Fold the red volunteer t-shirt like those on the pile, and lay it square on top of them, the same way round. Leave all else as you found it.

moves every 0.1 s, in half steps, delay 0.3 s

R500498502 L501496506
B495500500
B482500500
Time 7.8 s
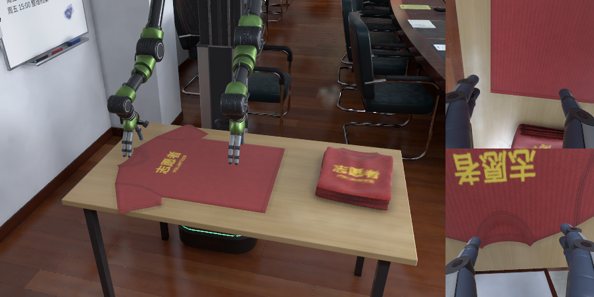C531 R401729646500600500476500403126t500425646i512574647m488574647e419642707 L512707593500600500524500597126t500575645i512426647m488426647e525618654

B466500500
B453500500
B448500500
R503492512 B451500500
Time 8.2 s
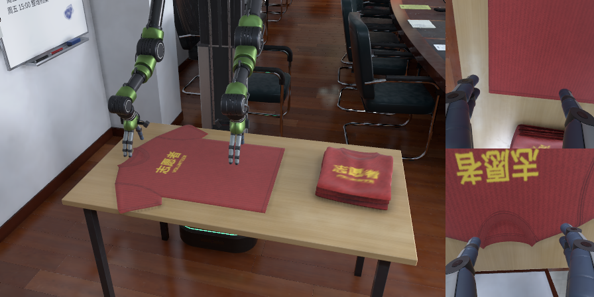C531 R401730649500600501476501403126t500425646i512574647m488574647e420642710 L513708595500600501524499597126t500575645i512426647m488426647e525618657

B462500500
B478500500
hold
hold
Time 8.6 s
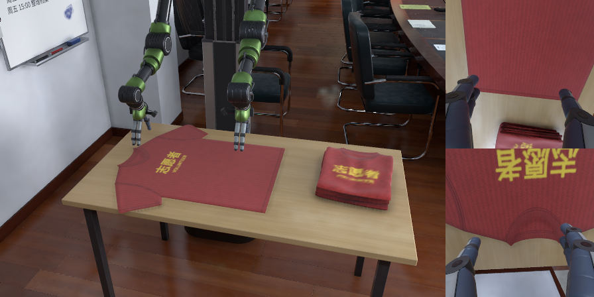C531 R408728674500600499476499403126t500425646i512574647m488574647e426642733 L519706620500600499524501597126t500575645i512426647m488426647e531618680

hold
hold
hold
hold
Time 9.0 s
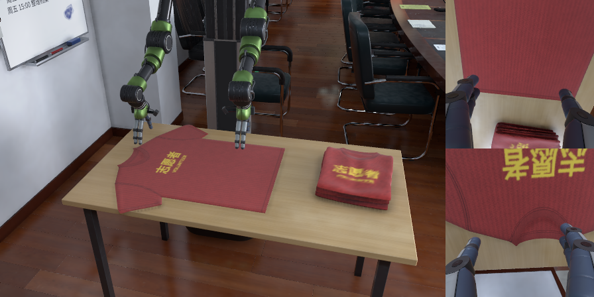C531 R407730672500600501476501403126t500425646i512574647m488574647e426641733 L519708618500600501524499597126t500575645i512426647m488426647e531617680

hold
hold
hold
hold
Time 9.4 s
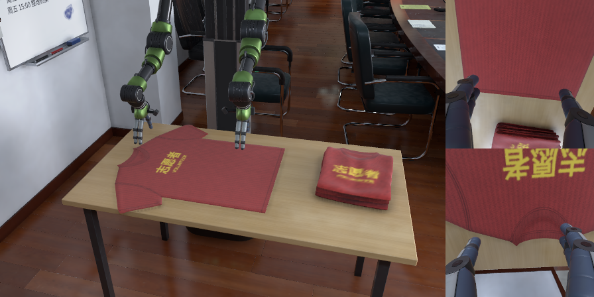C531 R408729674500600500476500403126t500425646i512574647m488574647e426642735 L519707620500600500524500597126t500575645i512426647m488426647e531618681

hold
hold
R501498508t500505500i500495500m500495500 L508500513t500495500i500505500m500505500
R501502510t500512500i500488500m500488500 L514506519t500488500i500512500m500512500
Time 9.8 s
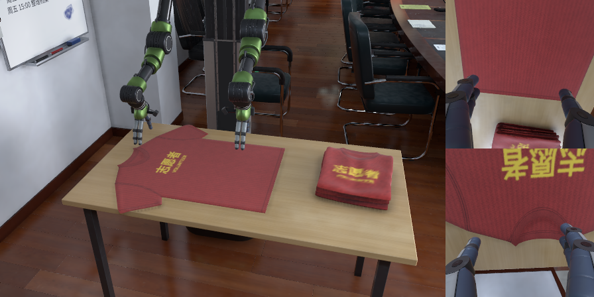C531 R407729673500600500476500403126t500425646i512574647m488574647e426642734 L519707619500600500524500597126t500575645i512426647m488426647e531617681

R501506512i500489500m500489500 L521516522t500488500i500512500m500512500
R502508514t500511499i500490499m500490499 L523520524t500489500i500511500m500511500
R502508514t500511499i500489499m500489499 L525524525t500489500i500511500m500511500
R502508516t500511500i500489500m500489500 L529526527t500489500i500511500m500511500
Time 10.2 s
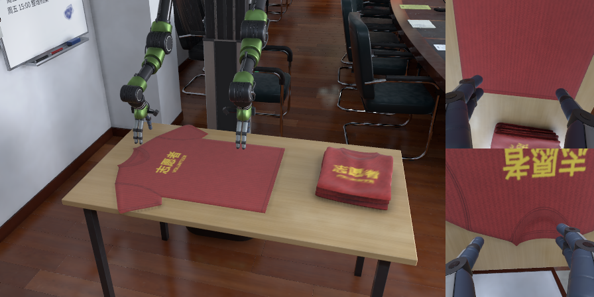C531 R408730674500600500476500403115t500433646i512565647m488565647e426642734 L520708621500600500524500597115t500567646i512435647m488435647e532619682

R502510518500502500500t500512500i500488500m500488500 L531528529t500489500i500511500m500511500
R502512520t500513500i500487500m500487500 L534530530500502500500t500489500i500511500m500511500
R502512522t500512500i500488500m500488500 L534532532t500489500i500511500m500511500
R502512522t500504500i500497500m500497500 L534532534t500489500i500510500m500510500
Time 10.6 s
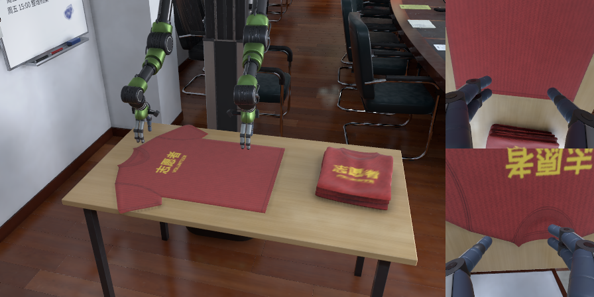C531 R408731676500600500476500403088t500447645i512552647m488552647e426643736 L524713624500600500524500597088t500553646i512448647m488448647e534626687

R502512522t500516498i500488499m500488499 L536534534t500491499
R502514522t500503500i500498500m500498500 L536534536t500498500i500502500m500502500
R502514522t500517497i500486498m500486498 L536536534t500492499i500507499m500507499
R500514522t500496501i500501501m500501501 L538536536498502500500t500501500i500501500m500501500
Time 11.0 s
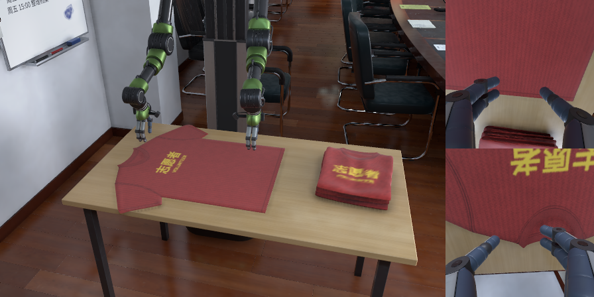C531 R408734679500600500475500403066t500458645i512541647m488541647e427645739 L530718629500600500525500597063t500540646i512460647m488460647e537631692

R500514522500502500500 L538538536t500501500
R500514522i500505501m500505501 L538536536
R502514522 L538536534i500499500m500499500
R502514522t500499500 L536536534
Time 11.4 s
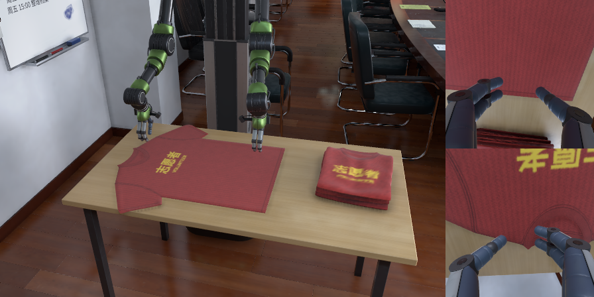C531 R408737683500600500475500403052t500465645i512535647m488535647e428647742 L537726635499600500526500597056t500537645i512464647m488464647e541638699

R502514522 L536536534
R502514522 L536534534
R502512520498502500500 L534532532
R502512520 L532532531
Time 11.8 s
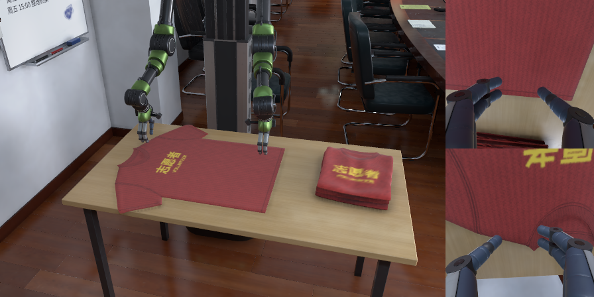C531 R409739686500600500474500403058t500462646i512537647m488537647e428648744 L543731640499600500526500596058t500538645i512463647m488463647e543640702

R502512520 L531532529500502500500
R502512518 L529528527
R502510516 L527526525
R500508514 L525524525
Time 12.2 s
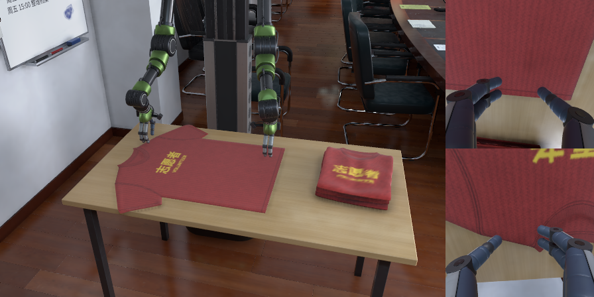C531 R409742690500600500473500404058t500462646i512537647m488537647e429649748 L549738646499600500526500596058t500538645i512463647m488463647e546643706

R500508514 L523522524
R502506514 L518518520
R501504510 L512510513
hold
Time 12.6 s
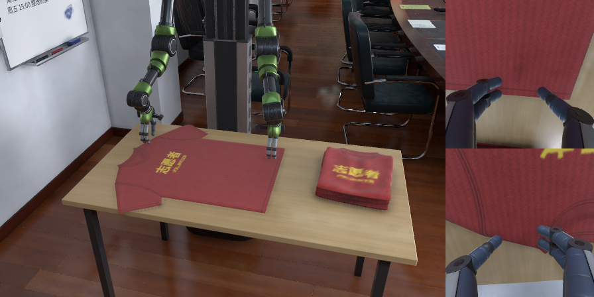C531 R409744692500600500473500404058t500462646i512537647m488537647e429650749 L554743650499600500527500596058t500538645i512463647m488463647e548644708

hold
hold
L500498502
hold
R500498504 L500496504
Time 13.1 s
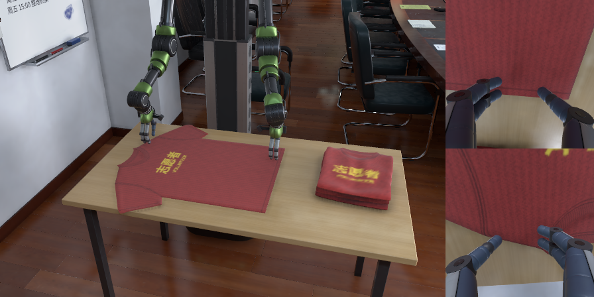C531 R409744693500600500473500404058t500462646i512537647m488537647e429650750 L555745651499600500527500596058t500538645i512463647m488463647e549644709

hold
R500498504
hold
hold
R500500502 L502500502
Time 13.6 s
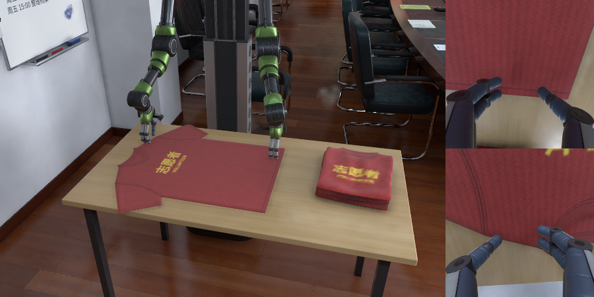C531 R409744693500600500473500404058t500462646i512537647m488537647e429650750 L555744651499600500527500596058t500538645i512463647m488463647e549645709

R500502502 L502502502
R500506502 L502506504498500498500
R500510502 L502508504
R500512502 L502510504
R500512504498502500500 L502512502
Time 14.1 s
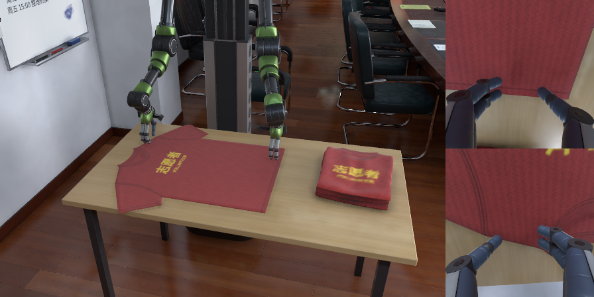C531 R409745693500600500473500404058t500462646i512537647m488537647e429650750 L556745651499600500527500596058t500538645i512463647m488463647e549644709

R500512504 L502512502498500500500
R500512502 L502512502
R500512502 L502510504
R500510502 L500508504
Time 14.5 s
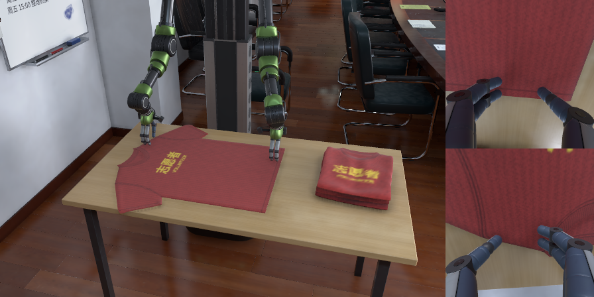C531 R409747693500600499473499404058t500462646i512537647m488537647e429650749 L556747651500600499527501596058t500538645i512463647m488463647e549644708

R500506502 L500506504
hold
L500500502
hold
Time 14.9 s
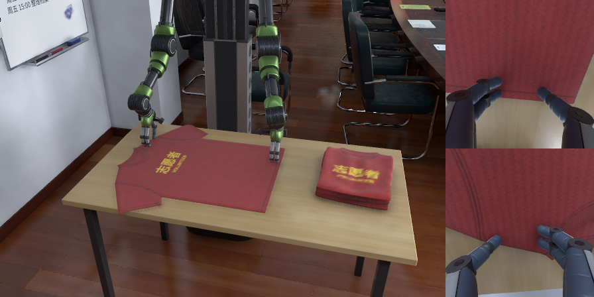C531 R410749693500600499472499404058t500462646i512537647m488537647e429650748 L556749651500600498527502596058t500538645i512463647m488463647e549643706

hold
hold
R500500502
R500502502 L500500502
R500504502 L500502502
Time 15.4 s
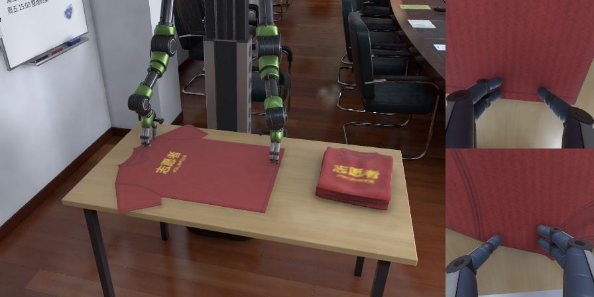C531 R410749693500600499472499404058t500462646i512537647m488537647e428649748 L557749651500600498527502596058t500538645i512463647m488463647e549642706

R500504502 L500504502
R500506502 L500504502
R500506502 L500504504
R500506502 L500504504
hold
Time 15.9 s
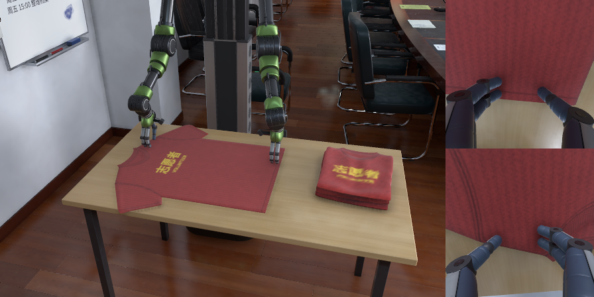C531 R410750693500600499472499404058t500462646i512537647m488537647e428649747 L557750651500600498527502596058t500538645i512463647m488463647e549642704

hold
R500504502i500501500m500501500 L500502502498500500500
Rt500501500
hold
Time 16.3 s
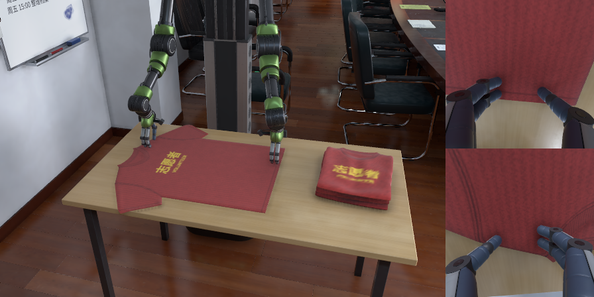C531 R409750693500600499472499404058t500461645i512536647m488536647e428649746 L557750651500600499527501596058t500538645i512463647m488463647e549641703

hold
Li500501500m500501500
Ri500502500
Rm500502500
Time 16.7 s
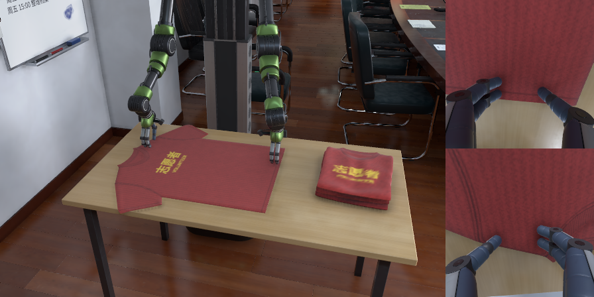C531 R409750693500600499472499404058t500462645i512537646m488537646e428649746 L557750651500600498527502596058t500538645i512463647m488463647e549641704

Rt500502500
hold
Rt500505500i500496500m500496500 Lt500495500i500505500m500505500
Ri500495500m500495500
Rt500505500 Li500505500m500505500
R500504504t500505500i500495500m500495500 Lt500495500i500505500m500505500
Rt500505500i500495500m500495500 L498504504t500495500i500505500m500505500
Rm500495500 Li500505500m500505500
Rt500505500i500495500m500495500 L498502504t500495500i500505500m500505500
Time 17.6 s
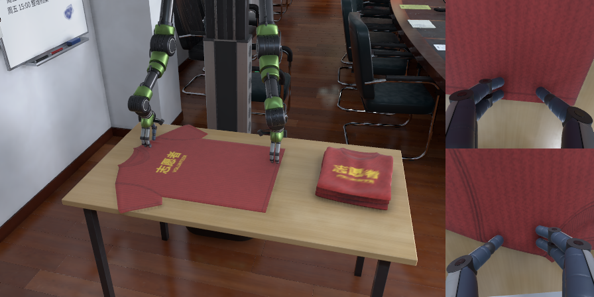C531 R409750693500600499472499404052t500465645i512534646m488534646e428649746 L557750651500600498527502596051t500535645i512467647m488467647e549641704

Rt500504500i500495500m500495500 Li500505500m500505500
Rt500504500i500495500m500495500 Lt500496501i500505500m500505500
Rt500504500i500495500m500495500 Lt500496501i500506500m500506500
Rt500504500i500495500m500495500 L500504504t500495500i500506500m500506500
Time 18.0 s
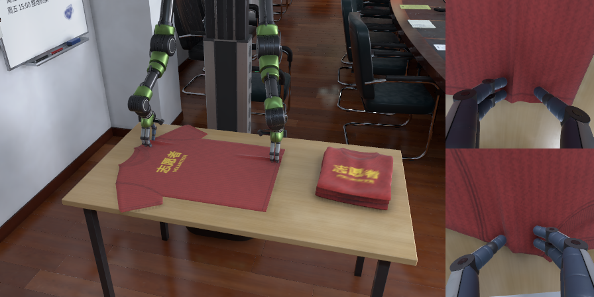C531 R409750693500600499472499404041t500471645i512529646m488528646e428649746 L556750651500600498527502596041t500531645i512472647m488473647e549642704

Rt500504501i500495500m500495500 L500504504t500494500i500506500m500506500
Ri500495500m500495500 Lt500494500i500506500m500506500
Rt500504500i500495500m500495500 L500502504t500495500i500506500m500506500
Rt500505500i500495500m500495500 Lt500495500i500506500m500506500
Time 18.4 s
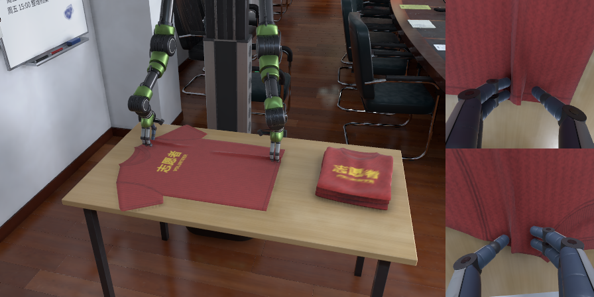C531 R409750693500600499472499404033t500474645i512525646m488524646e428649747 L556750651500600498527502596033t500528646i512477647m488478647e549642704

Rt500505500i500495500m500495500 Lt500495500i500506500m500506500
Rt500504500i500495500m500495500 Lt500495500i500506500m500506500
Rt500505500i500495500m500495500 L500504504t500495500i500506500m500506500
Ri500495500m500495500 Lt500495500i500506499m500506499
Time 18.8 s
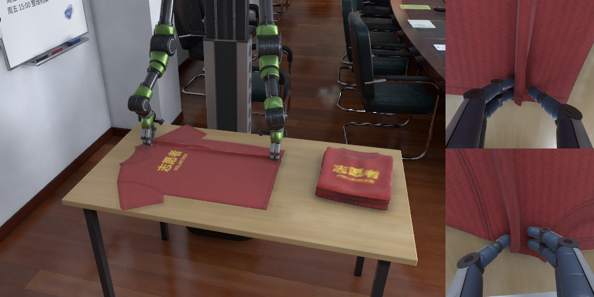C531 R409750693500600499472499404024t500478645i512520646m488519646e428649746 L557750651500600498527502596021t500522646i512484647m488484647e549642704

Rt500504500i500495500m500495500 Lt500495500i500506499m500507499
Rt500504500i500495500m500495500 Lt500495500i500506500m500506500
Rt500504500i500495500m500495500 Lt500495500i500505500m500505500
Rt500504500i500495500m500495500 L498502504t500495500i500505500m500506500
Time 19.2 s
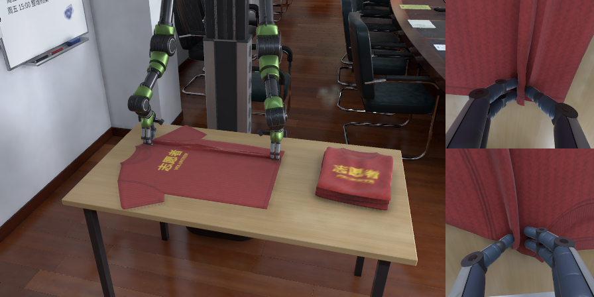C531 R409750693500600499472499404014t500483645i512515647m488514647e428649747 L557750651500600498527502596009t500516645i512490647m488490647e549642704

Rt500504500i500495500m500495500 Lt500497500i500506500m500506500
Rt500504500i500495500m500494500 Lt500500499i500507499m500506499
R501504506t500504500i500494500m500494500 Lt500486494i500511495m500511495
Rt500505500i500494500m500494500 Lt500473486i500520489m500520489
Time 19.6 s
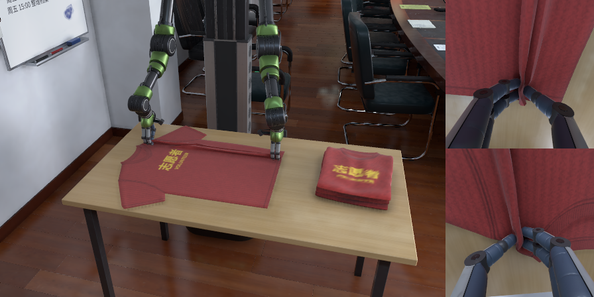C531 R409750693500600498472498404006t500487645i512510647m488510647e428649747 L557750651500600498527502596002t500513646i512494647m488494648e549642704

Rt500501500i500493499m500493499 Lt500463477i500527482m500528482
Rt500506498i500494498m500494498
R501504506t500520490i500484492m500484492 Lt500467478i500525484m500527483
Rt500531481i500475485m500475485 Lt500467479
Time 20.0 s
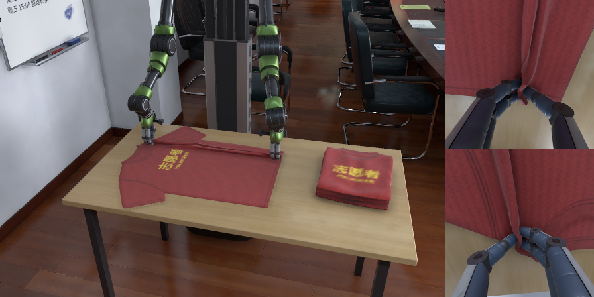C531 R409750693500600498472498404001t500488646i512507648m488506648e428649747 L556750651500600498527502596000t500511645i512498646m488497647e549642705

R501504506t500535476i500471482m500471482 L501502506
Rt500534477i500472483m500472483
R500504504t500533478i500473484 L501504506
hold
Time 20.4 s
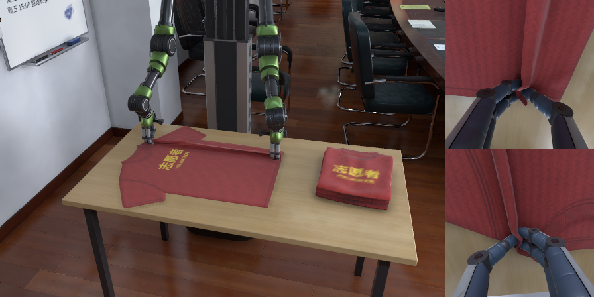C531 R409750693500600499472499404000t500491645i512505646m488504647e428649747 L556750651500600498527502596000t500511645i512498646m488497647e549642705

R500504504
L501502506
hold
R500506504
L500504504
R500504504
hold
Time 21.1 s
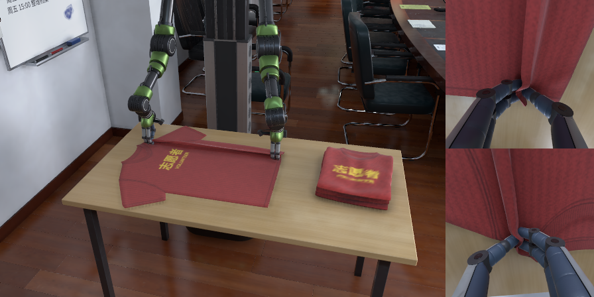C531 R409750693500600499472498404000t500491645i512505646m488504647e428649747 L556750651500600497527502596000t500511645i512498646m488497647e549642705

hold
L501502506
hold
hold
hold
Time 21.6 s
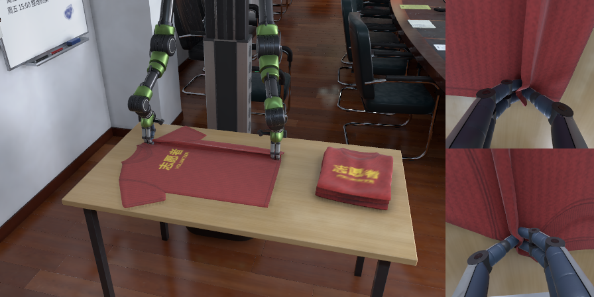C531 R409750693500600498472498404000t500491645i512505646m488504647e428649747 L556750651500600498527502596000t500511645i512498646m488497647e549641704

hold
L500504504
R500506504
hold
R500504504
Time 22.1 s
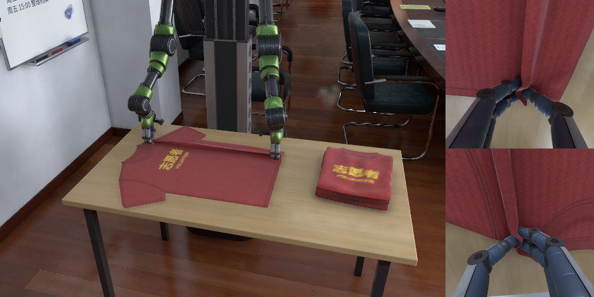C531 R409750693500600499472499404000t500491645i512505646m488504647e428649747 L556750651500600498527502596000t500511645i512498646m488497647e549642704

L501502506
hold
hold
hold
L501504506
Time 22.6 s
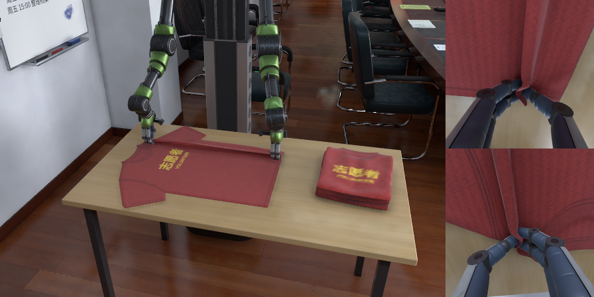C531 R409750693500600499472498404000t500491645i512505646m488504647e428649746 L556750651500600498527502596000t500511645i512498646m488497646e549641704

hold
R500506504
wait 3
R500488502498498502500 L500488500
R498472498494498503500 L500472496498502502500
R498458496490498503500 L499458494494502503500
R497452494488500503500 L499450494491500505500
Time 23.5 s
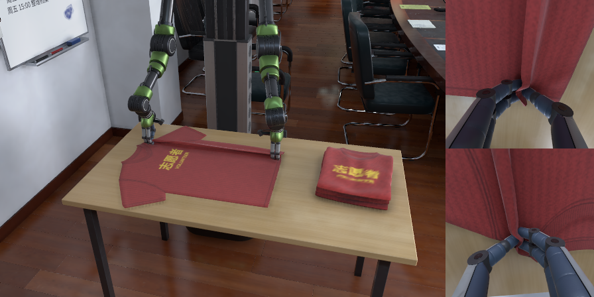C531 R409750693500600499472498404000t500491645i512505646m488504647e428649747 L556750651500600498527502596000t500511645i512498646m488497646e549642705

R497450492486500504500 L499448494484500504500
R495448491482500504500 L497446488481500506500
R494446485479500506500 L496446484477500507500
R492446483475500507500 L496444480475500507500
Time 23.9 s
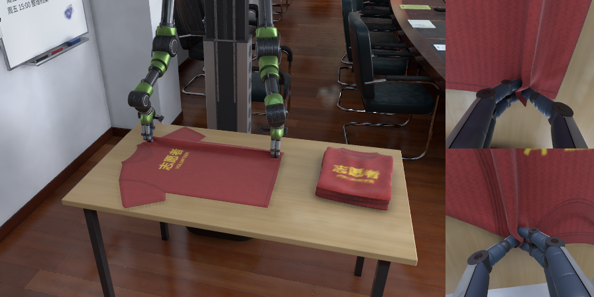C531 R409744692498600493473493404000t500491645i512504646m488504647e431652755 L556744650498600494528506596000t500510645i512498646m488497647e549647714

R494444479473500507500 L496442480473500507500
R494440481471500507500 L496440478473500507500
R494436479471500509500 L494436479471500509500
R494434479471500509500 L494434479471500509500
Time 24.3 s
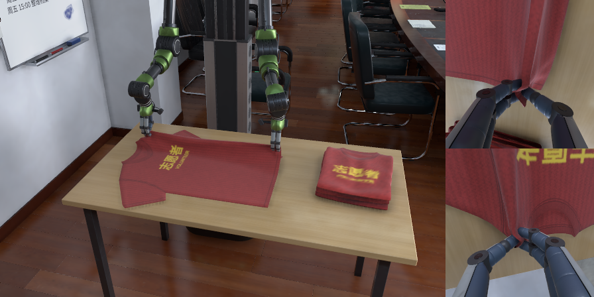C531 R408734688494598481473480406000t500491645i512504646m488504647e433655763 L555734646494598481527520594000t500510645i512498646m488497647e549652724

R493434477471500509500 L494434479471500507500
R493434477471500507500 L493434477471500507500
R491432475471500507500 L493434475471500507500
R491432477471500507500 L493432475471500509500
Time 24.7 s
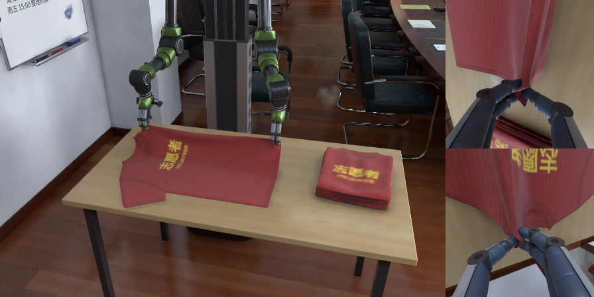C531 R407723684489593465475463411000t500491645i512504646m488504647e436656770 L554723642489593465526537589000t500510645i512498646m488497647e549654732

R491432477471500507500 L493432477473500509500
R494434479473500507500 L495432476473500507500t500468479
R494434481475500507500 L496434480475500507500
R494434481475500507500 L494434481475500507500
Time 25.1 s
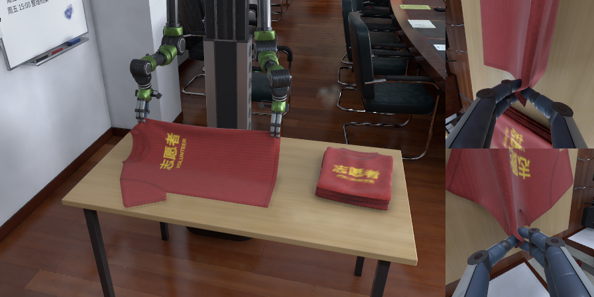C531 R405713680486586451477449417000t500491644i512505646m488504647e437656774 L553713638486586451524551583000t500510644i512498646m488497647e549655736

R494436483477500507500 L494436483477500507500
R494438483477500507500 L494438485477500507500
R496440486481498506500 L496440486479500506500
R497442488481498506500 L496442486481500506500
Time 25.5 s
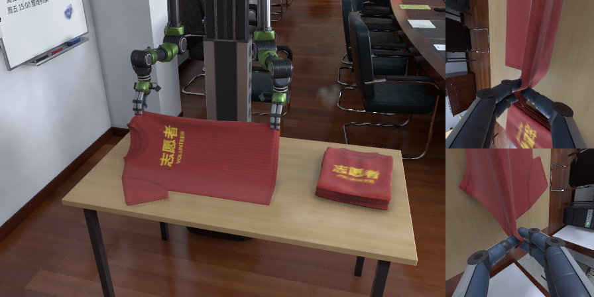C531 R404702676482577439479436426000t500491644i512505646m488504647e439657778 L552702633482577439521564574000t500510644i512498646m488497647e549656740

R497446490483500506500 L497444488482500504500
R497450490484500504500 L497450490484500504500
R497456492486500504500 L499454492486500504500
R497460494488500503500 L499462494488500503500
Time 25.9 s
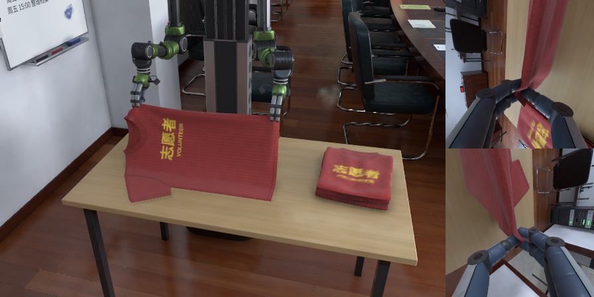C531 R403690672480567429482426435000t500491644i512505647m488504647e439657781 L551690630479567429518574565000t500510644i512498646m488497647e549656742

R498474498 L500474496
hold
hold
hold
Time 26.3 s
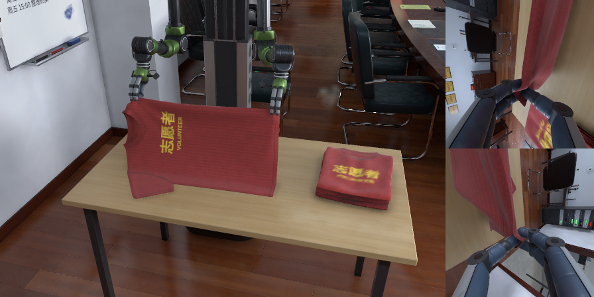C531 R403683670478561424484421441000t500491644i512505647m488504647e440657781 L550683628478562424517579559000t500510644i512498646m488497647e549656743

hold
hold
R500498502
hold
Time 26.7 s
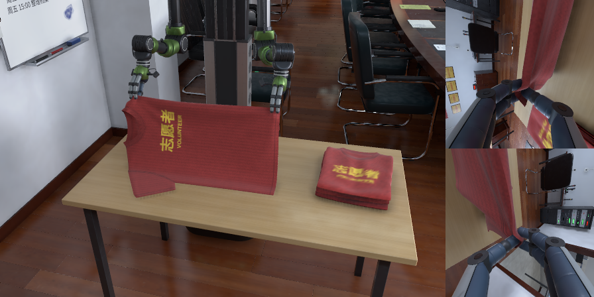C531 R403682670478560423484420442000t500491644i512505647m488504647e440657781 L550682628478561423517580558000t500510644i512498646m488497647e549656743

hold
hold
hold
hold
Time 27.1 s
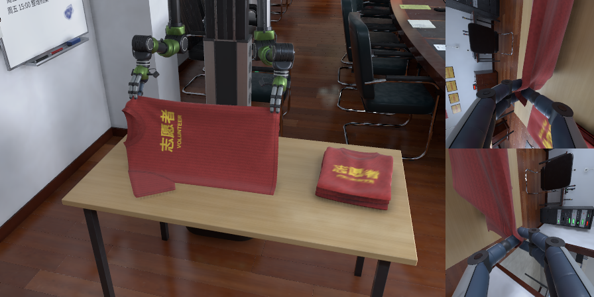C531 R403682670478560423484420442000t500491644i512505647m488504647e440657781 L550682628478561423517580558000t500510644i512498646m488497647e549656743

hold
R498486500496500500500 L500486502496500502500
R496474498492500501500 L500472502492500503500
R496458496488500501500 L500458500488500503500
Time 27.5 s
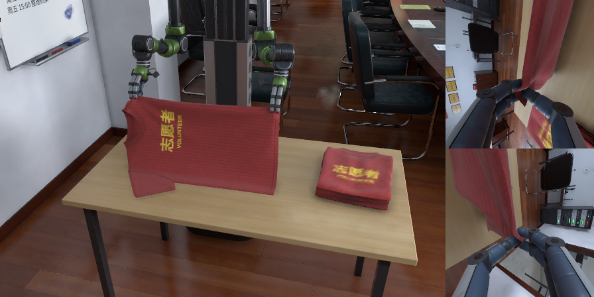C531 R403682670478560423484420442000t500491644i512505647m488504647e440657781 L550682628478561424517580558000t500510644i512498646m488497647e549656743

R496452496486500504500 L500450498484500504500
R498444496484500504500 L500444496484500504500
R497440494483500506500 L499438494483500506500
R497434494480500504500 L497434494483500506500
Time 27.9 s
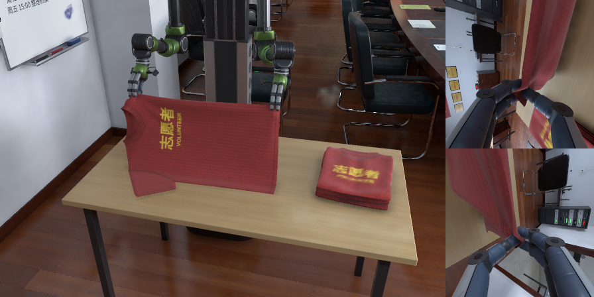C531 R402678669478557421484418445000t500491644i512505647m488504647e440657782 L550678627477558422516582556000t500510644i512498646m488497647e549656744

R497432494481500506500 L499430494481500506500
R498428496479500506500 L500428496478498504500
R498426498479500506500 L500426498479500506500
R500424500479500506500 L500424500479500506500
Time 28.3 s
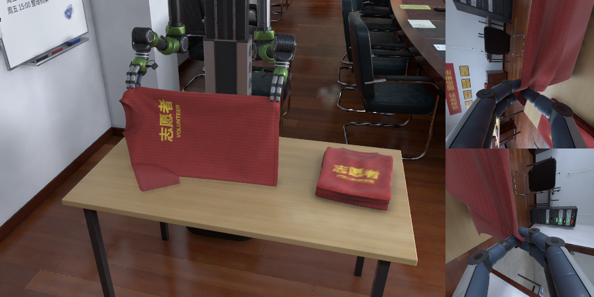C531 R402668668476549416487413453000t500492644i512505647m488504647e440657782 L550668626476549416513587548000t500510644i512498646m488497647e549656744

R498422500478500504500 L500420500479500506500
R500420500479500506500 L500420500476500505500
R498420500477500507500 L500420500477500507500
R498422500477500507500 L500422500477500507500
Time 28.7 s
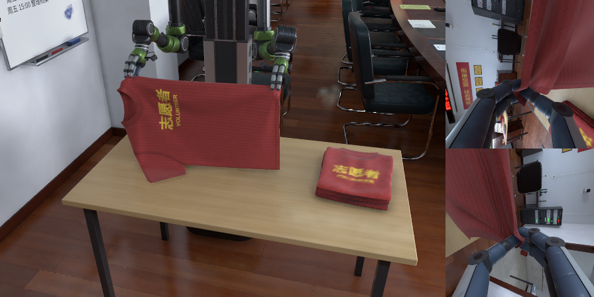C531 R401656667475538411490407464000t500492644i512505647m488504647e440657783 L550656625474538411510592537000t500510644i512498646m488497647e549656745

R498424502479500506500 L500422500479500506500
R500424502479500506500 L500424500478500504500
R500426502481500506500 L500426502480500504500
R500430502480500504500 L500432502481500506500
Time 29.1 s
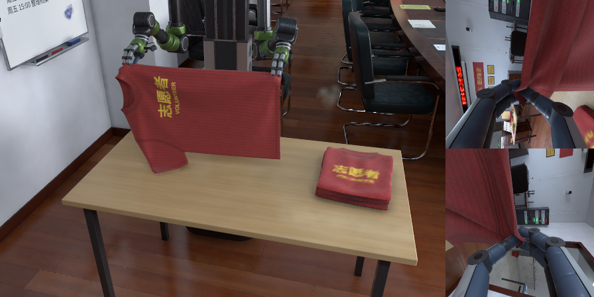C531 R401640666474523406493403477000t500492644i512505647m488504647e440657783 L550640625473524407506597523000t500510644i512498646m488497647e550656744

R498434502480500504500 L500434502481500506500
R498440502482500504500 L500440502483500506500
R498444502484500504500 L500442502484500504500
R500450502486500504500 L500450502486500504500
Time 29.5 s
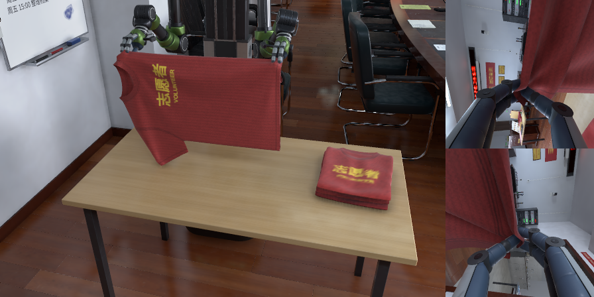C531 R401629666473513405496401487000t500492644i512505647m488504647e440657781 L550629624473514405504599513000t500510644i512498646m488497647e550656743

R500456504486500504500 L500456502488500503500
R500472504 L500472504
L500484504494500501500
hold
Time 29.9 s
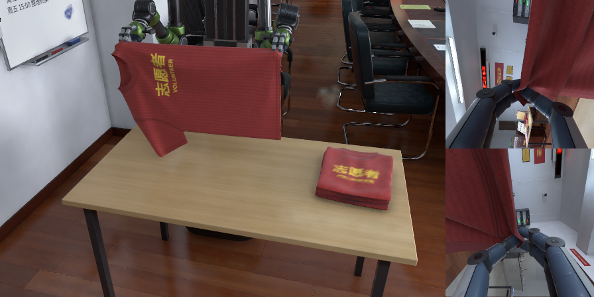C531 R401619666473504404498400497000t500492644i512505647m488504647e439657780 L549619624473504404501600504000t500510644i512498646m488497647e550656741

L500498502498500500500
hold
hold
hold
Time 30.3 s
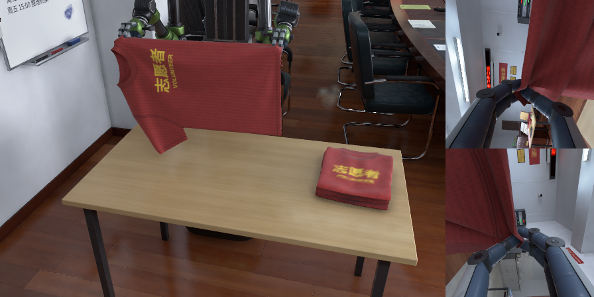C531 R401616666473500404500400500000t500492644i512505647m488504647e439657779 L550616624473500404500600500000t500510644i512498646m488497647e551656741

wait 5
R500508502502500500500 L500508504502500500500
R500518502 L500518504504500500500
R500528502504500500500 L500528502
R500530502504500500500 L500530502504500498500
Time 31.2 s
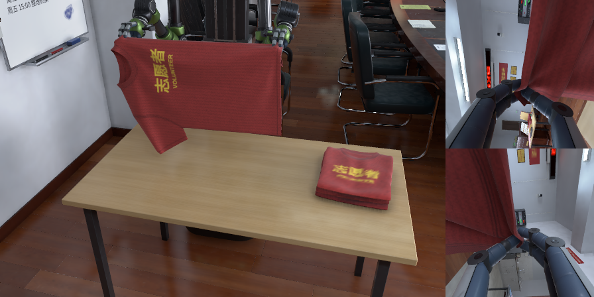C531 R401616666473500404500400500000t500492644i512505647m488504647e439657780 L549616624473500404500600500000t500510644i512498646m488497647e551656741

R498532500506500499500 L500532500506500497500
R498534498506500499500 L498534500506500497500
R498536496506500497500 L498536496506500499500
R497536492506500497500 L497536492506500499500
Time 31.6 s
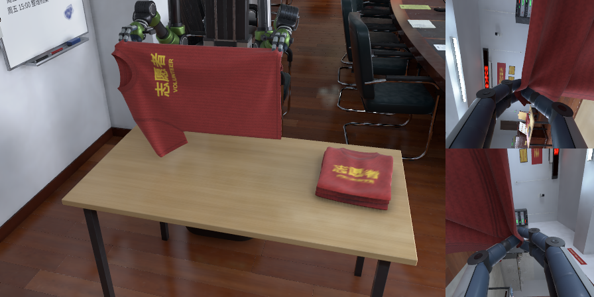C531 R401621666473502404499400498000t500492644i512505647m488504647e440657781 L549621624473502404500600502000t500510644i512498646m488497647e550656743

R496536486506500497500 L496536486506500499500
R494536479506500499500 L494536479506500497500
R491538473506500499500 L491538473506500497500
R490540469508500499500 L490538467506500497500
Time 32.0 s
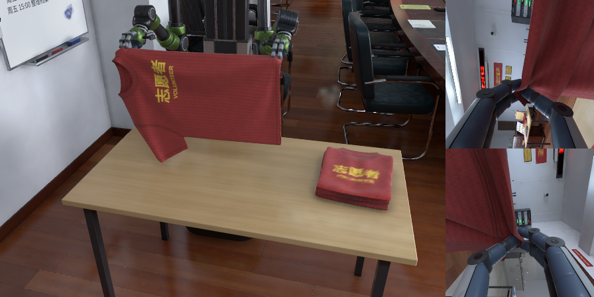C531 R401628664473507404498400494000t500492644i512505647m488504647e440657783 L549628622473507404501600507000t500510644i512498646m488497647e550656744

R490540467 L490540467508500497500
R490538465506500497500 L490540467
R490540467506500497500 L490540467506500499500
R490540467506500497500 L490540467506500499500
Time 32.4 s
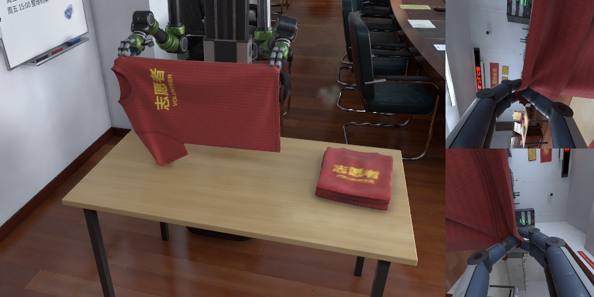C531 R399635659473511404497401490000t500492644i512505647m488504647e439657780 L547635617473511404503599510000t500510644i512498646m488497647e550656741

R490540465506500499500 L490540465506500499500
R488540463506500499500 L490540463506500497500
R488542461 L490540461
R488542461504500500500 L490540461506498497500
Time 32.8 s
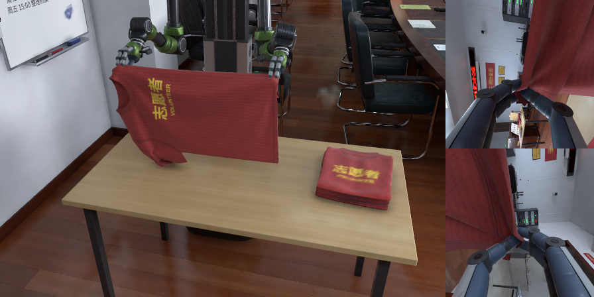C531 R398641653473514405496401487000t500492644i512505647m488504647e438657777 L546642611473514405503599514000t500510644i512498646m488497647e550655739

R488542461504500498500 L490540461
R488540461506500497500 L488540461506500499500
R487540459506500497500 L487540459
R487540459506500499500 L487540459504500500500
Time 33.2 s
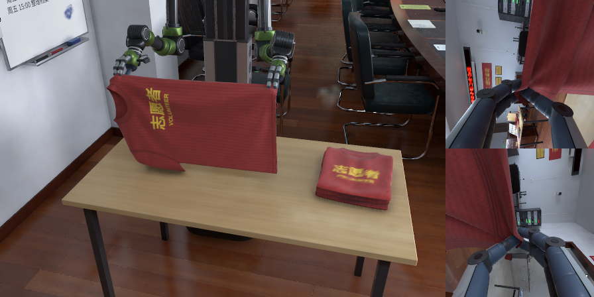C531 R395650645473517405495401484000t500492644i512505647m488504647e436656771 L544650603473518405505598517000t500510644i512498646m488497647e550654733

R489540459 L487540459506500497500
R490540461506500499500 L488540461
R488540461 L488540461506500497500
R488538461506500497500 L490540461506500499500
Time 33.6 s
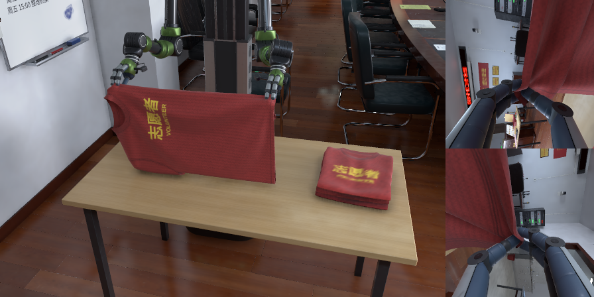C531 R393657638474520406494402481000t500492644i512505647m488504647e434655765 L541657596473520406505598519000t500510644i512498646m488497647e549653728

R488540463506500497500 L490538463506500499500
R490538463506500497500 L490538463506500499500
R490538463506500499500 L490538465506500497500
R490536465506500499500 L490536465
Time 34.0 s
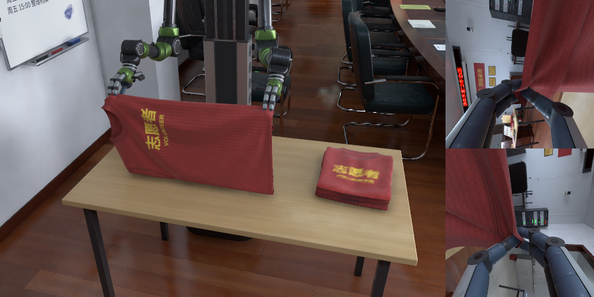C531 R391663631474523406494403478000t500492644i512505647m488504647e433654760 L539664589473523407506597522000t500510644i512498646m488497647e549651723

R488536465 L490536465506500497500
R490536467506500497500 L490536467
R490534467 L490532467506500499500
R490532469506500499500 L490532469506498499500
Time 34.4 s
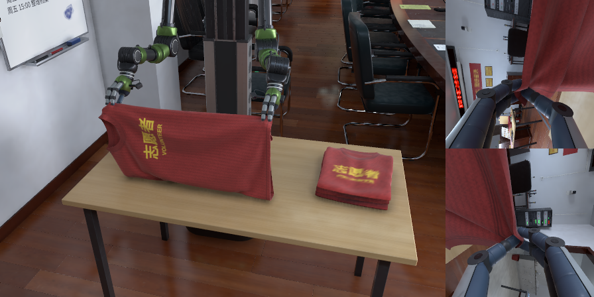C531 R390670624474526407493404475000t500492644i512505647m488504647e430652754 L538670583473526407507597525000t500510644i512498646m488497647e549649717

R491530471504500500500 L491530471
R491530473506500499500 L491530473504500498500
R493528475 L493528475504500498500
R493526475504500500500 L493524475504500500500
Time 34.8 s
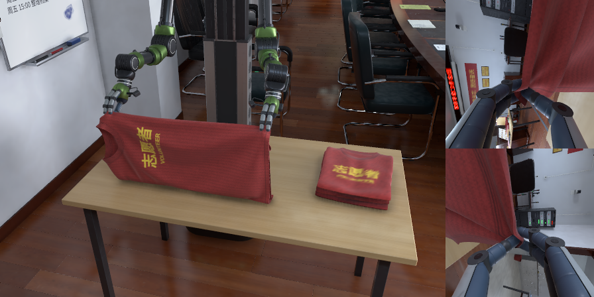C531 R388677618474529408492404472000t500492644i512505647m488504647e428649748 L536677577474529408508596528000t500510644i512498646m488497647e548645711

R493524477504500498500 L493524477504500500500
R494522479 L493522477504500500500
R494520481504500498500 L494520481
R494518483 L496516484504500500500
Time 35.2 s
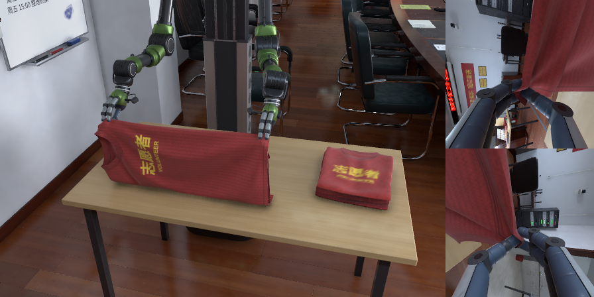C531 R387682613474531409492405470000t500492644i512505647m488504647e427647742 L534682572474532409508595530000t500510644i512498646m488497647e547642705

L497510492
hold
hold
hold
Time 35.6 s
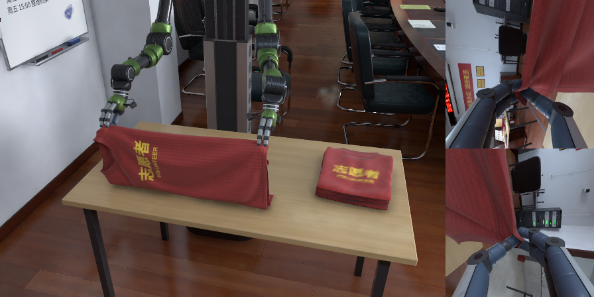C531 R385686609475533409490406468000t500492644i512505647m488504647e425644737 L533686568474534409509594532000t500510644i512498646m488497647e547638699

hold
hold
hold
hold
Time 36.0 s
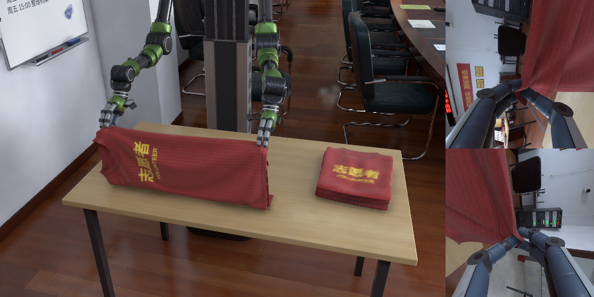C531 R385686609475534409490406468000t500492644i512505647m488504647e425643737 L533686568474534410509594533000t500510644i512498646m488497647e547637698

hold
hold
hold
hold
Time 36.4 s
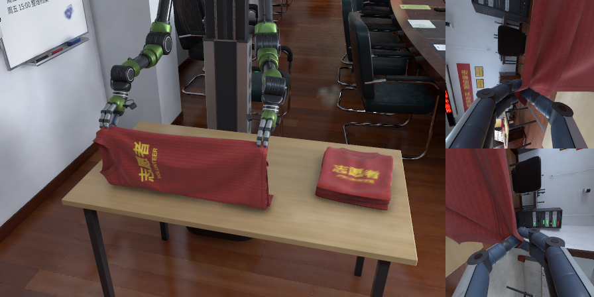C531 R385686609475534409490406468000t500492644i512505647m488504647e425643737 L533686567474534410509594533000t500510644i512498646m488497647e547637698

hold
L500498502
hold
hold
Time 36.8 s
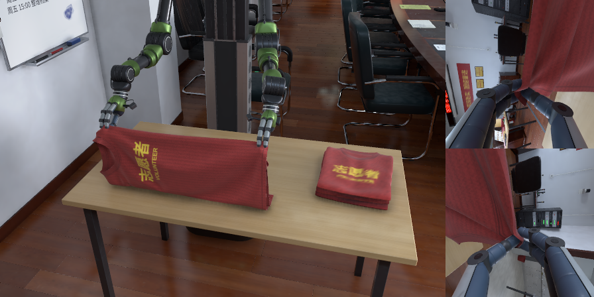C531 R385686609475534409490406468000t500492644i512505647m488504647e425643737 L533686568474534410509594533000t500510644i512498646m488497647e547637698

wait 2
R501506506504500500500 L500504504502500498500
R501514510506502499500 L502512504504500498500
R503522512508502499500 L503520506508502497500
R506524513508502499500 L503524506508502499500
R506526517508502497500 L503526508510502497500
R506526519510502497500 L503526510510502497500
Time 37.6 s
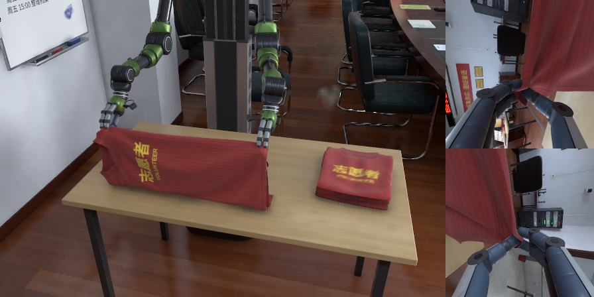C531 R385687610475535410490406466000t500492644i512505647m488504647e425643736 L533687568474535410510594534000t500510644i512498646m488497647e547637698

R506530521510502497500 L505526511510502497500
R506530519510502497500 L506528513510502497500
R506532521510502497500 L506532513510502497500
R507532523510502497500 L506532515510502497500
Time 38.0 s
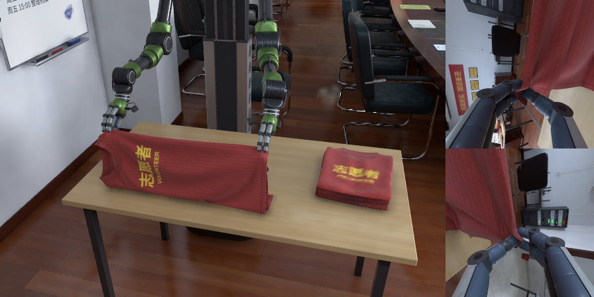C531 R386692612474540412488408462000t500492644i512505647m488504647e425644737 L534692568474540412511592539000t500510644i512498646m488497647e547635696

R509534525510500497500 L506532517510500497500
R509534525510500497500 L506532521510500497500
R509532527510500497500 L507532523510500497500
R507532529510502497500 L507534527510502497500
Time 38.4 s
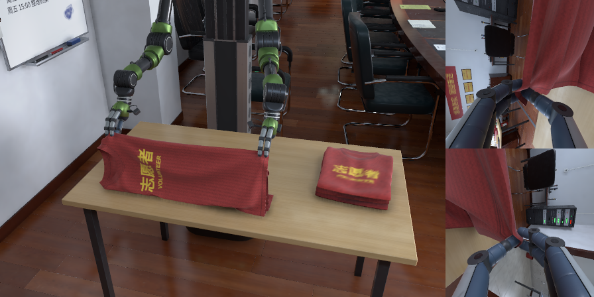C531 R388698615474545415486411457000t500492644i512505647m488504647e426644737 L534698570473546415513589544000t500510644i512498646m488497647e547634694

R510534533510502497500 L509534529510500497500
R510536535510502497500 L510534531510500497500
R510536537510500497500 L510534533510500497500
R510534537508500497500 L510532533510502497500
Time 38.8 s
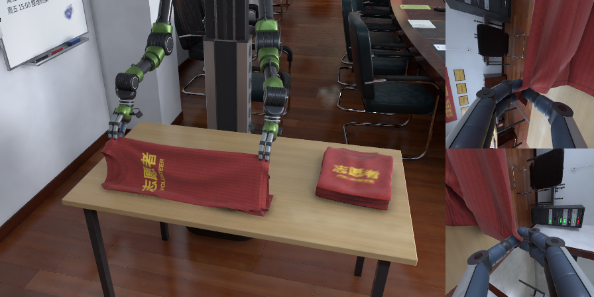C531 R389704619475551418485414452000t500492644i512505647m488504647e426645738 L536704573474551418515586548000t500510644i512498646m488497647e547633693

R510534539508500497500 L510534537508502497500
R513536541508500497500 L510534537508500497500
R513536543510500499500 L511534541508500497500
R513534543510500499500 L510532539508500497500
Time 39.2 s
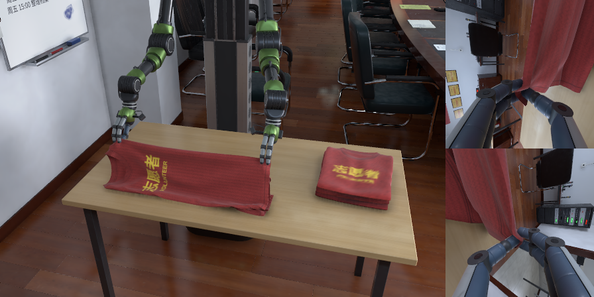C531 R391710625475556421483417447000t500492644i512505647m488504647e427646741 L537711578475556421517583553000t500510644i512498646m488497647e548634695

R511534543508500497500 L511534541508500497500
R511534541508502497500 L513536541510500497500
R511534541508502497500 L513534541510500497500
R513536541508500497500 L513534541508502497500
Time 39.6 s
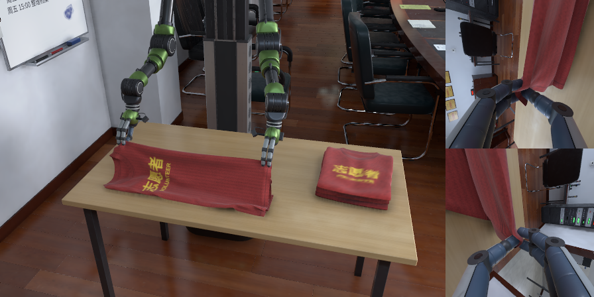C531 R394718633476561424482420442000t500492644i512505647m488504647e429649746 L539718585475560424519580557000t500510644i512498646m488497647e548638699

R513534541508500497500 L511534541508500499500
R510534539508500497500 L510532539508500499500
R510534539508500497500 L510532537508500497500
R510534537508500497500 L510532537508500497500
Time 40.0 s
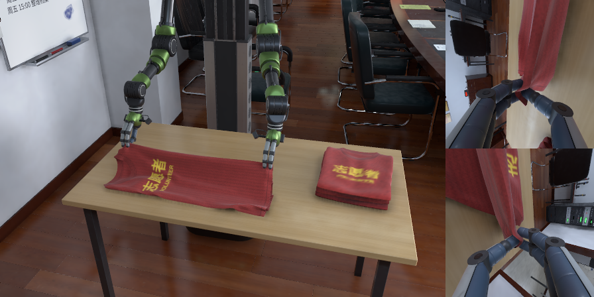C531 R395723639476564427480423439000t500492644i512505647m488504647e430650749 L541724591476564427520577561000t500510644i512498646m488497647e549639701

R510532535508500497500 L510532537508500497500
R510532535508500499500 L512530535508500497500
R510532535508500499500 L512530535508500497500
R510532535508500499500 L510530535506500497500
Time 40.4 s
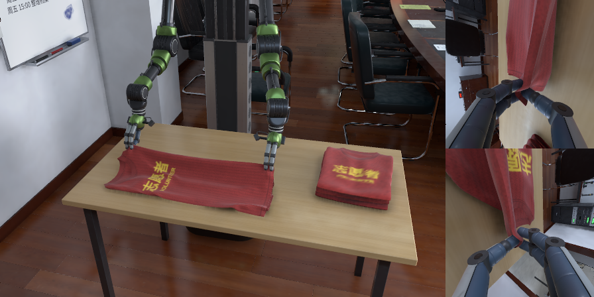C531 R397730645477567430479426436000t500492644i512505647m488504647e430651751 L543730597477568430521574564000t500510644i512498646m488497647e549641703

R510528533506500497500 L510528535506500497500
R510526533506500497500 L510528533506500497500
R510524533506500497500 L510524531506500499500
R510524531506500497500 L510522531506500499500
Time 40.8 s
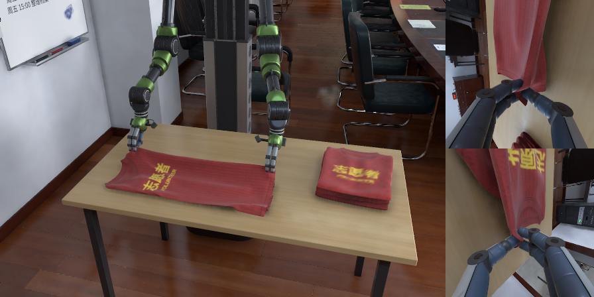C531 R399735651478571433478429433000t500492644i512505647m488504647e431652753 L545735603478571433522570568000t500510644i512498646m488497647e550642705

R509522529 L509520529506500499500
R507520527504500500500 L509518529506500497500
R507518529506500499500 L509516529
R507516527 L507514529504500498500
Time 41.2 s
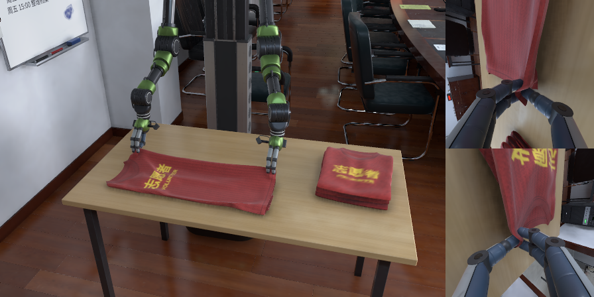C531 R401740656479573435477432430000t500492644i512505647m488504647e432653756 L547740608479573436522568570000t500510644i512498646m488497647e550643706

R509514525504500498500 L507512525
R506512521504500498500 L506510521504500500500
R504506516
L503504510502500500500
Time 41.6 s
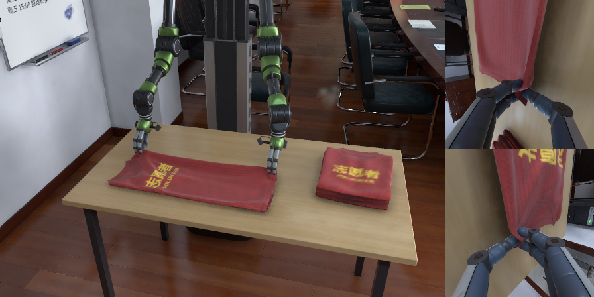C531 R402744660480575438477434428000t500492644i512505647m488504647e433653758 L548744613479575438523566572000t500510644i512498646m488497647e551644709

R500500504 L500500504
hold
hold
hold
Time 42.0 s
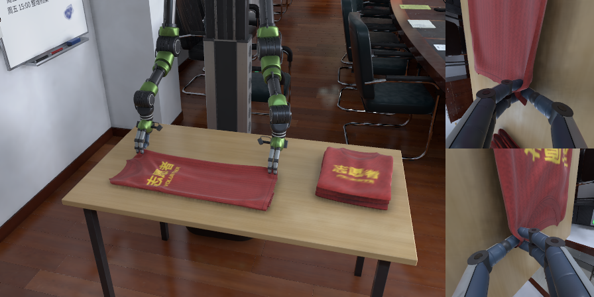C531 R403745663480577439476436427000t500492644i512505647m488504647e433654759 L549745616480577439523564573000t500510644i512498646m488497647e551645710

R501498506 L501498506
R503500512 L503498512
R504502518 L504500518
R506502521 L506500521
R507502523 L506502521
R507502523 L507502525
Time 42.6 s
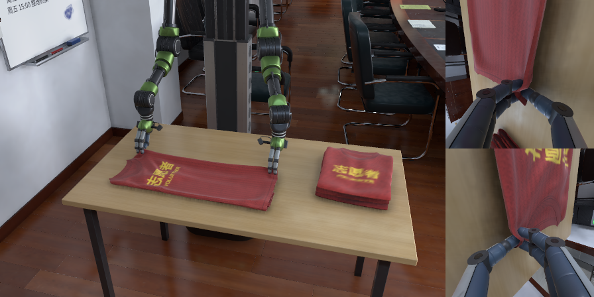C531 R404746664480577439476436427000t500492644i512505647m488504647e433654760 L549746616480577439524564573000t500510644i512498646m488497647e551646712

R507504523 L507502523
R507504523 L507502525
R507504523 L507504523
R506502521 L506502521
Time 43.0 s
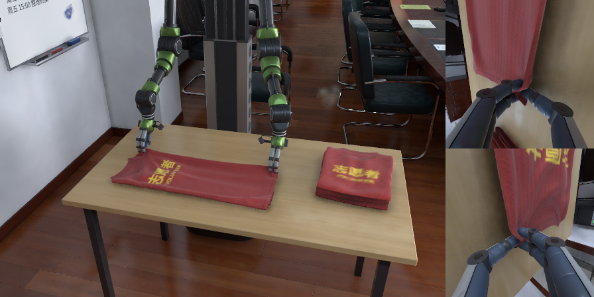C531 R405746667480577439476436427000t500492644i512505647m488504647e434655763 L550746619480577439524564573000t500510644i512498646m488497647e551647715

R506502521 L506502519
R504502518 L506500517
L503500512
R501500506
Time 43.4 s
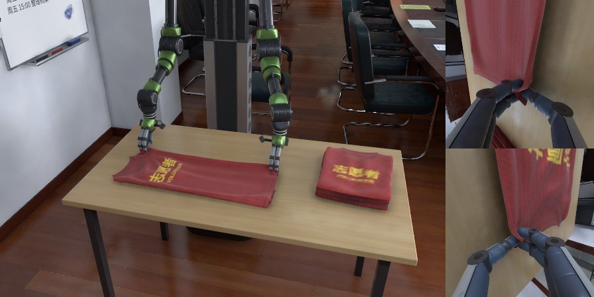C531 R406747671480577439476436427000t500492644i512505647m488504647e435655767 L551747623480577439524564573000t500510644i512498646m488497647e551649719

hold
hold
hold
R498492496498500500500 L498492496
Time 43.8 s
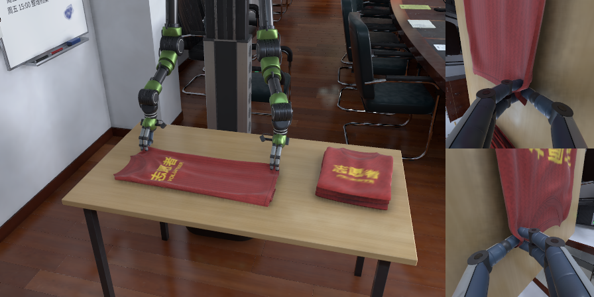C531 R406747672480577439476436427000t500492644i512505647m488504647e436656769 L552747625480577439524564573000t500510644i512498646m488497647e551650721

R497486490 L497486490498500500500
R494480483496500502500 L494478483
R492476479 L494476479496500500500
R491474477496500502500 L491472477
R491470475496500500500 L491472475496500502500
R491468475496500500500 L491468473496500502500
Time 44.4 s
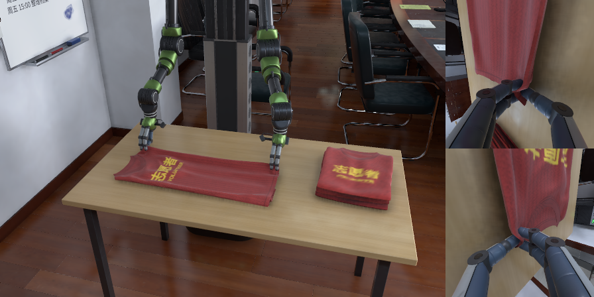C531 R406746671480576438476435428000t500492644i512505647m488504647e436656768 L552746624480576438523565572000t500510644i512498646m488497647e551650721

R489464473494500501500 L491464471494500503500
R489464471494500503500 L491462471494500501500
R488462469494500503500 L491460471494500501500
R488460469494500503500 L490460469494500501500
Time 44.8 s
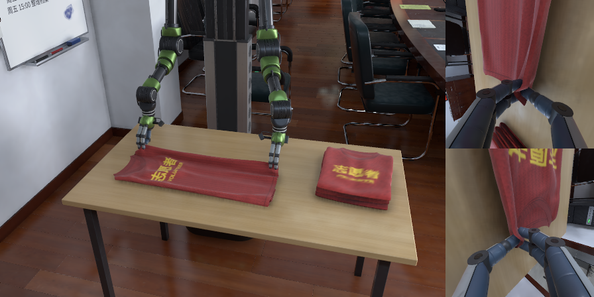C531 R404741666479574436477433429000t500492644i512505647m488504647e435655766 L550741619479575437523566571000t500510644i512498646m488497647e551649719

R488460467494500501500 L490458467492500503500
R488458465492500503500 L488458465492500503500
R488456461492500503500 L488456463492500503500
R488456463492500503500 L488456463492500503500
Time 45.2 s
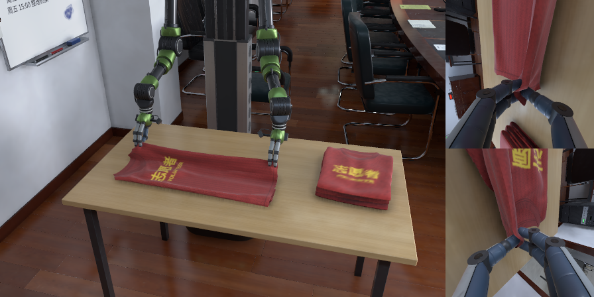C531 R403735661478572434478431431000t500492644i512505647m488504647e435655764 L549735614479572434522569569000t500510644i512498646m488497647e550649718

R488456465492500503500 L488456465492500503500
R488456469490500503500 L490454469492500503500
R491454475490500503500 L493454475492500503500
R494452487490500503500 L496452484490500503500
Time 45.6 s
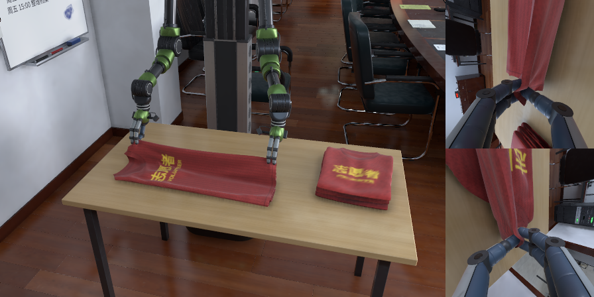C531 R400728654477569431479428434000t500492644i512505647m488504647e434654762 L546728607478569431521572566000t500510644i512498646m488497647e550648715

R498450496492500503500 L497450494490500503500
R501450506492500503500 L501450506492500503500
R503452512492500501500 L504452514492500503500
R506468517 L506466519
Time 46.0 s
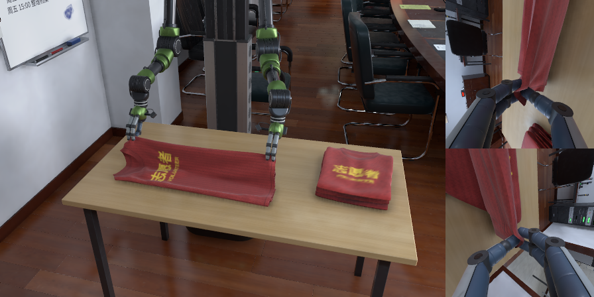C531 R399719649476564427480424439000t500492644i512505647m488504647e434654761 L545719602476565428520576562000t500510644i512498646m488497647e550648716

R507482523 L507482523
R507494529 L509492527
R510498535 L510498533
R510498535 L510498537
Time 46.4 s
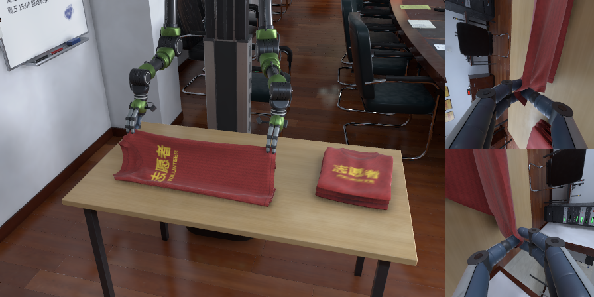C531 R399712651476562425481421442000t500492644i512505647m488504647e435655765 L545712603476562425519578559000t500510644i512498646m488497647e550650720

R510498535 L510498537
R507498525 L507498525
hold
hold
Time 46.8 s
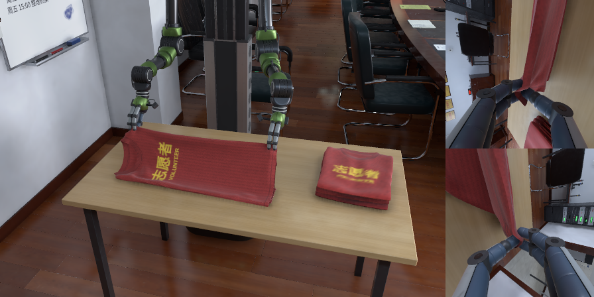C531 R401712656476562425480421442000t500492644i512505647m488504647e436656770 L547712608475562425519579559000t500510644i512498646m488497647e550652725

hold
hold
hold
hold
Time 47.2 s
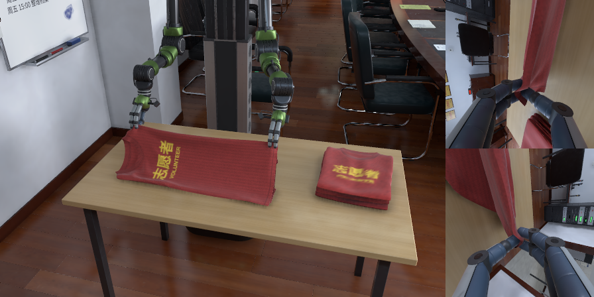C531 R402712659476561425481421442000t500492644i512505647m488504647e437656773 L548712611475562425519579559000t500510644i512498646m488497647e550653728

hold
hold
hold
L502498502
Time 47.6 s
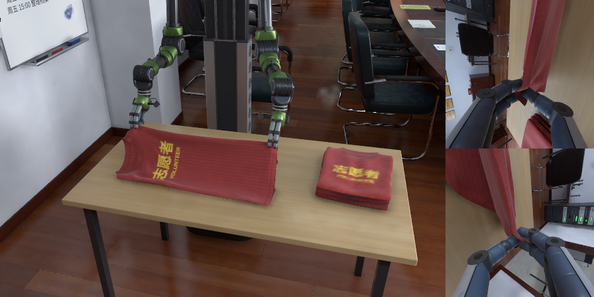C531 R402712658476561425481421442000t500492644i512505647m488504647e437656773 L548712611475562425519579559000t500510644i512498646m488497647e550653728

R500498504 L503498508
R501498508 L503498512
R502498514 L504498520
R504500516500498502500 L506498521
R504500518 L507498525500498500500
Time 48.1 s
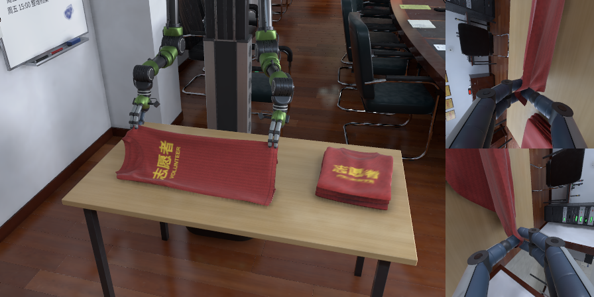C531 R402712658476561425481421442000t500492644i512505647m488504647e437656773 L548712611475562425519579559000t500510644i512498646m488497647e550653728

R504498518 L507498523
R504498518500498500500 L507498523
R504498516 L507498523
R504500514 L506498521
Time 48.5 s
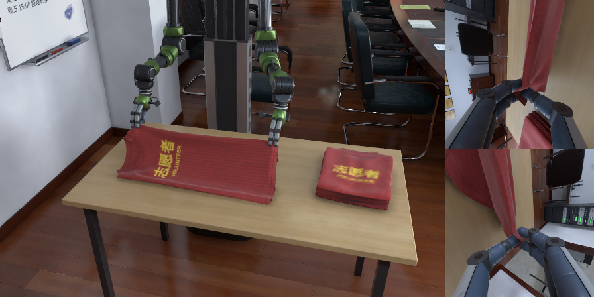C531 R403712661476561425482421441000t500492644i512505647m488504647e438657775 L549712615476562425518579559000t500510644i512498646m488497647e550654732

R503498512 L504498520500498500500
R501498510
R501498506 L503498506
hold
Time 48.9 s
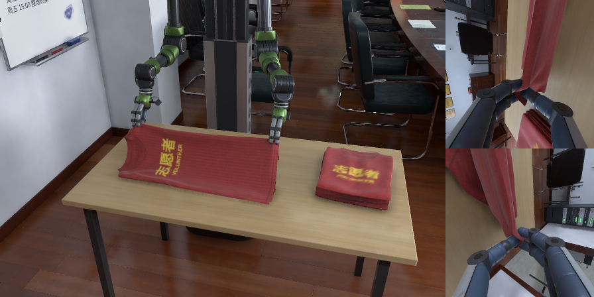C531 R403712663477562425482421441000t500492644i512505647m488504647e439657777 L550712619476562425518579559000t500510644i512498646m488497647e550655735

hold
L500498502
hold
hold
hold
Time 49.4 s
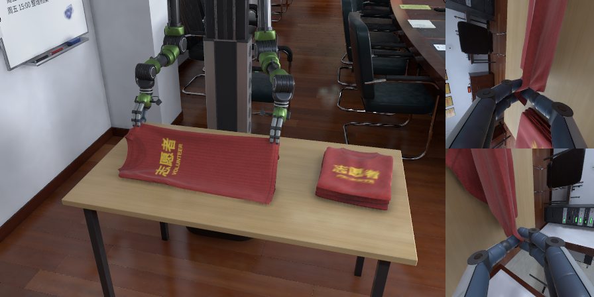C531 R403712664477562425482421441000t500492644i512505647m488504647e439657778 L550712619477562425518579559000t500510644i512498646m488497647e550655736

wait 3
R498506500 L500506500
R498514500502500498500 L500514498502500498500
R498524498 L500522498
R500526498504500498500 L500526496504500498500
R500530498506500499500 L500530498506500499500
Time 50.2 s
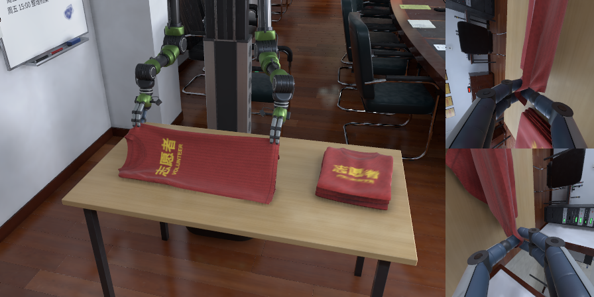C531 R403712664477562425482421441000t500492644i512505647m488504647e439657778 L550712619477562425518579559000t500510644i512498646m488497647e550655736

R500532500506500499500 L498532498506500499500
R500534500506500499500 L498534500506500499500
R500536500506500497500 L498534498506500497500
R500536500508500497500 L500536500508500497500
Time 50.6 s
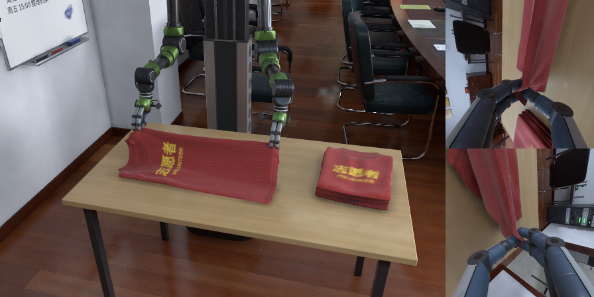C531 R403717663477564426481423439000t500492644i512505647m488504647e438657776 L550717618477564427518577561000t500510644i512498646m488497647e550654734

R498536502508500497500 L500536500508500497500
R498536504508500497500 L500536502508500497500
R501536506508500497500 L500536504508502497500
R504536514508500497500 L503536512508502497500
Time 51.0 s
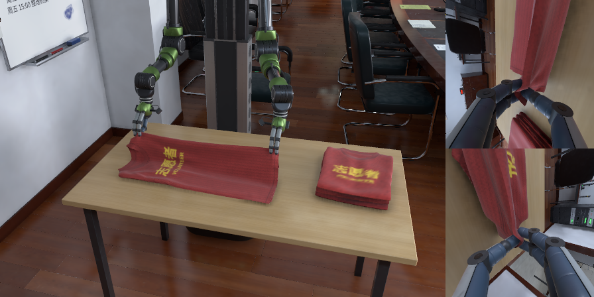C531 R403724663478567429480426436000t500492644i512505647m488504647e437656773 L550724618478567429519574564000t500510644i512498646m488497647e550653730

R506536521510500497500 L506534517510502497500
R509534529508500499500 L507532525510500497500
R510534535508500499500 L508532531508500497500
R510532535506500499500 L510532533506500497500
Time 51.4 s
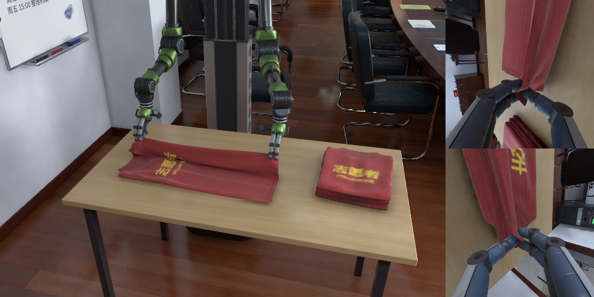C531 R403730664479570432479429433000t500492644i512505647m488504647e436656770 L550730618479571433521571567000t500510644i512498646m488497647e550652727

R510530535506500497500 L510532533506500499500
R510530533506500497500 L510528531
R510528533 L507528529504500500500
R510526531504502500500 L510526531504500498500
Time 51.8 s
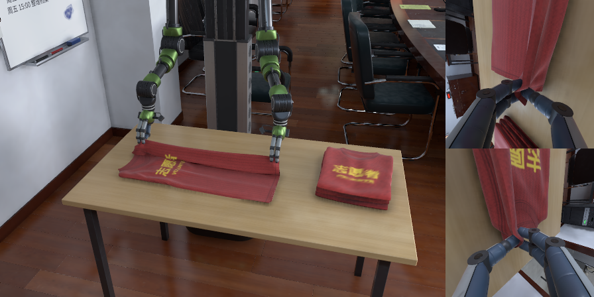C531 R405737670480574436478433430000t500492644i512505647m488504647e437656772 L552737624480574436522567571000t500510644i512498646m488497647e550652727

R510526531 L509524529
R509524529502500500500 L509522529
R507522529502500500500 L507522529502500500500
R507518527 L507518527
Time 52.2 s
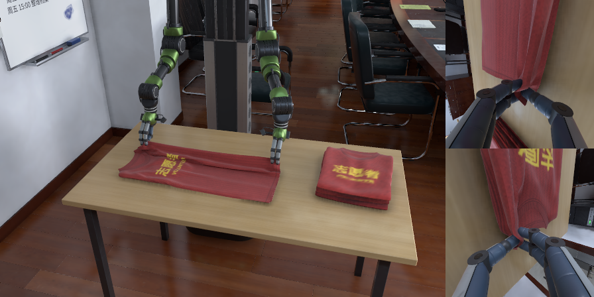C531 R407742675480576438477434428000t500492644i512505647m488504647e438656774 L553742629480576438523565572000t500510644i512498646m488497647e551653729

R507516527 L507516525
R507516525 L507514523
R506514521 L504512522
R504508514 L504508516
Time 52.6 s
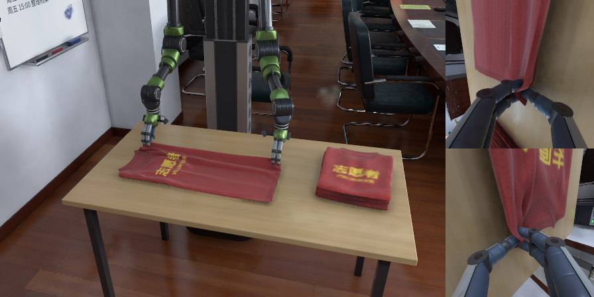C531 R408745679480576438477435427000t500492644i512505647m488504647e438657776 L555745633480576439523565573000t500510644i512498646m488497647e551654731

hold
hold
hold
hold
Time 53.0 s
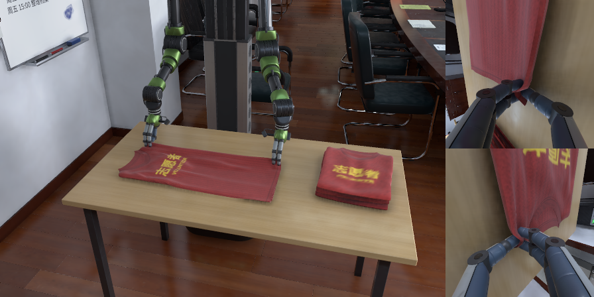C531 R409748682480576438477435427000t500492644i512505647m488504647e439657779 L555747636480576438523565573000t500510644i512498646m488497647e551654733

Rt500530480i500474484m500474484 Lt500469480i500524485m500526484
R500498502t500518489i500487491m500487491 Lt500482489i500511492m500513491
Rt500491500i500513500m500514500 Lt500508499i500484500m500486499
Rt500470502i500530500m500533500 Lt500528501i500471501m500472500
R500498502t500465503i500531501m500534501 Lt500533503i500464501m500464501
Rt500474501i500525500m500526500 Lt500525502
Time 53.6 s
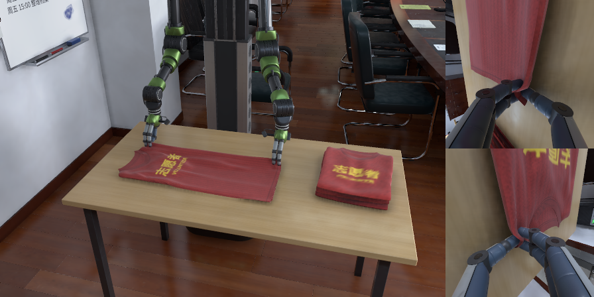C531 R409747682480576438477435427000t500492643i512506646m488505646e439657779 L555747636480576439523565573000t500509643i512497646m488496646e551654733

R503502506502500498500t500483500i500512499m500511499 L498500504t500517501i500487500m500486500
Rt500484501 Lt500516501m500496500
Rt500483501i500501500 Lt500518501
Rt500481501 Lt500518501
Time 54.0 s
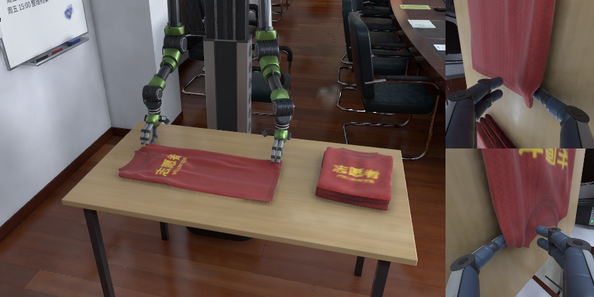C531 R409746681480576438477435428050t500470644i512537647m488538647e439657779 L555746635480576438523565573050t500530644i512462647m488462647e551654733

Rt500480500 Lt500520501
Rt500479500 Lt500521501
Rt500478500 Lt500522501
Rt500477501 Lt500523500
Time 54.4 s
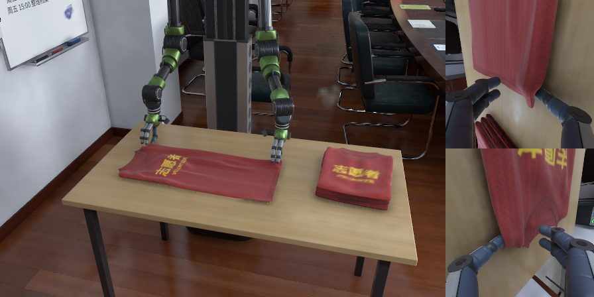C531 R409746681480576438477435428054t500468644i512539646m488539646e439657779 L555746635480576438523565572055t500533644i512461647m488460647e551654733

R503512510t500476501 Lt500524500
Rt500475501 Lt500525500
Rt500475500 Lt500525500
Rt500474500 Lt500526499
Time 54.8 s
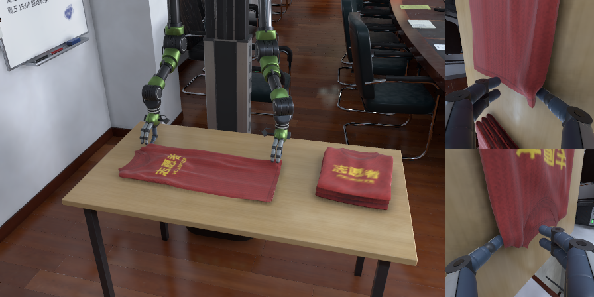C531 R409746681480576438477435428057t500465644i512539647m488539646e439657778 L555746635480576438523565572057t500534645i512461647m488460647e551654733

Rt500474500 Lt500527499
Rt500473500
R505514511t500472499 L499514512t500528499
Rt500472499 Lt500528498
R505514511t500471499 L499514512t500529498
L500514514
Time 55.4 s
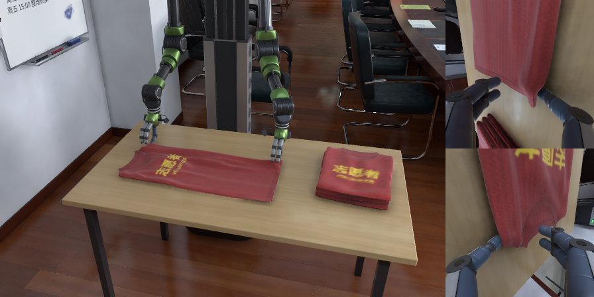C531 R409745681480576438477435428059t500464645i512539647m488539646e439657778 L555745634480576438523565572059t500536645i512461647m488460647e551654733

R506514513t500471498 L500514516t500528498
R508512519t500471498 L500512520t500528498
R509510527 L501508526
R512506535t500471497 L504504536t500528497
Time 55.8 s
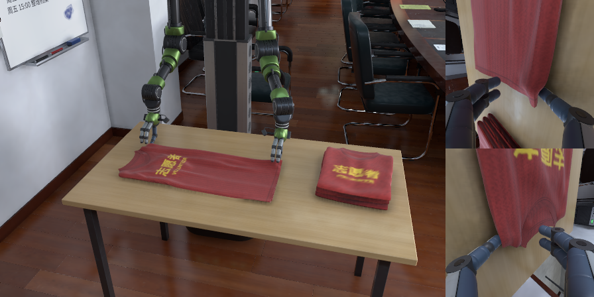C531 R409745680480576438477435428060t500462646i512539647m488539646e439657778 L555745634480576438523565572061t500539645i512461647m488460647e551654733

R513502543 L507500544
R513496547 L507496547t500523497
R512492551t500478497 L510492549t500519498
R512484549t500483497 L510484549t500514499
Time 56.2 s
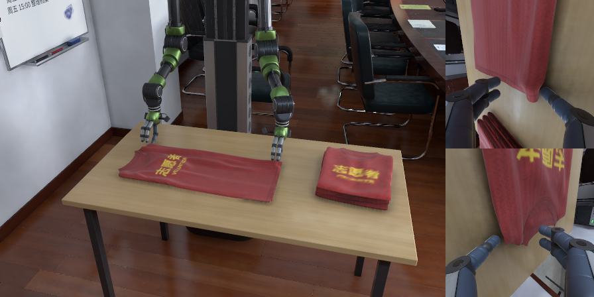C531 R410743684481576438477435428067t500455646i512539647m488539646e440657782 L556743638481576438523565573069t500546645i512461647m488460647e550655738

R511480545t500489498 L509478543t500508499
R507482529t500497500 L506482532t500501500
Rt500512502 Lt500488501
Rt500520502 Lt500482502
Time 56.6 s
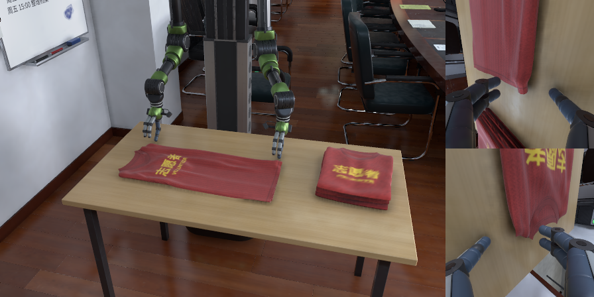C531 R412741691481577439476436427082t500440644i512539647m488539646e442657788 L557741645480577439523564573082t500560645i512461647m488460647e549656744

Rt500519501 Lt500483501
hold
R500500502
L500498502
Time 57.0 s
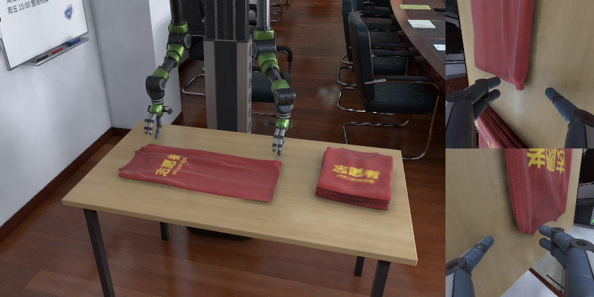C531 R413739693481577439477436427068t500454646i512539647m488539646e443656792 L558740647480576439523564573068t500545646i512461647m488460647e549657748

R500490502502506500500 L496490504502504500500t500499500
R502474500510518497500 L489476507506510497500
R502462496515528494500 L481464508510516497500
R503456494517534492500 L475460509513518494500
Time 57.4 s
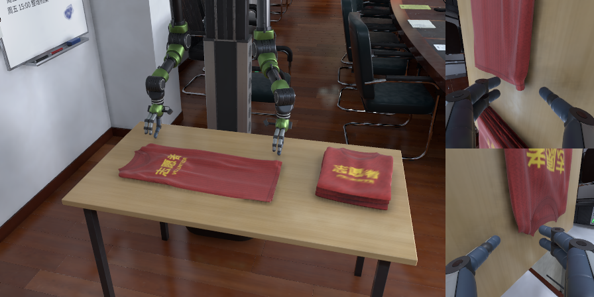C531 R413739693480577439476436427063t500459646i512539647m488539646e443656792 L558739647480577439523564573063t500541646i512461647m488460647e549657748

R501462490517536492500 L475462509513520494500
R501470490517538490500 L473468507513520494500
R502476484517538490500 L471474507511522495500
R502480482517538488500 L468480504511524495500
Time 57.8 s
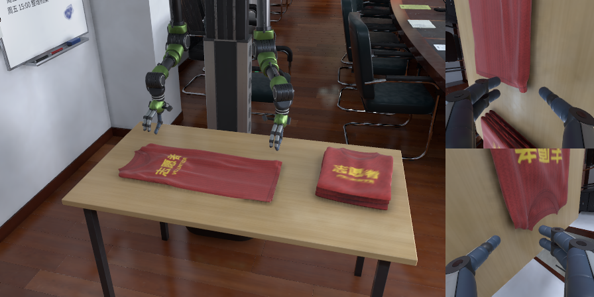C531 R413733692473583450460444427063t500459646i512539647m488539646e442657789 L554733649477581446532559574063t500541646i512461647m488460647e548657748

R501482476515538488500 L464482502511526493500
R501484470515540486500 L462482498511526493500
R500486466512540485500 L460484499511526493500
R502486462512540485500 L459484497511526493500
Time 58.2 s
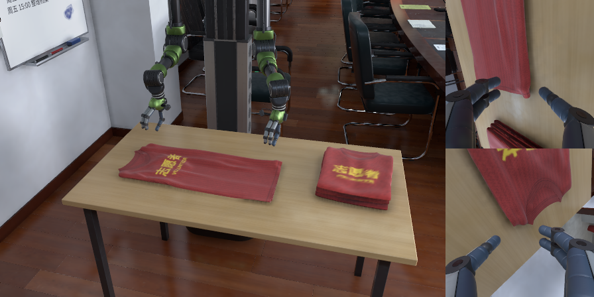C531 R413729690469588463444452433063t500459646i512539647m488539646e440657782 L550730649473585454542553573063t500541646i512461647m488460647e548656747

R499486460510540485500 L459486497511526493500
R501488458508542485500 L458488499511528491500
R501490456508542485500 L456490499509528491500
R501492456506542485500 L456492501509528491500
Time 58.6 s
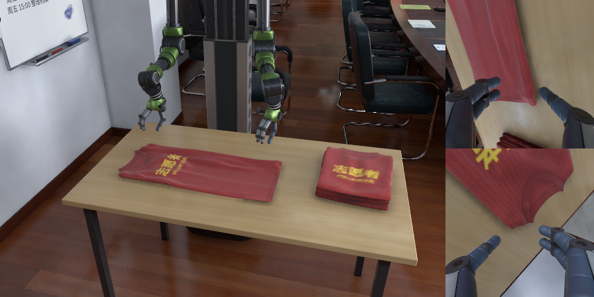C531 R413727683470593479423464447063t500459646i512539647m488539646e437656768 L542727649471589466558545568063t500541646i512461647m488460647e547656742

R501492456506540485500 L456492503507526491500
R501494458504540485500 L458494503507526491500
R501494460502540486500 L458496507507526491500
R502496462502540486500 L459498509507526491500
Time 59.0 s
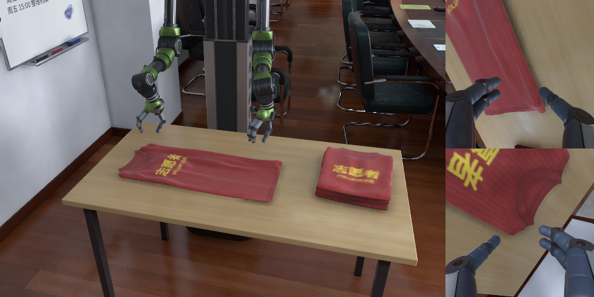C531 R413726676474596490411472464063t500459646i512539647m488539646e434654760 L535726649471592475569538561063t500541646i512461647m488460647e546655738

R502498464500540486500 L459498511507526491500
R502498464500540486500 L459498513505524491500
R504498463499540488500 L457498515505524491500
R504498461499542488500 L457498515505524491500
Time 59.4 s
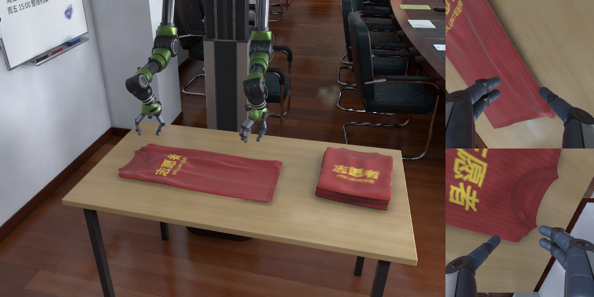C531 R414725669481598497403481486063t500459646i512539647m488539646e431651751 L528725650473595483580532551063t500541646i512461647m488460647e544655735

R504498461497542490500 L457498515503526492500
R504498461497542488500 L460498517503526492500
R504498461497540490500 L458498517503524492500
R506498461497540490500 L458498519503524492500
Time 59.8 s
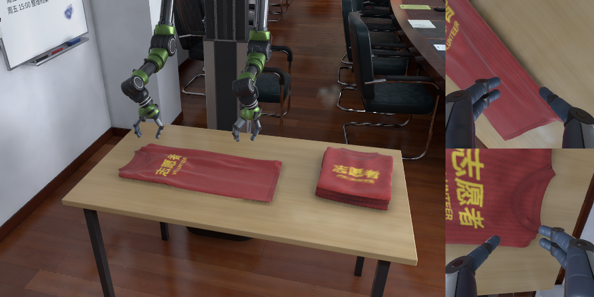C531 R414725663488599501401488510063t500459646i512539647m488539646e429648745 L521725652476597490588526540063t500541646i512461647m488460647e542654734

R506498461495540491500 L458498519503524492500
R506498461495540491500 L458500521503524492500
R506498461495540492500 L458498523501524492500
R506498461495540494500 L459498525501524492500
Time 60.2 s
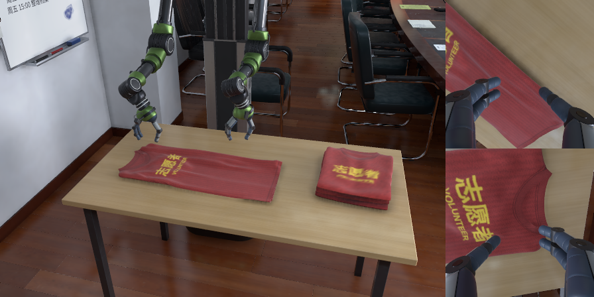C531 R415725655495600502407495537063t500459646i512539647m488539646e427646740 L513725655481598495595520525063t500541646i512461647m488460647e538654733

R507498469495532494500 L466498522501520494500
R504496481496520496500 L479500514
R503498494
hold
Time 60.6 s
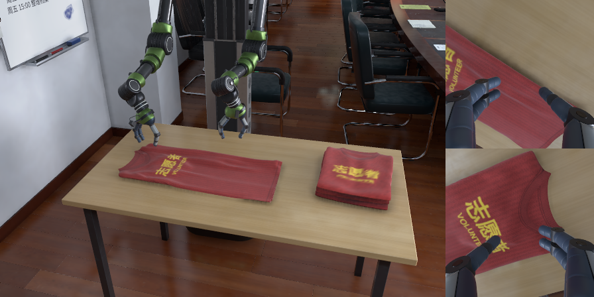C531 R416725648500600500418499557063t500459646i512539647m488539646e426644737 L506725659485599498598515512063t500541646i512461647m488460647e536654734

hold
R500498502
B503500503
B510498513
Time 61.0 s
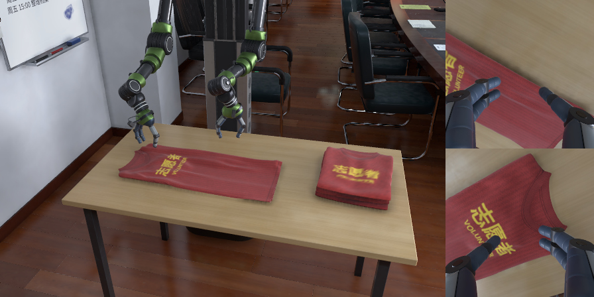C531 R416725647500600499420501560063t500459646i512539647m488539646e426644737 L505725660486599499599514510063t500541646i512461647m488460647e536654734

B522496526
B533495540
R500504494502500500500 L497502492500500500500 B542494550
B548493558
B551493561
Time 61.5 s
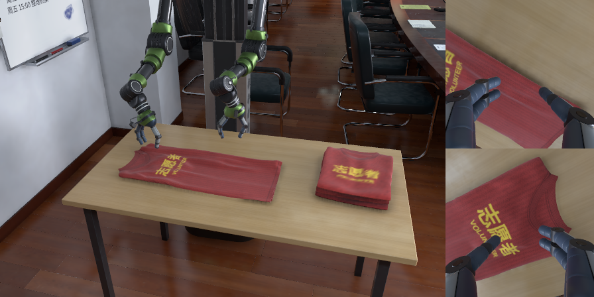C531 R420725641500600499418501557063t500459646i512539647m488539646e426644731 L508725657486599498598514513063t500541646i512461647m488460647e536654732

R502498502 B551494561
B547494556
B540495549
B530496538
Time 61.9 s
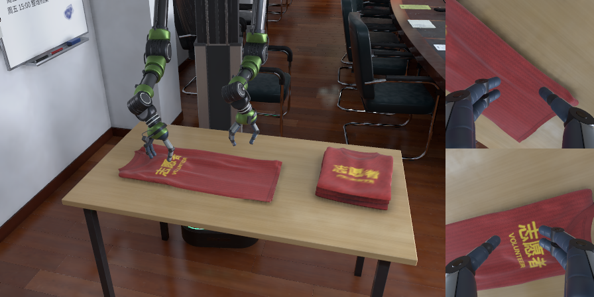C531 R439726608501600500409501542063t500459646i512539647m488539646e431644695 L523725639487599496594514531063t500541646i512461647m488460647e538654717

B519497524
B508498510
hold
hold
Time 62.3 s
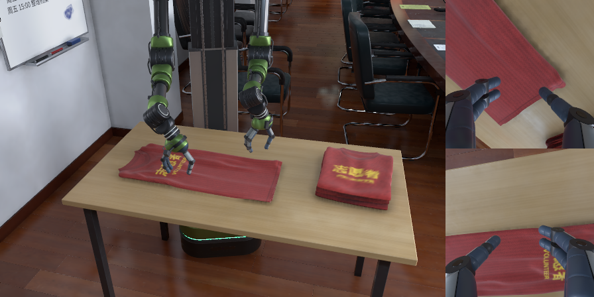C531 R457726589500600500405500531063t500459646i512539647m488539646e437644678 L536725630487599494590514542063t500541646i512461647m488460647e541654711

hold
hold
L503502497
hold
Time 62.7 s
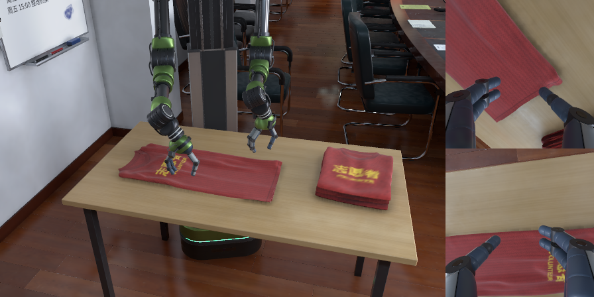C531 R459725587500600500404500529063t500459646i512539647m488539646e438644676 L538725630487599494589514543063t500541646i512461647m488460647e541654710

hold
hold
hold
hold
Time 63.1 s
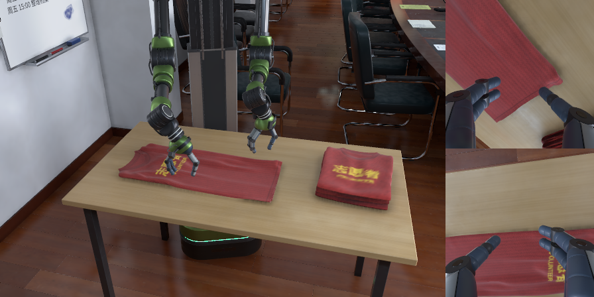C531 R459726586500600500404500529063t500459646i512539647m488539646e438644675 L538725629487599494589514543063t500541646i512461647m488460647e541654710

hold
L500500502
R501502504 L490500506500504500500
R502504509 L480502514500508498500
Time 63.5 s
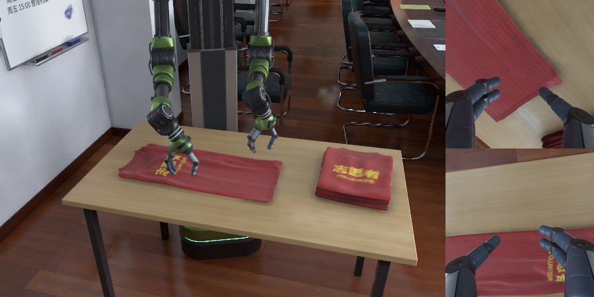C531 R459725587500600500404500529063t500459646i512539647m488539646e438644675 L538725629487599494589514543063t500541646i512461647m488460647e541654710

R503508513 L469504519500512498500
R503508513 L462506522500514498500
R503510513 L457506523499516498500
R505512514 L455508524499518498500
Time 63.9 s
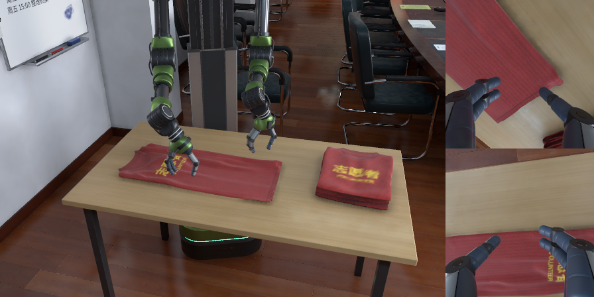C531 R459726587500600500404500529063t500459646i512539647m488539646e438644676 L536725630487599494590514541063t500541646i512461647m488460647e541654711

R504514515 L451508525499520496500
R506514516 L448510528501520496500
R506514518500500502500 L443510530501522496500
R506514518 L443512531500522498500
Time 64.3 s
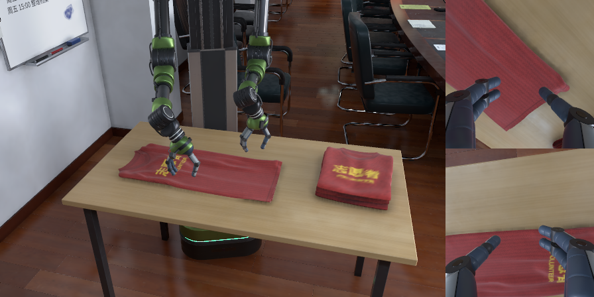C531 R460728589500600500404500529063t500459646i512539647m488539646e438645677 L529727634489599495594512532063t500541646i512461647m488460647e539655714

R506516518 L441514531500524498500
R506516518 L441516531500524498500
R506518518 L439518532501524496500
R506518518 L437518532501524496500
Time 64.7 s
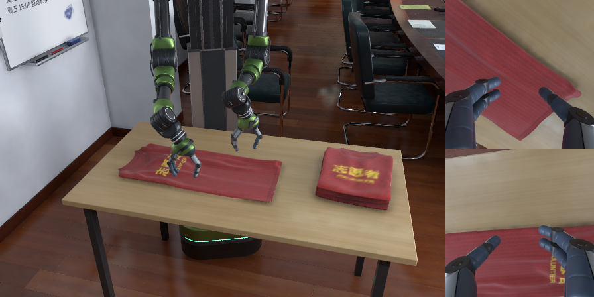C531 R461731592500600500404500529063t500459646i512539647m488539646e438646678 L520729638490599497597510521063t500541646i512461647m488460647e538655716

R506516518502502500500 L436518534501524496500
R506516518 L439518532500524498500
R506516518 L441518533500524498500
R506516518500500502500 L441520531499524498500
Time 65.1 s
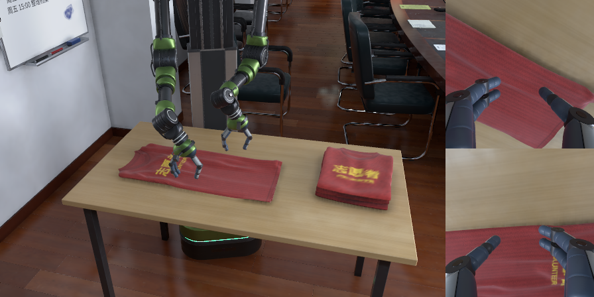C531 R462734594500600500404500529063t500459646i512539647m488539646e439647680 L510732643493600498599508507063t500541646i512461647m488460647e536655718

R506516518 L442520529499522496500
R504514515 L443520530501522496500
R504514515 L446518528500520498500
R504514515 L450518527500520498500
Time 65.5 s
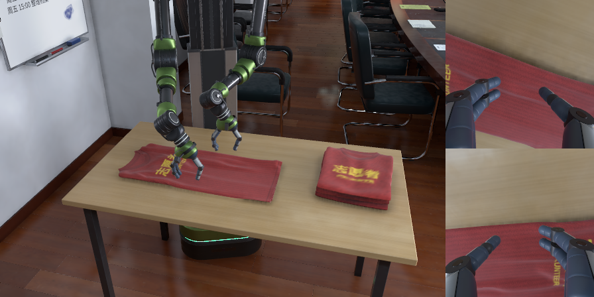C531 R463737597499600501405499530063t500459646i512539647m488539646e439647681 L499735649494600499600506493063t500541646i512461647m488460647e533655718

R504512515 L455518524500518498500
R505510514 L457516523500516498500
R505508512 L462514520500514498500
R504508509 L469512519500512500500
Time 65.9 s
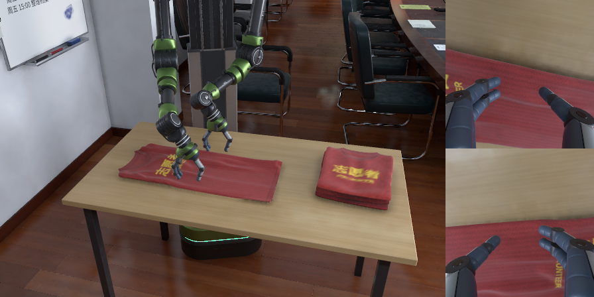C531 R463740600499600501405498530063t500459646i512539647m488539646e439648683 L489739654497600500598503479063t500541646i512461647m488460647e529654717

L481508512500508500500
hold
R501498502
hold
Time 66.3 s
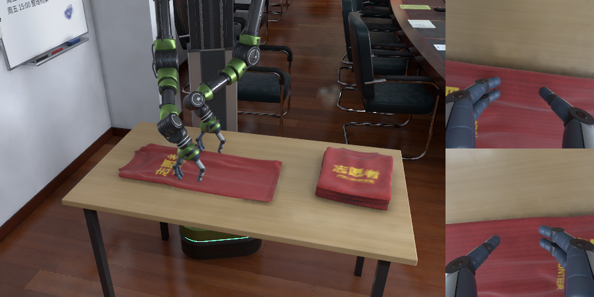C531 R464742601499600501405499530063t500459646i512539647m488539646e439648684 L483742657498600501596502471063t500541646i512461647m488460647e525653716

L501498502
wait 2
R501500502 L500500502
R501502502 L500504502
R501506502 L501508502
R501510502 L501510502
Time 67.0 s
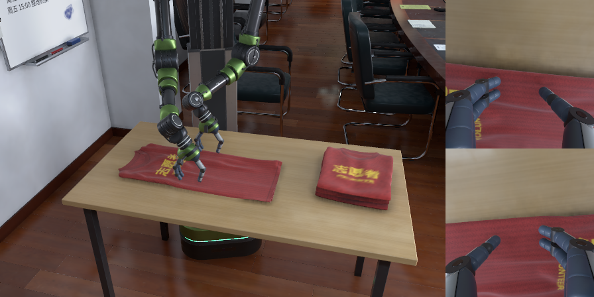C531 R464742601499600500405499530063t500459646i512539647m488539646e439649684 L482742657498600501595502470063t500541646i512461647m488460647e525653716

R501512502 L501512502
R501512502 L501512502
R501512502 L501514502
R500512502500502502500 L501514502
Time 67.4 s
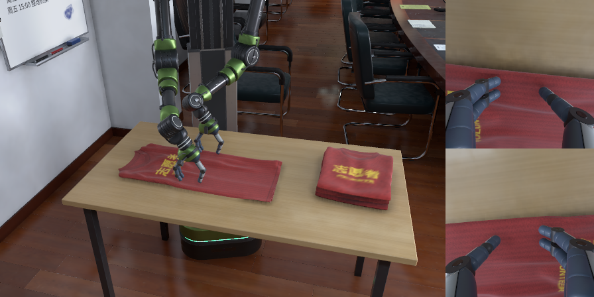C531 R464744601499600500405499530063t500459646i512539647m488539646e440648683 L482744657498600501595502470063t500541646i512461647m488460647e525653716

R500512502 L501514502
R501512502 L501512502
R501512502500500500500 L501512502
R501510502 L501510502
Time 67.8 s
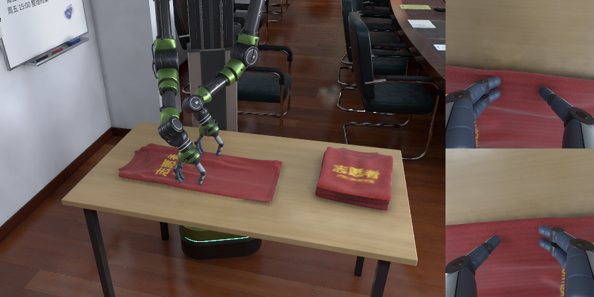C531 R464746601498600500405498530063t500459646i512539647m488539646e440647682 L482746658498600501595502470063t500541646i512461647m488460647e524653715

R501506502 L501508502
hold
R501500502
hold
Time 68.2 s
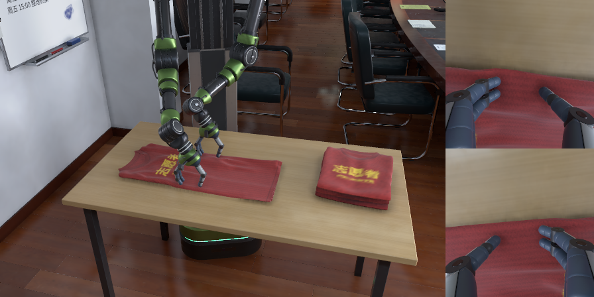C531 R464748601498600501405498531063t500459646i512539647m488539646e440646680 L482748658498600501595502470063t500540646i512461647m488460647e523652714

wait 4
L501500502
hold
hold
hold
R501500502 L501500502
R501502502 L501502502
R500506502 L502504500
R500506502 L502504500
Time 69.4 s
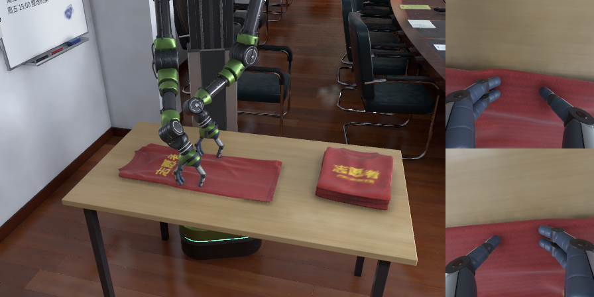C531 R464749601498600501405498531063t500459646i512539647m488539646e440646679 L482749658498600501595502470063t500540646i512461647m488460647e523652714

R500508502 L502504500
R501508502 L501504502
hold
R500504502m500499501 L501504502m500501500
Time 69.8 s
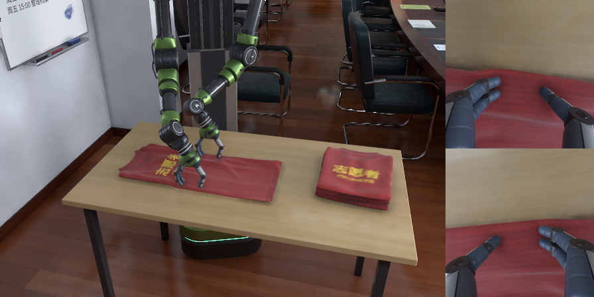C531 R464749601498600501405498531063t500459646i512539647m488539646e440646678 L482749658498600501595502470063t500540646i512461647m488460647e523652714

hold
hold
L501504502
hold
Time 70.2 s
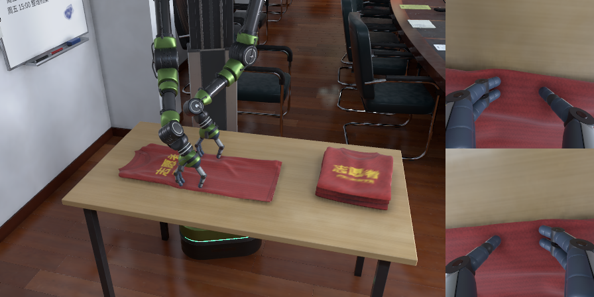C531 R464750601499600500405499530062t500460645i512539647m488540647e440645678 L482750658498600500595502470063t500540646i512461647m488460647e522652714

Rm500499500 Li500501500
hold
Lt500500499m500501499
hold
Rm500499500
Rt500503500i500496500m500496499 Lt500496500i500504499m500504500
Rt500505500i500495500m500495500 Lt500495501i500505500m500505501
Ri500495500m500495500 L501504502i500505500
Rt500505500i500495500m500495500 Lt500495500i500505500m500505500
Rt500505500i500495500m500495500 Lt500495500i500505500m500505500
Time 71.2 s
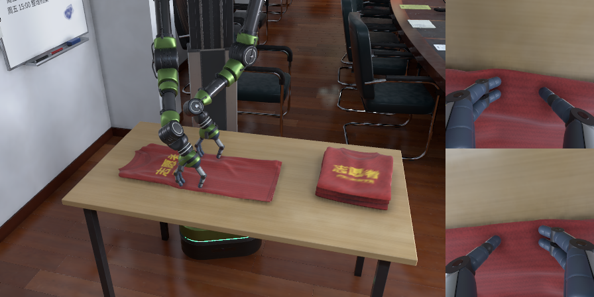C531 R464750601498600500405498530060t500460645i512538647m488538646e440645678 L482750658498600500595502470060t500539645i512462646m488462646e522652714

Rt500505500i500495500m500495500 Li500505500m500505500
Rt500505500i500495500m500495500 Lt500495500i500505500m500505500
Rt500505500i500495500m500495500 Li500505500m500505500
Ri500495500m500495500 Lt500495500i500505500m500505500
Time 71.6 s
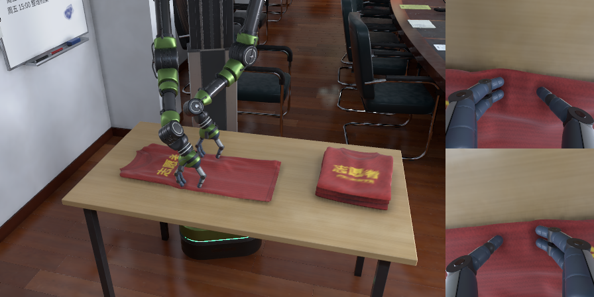C531 R464750601498600500405498531052t500464645i512533647m488533646e440645678 L482750658499600500595501470052t500536645i512467646m488467647e522652714

R501506506t500505500i500495500m500495500 Li500505500m500505500
Ri500495500m500495500 Lt500496500i500505500m500505500
Rt500505500i500495500m500495500 Lt500496500i500505500m500505500
Ri500495500m500495500 Lt500496500i500505500m500505500
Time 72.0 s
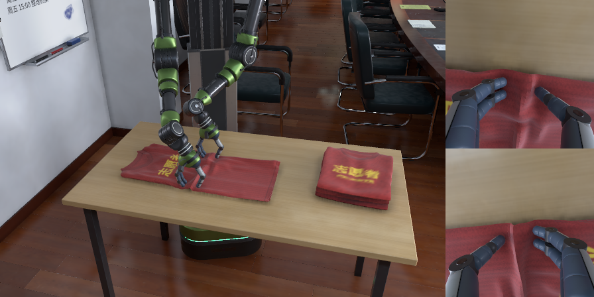C531 R464750601498600500405498531044t500468645i512529647m488529647e440645678 L482750658499600500595502470044t500533645i512471646m488472647e522652714

Rt500504500i500495500m500495500 Lt500496500i500505500m500505500
R499504506t500504500i500495500m500495500 Lt500496500i500505500m500505500
Rt500504500i500495500m500495500 Lt500496500i500505500m500505500
Rt500504500i500495500m500495500 Lt500496500i500505500m500505500
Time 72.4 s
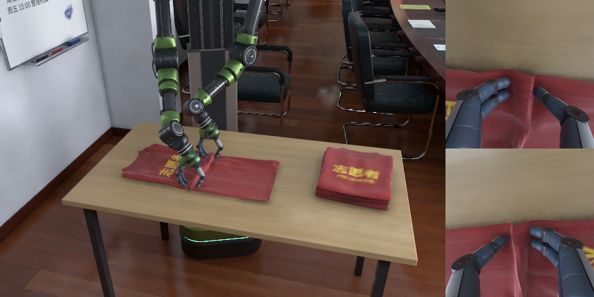C531 R464750601498600500405498531036t500471645i512524647m488524647e440645678 L482750658498600500595502470037t500530645i512476646m488476647e522652714

R501506504t500504500i500495500m500495500 Lt500496500i500505500m500505500
Rt500504500i500495500m500495500 L501504502t500496501i500505500m500505500
Rt500504500i500495500m500495500 Lt500496501i500505500m500506500
Rt500504500i500495500m500495500 Lt500496500i500505500m500506500
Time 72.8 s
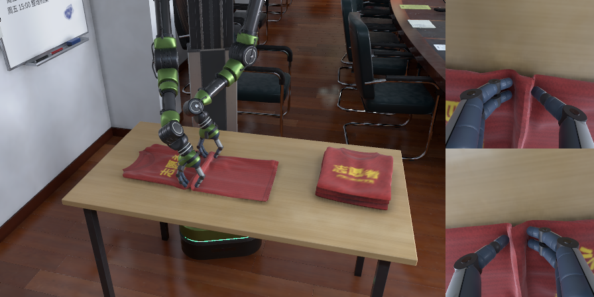C531 R464750601498600500405498531027t500475645i512519647m488519647e440645678 L482750658498600500595502470028t500526645i512481647m488482647e522652714

R499504506t500504500i500495500m500495500 Lt500494500i500505500m500506500
Rt500504500i500495500m500495500 Li500505500m500506500
R499506506t500504500i500495500m500495500 Lt500495500i500505500m500506500
Rt500504501i500494500m500495500 L501504502t500495500i500505500m500507499
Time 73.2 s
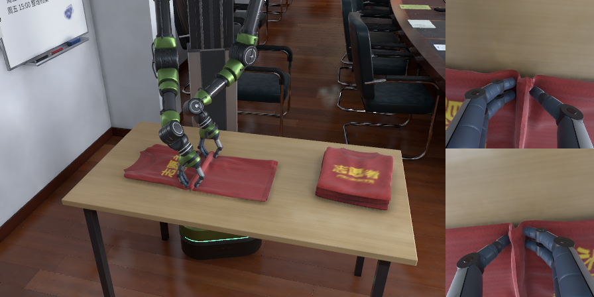C531 R464750601498600500405498531019t500478645i512514647m488515647e440645677 L482749658499600500595502470021t500524646i512485647m488486647e522652714

Rt500504501i500494500m500495500 Lt500494500i500506500m500507499
Rt500505500i500494500m500494500 Lt500499500i500506500m500507500
R501506506t500500499i500493499m500494499 Li500506499m500506499
Ri500493499m500493499 Li500507499m500507499
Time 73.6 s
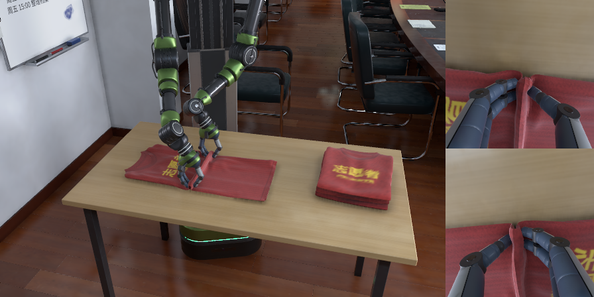C531 R464749601498600500405498531011t500481646i512509647m488510647e440645677 L482749658498600500595502470011t500519646i512490647m488492647e522652714

R501506506i500492499m500493499 Li500507499
Ri500498499m500494499 Lt500498499i500504499m500503499
R503504505t500506498i500494497m500495497 Lt500485495i500510495m500511495
Rt500520492i500485492m500486492 Lt500472487i500520489m500521488
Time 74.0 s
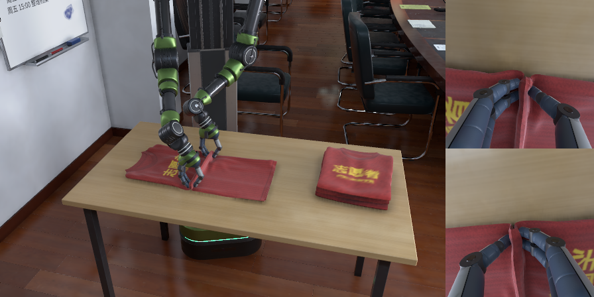C531 R464749601498600500405498531008t500480645i512505648m488506647e440645678 L482749658498600500595502470009t500521646i512494648m488496648e522652714

Rt500531484i500476486m500477486 L504504501t500464479i500527483m500528482
R501504504t500533481i500473483m500475484 Lt500466480i500526484
Rm500475485
R501504504i500474484
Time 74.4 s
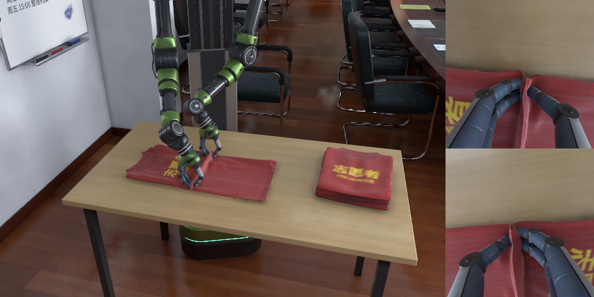C531 R464750601498600500405498531004t500482644i512504647m488504646e440645678 L482750658498600501595502470004t500518645i512496647m488498647e522652714

R501506504 L501504502
Rt500531483
L501506502
hold
L503504503
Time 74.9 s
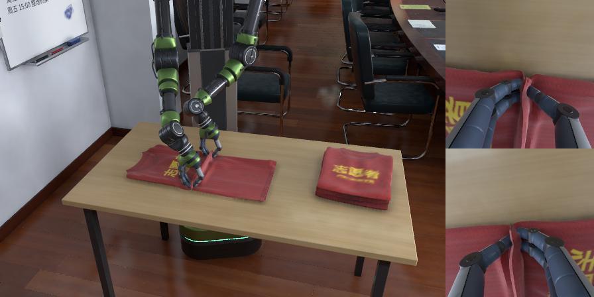C531 R464750601498600500405498531002t500484643i512503646m488503645e440645677 L482750658498600500595502470003t500517645i512496646m488498646e522652714

hold
hold
hold
L501506502
hold
hold
L503504503
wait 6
L501506502
hold
hold
R501504504 L503504503
hold
hold
hold
R501500504 L503500503
R501488504e501482496 L503488503e497482497
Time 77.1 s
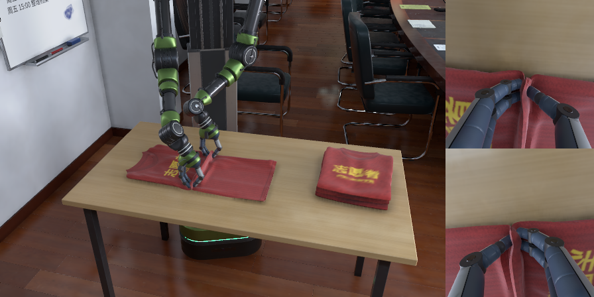C531 R464750601498600500405498531002t500484644i512503646m488503645e440645677 L482750658498600500595502470003t500517645i512496646m488498646e522652714

R501470504e501464496 L501472502e497464497
R501454504e501448494 L501456502e495448497
R501450504e501444494 L500450502e497446497
R501460504e501456494 L501460502e497458497
R501476504e499472494 L501476502e497476497
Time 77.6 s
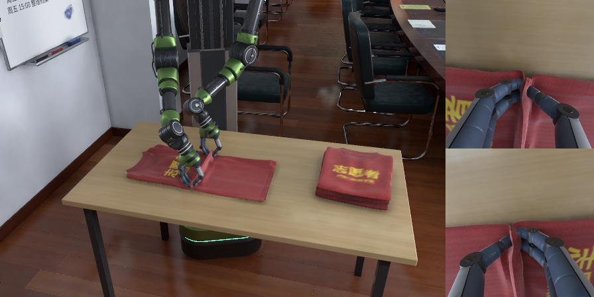C531 R464748601498600501405498531002t500484644i512503646m488503645e440643678 L482748658498600501595502470003t500517645i512496646m488498646e522650714

L501492502
hold
hold
hold
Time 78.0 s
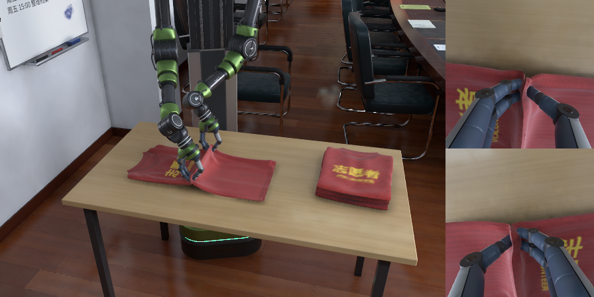C531 R464741602498600501405498531002t500484644i512503646m488503645e440636677 L482741658498600501595502470003t500517645i512496646m488498646e522642714

hold
R500486502 L501488504500502500500
R500474500499500498500 L503478505
R500464500 L503468505500502502500
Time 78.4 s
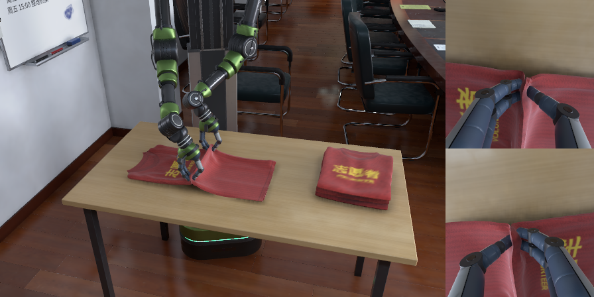C531 R464741601498600501405498531002t500484644i512503646m488503645e440636677 L482741658498600501595502470003t500517645i512496646m488498646e522642714

R500460500 L503464503501502504500
R500460502500500498500 L501460502
R500456502 L501456502501502504500
R500454502499500498500 L501454502501502504500
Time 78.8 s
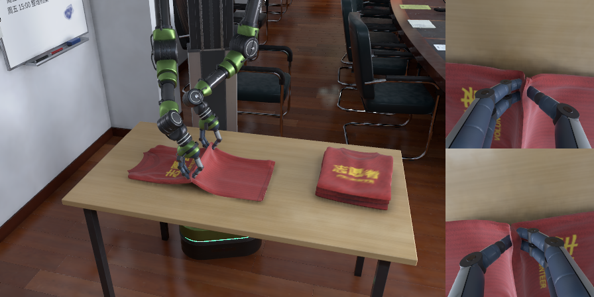C531 R464738601499600500405499530002t500484644i512503646m488503645e440637680 L482738658498600501595502469003t500517645i512496646m488498646e524643715

R500450500499500498500 L502452500502504507500
R501448502499500496500 L502450500502504507500
R502446500 L502446500502504507500
R501444502499500496500 L501444502501506506500
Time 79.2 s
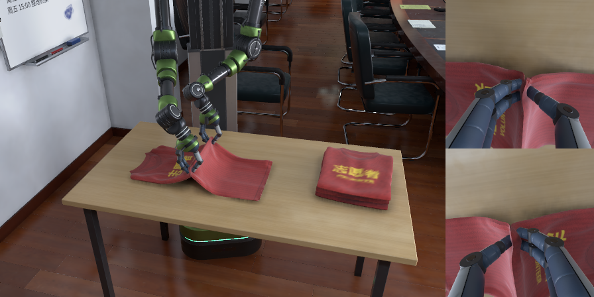C531 R464731601500600500405500530002t500484644i512503646m488503645e439639685 L482731658495600501595505468003t500517644i512497646m488498646e528644718

R500442502 L501442502501506506500
R500440502499500496500 L501442502501508506500
R501438502499500496500 L501440502501508506500
R501438502499500496500 L501438502502510509500
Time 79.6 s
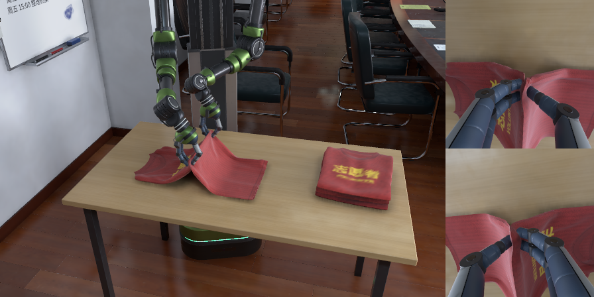C531 R464722601502600499405502530002t500484644i512503646m488503645e438641689 L482722658491600503593509466003t500517644i512497646m488498646e531645721

R500436502499500496500 L501436502502510509500
R500434502499500496500 L502434500502512509500
R499432504499502496500 L502432500500514508500
R497432503499504496500 L504432501500518508500
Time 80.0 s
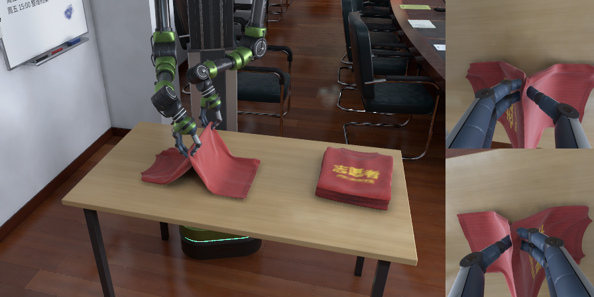C531 R464712601505600498405505530002t500484644i512503646m488503645e438642693 L482712658487599504591513461003t500517644i512497646m488498646e534646724

R495432505499506498500 L508432500500520510500
R493430504500508498500 L511432498500524510500
R490430506500510498500 L513432497500524508500
R490430506500512498500 L513432497499524506500
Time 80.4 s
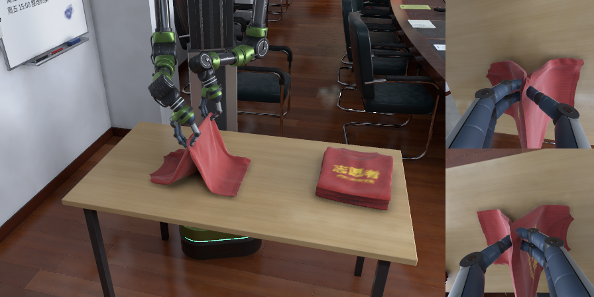C531 R464701601507600498405507531002t500484644i512503646m488503645e437643695 L482701658482598506587518454002t500517644i512497646m488498646e537647725

R488430507500514500500 L515430497500524502500t500468482
R487430511500516502500 L517430498498524501500
R485430513501518502500 L517430498498524500500
R484432517501518502500 L519432498499526498500
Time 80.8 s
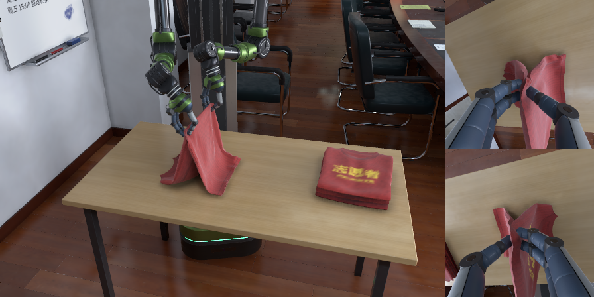C531 R462688602508600497407509537002t500484644i512503646m488503645e436644696 L484688657478597509578523441002t500517644i512497646m488498646e538647727

R481432518501520502500 L521432497499526498500
R482434522501520502500 L524434495497524495500
R482434524501520504500 L526436496497522495500
R483438529503520505500 L526438496496522493500
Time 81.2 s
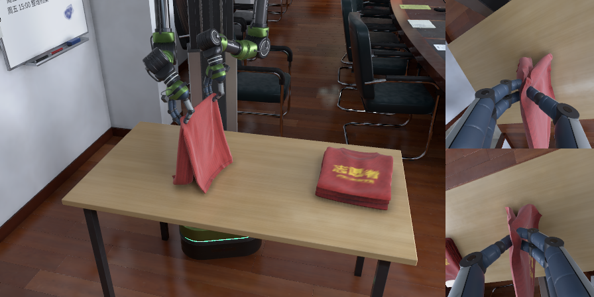C531 R459677603507600496411508545002t500484644i512503646m488503645e436644697 L487677657479597511570522432002t500517644i512497646m488498646e538647726

R482440531503520505500 L530440497496520491500
R483446537503522503500 L530446495494522490500
R482450541501522502500 L532450493494522490500
R482456547501522502500 L532456493492524490500
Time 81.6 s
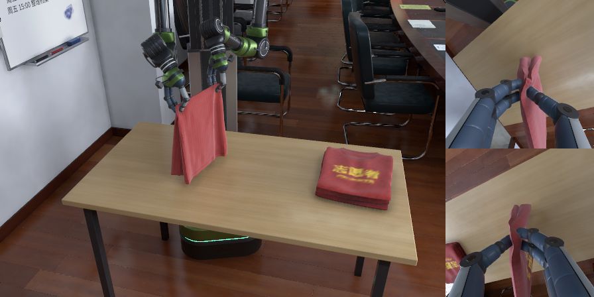C531 R456666607505600496417506555002t500484644i512503646m488503645e436644699 L491666655484598512560519422002t500516644i512497646m488498646e537646724

R481460551501522502500 L532460493490524489500
R484466558500524502500 L532466493488526489500
R485470560500524500500 L532472493488526489500
R489478561500522500500 L531478493488524491500
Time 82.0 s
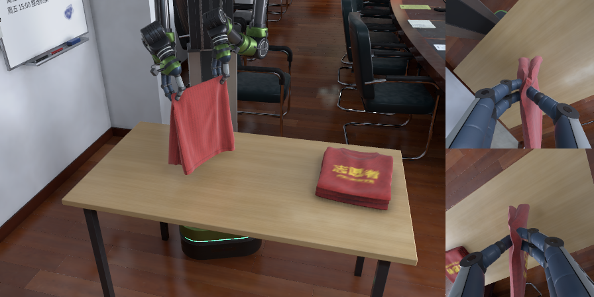C531 R452657615502600497426504567002t500484643i512503646m488503645e436645703 L497657654492599510549513414002t500516644i512497646m488498646e536646722

R494484560500520500500t500530483 L528484494489524493500
R500488558500520500500 L528488496491524496500
R505490557500520502500 L530490497491522496500
R509492556500518502500 L532492497490522498500
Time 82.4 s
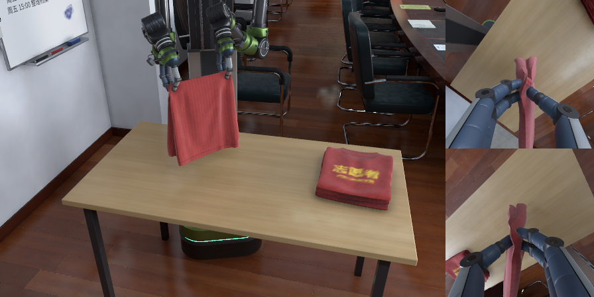C531 R450653623502600497434504575002t500484643i512503646m488503645e435646710 L502653652498600504538505407002t500516644i512497646m488498646e537646723

R513494555500516500500 L532492497492520498500
R516496551500514500500 L531494499494520499500
R517496549498514500500 L529494499494518499500
R518496545498514501500 L527498500494516499500
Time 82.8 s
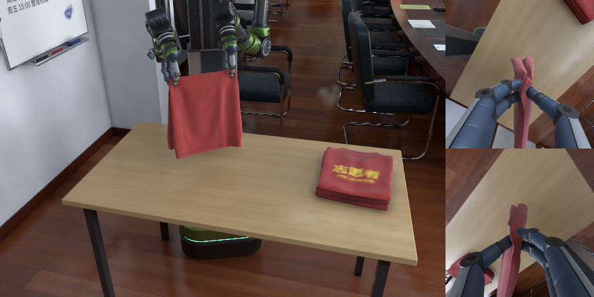C531 R450651632501600496443504582002t500484643i512503646m488503645e435647719 L507651651501600499525499403002t500516644i512497646m488498646e540647726

R517496541498512500500 L522498501496514499500
R512498528 L514498501498510500500
hold
hold
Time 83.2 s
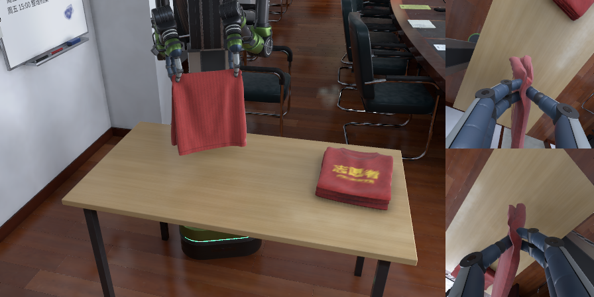C531 R453650641501600495450505587002t500484643i512503646m488503645e434647727 L512650650501600496514496401002t500516644i512497646m488498647e543647730

hold
hold
R501498504
L501498504
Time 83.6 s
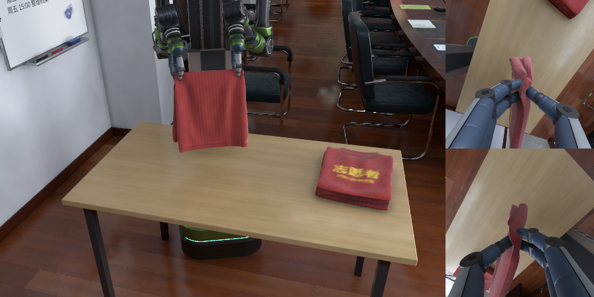C531 R455650644501600495453505588002t500484643i512503646m488503645e434647730 L514650650501600495510495401001t500516644i512497646m488498647e543647731

R501498504
hold
hold
hold
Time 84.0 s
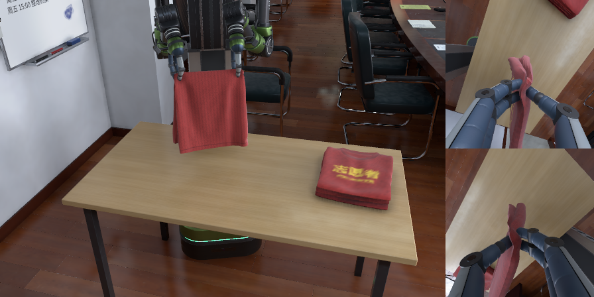C531 R455650644501600495453505588002t500484643i512503646m488503645e434647731 L514650650501600495510495401001t500516644i512497646m488498647e543647731

hold
hold
hold
hold
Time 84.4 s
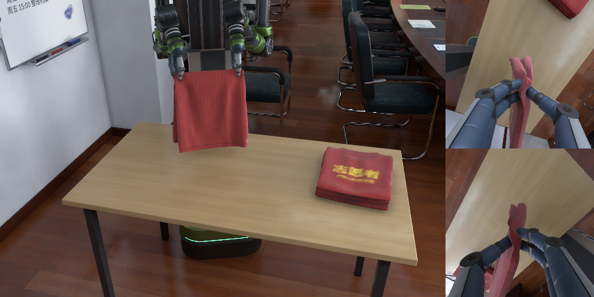C531 R455650644501600495453505588002t500484643i512503646m488503645e434647730 L514650650501600495510495401001t500516644i512497646m488498647e543647731

hold
hold
hold
hold
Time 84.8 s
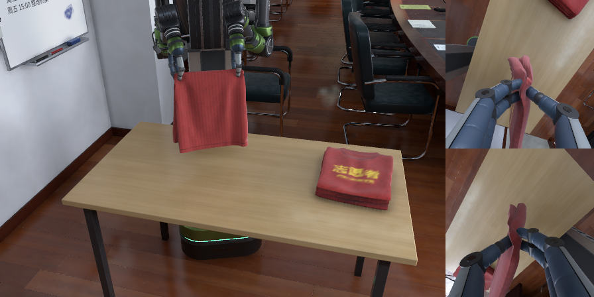C531 R455650644501600495453505588002t500484643i512503646m488503645e434647730 L514650650501600495510495401001t500516644i512497646m488498647e543647731

hold
hold
hold
hold
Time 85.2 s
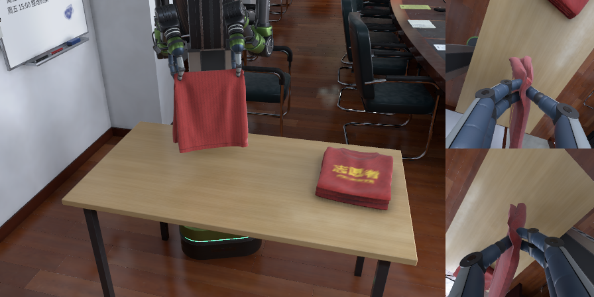C531 R455650644501600495453505588002t500484643i512503646m488503645e434647730 L514650650501600495510495401001t500516644i512497646m488498647e543647731

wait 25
B500501500
B499506498
B498514495
B496523491
B494532488
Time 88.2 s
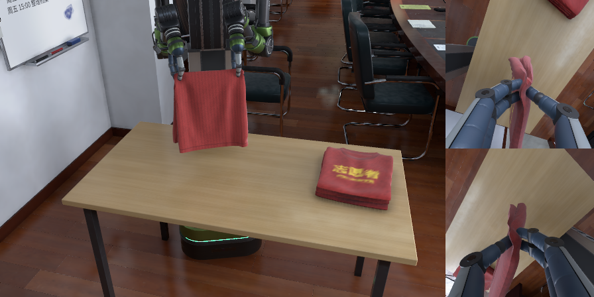C531 R455650644501600495453505588002t500484643i512503646m488503645e434647731 L514650650501600495510495401001t500516644i512497646m488498647e544647731

B493541486
B492549483
B491555481
B490560478
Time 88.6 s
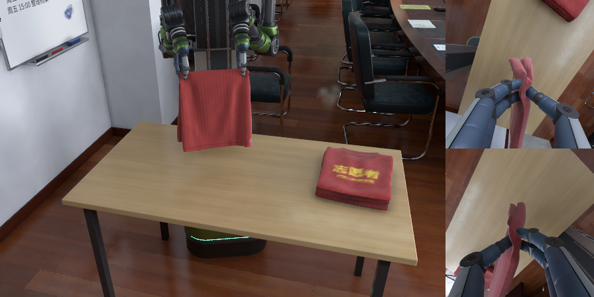C531 R461651647501600495456505589002t500484643i512503646m488503645e441647734 L521650652501600495507495400001t500516644i512497646m488498647e551647733

B490564477
B490568475
B489570475
B489572475
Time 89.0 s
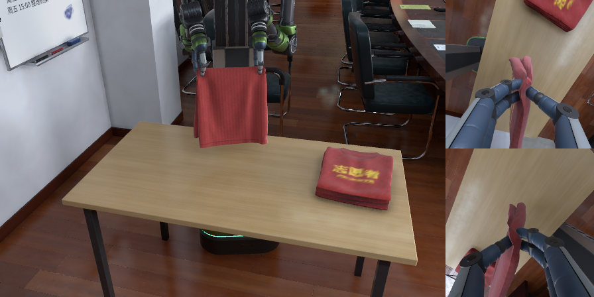C531 R479650655500600495461505592002t500484643i512503646m488503645e462647742 L538650656501600495501495400001t500516644i512497646m488498647e572647735

B489571475
B489570475
B489567476
B490563478
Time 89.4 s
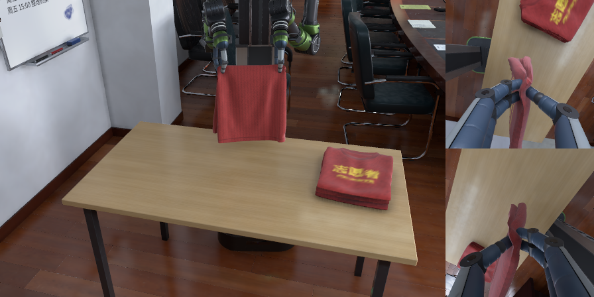C531 R501650663500600495467505594002t500484643i512503646m488503645e490647751 L560650660501600495494495400001t500516644i512497646m488498647e598647736

B491558479
B492551481
B493545484
B494537487
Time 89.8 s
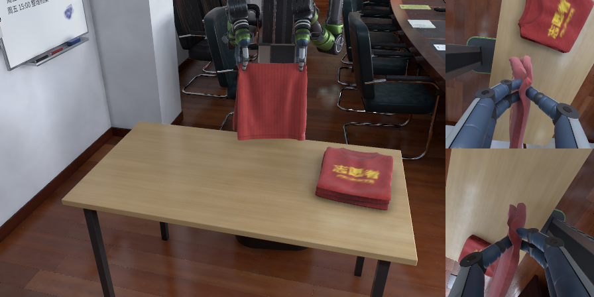C531 R522650669499600495474505596001t500484643i512503646m488503645e517647757 L581650662500600495488495401001t500516644i512497646m488498647e624647735

B495529490
B496519493
B498510496
B500505498
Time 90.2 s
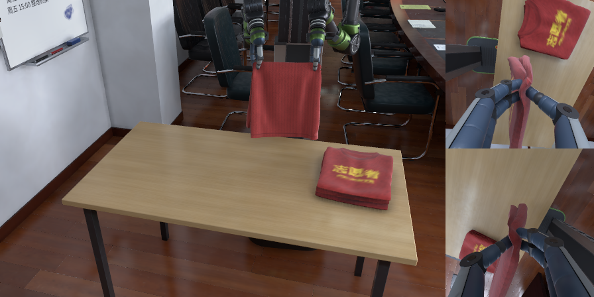C531 R536650672499600495478505597001t500484643i512503646m488503645e536647761 L595650662500600495483495402001t500516644i512497646m488498647e642647733

B500508498
B500517496
B500528494
B500538492
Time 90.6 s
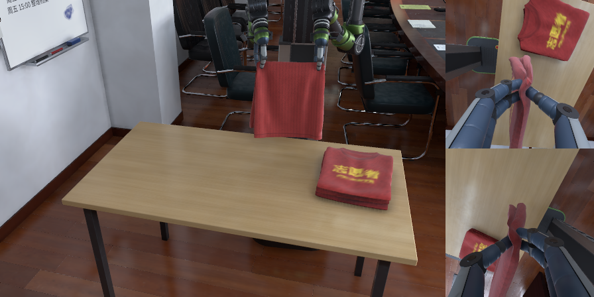C531 R538650673499600495479505598001t500484643i512503646m488503645e542647762 L597650662500600495482495402001t500516644i512497646m488498647e648647732

B500546490
B500552488
B501558487
R496500502500502500500 B501562486
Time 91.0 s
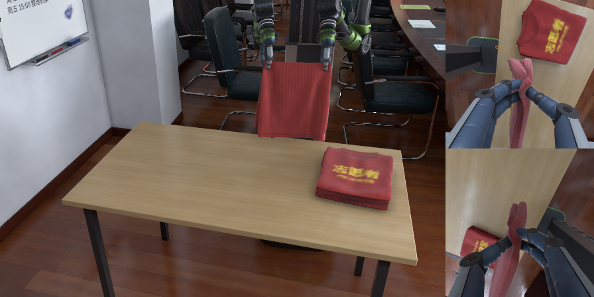C531 R551650672499600495481505598001t500484643i512502646m488503645e556647760 L609650660500600495480495402001t500516644i512497646m488498647e662647729

B501566485
B500568485
B500570485
B501569485
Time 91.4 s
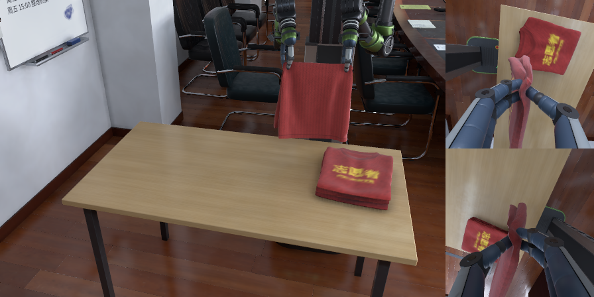C531 R571650669499600495486505599001t500484643i512502646m488503645e581647757 L629650655500600495476495403001t500516644i512497646m488498647e684647722

B501568485
B501565485
B500560486
B501554487
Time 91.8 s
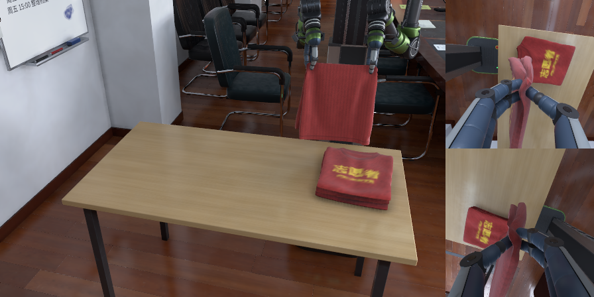C531 R593650665499600495489505599001t500484643i512502646m488503645e601647754 L650650649499600495473495404001t500516644i512497646m488498647e704647715

B500548489
B500540491
B500532493
B500523495
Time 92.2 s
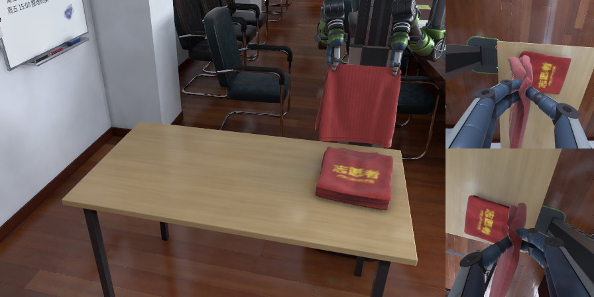C531 R613650661498600495493505600001t500484643i512502646m488503645e625647749 L670650642499600495469495405001t500516644i512497646m488498647e726647706

B500514497
hold
hold
hold
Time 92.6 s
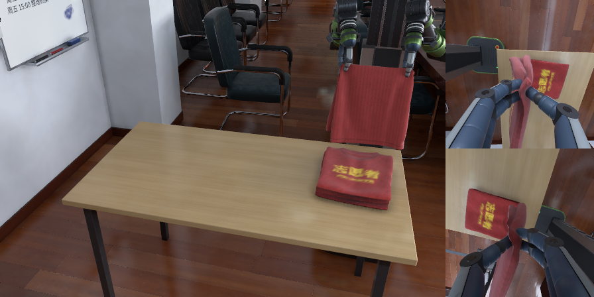C531 R623650659498600495495505600001t500484643i512502646m488503645e639647746 L679650639499600495467495406001t500516644i512497646m488498647e739647701

hold
hold
hold
hold
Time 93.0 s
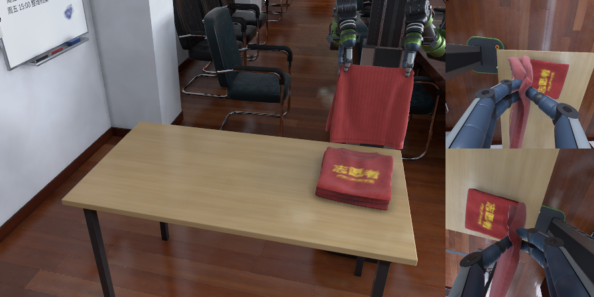C531 R622650659499600495495505600001t500484643i512502646m488503645e640647746 L678650639499600495467495406001t500516644i512497646m488498647e740647700

hold
hold
hold
hold
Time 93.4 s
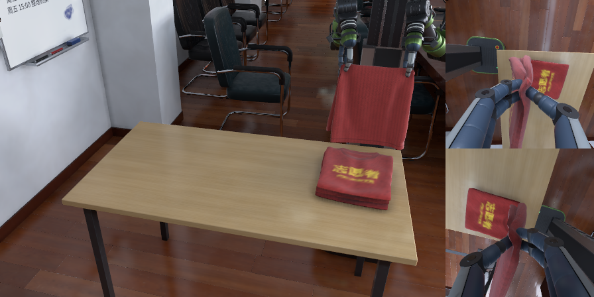C531 R623650659498600495495505600001t500484643i512502646m488503645e640647746 L679650639499600495467495406001t500516644i512497646m488498647e740647700

hold
hold
hold
hold
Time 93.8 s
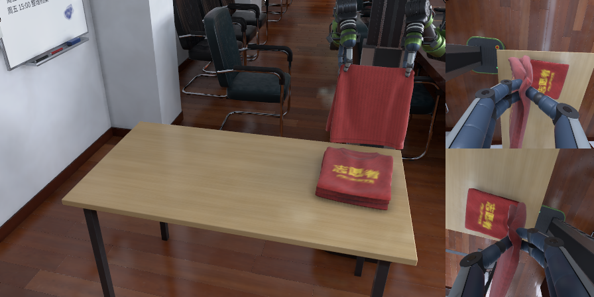C531 R623650659498600495495505600001t500484643i512502646m488503645e640647746 L679650639499600495467495406001t500516644i512497646m488498647e740647700

hold
hold
hold
hold
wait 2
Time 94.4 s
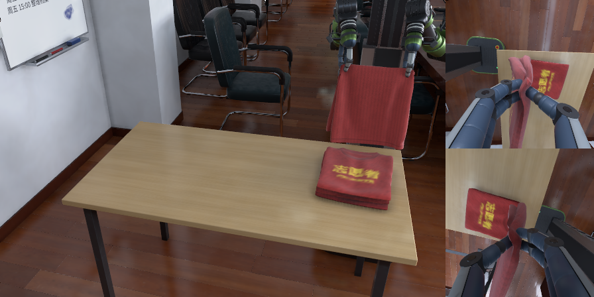C531 R623650659498600495495505600001t500484643i512502646m488503645e640647746 L679650639499600495467495406001t500516644i512497646m488498647e740647700

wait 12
R504504511 L504504509
R506508519 L507510515
R507514527 L508518521500502502500
R506518529500500500500 L507520525
R506524529 L507524525502502500500
R505526524502500500500 L504526522502502500500
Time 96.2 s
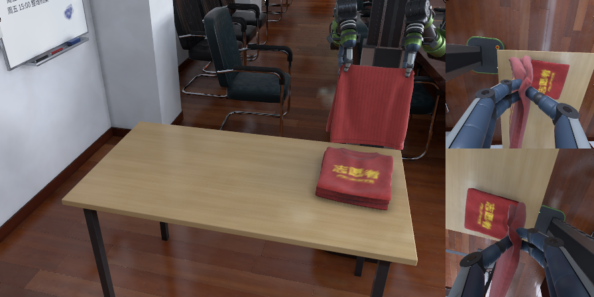C531 R623651660498600495495505600001t500484643i512502646m488503645e641647748 L679651640499600495467495406001t500516644i512497646m488498647e741647701

R503530516 L503530514504502499500
R502534510504500499500 L502534508504502499500
R501538504504500499500 L500538502504500499500
R500542500506500499500 L500542498504500497500
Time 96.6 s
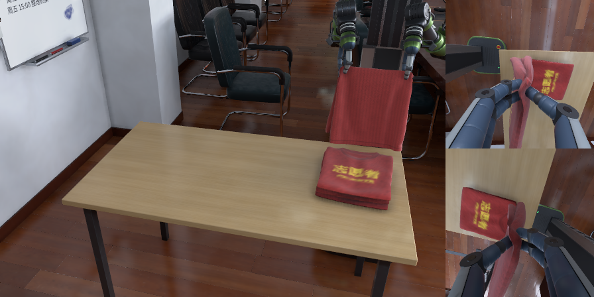C531 R624655665499600496495504600001t500484643i512502646m488503645e643646756 L680655644499600496466496406001t500516644i512497646m488498647e746647705

R499544496 L499544496504500499500
R499542494504500497500 L499542494506500499500
R496540489504500497500 L498540488
R495538483504500497500 L495538483504500497500
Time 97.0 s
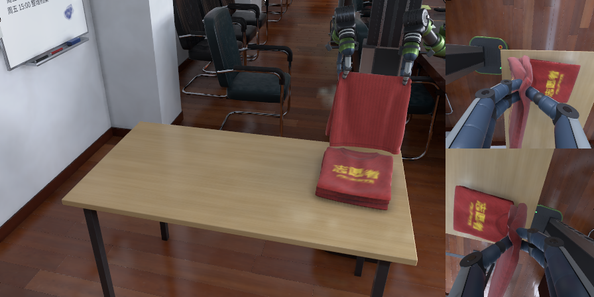C531 R624662665499600499495501600001t500484643i512502646m488503645e643645758 L680662644500600498466498406001t500516644i512497646m488498647e748647706

R491536475504500499500 L491536475504500497500
R490534469504500499500 L488534472
R487532464504500499500 L487532464504500499500
R484530460 L486532460
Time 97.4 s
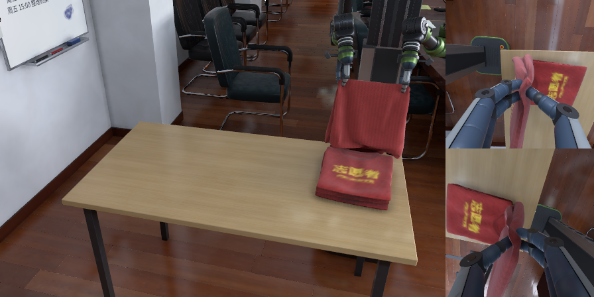C531 R623669663501600501495499600001t500484643i512502646m488503645e643645756 L679669642501600501466501406001t500516644i512497646m488498647e747647706

R483530456502500500500 L485530456502500500500
R483530454502500500500 L485530454502500500500
R485530454504500499500 L483530454504502499500
R485530454 L485530454
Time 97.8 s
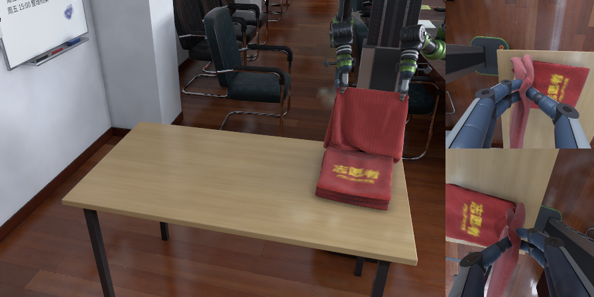C531 R621675657501600503495497600001t500484643i512502646m488503645e642646751 L677675636502600504466504406001t500516644i512497646m488498647e744647704

R485532456504502499500 L483532456502500500500
R484532458 L485532458502500500500
R486532462502500498500 L486532462502500500500
R487530464502500498500 L486530462502500500500
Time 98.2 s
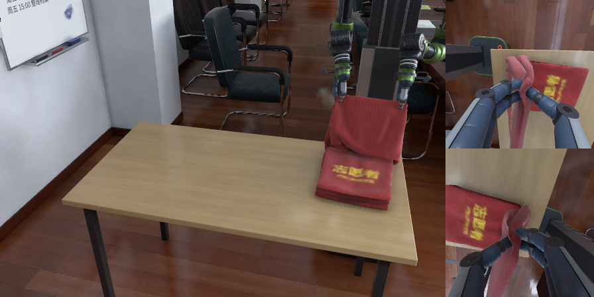C531 R618680649502600506494494600001t500484643i512502646m488503645e640647743 L674680628502600506465506406001t500516644i512497646m488498647e739647699

R487530464 L489530464504500499500
R487530464502500500500 L489530464
R487530466502500500500 L489532465
R489530465502500500500 L489530465502500500500
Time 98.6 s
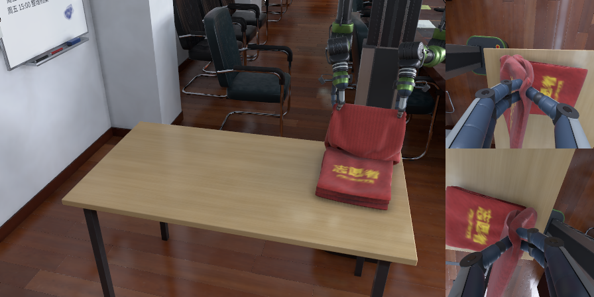C531 R615686642503600508494493600001t500484643i512502646m488503645e637647736 L671686621503600507466508406001t500516644i512497646m488498647e735647694

R489528467504500499500 L489528467
R489528467 L490526469502500500500
R490526469 L490526471502500500500
R490524471502502500500 L490524471502500500500
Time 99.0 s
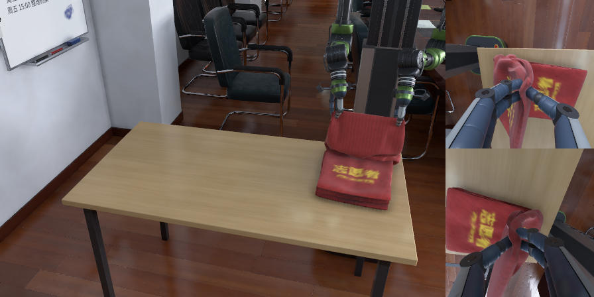C531 R613691635504600509495491599001t500484643i512502646m488503645e636647730 L669692615503599509466510407001t500516644i512497646m488498647e731646690

R491522473 L491524473502500500500
R491522475502500500500 L491522473
R493520477 L491520475502500500500
R494518479502500500500 L493518477
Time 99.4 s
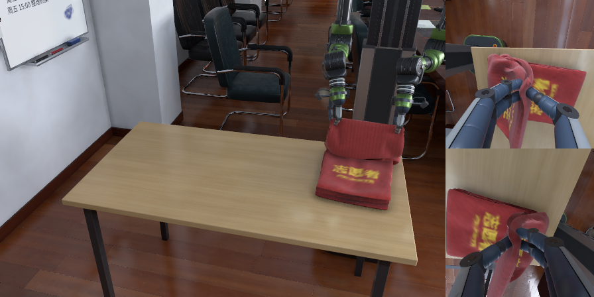C531 R611696630504599511494489599001t500484643i512503646m488503645e634646724 L667696609504599511466512407001t500516644i512497646m488498647e727644685

R494516481 L494516481
R495514483 L495514485
R496510491 L498508490500500500500
R499504494 L499504496
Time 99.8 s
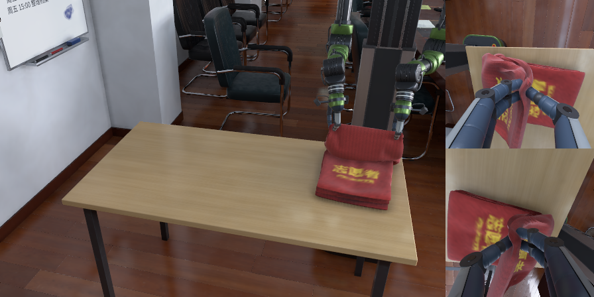C531 R609701625505599513495488599001t500484643i512503646m488503645e632645717 L665701604505599513466514407001t500516644i512497646m488498647e724643680

hold
R502498502
hold
hold
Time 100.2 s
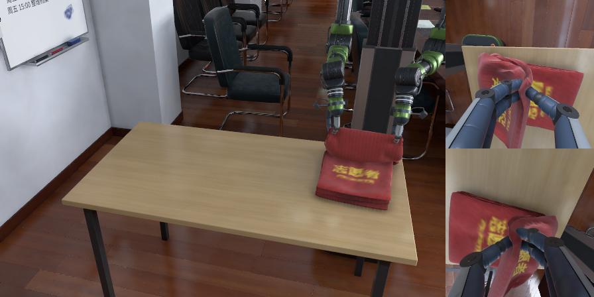C531 R608703623505599513495487599001t500484643i512503646m488503645e631644716 L665703602505599513466514407001t500516644i512497646m488498647e723642679

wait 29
Re499510496 Le497510496
R500496502e499516496 Le497516496
Re499522494 Le497522496
Re499524494 L502496502e497524495
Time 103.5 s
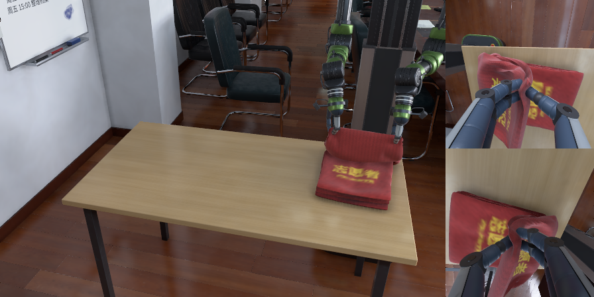C531 R609702623505599513495487599001t500484643i512503646m488503645e631645716 L664703602505599513466514407001t500516644i512497646m488498647e723642679

Re499528494 Le497526495
Re499532494 Le497532495
Re498534492 Le496536493
Re496538493 Le495538493
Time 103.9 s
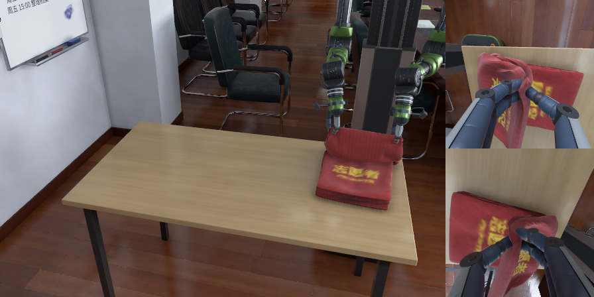C531 R608702623505599513495487599001t500484643i512503646m488503645e631649716 L665702602505599513466514407001t500516644i512497646m488498647e723647679

Re496542491 Le493540493
Re496544489 Le492542491
Re495546487 L500496502502502500500e492544489
Re495548487 Le492546489
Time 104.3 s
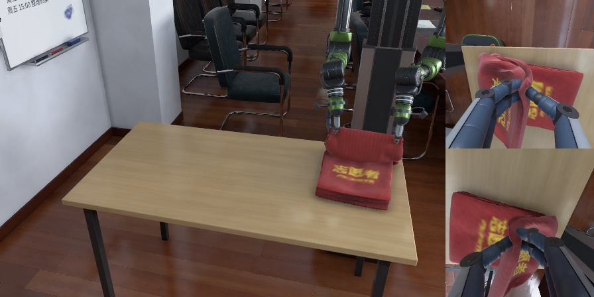C531 R608702623505599513495488599001t500484643i512503646m488503645e631654716 L665702602505599513466514407001t500516644i512497646m488498647e723651678

Re495548485 Le491548487
Re495548483 Le492548489
Re495548483 Le491548487
Re494548481 Le489546488
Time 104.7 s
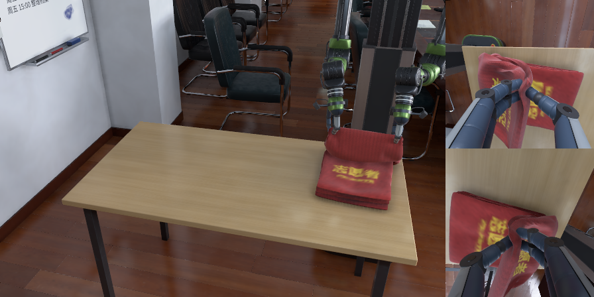C531 R608702623504599513495488599001t500484643i512503646m488503645e631661714 L665702602505599513466514407001t500516644i512497646m488498647e722659677

Re494546481 Le489546486
Re494546479 Le489544486
Re493544477 Le489544486
Re493544477 Le487544484
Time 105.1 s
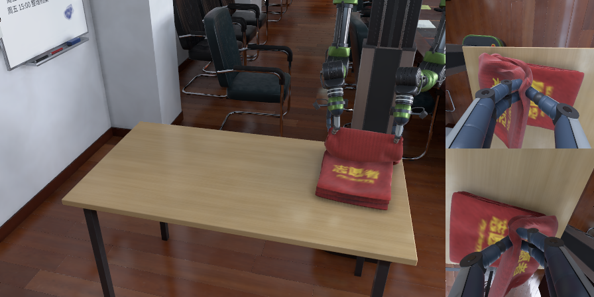C531 R608702623504599513495488599001t500484643i512503646m488503645e630672712 L665702602505599513466514407001t500516644i512497646m488498647e720670675

Re493544477 Le487544484
Re493544475 Le486542482
Re491542475 Le486542482
Re491542473 L502500502e486542482
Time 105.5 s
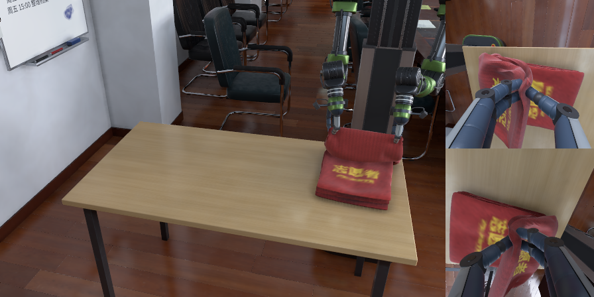C531 R608702623505599513495488599001t500484643i512503646m488503645e629678710 L665702602505599513466514407001t500516644i512497646m488498647e719675674

Re491542473 Le484542481
Re490542471 Le484542481
Re490540471 Le484540479
R502500502502500500500e490536471 Le484536481
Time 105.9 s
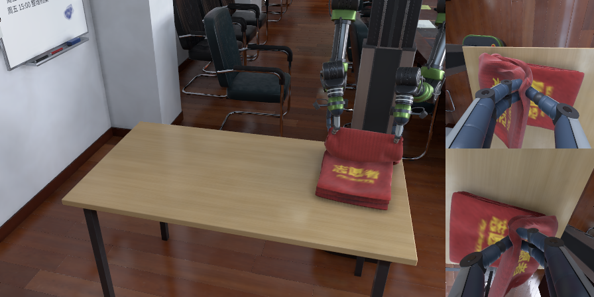C531 R608702623504599513495488599001t500484643i512503646m488503645e628686706 L665702602505599513466514407001t500516644i512497646m488498647e717683671

Re493530475 L500500502e486530482
Re494524479 Le489524486
Re495520483 Le489520488
Re495518487 Le492516489
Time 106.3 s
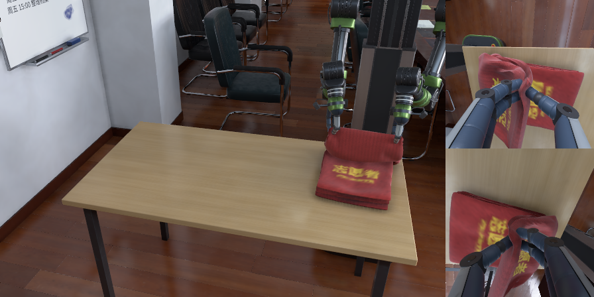C531 R608702623505599513495487599001t500484643i512503646m488503645e626694701 L665702602505599513466514407001t500516644i512497646m488498647e714691668

R500500502
Re496510491 Le495510493
hold
hold
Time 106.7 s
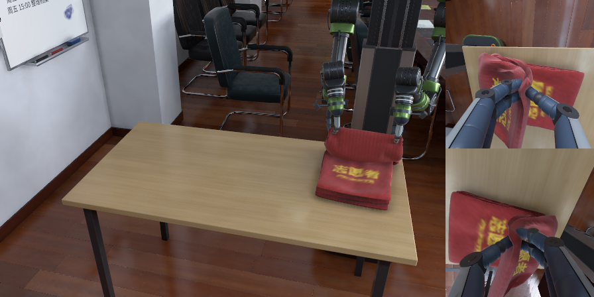C531 R609702623505599513495487599001t500484643i512503646m488503645e626697698 L665702602505599513466514407001t500516644i512497646m488498647e713695666

hold
hold
hold
hold
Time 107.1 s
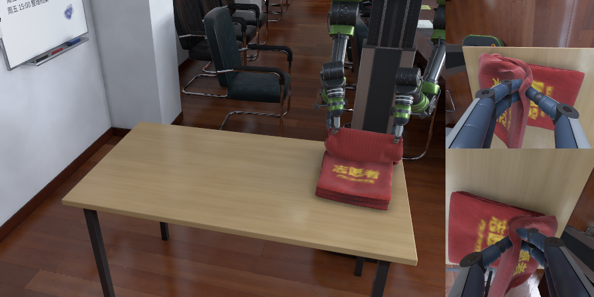C531 R608702623505599513495487599001t500484643i512503646m488503645e625698698 L664702602505599513466514407001t500516644i512497646m488498647e712695665

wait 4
R499504496 L499504494
R496508489 L495510487
R492514479 L492516479502498498500
R489518476502502498500 L491520475
R489524474504502497500 L491524473502500500500
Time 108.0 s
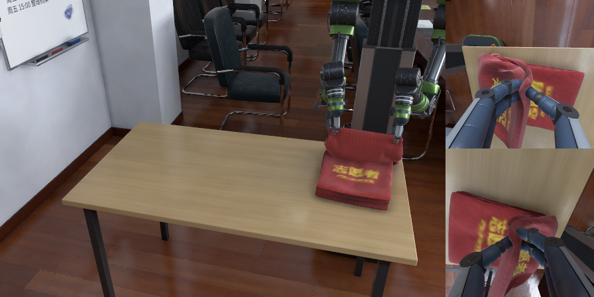C531 R608703622505599513495487599001t500484643i512503646m488503645e625698698 L664703602505599513466514407001t500516644i512497646m488498647e712695665

R490526471 L490526471502500500500
R489526467504500499500 L487526468504500499500
R489528465504500499500 L487528466504500499500
R487530464504502499500 L487530464504500499500
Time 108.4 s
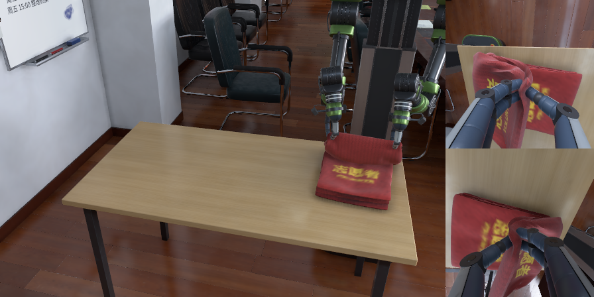C531 R606707617506599515495485599001t500484643i512503646m488503645e624697695 L662707597506599515466516407001t500516644i512497646m488498647e711694663

R486532462504502499500 L486532462504500499500
R486532462504502499500 L486532460504500499500
R486532460504502499500 L488532460506500499500
R486530460504502499500 L488530460
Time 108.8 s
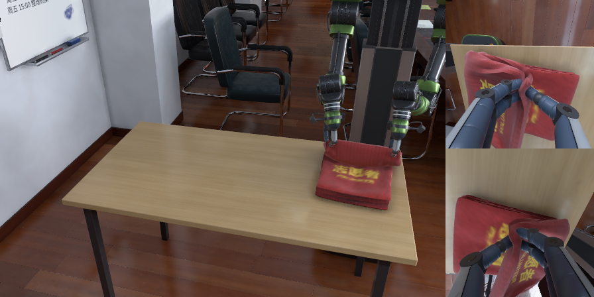C531 R604712612507598518495483598001t500484643i512503646m488503645e623695692 L660712591507598518467519408001t500516644i512497646m488497647e710692660

R486532460504500499500 L486532460504500499500
R486530460504500499500 L486532460504500499500
R486530460506502499500 L486530462506500499500
R486530462506502499500 L488530462506500499500
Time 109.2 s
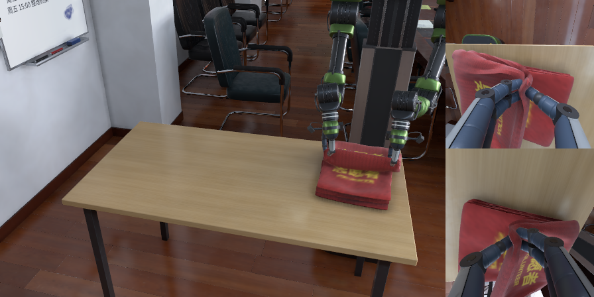C531 R601718604508597521496479598001t500484643i512503646m488503645e621691686 L657718583508597521467523408001t500515644i512497646m488497647e707687654

R486528462504502499500 L488528462504502499500
R487528466504502499500 L489526464504502497500
R489524467504502499500 L489524467504500497500
R490522469 L490522469504500499500
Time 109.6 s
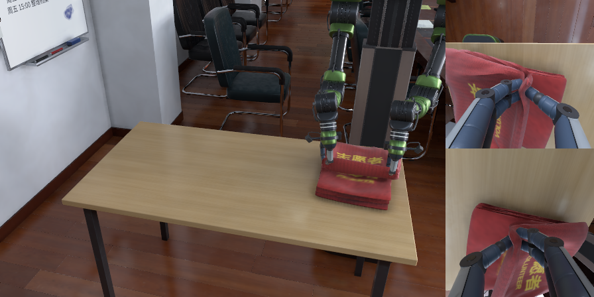C531 R599723598509596525496476597001t500484643i512503646m488503645e620687682 L655723577509596525467526409001t500515644i512497646m488497647e705683650

R490520471502500500500 L490522471
R493518475502500500500 L493518475502500500500
R494514479502500500500 L494516479502500500500
R497510486
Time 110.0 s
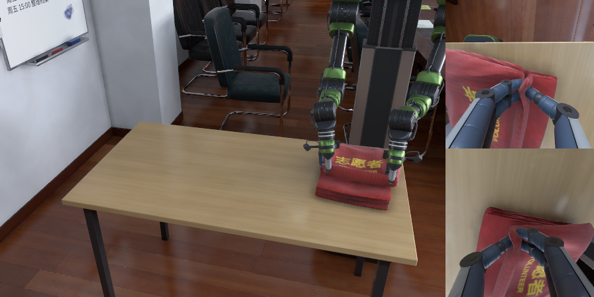C531 R597728592510596527497473596001t500484643i512503646m488503645e618682676 L653728571510596527467529410001t500515643i512497646m488497647e702676644

hold
R500500500
L502498502
hold
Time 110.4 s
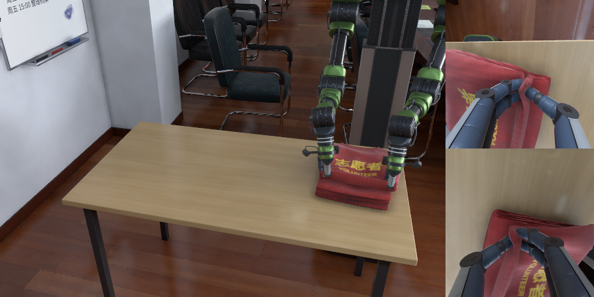C531 R595731588510595529497472596001t500484643i512503646m488503645e616677672 L651731568511595529468531411001t500515643i512497646m488497647e700670640

hold
B500501499
L501498504500498500500 B500504497
R500498502500498500500 B501507495
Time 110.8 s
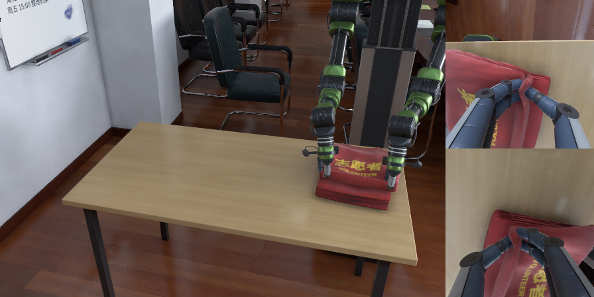C531 R595730588510595528497472596001t500484643i512503646m488503645e616677672 L651731568511595529467530410001t500515643i512497646m488497647e700670640

R500496500 L503498505500498500500 B501508494
R500496498500496500500 L503498505500498500500 B501509493
L501498506500496500500 B501510493
L502498508 B502509493
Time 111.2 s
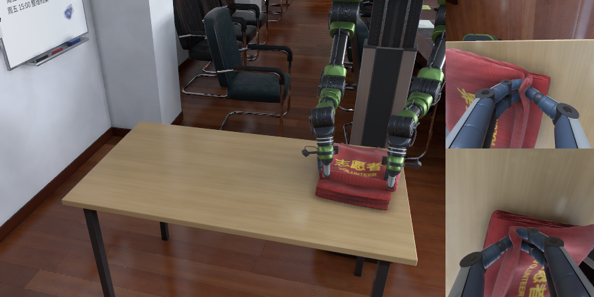C531 R595730589510595528497472596001t500484643i512503646m488503645e617677672 L651730568511595528467530410001t500515643i512497646m488497647e701670639

R500500502500498500500 B501507495
L501500506500498500500 B501505496
R499500502
hold
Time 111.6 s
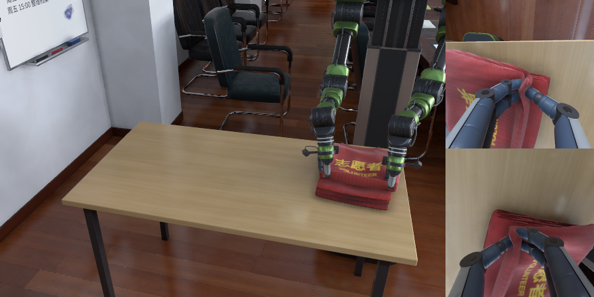C531 R596730588511595528497472596001t500484643i512503646m488503645e619676671 L651731567511595528467530411001t500515643i512497646m488497647e702671638

hold
hold
hold
hold
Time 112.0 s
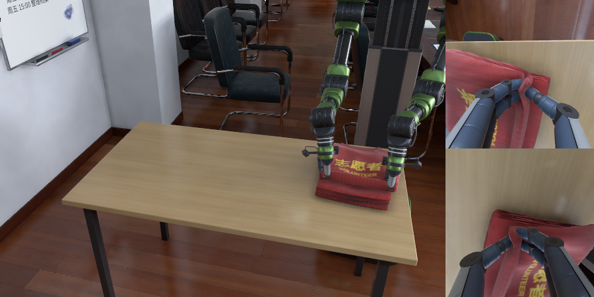C531 R595730588511595528497472596001t500484643i512503646m488503645e619676671 L651731567511595529468530410001t500515643i512497646m488497647e703671638

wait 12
R503498503496500501500 L503498503496500501500
R503498505491500504500 L503498505491500504500
R504498507485500506500 L504498507485500506500
R504498507483500506500 L504498509483500506500
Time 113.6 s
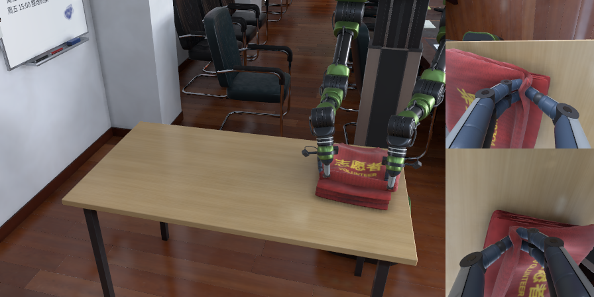C531 R595730588511595528497472596001t500484643i512503646m488503645e619677671 L651731567511595528468530410001t500515643i512497646m488497647e703672638

R504498507481500507500 L504498509481502507500
R502498508481500507500 L504500509481502507500
R501498506483500506500 L504500507483502508500
R501498506487500505500 L504500507487500505500
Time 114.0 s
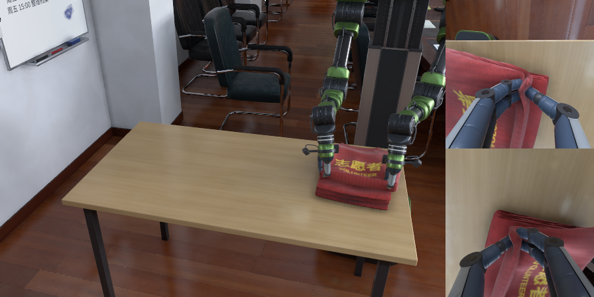C531 R596730589508598520498480598001t500484643i512503646m488503645e621683677 L652731568508598521467522408001t500515644i512497646m488497647e706679643

R503498503 L503498505491500504500
hold
R502498501498500500500
hold
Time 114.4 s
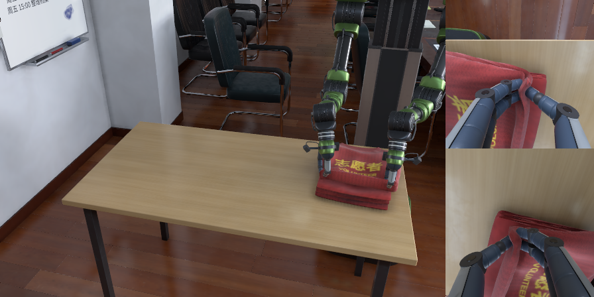C531 R596730589504599511498489599001t500484643i512503646m488503645e623687681 L652731569504599511466512407001t500515644i512497646m488497647e708684648

hold
hold
hold
L502500500
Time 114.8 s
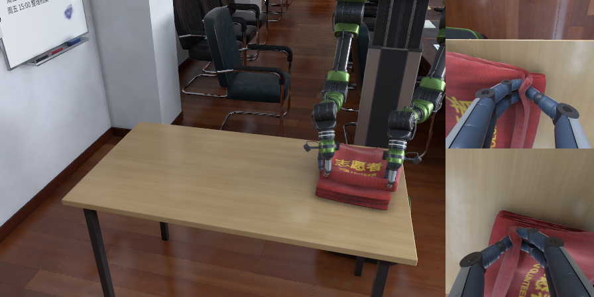C531 R596730589504599510498490599001t500484643i512503646m488503645e623687682 L652731569503599510466510407001t500516644i512497646m488497647e709685648

R500498500 L500500500 B499502498
R497498497 L500500498500498500500 B499505496
R496498493500498500500 L500498498 B498508494
R496498491 L500498498500496500500 B497510493
R495498489500496502500 L499498496500496500500 B496512492
R493498489499496502500 L497498497500496500500 B496514490
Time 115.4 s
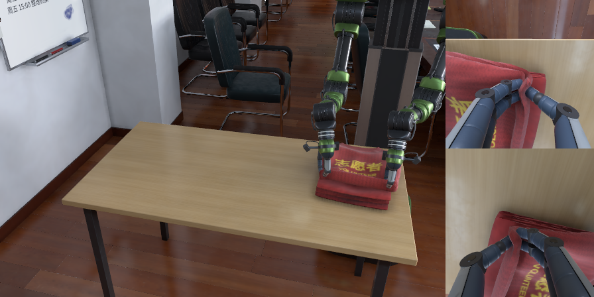C531 R595731590504599510498490600001t500484643i512503646m488503645e624687682 L651731569504599510465510407001t500515644i512497646m488497647e709684648

R492498486498494500500 L497498497500496500500 B496515489
R492498484498494501500 L495498495500494500500 B496516489
R491498484500494500500 L495498495 B496515489
R494498485 L495498495498494501500 B497515489
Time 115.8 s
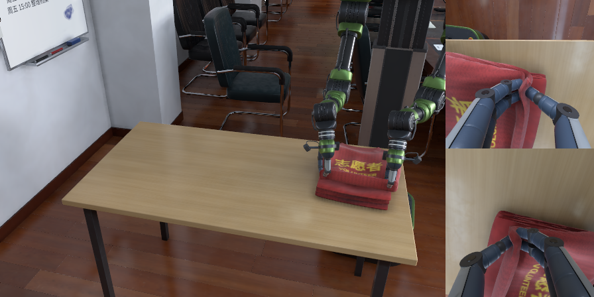C531 R596730590504599510499490599001t500484643i512503646m488503645e626685681 L652731569504599510465511407001t500515644i512497646m488497647e711683647

R492498488500496500500 L497500497 B497514490
R493498490500496500500 L495498497498496501500 B497513491
R495498489498496501500 L497498497500496500500 B497511492
R495496491 B497509493
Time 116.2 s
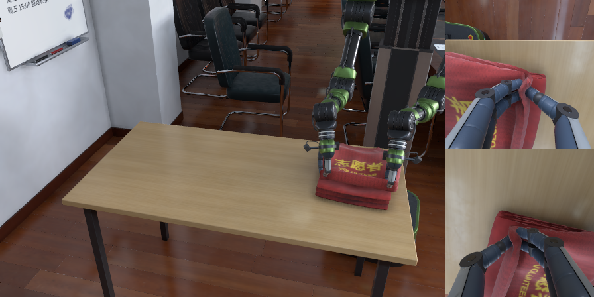C531 R596730590504599510499490599001t500484643i512503646m488503645e629683680 L652731569504599510465511407001t500515644i512497646m488497647e713682645

R496498495498498501500 L497498499500498500500 B498506495
R497500499500498500500 B499503497
B500502499
L499500503500498500500 B500502499
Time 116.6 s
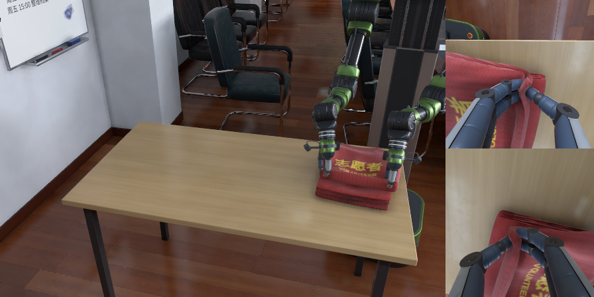C531 R596730590504599509499491600001t500484643i512503646m488503645e632680680 L652731569504599510465511407001t500515644i512497646m488497647e715681643

R501498502 B500503498
R501496502500498500500 L502498506 B500505497
R498496501 L500498506 B501508496
R496498501 L500498506500498500500 B501510494
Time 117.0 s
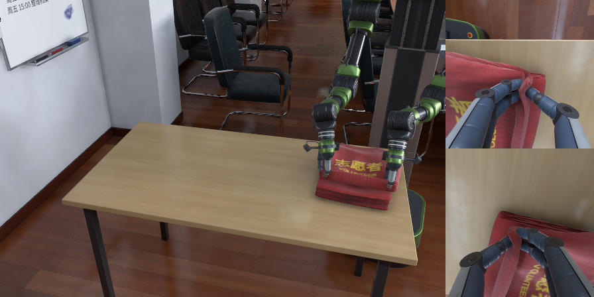C531 R595731590504599510498490600001t500484643i512503646m488503645e632680679 L652731569504599510466511407001t500515644i512497646m488497647e715680643

R496498499500498500500 L499500504500496500500 B501511493
R496498499500496500500 L498500507 B501512492
R494496500 L497498510500496500500 B501514492
R494498500500496500500 L497498510500496500500 B501515491
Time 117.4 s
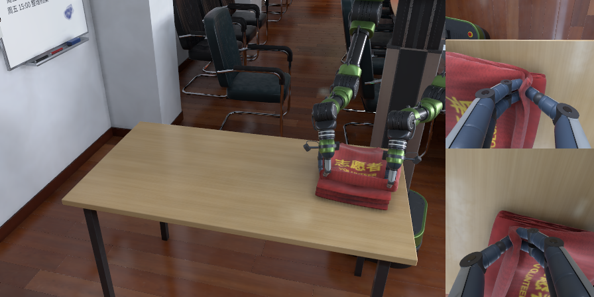C531 R596730590504599510499490600001t500484643i512503646m488503645e633679679 L652731569504599510465511407001t500515644i512497646m488497647e716681642

R494498500500496500500 L496498508500496500500 B501516490
R494498500500494500500 L496498508500496500500 B501517490
R492498501 L497498508500496500500 B501517490
R491498499498494501500 L497498510500494500500 B502517490
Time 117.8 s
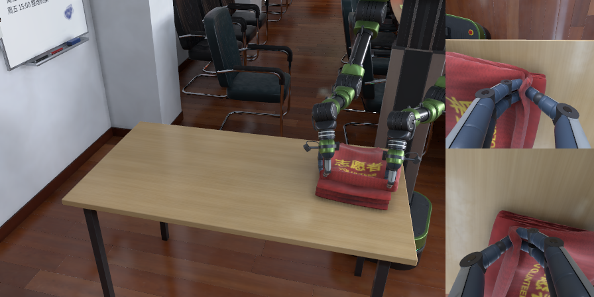C531 R596730590504599510499490600001t500484643i512503646m488503645e636678677 L652731569504599510466511407001t500515644i512497646m488497647e719681640

R491498499 L496498510498494501500 B502517489
R491498499500496500500 L496500510 B501517490
R494498500501496502500 L495500509500496500500 B501516490
R494496500501496502500 L498498510500496500500 B501515491
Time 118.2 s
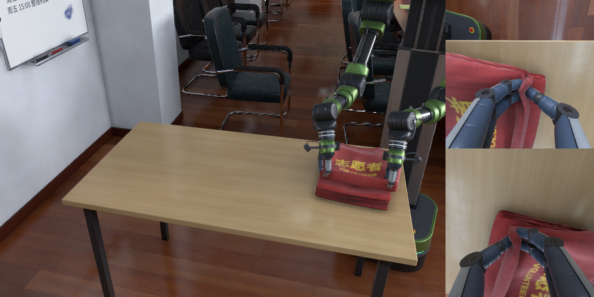C531 R596730590504599510499490600001t500484643i512503646m488503645e639677676 L652731569504599510466511407001t500515644i512497646m488497647e721680637

R494498501500496500500 L497498508500496500500 B501514491
R494498501500496500500 L497498508500496500500 B501513493
R496498500 L496498506 B501511493
R498498501498496501500 L498498505500496500500 B501510494
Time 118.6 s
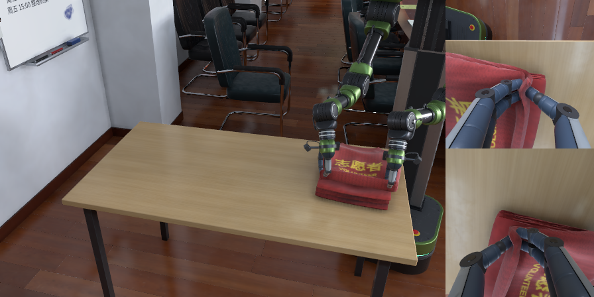C531 R596730590504599510499490599001t500484643i512503646m488503645e642676674 L652731569504599510465511407001t500515644i512497646m488497647e723680634

R496498502 B501508495
L500498504 B500506497
R498498501 B500504498
R501498502500500500500
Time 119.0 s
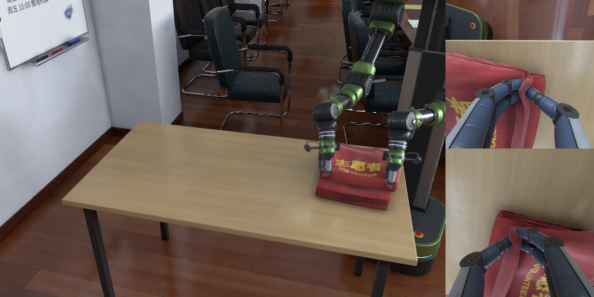C531 R596731589504599510499490599001t500484643i512503646m488503645e644674672 L652731569504599510466511407001t500515644i512497646m488497647e725680632

R501498502
hold
hold
hold
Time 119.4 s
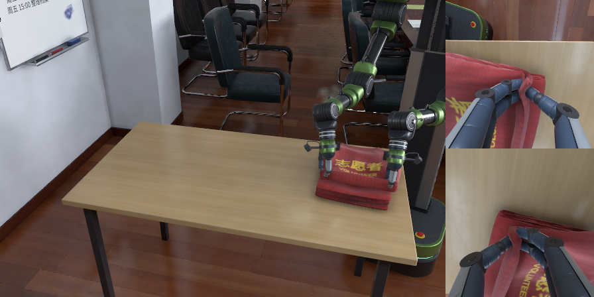C531 R596730589503599510498490600001t500484643i512503646m488503645e645674672 L652731569504599510466511407001t500515644i512497646m488497647e726680631

hold
Rt500528485i500477486m500478487
Rt500514494i500494495m500495495
R503496501t500493501i500518501m500518501
Rt500482502i500529501m500529501
Rt500478503i500530500m500530501
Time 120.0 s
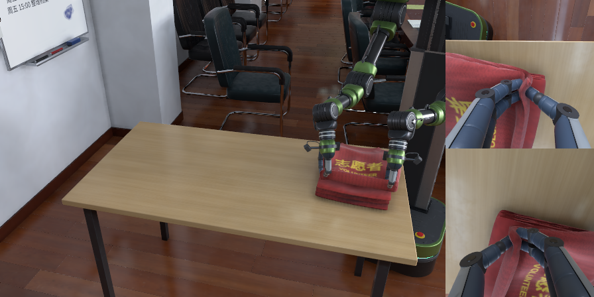C531 R596731589504599510498490600001t500484643i512503646m488503645e645674672 L652731569504599510466511407001t500515644i512497646m488497647e726680631

Rt500485502i500519500m500519501
Rt500495501i500507500m500507500
hold
Rt500501500i500499500m500499500
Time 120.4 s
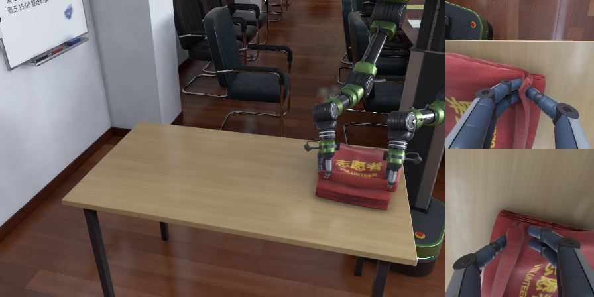C531 R596730589504599510498490600039t500470645i512527647m488527647e645674672 L652731569504599510466511407001t500515644i512497646m488497647e726680631

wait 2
R501496502
R501494502
hold
R504494503
hold
R505496502
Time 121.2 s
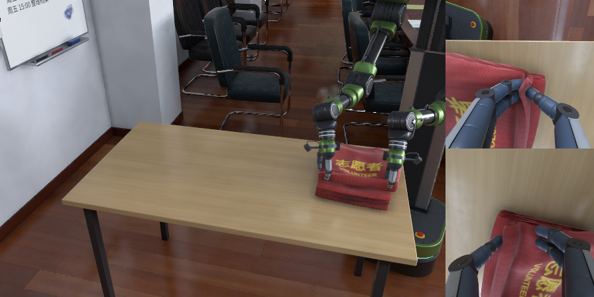C531 R596730589504599510498490600051t500465646i512533647m488533647e645674672 L652731569504599510466511407001t500515644i512497646m488497647e726680631

R509496500500504500500
R514496498500508500500
R520498495500512500500
R523496493500514500500
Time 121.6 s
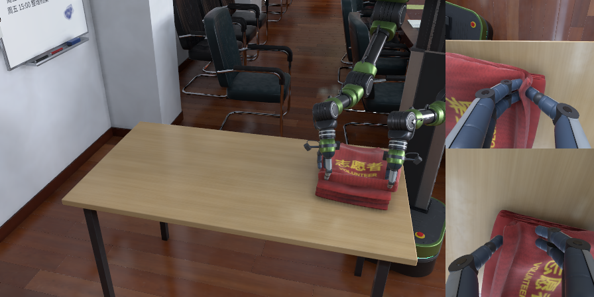C531 R596730589504599510498491600051t500465646i512533647m488533647e645674672 L652731569504599510466511407001t500515644i512497646m488497647e726680631

R525496493499516498500
R525496493499516498500
R525498493499518498500
R528498493500518500500
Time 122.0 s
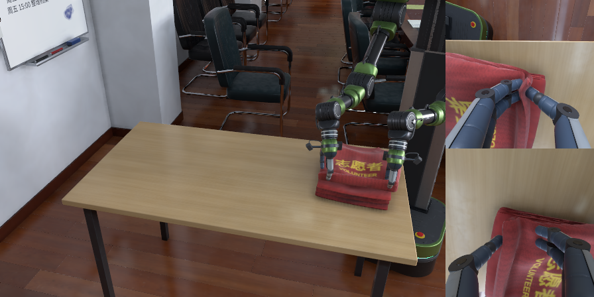C531 R598730588504599509504490599051t500465646i512533647m488533647e646675672 L652731569504599510466511407001t500515644i512497646m488497647e726680631

R528498493502518499500
R527496492502516499500
R525496493500516500500
R523498493500514500500
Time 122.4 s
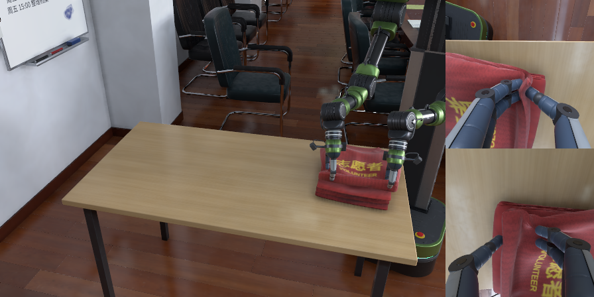C531 R602729587506599508514491599051t500465646i512533647m488533647e649677672 L652731569504599510466511407001t500515644i512497646m488497647e726680631

R521498497500512500500
R516498497499510498500
hold
hold
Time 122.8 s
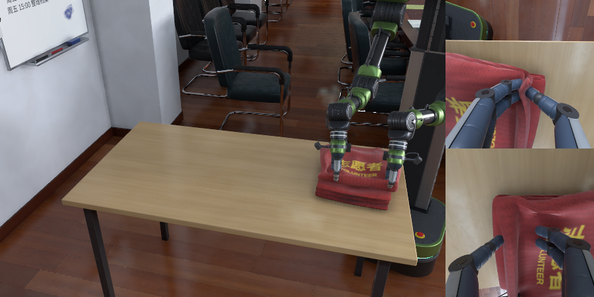C531 R607729585508599508525490596051t500465646i512533647m488533647e652679672 L652731569504599510466511407001t500515644i512497646m488497647e726680631

hold
R503500501t500503500i500498500m500497500
R503504501t500506500i500495500m500495500
R502508499501500502500m500495500
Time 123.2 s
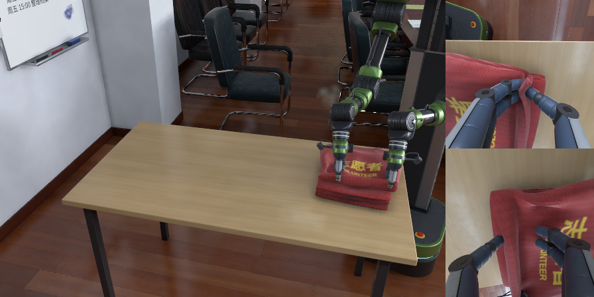C531 R608729585509599508528490596051t500465646i512533647m488533647e653679672 L652731569504599510466511407001t500515644i512497646m488497647e726680631

R502510499t500506500i500495500m500495500
R502512499t500506500i500495500m500495500
R502512499t500506500i500495500m500495500
R502512499t500506500i500495500m500495500
R502508499t500506500i500495500m500495500
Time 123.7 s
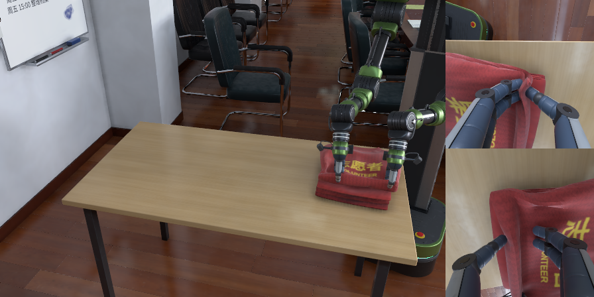C531 R608731585508599508528490595040t500471646i512529647m488528647e653679672 L652731569504599510466511407001t500515644i512497646m488497647e726680631

Rt500506500i500495500m500495500
R503502501t500506500i500495500m500495500
Rt500506500i500495500m500495500
Rt500506500i500495500m500495500
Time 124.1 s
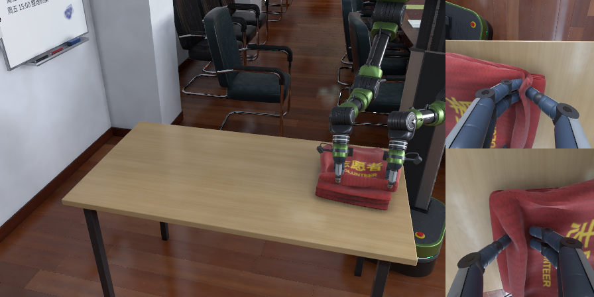C531 R608733584508599508528490595027t500478646i512523647m488522647e653678672 L652731569504599510466511407001t500515644i512497646m488497647e726680631

Rt500507499i500495500m500494500
Rt500507499i500494500m500494500
Rt500507499i500494499m500494499
Rt500501499i500494499m500493499
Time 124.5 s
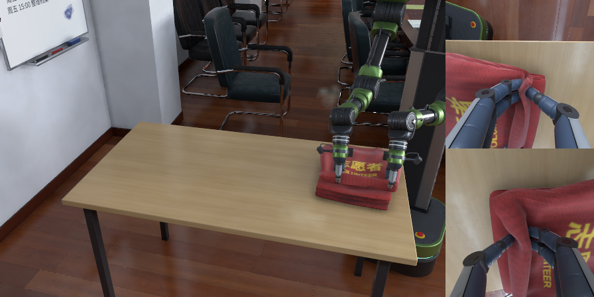C531 R608733584508599508528490595016t500485646i512518647m488517647e653678671 L652731569504599510466511407001t500515644i512497646m488497647e726680631

Ri500494499m500493499
Ri500494500
Ri500495500m500494500
Ri500494500m500494500
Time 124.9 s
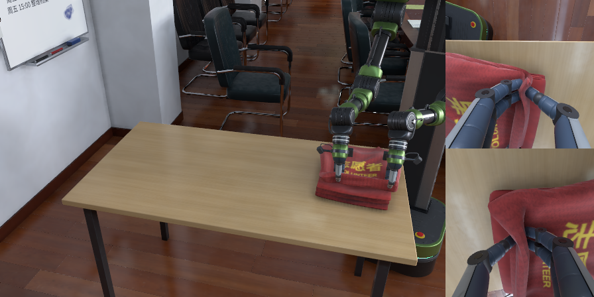C531 R608733584508599508528490595008t500488646i512514647m488513647e653678671 L652731569504599510466511407001t500515644i512497646m488497647e726680631

Rt500501500i500493499m500493499
Ri500493499m500492499
Ri500492499
Ri500492499m500493498
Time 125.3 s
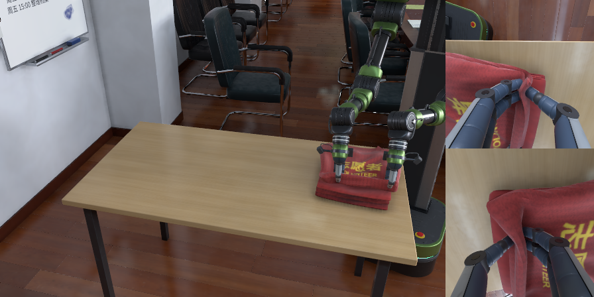C531 R608733584508599508528490595006t500486646i512510648m488508648e653678672 L652731569504599510466511407001t500515644i512497646m488497647e726680631

Rt500510496i500492496m500491495
Rt500524489i500482490m500481490
R503500501t500534480i500474484m500473484
Rt500536477i500472483m500471482
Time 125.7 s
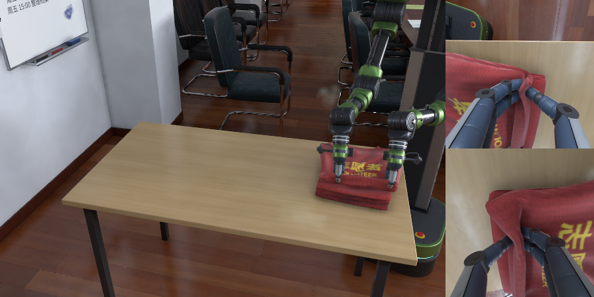C531 R608733584508599508528490595005t500484647i512506648m488505649e653678671 L652731569504599510466511407001t500515644i512497646m488497647e726680631

Ri500473483
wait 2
Lt500472485i500521487m500524485
L503498501t500488494i500503495m500505494
Lt500509501i500480501m500480500
Lt500519502i500474501m500476500
Lt500522503i500471501m500470500
Lt500514501i500483500m500481500
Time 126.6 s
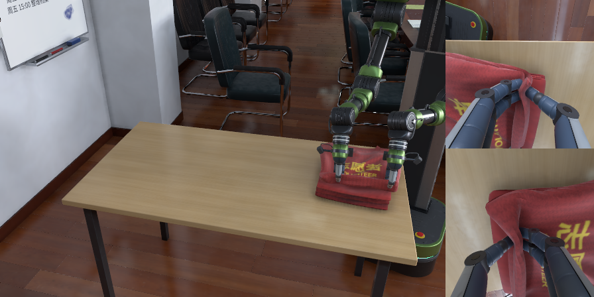C531 R608733584508599508528490595001t500486646i512504647m488504647e653678672 L652731569504599510466511407002t500515643i512496646m488496647e726680631

L501498502t500504500i500493500m500491500
Lm500499500
hold
L503496501t500495499i500504499m500504499
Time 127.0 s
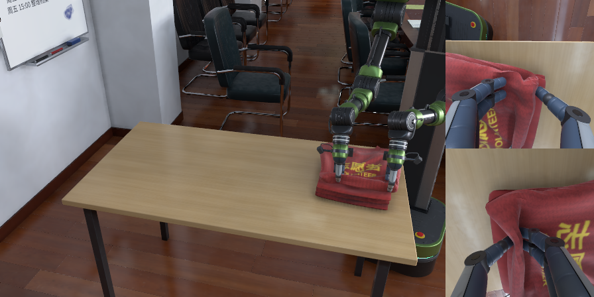C531 R608733584508599508528490595001t500486646i512504647m488504647e653678672 L652731569504599510466511407050t500535646i512467647m488468647e726680631

Lt500491499i500507499m500507499
L503496501i500507499m500507499
L501496502t500503501i500498501m500498501
Li500495501m500495501
L501496502
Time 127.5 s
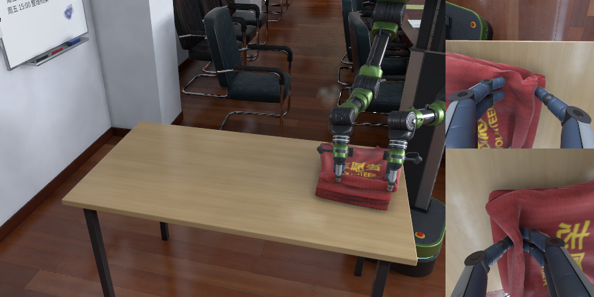C531 R608733584508599508528490595001t500486646i512504647m488504647e653678672 L652730569504599510466511407044t500531645i512469646m488469646e726680631

L503496501
L501496502
L495496504
L489498505501500502500
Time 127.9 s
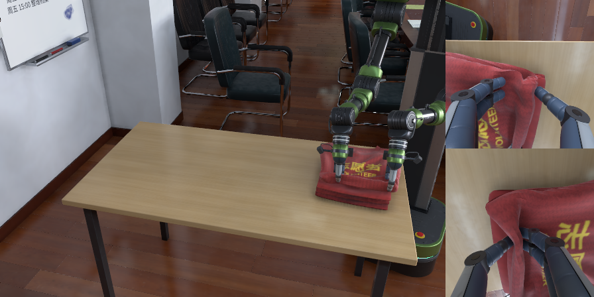C531 R608733584508599508528490595001t500486646i512504647m488504647e653678672 L652730569504599510466511407048t500533646i512468647m488468647e726680631

L484498508502500504500
L480498509
L478496510502500504500
L476496509500500504500
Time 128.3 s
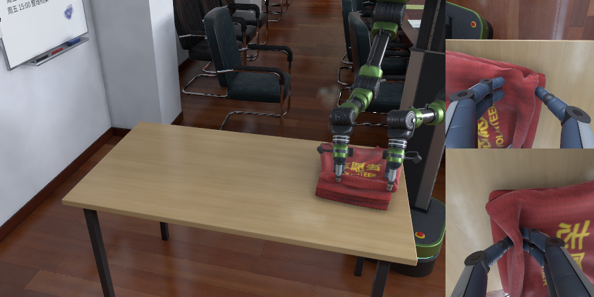C531 R609733584508599508528490595001t500486646i512504647m488504647e653678672 L651730569504599510466511407049t500534646i512467647m488467647e725680631

L476496509500500504500
L475498512500500504500
L476498511502500504500
L476498511503498505500
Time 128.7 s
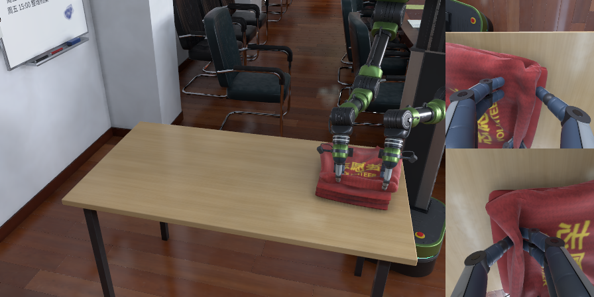C531 R608733584508599508528490595001t500486646i512504647m488504647e653678672 L647729570502599511466511407049t500534646i512467647m488467647e723678631

L477498508
L480498509500500504500
L482498509
L487496506502500504500
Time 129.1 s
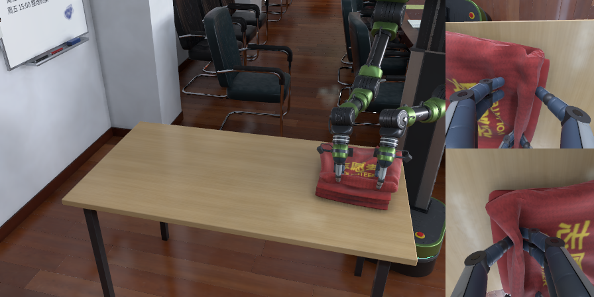C531 R608733584508599508528490595001t500486646i512504647m488504647e653679672 L643729572500599512466511407049t500534646i512467647m488467647e721676631

L493496503501500502500
hold
hold
hold
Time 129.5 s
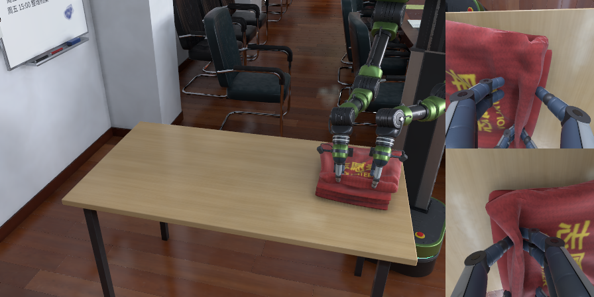C531 R608733584508599508528490595001t500486646i512504647m488504647e653679672 L639729574497599512465511407049t500534646i512467647m488467647e719674631

L503502501t500496500i500504500m500503500
L503506501t500495500i500505500m500505500
L504510500t500495500i500505500m500505500
L504512498t500495500i500506500m500505500
L504512498t500494500i500505500m500505500
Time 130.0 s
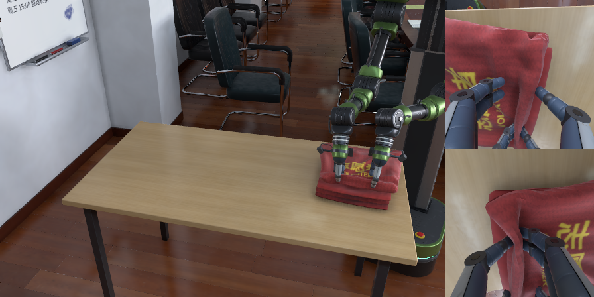C531 R608733584508599508528490595001t500486646i512504647m488504647e653679672 L639729574497599512465511407046t500532646i512469647m488468647e719674631

L502512499t500494500i500505500m500505500
L503510501t500494500i500506500m500505500
L503510501t500494500i500506500m500505500
Lt500494500i500506500m500505500
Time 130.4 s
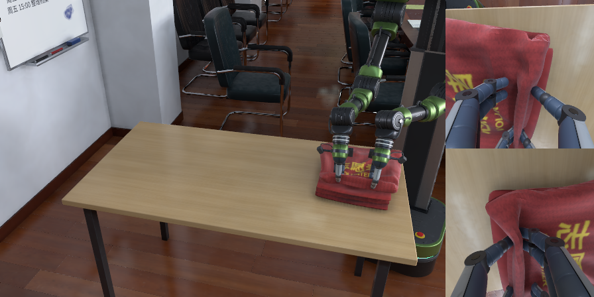C531 R608733584508599508528490595001t500486646i512504647m488504647e653679672 L639731573497599512465511407035t500526646i512474647m488474647e719674631

Lt500494500i500506500m500505500
Lt500494500i500506500m500505500
Lt500494500i500506500m500505500
Lt500494500i500506500m500505500
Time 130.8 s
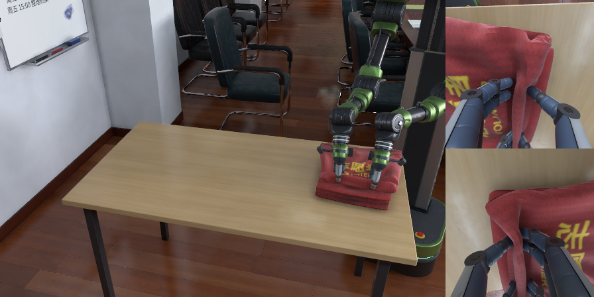C531 R608733584508599508528490595001t500486646i512504647m488504647e653679672 L639733573497599512465510407022t500520646i512480647m488479647e719674631

Lt500494499i500507499m500505500
Lt500493499i500507499m500505500
Lt500494499i500507499m500505500
Lt500494500i500506500m500505500
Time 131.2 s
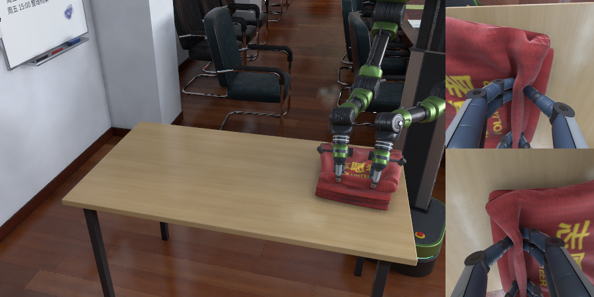C531 R608733584508599508528490595001t500486646i512504647m488504647e653679672 L639733573497599512465510407010t500513646i512486647m488486647e719674631

Lt500494500i500507499m500506500
Lt500499500i500503499m500506500
Lm500507499
Lt500499498m500509498
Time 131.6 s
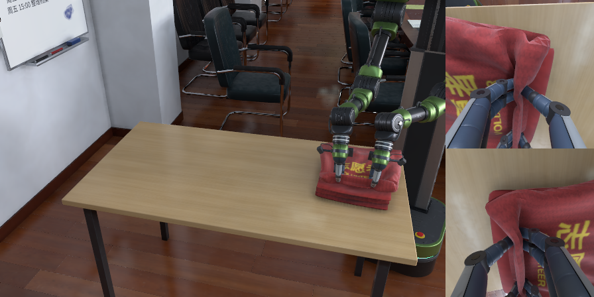C531 R609733584508599508528490595001t500486645i512504647m488504647e653678672 L639733573497599512465510407001t500509647i512490648m488490647e719674631

Lt500489495i500509496m500508496
Lt500476487i500519491m500517491
Lt500465478i500527485m500525484
Lt500464475i500529484m500528483
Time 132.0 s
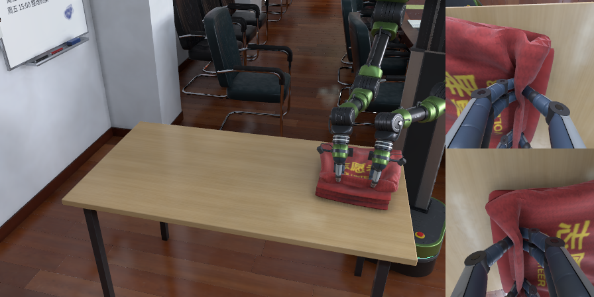C531 R608733584508599508528490595001t500486645i512504647m488504647e653678672 L639733573497599512465510407001t500511647i512490648m488494648e719674631

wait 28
L503498501t500467477i500527485m500527484
L503496501t500480487i500515491m500514491
Lt500505497i500493498m500492498
L503496501t500522500i500480500m500479500
L503494501t500525502i500478501m500477501
L503492501t500524502
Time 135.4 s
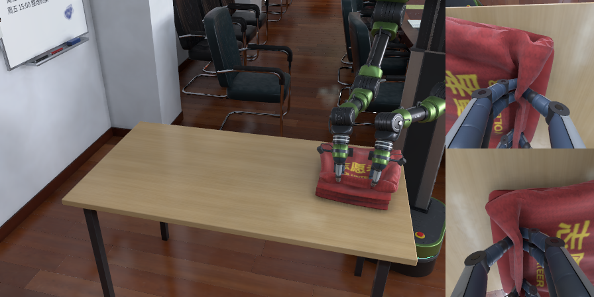C531 R609733584508599508528490595001t500486645i512504647m488504647e653678672 L639733573497599512465511407000t500508644i512491645m488492646e719674631

Lt500510500i500492500m500492500
L503494501t500501500i500498500m500498500
L501494502t500497500
L503494501t500497500m500501500
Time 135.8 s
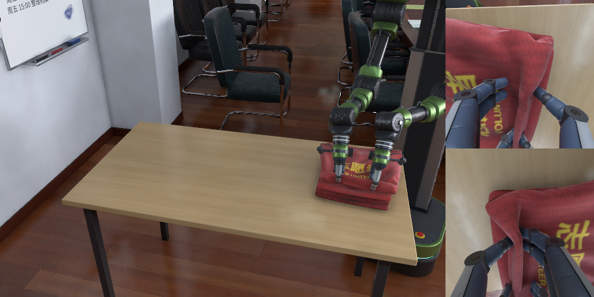C531 R608733584508599508528490595001t500486645i512504647m488504647e653679672 L639732573497599512465511407044t500533646i512471646m488471647e719674631

L506494499
L512496497
L517498494
L519500493
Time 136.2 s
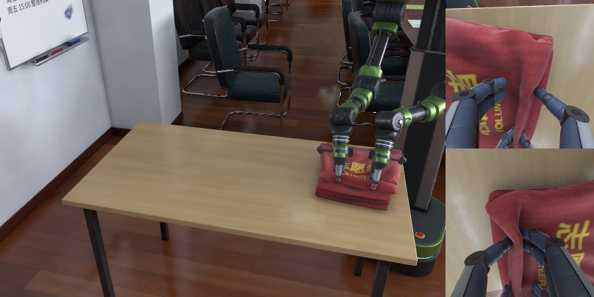C531 R608733584508599508528490595001t500486645i512504647m488504647e653679672 L639732573497599512465510407043t500531645i512471646m488471647e719674631

L521498492
L522500494
L520500495
L517500494
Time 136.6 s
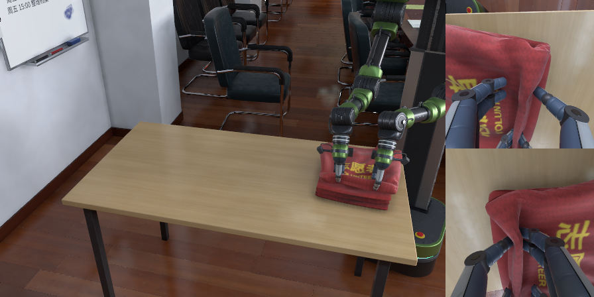C531 R608733584508599508528490595001t500486645i512504647m488504647e653679672 L641732572497599512465510407043t500531645i512471646m488471647e720675631

L512498497
hold
hold
hold
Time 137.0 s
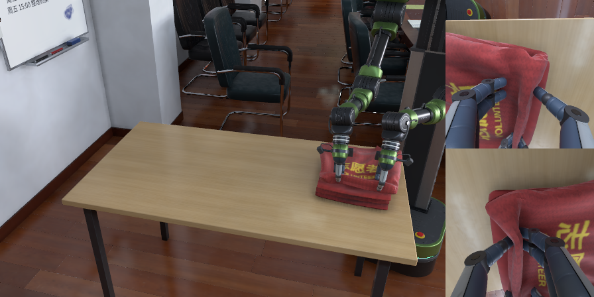C531 R608733584508599508528490595001t500486645i512504647m488504647e653679672 L644732571497599512465511407043t500531645i512471646m488471647e723677631

L503500501t500495500i500504500m500505500
L503504501
L503506501i500504500m500505500
L503506501t500495500i500504500m500505500
L503506501i500504500m500505500
L503506501t500495500i500504500m500505500
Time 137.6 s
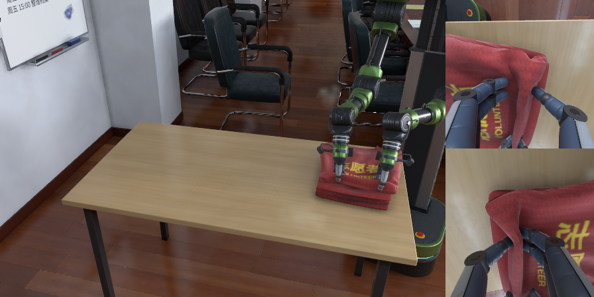C531 R608733584508599508528490595001t500486645i512504647m488504647e653679672 L645732571497599512465511407035t500527645i512474646m488475647e723678631

Lt500495500i500504500m500505500
Li500504500m500505500
Lt500495500i500505500m500505500
Lt500495500i500505500m500505500
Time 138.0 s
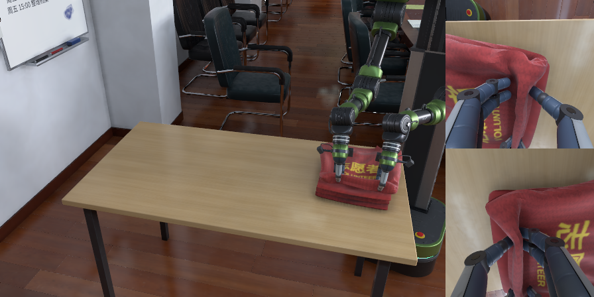C531 R609733584508599508528490595001t500486645i512504647m488504647e653679672 L645733571497599512465510407027t500523645i512477646m488480647e723678631

Lt500495500i500505500m500506500
Lt500495500i500505500m500506500
Lt500495500i500506500m500506500
Lt500494500i500506500m500507500
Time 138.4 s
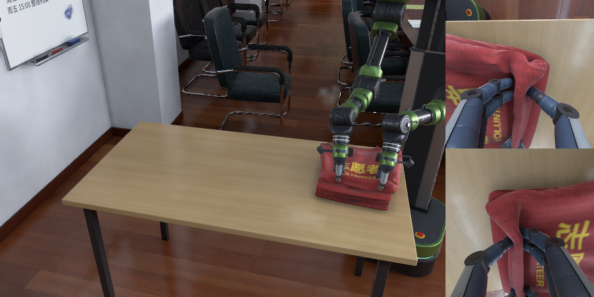C531 R609733584508599508528490595001t500486645i512504647m488504647e653678672 L645733571497599512465510407018t500518646i512481647m488484647e723678631

Lt500494499i500506499m500507499
Lt500493499i500507499m500508498
Lt500498499i500507499m500509498
hold
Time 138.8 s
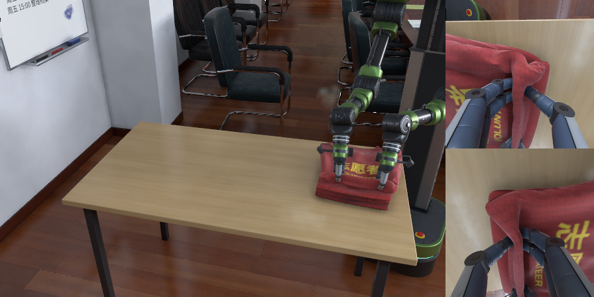C531 R609733584508599508528490595001t500486645i512504647m488504647e653678672 L645733571497599512465510407010t500514646i512485647m488489648e723678631

Li500507499m500503498
Li500507499
Li500507499
Lt500492497i500507497m500507497
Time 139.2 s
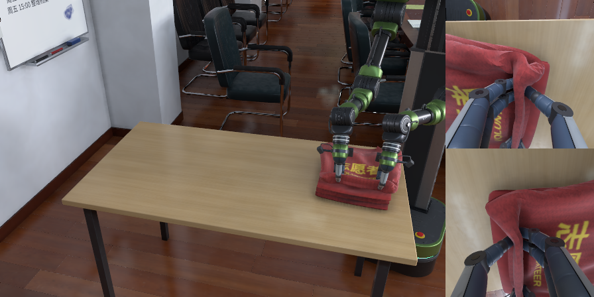C531 R609733584508599508528490595001t500486645i512504647m488504647e653678672 L645733571497599512465511407006t500514646i512489648m488492648e723678631

Lt500480490i500517492m500517493
Lt500469481i500526485m500526486
Lt500466478i500527484m500528484
Lt500467479
Lt500468479
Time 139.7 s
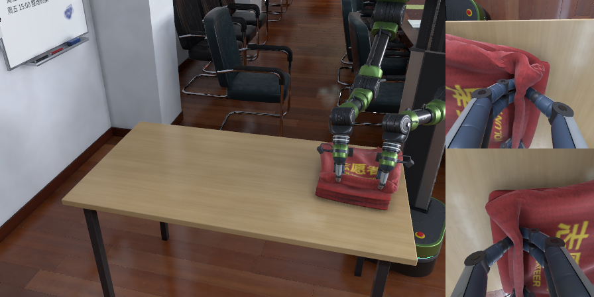C531 R609733584508599508528490595001t500486645i512504647m488504647e653678672 L645733571497599512465511407002t500512645i512492647m488494647e723678631

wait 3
R503492505 L504490505
R503482512502500499500 L507480510
R507472519 L509470518
R508464523 L510466522
R510460526 L510460526499498503500
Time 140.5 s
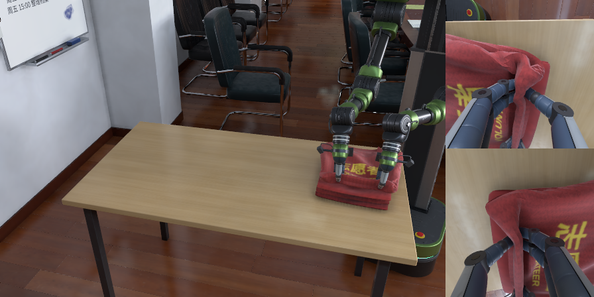C531 R609732585508599508528490595001t500486645i512504647m488504647e653679672 L645732571497599512465511407001t500511645i512493646m488494647e723678631

R512458530 L512458530
R514458533 L514458533
R514458535497498499500 L514458535
R515460537 L516460539
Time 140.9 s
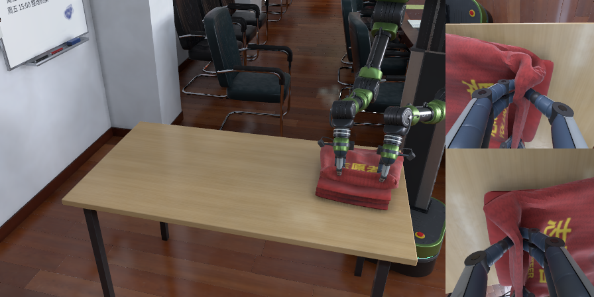C531 R610727588508599509528489595001t500486645i512504647m488504647e654681674 L646727574496599512466510407000t500511645i512493646m488494647e725680633

R516460539497496499500 L516460539497502499500
R516462539498496501500 L517460541
R516462539498496501500 L517464541
R516466539498496501500 L516466539498500501500
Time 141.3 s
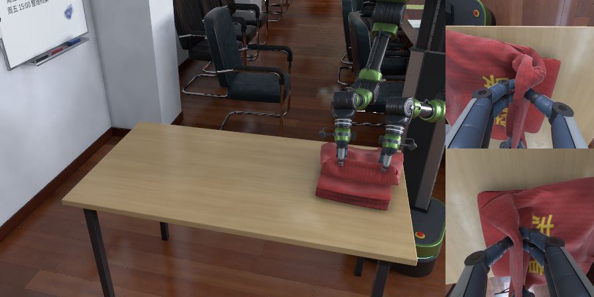C531 R612720594509599507527491596001t500486645i512504647m488504647e655685678 L648720580496599512466509406000t500511644i512493646m488494647e727684636

R515470537498496501500 L515472537
R514476533498496501500 L513476532498500501500
R511478528498496501500 L511480528498500501500
R507486519 L509486520
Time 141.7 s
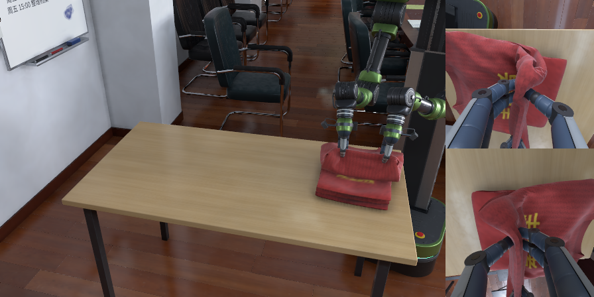C531 R614714600508600506525492597001t500486645i512504647m488504647e657689682 L651714587496599510466508406000t500511644i512493646m488494647e729687640

hold
hold
R503498501
hold
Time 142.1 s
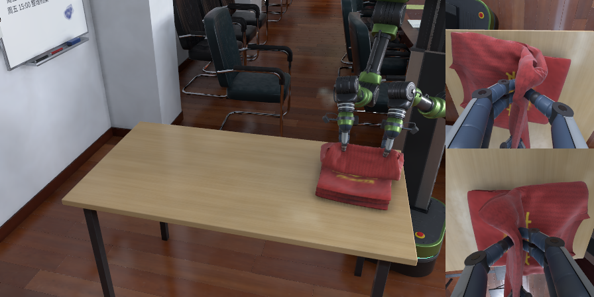C531 R616711605507600505523494597001t500486645i512504647m488504647e658691685 L652711591495599509466507406000t500511644i512494646m488494647e730689642

hold
hold
hold
hold
R501492502e499492498 L503492501e499492498
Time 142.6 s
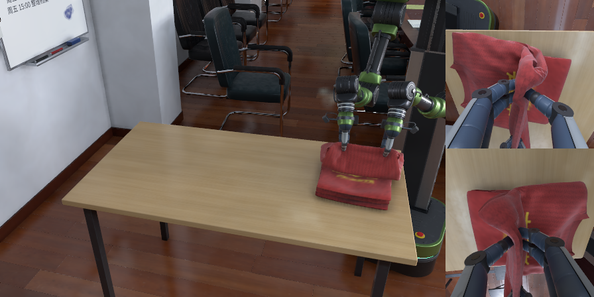C531 R616711605507600505523493597001t500486645i512504647m488504647e658691685 L652711591495599509466507406000t500511644i512494646m488494647e730689643

R501482502e499482498 L503482501e499482498
R501468502e499468498 L503468501e499468498
R503456501e499456498 L503458501e499456498
R503446501e498448496 L503446501e497448499
R503438501e497444495 L503438501e496444497
R503434501e495442494 L503434501e494442496
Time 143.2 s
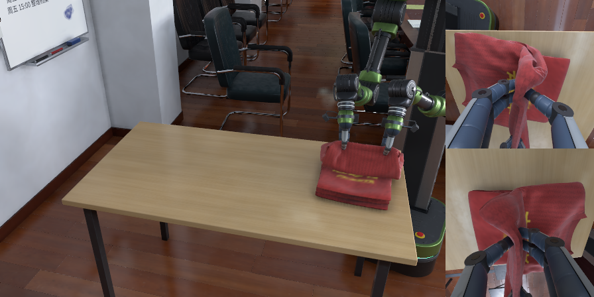C531 R616709605507600505523493597001t500486645i512504647m488504647e658689685 L652709591495599509466507406000t500511644i512494646m488494647e730687643

R503438501e496444495 L503438501e496444497
R503442501e498444496 L503442501e496446497
R503446501e499446498 L503446501e499446498
R503448501e499446498 L503448501e499446498
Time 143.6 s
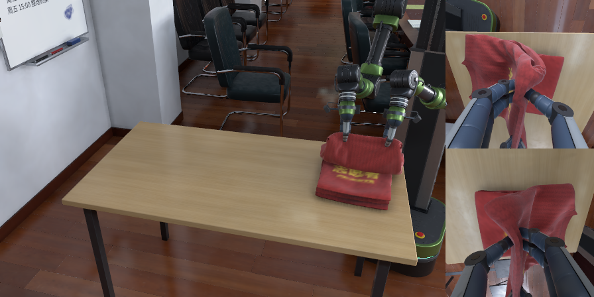C531 R616699605507600505523493597001t500486645i512504647m488504647e658680685 L652699591495599509466507406000t500511644i512494646m488494647e730678642

R503446501e499446498 L503448501e499446498
R501448502e499446498 L503448501e499446498
R501446502e497446499 L503446501e499446498
R501448502e497446499 L503446501e499446498
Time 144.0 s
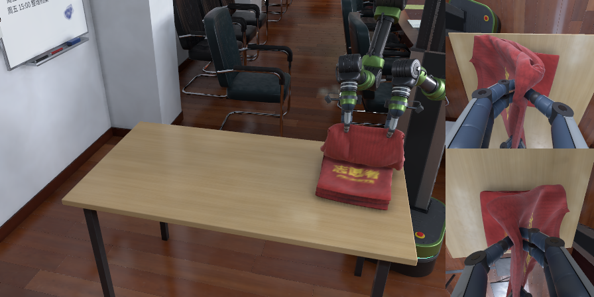C531 R616688605507600505523493597000t500486645i512504647m488504647e658669685 L652689591495599509466507406000t500511644i512494646m488494647e730666642

R503446501e499446498 L503446501e497446499
R504446503e499446498 L503446501e499446498
R503444501e498446496 L503446501e499446498
R503444501e498446496 L503444501e497446499
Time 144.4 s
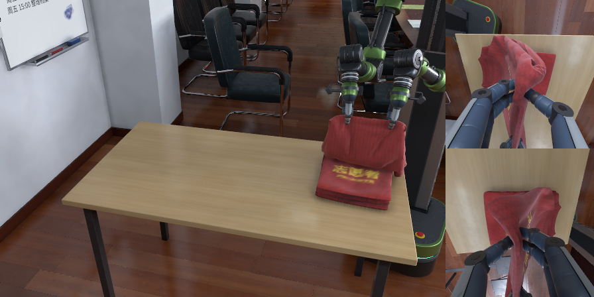C531 R616681605507600505523493597000t500486645i512504647m488504647e658662685 L652681591495599509466507406000t500511644i512494646m488494647e730660642

R503448501e498446496 L503448501e499448498
R503448501e499446498 L503448501e499446498
R504446503e499446498 L503448501e499446498
R503444501e498444496 L503446501e499446498
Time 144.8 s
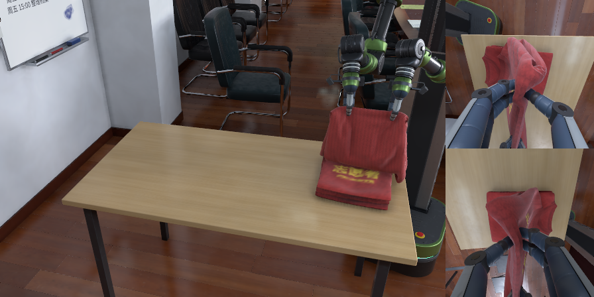C531 R616672605507600505523493597000t500486645i512504647m488504647e658653685 L652672591495599509466507406000t500511644i512494646m488494647e729651642

R503446501e496446497 L503446501e499446498
R503448501e496446497 L503446501e499446498
R501446502e497446499 L503446501e499446498
R502450504e499446498 L503450501e499446498
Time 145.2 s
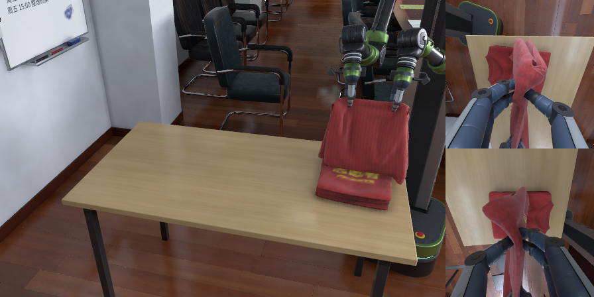C531 R616662605507600505523493597000t500486645i512504647m488504647e658642685 L652662591495599509466507406000t500510644i512494646m488494647e730640642

R502456504e500448500 L504456503e502448499
R504468503e501458502 L504468503e503460501
R503480501 L504480503
hold
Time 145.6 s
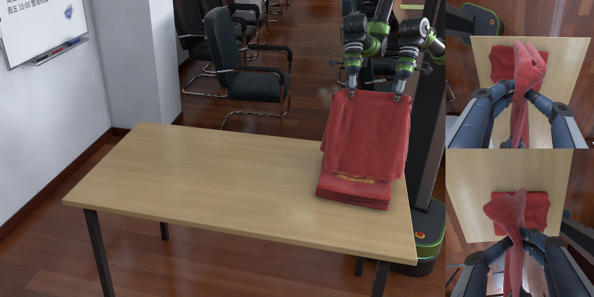C531 R616654605507600505523493597000t500486645i512504647m488504647e658635685 L652654591495599509466507406000t500510644i512494646m488494647e730633642

hold
hold
hold
hold
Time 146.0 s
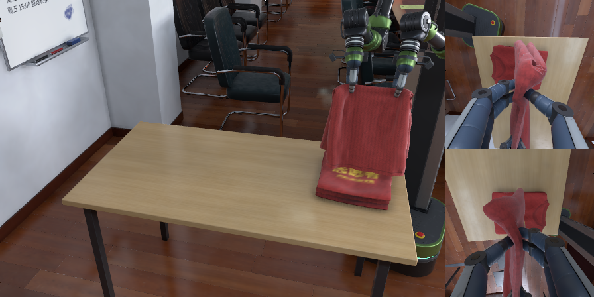C531 R616650605507600505523493597000t500486645i512504647m488504647e658630685 L652651592495599509466507406000t500510644i512494646m488494647e730628643

hold
hold
hold
hold
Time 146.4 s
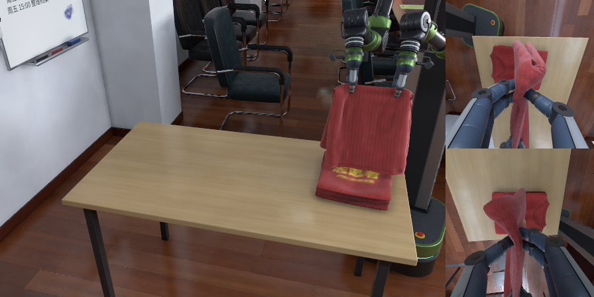C531 R616650605507600505523493597000t500486645i512504647m488504647e658630685 L652650591495599509466507406000t500510644i512494646m488494647e730628643

R506500508498500501500 L506498508498500501500
R509500518 L509500515
R513502527 L514500524
R514498533498500501500 L514498531497500499500
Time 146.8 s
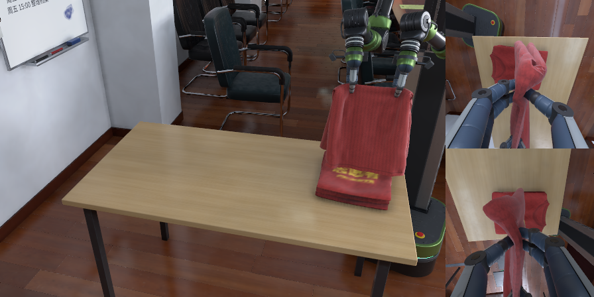C531 R616650605507600505523493597000t500486645i512504647m488504647e658630685 L652650591495599509466507406000t500510644i512494646m488494647e730628643

R514498535496500502500 L516498534
R515498537 L515498537496500500500
R516498539 L516500539
R518500542498500501500 L518500542
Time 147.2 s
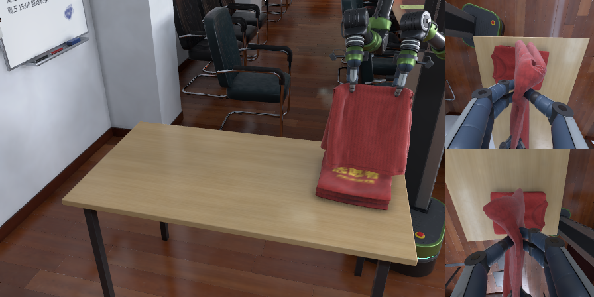C531 R617651608507600504523494597000t500486645i512504647m488504647e660633688 L654651595495600508466506406000t500511644i512494646m488494647e732630645

R519498544 L519498544498502501500
R520500546496500500500 L520500546496502502500
R520498546 L520498546
R519500549496500502500 L520500548496500502500
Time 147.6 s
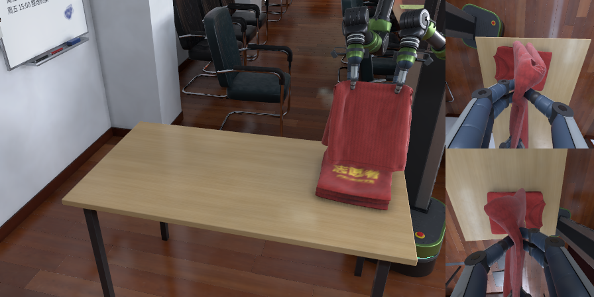C531 R619651614506600502523496597000t500486645i512504647m488504647e662636694 L656651601495600506466504406000t500511644i512494646m488494647e734633649

R519500551 L520500548
R521500550498500501500 L521502550
R521500550498500501500 L521500550498500501500
R521500550 L521502550
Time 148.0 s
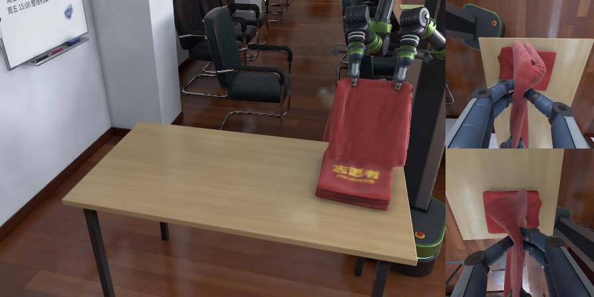C531 R623651623506600500523499597000t500486645i512504647m488504647e667641702 L659651610494600504465502406000t500511644i512494646m488494647e739637654

R519502551498500501500 L521502550496500502500
R519502551496500502500 L521502550
R520502548 L520502548
R520502548 L519502549497500499500
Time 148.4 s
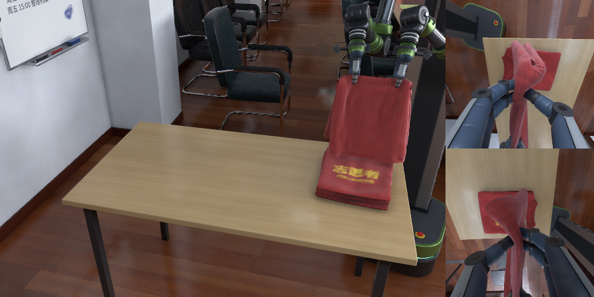C531 R625651630505600499523500597000t500486645i512504646m488504647e670643707 L662651617494600503465501406000t500511644i512494646m488494647e742639657

R519504544498500501500 L519504544
R518504542 L519504544498500501500
R517504541498500501500 L517502541498500501500
R516502539 L517502541498500501500
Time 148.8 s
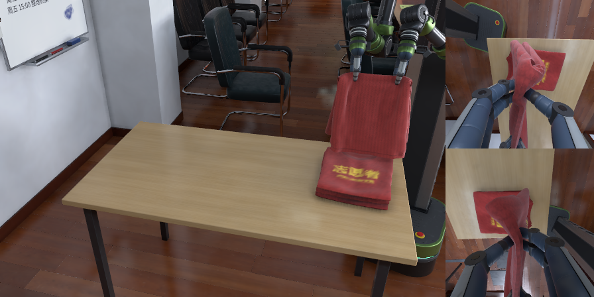C531 R629652639504600497523502597000t500486645i512504646m488504647e674645714 L665652625493600502465499406000t500511644i512494646m488494647e746641661

R515502537498500501500 L517502536498500501500
R514502535 L515504533498500501500
R514502531 L514504529
R512500525 L512502525498500501500
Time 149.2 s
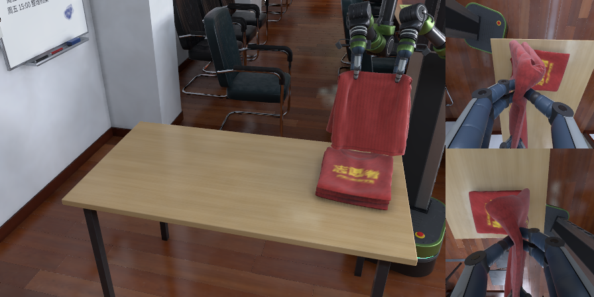C531 R631653646504600496523503597000t500486645i512504646m488504647e679647722 L668653633493600500465498406000t500511644i512494646m488494647e751643665

R508500516 L509500518
R504500509
hold
hold
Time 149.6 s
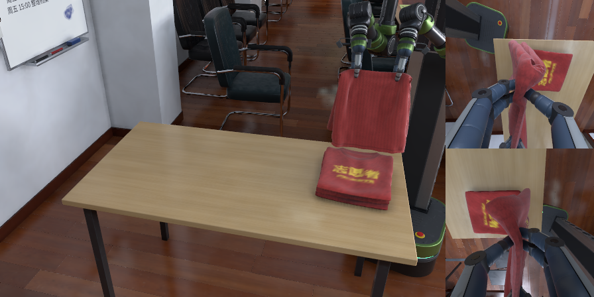C531 R633654651504600495523504597000t500486645i512504646m488504647e682647725 L669654637492600499466497406000t500511644i512494646m488494647e753643667

R503498501498500501500
hold
hold
hold
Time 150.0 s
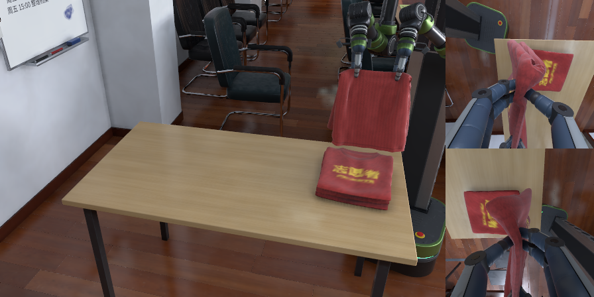C531 R633654652504600495523504597000t500486645i512504646m488504647e682647726 L670654638492600499465496406000t500511644i512494646m488494647e753644667

hold
R504498500
hold
hold
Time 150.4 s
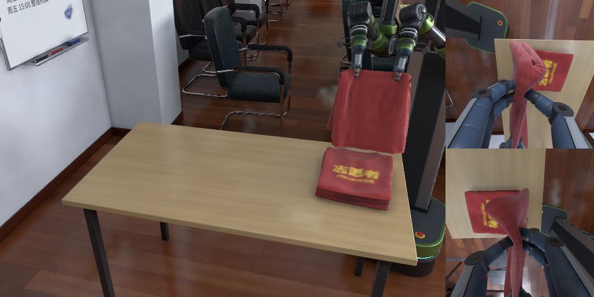C531 R633654652504600494523504597000t500486645i512504646m488504647e683647726 L670654638492600499465496406000t500511644i512494646m488494647e753644667

hold
hold
hold
hold
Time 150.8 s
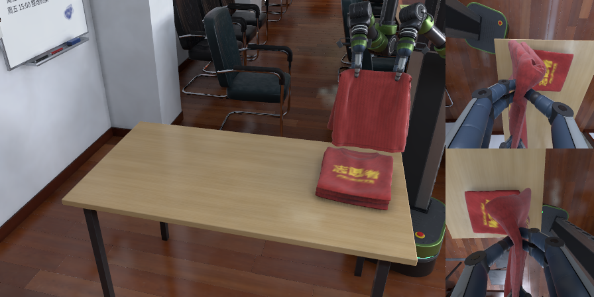C531 R633654652504600495523504597000t500486645i512504646m488504647e683647726 L670654638492600499465496406000t500511644i512494646m488494647e753644667

hold
hold
hold
hold
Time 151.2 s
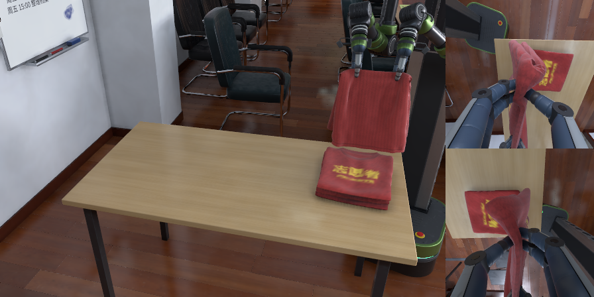C531 R634654652504600495523504597000t500486645i512504646m488504647e683647726 L670654638492600499465496406000t500511644i512494646m488494647e753644667

hold
hold
hold
hold
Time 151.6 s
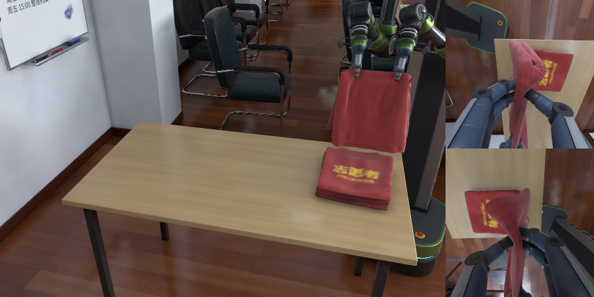C531 R634654652504600495523504597000t500486645i512504646m488504647e683647726 L670654638492600499465496406000t500511644i512494646m488494647e753644667

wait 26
B500497500
B499488500
B498475500
B497462500
B497453500
B496446500
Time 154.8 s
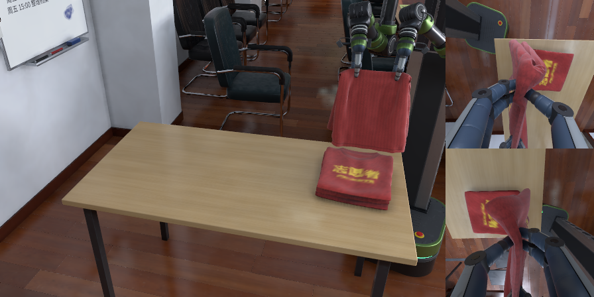C531 R632654653503600495523504597000t500486645i512504646m488504647e679647729 L669654639492600499465497406000t500510644i512494645m488495647e750644670

B495442500
B495441500
B496444500
B497450500
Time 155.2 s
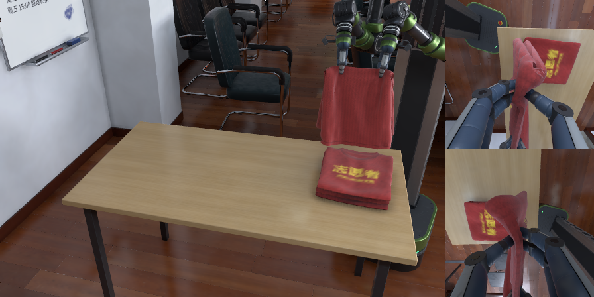C531 R618654664504600495523504597000t500486645i512504646m488504647e667647738 L654654650492600499465496406000t500510644i512494645m488495646e737643679

B497459500
B497469500
B498481500
B500491500
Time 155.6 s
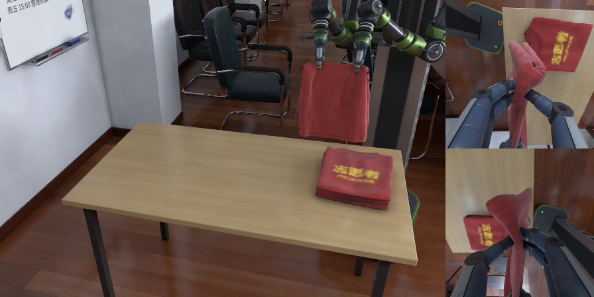C531 R599654678504600494523505597000t500486645i512504646m488504647e649647752 L635654665493600499465496406000t500510644i512494645m488495646e719644693

B503490500
B507478500
B511463500
B513453500
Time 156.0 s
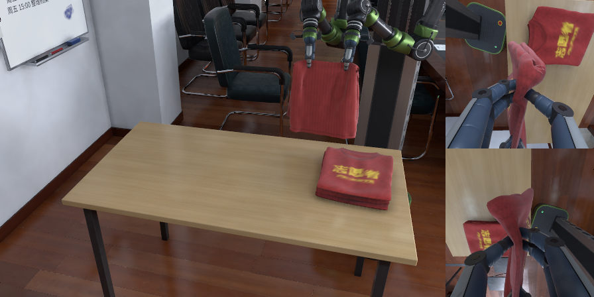C531 R592654684504600494523505597000t500486645i512504646m488504647e642647757 L628654670493600499465496406000t500510644i512494645m488495646e712644698

B515446500
B515444500
B515447501
B513455501
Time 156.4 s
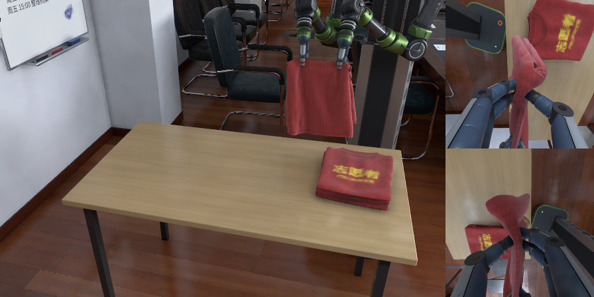C531 R578654687503600495523504597000t500486645i512504646m488504647e623647763 L614654674492600499465497406000t500510644i512494645m488495646e693643704

B510466500
B506479500
B503490500
B507491500
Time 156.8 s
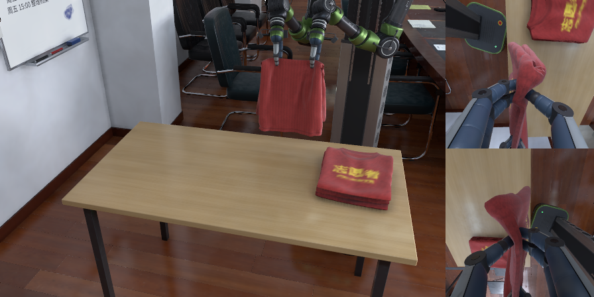C531 R557654694504600494523505597000t500486645i512504646m488504647e607647768 L593654681493600499465496406000t500510644i512494645m488495646e678644709

B517483500
B528470500
B535461500
B540455500
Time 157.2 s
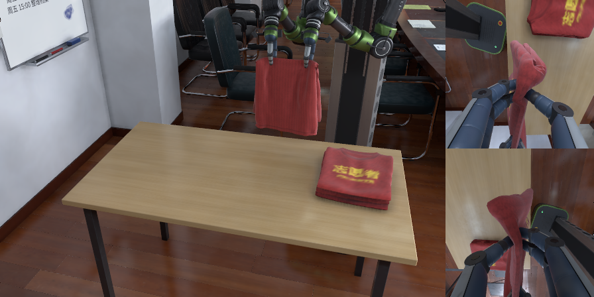C531 R553653695504600495523505597000t500486645i512504646m488504647e601647769 L589654682492600499466496406000t500510644i512494645m488495646e672644710

B542454500
B540457500
B534463500
B525473500
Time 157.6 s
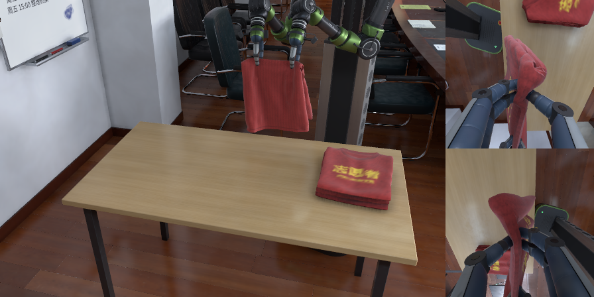C531 R533654692504600495523505597000t500486645i512504646m488504647e582647766 L569654678492600499466496406000t500510644i512494645m488495646e652643707

B514484500
hold
hold
hold
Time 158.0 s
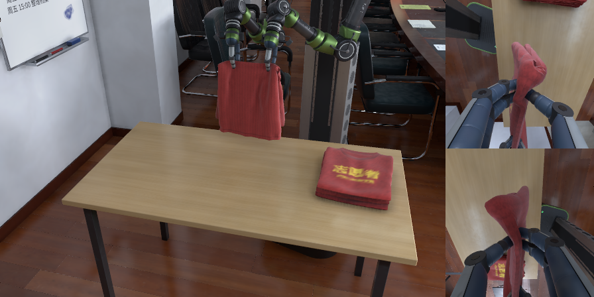C531 R510654688504600495523504597000t500486645i512504646m488504647e561647763 L547654674493600499466497406000t500510644i512494645m488495646e632644703

hold
hold
hold
hold
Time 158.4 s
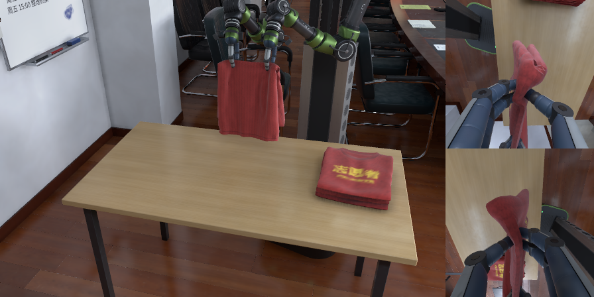C531 R511653688503600494523505597000t500486645i512504646m488504647e559647762 L547653675492600499465496406000t500510644i512494645m488495646e630644703

hold
hold
hold
hold
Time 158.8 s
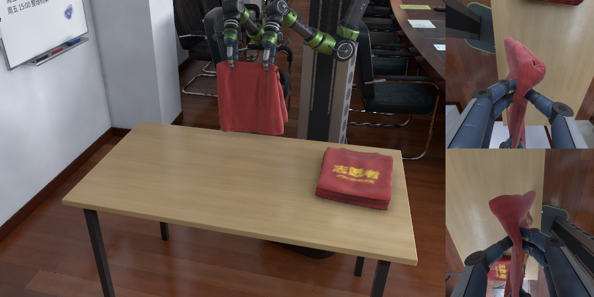C531 R509654688504600495523504597000t500486645i512504646m488504647e559647762 L545654674492600499466497406000t500510644i512494645m488495646e629644703

hold
hold
hold
hold
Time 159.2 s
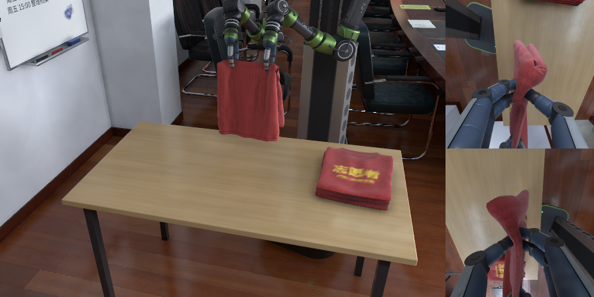C531 R510654688504600494523505597000t500486645i512504646m488504647e559647762 L546654675492600499465496406000t500510644i512494645m488495646e630644703

hold
hold
hold
R503500501 L503500501
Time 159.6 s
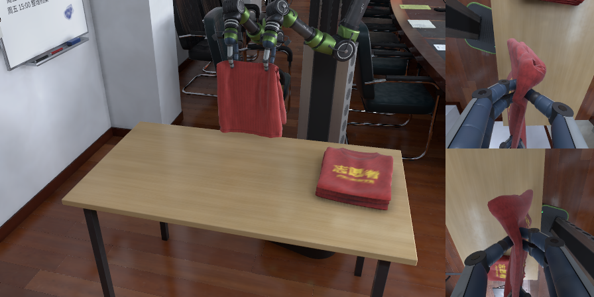C531 R510654688504600495523504597000t500486645i512504646m488504647e559647762 L546654674492600499466496406000t500510644i512494645m488495646e630644703

R503506501e499508498 L503506501e500508500
R503520501e499520498 L503520501e500520500
R503536501e500538500 L503536501e500538500
R503552501e501548502 L503552501e502548499
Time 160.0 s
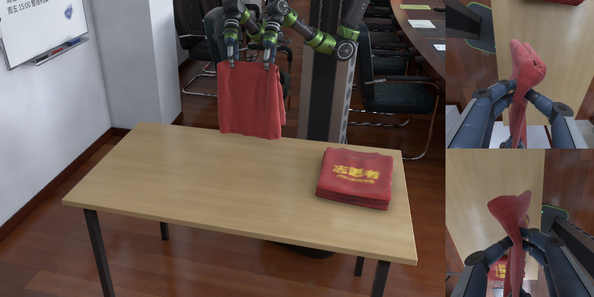C531 R510654688504600495523504597000t500486645i512504646m488504647e559647762 L546654675492600499465496406000t500510644i512494645m488495646e630644703

R503560501e504554505 L503562501e504554500
R503558501e502554504 L503560501e504554500
R503556501e501552502 L503556501e503554501
R503550501e500552500 L503550501e500552500
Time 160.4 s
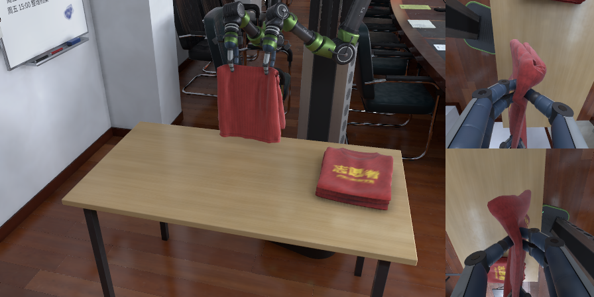C531 R510661688504600495523504597000t500486645i512504646m488504647e560655763 L546661675492600499465496406000t500510644i512494645m488495646e630651703

R504550503e499552498 L505548502e500552500
R503548501e499552498 L504550500e500552500
R503548501e499552498 L503550501e500552500
R503548501e499552498 L503550501e497552499
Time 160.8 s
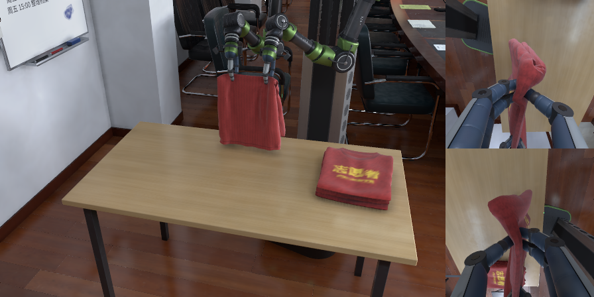C531 R510671688504600495523504597000t500486645i512504646m488504647e560664763 L546671675492600499465496406000t500510644i512494645m488495646e630660703

R503548501e498552496 L503548501e497552499
R503542501e495552494 L503540501e495552498
R503528501e494542492 L503526501e493540499
L503512501
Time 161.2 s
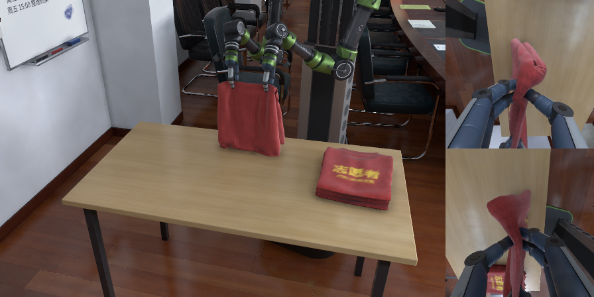C531 R510679688504600495523504597000t500486645i512504646m488504647e560673763 L546680675492600499466496406000t500510644i512494645m488495646e630669703

hold
hold
hold
hold
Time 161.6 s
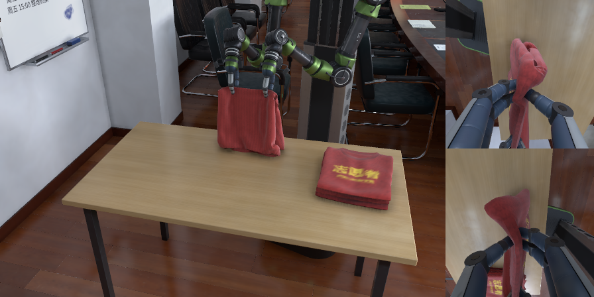C531 R510684688504600495523504597000t500486645i512504646m488504647e559678762 L546684675492600499466496406000t500510644i512494645m488495646e629674703

hold
hold
hold
hold
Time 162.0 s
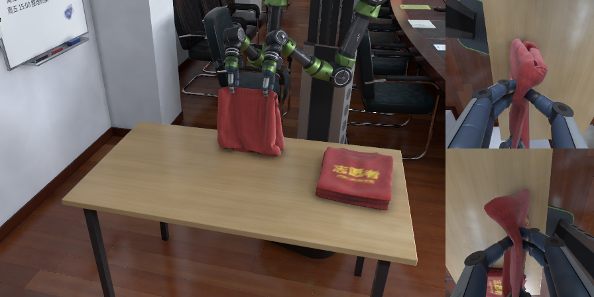C531 R510684688504600494523505597000t500486645i512504646m488504647e559678762 L546684675492600499466496406000t500510644i512494645m488495646e630674703

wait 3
R498506492498500501500 L500506491498500501500
R493514481 L495514480
R490522469496500502500 L492522468496500502500
R487526464496500502500 L489526463496500502500
R487530458495500503500 L487530458495500503500
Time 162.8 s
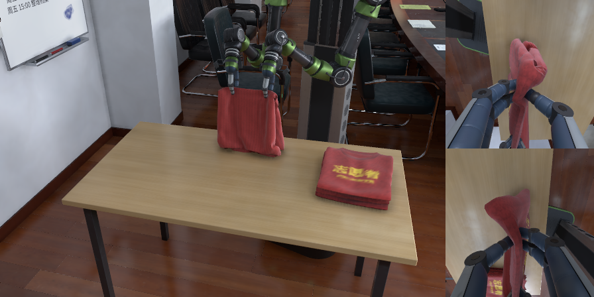C531 R510685687504600494523505597000t500486645i512504646m488504647e559678762 L546685674492600499465496406000t500510644i512494645m488495646e630674703

R486532456495500503500 L486532456495500503500
R485534454493500503500 L485534454495500503500
R484536452493500503500 L486536451493500503500
R482540449493500503500 L484540448493500503500
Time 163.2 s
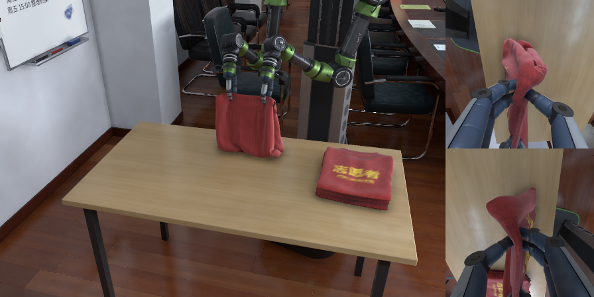C531 R507690680503600492523507597000t500486645i512504646m488504647e558678760 L543690666491600496465494406000t500510644i512494645m488495646e630674702

R481542445493500503500 L483544446493500503500
R480544443493500503500 L480546443493500503500
R482546442493500503500 L481546440493500503500
R482546442493500503500 L481546440493500503500
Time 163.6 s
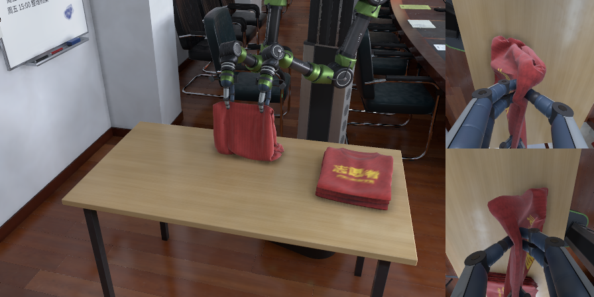C531 R504696672502599489523511597000t500486645i512504646m488504647e556677758 L540696659490599493466490407000t500510644i512494645m488495646e630674700

R481548440493500503500 L481548440493500503500
R479550441493500503500 L481550440493500503500
R478550440491500504500 L480552439491500504500
R479552441491500504500 L480552439491500504500
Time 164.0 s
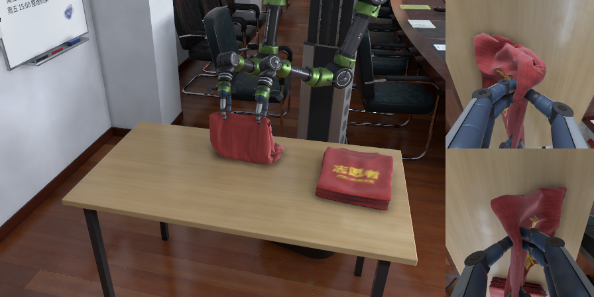C531 R500705662500599485523514596000t500486645i512504646m488504647e554677754 L536705648489599490466487407000t500510644i512494645m488496646e628673698

R479552441491500504500 L481552440491500504500
R482554442490500502500 L480554443491500504500
R482554442490500502500 L480554443491500504500
R481554445493500503500 L480552443493500503500
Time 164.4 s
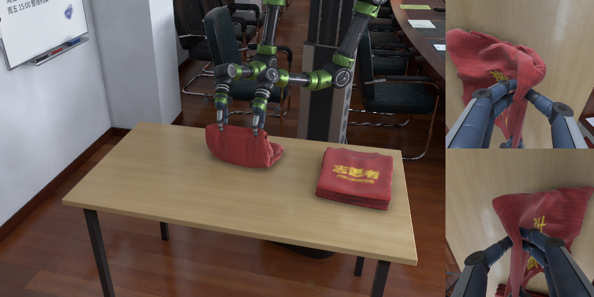C531 R496714651499598481522519596000t500486645i512504646m488504647e551675749 L532714638487598486466482408000t500510644i512494645m488496646e626672695

R481552445493500503500 L482550442493500503500
R481548445493500503500 L482548442493500503500
R482546447 L481548445
R482542449495500503500 L482544447495500503500
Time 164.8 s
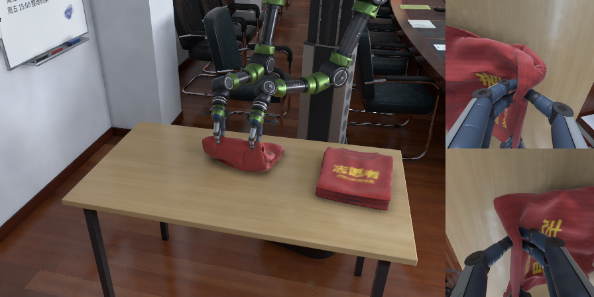C531 R492724640497597477522523595000t500486645i512504646m488503647e546673741 L528724626486597481466477409000t500510644i512494645m488496646e620669690

R483540450 L482540449
R483538450 L484536452496500502500
R484534452496500502500 L486534451496500502500
R486530456 L486532456
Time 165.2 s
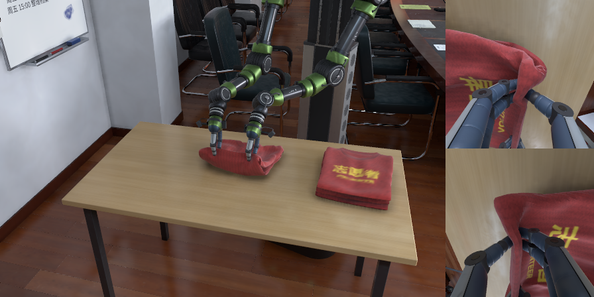C531 R489732631496597474522526594000t500486645i512504646m488503647e543670735 L525732618485597479467475409000t500510644i512494645m488496646e616666686

R486528460 L487528458
R487524464i500474484 L489524463498500501500
R490520469 L492518468
R495512480 L495512480
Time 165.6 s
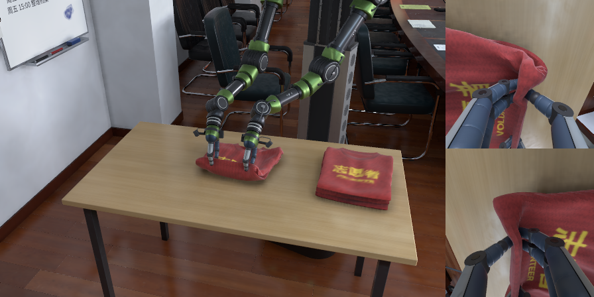C531 R486738623496596473521527594000t500486645i512504646m488503647e537664726 L522738610484596477467473410000t500510644i512494645m488496646e608660680

R498504492
hold
hold
R504494503498500501500
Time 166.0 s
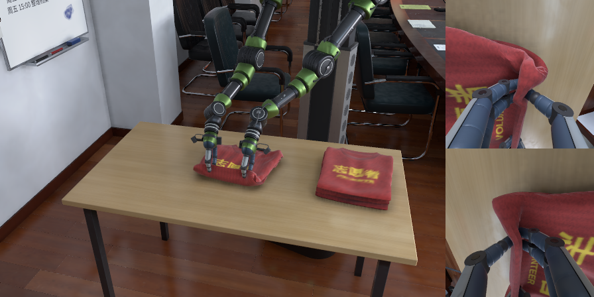C531 R484742618496596473521528594000t500486645i512504646m488503647e532657717 L520742604484596477467473410000t500510644i512494645m488496646e600651673

hold
hold
R501496502
hold
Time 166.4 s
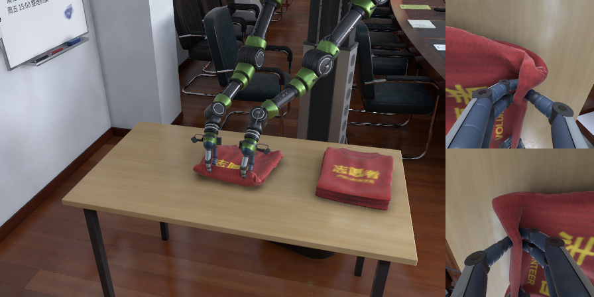C531 R484742618496596472521528594000t500486645i512504646m488503647e532657717 L520742604484596477467473410000t500510644i512494645m488496646e599650672

L506494504
hold
L506494504
hold
hold
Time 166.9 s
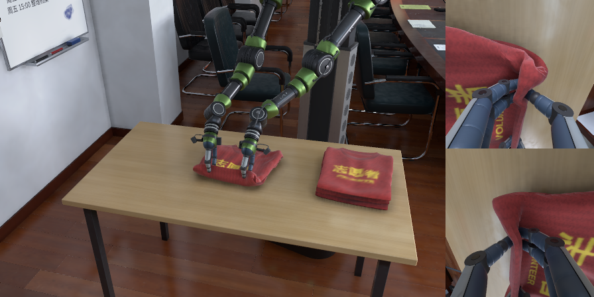C531 R484742618496596472521528593000t500486645i512504646m488503647e532657717 L520742604484596477467473410000t500510644i512494645m488496646e599650673

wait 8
Rt500532481i500477487m500475486 Lt500473483i500521489m500522487
Rt500513492i500497496m500496495 Lt500490493i500504496m500504495
Rt500487499i500522500m500522500 Lt500514501i500481501m500480500
Rt500476500i500530500m500532500 Lt500525502i500472502m500471501
Rt500472501i500533500m500533500 Lt500528503i500471502m500470501
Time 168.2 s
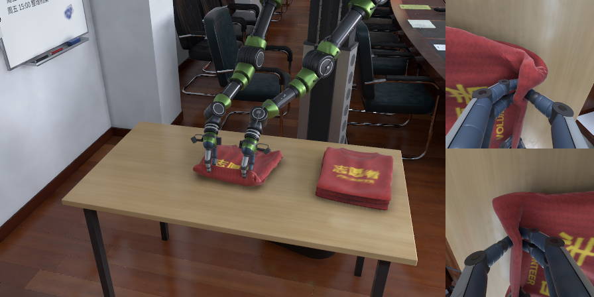C531 R484742618496596472521528593001t500486645i512504646m488504647e532657717 L520742604484596477467473410000t500510644i512494645m488496646e600651673

Rt500483501i500519500m500519500 Lt500516501i500484500m500483500
Rt500495500i500507500m500507500 Lt500505500i500495500m500494500
hold
Lt500499500i500501500m500501500
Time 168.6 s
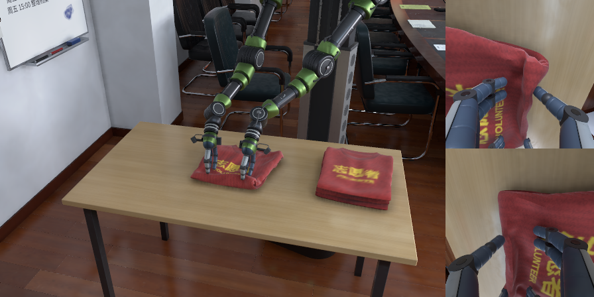C531 R484742618496596472521528593058t500461645i512537646m488536647e532657717 L520742604484596477467473410053t500536646i512466647m488466647e600651673

hold
hold
hold
hold
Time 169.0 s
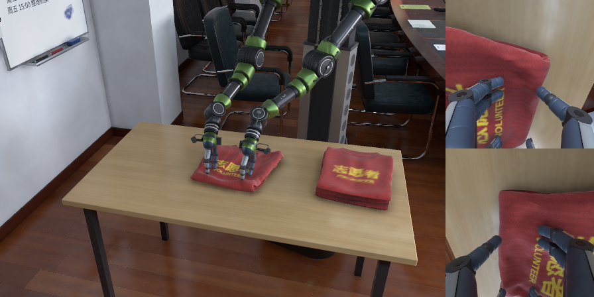C531 R484742618496596472521528593059t500461645i512537647m488537647e532657717 L520742604484596477467473410052t500536646i512466647m488466646e600651673

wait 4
R504494503 L504494503
R504490503 L504490503
R504488503 L505488502
R504488503 L505488502
hold
L504494503
hold
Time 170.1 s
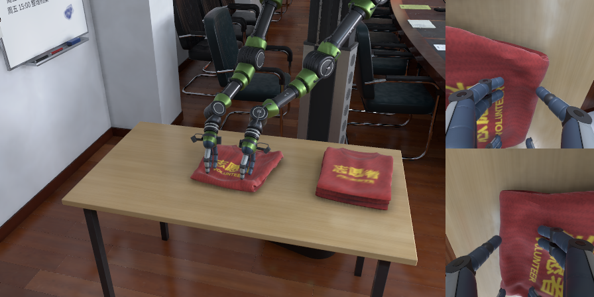C531 R484741618496596472521528593059t500461645i512537647m488537647e532658718 L520741604484596477467472410052t500536646i512466647m488466646e601652674

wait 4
R504494503
hold
hold
hold
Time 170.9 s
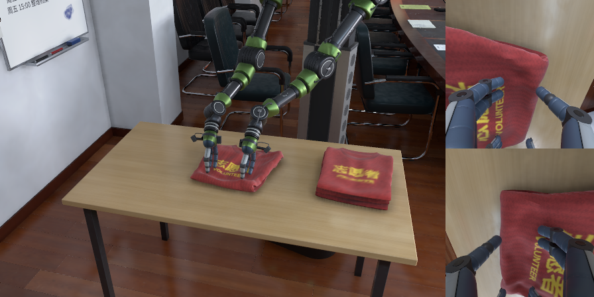C531 R484740618496596472521528593059t500461645i512537647m488537647e533658718 L520740605484596477467473410052t500536646i512466647m488466646e601653674

hold
R503488501e497488495 L503488501e498490496
R503474501e497472495 L503474501e498474496
R503454501e498458496 L505454502e502462499
R504438503e500450500 L505438502e505454502
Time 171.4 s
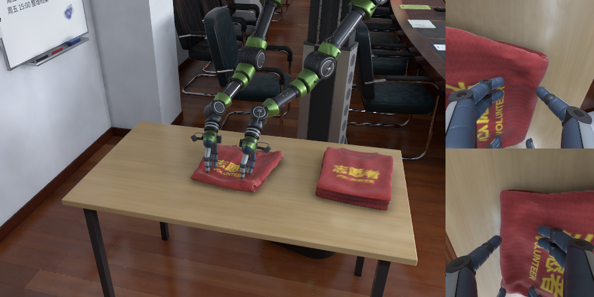C531 R484740618496596472521528593059t500461645i512537647m488537647e533658718 L520740605484596477467473410052t500536646i512466647m488466646e601653674

R504434503e500448500 L506434504e505452502
R504436503e499446498 L504436503e502450499
R503444501e497444495 L504446503e496444497
R503448501e497444493 L503448501e496444495
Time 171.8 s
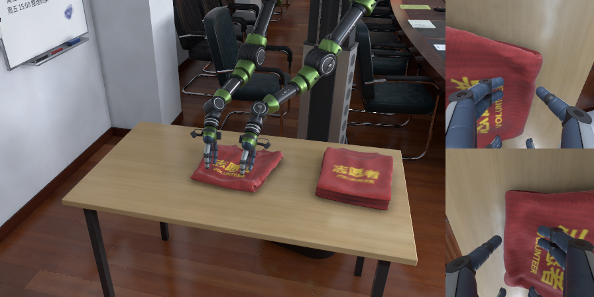C531 R484733618496596472521528593059t500462645i512537647m488537647e533652719 L520733604484596477467472410052t500536646i512466647m488466646e603647675

R503450501e497444493 L503450501e496444495
R503456501e496442491 L503454501e492440493
R504470503e494446487 L505468502e487442491
L504484503
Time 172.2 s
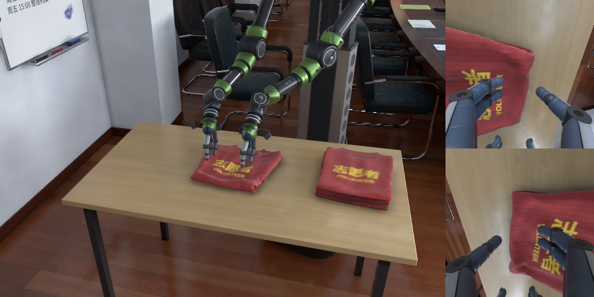C531 R484724618496596472521528593059t500462645i512537647m488537647e533645719 L520724605484596477467472410052t500536646i512466647m488466646e603640675

hold
hold
hold
hold
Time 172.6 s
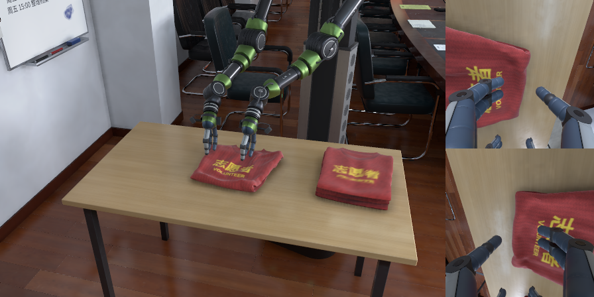C531 R484719618496596472521528593059t500462645i512537647m488537647e533637718 L520719605484596477467473410052t500536646i512466647m488466646e601631674

hold
B500497501
B501492503
B502483506
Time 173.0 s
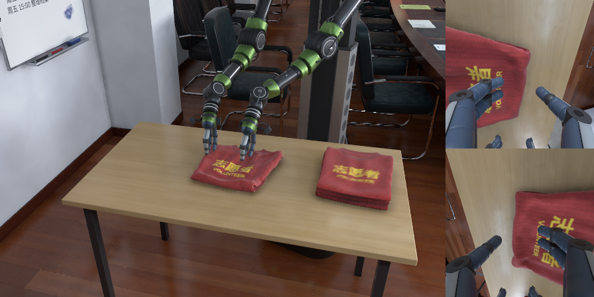C531 R484719618496596472521528593059t500462645i512537647m488537647e533637718 L520719605484596477467473410052t500536646i512466647m488466646e601632674

B504475509
R495498504 B505467512
B506460515
B506453517
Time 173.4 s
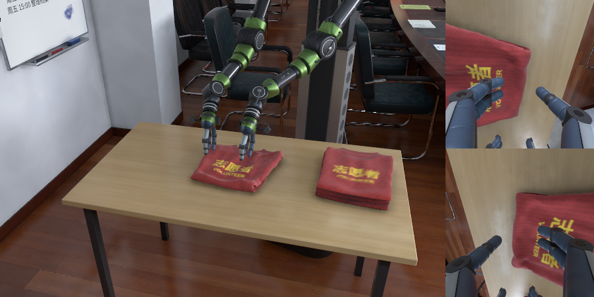C531 R482719618496596472520528594059t500462645i512537647m488537647e530637719 L518719605484596477468473409052t500536646i512466647m488466646e599632675

B507447519
B508443521
B509439522
B510436523
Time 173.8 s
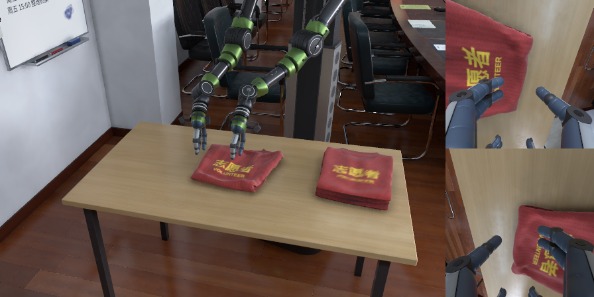C531 R472719619497596472516528595059t500462645i512537647m488537647e517637722 L509719608485596476472473408052t500535646i512466647m488466646e588631681

B510433524
B510432525
B510431525
B510433525
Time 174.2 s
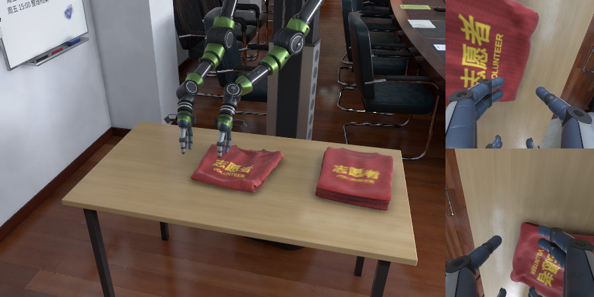C531 R455719620499596472509528595059t500462645i512537647m488537647e491637726 L493719612487596475479472406052t500536646i512466647m488466646e565631691

L505496503 B510435524
B509438523
B509441521
B508446520
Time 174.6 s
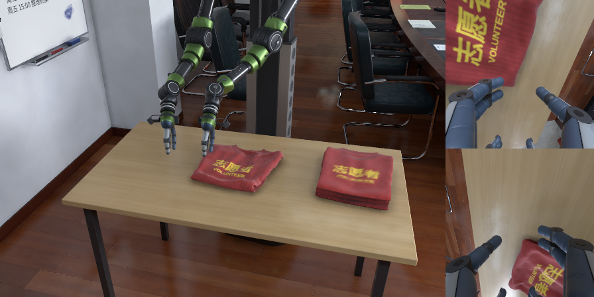C531 R441719621501596472503528596059t500462645i512537647m488537647e473637728 L479719614489596474484472405052t500535646i512466647m488466646e549631697

B507452518
B505459515
B504466512
B504473510
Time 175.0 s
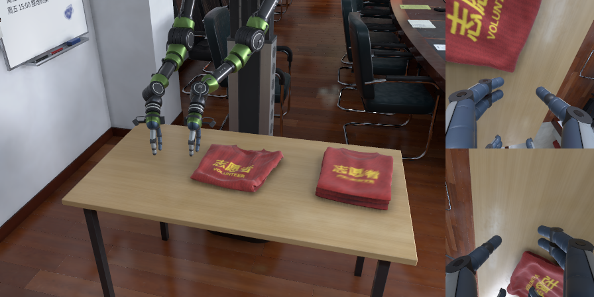C531 R426719619503596472497528596059t500462645i512537647m488537647e449637729 L465719616491596473491473404052t500536646i512466647m488466646e526632704

B503480507
B502489504
hold
hold
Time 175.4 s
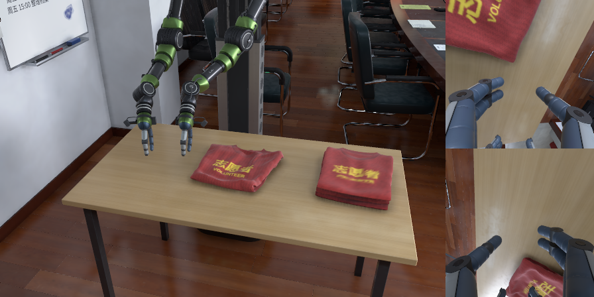C531 R420719619504596472494528596059t500462645i512537647m488537647e440637729 L459719616491596473493472404052t500536646i512466647m488466646e519632706

hold
hold
hold
hold
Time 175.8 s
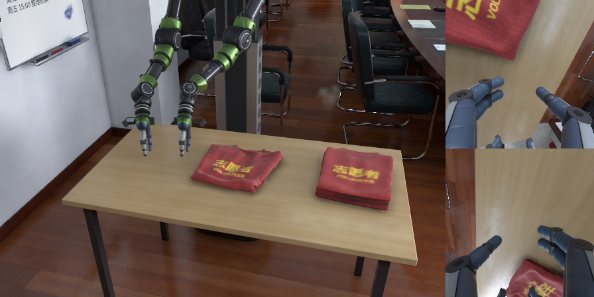C531 R420719618504596472494528596059t500462645i512537647m488537647e438637729 L458719616491596473494473404052t500536646i512466647m488466646e517632706

hold
hold
hold
hold
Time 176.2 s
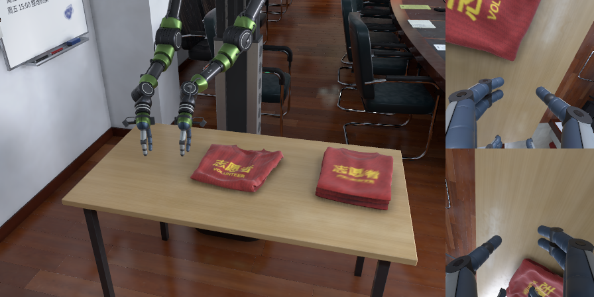C531 R419719619504596472494528596059t500462645i512537647m488537647e438637729 L458719616491596473494473404052t500536646i512466647m488466646e516632706

R500496512 L514496512500496502500
R493498521502500502500 L523496521500492502500
R489498532 L533498529501486504500
R487498536505498503500 L537498533501484504500
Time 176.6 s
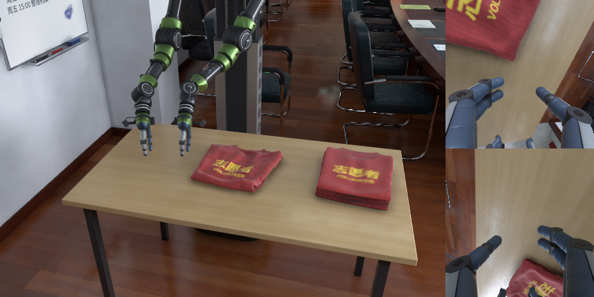C531 R420719619504596472494528596059t500462645i512537647m488537647e438637729 L458719616491596473494473404052t500536646i512466647m488466646e516632706

R490500540505498503500 L540498534503482504500
R488500540505498503500 L542498536503482504500
R486502543505498503500 L544500538503480506500
R485502545505498503500 L546500539501478506500
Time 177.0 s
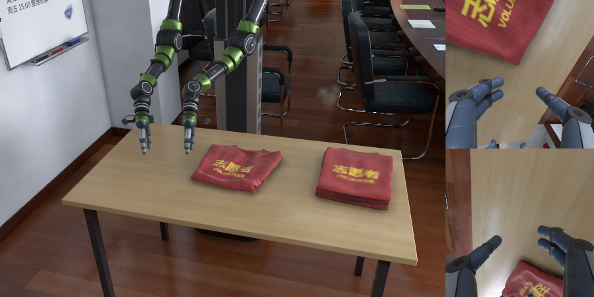C531 R417719624503596474493526596059t500462645i512537647m488537647e438641734 L464719621491596473503473404052t500535646i512466647m488466646e523640714

R485504547505496503500 L549500541501476508500
R487504550507496503500 L549500543501474506500
R486504553507496503500 L549500545503472508500
R486506553507496503500 L548500547503470508500
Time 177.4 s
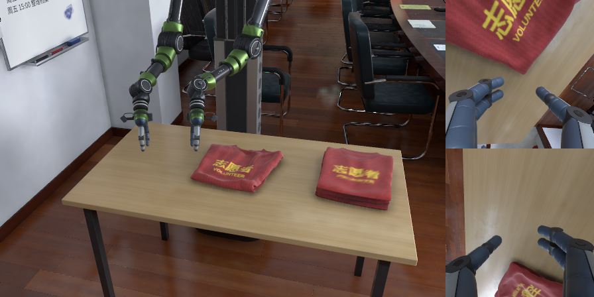C531 R415720630501597476492524597059t500462645i512537647m488537647e439644739 L470719627491596473514475404052t500535646i512466647m488466646e528645719

R486508555506496501500 L546502548503468508500
R486506555507496503500 L546502550503466508500
R487508559507496503500 L544502550503464508500
R487508559507494503500 L542502552503464510500
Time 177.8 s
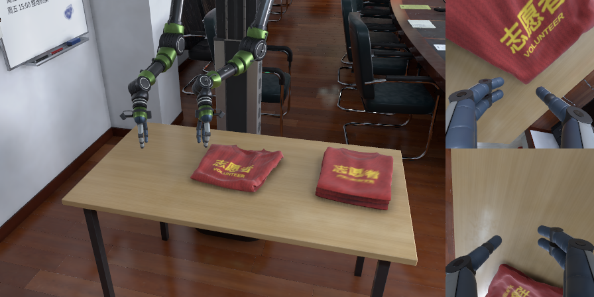C531 R412721639500598480489520597059t500462645i512537647m488537647e439647746 L479719634491596473531477408052t500535646i512466647m488466646e535649727

R489510560507494503500 L540502553503462510500
R489508558507494503500 L538502553503462510500
R491510560507494503500 L532502554503460510500
R493510560507494503500 L528502554504460512500
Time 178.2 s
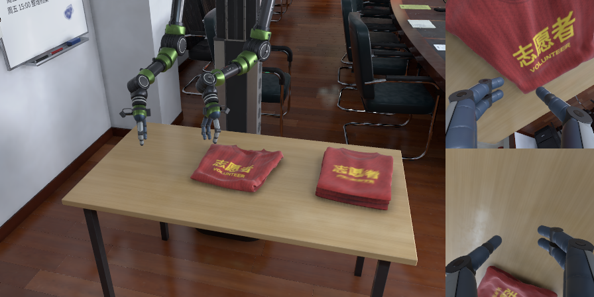C531 R410723649499599483486516598059t500462645i512537647m488537647e440650753 L486719642492596473551481416052t500535646i512466647m488466646e540652733

R495512559507494503500 L525504555504458512500
R495510559506494501500 L525504555504458512500
R497512559506492501500 L522504553504456512500
R497512559506492501500 L520504554504456512500
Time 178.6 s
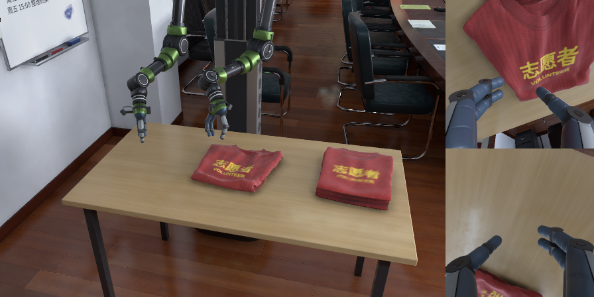C531 R408725660498599487482512598059t500462645i512537647m488537647e442653761 L492720653492596473573487432052t500535646i512466647m488466646e545655739

R499512559506492501500 L520506554506454511500
R500512557506492501500 L520506552506454511500
R500514557506492501500 L520506550506454513500
R500516557506492501500 L520506550504454514500
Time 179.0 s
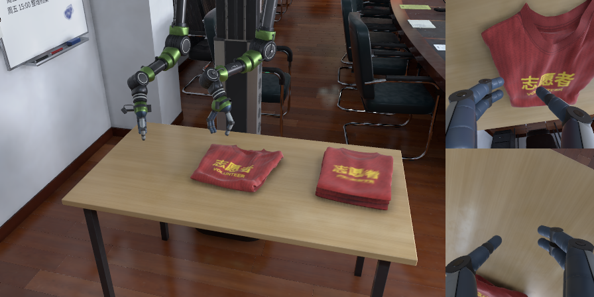C531 R407727669498600490478509597059t500462645i512537647m488537647e444654766 L495721661492596473587493451052t500535646i512466647m488466646e547655742

R502516554504492499500 L517504548504454514500
R502516554504492499500 L517506546504454512500
R502516552504490499500 L517506544504454512500
R504516550506490499500 L514506540504456512500
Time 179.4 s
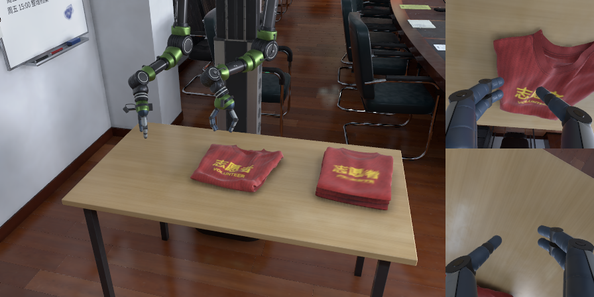C531 R407730680498600494472505596059t500462645i512537647m488537647e447656773 L498722670492596473598502479052t500535646i512466647m488466646e550656745

R503516548506490499500 L514506538504456512500
R505514546504492499500 L514506538504458512500
R505514544504492499500 L514506536504460512500
R504514540504492499500 L511504535504462512500
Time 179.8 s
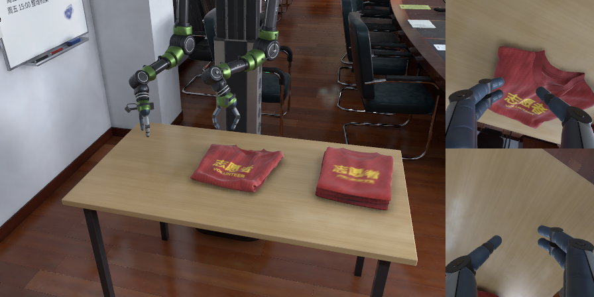C531 R407732687499600496468503595059t500462645i512537647m488537647e448656776 L501723676493596473600509503052t500535646i512466647m488466646e552656747

R506514538504492499500 L511504531504464512500
R505512536502492500500 L508504529503466510500
R505510532502494500500 L508504525503468510500
R506510527502494500500 L508504523503472508500
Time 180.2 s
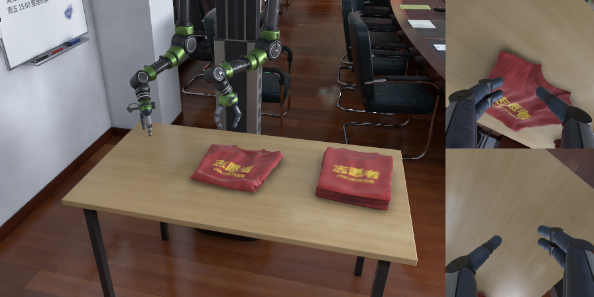C531 R408736695499600499462501593059t500462645i512537647m488537647e450657780 L503724683493596473594516529052t500535646i512466647m488466646e555657749

R505508519 L506502515503480506500
hold
hold
R500498502
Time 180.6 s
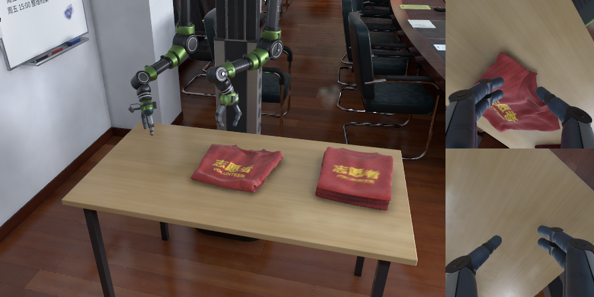C531 R409737700500600499459500591059t500462645i512537647m488537647e452657782 L504725686493596473588519544052t500535646i512466647m488466646e556657750

L500500502
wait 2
L500500502
R500500502 L498502500
hold
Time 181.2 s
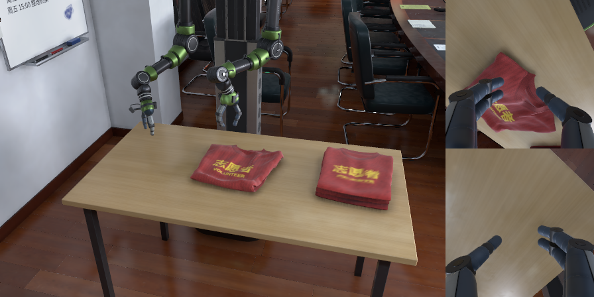C531 R409738701500600500459500591059t500462645i512537647m488537647e452657782 L504725687493596473586519547052t500535646i512466647m488466646e557657751

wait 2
L498500502500494502500
L496502501501488504500
L494502499501480506500
L491502497501478508500
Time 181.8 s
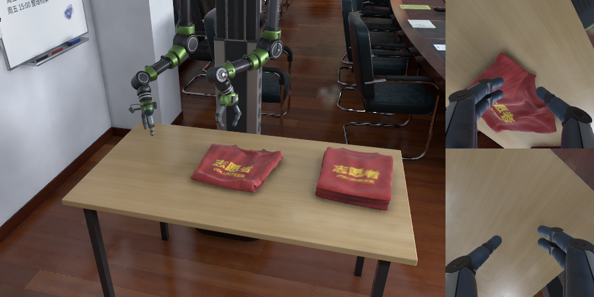C531 R409738701500600500459500591059t500462645i512537647m488537647e452657782 L503726687493596474586519547052t500535646i512466647m488466646e556657750

L490502498503474508500
L490502498503474508500
L490502498503472508500
L490504498503470508500
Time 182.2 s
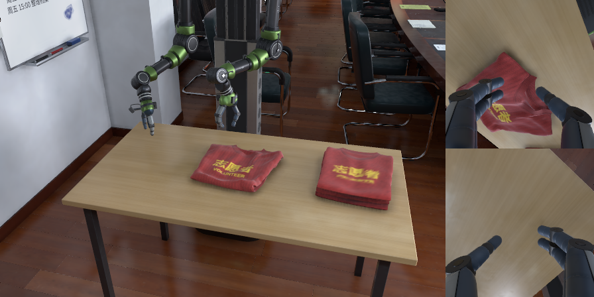C531 R409738701500600500459500591059t500462645i512537647m488537647e452657782 L502726687493596473581521554052t500535646i512466647m488466646e555657750

L487504496503468508500
L485504496503466510500
L485504496503464510500
L487506496505464509500
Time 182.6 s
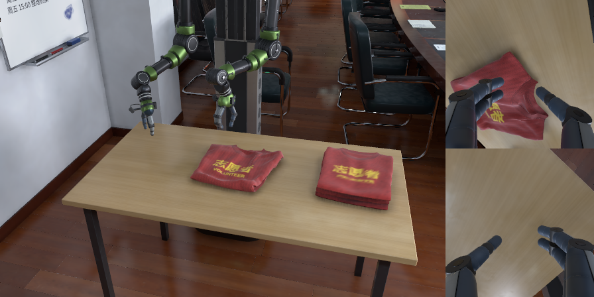C531 R409738701500600500459500591059t500462645i512537647m488537647e452657782 L500727686493596474568524569052t500535646i512466647m488466646e553656747

L487506496505462509500
L485504494505462509500
L485504494503460510500
L485506494503460510500
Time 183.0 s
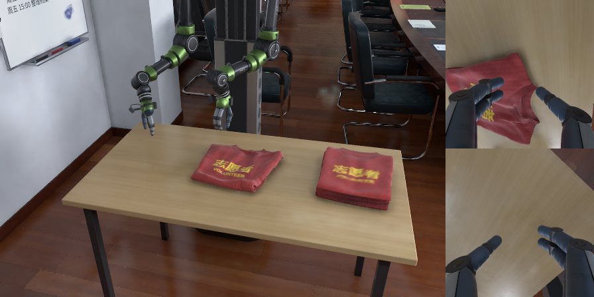C531 R409738701500600500459500591059t500462645i512537647m488537647e452657782 L498728685493596475553525581052t500535646i512466647m488466646e552656746

L485506496505458509500
L485506496505458509500
L487506496505456509500
L487506494505456509500
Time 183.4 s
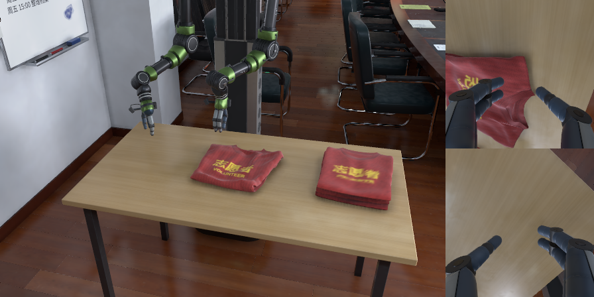C531 R409738701500600500459500591059t500462645i512537647m488537647e452657782 L495729684494597476529525593052t500535646i512466647m488466646e550656743

L487506494505456509500
L485506494505456507500
L485508494505456507500
L485506494507456507500
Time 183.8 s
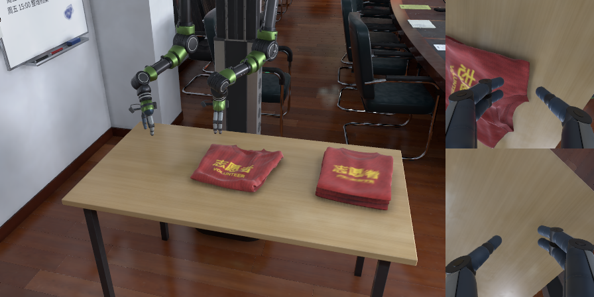C531 R409738701500600500459500591059t500462645i512537647m488537647e452657782 L492730683495597478502522597052t500535646i512466647m488466646e550656742

L485506494507456507500
L485506492507454505500
L485506492507454505500
L487506492507456503500
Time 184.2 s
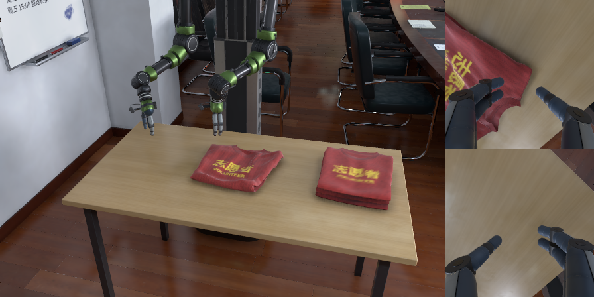C531 R409738701500600500459500591059t500462645i512537647m488537647e452657782 L489732682497598480479519596052t500535646i512466647m488466646e549655741

L487506494507458503500
L489506496507458503500
L489508496507458503500
L489508496506458501500
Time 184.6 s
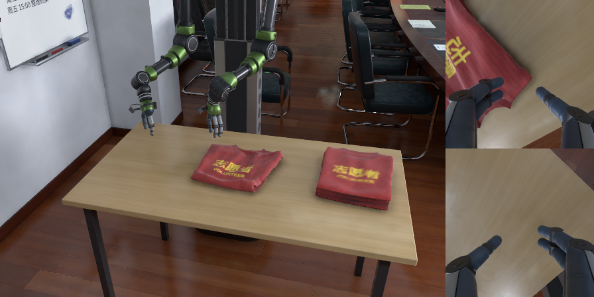C531 R409738701500600500459500591059t500462645i512537647m488537647e452657782 L487733680499599484454514588052t500535646i512466647m488466646e548655739

L491508495506460501500
L491508495504462501500
L493510495504462501500
L493510497504464499500
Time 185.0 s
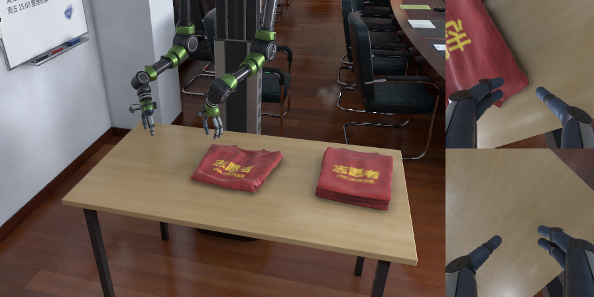C531 R409738701500600500459500591059t500462645i512537647m488537647e452657782 L485734679502599488433510574052t500535646i512466647m488466646e547655738

L494510499504466499500
L496510499502468500500
L496512499502470500500
L498514498502472500500
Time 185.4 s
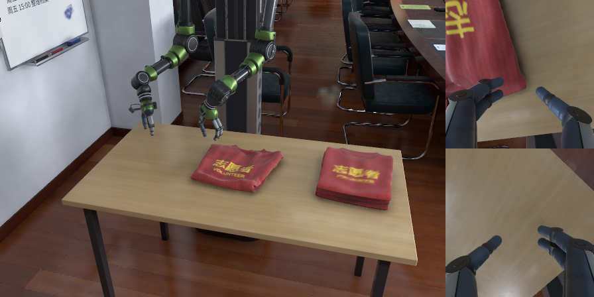C531 R409738701500600500459500591059t500462645i512537647m488537647e452657782 L483736678505600493417508555052t500535646i512466647m488466646e547654737

L498516500502474498500
L498516500502476498500
L498514500502478498500
L500512500502482500500
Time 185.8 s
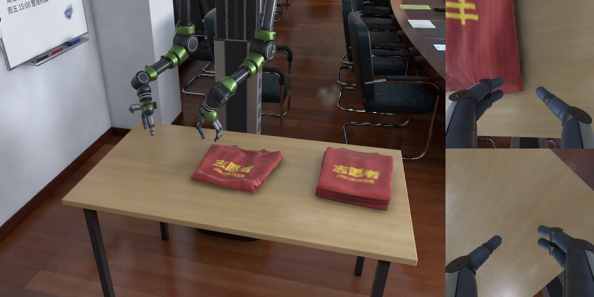C531 R409738701500600500459500591059t500462645i512537647m488537647e452657782 L482738678506600495409508541052t500535646i512466647m488466646e546654737

L502508502500488500500
L502504502
hold
hold
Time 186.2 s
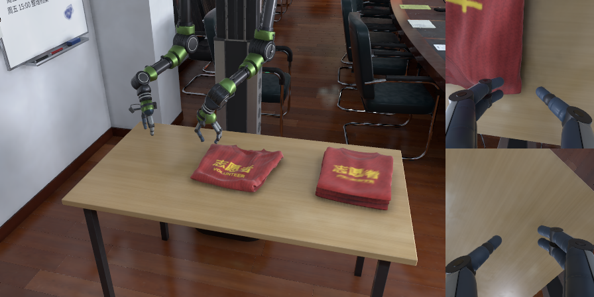C531 R409738701500600500459500591059t500462645i512537647m488537647e452657782 L482741678508600497404509528052t500535646i512466647m488466646e546654737

hold
L502504500
L502508500
L502512500
L502512502
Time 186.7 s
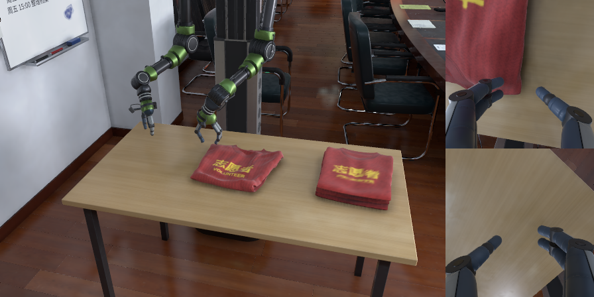C531 R409738701500600500459500591059t500462645i512537647m488537647e452657782 L482742678508600497404509526052t500535646i512466647m488466646e546654737

L502512500
L502512500
L500514502
L500514502
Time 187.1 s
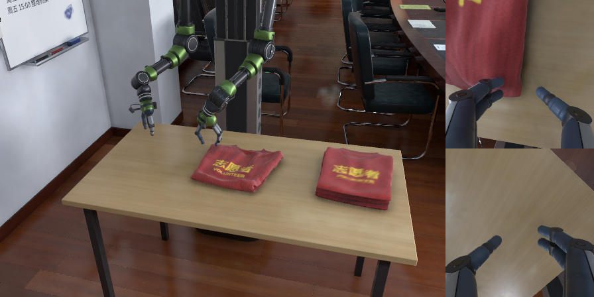C531 R409738701500600500459500591059t500462645i512537647m488537647e452657782 L482744677508600497404509526052t500535646i512466647m488466646e545654736

L500514502
L502512500
L502512502
L502512502
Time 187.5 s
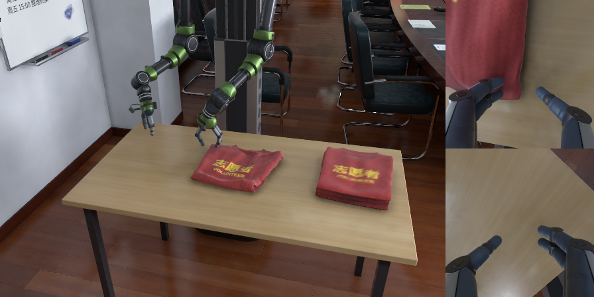C531 R409738701500600500459500591059t500462645i512537647m488537647e452657782 L482746677508600497404509526052t500535646i512466647m488466646e545654735

L502512502
L500510502
L500510502
L500508502
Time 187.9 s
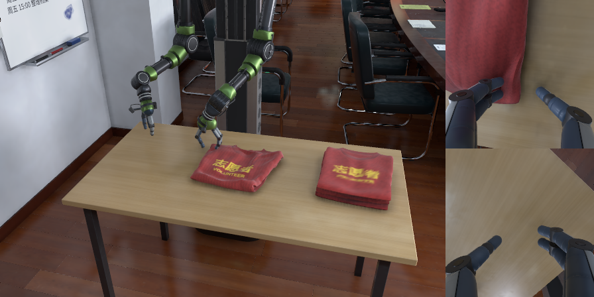C531 R409738701500600500459500591059t500462645i512537647m488537647e452657782 L482749677508600497404509526052t500535646i512466647m488466646e544653734

L502498502
hold
hold
hold
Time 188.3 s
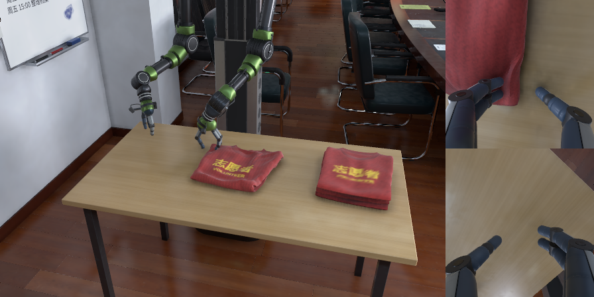C531 R409738701500600500459500591059t500462645i512537647m488537647e452657782 L482750677508600497404508526052t500535645i512466646m488466646e543653734

hold
hold
hold
L502502502
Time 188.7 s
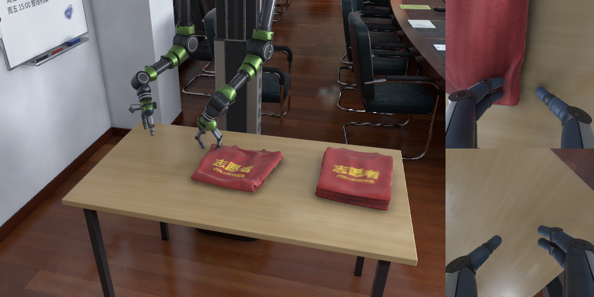C531 R409738701500600500459500591059t500462645i512537647m488537647e452657782 L482750677508600497404509526052t500535646i512466646m488466646e543653734

hold
hold
L502502502
L502504502
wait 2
Lt500498500i500502500m500502500
Lt500495500i500505500m500505500
hold
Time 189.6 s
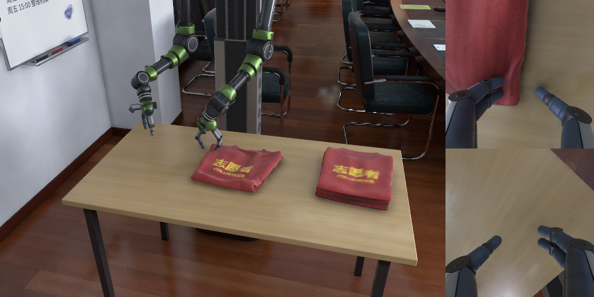C531 R409738701500600500459500591059t500462645i512537647m488537647e452657782 L482750677508600497404508526052t500535645i512466646m488466646e543653734

L502502502t500495500i500505500m500505500
Lt500495500i500505500m500505500
Lt500495500i500505500m500505500
Lt500495500i500505500m500505500
Lt500495500i500505500m500505500
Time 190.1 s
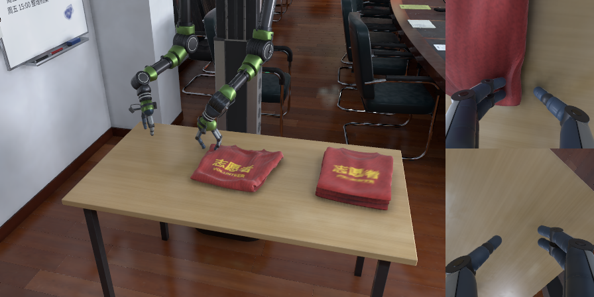C531 R409738701500600500459500591059t500462645i512537647m488537647e452657782 L482750677508600497404508526042t500530646i512470646m488472647e543653734

Lt500495500i500505500m500505500
Lt500495500i500505500m500505500
Lt500495500i500505500m500505500
Lt500495500i500505500m500505500
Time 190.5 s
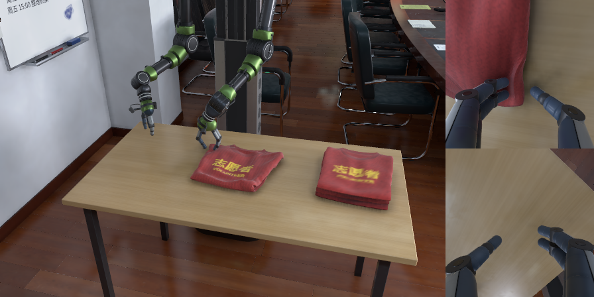C531 R409738701500600500459500591059t500462645i512537647m488537647e452657782 L482750677508600497404508526033t500525645i512475646m488476647e543653734

Lt500495500i500505500m500505500
Lt500495500i500505500m500505500
L500502502t500495500i500505500m500505500
Lt500495500i500505500m500506500
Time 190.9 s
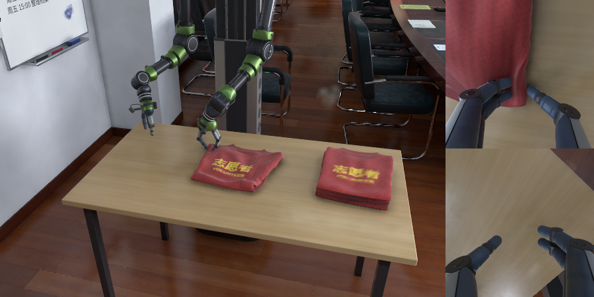C531 R409738701500600500459500591059t500462645i512537647m488537647e452657782 L482750677508600497404509526022t500519645i512479647m488481647e543653734

Lt500495500i500505500m500506500
L502504502t500495500i500505500m500506500
Lt500495500i500505500m500506500
Lt500495500i500506500m500507499
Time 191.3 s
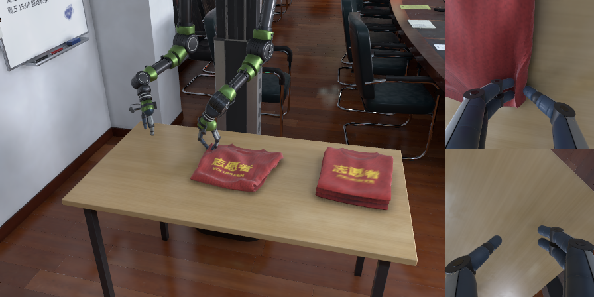C531 R409738701500600500459500591059t500462645i512537647m488537647e452657782 L482750677508600497404509526010t500513646i512484647m488486647e543653734

L500502502t500494500i500506500m500502500
Lt500494499i500506499m500501499
L501504504t500495499i500501499
Lt500487494i500511496m500511496
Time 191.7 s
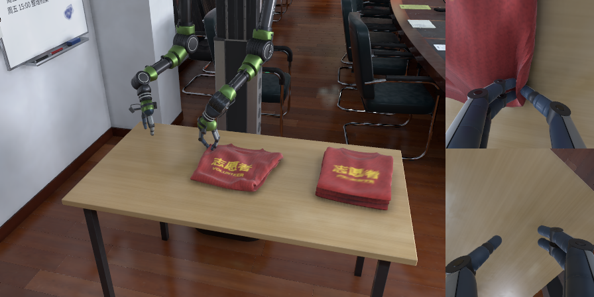C531 R409738701500600500459500591059t500462645i512537647m488537647e452657782 L482750677508600497404509526004t500509646i512488647m488490647e543653733

Lt500476485i500521490m500522490
Lt500467475i500530484m500530484
L502502502
Lt500468477
L500502502
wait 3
L502504502
hold
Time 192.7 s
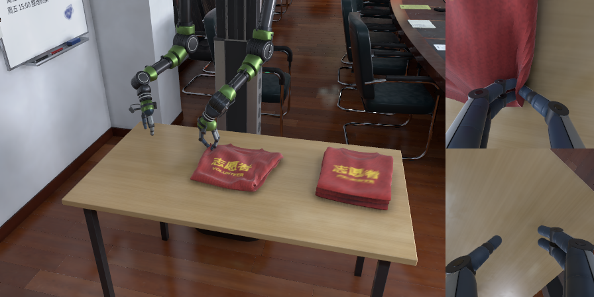C531 R409738701500600500459500591059t500462645i512537647m488537647e452657782 L482750677508600497404509526000t500506645i512488646m488490646e543653733

hold
L501502504
hold
hold
L502504502
hold
hold
L500502502
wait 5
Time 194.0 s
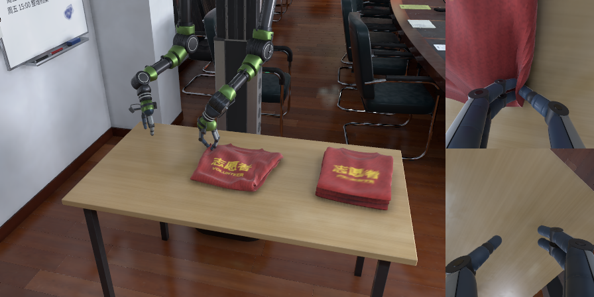C531 R409738701500600500459500591059t500462645i512537647m488537647e452657782 L482750677508600497404509526000t500506645i512488646m488490646e543653733

hold
R508498499500496500500 L502494502
R516498498500494500500 L504484499500502502500
R524498496500490500500 L508476497500504502500
R528498496500490500500 L507468495499506504500
R531496493500488500500 L509466495498508502500
R533496493500488500500 L509464493499508504500
R535496493500486500500 L511462490500510502500
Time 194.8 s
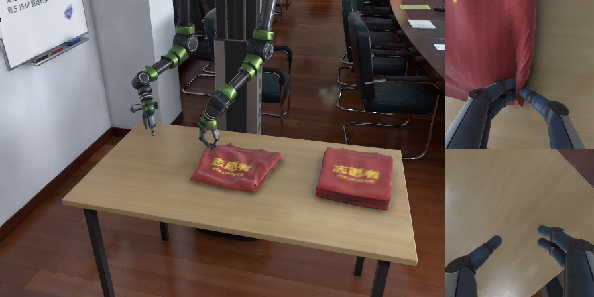C531 R410738700500600500456500590059t500462645i512537647m488537647e452657783 L482748677508600497404508527000t500506645i512489646m488491646e544654734

R537496492500486500500 L512462488500510502500
R537496490500484500500 L514462488498512502500
R539496490500484500500 L516464485499512504500
R541498492500484500500 L520466485499512504500
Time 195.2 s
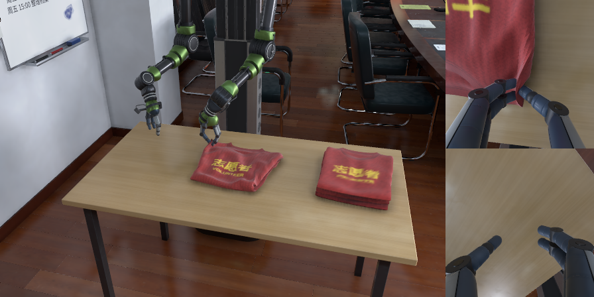C531 R416737699500600500450500587059t500462645i512537647m488537647e453657783 L483742675505600496405506531000t500506645i512489646m488491646e546654736

R545498491500484498500 L522468483499514504500
R547498491500484498500 L525468480498516502500
R547498491500484498500 L527468478498518502500
R547496489500484500500 L531468475498518502500
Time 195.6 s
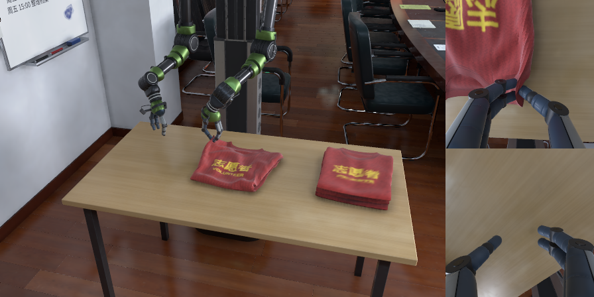C531 R422737697499600500442499582059t500462645i512537647m488537647e453657784 L486736673503600495408505538000t500506645i512489646m488491646e548655737

R547498489500484500500 L532470473497518505500
R549498489498484500500 L536472472496520503500
R549498491498484500500 L538472472496520503500
R549498491500484500500 L538474470496522501500
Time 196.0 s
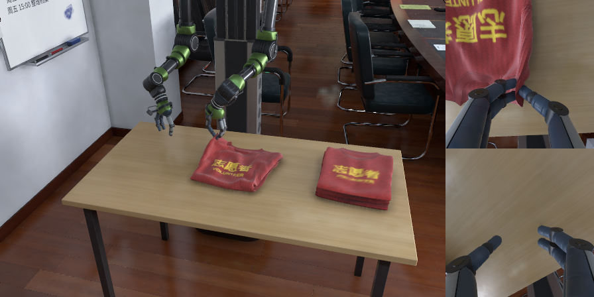C531 R430737695500600500435500576059t500462645i512537647m488537647e453657784 L490731669501600494412504547000t500506645i512489646m488491646e549655736

R549498489500484498500 L536476470496520501500
R549500489500484498500 L534478469496520501500
R549500489500484498500 L534480469496520501500
R549498489500484500500 L532480469496520499500
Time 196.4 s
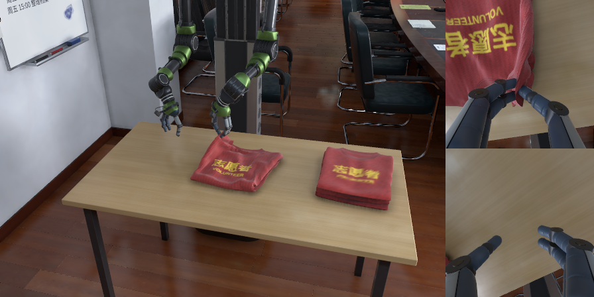C531 R439736692499600500427499568059t500462645i512537647m488537647e453657783 L497725663498600491419503558000t500506645i512489646m488491646e550654734

R549498489500486500500 L532482469496520499500
R549498491500486500500 L530484469496520499500
R547498491500486498500 L530484469496520499500
R545498491500486498500 L528484469495518497500
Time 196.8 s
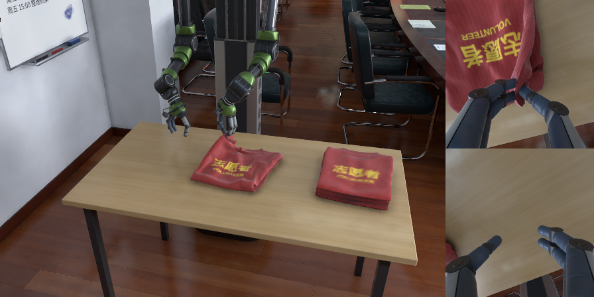C531 R447737690500600500421500562059t500462645i512537647m488537647e453657782 L502723658496599490425504566000t500506645i512489646m488491646e550654731

R543500491500488498500 L528486469495518497500
R541500492500490500500 L526488470497516496500
R539498492500490500500 L524488472498516498500
R537498492498490500500 L524490474498516498500
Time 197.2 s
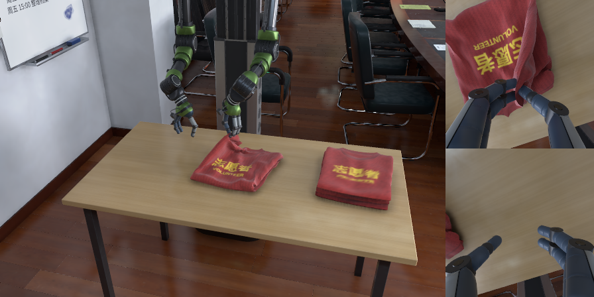C531 R456737688500600500416500554059t500462645i512537647m488537647e453657780 L507720652496599487434507575000t500506645i512489646m488491646e550652726

R537498492500490500500 L522490474496516499500
R535500493500492500500 L520492475496514499500
R531498493500492500500 L519494477496512499500
R528498496500492498500 L517494477496512499500
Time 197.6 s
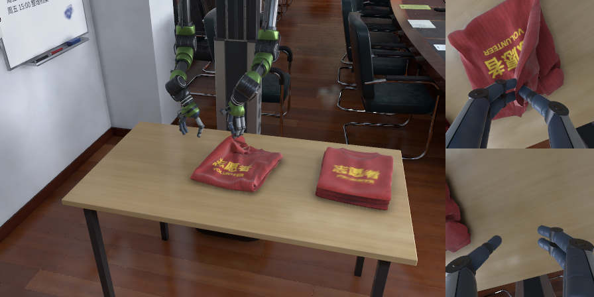C531 R462737686500600500413500549059t500462645i512537647m488537647e453656778 L511718646496599486442509581000t500506645i512489646m488491646e550651721

R524498496 L513496482498512498500
R516500498500496498500 L509496491
L503496495
hold
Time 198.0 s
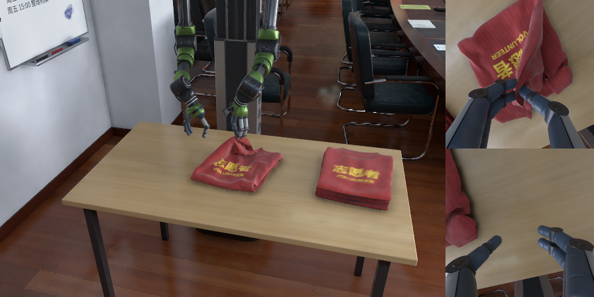C531 R468736685500600500410500545059t500462645i512537647m488537647e453656776 L515717642495599484449511585000t500506645i512489646m488491646e550649718

hold
R501498504
hold
hold
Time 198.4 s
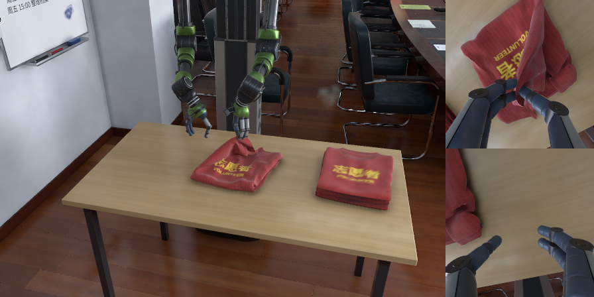C531 R469737684500600500410500544059t500462645i512537647m488537647e453656775 L515717641495599484451512586000t500506645i512489646m488491646e550649717

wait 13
R510498497
R517500491500502500500
R526500488
R530502485498504498500
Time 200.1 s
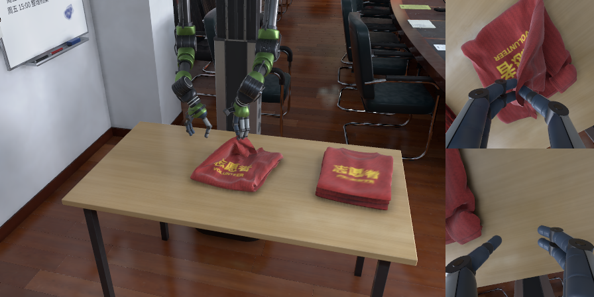C531 R469737685500600500410500544059t500462645i512537647m488537647e453656775 L515717641495599484451512586000t500506645i512489646m488491646e550649717

R536502482498504498500
R538504482497504496500
R537504480499504496500
R538506482499504496500
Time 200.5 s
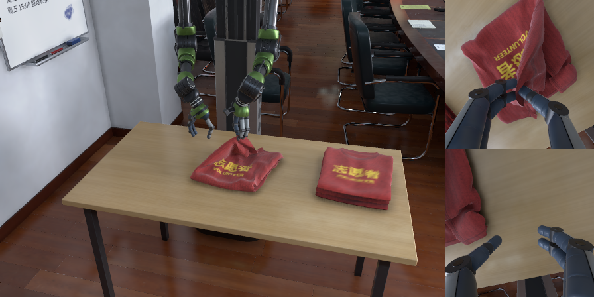C531 R474737682501600500411501545059t500462645i512537647m488537647e454656773 L515717641495599484451512586000t500506645i512489646m488491646e550649717

R535508480500504498500
R536510482498504498500
R532512483
R530516485
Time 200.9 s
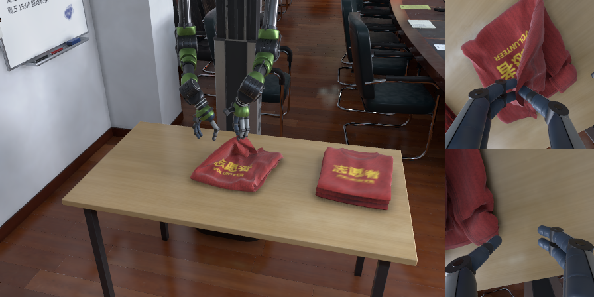C531 R479738679502600500412502547059t500462645i512537647m488537647e455656770 L515717641495599484451512586000t500506645i512489646m488491646e550649717

R526520486500502498500
R523524488500502498500
R519524489
R515522494
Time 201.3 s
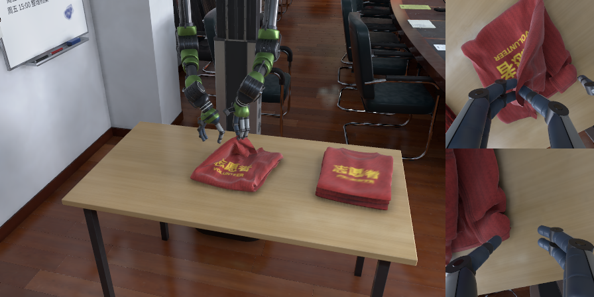C531 R486741676503600499413503548059t500462645i512537647m488537647e457654764 L515717641495599484451512586000t500506645i512489646m488491646e550649717

R509514495
hold
hold
hold
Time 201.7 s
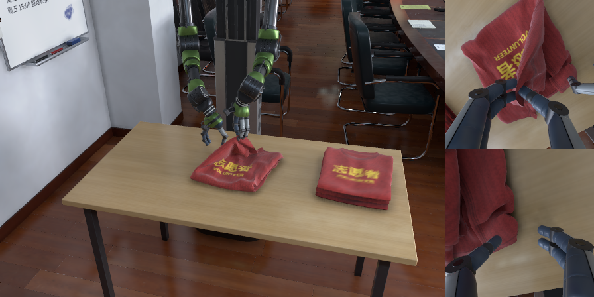C531 R489744674504600499413504549059t500462645i512537647m488537647e458654761 L515717641495599484451512586000t500506645i512489646m488491646e550649717

R500498502500502500500
R500504502
R500508502
R500512502
R500512502
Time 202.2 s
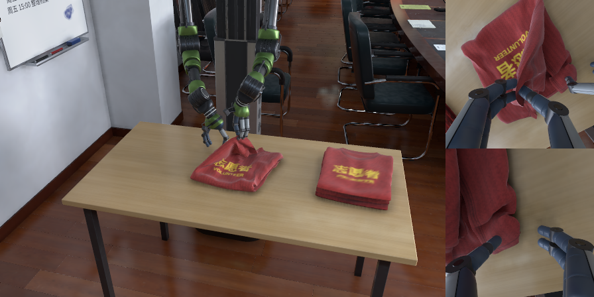C531 R489745673504600499413504549059t500462645i512537647m488537647e458653760 L515717641495599484451512586000t500506645i512489646m488491646e550649717

R500512502
R500512502
R499510504
R498508502
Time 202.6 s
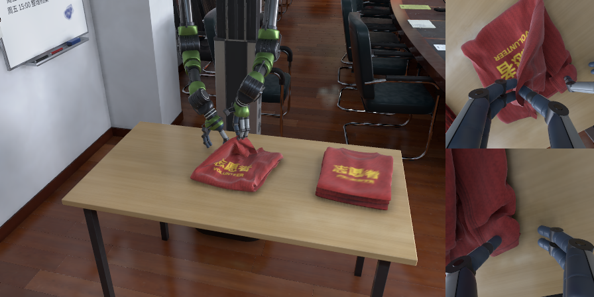C531 R489747673504600499413504550059t500462645i512537647m488537647e458653759 L515717641495599484451512586000t500506645i512489646m488491646e550649717

R498508502
R500508502
R500508502
R500498502
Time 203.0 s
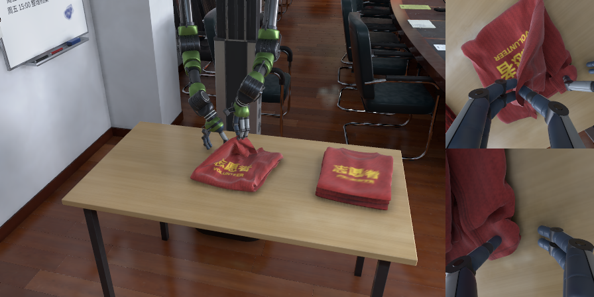C531 R489750673504600499413504550059t500462645i512537647m488537647e458653757 L515717641495599484451512586000t500506645i512489646m488491646e550649717

Rm500499500
Rt500500501
hold
hold
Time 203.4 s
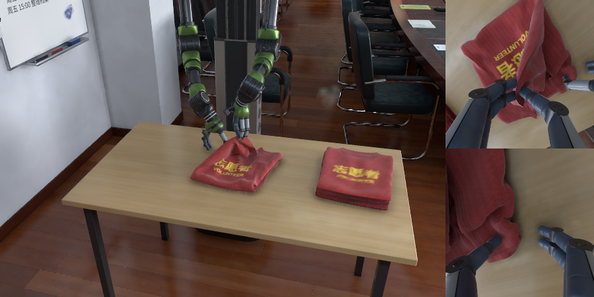C531 R489750673504600499413504550058t500462645i512537646m488538647e459652757 L515717641495599484451512586000t500506645i512489646m488491646e550649717

hold
hold
R500502502
R500504502
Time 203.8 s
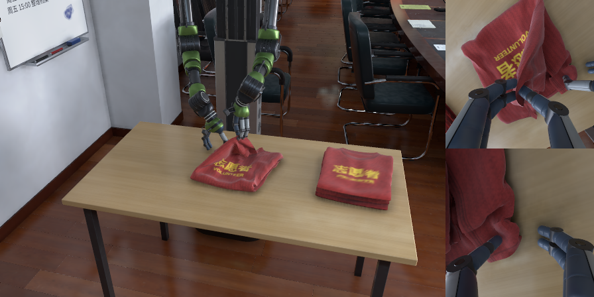C531 R489750673504600499413504550058t500462646i512537647m488537647e458653757 L515717641495599484451512586000t500506645i512489646m488491646e550649717

R500506502
Rt500499500
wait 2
Rt500499499
hold
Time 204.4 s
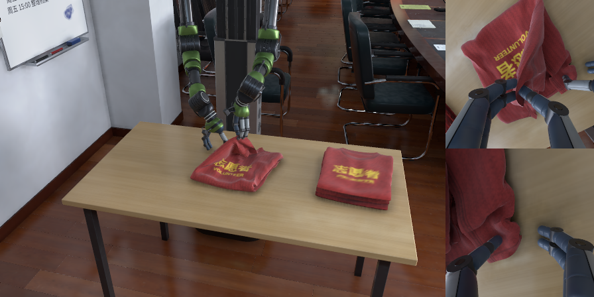C531 R489750673504600499413504550058t500462646i512537646m488537647e458652757 L515717641495599484451512586000t500506645i512489646m488491646e550649717

hold
Rt500499500i500499500
Rt500504501i500495500m500495500
hold
Rt500505500
Rt500505500i500495500m500495500
Rt500505500i500495500m500495500
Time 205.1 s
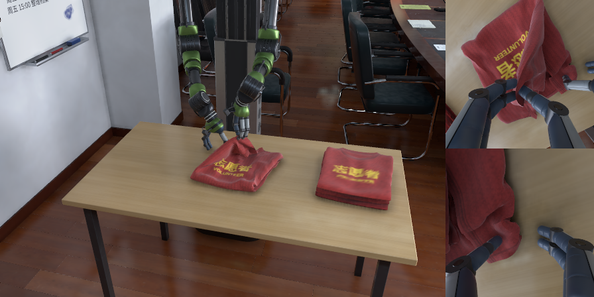C531 R489750673503600499413503550056t500463645i512536646m488536647e459652757 L515717641495599484451512586000t500506645i512489646m488491646e549649717

Rt500505500m500495500
Rt500505500i500495500m500495500
Rt500505500i500495500m500495500
Rt500505500m500495500
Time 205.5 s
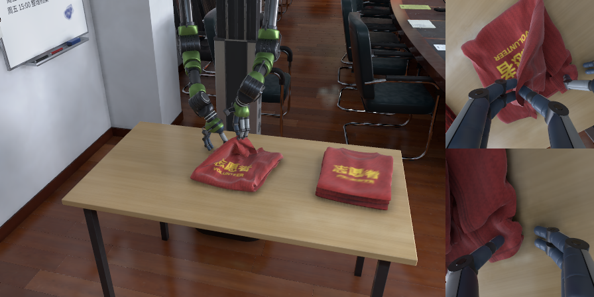C531 R489750673504600499413504550047t500467645i512531646m488531647e459652757 L515717641495599484451512586000t500506645i512489646m488491646e549649717

Rt500505500i500496500m500495500
Rt500505500i500496500m500495500
Rt500505500i500496500m500495500
Rt500505500i500496500m500495500
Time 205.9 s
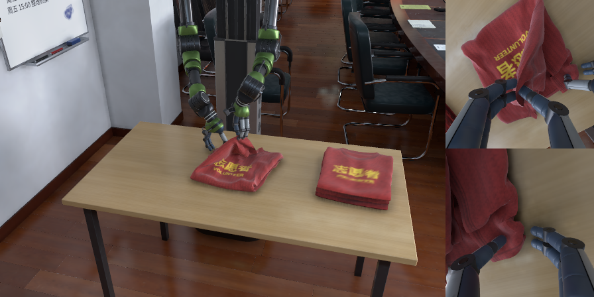C531 R490750673504600498413505550037t500470645i512525646m488525647e459652757 L515717641495599484451512586000t500506645i512489646m488491646e550649717

Rt500505500i500496500m500495500
Rt500505500i500496500m500495500
Rt500502500i500496500m500495500
Rt500499500i500496500m500495500
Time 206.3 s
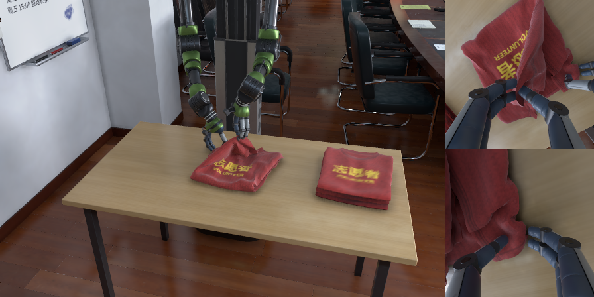C531 R490750673504600498413505550030t500473645i512521646m488519647e459652757 L515717641495599484451512586000t500506645i512489646m488491646e550649717

Ri500496500m500495500
Ri500496500m500495500
Ri500496500m500495500
Ri500496500m500495500
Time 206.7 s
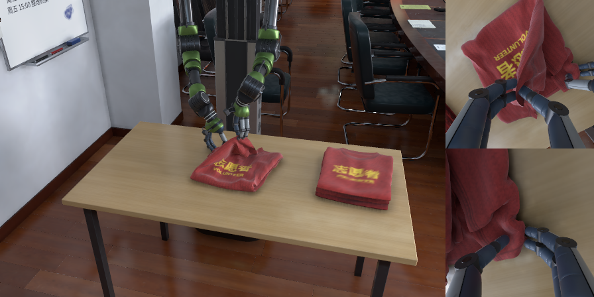C531 R489750673504600498413505550024t500474645i512516646m488513647e458652757 L515717641495599484451512586000t500506645i512489646m488491646e550649717

Ri500495500m500495500
R499506504m500495500
Ri500495500m500494500
Ri500495500m500494499
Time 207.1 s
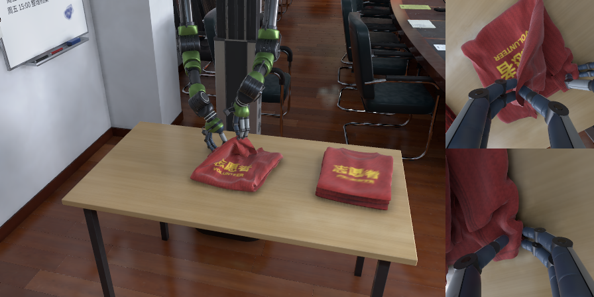C531 R489750673504600498414505550020t500474645i512512646m488508647e458652757 L515717641495599484451512586000t500506645i512489646m488491646e549649717

Ri500495500
R499504506i500495500m500497500
Ri500495500
Rt500501500i500499500m500499500
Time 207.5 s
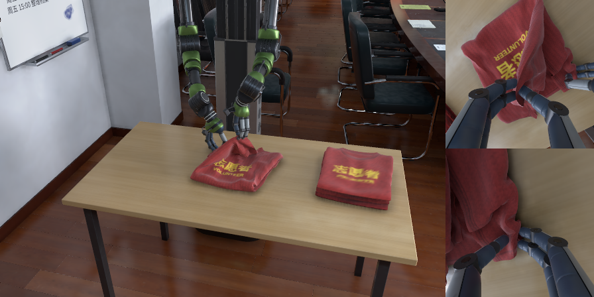C531 R489750673504600498413505550014t500474645i512507647m488502647e458652757 L515717641495599484451512586000t500506645i512489646m488491646e550649717

R499506504t500516495i500489494m500489494
Rt500528488i500480488m500479487
Rt500533483i500476485m500476484
Rt500530485
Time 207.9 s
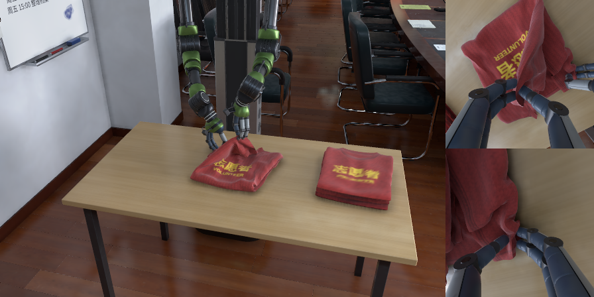C531 R489750673504600498414505550007t500476644i512501646m488499646e458652757 L515717641495599484451512586000t500506645i512489646m488491646e550649717

Ri500480487
hold
R499504504
R499506504
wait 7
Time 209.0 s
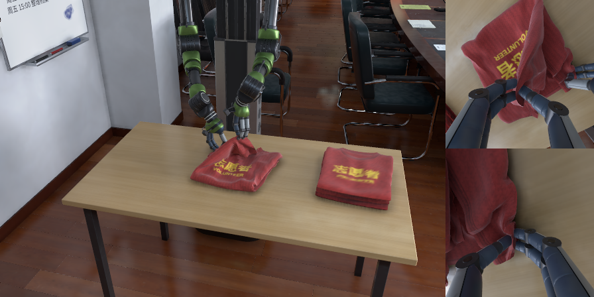C531 R490750673504600499413504550000t500480643i512498644m488497645e459652756 L515717641495599484451512586000t500506645i512489646m488491646e550649717

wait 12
R497492505498494502500 L502496502498502500500
R497480505497490505500 L506492499496504501500
R495468505495486507500 L510488498492506501500
R494458503495486507500 L512486498492506501500
R492454503495484507500 L514484498490508500500
R492452503495482507500 L514484498490508500500
R488454502493480507500 L514484498490508500500
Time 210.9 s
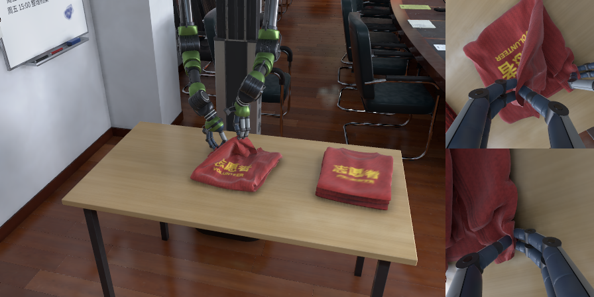C531 R489748673503600497411504546000t500480643i512498644m488497645e458653759 L516716640494598482452513587000t500506645i512489646m488491646e550649718

R486454502493478507500 L514484496490508500500
R484452500491478505500 L515484494490508500500
R482454501491476505500 L515482494488510500500
R476454500489476506500 L516480496488510500500
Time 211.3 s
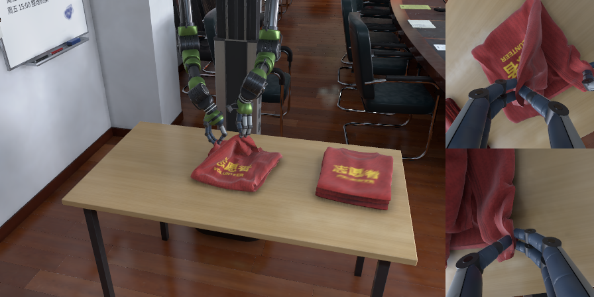C531 R488740673499600494407501536000t500480643i512498644m488497645e457654763 L519714639493597477456518588000t500506645i512489646m488491646e551650721

R471454498489474508500 L516478496488510500500
R466454501489474508500 L515478494488510500500
R462452500489472510500 L515478492486510500500
R455454499487472510500 L515478492486510500500
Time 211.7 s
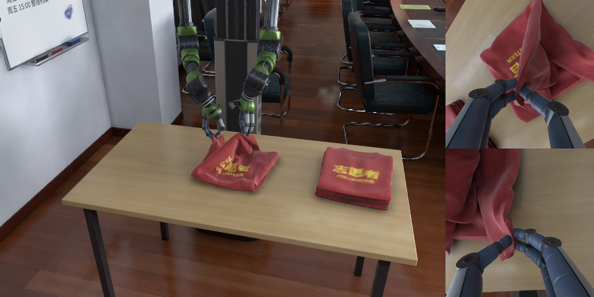C531 R485732673497599488403500523000t500481643i512498644m488497645e456655767 L521711638492595471461524589000t500506645i512489646m488491646e552651723

R449454498487470510500 L515478494486510498500
R445456498488470512500 L513476492486512498500
R443454497488470512500 L513476492486512498500
R441456497486470514500 L513476492486512498500
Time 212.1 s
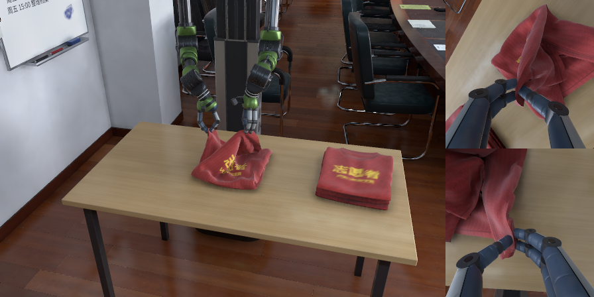C531 R478724672494598480400495507000t500481643i512498644m488497645e455656770 L524707636490593464466531589000t500506645i512489646m488491646e553652725

R439456495486470514500 L513476492486510498500
R437456495486470516500 L513476492486510498500
R437456495486470516500 L513474490485510496500
R436456493487470518500 L510474488485512496500
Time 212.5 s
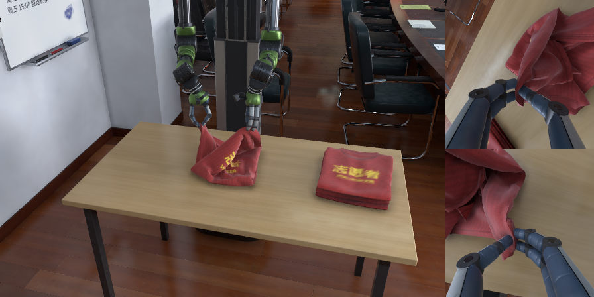C531 R468717671492595471401489490000t500481643i512498644m488497645e454656772 L526703634488590457472538588000t500506645i512489646m488491646e554653727

R438458493487470518500 L510472488485512496500
R440456491489472518500 L510474488483510496500
R442456491489472518500i500480487 L510474488483510496500
R444456490489474520500 L510474488485510496500
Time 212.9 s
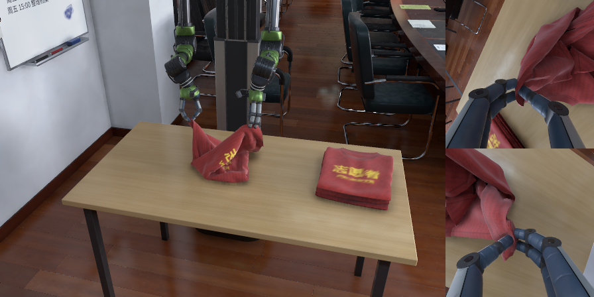C531 R456709670489591460407476472000t500481643i512498644m488497645e453656773 L528699632486585450480547586000t500506645i512489646m488491646e555653729

R444458490487474520500 L510472486485510496500
R444460490489474522500 L510474486485510496500
R444460488489474520500 L508474487485510496500
R446460488489476520500 L506474487485510496500
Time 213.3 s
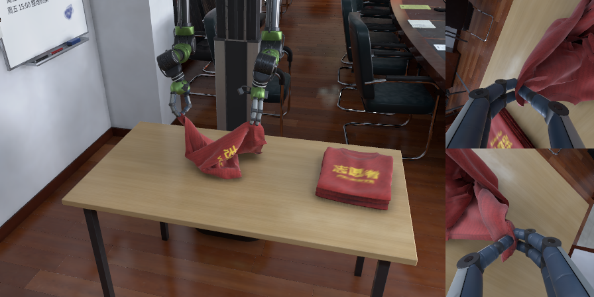C531 R447702668487587453415466460000t500482643i512498644m488497645e452656773 L530695629484581444485554583000t500506645i512489646m488491646e556654730

R445460486489478520500 L506472485485508496500
R447462486489478522500 L506474487487508496500
R447464486489480522500 L506476487487508496500
R449466485489480522500 L506476487487508496500
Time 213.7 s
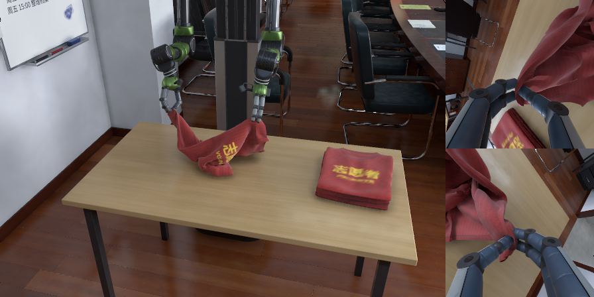C531 R438695666485582445426454451000t500482643i512497644m488497645e451656771 L531691627483577438491561579000t500506645i512489646m488491646e556654731

R449466485491482522500 L506476485487508496500
R453468485491482522500 L504476487487508496500
R453468485491484520500 L504476487487508496500
R455470485491484520500 L502478488489506496500
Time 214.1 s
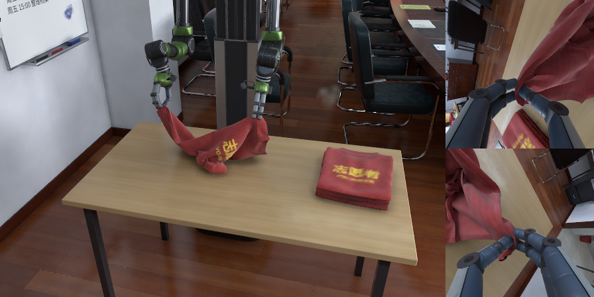C531 R428689663482576438439442446000t500482642i512497644m488497645e449655769 L532686624481572433496567574000t500506645i512489646m488491646e556654731

R455472485491486518500 L502478488489506496500
R457474486493486517500 L502478488489506496500
R461476486493488517500 L502480490489506496500
R464476487493488517500 L502482490491504495500
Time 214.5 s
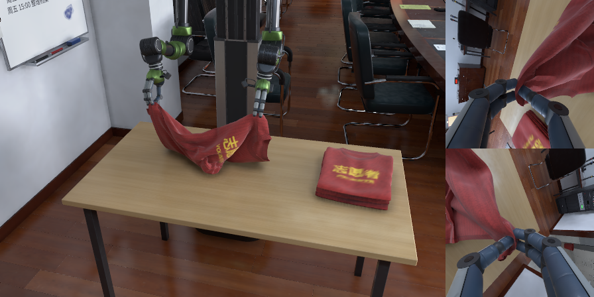C531 R419683659480570431454431443000t500482642i512497644m488497645e448655767 L533682621480568429502573569000t500506645i512489646m488491646e556654731

R466478489494490515500 L501484492491504495500
R468480491494490513500 L501484492491504497500
R472482490496492513500 L501486494493504497500
R481488495 L501488496
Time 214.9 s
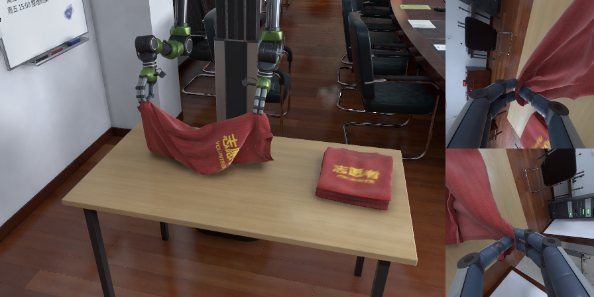C531 R412679656479565427466425443000t500482642i512497644m488497645e446654765 L533679618479564426506576564000t500506645i512489646m488491646e556654730

hold
hold
hold
hold
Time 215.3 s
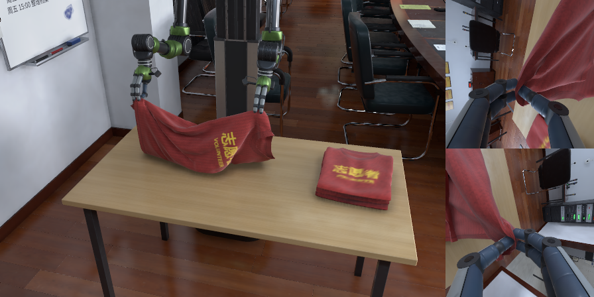C531 R408677654478562425473422444000t500482642i512497644m488497645e445654764 L533677617479562424508578562000t500506645i512489646m488491646e556654730

hold
hold
hold
hold
R500498502498498500500
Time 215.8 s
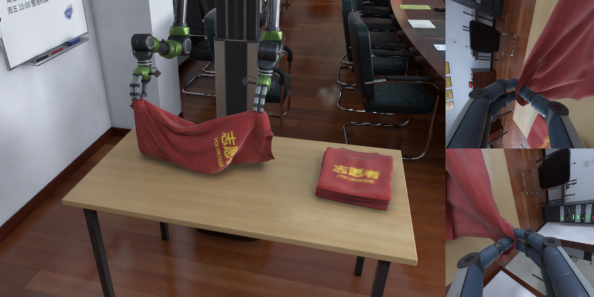C531 R408677654478562425473422444000t500482642i512497644m488497645e445654764 L533677617479562424508578562000t500506645i512489646m488491646e556654730

hold
hold
R500498502500500500500
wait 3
R500488500496500501500 L500488500496500501500
R498476498492500503500 L502478498492502501500
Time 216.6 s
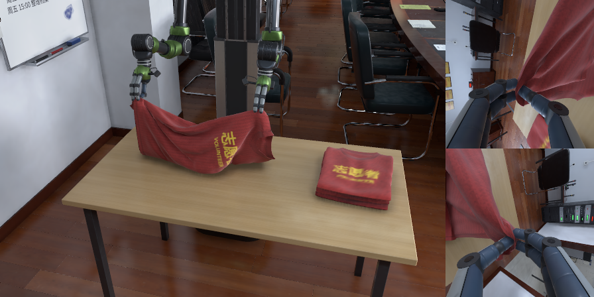C531 R408677654479562424474422444000t500482642i512497644m488497645e445654764 L533677617479562424508578562000t500506645i512489646m488491646e556654730

R495466497488500504500 L501466496488502502500
R495462497486498504500 L501462496486502502500
R495458495486498504500 L501456494484500502500
R493454491485498506500 L501454492484500502500
R492452489485500506500 L500452488482500503500
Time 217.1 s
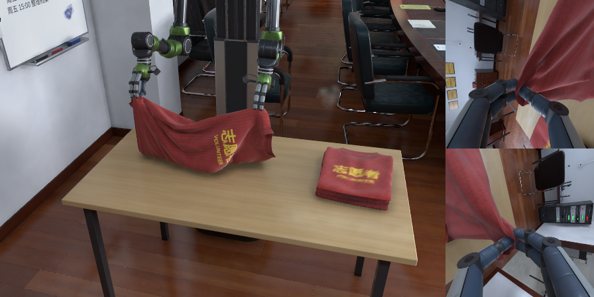C531 R407673653478558422475419447000t500482642i512497644m488497645e445654764 L533673616478558422508581558000t500506645i512489646m488491646e556654730

R492448487483500507500 L500450486482502503500
R492446485483498507500 L500446484480502503500
R491444483483498507500 L500442484480502503500
R489442481483498507500 L499442482481500505500
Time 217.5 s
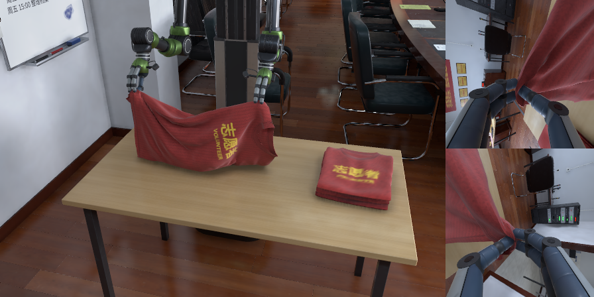C531 R406665652477550417478414454000t500483642i512497644m488497645e445654764 L533666614477550417507586550000t500505645i512489646m488491646e556654731

R489442479481500507500 L499442480483500505500
R489440479481500507500 L497442478482500503500
R490442477483500509500 L496440476482502503500
R490440475483498509500 L496440476482502503500
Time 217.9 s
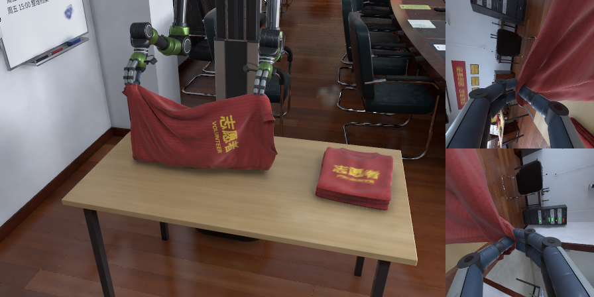C531 R404656648476541412482409463000t500483642i512497644m488497645e445654763 L533656610475540412506591540000t500505645i512489646m488491646e556654730

R490442473485498506500 L496440474482502503500
R490440471485498506500 L496442474482500503500
R488442472485500506500 L494442473484500502500
R487444470485500506500 L494442471484500502500
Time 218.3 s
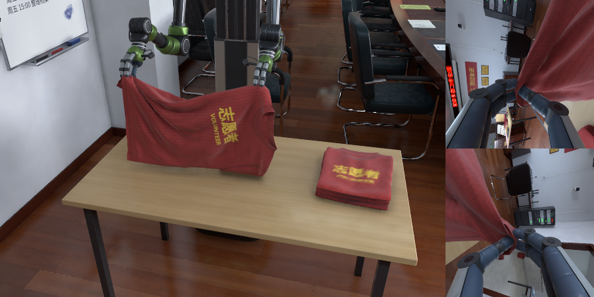C531 R402646644474531408486405472000t500483642i512497644m488497645e444653761 L532646606474531409504595531000t500505645i512489646m488491646e556653727

R487444468485500506500 L493442467484500502500
R489446465487500506500 L493446467484500502500
R488446463487500506500 L493446465486500502500
R488448463489500506500 L493450465486500502500
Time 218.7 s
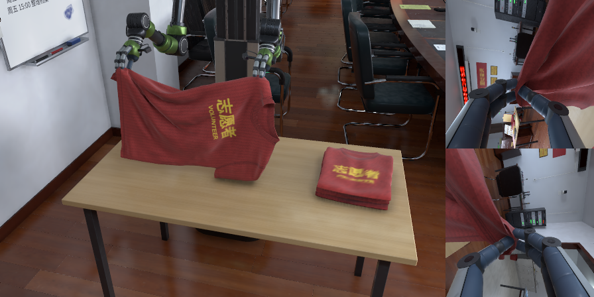C531 R400635637474521406490402481000t500483642i512497644m488498645e441651755 L531635600473521406503598521000t500505644i512489646m488491646e555651722

R488450463489500506500 L492450463488500502500
R488452463489500506500 L492454463488500502500
R488456463491500505500 L490454463490500502500
R489458465491500505500t500526487 L491458465490500500500
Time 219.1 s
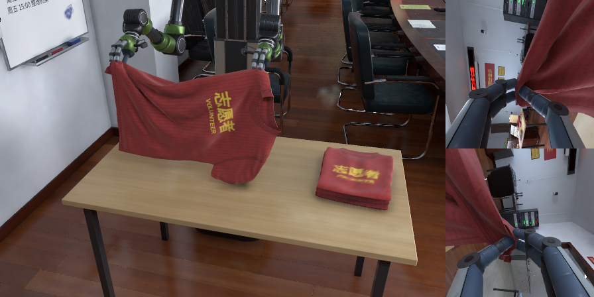C531 R398627631473514405493401487000t500483642i512497644m488498645e439649750 L529627594473514405502599514000t500505644i512489646m488491646e554649717

R489460465493500505500 L491460467490500500500
R491464469492500503500 L493462469492500501500
R492466471494500503500 L494466471494500501500
R492470473494500503500 L494468473494500501500
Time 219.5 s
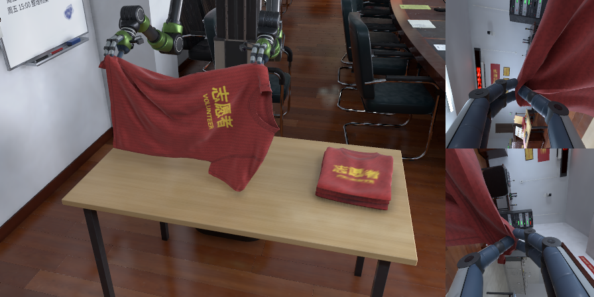C531 R396619624473508404497400493000t500483642i512497644m488498645e437646744 L528620587473508404501600508000t500505644i512489646m488491646e553646711

R492474477 L494474477494500501500
R496482486496500503500 L496482486
hold
hold
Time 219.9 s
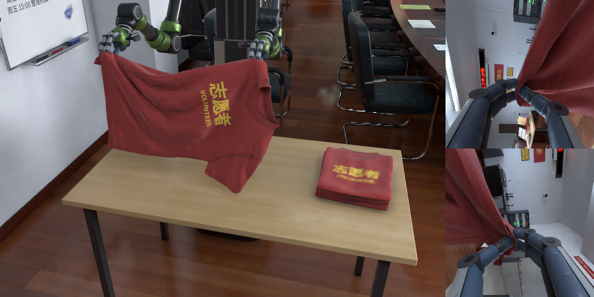C531 R394613618473504404498400496000t500483642i512497644m488498645e435642738 L526614581473504404501600504000t500505644i512489646m488491647e552643705

R501498504 L501496504
hold
hold
hold
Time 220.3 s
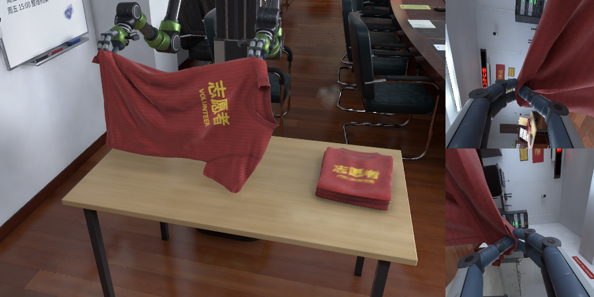C531 R394612617473503404499400497000t500483642i512497644m488498645e435642737 L526613580473503404501600503000t500505644i512489646m488491647e552642704

R500498502
hold
hold
hold
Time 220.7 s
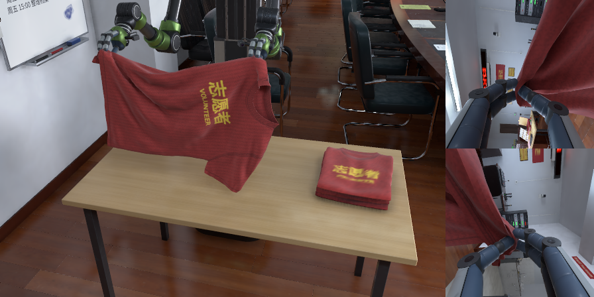C531 R394612617473503404499400497000t500483642i512497644m488498645e435642737 L526613580473503404501600503000t500505644i512489646m488491647e552642704

hold
hold
hold
hold
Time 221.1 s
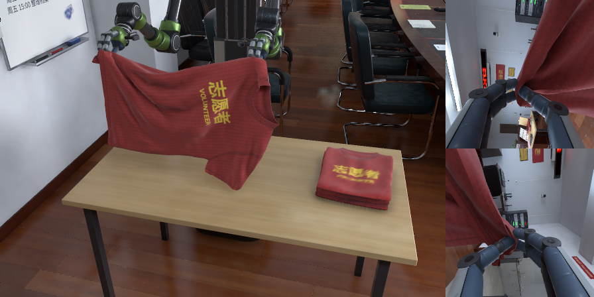C531 R394612617473503404499400497000t500483642i512497644m488498645e435642737 L526613580473503404501600503000t500505644i512489646m488491647e552642704

hold
hold
hold
hold
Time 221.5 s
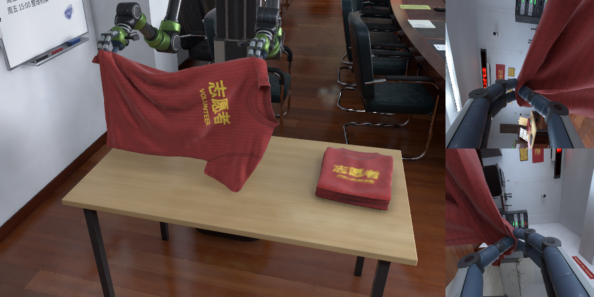C531 R394612617473503404499400497000t500483642i512497644m488498645e435642737 L526613580473503404501600503000t500505644i512489646m488491647e552642704

hold
hold
hold
hold
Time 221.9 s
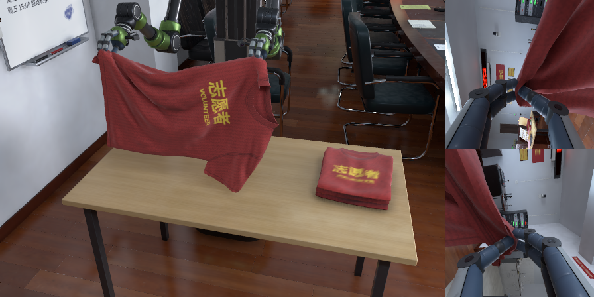C531 R394612617473503404499400497000t500483642i512497644m488498645e435642737 L526613580473503404501600503000t500505644i512489646m488491647e552642704

hold
hold
R493496483502500500500 L495496483500502500500
R488494461 L490494461
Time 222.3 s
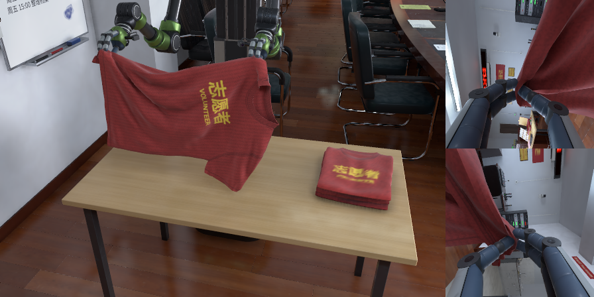C531 R394612617473503404499400497000t500483642i512497644m488498645e435642737 L526613580473503404501600503000t500505644i512489646m488491647e552642704

R483492442 L485492442
R482496434 L482496434
R479498428 L481498428502500500500
R477502431502500500500 L481502430
R482512448504500499500 L488512447504500497500
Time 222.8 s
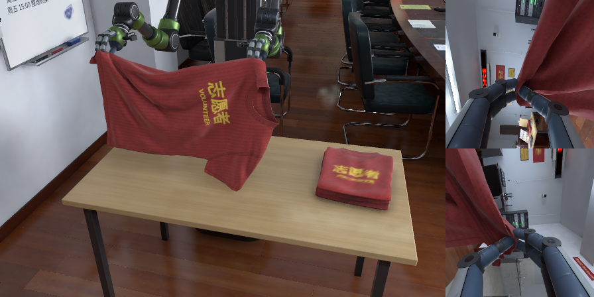C531 R392612612473504404499400496000t500483642i512497644m488498645e433639733 L524612574472503404501600503000t500505644i512489646m488491647e551639699

R490526475508500497500 L496526474508500497500
R503544518512500496500 L509542517514500496500
R512556555516500496500 L518556552516500496500
R519566582517500495500 L526566579517500495500
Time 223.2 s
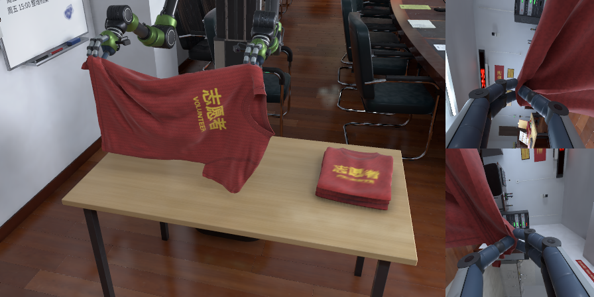C531 R388614599473505404499400495000t500483642i512497644m488498645e430631724 L521614561472505404501600505000t500505644i512489646m488491647e549632691

R522568592517500495500 L528570589517500495500
R522572590517500495500 L526570589517500495500
R521574586519500495500 L525574583517500495500
R521576582519500495500 L524576581517500495500
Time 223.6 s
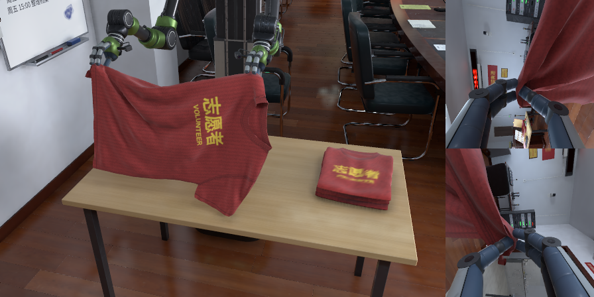C531 R389622605473513405496401487000t500483642i512497644m488498645e432636729 L523622567472513405504599513000t500505644i512489646m488491647e550636695

R523576584519500495500 L525578583519500495500
R523578586517500495500 L525578587519500495500
R524578589517500495500 L526578589519500493500
R524580591517500495500 L526580589517500493500
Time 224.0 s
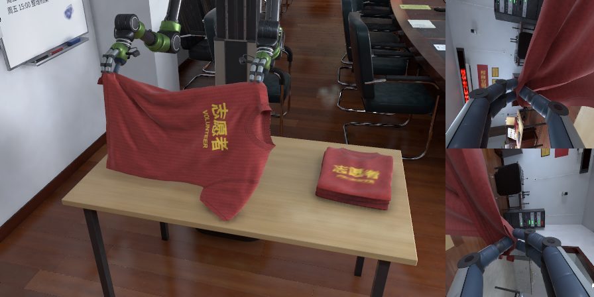C531 R393635620474524407493403477000t500483642i512497644m488498645e435643740 L528635582473524407506597523000t500505644i512489646m488491647e553644706

R524582591519500495500 L526582589517500495500
R524584591519500495500 L526584591519500495500
R524584591519500495500 L526584591519500495500
R524584591519500495500 L526584591519500495500
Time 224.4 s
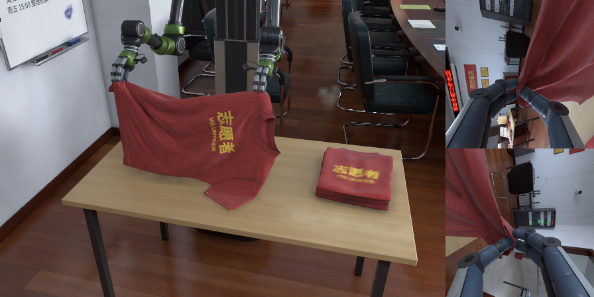C531 R397649635475535410491406467000t500483642i512497644m488498645e440650752 L532649596474535410510594533000t500505644i512489646m488491647e555650719

R524584593521500495500 L526586591519500495500
R524586593521500493500 L526586591521500495500
R524586593521500493500 L526586591521500493500
R524586591521500493500 L526584591521500493500
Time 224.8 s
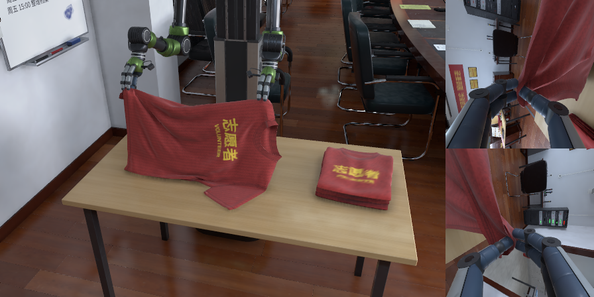C531 R401664650476545414488411456000t500483642i512497643m488497645e445654764 L536664612475546414513589544000t500505644i512489646m488491647e557654732

R524584591521500495500 L526584591521500493500
R524584589523500494500 L526586591523500494500
R524584589523500494500 L526586589523498494500
R523584587523500494500 L525584587523498494500
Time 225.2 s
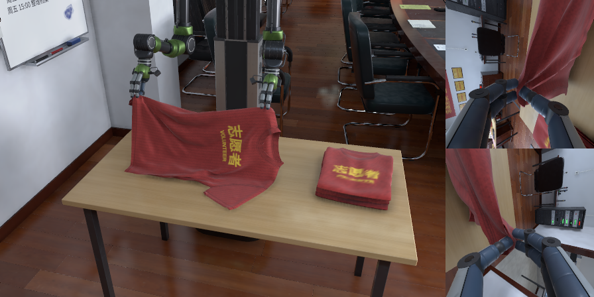C531 R406681668478558421484419444000t500483642i512497643m488497645e451657779 L542681629477558422516582555000t500505644i512490646m488491647e559657748

R523582587521500495500 L525582585521500493500
R523580586521500495500 L525580585521500493500
R523578584521500493500 L525580583521500493500
R522578582523500492500 L522578582521500495500
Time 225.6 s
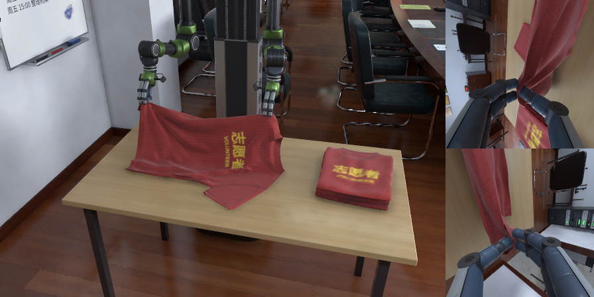C531 R410694681480567429482426435000t500483642i512497643m488497645e454657786 L545694642480567429518574565000t500505644i512490646m488491647e560657756

R522578580523500492500 L522576580523500494500
R520574578523500494500 L522574578523500494500
R519572574521500495500 L521572574523500492500
R519568572521500495500 L521570572521500493500
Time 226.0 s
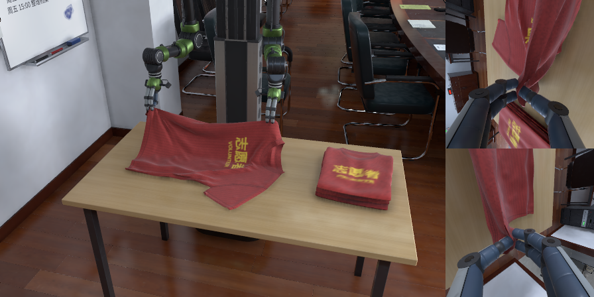C531 R414710697483578439479437425000t500483642i512497643m488497645e459656796 L550710658482577439521564574000t500505644i512490646m488491647e560656766

R518568568521500495500 L518568568521500493500
R518564564523500494500 L518566564521500495500
R518564562523500494500 L517562560523500494500
R515560558523500492500 L517558556523500494500
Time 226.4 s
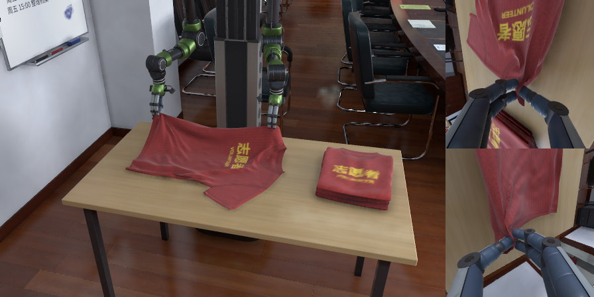C531 R417721708486584448477446419000t500483642i512497643m488497645e461655799 L553722670485584448523554581000t500505644i512490646m488491647e560655770

R514556554521500493500 L516556552523500492500
R513552549521500493500 L513554549521500493500
R513550545521500495500 L513550545521500493500
R510546541521500495500 L510546541519500495500
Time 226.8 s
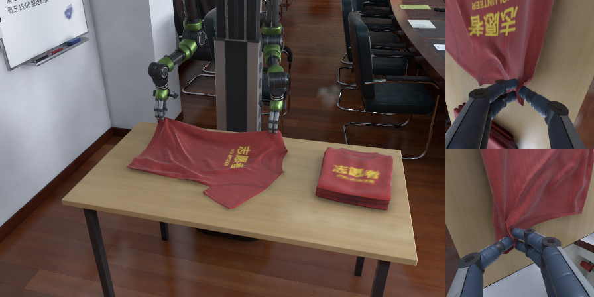C531 R420733719489591460476458412000t500483642i512497643m488497645e462655800 L557733680488591460525542587000t500505644i512490646m488491647e560655771

R509540535519500495500 L509540535517500495500
R506526523i500481488 L508526525514500496500
hold
hold
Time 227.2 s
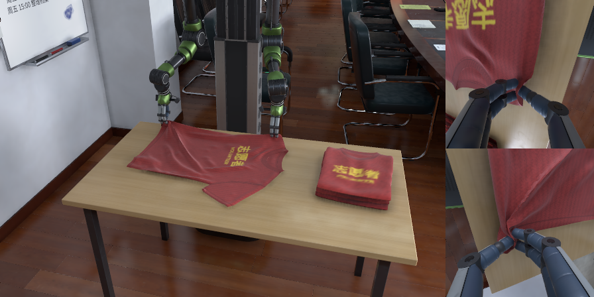C531 R423742727492596472474471408000t500483642i512497643m488497645e461655799 L559742688492595471526530592000t500505644i512490646m488491647e560655770

L500500502
hold
hold
Rm500478486 Lt500470479i500527486m500528485
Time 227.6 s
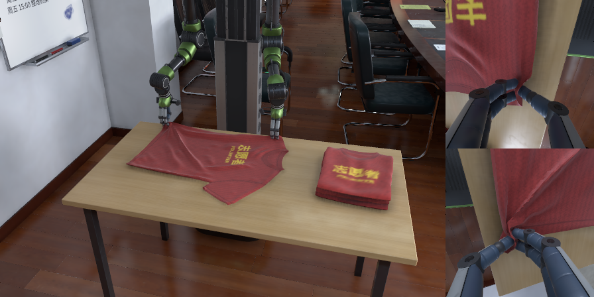C531 R423745730494597477474476407000t500483642i512496643m488497645e461656797 L560745691494597477527524593000t500505644i512490646m488491647e560656768

Rt500516493i500494495m500491493 Lt500483488i500515492m500516491
Rt500496501i500520503m500518501 Lt500510499i500492499m500492499
Rt500481503i500537503m500535502 Lt500530501i500475500m500475500
Rt500476504i500535503m500533502 Lt500534502i500472501m500471500
Ri500527501m500528501
Rt500492501i500512500m500513500 Lt500510500i500491500m500490500
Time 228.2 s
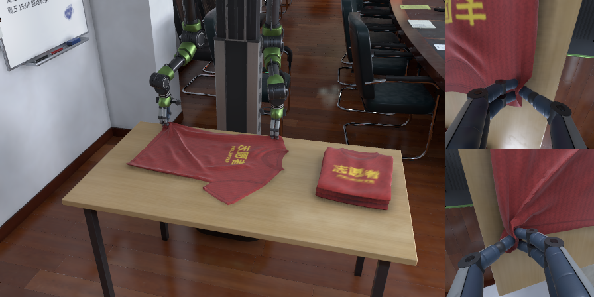C531 R423745730494597477474476407015t500479643i512512646m488511646e460656797 L560746691494597477527524593014t500515644i512483645m488484646e560656768

Rt500498500 Lm500498500
hold
Lt500499500
hold
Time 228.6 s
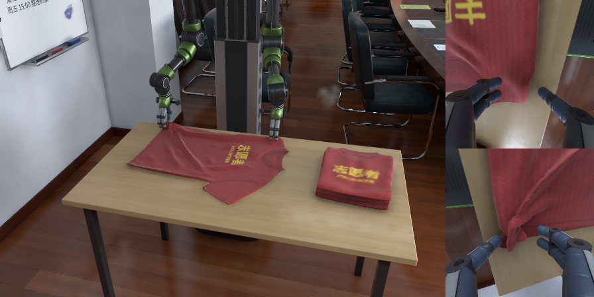C531 R423745730494597477474476407058t500461646i512536647m488536647e460656797 L560746691494597477527524593059t500539645i512463646m488462646e560656768

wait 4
R500498502 L500498502
R500494502 L500494502
R500486502 L500484502498500500500
R500476502496500501500 L500474500496500501500
R500468500 L500466498494500503500
R500464498494500503500 L499460496492500503500
R499462496494500503500 L497458496492500503500
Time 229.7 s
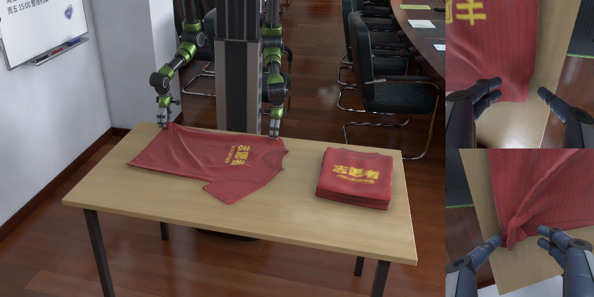C531 R423744730494597477474476407058t500461646i512537647m488537647e461656798 L560745691494597477527524593058t500538645i512463646m488463646e560656768

R499462494492500503500 L497458494492500501500
R499462492 L496462488494500501500
R496464488494500501500 L498464484494500501500
R495468483494500501500 L495468479494500503500
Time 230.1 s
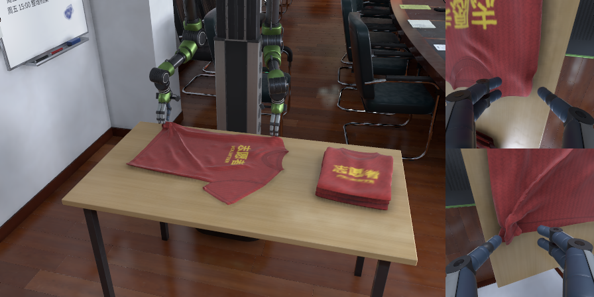C531 R423739730493596474474473407058t500461646i512537647m488537647e462655800 L560738691492596473526528592058t500538645i512463646m488463646e559655772

R492470477494500501500 L493470469494500503500
R491472469494500501500 L490472459494500501500
R488474461494500501500 L488472449494500501500
R485476454494502501500 L485474444494502501500
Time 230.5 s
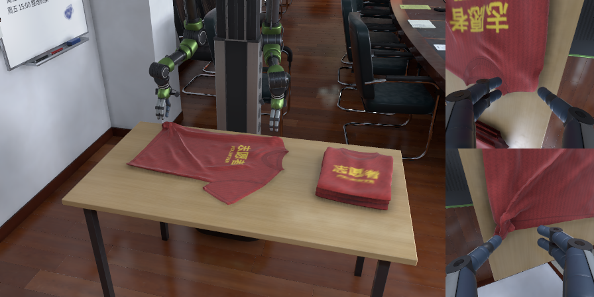C531 R423732728492595471474469408058t500461646i512537647m488537647e463655802 L559732688491595470526531591058t500538645i512463646m488463646e560655773

R484478448 L485478440
R484480446496502501500 L484482438
R484482446 L487486439498502500500
R484486450498502500500 L487488441
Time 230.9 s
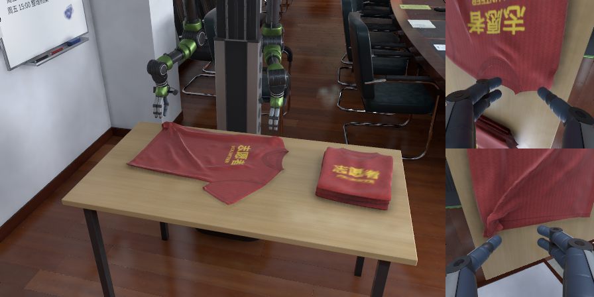C531 R420727720491594467474466410058t500461646i512537647m488537647e460656797 L557727679491594466526535590058t500538645i512463646m488463646e560656766

R485488452 L487490443500502500500
R487490455502502500500 L488490445502500500500
R487490455502502498500 L488490447504500497500
R487492455504502497500 L490492449504500497500
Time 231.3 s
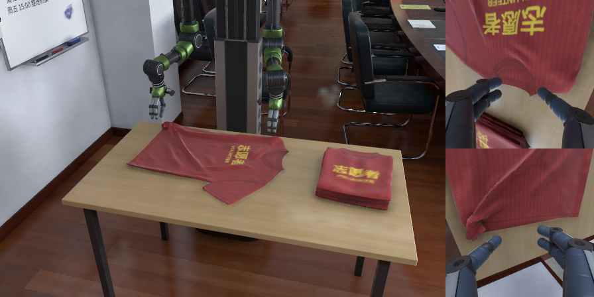C531 R418725712490594466473465410058t500461646i512537647m488537647e457656792 L554725669490593466527536589058t500538645i512463646m488463646e560657758

R487494455506502497500 L491492451506502497500
R488494459508502497500 L491494453506502499500
R488494461508502497500 L489494455508502499500
R488496463506502497500 L492496459506500499500
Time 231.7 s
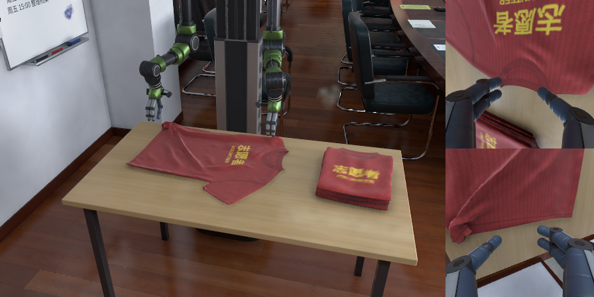C531 R415723704491594467472466410058t500461646i512537647m488537647e453657784 L552724660491594467528534590058t500538645i512463646m488463646e559657748

R491496467506502499500 L492496461506500497500
R492498471506502499500 L493496467506500497500
R492498475506502499500 L494496471506500497500
L495498483504500499500
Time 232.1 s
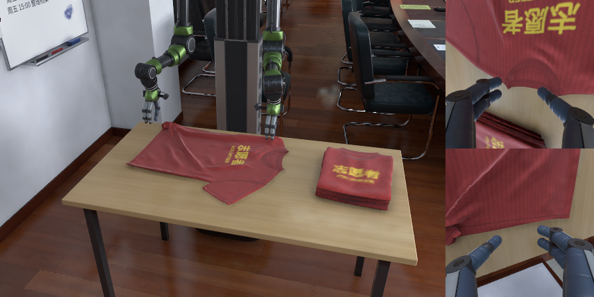C531 R413723697492596472470470409058t500461646i512537647m488537647e449656775 L550723652492595471529530591058t500538645i512463646m488463646e558655737

L499498492
R500498500
hold
hold
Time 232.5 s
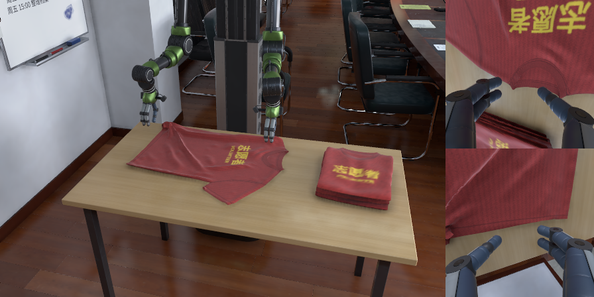C531 R412723692492596475469474409058t500461646i512537647m488537647e446655768 L549723646493596475529526592058t500538645i512463646m488463646e557654730

B501500500
B508502499
B520504497
B533506495
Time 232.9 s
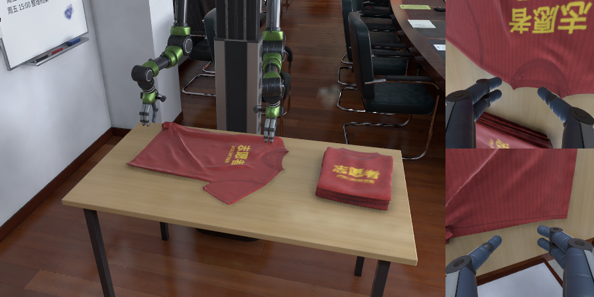C531 R412723692492597475469474409058t500461646i512537647m488537647e446655768 L549722646493596475529526592058t500538645i512463646m488463646e557654729

B539507494
B538508494
B529506495
B516503497
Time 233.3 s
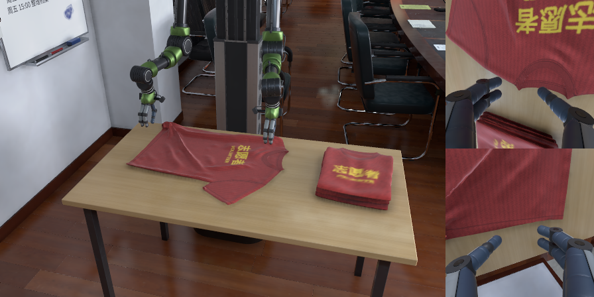C531 R410722687492596474468473409058t500461646i512537647m488537647e445655761 L548722640493596474530527592058t500538645i512463646m488463646e556654722

hold
hold
hold
hold
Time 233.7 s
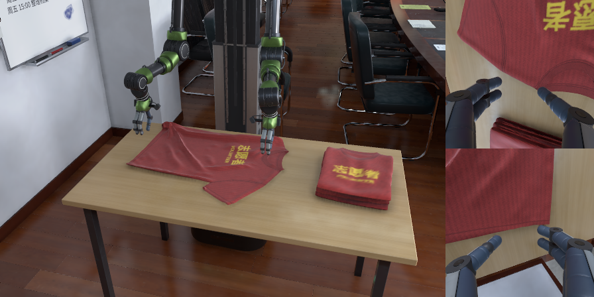C531 R408723672492597476467475409058t500461646i512537647m488537647e444655750 L544724624492597476531526592058t500538645i512463646m488463646e554654709

hold
hold
hold
hold
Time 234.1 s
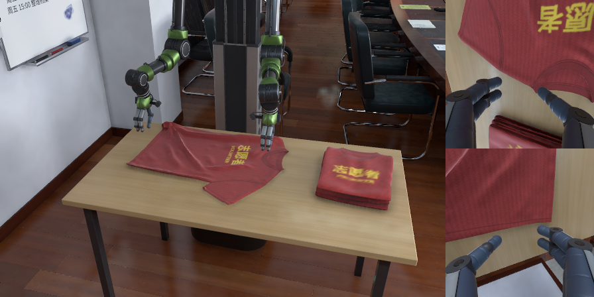C531 R408722676492596474467473409058t500461646i512537647m488537647e444655750 L544722627492596474531527591058t500538645i512463646m488463646e554654710

hold
hold
hold
hold
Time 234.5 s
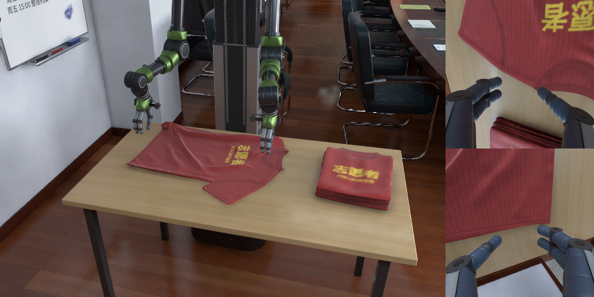C531 R408723674492597475467474409058t500461646i512537647m488537647e444655750 L544723625492596475531526591058t500538645i512463646m488463646e554654709

R500502500 L500504500
R500514502e500514500 L500514502e500514500
R501530504e500532500 L501530504e500532500
R501550504e500548498 L501548504e500548498
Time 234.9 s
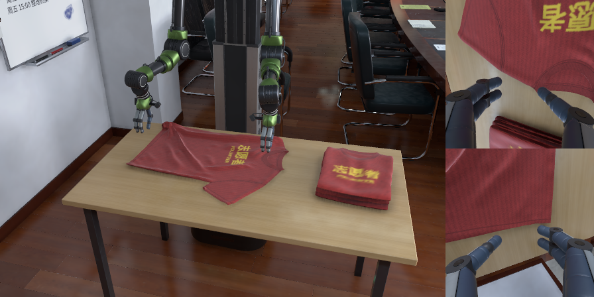C531 R408723674492597475467474409058t500461646i512537647m488537647e444655750 L544723626492596475531526591058t500538645i512463646m488463646e554654709

R500558502e499554496 L500558502e499552496
R500562502e499552496 L500560502e499552496
R500554500e500552498 L500554500e499550496
R500538502e500550500 L500538502e500550500
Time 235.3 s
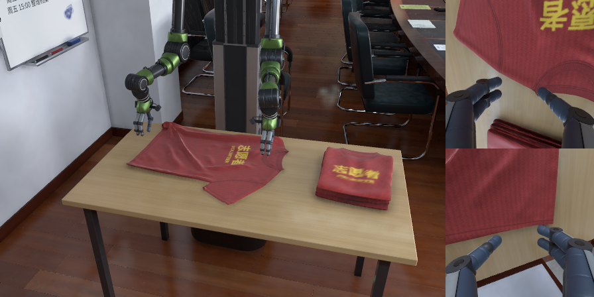C531 R408727675492596475467474409058t500461646i512537647m488537647e444659750 L544727626492596475531526591058t500538645i512463646m488463646e554658709

hold
hold
hold
hold
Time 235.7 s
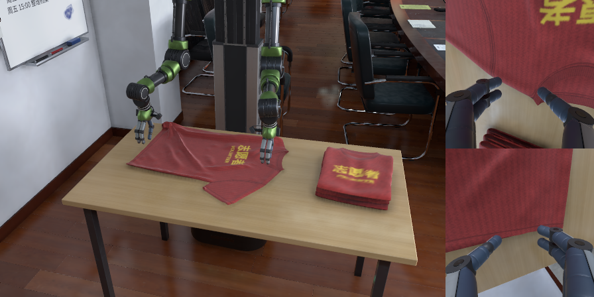C531 R408737674492597475467474409058t500461646i512537647m488537647e444668750 L544737626492596475531526591058t500538645i512463646m488463646e554667709

hold
R499504496502500500500 L499502496502500500500
R501506492 L497506492504500499500
R500510488504500497500 L496508489508500497500
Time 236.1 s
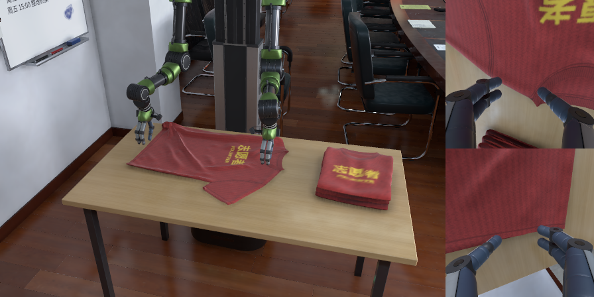C531 R408738675492596475467474409058t500461646i512537647m488537647e444670750 L544737626492596475531526591058t500538645i512463646m488463646e554669709

R498512488506500497500 L494510487508500497500
R498514486508500497500 L493512485510500496500
R498516488510500496500 L494516487511500496500
R498516486510500496500 L494518487511500496500
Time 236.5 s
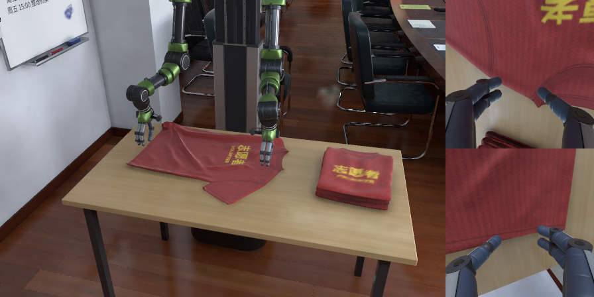C531 R408739673493597477467475409058t500461646i512537647m488537647e442669747 L544739625493597477531523592058t500538645i512463646m488463646e553667705

R498516488511500496500 L494518489511500496500
R498516488511500496500 L494518491512500498500
R499516492513500496500 L496518490512500498500
R501516494511500496500 L497518492512500498500
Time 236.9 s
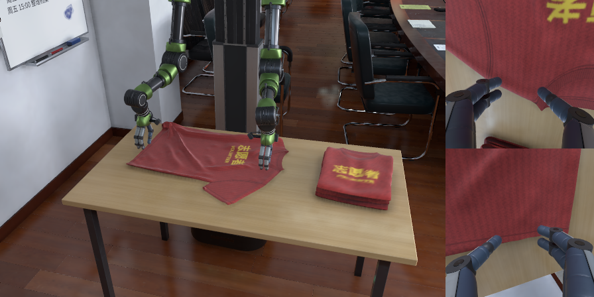C531 R407742671495598481466481408058t500461646i512537647m488537647e440668743 L543741622495598483532518593058t500538645i512463646m488463646e552665699

R501514494511500496500 L497518494511500496500
R501514496510500498500 L498514498510500496500
R500510498508500499500 L500512500508500497500
R500506500 L500506500506500499500
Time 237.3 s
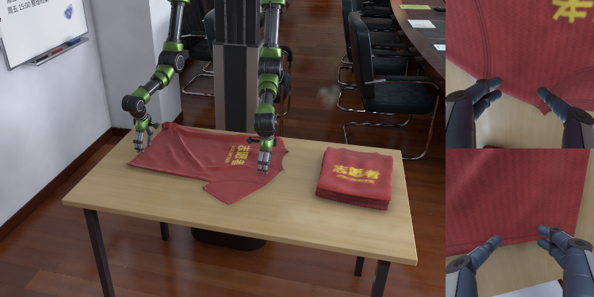C531 R407745669497599489466489407058t500461646i512537647m488537647e437665734 L542745620497600491532509594058t500538645i512463646m488463646e550661690

R500502502502502500500
hold
hold
hold
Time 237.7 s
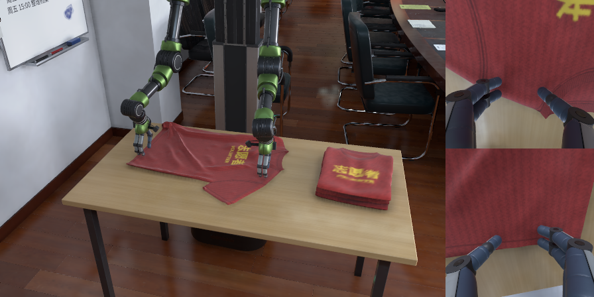C531 R407747668498600494466493406058t500461646i512537647m488537647e436663731 L541747620499600496532504595058t500538645i512463646m488463646e549658685

L500500502
R500504502504500499500 L500504502
R500508502506498497500 L500508502
R500510502508498497500 L500510502502500498500
R500510502 L500510502
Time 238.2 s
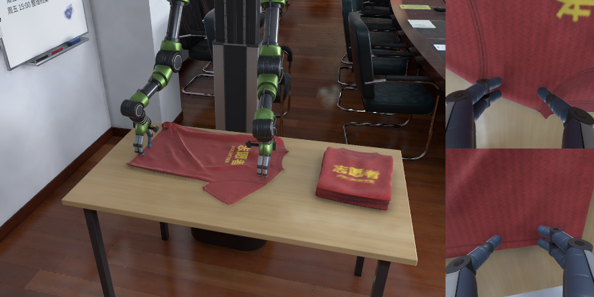C531 R407747669498600494465494407058t500461646i512537647m488537647e435663730 L541747620499600496532504595058t500538645i512463646m488463646e549658685

R500510502504500499500 L500508502504500499500
R500510502 L500508502502500500500
R500508502 L500506502
R500508502 L500506502
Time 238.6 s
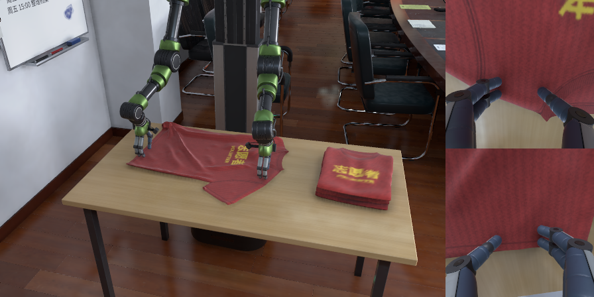C531 R407749669500600498466498406058t500461646i512537647m488537647e434662728 L541749620500600497532503595058t500538645i512463646m488463646e549657683

R500498502t500501500 L500498502
hold
L500498502
hold
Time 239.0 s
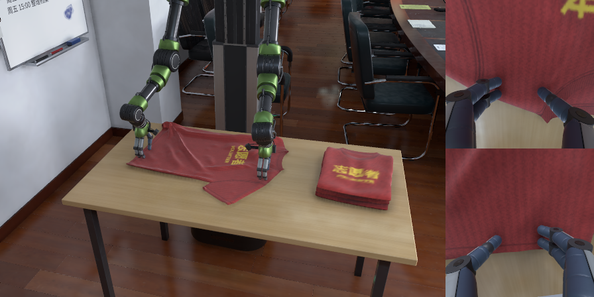C531 R407750669500600498466498406058t500461645i512537647m488537647e433661726 L541750620500600498532502595058t500538645i512463646m488463646e548655681

hold
Rm500500499
Lt500500501
hold
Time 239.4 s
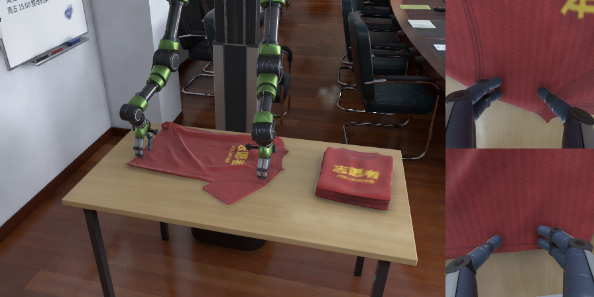C531 R407750668500600499466499406058t500462645i512537647m488537647e434661726 L541750620500600498532502595058t500538645i512463646m488463646e548656681

R500502502 L500500502
R500504502m500500501 L500502502
R500504502 L500504502
R500506502
hold
R500504502 Lt500501500
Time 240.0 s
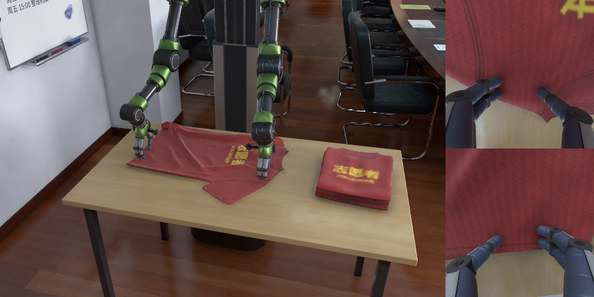C531 R407750669500600499466499406058t500462645i512537647m488537646e433661726 L541750620500600498532502595058t500538646i512463646m488463646e548656681

hold
Rt500500501
Rm500501500
hold
hold
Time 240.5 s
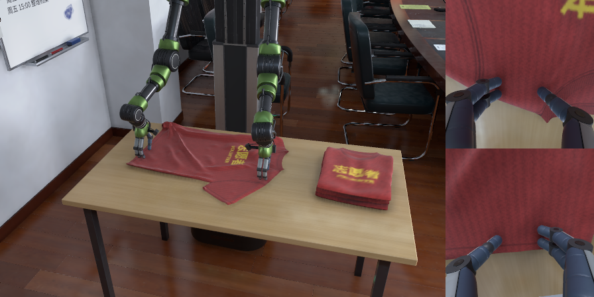C531 R407750669500600499466499406058t500462645i512537647m488537647e433661726 L541750620500600498532502595058t500538646i512463646m488463646e548655681

Rt500505500i500495500m500495500 Lt500495500i500505500m500505500
R500504502
Ri500495500m500495500 Lt500495500i500505500m500505500
Rt500505500i500495500m500495500 L500504502t500495500i500505500m500505500
Rt500505500i500495500m500495500 Lt500495500i500505500m500505500
Rt500505500i500495500m500495500 Lt500495500i500505500m500505500
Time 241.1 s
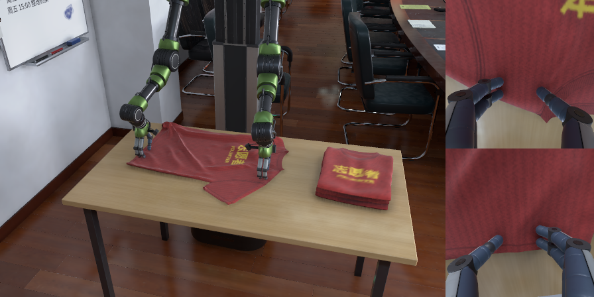C531 R407750669500600499466499406052t500464646i512534647m488534647e433660726 L542750620500600498532501595052t500536646i512466646m488466646e548655681

Rt500505500i500495500m500495500 Lt500495500i500505500m500505500
Rt500505500i500494500m500495500 Lt500495500i500505500m500505500
Rt500505500i500494500m500495500 Lt500495500i500505500m500505500
Rt500505500i500494500m500495500 Lt500495500i500505500m500505500
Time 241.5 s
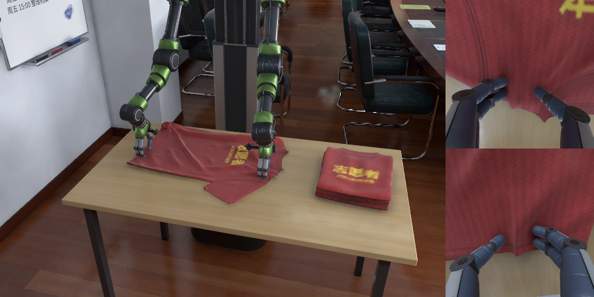C531 R407750669500600499466499406044t500468646i512529647m488529647e433660726 L542750620500600498532501595044t500532646i512471646m488472646e548655681

R500502502t500506500i500494500m500495500 L500502500t500495500i500505500m500505500
Ri500494500m500495500 Lt500495500i500505500m500505500
R500504502t500505500i500494500m500495500 Lt500495500i500505500m500505500
Rt500505500i500494500m500495500 L500504502t500495500i500505500m500505500
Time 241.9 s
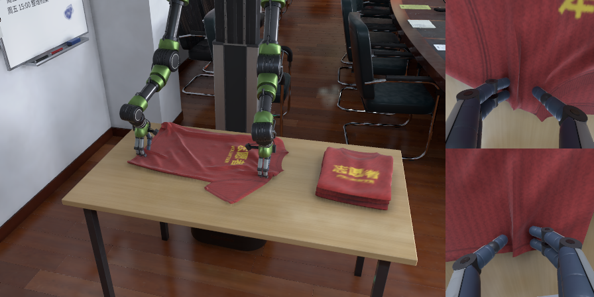C531 R407750669500600499466499406034t500472646i512523647m488523647e433660726 L542750620500600498532501595035t500529646i512476646m488477646e548655681

Rt500505500i500494500m500495500 Lt500495500i500505500m500505500
Rt500505500i500494500m500495500 Lt500495500i500505500m500505500
Rt500505500i500494500m500495500 Lt500495500i500505500m500505500
Rt500505500i500494500m500495500 Lt500495500i500505500m500505500
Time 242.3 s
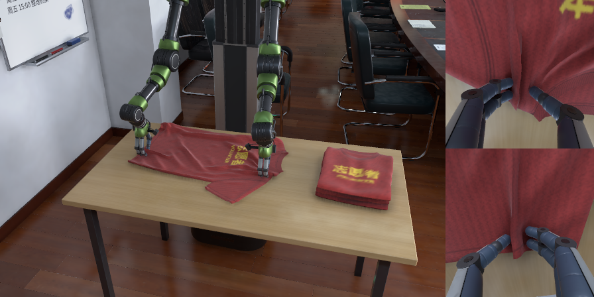C531 R407750669500600499466499406021t500478646i512516647m488517647e433661726 L542750620500600498532502595023t500523645i512482647m488483647e548656681

Rt500505500i500494499m500495500 Lt500495500i500505500m500505500
Rt500505500i500494499m500495500 L500502502t500495500i500505500m500505500
Rt500505500i500494500m500495500 Lt500496500i500505500m500505500
Rt500505500i500494500m500495500 Lt500495500i500505500m500505500
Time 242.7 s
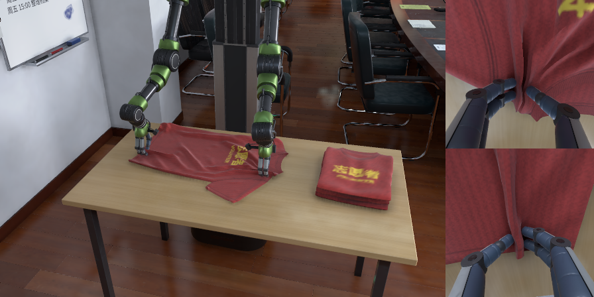C531 R407750669500600498466499406012t500483646i512511647m488512647e433661726 L541750620500600498532502595014t500519645i512487647m488488647e548656681

Rt500505500i500494500m500495500 L500504502t500495500i500506500m500506500
Rt500501500i500493499m500494500 Lt500495500i500506500m500506500
Ri500497499m500494500 Lt500500499i500506499m500507499
Rt500511495i500490495m500492496 L500504502t500500499i500507499m500507499
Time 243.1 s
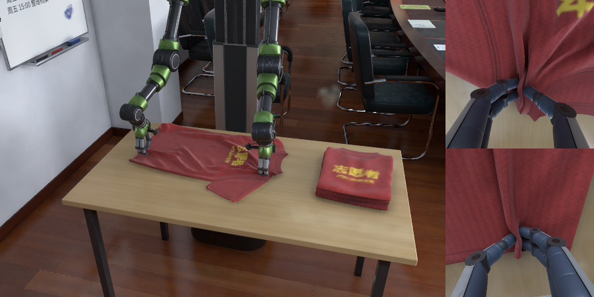C531 R407750668500600498466498406003t500487646i512506648m488506647e433661726 L541750620500600498532502595006t500515646i512492647m488492647e548656681

Rt500525488i500481490m500483490 Lt500488495i500509496m500510495
Rt500535479i500473484m500475484 Lt500474488i500518490m500518490
Rt500534478i500473483m500475484 Lt500464478i500525483m500526483
Ri500474484 Lt500464478i500526483m500527483
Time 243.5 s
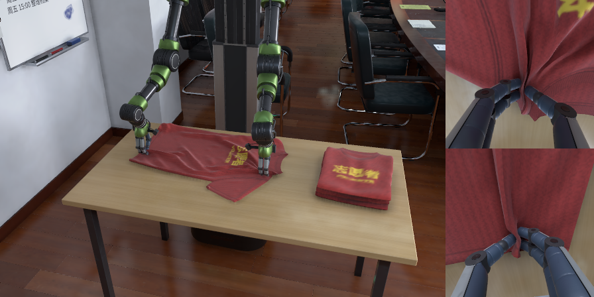C531 R407750668500600498466498406000t500488645i512503647m488503646e433661726 L541750620500600498532502595003t500516646i512496647m488496648e548656681

Rt500532479 Lt500465478i500526484
hold
R500504502
hold
L501504504
R501504504
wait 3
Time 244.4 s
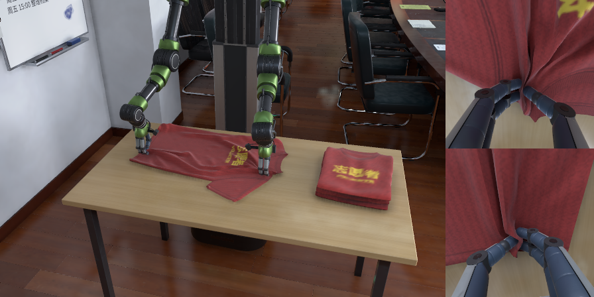C531 R407750668500600498466498406000t500490645i512502646m488502646e433661726 L541750620500600498532502595001t500514645i512496646m488496647e548656681

R501506504
hold
R501504504
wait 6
R500506502
hold
R501504504
hold
hold
hold
hold
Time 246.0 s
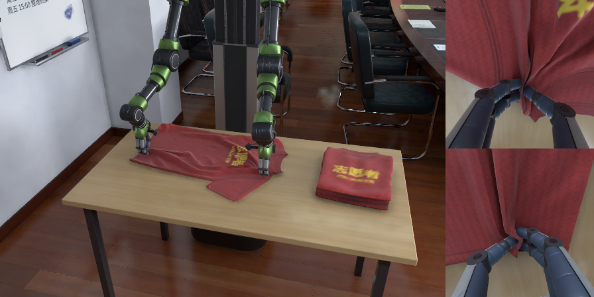C531 R407750668500600498466498406000t500490645i512502646m488502646e433660726 L541750620500600498532502595001t500514645i512496646m488496647e548656681

R500490502494500503500 L503490504496502503500
R500476502489500504500 L503476504491504506500
R501462504483500507500 L503462504485502507500
R499454504481498507500 L503456504481502507500
R499452504479498508500 L505452503479500508500
R496452501477500508500 L504450501477500508500
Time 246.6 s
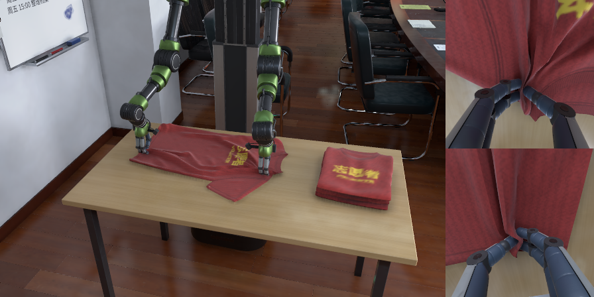C531 R407748668498600495466494406000t500490644i512502646m488502646e436664731 L541748620498600495533505594001t500514645i512496647m488496647e550660687

R498452498477500508500 L504446499477500508500
R497448496475500508500 L502444500475500508500
R497442496475498508500 L502440500475500508500
R495436497475500508500 L502438500475498508500t500466479
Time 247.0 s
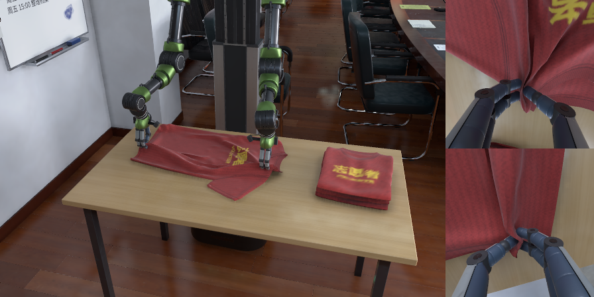C531 R406741668494599484467483407000t500490644i512502646m488502646e439667738 L542741620494599484533517593001t500514645i512495647m488496647e551664696

R495432495475500508500 L501434496475498508500
R497430492475500508500 L501432494475498508500
R496428489475498508500 L500430490475500508500
R496428487475498508500 L500430490473500509500
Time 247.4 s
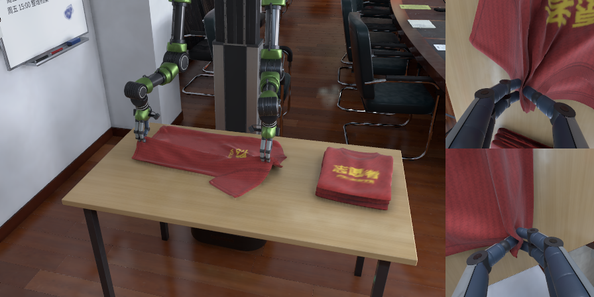C531 R406731667489595470468468411000t500490644i512502646m488502646e442669747 L542731619489595470532531589001t500513645i512495647m488496647e553668706

R493426485475498508500 L498428486473500509500
R493426485473500509500 L498426488473498509500
R493424483473500511500 L497422484473498509500
R493422481473500511500 L499422484473500509500
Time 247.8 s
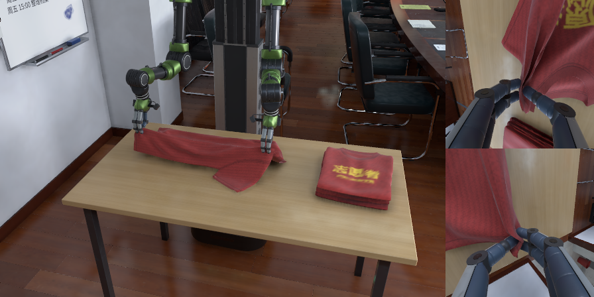C531 R405719665485589456471454416000t500490644i512502646m488502646e445670752 L542719617485589457529546584001t500513645i512495647m488496647e555669712

R492422477473498509500 L497422482473500509500
R492422475471498509500 L496422478471500509500
R491422473471498509500 L496422476471498509500
R491420471471500509500 L494420475471498511500
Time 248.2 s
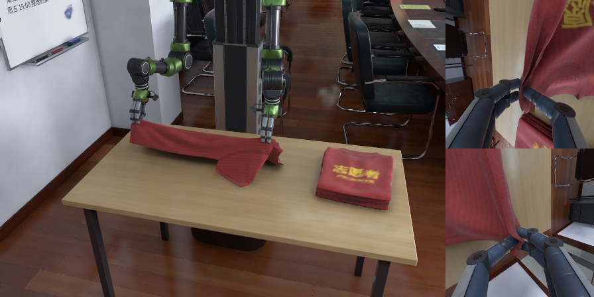C531 R403706661480580443474440424000t500490644i512502646m488502646e446671755 L541706614481580443526560576001t500513644i512495647m488496647e555670716

R489420470473500509500 L494420475473500509500
R488418468473500509500 L493418473473500509500
R490420467475500508500 L493420471475500508500
R490420467475500508500 L493420469475498508500i500528483
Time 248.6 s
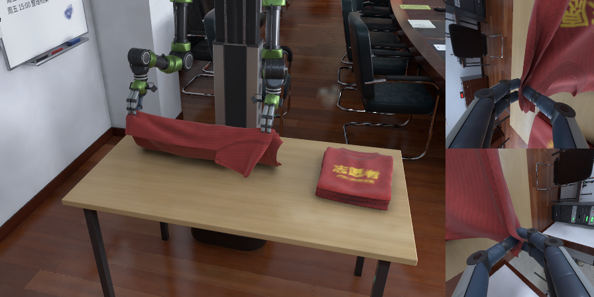C531 R402693656477569431478427435000t500490644i512502646m488502646e446671756 L541693610477569431522573565001t500513644i512494647m488495647e556671718

R490420467475498508500 L493420469477498508500
R490420467477498508500 L493418469477500508500
R490420467477500508500 L493420469477500508500
R490422465477500508500 L493420469477500508500
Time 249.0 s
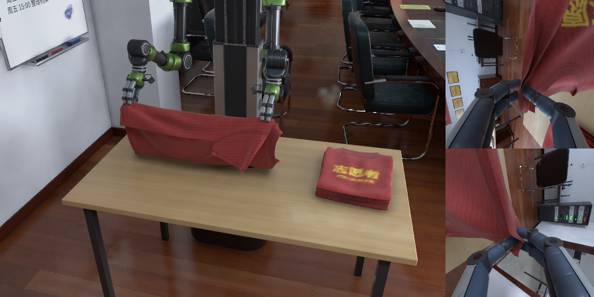C531 R400679650474556422482417447000t500490644i512502646m488502646e445671754 L539679604474557422518582554001t500512644i512494647m488495647e556670716

R490422465477500508500 L493422469477500506500
R490422465479500506500 L493422469479500506500
R490424465479500506500 L490424467479498506500
R490426465481500505500 L490426467481498507500
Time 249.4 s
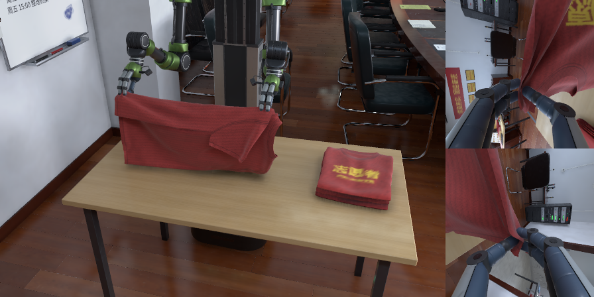C531 R398665644472544415486410458000t500491644i512502646m488502646e443670750 L537665598472544415513590542001t500512644i512494647m488495647e555669712

R490428465481498507500 L490428467481500507500
R490428467481498507500 L493428469481500505500
R490430467483500507500 L493430469481500505500
R490432467483500505500 L493432469483500505500
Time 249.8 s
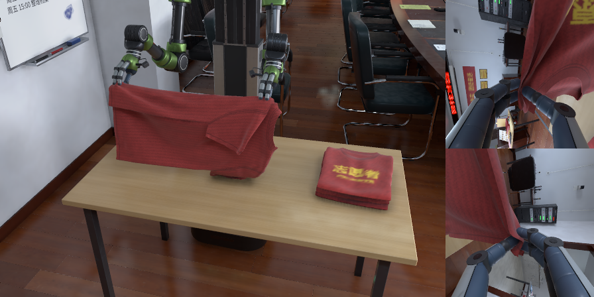C531 R396652637471533410490405469000t500491644i512502646m488502646e441669744 L536652592471533410510594531000t500512644i512494648m488495647e555668706

R490434467485500505500 L491434469485500505500
R491438469485500505500 L491438469485500505500
R491440471487500504500 L491440471487500504500
R491442471487500504500 L493442473487500504500
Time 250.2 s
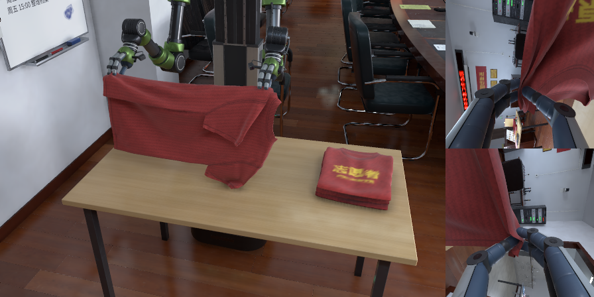C531 R394640631470522407493402479000t500491644i512502646m488502646e438666738 L534640586470522407507598521000t500512644i512494648m488495647e554666700

R493444473487500504500 L494444475487500504500
R493448473489500504500 L494448475489500504500
R494450475489500504500 L492452475489500504500
R492454477490500502500 L494454477490498504500
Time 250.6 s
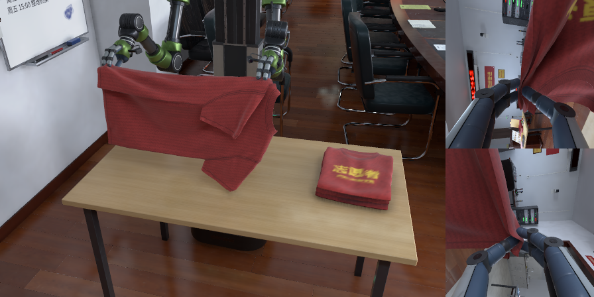C531 R392628624470513406496401488000t500491644i512502646m488502646e435663731 L532628580470513406504599512000t500512644i512494648m488495647e554662692

R492458479490500502500 L494458479490498502500
R495464483492500501500 L495462483492500501500
R496474489 L496472489
hold
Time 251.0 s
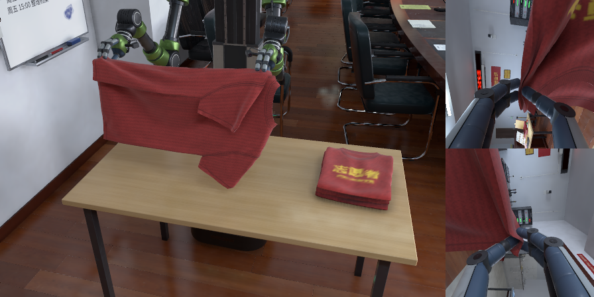C531 R391620619469506405498400494000t500491644i512502646m488502646e433660726 L531620575470506405502600506000t500512644i512494648m488495647e553660687

hold
hold
hold
hold
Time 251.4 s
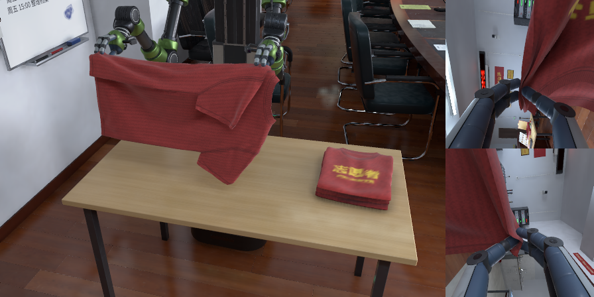C531 R390616617469504405498400496000t500491644i512502646m488502646e432659724 L530616573470504405501600504000t500512644i512494648m488495647e553658685

hold
hold
hold
hold
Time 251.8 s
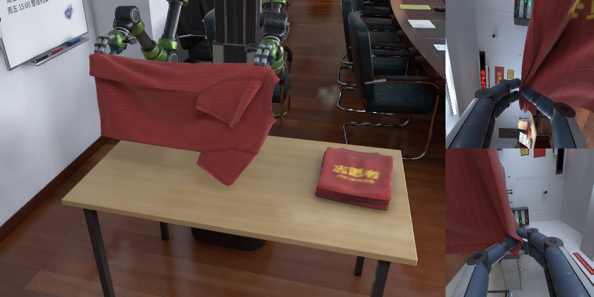C531 R390616617469504405499400497000t500491644i512502646m488502646e432659724 L530616573470504405501600504000t500512644i512494648m488495647e553658685

hold
hold
hold
hold
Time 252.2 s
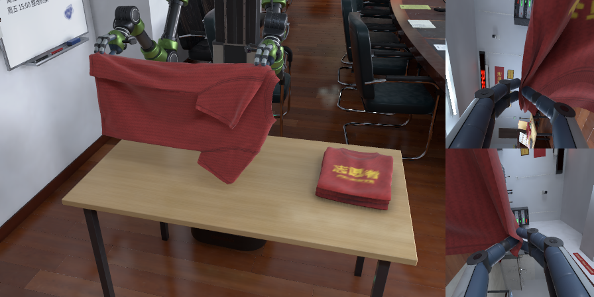C531 R390616617469504405499400497000t500491644i512502646m488502646e432659724 L530616573470504405501600504000t500512644i512494648m488495647e553658685

hold
hold
hold
hold
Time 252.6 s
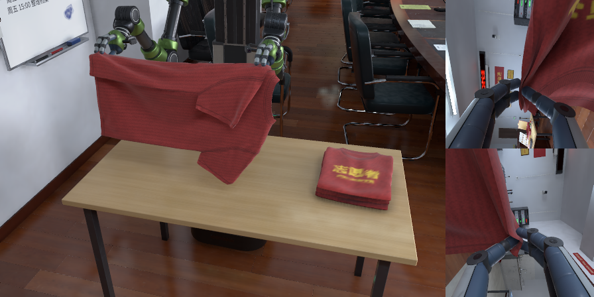C531 R390616617469504405499400497000t500491644i512502646m488502646e432659724 L530616573470504405501600504000t500512644i512494648m488495647e553658685

hold
hold
hold
hold
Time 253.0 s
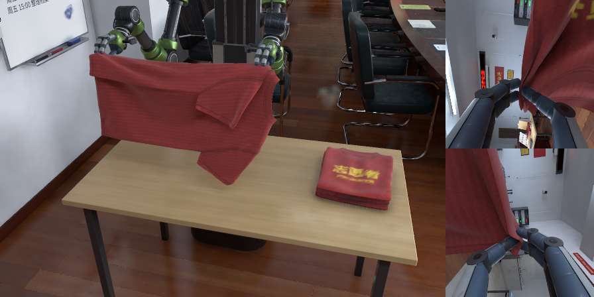C531 R390616617469504405499400497000t500491644i512502646m488502646e432659724 L530616573470504405501600504000t500512644i512494648m488495647e553658685

R502506512 L504508513
R504516522502498502500 L506518523502498500500
R507526531 L510528533504498499500
R508532537504500499500 L510532535504500499500
R509536541504500499500 L513536538504500499500
R508540543506500497500 L513540540506500499500
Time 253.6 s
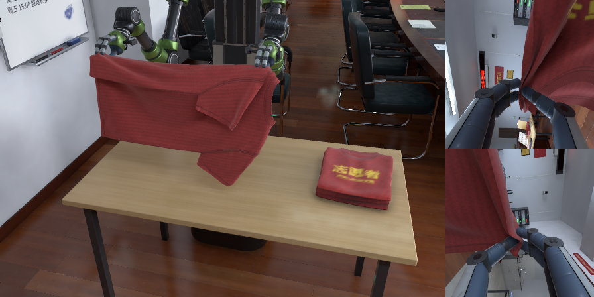C531 R391618619470504405499400496000t500491644i512502646m488502646e432660725 L531618574470504405501600504000t500512644i512494648m488495647e553659687

R510544543508500499500 L513542542506500497500
R510546545508500497500 L514546544508500497500
R511550549510500498500 L514550548508500497500
R511552551510500496500 L515552550510500498500
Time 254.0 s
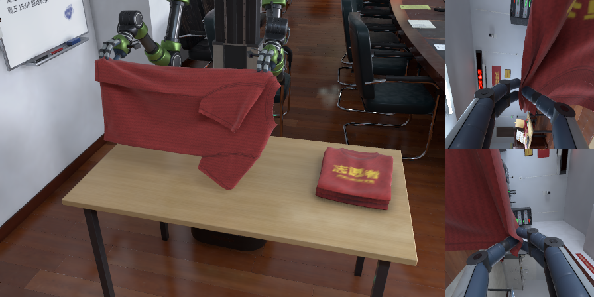C531 R392625626470508405498400493000t500491644i512502646m488502646e435664733 L533626582470508405502600508000t500512644i512494648m488495647e554664695

R513554553510500498500 L515552552510500498500
R515554552510500496500 L515554552511500496500
R516556554511500496500 L516556554511500496500
R514558554513500496500 L516560554513500496500
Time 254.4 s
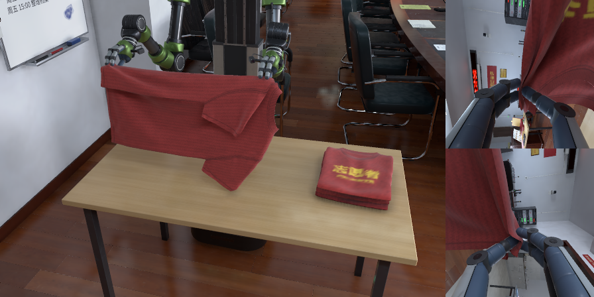C531 R394635634470514405496401487000t500491644i512502646m488502646e439668742 L536635590470514406504599513000t500512644i512494648m488495647e555667704

R514560556513500496500 L514560556513500496500
R514562556513500496500 L514560556513500496500
R514562558513500496500 L516560556515500495500
R514562558515500495500 L516562556515500495500
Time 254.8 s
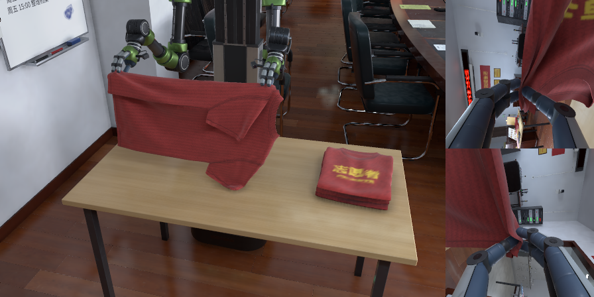C531 R397643642471520407494402481000t500491644i512502646m488502646e442670749 L538644597470520407506598519000t500512644i512494648m488495647e556669712

R516562558515500495500 L516562556515500495500
R516562556515500495500 L516562558515500495500
R516560556515502495500 L516560558515500495500
R514560556517502495500 L516560556517500495500
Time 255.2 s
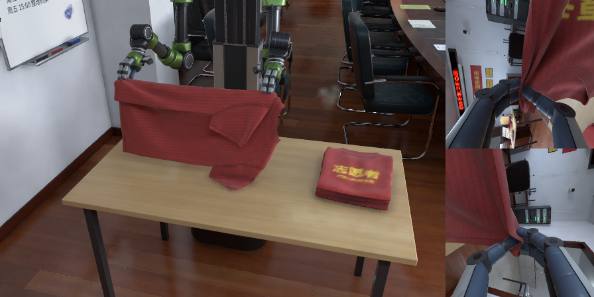C531 R399656653472530409491405471000t500491644i512502646m488502646e448672761 L541656608471530409509595529000t500512644i512494648m488495647e557671725

R514560556517500495500 L516560556517500495500
R514560554517500495500 L516560554517500495500
R515558552517500495500 L515558552517500495500
R515556552517500495500 L513556553517500495500
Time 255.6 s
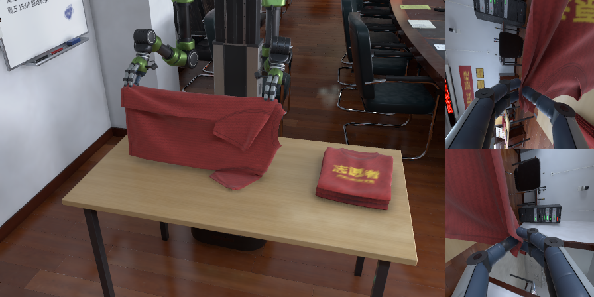C531 R402665661472538412488408464000t500491644i512502646m488502646e452672767 L543666616472538412511592537000t500512644i512494648m488495647e557672732

R513554551517500495500 L513554551517500495500
R513552549517500495500 L513552549517500495500
R512550547517500495500 L512550547517500493500
R512548545515500495500 L512548545517500493500
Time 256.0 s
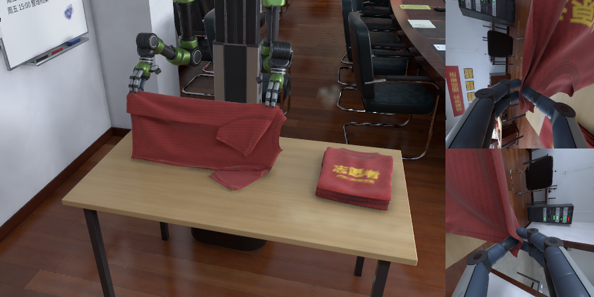C531 R404677671474549417485413453000t500491644i512502646m488502646e457671776 L546677626473549417514587547000t500512644i512494647m488495647e557671743

R511544543515500495500 L511544543515500495500
R511542541515500495500 L511542541515500495500
R511538539515500495500 L511540539513500496500
R510536535513500496500 L510536535513500496500
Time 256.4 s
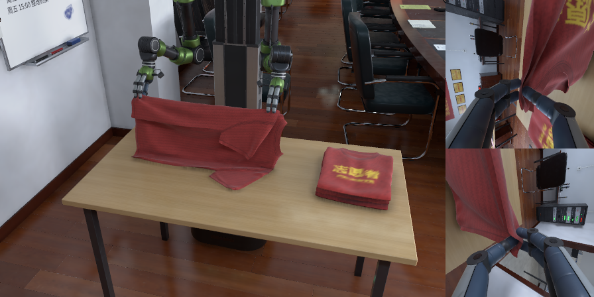C531 R406685678475556421483417446000t500491644i512502646m488502646e460671779 L548685633475557421517582554000t500512644i512494647m488495647e556671747

R507532531511500496500 L509532531511500496500
R507530527510500498500 L509528527511500496500
R503520520508500499500 L505518519
hold
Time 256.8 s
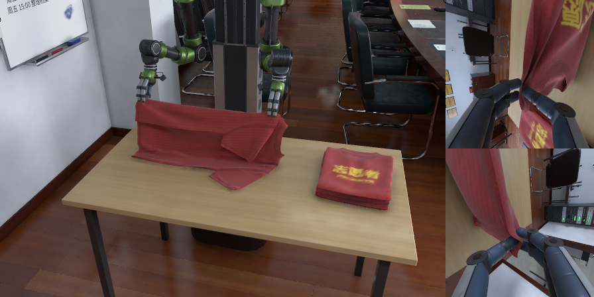C531 R408692684477564426481423439000t500491644i512502646m488502646e462670783 L549692639476563426519577561000t500512644i512494647m488495647e556670751

L501502504
hold
hold
hold
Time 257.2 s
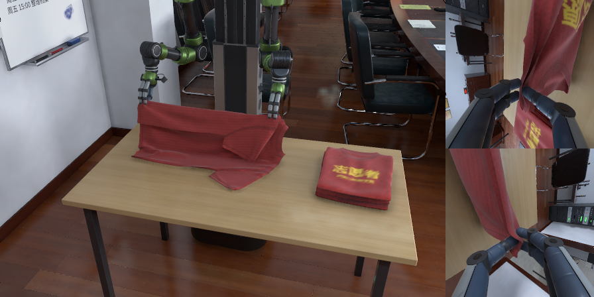C531 R409695687478567429480426436000t500491644i512502646m488502646e463669784 L550695642477567429520575564000t500512644i512494647m488495647e556670753

hold
hold
hold
hold
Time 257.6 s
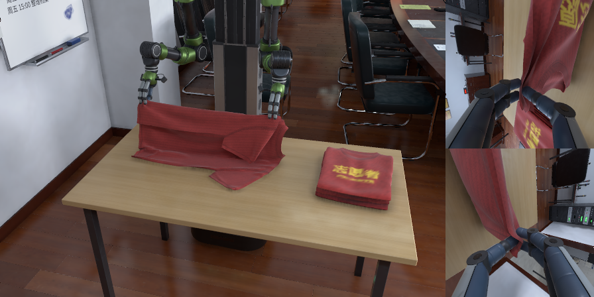C531 R409695687478567429480426436000t500491644i512502646m488502646e463669784 L550695642477567429520574564000t500512644i512494647m488495647e556670753

hold
hold
hold
hold
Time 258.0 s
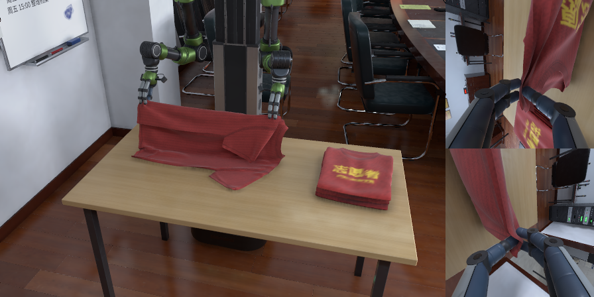C531 R409695687478567429480426436000t500491644i512502646m488502646e463669784 L550695642477567429520574564000t500512644i512494647m488495647e556670753

hold
hold
hold
hold
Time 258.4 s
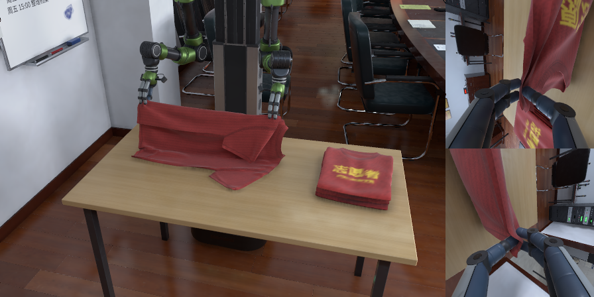C531 R409695687478567429480426436000t500491644i512502646m488502646e463669784 L550695642477567429520574564000t500512644i512494647m488495647e556670753

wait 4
R501506496502500500500 L501506496502498500500
R501514492504502497500 L500514488504498499500
R499522484 L499522480506500499500
R496528478506500497500 L496526476506500499500
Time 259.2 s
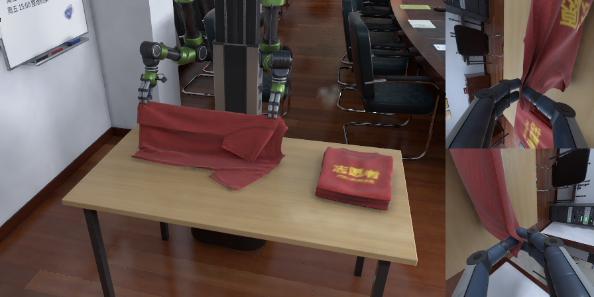C531 R409695687478567429480426436000t500491644i512502646m488502646e463669784 L550695642477567429520574564000t500512644i512494647m488495647e556670753

R493530473506500499500 L493530473508500497500
R491532471508500499500 L493532471508500497500
R491532469508500497500 L490532467508500497500
R490532465508500497500 L490532467508500499500
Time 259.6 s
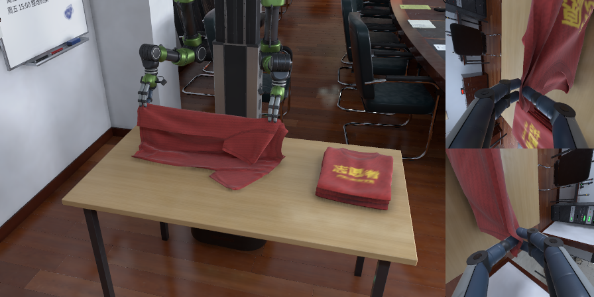C531 R409698684478569431479427435000t500491644i512502646m488502646e461670782 L550699639478569431520573566000t500512644i512494647m488495647e556670749

R490530463508500497500 L490532463508500499500
R489530461508500499500 L492530463508500499500
R489528461506500499500 L491528461506500497500
R489526461506500499500 L489526461506500497500
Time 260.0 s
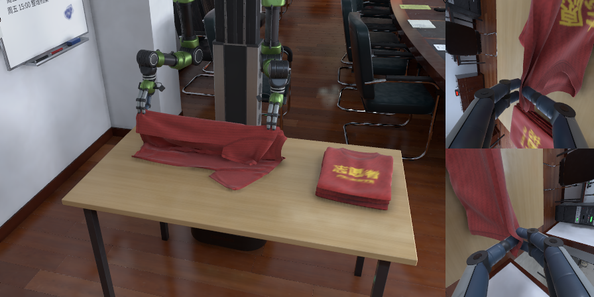C531 R407704679479572434478431432000t500491644i512502646m488502646e457671776 L548705634479572434522569569000t500512644i512495647m488496647e557671743

R489524461506500499500 L489524461
R489522461 L489522461506500499500
R490520463504500497500 L490518463
R490516465504500497500 L490516463504500499500
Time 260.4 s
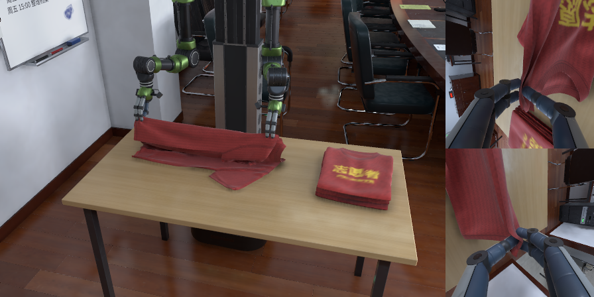C531 R405710672480575437477434429000t500491644i512502646m488502646e453672769 L546710627480575437522566572000t500512644i512495647m488496647e557672734

R491512469 L493514469504500499500
R494510475504500499500 L493510473
R495506485
hold
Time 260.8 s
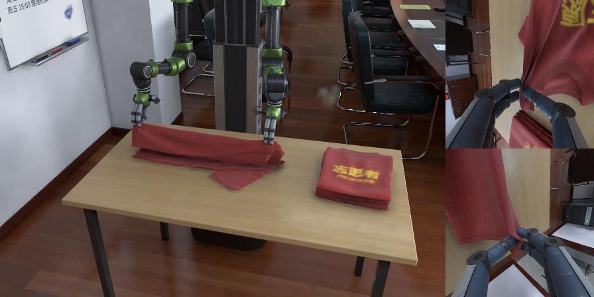C531 R403714665481577439476436427000t500491644i512502646m488502646e449672762 L544714620481577439523564574000t500512644i512495647m488496647e556672727

L500498500
hold
hold
hold
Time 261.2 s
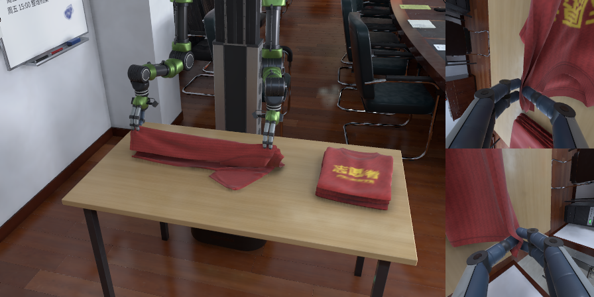C531 R402715661481578440476437426000t500491644i512502646m488502646e447671758 L543715616481578440523563574000t500512644i512495647m488496647e556671723

hold
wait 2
R500498498 L500496498
R499498492498498500500 L499496492500502498500
R496496487 L496496487
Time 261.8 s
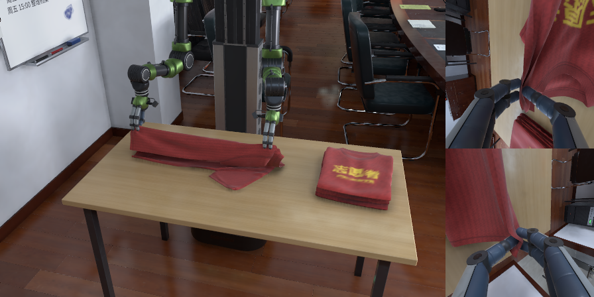C531 R402715661481578440476437426000t500491644i512502646m488502646e447671758 L543715616481578440523563574000t500512644i512495647m488496647e556671722

R495496483 L495496483
R494496479 L494496479
R494496477500502500500 L494496477
R494498477 L494498475
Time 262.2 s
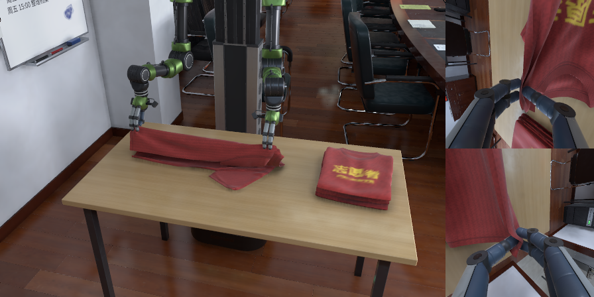C531 R402715660481577440477437426000t500491644i512502646m488502646e447671757 L543715615481578440524563574000t500512644i512495647m488496647e556671721

R494498477 L492498475
R494498477 L492498475
R494498479 L494498475502500500500
R492498479502500500500 L494500477
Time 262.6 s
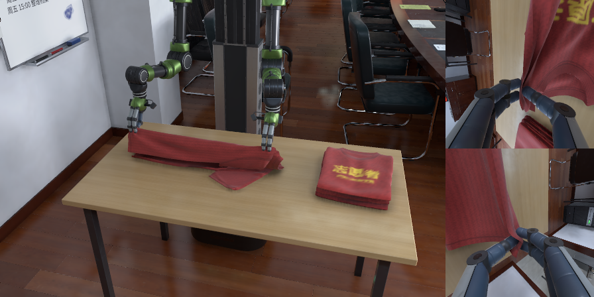C531 R400715655481578440476437426000t500491644i512502646m488502646e445671754 L542715610481578440524563574000t500512644i512495647m488496647e555670717

R493500481 L494500479
R495500483 L495500483502500500500
R496500487502500500500 L497500484
hold
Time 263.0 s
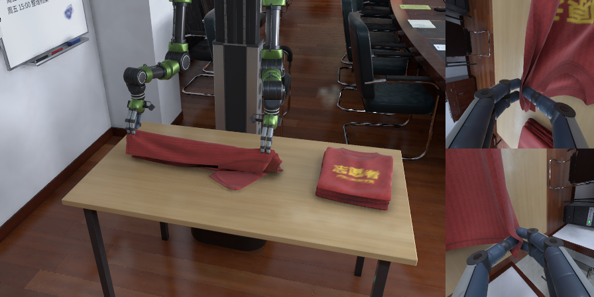C531 R399715651481578440476437426000t500491644i512502646m488502646e443670749 L540715605481578441524562575000t500512644i512495647m488496647e555669711

hold
hold
R500498502 L500498502
hold
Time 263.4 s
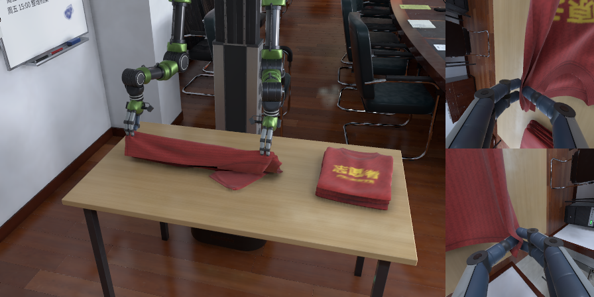C531 R398715649481579441476438425000t500491644i512502646m488502646e442669746 L540715603481579442524561575000t500512644i512495647m488496647e554668708

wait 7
R500492498 L500492498
R497486492 L497486494
R496480487 L496480489
R495482485 L496480487
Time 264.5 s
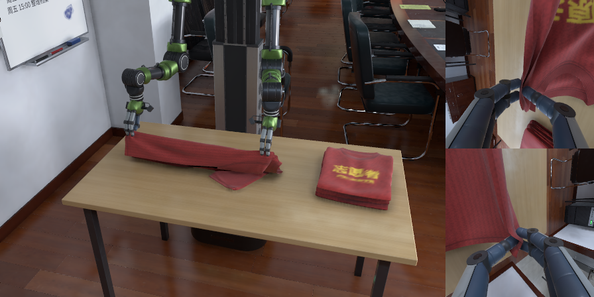C531 R398715649481579441476438425000t500491644i512502646m488502646e442669746 L540715603481579441524561575000t500512644i512495647m488496647e554668708

R495486485 L495486485
R495494483 L495494485
R495502481502500500500 L495504485502500500500
R495510481504500499500 L495510483504500499500
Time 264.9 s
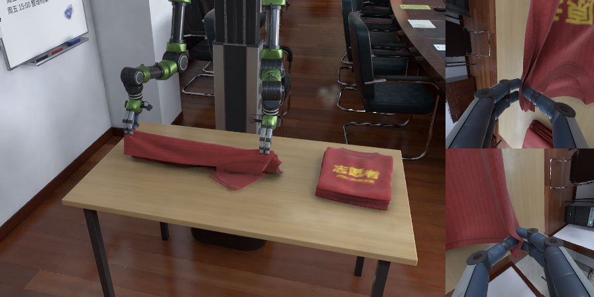C531 R398713647481579441476438425000t500491644i512502646m488502646e441669744 L539713601481579441524562575000t500512644i512495647m488496647e554668706

R495520481506500497500 L495520481506500499500
R492526479506500497500 L495526481506500499500
R494532479506500497500 L494530479506500497500
R495532481506500499500 L495532481506500497500
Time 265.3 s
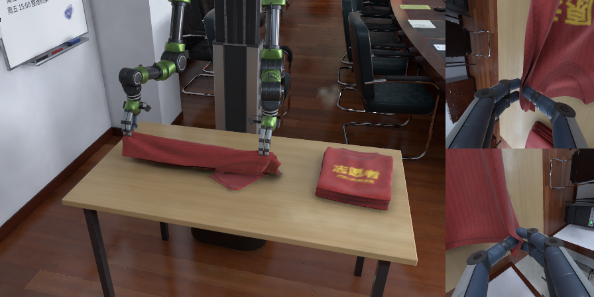C531 R397713643481579442476439425000t500491644i512502646m488502646e439667741 L538713598481579442524561576000t500512644i512495647m488496647e553667703

R495532483506500499500 L495530483506500497500
R495530483506500499500 L495532485506500499500
R495530483506500499500 L497530484506500499500
R495532485506500497500 L497532484508500499500
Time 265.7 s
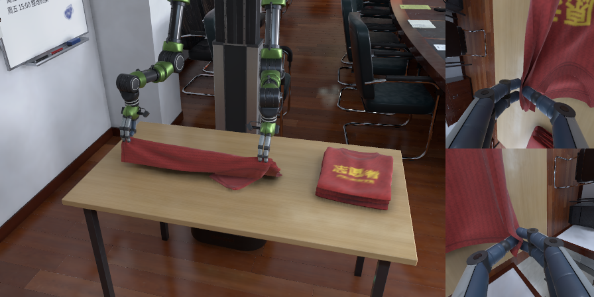C531 R396719639483582445475443422000t500491644i512502646m488502646e437665734 L537719594483582445525557578000t500512644i512495647m488496647e552664696

R495532485506500497500 L497532484508500497500
R496534487506500497500 L496534487
R496534487506500499500 L496534489506500497500
R496534489506500499500 L496534490506500499500
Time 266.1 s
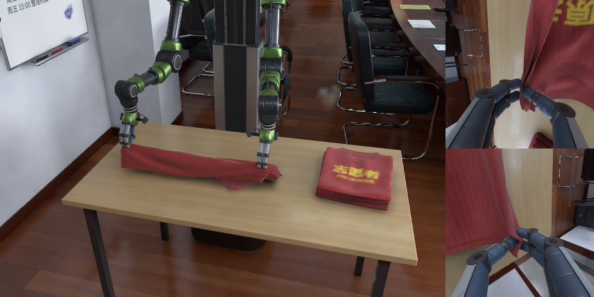C531 R395724636483584448474445420000t500491644i512502646m488502646e435663730 L536724591483584448526555580000t500512644i512495647m488496647e552662692

R496534490506500499500 L496532490506500499500
R497532492506500499500 L497534492
R497532492 L499532492504500499500
R499532492504500499500 L499532494504500497500
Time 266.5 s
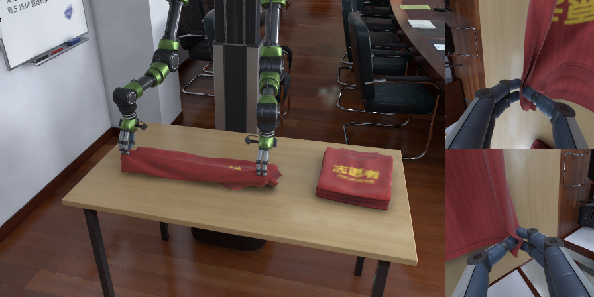C531 R394730634484586451474448418000t500491644i512502646m488502646e433660725 L535730589485586451527551582000t500512644i512495647m488496647e551659686

R499532494504500497500 L499530494504500497500
R499530496 L497530494504500499500
R500528498504500499500 L497528496504500499500
R499526496 L499526496
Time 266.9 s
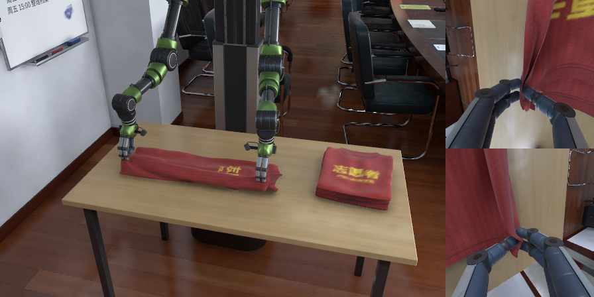C531 R393736632485587453473451417000t500491644i512502646m488502646e431657720 L535736587485587454527549583000t500512644i512495647m488496647e550656681

R500524498504498499500 L500526500
R500522498 L500522498502500500500
R500520500 L500520502
R500516500 L498516500
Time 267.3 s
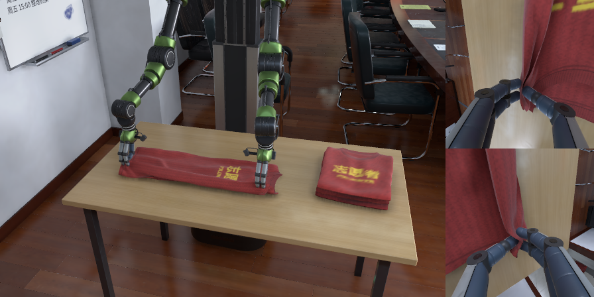C531 R393742630485588455473453416000t500491644i512502646m488502646e429653714 L534743586486588456527547584000t500512644i512495647m488496647e549651675

R500510502 L501510504502500500500
hold
L501498504
hold
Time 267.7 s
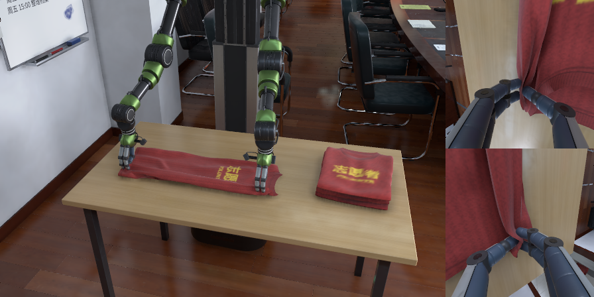C531 R393746630486589456473454415000t500491644i512502646m488502646e427650711 L534746585486589456527546585000t500512644i512495647m488496647e548648671

hold
hold
hold
hold
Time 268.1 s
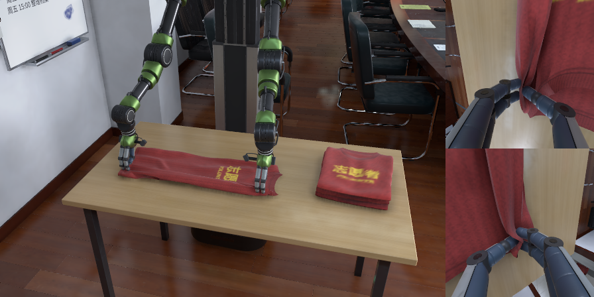C531 R393747630486589456473454415000t500491644i512502646m488502646e427649711 L534747585486589457527545585000t500512644i512495647m488496647e548646669

hold
L501496506
hold
L501496506
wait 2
R501498504502502500500t500530480m500476485 Lt500468481i500527484m500526484
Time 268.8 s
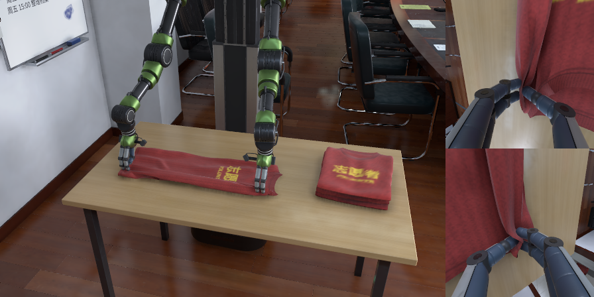C531 R393747630486589456473454415000t500491644i512502646m488502646e427649711 L534747585486589457527545585000t500512644i512495647m488496647e548647670

Rt500520488i500485491m500487491 L503496504500498498500t500477488i500516490m500516490
Rt500500498i500507499m500507499 Lt500498497i500496497m500495497
R503496504t500484502i500522501m500522501 L501494504t500513501i500481499m500480499
R502494502t500480502i500524501m500523501 L500492502t500517502i500479500m500479500
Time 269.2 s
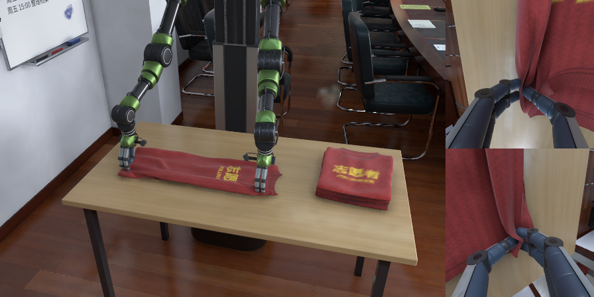C531 R393747630486589457473455415000t500491644i512502646m488502646e427649710 L534747585486589457527545585000t500512644i512495647m488496647e548647670

R500492502t500482502i500520501m500519501 L500490502t500516503i500481501m500482501
R500492500t500493500i500508500m500508500 L500492500498500500500t500507501i500492501m500492501
R500490498498500500500t500499500m500502500 L500492500i500499500m500498500
R499490494494500501500i500499500 L497492496494500503500
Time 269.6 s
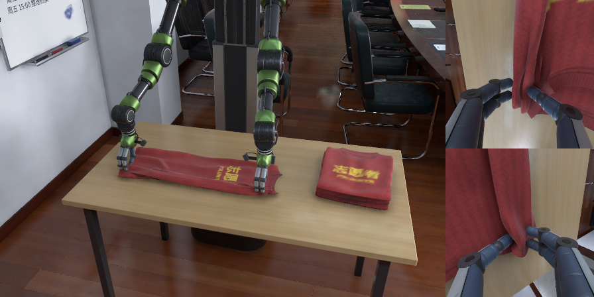C531 R393746630486589457472455415029t500476645i512522647m488522646e427649710 L534746585487589457527545585029t500524645i512478646m488478646e548647670

R499490492492500503500 L497490492492500503500i500501500
R496490489490500504500 L496488489490500504500t500499500
R495490485490500504500 L495486483490500502500
R495488481489500504500 L494486479488500502500
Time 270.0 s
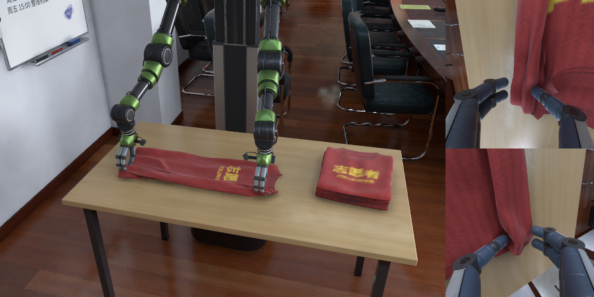C531 R393745629486589456473453416037t500473645i512527647m488527646e427649710 L534745584486588455526547584037t500528645i512473646m488474646e548648671

R494486475489500504500 L494486477489500504500
R493482473487500504500 L493484473487500504500
R493478471485500505500 L493480471485500505500
R493476473485500505500 L491474471485500505500
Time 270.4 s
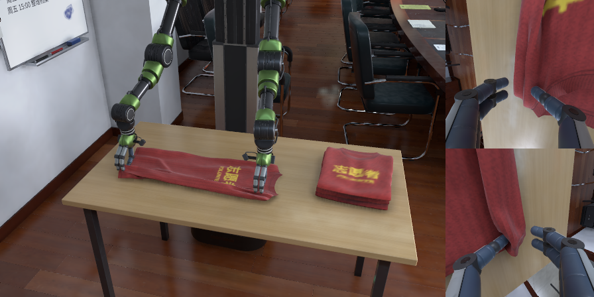C531 R392744626484585451474448419036t500473645i512526647m488526646e427650711 L533743581485585450526552581036t500527645i512474646m488474646e548649672

R493472471487500504500 L491470471487500504500
R491466473490500502500 L491466473490500504500
R494462475492500501500 L494464475492500501500
R495460481 L495460481
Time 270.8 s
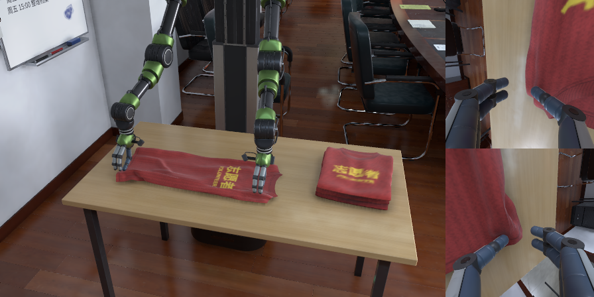C531 R390740620482581444475441423036t500473645i512526647m488526646e428650711 L532740575483581443524559577036t500527645i512474646m488474646e548649672

R495458485 L496456487
R497456492 L497456492
R499458496 L498458498
R500472500 L500470500
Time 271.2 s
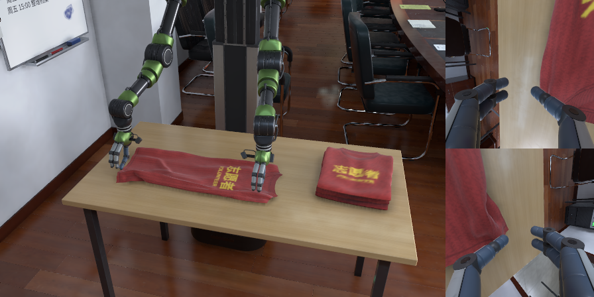C531 R389734615481578441476438426036t500473645i512526647m488526646e428650711 L530734571482578440524563574036t500527645i512474646m488474646e548648671

hold
R500494502
hold
hold
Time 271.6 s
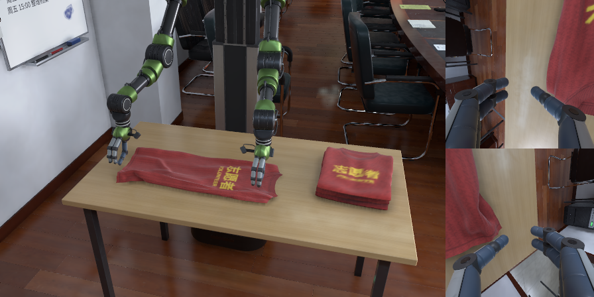C531 R389729614481578441476438426036t500473645i512526647m488526646e428650712 L530728570482578440524563574036t500527645i512474646m488474646e548650673

hold
B499505494
B498514483
B498525470
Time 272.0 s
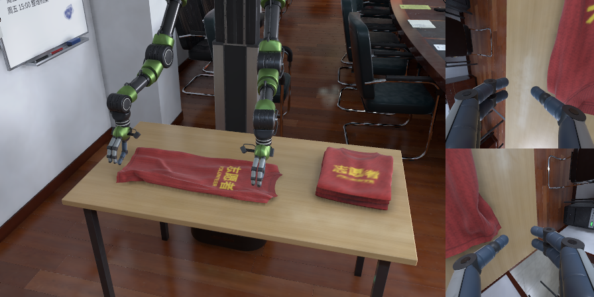C531 R389728614481578441476438426036t500473645i512526647m488526646e428651712 L530728570482578440524563574036t500527645i512474646m488474646e548650673

B497535458
B496544448
B496553438
B496559430
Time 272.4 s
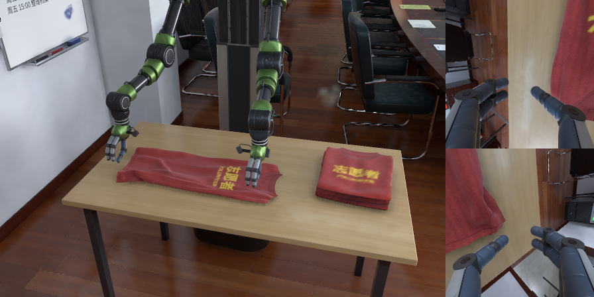C531 R386728621478578442471438427036t500473645i512526647m488526646e431651714 L524728568479578441528563573036t500527645i512474646m488474646e549650670

B496564423
B496567420
B497569418
B497568418
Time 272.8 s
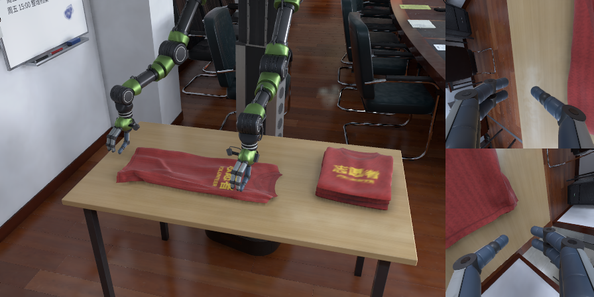C531 R383728643466578448457437435036t500473645i512526647m488526646e446650726 L507728562467578447542563565036t500527645i512474646m488474646e552649656

B497566419
B496563423
B496559430
B496552438
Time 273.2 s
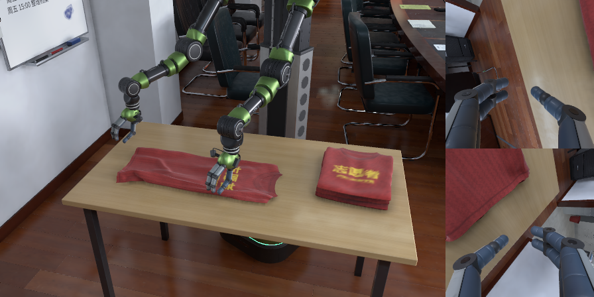C531 R383728664456578456445437445036t500473645i512526647m488526646e460650732 L489728560457578455555563555036t500527645i512474646m488474646e552649645

B497543448
B497534458
B498525470
B499514483
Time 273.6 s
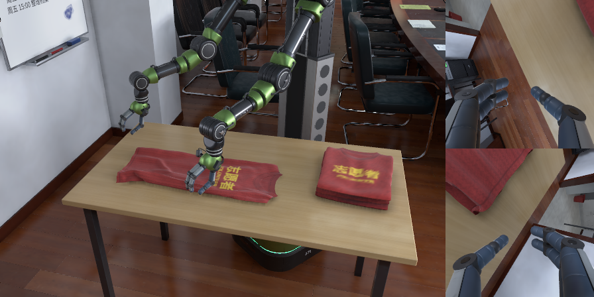C531 R388728686447578466434437458036t500473645i512526647m488526646e480650736 L470728562448578465565563543036t500527645i512474646m488474646e548649630

hold
hold
hold
hold
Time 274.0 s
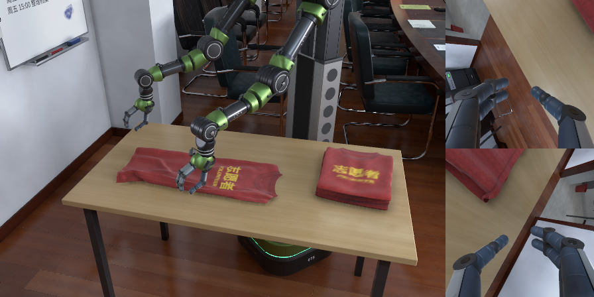C531 R390728691446578469432437462036t500473645i512526647m488526646e485650737 L464728563446578468568563539036t500527645i512474646m488474646e547649627

hold
hold
R511498499504494501500t500492500i500508500m500508500 L505498504504494501500t500508500i500492500m500492500
R520498497509488502500t500487500i500513500m500513500 L503498510509488502500t500513500i500487500m500487500
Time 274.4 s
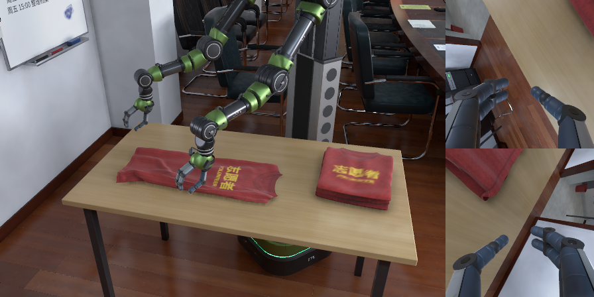C531 R390728692446578469432437462036t500473645i512526647m488526646e485651737 L464728564446578468568563539036t500527645i512474646m488474646e547650627

R526498495513484503500m500511500 L503496515513484503500
R531498493515482504500 L505496516515482504500
R535498491518478503500 L506496515518480503500
R537498491519476505500 L508498516519478505500i500499500
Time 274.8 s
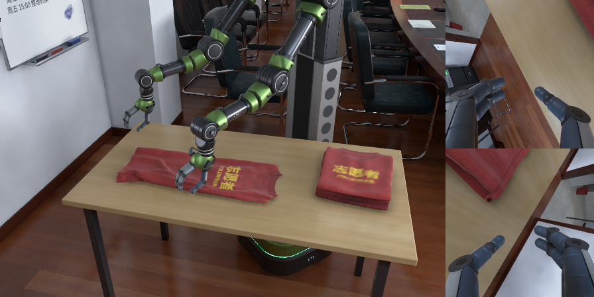C531 R392728691447579469435439456057t500462645i512536647m488536646e487652736 L464728564447579468565561545057t500537646i512464647m488464646e547650627

R540498491520474503500 L505498516519476505500
R542500492520474503500 L505500519520474503500
R541498489520472503500 L504498521520472503500
R544500489520472503500 L506498522522470504500
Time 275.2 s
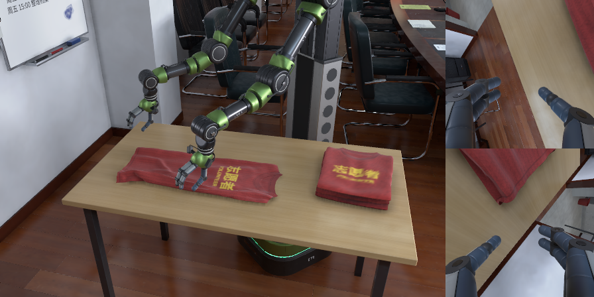C531 R398728689449581471443443441061t500460645i512539647m488538646e491655736 L465728567449581470557557559061t500540645i512461646m488461646e548650627

R545498487523470503500 L507498523522470504500
R548498487523468503500 L507498523523470503500
R551500486523466503500 L504498524523468503500
R551500486522466502500 L504498524523466503500
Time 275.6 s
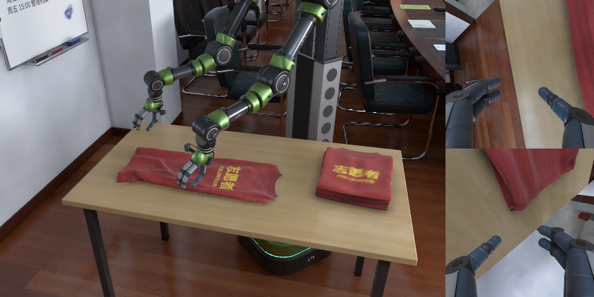C531 R404728687452583473453449427061t500460645i512539647m488538646e495657735 L466728570453583472546551573061t500540645i512461646m488461646e548650627

R553500488522464502500 L505500526524466501500
R554500486523464500500 L505500526524464501500
R555502487524464501500 L505500529523464500500
R555500484523462500500 L505500529523462500500
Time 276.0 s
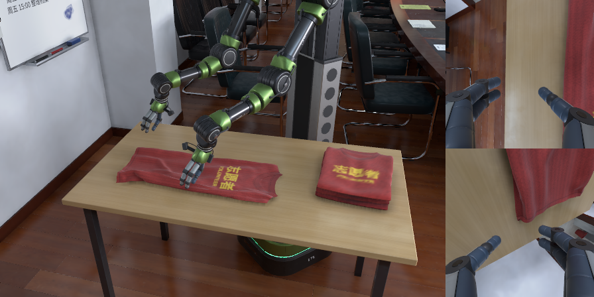C531 R414729684457587475472461412061t500460645i512539647m488538646e502660734 L467728574457587475528539588061t500540645i512461646m488461646e550651627

R555500484523462500500 L505500529523462500500
R555500484521460499500 L504500528523462500500
R556502483521460499500 L504500528521462499500
R557502478521460499500 L504500531521460499500
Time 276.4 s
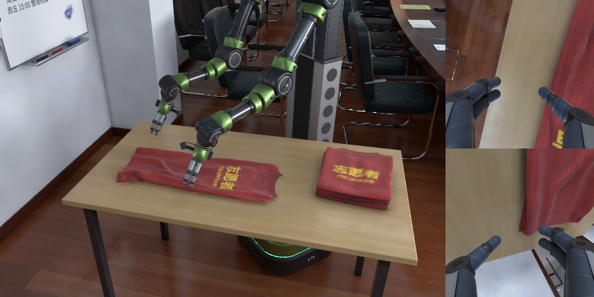C531 R423729682462590478493474404061t500460645i512539647m488538646e508662734 L467729579463590478507526596061t500540645i512461646m488461646e551653629

R557504476521460496500 L503502532521460496500
R556504473521458496500 L500502533521460496500
R556504473519458495500 L498504532521460496500
R556504470518458496500 L497504533519458495500
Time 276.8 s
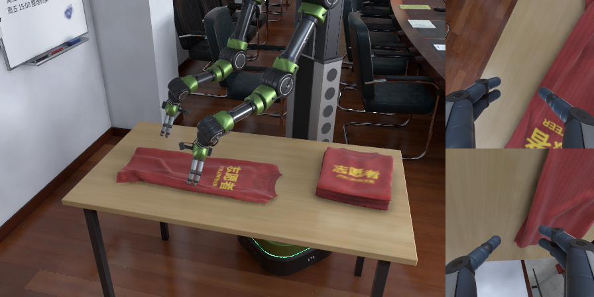C531 R433730678468593482516487402061t500460645i512539647m488538646e513664733 L468729584469593482484514598061t500540645i512461646m488461646e553655631

R554504469516460495500 L496504532521458493500
R553506468515460494500 L494504534519460492500
R551508466513460493500 L496504532519460492500
R550508465512460494500 L494506534517460491500
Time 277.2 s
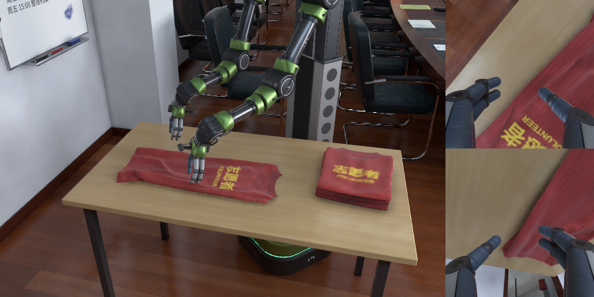C531 R441730673474595485537496407061t500460645i512539647m488538646e516664733 L467730588475596486464504593061t500540645i512461646m488461646e553656632

R550508465511460493500 L496506532516462489500
R550506465509462495500 L494508534515462491500
R547508465508462493500 L496508532513464490500
R544508466506464495500 L496508532513464490500
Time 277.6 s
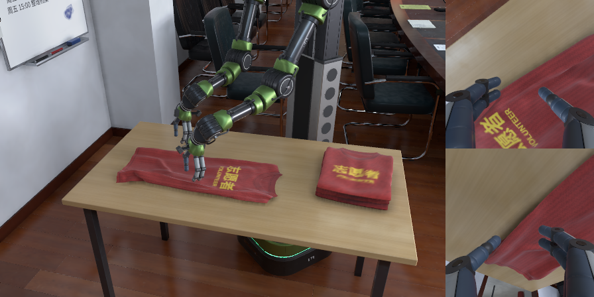C531 R450732667481597488558501418061t500460645i512539647m488538646e518664731 L467732594483598492442497582061t500540645i512461646m488461646e553657634

R541510466505466494500 L494508531512466491500
R540510468504468495500 L495510529512468491500
R538512467504470495500 L496512528509470492500
R536514467504470495500 L496514528509470492500
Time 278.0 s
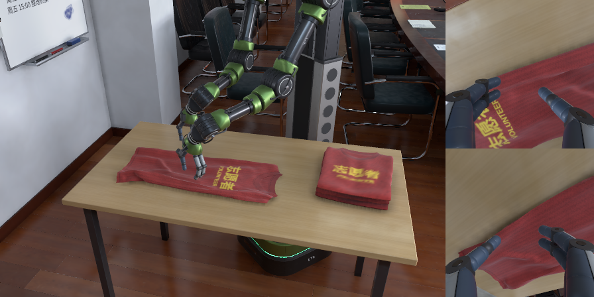C531 R458734661487599490575503433061t500460645i512539647m488538646e521664730 L466733599491600497426495567061t500540645i512461646m488461646e553657637

R534516466502472494500 L496516528507472491500
R530518468502474494500 L496516528507474491500
R528518466501476496500 L495516526506476492500
R526518467501476496500 L496518525505476494500
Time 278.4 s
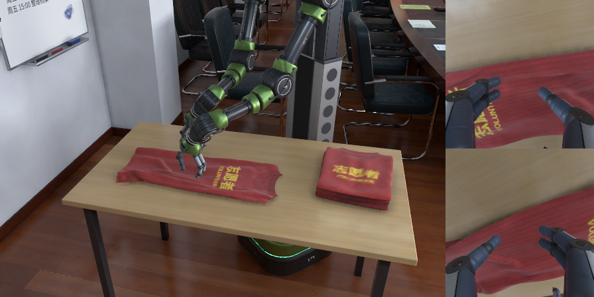C531 R464736655492599490585502448061t500460645i512539647m488538646e522664728 L465736604496600502415496552061t500540645i512461646m488461646e552657638

R524518468500478497500 L496518522505478494500
R523516470500480497500 L497516520504480495500
R521516473501482498500 L497514520502482494500
R517512478502484497500 L498514519501484496500
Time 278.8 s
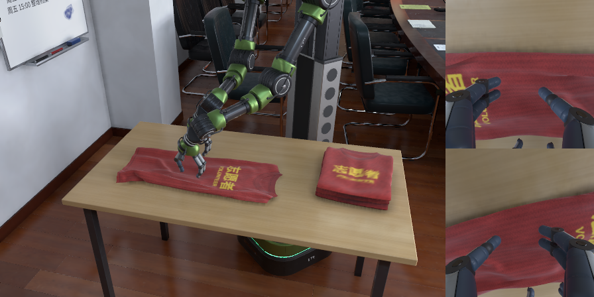C531 R470740648497600491593500463061t500460645i512539647m488538646e522662724 L464740608501600506407499537061t500540645i512461646m488461646e551657640

R511508486 L499508514
hold
hold
R502498501 L500498503500500500500
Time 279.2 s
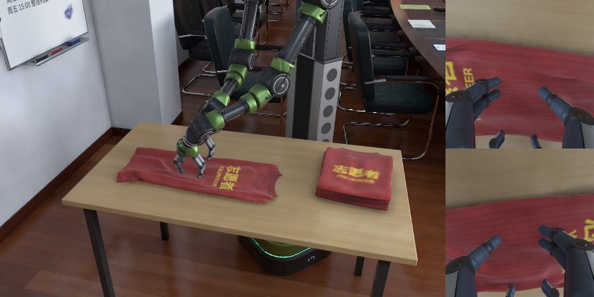C531 R473742644499600492596499471061t500460645i512539647m488538646e522661721 L464742611503600508404501529061t500540645i512461646m488461646e550657641

hold
hold
L502498501
hold
R500498503 L502498501
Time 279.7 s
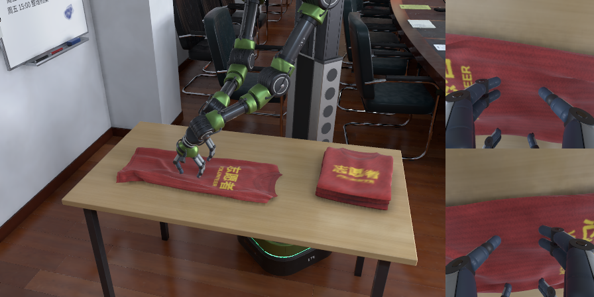C531 R473743643499600492596498472061t500460645i512539647m488538646e522660720 L463742611504600508404501528061t500540645i512461646m488461646e550657641

R499498504
hold
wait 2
R500500500 L500500503
R500504500 L500504500
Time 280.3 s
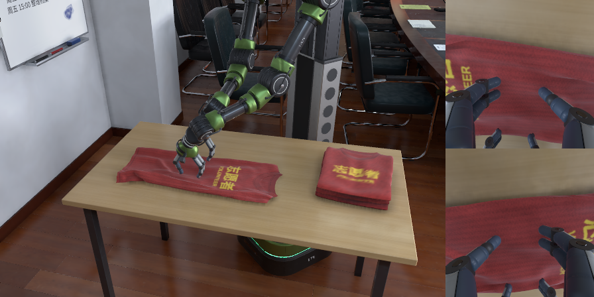C531 R473743644499600492596498472061t500460645i512539647m488538646e522660720 L463742611504600508404501528061t500540645i512461646m488461646e550657641

R500506497 L501508498
R500510497498498499500 L502510497500500497500
R500512497 L502510497
R500512497 L500510497
R500512497499500502500 L500510497
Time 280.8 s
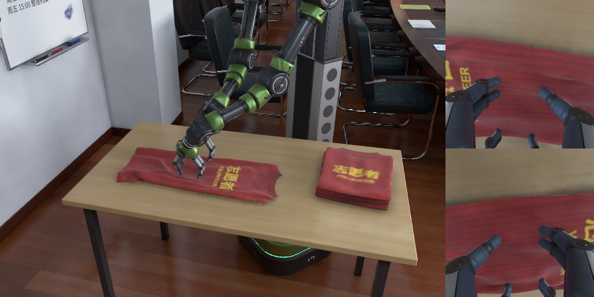C531 R472744643499600492596498472061t500460645i512539647m488538646e522660719 L463744611504600508404501528061t500540645i512461646m488461646e549657641

R500510497 L500512497
R500512500 L500512500
R502512501 L502512501
R500512503 L502510501
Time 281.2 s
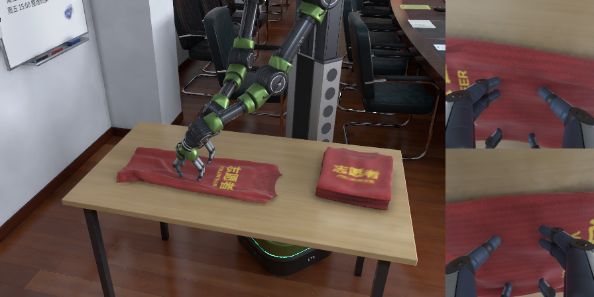C531 R472746642499600491596498473061t500460645i512539647m488538646e521659718 L463746610505600508404503528061t500540645i512461646m488461646e547655639

R502510501 L503510502
R502508501 L500506503
R502506501 L500506503
R500506503 L500506503
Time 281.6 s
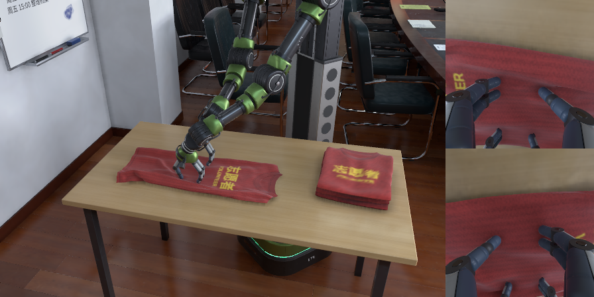C531 R472748642499600491596498473061t500460645i512539647m488538646e520658716 L463748610505600508404503528062t500540645i512461646m488461646e545653638

R500508503 L503506502
R500508503 L503508502
R500498503 L502498501t500501500
Rm500501500 L500496503
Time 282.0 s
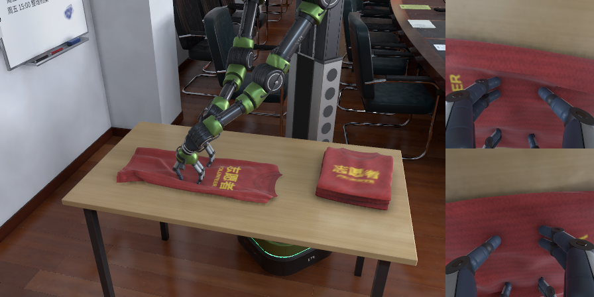C531 R472749642499600491596498473062t500460645i512539647m488538646e520657715 L463750610505600508404502528062t500540645i512461646m488461646e544652638

hold
hold
Rt500500501 L503498502
hold
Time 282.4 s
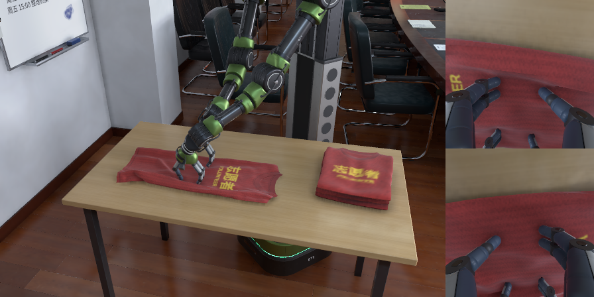C531 R472749642499600491596498473062t500460645i512539646m488539646e520657715 L463749610505600508404502528062t500540645i512461646m488461646e543652637

hold
R500502503 L502502504i500501501
R500504503
L502504504
R500504503
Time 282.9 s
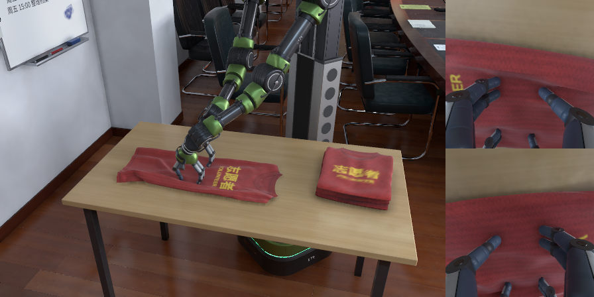C531 R472749642499600491596498473062t500460646i512539646m488539646e520658715 L463749610505600508404502528062t500540645i512461646m488461646e544652638

Lt500501501
R500506503
hold
Rt500499499 L503506502
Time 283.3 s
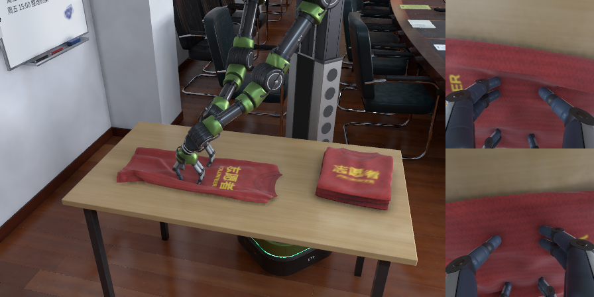C531 R472749642499600491596499473062t500460646i512539646m488539646e520657715 L463750610505600508404502528062t500540645i512461647m488461646e543651637

Li500501500
hold
Rt500499500
Ri500500501 L505504504500500500500t500502500i500501500
hold
Rt500499501
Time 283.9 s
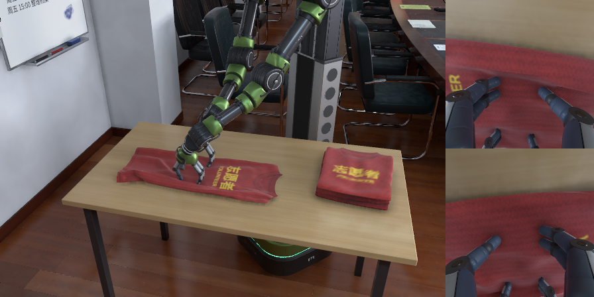C531 R472750642499600490596498473062t500460645i512539646m488539646e520657715 L463750610504600508404502528062t500540646i512461647m488461646e543651637

Rm500500501
Rt500505500i500495500m500495500 L502504504t500496500i500505500m500505501
Rt500505500 Lt500495500m500505500
Rt500505500m500495500 L502506504m500505500
Rt500505500i500495500m500495500 Lt500495500i500505500m500505500
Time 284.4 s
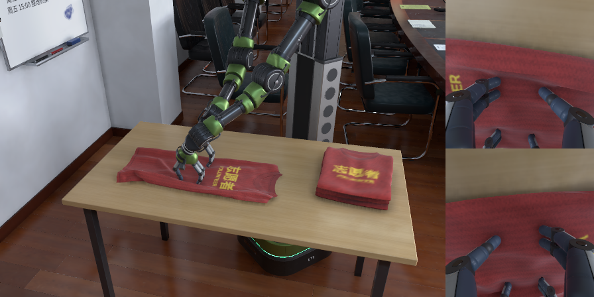C531 R472750642499600491596498473062t500460645i512539647m488539646e520657715 L463750610504600508404502528062t500540646i512461647m488461646e544652638

Rt500505500i500495500m500495500 L505504504t500495500i500505500m500505500
Rt500505500i500495500m500495500 Lt500495500m500505500
Rt500505500i500495500m500495500 Lt500495500i500505500m500505500
R502506504t500505500i500495500m500495500 Lt500495500i500505500m500505500
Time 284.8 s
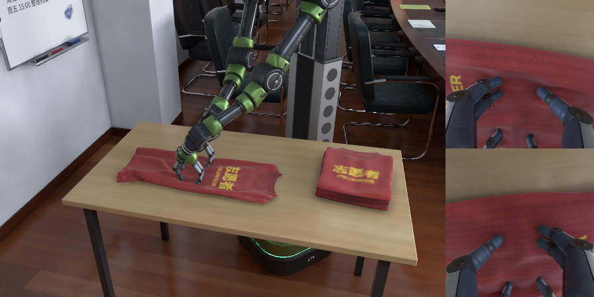C531 R472750642499600490596498473054t500464645i512537647m488534647e520657715 L462750610504600508404502528056t500537646i512463647m488466647e543651637

Rt500505500i500495500m500495500 Lt500495500i500505500m500505500
Rt500505500i500495500m500495500 Lt500494500i500505500m500505500
Rt500505500i500495500m500495500 Lt500494500i500505500m500505500
Rt500505500i500495500m500495500 L505506504t500494500i500505500m500505500
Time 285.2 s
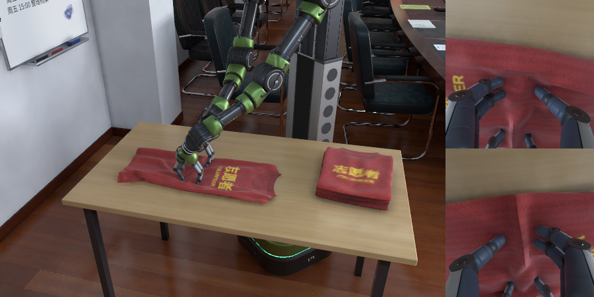C531 R472750642499600490596498473045t500468645i512533646m488528647e520657715 L463750610504600508404502528047t500533646i512466647m488472647e543652637

Rt500505500i500495500m500495500 Lt500494500i500505500m500505500
Rt500505500i500495500m500495500 Lt500494500i500505500m500505500
Rt500505500m500495500 Lt500494500i500505500m500505500
Rt500505500i500495500m500495500 L503504502t500494500i500505500m500506500
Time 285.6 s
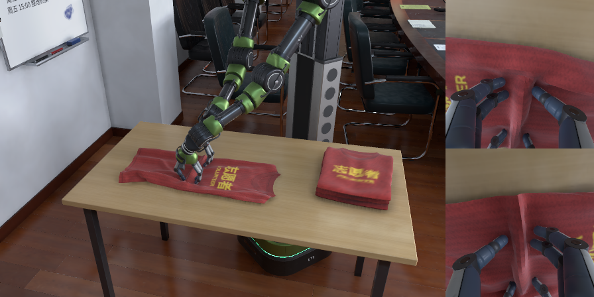C531 R472750642499600490596498473037t500472645i512530646m488523647e520657715 L463750610504600508404502528038t500528646i512469647m488476647e543652637

Rt500505500m500495500 Lt500494500i500505500m500506500
R502508504t500505500i500496500m500494500 Lt500494500i500505500m500506500
Rt500505500i500496500m500494499 L505506504t500494499i500505500m500506499
R502506504t500505500i500496500m500494499 Lt500494499i500505500m500507499
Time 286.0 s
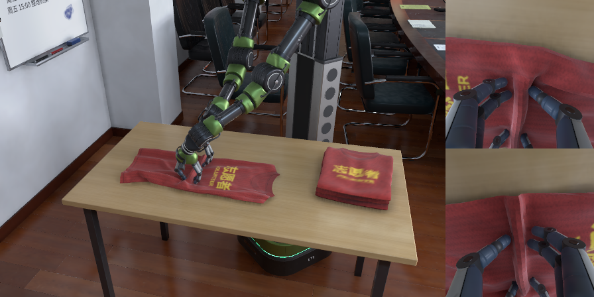C531 R472750642499600490596498473027t500478645i512526646m488518647e520657715 L463750610504600508404502528027t500521646i512473647m488482647e543652637

Rt500505500i500496500m500494499 L505504504t500494499i500505500m500507499
Rt500500499i500496501m500494500 Lt500495500i500505500
Rt500499500i500496501 Lt500501500i500505500m500507499
Ri500496500m500494500 Lt500501500i500505500m500507499
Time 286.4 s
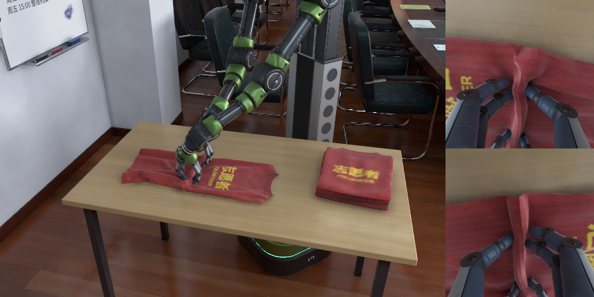C531 R472749642499600490596499473019t500482646i512523646m488514647e520657715 L463750610504600508404502528018t500516646i512477646m488487647e543652637

Ri500495500m500493499 L505506504i500505500m500507499
Ri500495500m500493499 Li500505500m500507499
Ri500495500m500493499 Li500505500m500503499
Ri500495500m500493499 L502504504i500505500
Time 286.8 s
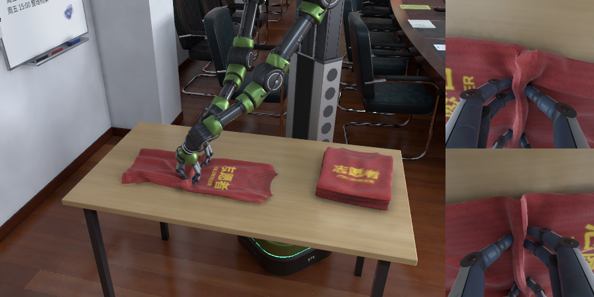C531 R472749642499600490596498473017t500481645i512520647m488510647e520657715 L463749610504600508404502528015t500517646i512480647m488489648e543652637

Ri500495500m500493499 Li500506500
Ri500495500m500498499
Ri500495500 Lt500498499i500502499m500503498
Ri500495500 Lt500484493i500512495m500514494
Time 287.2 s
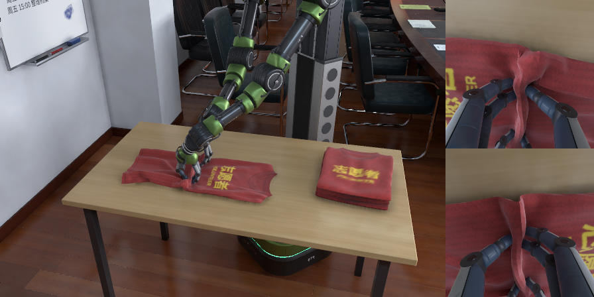C531 R472749642499600490596498473013t500481646i512515646m488506648e520657715 L463749610504600508404502527014t500517646i512482647m488491648e543652637

Ri500495500 Lt500472485i500521490m500523488
R501506506t500510496i500493497m500491496 Lt500468480i500526487m500526485
Rt500523489i500484492m500481490 Lt500471482i500521489
Rt500533482i500476487m500473484 L502504504i500520490
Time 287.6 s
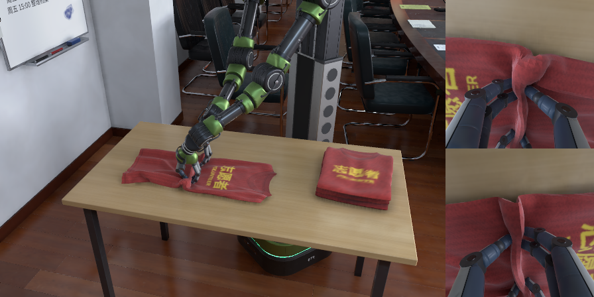C531 R472749642499600490596498473012t500480646i512512647m488506647e520657715 L463750610505600508404502528008t500514645i512486646m488493646e543652637

Rt500532482i500477488m500473484
R501504506t500531482 L503504502
R501506506i500479489
hold
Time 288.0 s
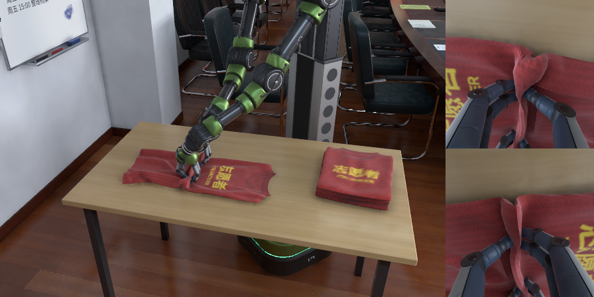C531 R472750642499600490596498473004t500484644i512507644m488504646e520657715 L463750610505600508404502528002t500511643i512491644m488494646e543652637

hold
R501508506
L502504504
hold
R501506506
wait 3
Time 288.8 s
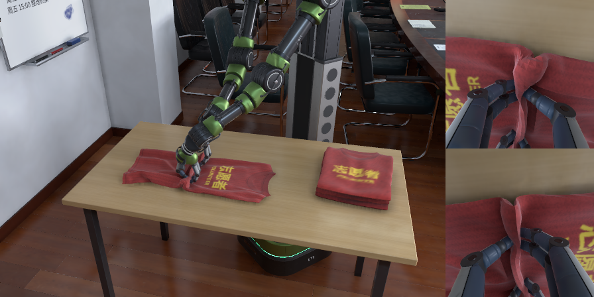C531 R472750642499600490596499473004t500484644i512506644m488504646e520657715 L463750610504600508404502528002t500511643i512491644m488494646e543651637

R501508506
hold
L503506502
R501506506
L503504502
hold
hold
R502508504
hold
hold
R501506506
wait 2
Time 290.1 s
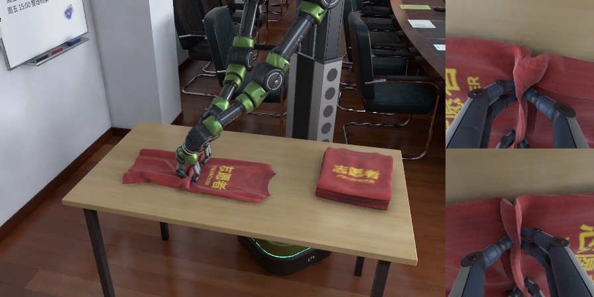C531 R472750642499600490596499473004t500484644i512506644m488504646e520657714 L463750610504600508404502528002t500511643i512491644m488494646e543651637

hold
hold
hold
R501508506
hold
L502506504
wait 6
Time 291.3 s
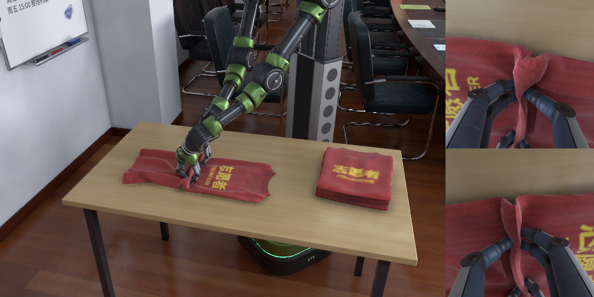C531 R472750642499600490596499473004t500484644i512506644m488504646e520657714 L463750610504600508404502528002t500511643i512491644m488494646e543651637

R502494504 L503492502
R501480506 L503478502
R501468506 L503468502
R500460503 L503458502
R502456504 L505454504500498500500
R503452502500498500500 L505450504
R500450503 L503450502500498500500
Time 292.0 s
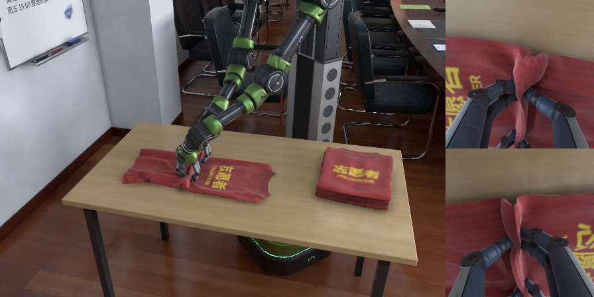C531 R472748642499600491596498473004t500484644i512506644m488504646e520658716 L463748610505600508404502528002t500511643i512491644m488494646e546654639

R500450503 L502448501500498500500
R499448502500498500500 L503448500500498500500
R500444500500498500500 L503444500
R500440503500496500500 L504442501500496500500
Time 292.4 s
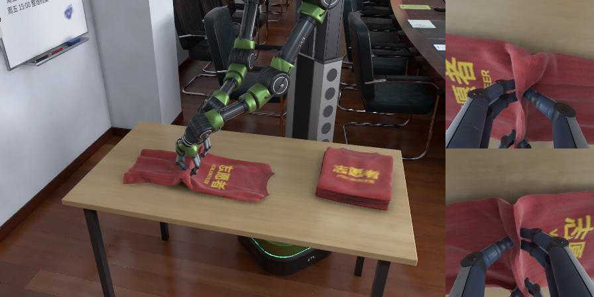C531 R472740642499600491596498474004t500484644i512506644m488504646e522660720 L463740610504600508404502527002t500511643i512491644m488494646e550657641

R500440503 L504438501
R500438503500496500500 L506436502500496500500
R500436500502496501500 L506436502500496500500
R502434501502496501500 L507436501500496500500
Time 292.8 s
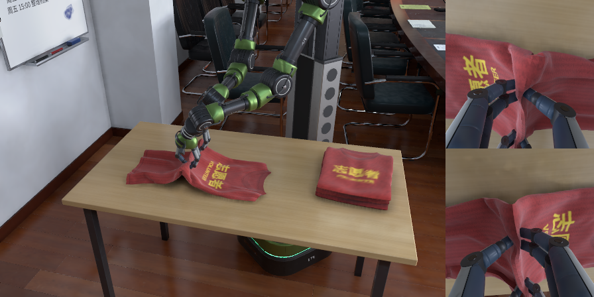C531 R472731642499600490597498475004t500484644i512506644m488504646e523662722 L464731610504600508403502526002t500511643i512491644m488494646e553659643

R502432501502496501500 L507432501502494501500
R503430502502494501500 L507430501500494503500
R502430501500494503500 L510430500500494503500
R503430502500492503500 L512430501500494503500
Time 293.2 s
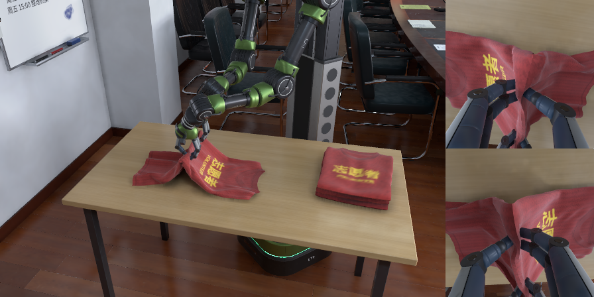C531 R472720642499600491597499477004t500484644i512506644m488504646e523662723 L464720610504600508403502523002t500511643i512491644m488494646e555660644

R503430502500494503500 L513428500502494501500
R504428501500492503500 L514426501502492501500
R507426501500492503500 L516424499500492503500
R507424501500492503500 L517424501500492503500
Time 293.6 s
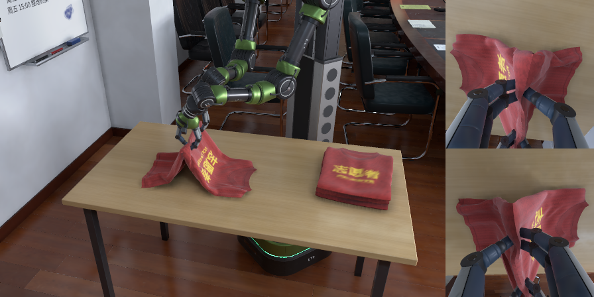C531 R472708642498600491598500481004t500484644i512506644m488504646e523662723 L466708609502600508402500520002t500511643i512491644m488494646e557661644

R509424502500492503500 L520426500500492503500
R512426501502490504500 L523426500500490503500
R513428503502490504500 L526428500499490504500
R514432501501490506500 L528430499499490504500
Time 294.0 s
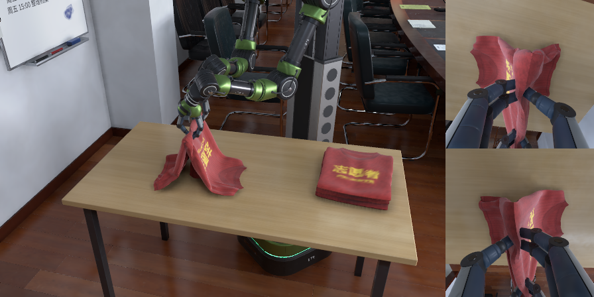C531 R473696642497600491599502485004t500484644i512506644m488504646e523662722 L468696609500600509401498515002t500511643i512491644m488494646e558662644

R517432501499490504500 L530434500500490503500
R520434500499488504500 L533434500502488504500
R523434500500488503500 L534434501502488504500
R527436501502488504500 L542436502500488503500
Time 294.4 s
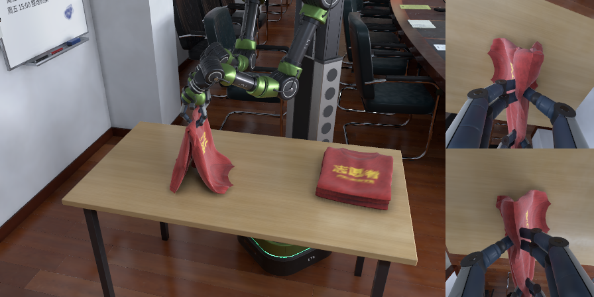C531 R474683642495600492599504491004t500484644i512506644m488504646e523661720 L472684608497600509401496510001t500511643i512491644m488494646e559662644

R532438502502488504500 L546438503500488503500
R536440503500488503500 L552440502500488503500
R539444502500488503500 L554442502500488503500
R542448502500488503500 L554448502500488503500
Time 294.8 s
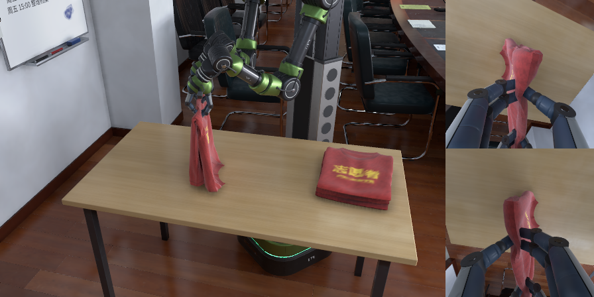C531 R478672641493599491600506497004t500484644i512506644m488504646e524660717 L478673608494599509400493503001t500511643i512491644m488494646e561663644

R542454502500488503500 L556454503500488503500
R540460503500488503500 L555460504499488502500
R540466503500488503500 L554466506499490502500
R542470505499490502500 L552470505499490502500
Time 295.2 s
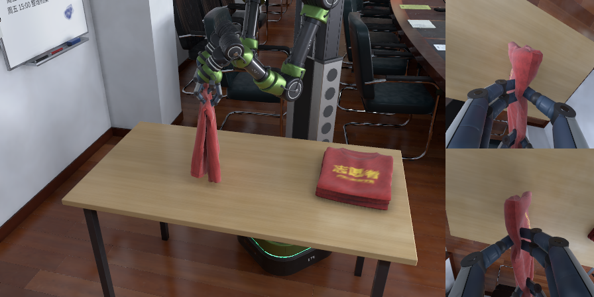C531 R484663641492599491600508505004t500484644i512506644m488504646e526658715 L486663608491599509400491496001t500511643i512491644m488494646e563664643

R542474505499490502500 L554476506500490500500
R542478505499490502500 L554478506500490500500
R544482506500490503500 L552480508500490500500
R544484506499492502500 L552482508500492503500
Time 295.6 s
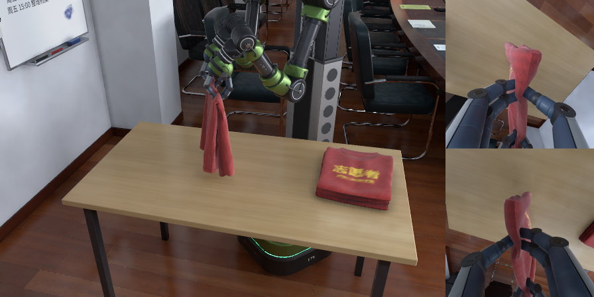C531 R492656641491599490599510512003t500484644i512506644m488504646e529658713 L497656608488599507401489489001t500511643i512491644m488494646e568665644

R542486507500492500500 L552486508500492500500
R541486506500492500500 L549488508500492500500
R538488507500492500500 L547488508500492500500
R535492507500494500500 L544492509
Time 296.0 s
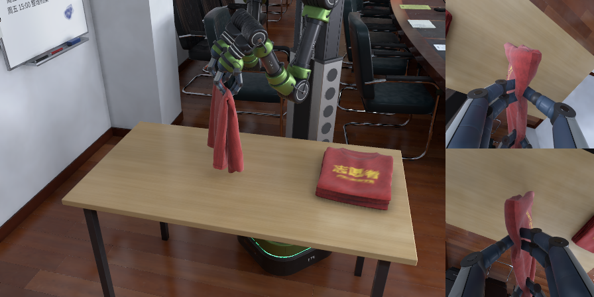C531 R498653641490599489598511517003t500484644i512506644m488504646e531658713 L504654609488599507402489484001t500511643i512491644m488494646e570666645

R531494506500494500500 L539492508500494500500
R524496506 L526496505
L514496505
hold
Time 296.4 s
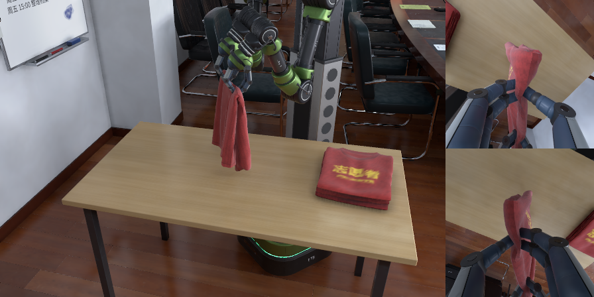C531 R505652641491599489597511521003t500484644i512506644m488504646e534658713 L513652609486599506403488480001t500511643i512491644m488494646e574668646

hold
hold
L500498503
hold
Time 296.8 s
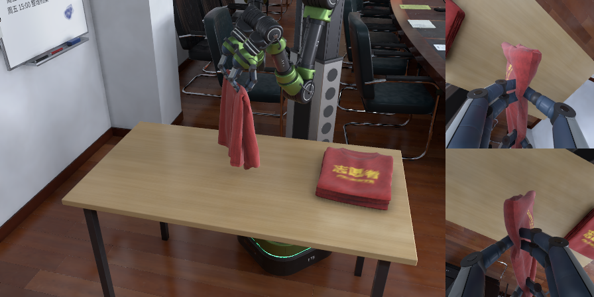C531 R508651642491599489597511522003t500484644i512506644m488504646e535659713 L516652610487599506403488478001t500511643i512491644m488494646e576668647

hold
R502498504
R502498504499500502500
hold
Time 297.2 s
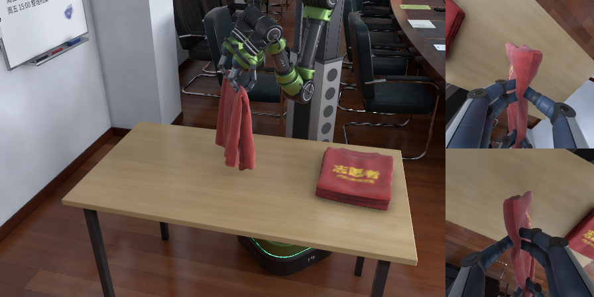C531 R508651642491599489597511522003t500484644i512506644m488504646e535659713 L516652610487599506403489478001t500511643i512491644m488494646e576668647

hold
hold
hold
hold
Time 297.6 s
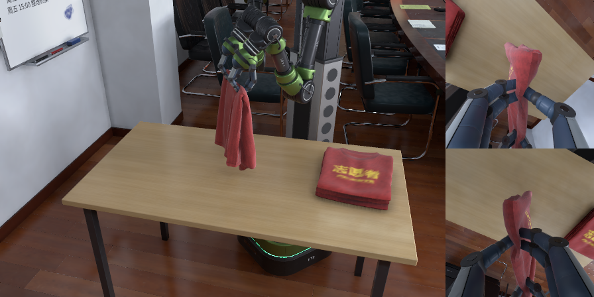C531 R508651642491599488597512522003t500484644i512506644m488504646e535659714 L516652610487599506403489478001t500511643i512491644m488494646e576668647

hold
hold
hold
hold
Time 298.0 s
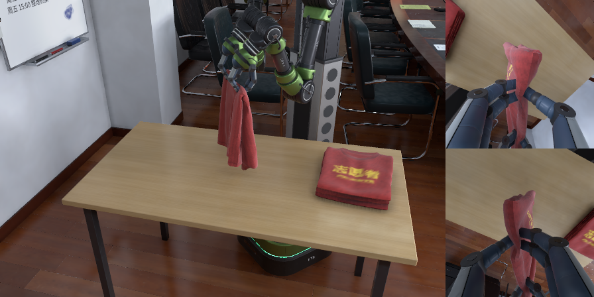C531 R508651642490599488597512522003t500484644i512506644m488504646e535659714 L516652610487599506403488478001t500511643i512491644m488494646e576668647

hold
hold
hold
hold
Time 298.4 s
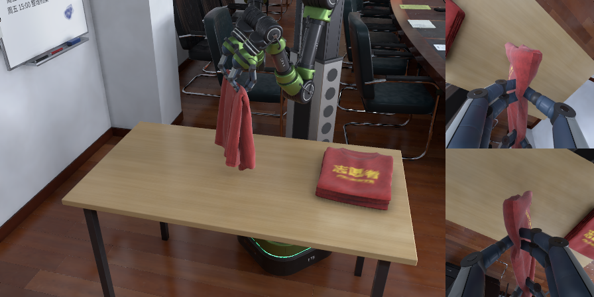C531 R508651642490599488597512522003t500484644i512506644m488504646e535659714 L516652610487599506403489478001t500511643i512491644m488494646e576668647

hold
hold
hold
B497499504
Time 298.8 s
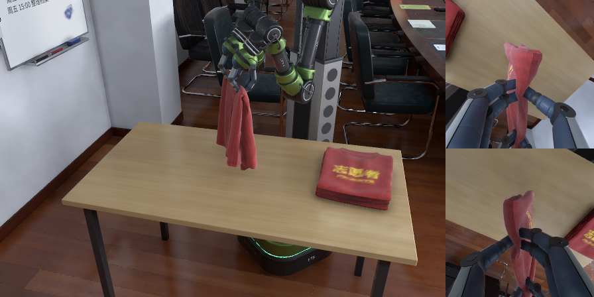C531 R508651642490599488597512522003t500484644i512506644m488504646e535659714 L516652610487599506403488478001t500511643i512491644m488494646e576668647

B489494516
B477488534
B465481550
B456477562
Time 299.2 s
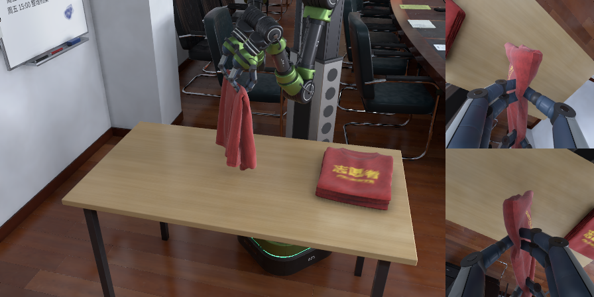C531 R509652641491599488596512524003t500484644i512506644m488504646e537659714 L518652609487599506403489476001t500511643i512491644m488494646e578668648

B452474569
L501496507499500501500 B452474570
B456475565
B463480554
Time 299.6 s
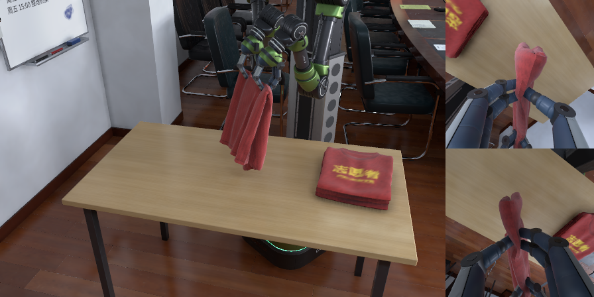C531 R535651647493599487591512539003t500484644i512506644m488504646e548659723 L548651617486599504409488461001t500511643i512491644m488494646e600668665

B473486540
B485493522
B495497511
B500500513
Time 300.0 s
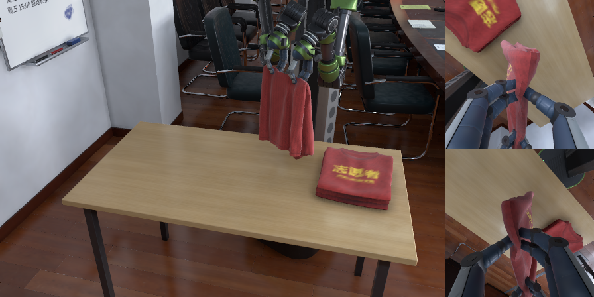C531 R554651656495599486585512552003t500484644i512506644m488504646e556659731 L572651628485599501415488448001t500511643i512491644m488494646e615668680

B501501526
L501498502 B500502540
B499502552
B498502562
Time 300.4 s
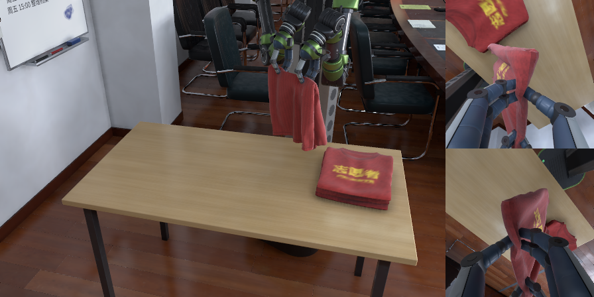C531 R559651655496599486582512556003t500485644i512506644m488504646e558659733 L578652628485599501418488444001t500511643i512491644m488494646e620668685

B498502571
B498502577
B498502580
B499502581
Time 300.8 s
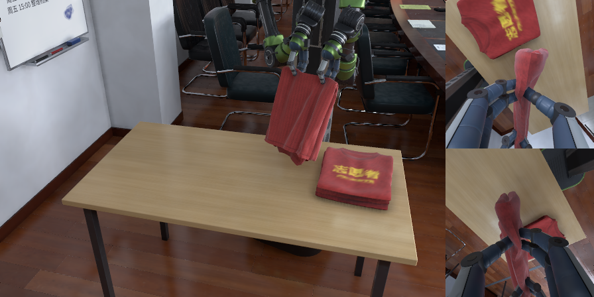C531 R580651650498599485570512570003t500485643i512506644m488504646e565659725 L604652627485599498429488430001t500511643i512491644m488494646e635668690

B499503579
B499503575
B498502568
B499501559
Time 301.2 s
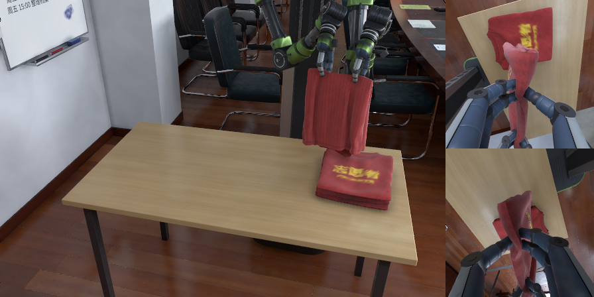C531 R603651647501599485555512583003t500485643i512506644m488504646e572659720 L631652630486599495445488418001t500511643i512491644m488494646e647668697

Rt500529483 B499501547
B500501535
B499501521
hold
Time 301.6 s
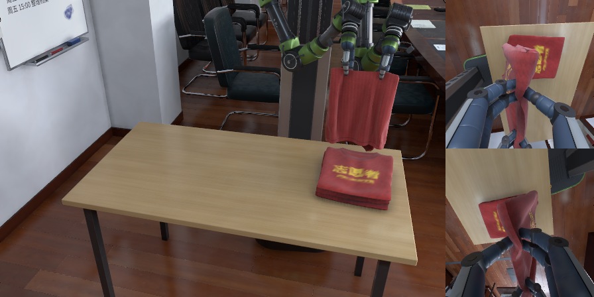C531 R627651650504599485538512592003t500485643i512506644m488505647e583659714 L657652639487599492462488408001t500511643i512491644m488494646e661668709

hold
hold
hold
hold
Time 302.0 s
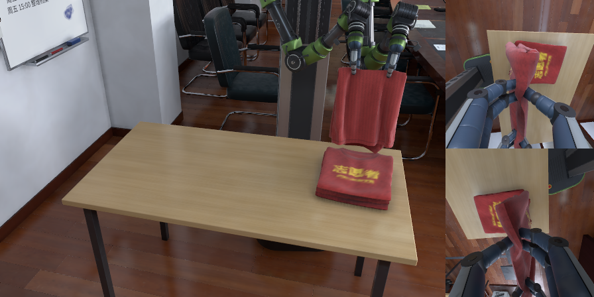C531 R631651651505599486534512593003t500486643i512506644m488505647e585659714 L662652640487599492466488407001t500511643i512491644m488494646e663668711

hold
hold
hold
hold
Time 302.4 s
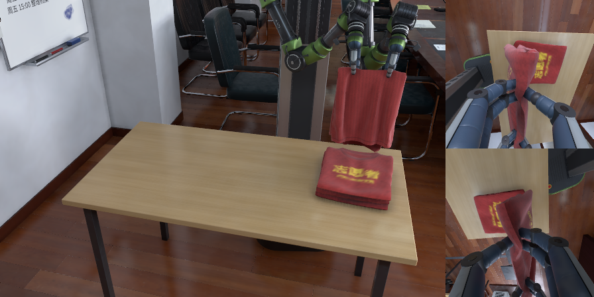C531 R631651651505599486534512593003t500486643i512506644m488505647e585659714 L662652641488599492465488407001t500511643i512491644m488494646e663668711

hold
hold
hold
hold
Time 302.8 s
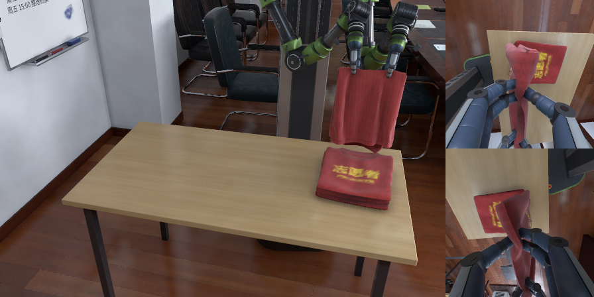C531 R631651651505599486534512593003t500486643i512506644m488505647e585659714 L662652640488599492465488407001t500511643i512491644m488494646e663668711

hold
hold
hold
hold
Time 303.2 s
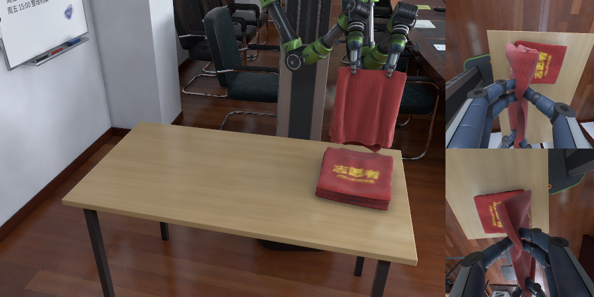C531 R631651651505599486534512593003t500486643i512506644m488505647e585659714 L662652640488599492465488407001t500511643i512491644m488494646e663668711

hold
hold
R501506510 L502504506
R503514516 L507512511500498500500
R506522521 L509520515
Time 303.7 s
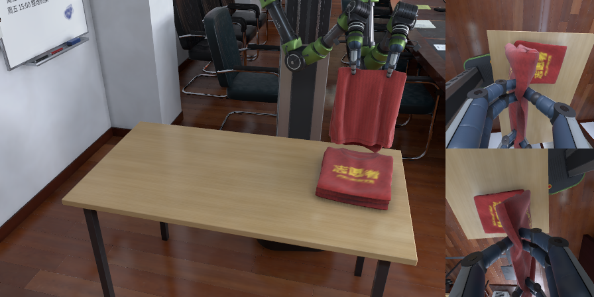C531 R631651651505599486534512593003t500486643i512506644m488505647e585659714 L662652640488599492465488407001t500511643i512491644m488494646e663668711

R508524521 L509522519502500498500
R509526519500500498500 L507526517
R507530517502500498500 L507528515
R503532510 L505534510502500500500
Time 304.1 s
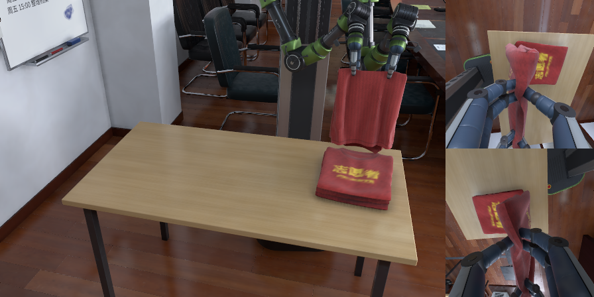C531 R631653653505599486534512593003t500486643i512506644m488505647e584660715 L663654641488599492466488407001t500511643i512491644m488494646e663669714

R500536506 L502536506
R498540504502500498500 L500540504502500498500
R498542504 L498542502502500498500
R498542502502500498500 L496542502
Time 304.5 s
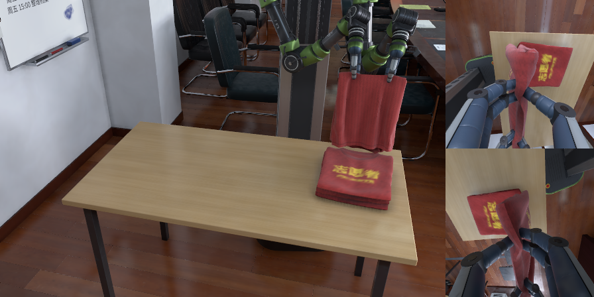C531 R633659655505599486534511593002t500486643i512506644m488505647e583661718 L664659644488599493465489407001t500511643i512491644m488494646e662670719

R496542500 L496540500
R495538494 L495538494
R491536487 L493536485
R488534477 L490534475
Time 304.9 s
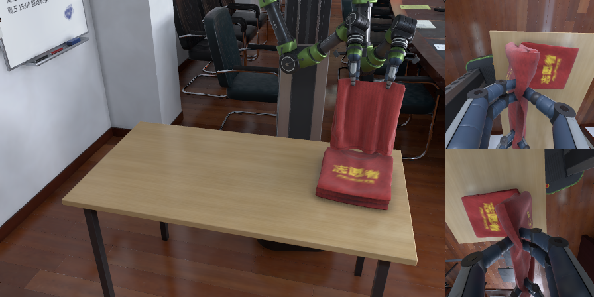C531 R633667656506599488534509593002t500486643i512506644m488505647e579664720 L664667644489599495465491407001t500511643i512491644m488494646e660671726

R484534469498500500500 L486532469498498500500
R483532460 L483532460
R481532456496500502500 L479532456496500500500
R480532452 L480532452496500502500
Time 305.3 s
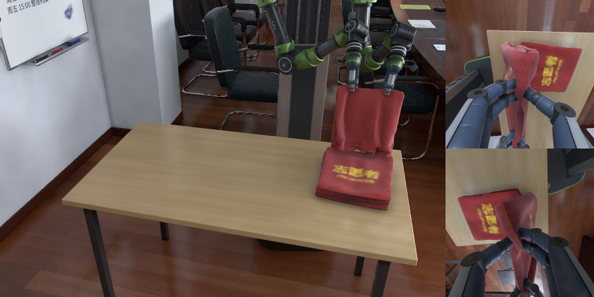C531 R632672653506599488534509593002t500486643i512506644m488505647e576664721 L664673641489599495465491407001t500511643i512491644m488494646e660671727

R478532450496498502500 L478530450
R478532450 L480530452496500502500
R480532454 L480532454
R479534456496500500500 L481534456496500500500
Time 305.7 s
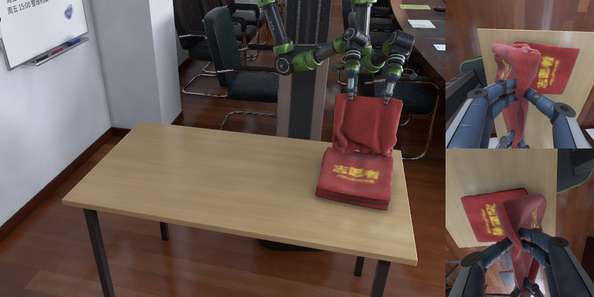C531 R629679645505599486534511593002t500486643i512506644m488505647e574665719 L660679633488599494465490407001t500511643i512491644m488494646e660671725

R481534458 L483534459496498500500
R481536460496500502500 L483534459
R483534460 L483534460496500502500
R483534460 L483534460
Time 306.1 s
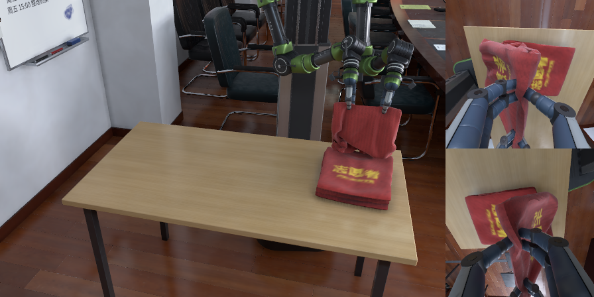C531 R626685636505599485534512593002t500486643i512506644m488505647e572665717 L657685624488599492465489407001t500511643i512491644m488494646e660670721

R483534460498500500500 L483532460496500502500
R481534460496500500500 L483532460
R481534460 L483532460
R481532460 L483532460
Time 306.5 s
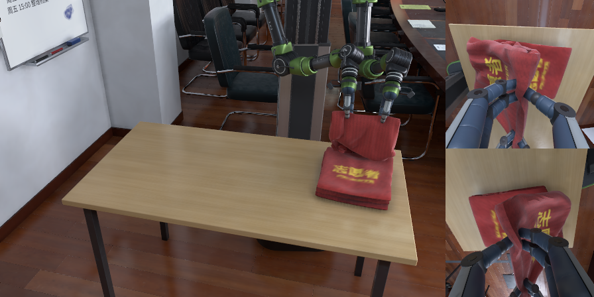C531 R623691629504599484534513593002t500486643i512506644m488505647e572664715 L655691617487599491465487407001t500511643i512491644m488494646e659670718

R483532460498500502500 L483532460496500500500
R483532462 L483532462
R483532464496500502500 L485532463496500502500
R485530465 L485530465
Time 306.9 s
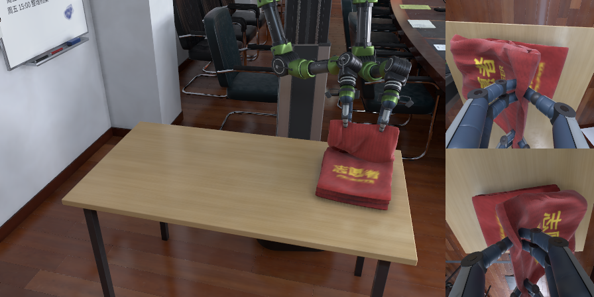C531 R620697622504598483534515593002t500486643i512506644m488505647e571664713 L652697610487599490465486407001t500511643i512491644m488494646e659669714

R485530465 L485530465
R485528465 L485528467496498500500
R485530467498500500500 L485528467
R484528469496500500500 L486528469
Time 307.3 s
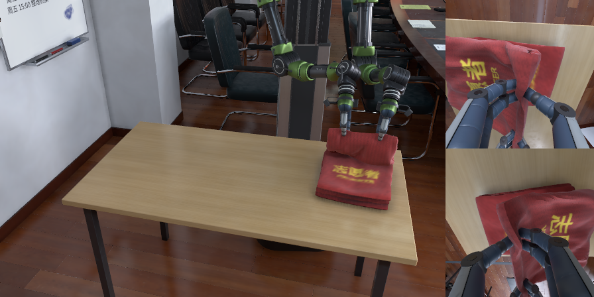C531 R618703616503598482534516593002t500486643i512506644m488505647e571663711 L650703604486598489465485407001t500511643i512491644m488494646e659668711

R486526471 L486526469498500502500
R486524471 L486524471498500502500
R486524473 L486524471
R486524473498500502500 L488522473496500500500
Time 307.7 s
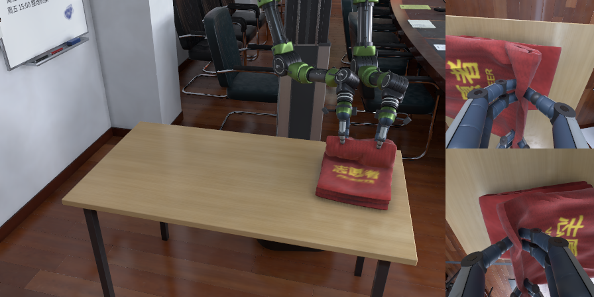C531 R616708609503598481534517593002t500486643i512506644m488505647e571662708 L647708598487598488466484407001t500511643i512491644m488494646e658667707

R488522475 L488522475
R490520477 L490518477
R490518479498500500500 L490516479
R490516481 L491516481498500502500
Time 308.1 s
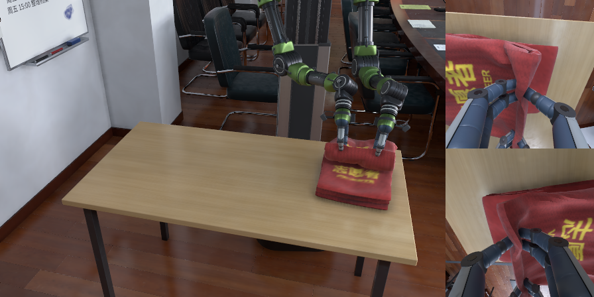C531 R614713604503598480534518592002t500486643i512506644m488505647e571660705 L645713592486598487466483408001t500511643i512491644m488494646e658665702

R491514483 L491514483
R495508490498500500500 L495510490
R496504496
hold
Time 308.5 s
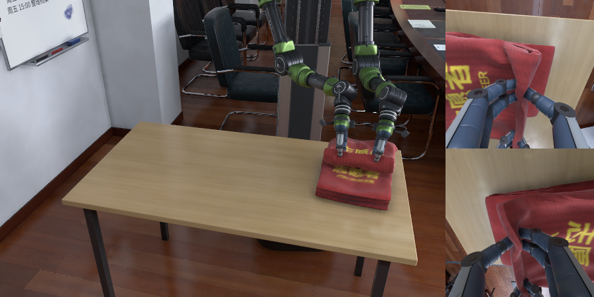C531 R612716600503598479534518592002t500486643i512506644m488505647e572659702 L644716588486598486466482408001t500511643i512491644m488494646e658664699

hold
hold
hold
hold
R496500498 L496498496498498500500
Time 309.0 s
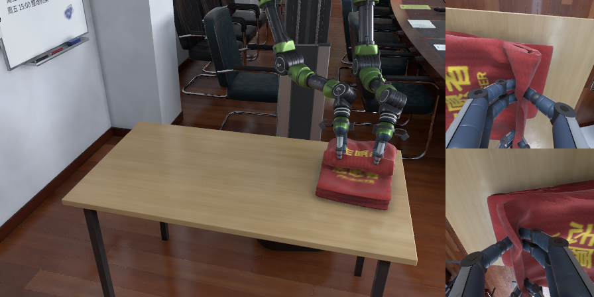C531 R612717598503598479534519592002t500486643i512506644m488505647e572658701 L643718586485598486466481408001t500511643i512491644m488494646e658663697

R495500492498498502500 L495498490
R493498485 L493498485
R491498483 L491498483
R491498481496500500500 L491500481498500500500
R490500481 L491500481
R490502479 L490502479496500502500
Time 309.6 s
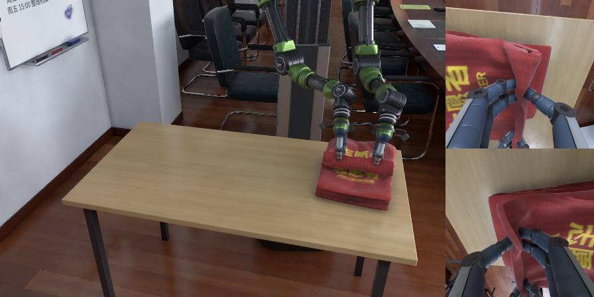C531 R611718597502598478533520592002t500486643i512506644m488505647e572658700 L643718585485598485466481408001t500511643i512491644m488494646e657663696

R488502479498500502500 L490500479
R490502479496500502500 L490502479496500502500
R490502479 L490502477
R490504479496500502500 L490504477496500502500
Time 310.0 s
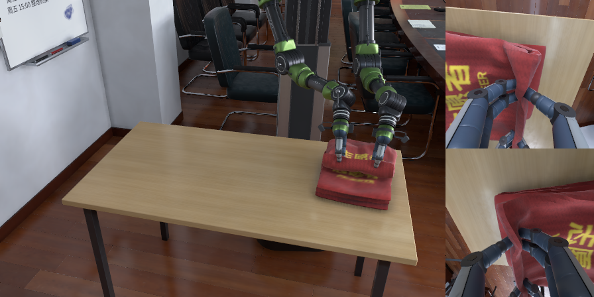C531 R610718593502597477533521592002t500486643i512506644m488505647e573656698 L641718581485598484466480408001t500511643i512491644m488494646e657661693

R490506479496500502500 L490506479496498502500
R490508479496500502500 L491508481
R491510481496500502500 L493510481496500502500
R491512483496500502500 L493512483496500502500
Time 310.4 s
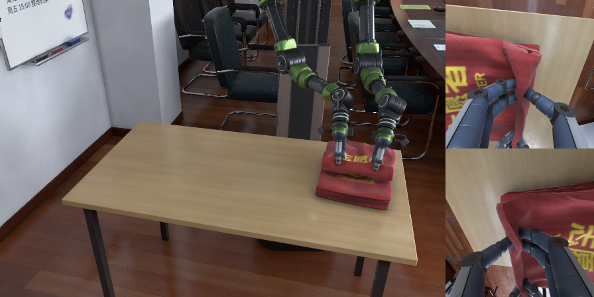C531 R608719589501597475533523591002t500486643i512506644m488505647e573654694 L639719577484597482466478409001t500511643i512491644m488494646e656659689

R493512485 L493512485494500502500
R493512487496500500500 L493512485
R493514489496500500500 L493514489
R493512491494500502500 L495512490496500502500
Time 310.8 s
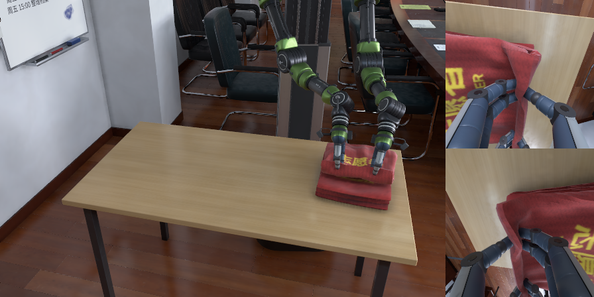C531 R607721585500596473533525591002t500486643i512506644m488505647e574652692 L638721573483597481467476409001t500511643i512491644m488494646e656657686

R495510492 L495510492
R496506496
hold
hold
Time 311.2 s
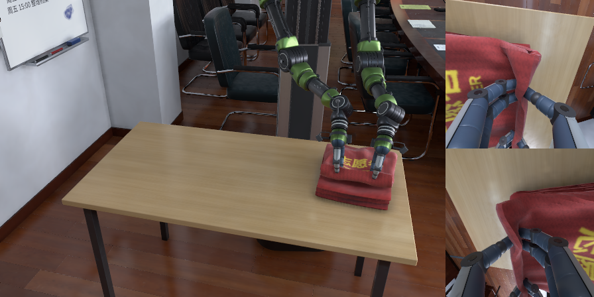C531 R606724583500596471533527590002t500486643i512505644m488505647e574650689 L637724571483596478467474409001t500511643i512491644m488494646e656655684

hold
hold
hold
hold
R496500502 L498502502
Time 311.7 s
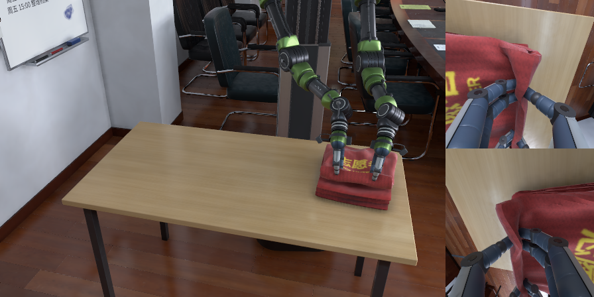C531 R606725582499595470533528590002t500486643i512505644m488505647e575650688 L637725570482596477467473410001t500511643i512491644m488494646e656655683

R494504500 L496504502
R494508500502500498500 L496508500
R496510500 L496508500502500498500
R496510500 L496510498
R496510500 L496510498
R496510500502500500500 L496510500
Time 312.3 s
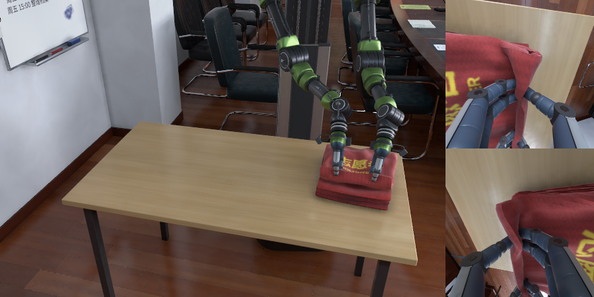C531 R605726582500596470533528590002t500486643i512505644m488505647e575649688 L637726570482596478467473410001t500511643i512491644m488494646e656654682

R496508502 L498508502
R498504502
hold
hold
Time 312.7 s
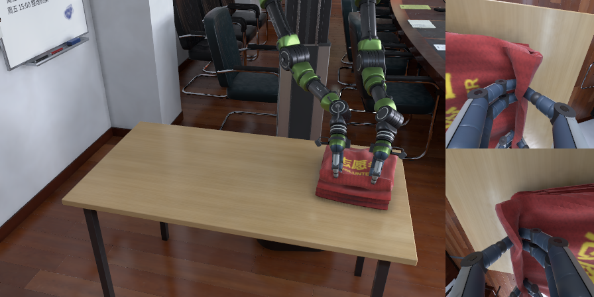C531 R605728581500596472533527591002t500486643i512505644m488505647e575647686 L637728569483596479467474409001t500511643i512491644m488494646e655653680

hold
L498498502
Rt500529484i500481489 Lt500473484
Rt500519491i500491495m500485491 L498498502502500500500t500483491i500510495m500513492
R498496502t500498499i500511500m500508498 L500496504t500505500i500492501m500491500
Rt500483502i500525502m500525500 Lt500520503i500479503m500476501
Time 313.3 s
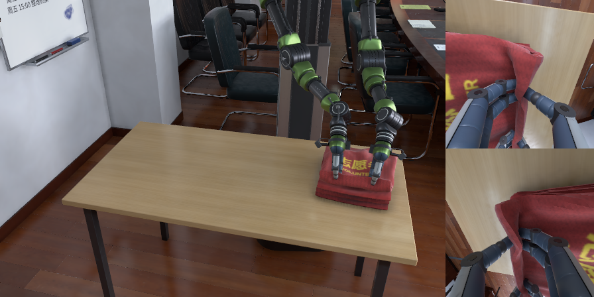C531 R605729581500596472533526591002t500486643i512505644m488505647e576646684 L637729569483596479466474409001t500511643i512491644m488494646e655652679

Rt500480502i500526502m500527500 Lt500524503i500477502m500474501
Rt500482503m500522501 Lt500520502m500479500
Rt500493501i500508501m500509500 Lt500508500i500493500m500491500
R498496504 L498496502t500501500m500498500
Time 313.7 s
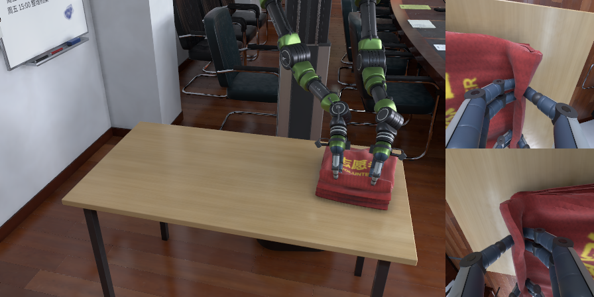C531 R605729581500596472533526591015t500482643i512515645m488513646e576646684 L637729569483596480466475409014t500516643i512484645m488486646e655652679

R498494504t500501500 L498494502
R498490504i500499500 L498490502
R498488502 L498488502
R498486500 L498486502
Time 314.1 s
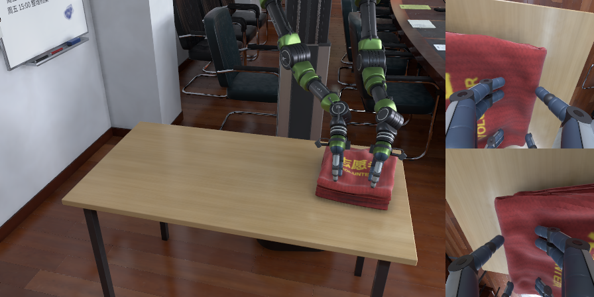C531 R605729581500596472533526591050t500466646i512533647m488532647e576646684 L637729569483596480467475409050t500534645i512468646m488467646e655652679

R496484500 L498484500
R496480498 L496480500
R496474498 L496474498
R496468498502500498500 L496466498502500500500
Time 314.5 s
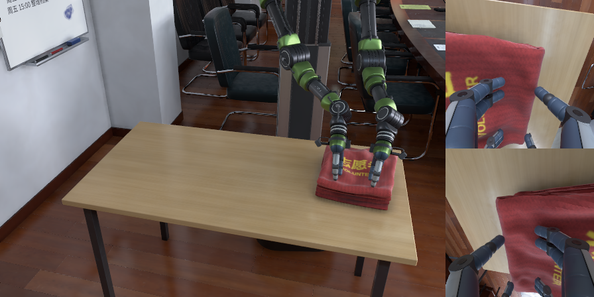C531 R605727581500596472533526591049t500467646i512532647m488532647e576647685 L637727569483596480466475409048t500533645i512468646m488468646e655652679

R496460498 L496460498504500498500
R496454500504500498500 L498454498
R498448502506500498500 L498448500504500498500
R500442504506500498500 L500442502504500498500
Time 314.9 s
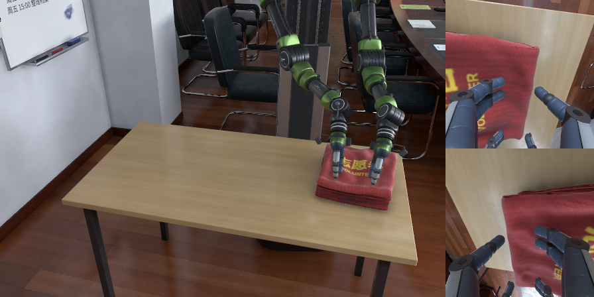C531 R605724580500596472533526591049t500467646i512532647m488532647e575648686 L636724568483596480466475409048t500533645i512468646m488468646e655652680

R500440506506500498500 L500440506506500497500
R501440508506500498500 L501440508506500497500
R501444510 L501444512506500498500
R501450512504500498500 L503450512
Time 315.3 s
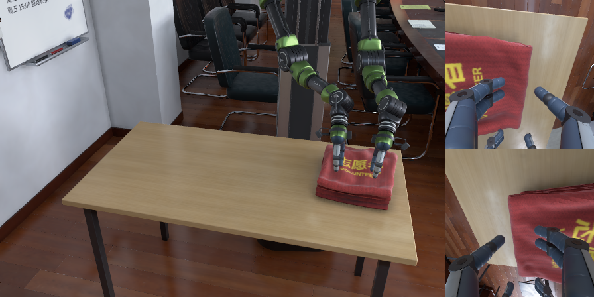C531 R605714580501597476533522592049t500467646i512532647m488532647e573649687 L636714568484597483466478408048t500533645i512468646m488468646e655653680

R501458514 L503458512
R501472510 L501472510
hold
L500494504
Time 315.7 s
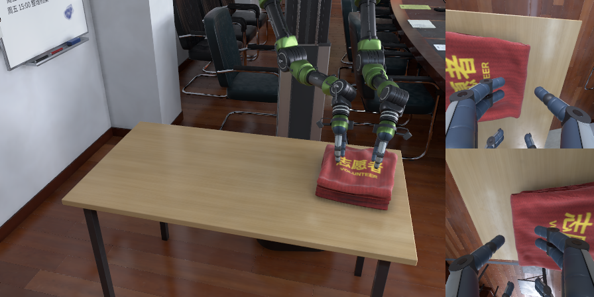C531 R605706581502598478534520592049t500467646i512532647m488532647e573650688 L637706569485598485466481408048t500533645i512468646m488468646e655653680

hold
hold
hold
hold
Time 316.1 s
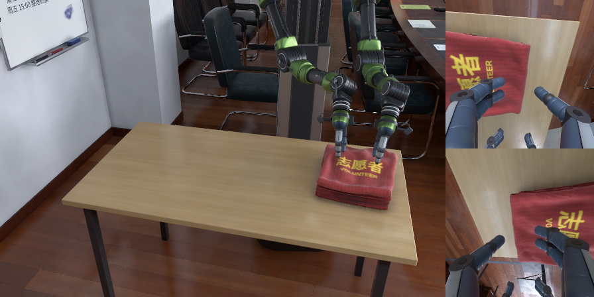C531 R605703582502598479534519592049t500467646i512532647m488532647e573650689 L637703570485598486466481408048t500533645i512468646m488468646e655654681

R500496504
hold
R500498502
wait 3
R491496513500502500500t500496500i500504500m500504500 L509496515500500498500t500505500i500496500m500496500
R482492525500506498500t500488500i500513500m500512500 L520492530498500496500t500513500i500487500m500487500
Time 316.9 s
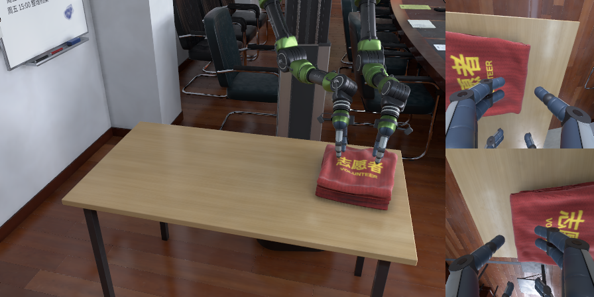C531 R606703582502598479534519592049t500467646i512532647m488532647e573650688 L637703570485598486466481408048t500533645i512468646m488468646e655654681

R471490536500510498500t500485500i500515500m500515500 L533490543498500494500t500515500i500485500m500485500
R467488539500512498500 L538488549498500494500
R464490543500512498500 L546488554498500494500i500494500
R462490545500514498500 L550490556
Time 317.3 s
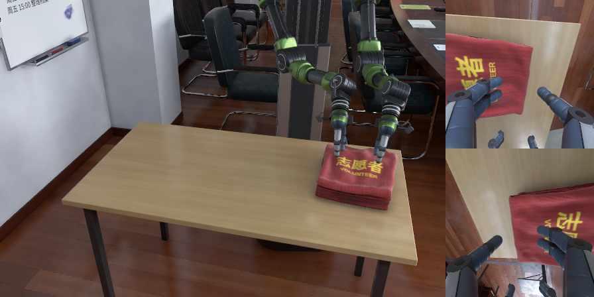C531 R603702584502598479536519591068t500457646i512542647m488542647e572653691 L640702573487598485466481408069t500544646i512458647m488458647e656656685

R460490549500516498500 L553490561498500496500
R458490553500516498500 L555490565498502496500
R455490555500516498500 L557488569498502494500
R451490558502518498500 L560488571498502494500
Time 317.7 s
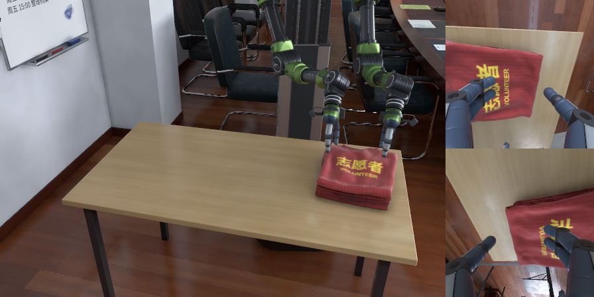C531 R598701591502598479543519589079t500451646i512547647m488547647e569657696 L647701581489598484465482408079t500549645i512453647m488453646e658660691

R451490560502518498500 L564488575498500494500
R451492562500518498500 L566490578500500494500
R451494564500520498500 L568492578500500494500
R449494564500520498500 L570492578498502494500
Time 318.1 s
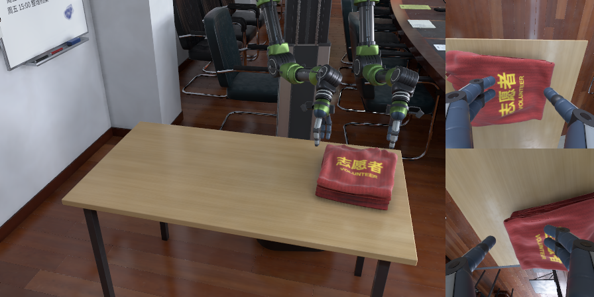C531 R590699601501598479553517583079t500451646i512547647m488548647e564663706 L659699594492598483464481409079t500549645i512452647m488452646e661666704

R448496566500520498500 L570494580
R448498566500520498500 L570496582498502496500
R448498568500522496500 L572496582500500494500
R448498568500522496500 L572498582500500494500
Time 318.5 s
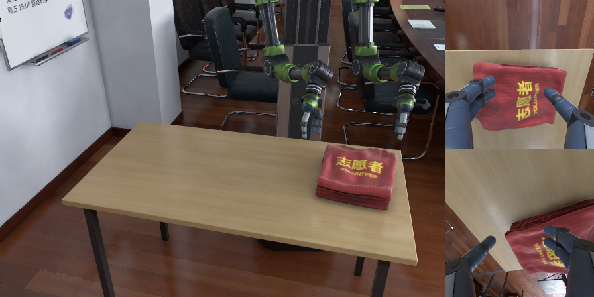C531 R582698611500598478561517577079t500451646i512547647m488548647e560666713 L670698605495598482463481409079t500549645i512452647m488452646e662668712

R448500568500522496500 L572498582500500494500
R450500568500520498500 L570500582
R450500566500520498500 L570500580500502496500
R453500564498520496500 L568500578
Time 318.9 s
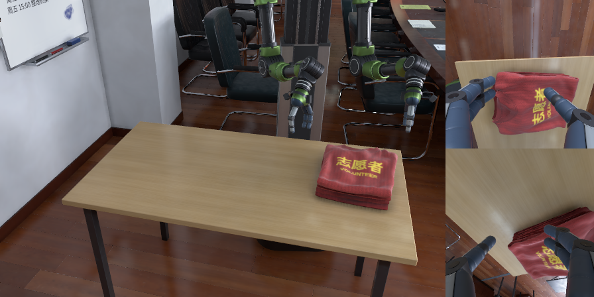C531 R574698622500598478571516569079t500451646i512547647m488548647e555669723 L682697619498598481462482409079t500549645i512452647m488452646e662671722

R453502562498520496500 L568500576500502498500
R455502563498520496500 L566500574
R457502561500518496500 L564500571
R459502559500518496500 L561500569500502500500
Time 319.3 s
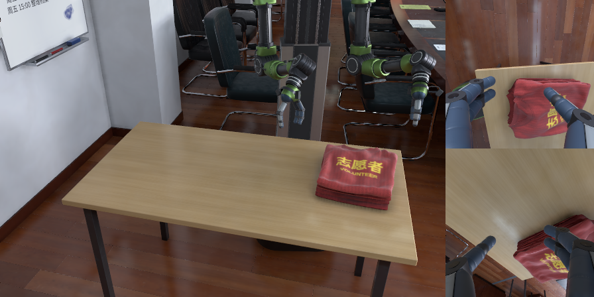C531 R565698633499597477579514560079t500451646i512547647m488548647e551671733 L695697633499598481461482410079t500549645i512452647m488452646e661671730

R461502555498516496500 L557500565
R464502553498516498500 L553500561
R466502549498516498500 L550502556
R468502546498514498500 L546502552502502498500
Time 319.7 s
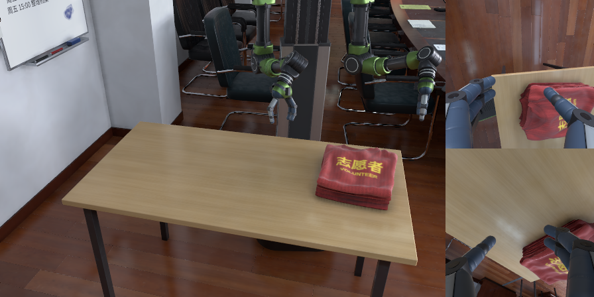C531 R557699644500597477586512550079t500451646i512547647m488548647e547672745 L707698646499598480460482410079t500549645i512452647m488452646e660672734

R473502540498512498500 L540502547
R475504536500510498500 L537500541
R484502523500508498500 L524500528
hold
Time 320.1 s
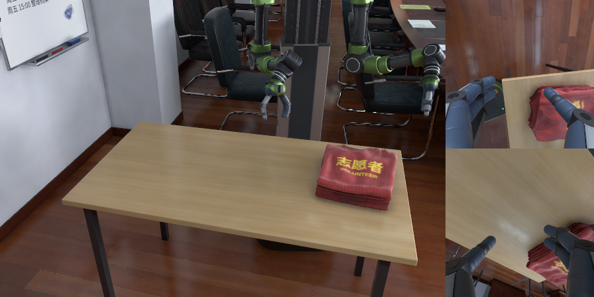C531 R553699651499597475590512543079t500451646i512547647m488548647e545671751 L714698654499598481459482410079t500549645i512452647m488452646e660672735

L502500506
hold
hold
hold
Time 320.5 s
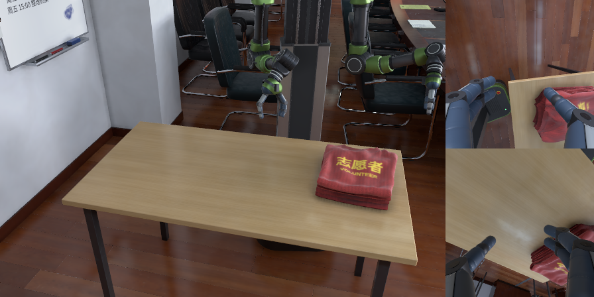C531 R550699655499597476591511539079t500451646i512547647m488548647e544671755 L718698658499598481459482411079t500549645i512452647m488452646e661672734

hold
hold
hold
hold
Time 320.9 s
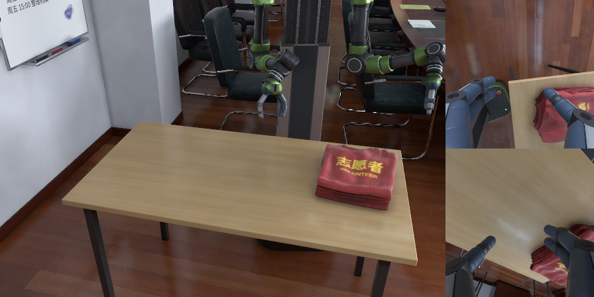C531 R550700655499597476591511539079t500451646i512547647m488548647e544671755 L718698658499598481459483410079t500549645i512452647m488452646e660672734

hold
hold
hold
hold
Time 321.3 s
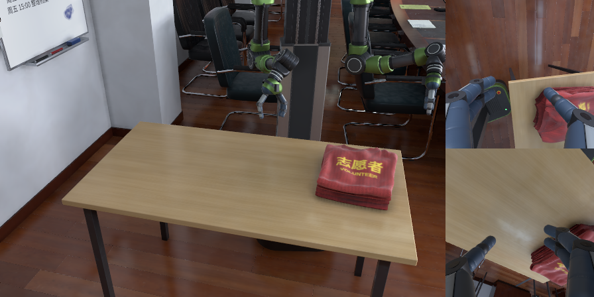C531 R550700655499597476591511539079t500451646i512547647m488548647e544671755 L718698658499598481459483410079t500549645i512452647m488452646e660672735

done
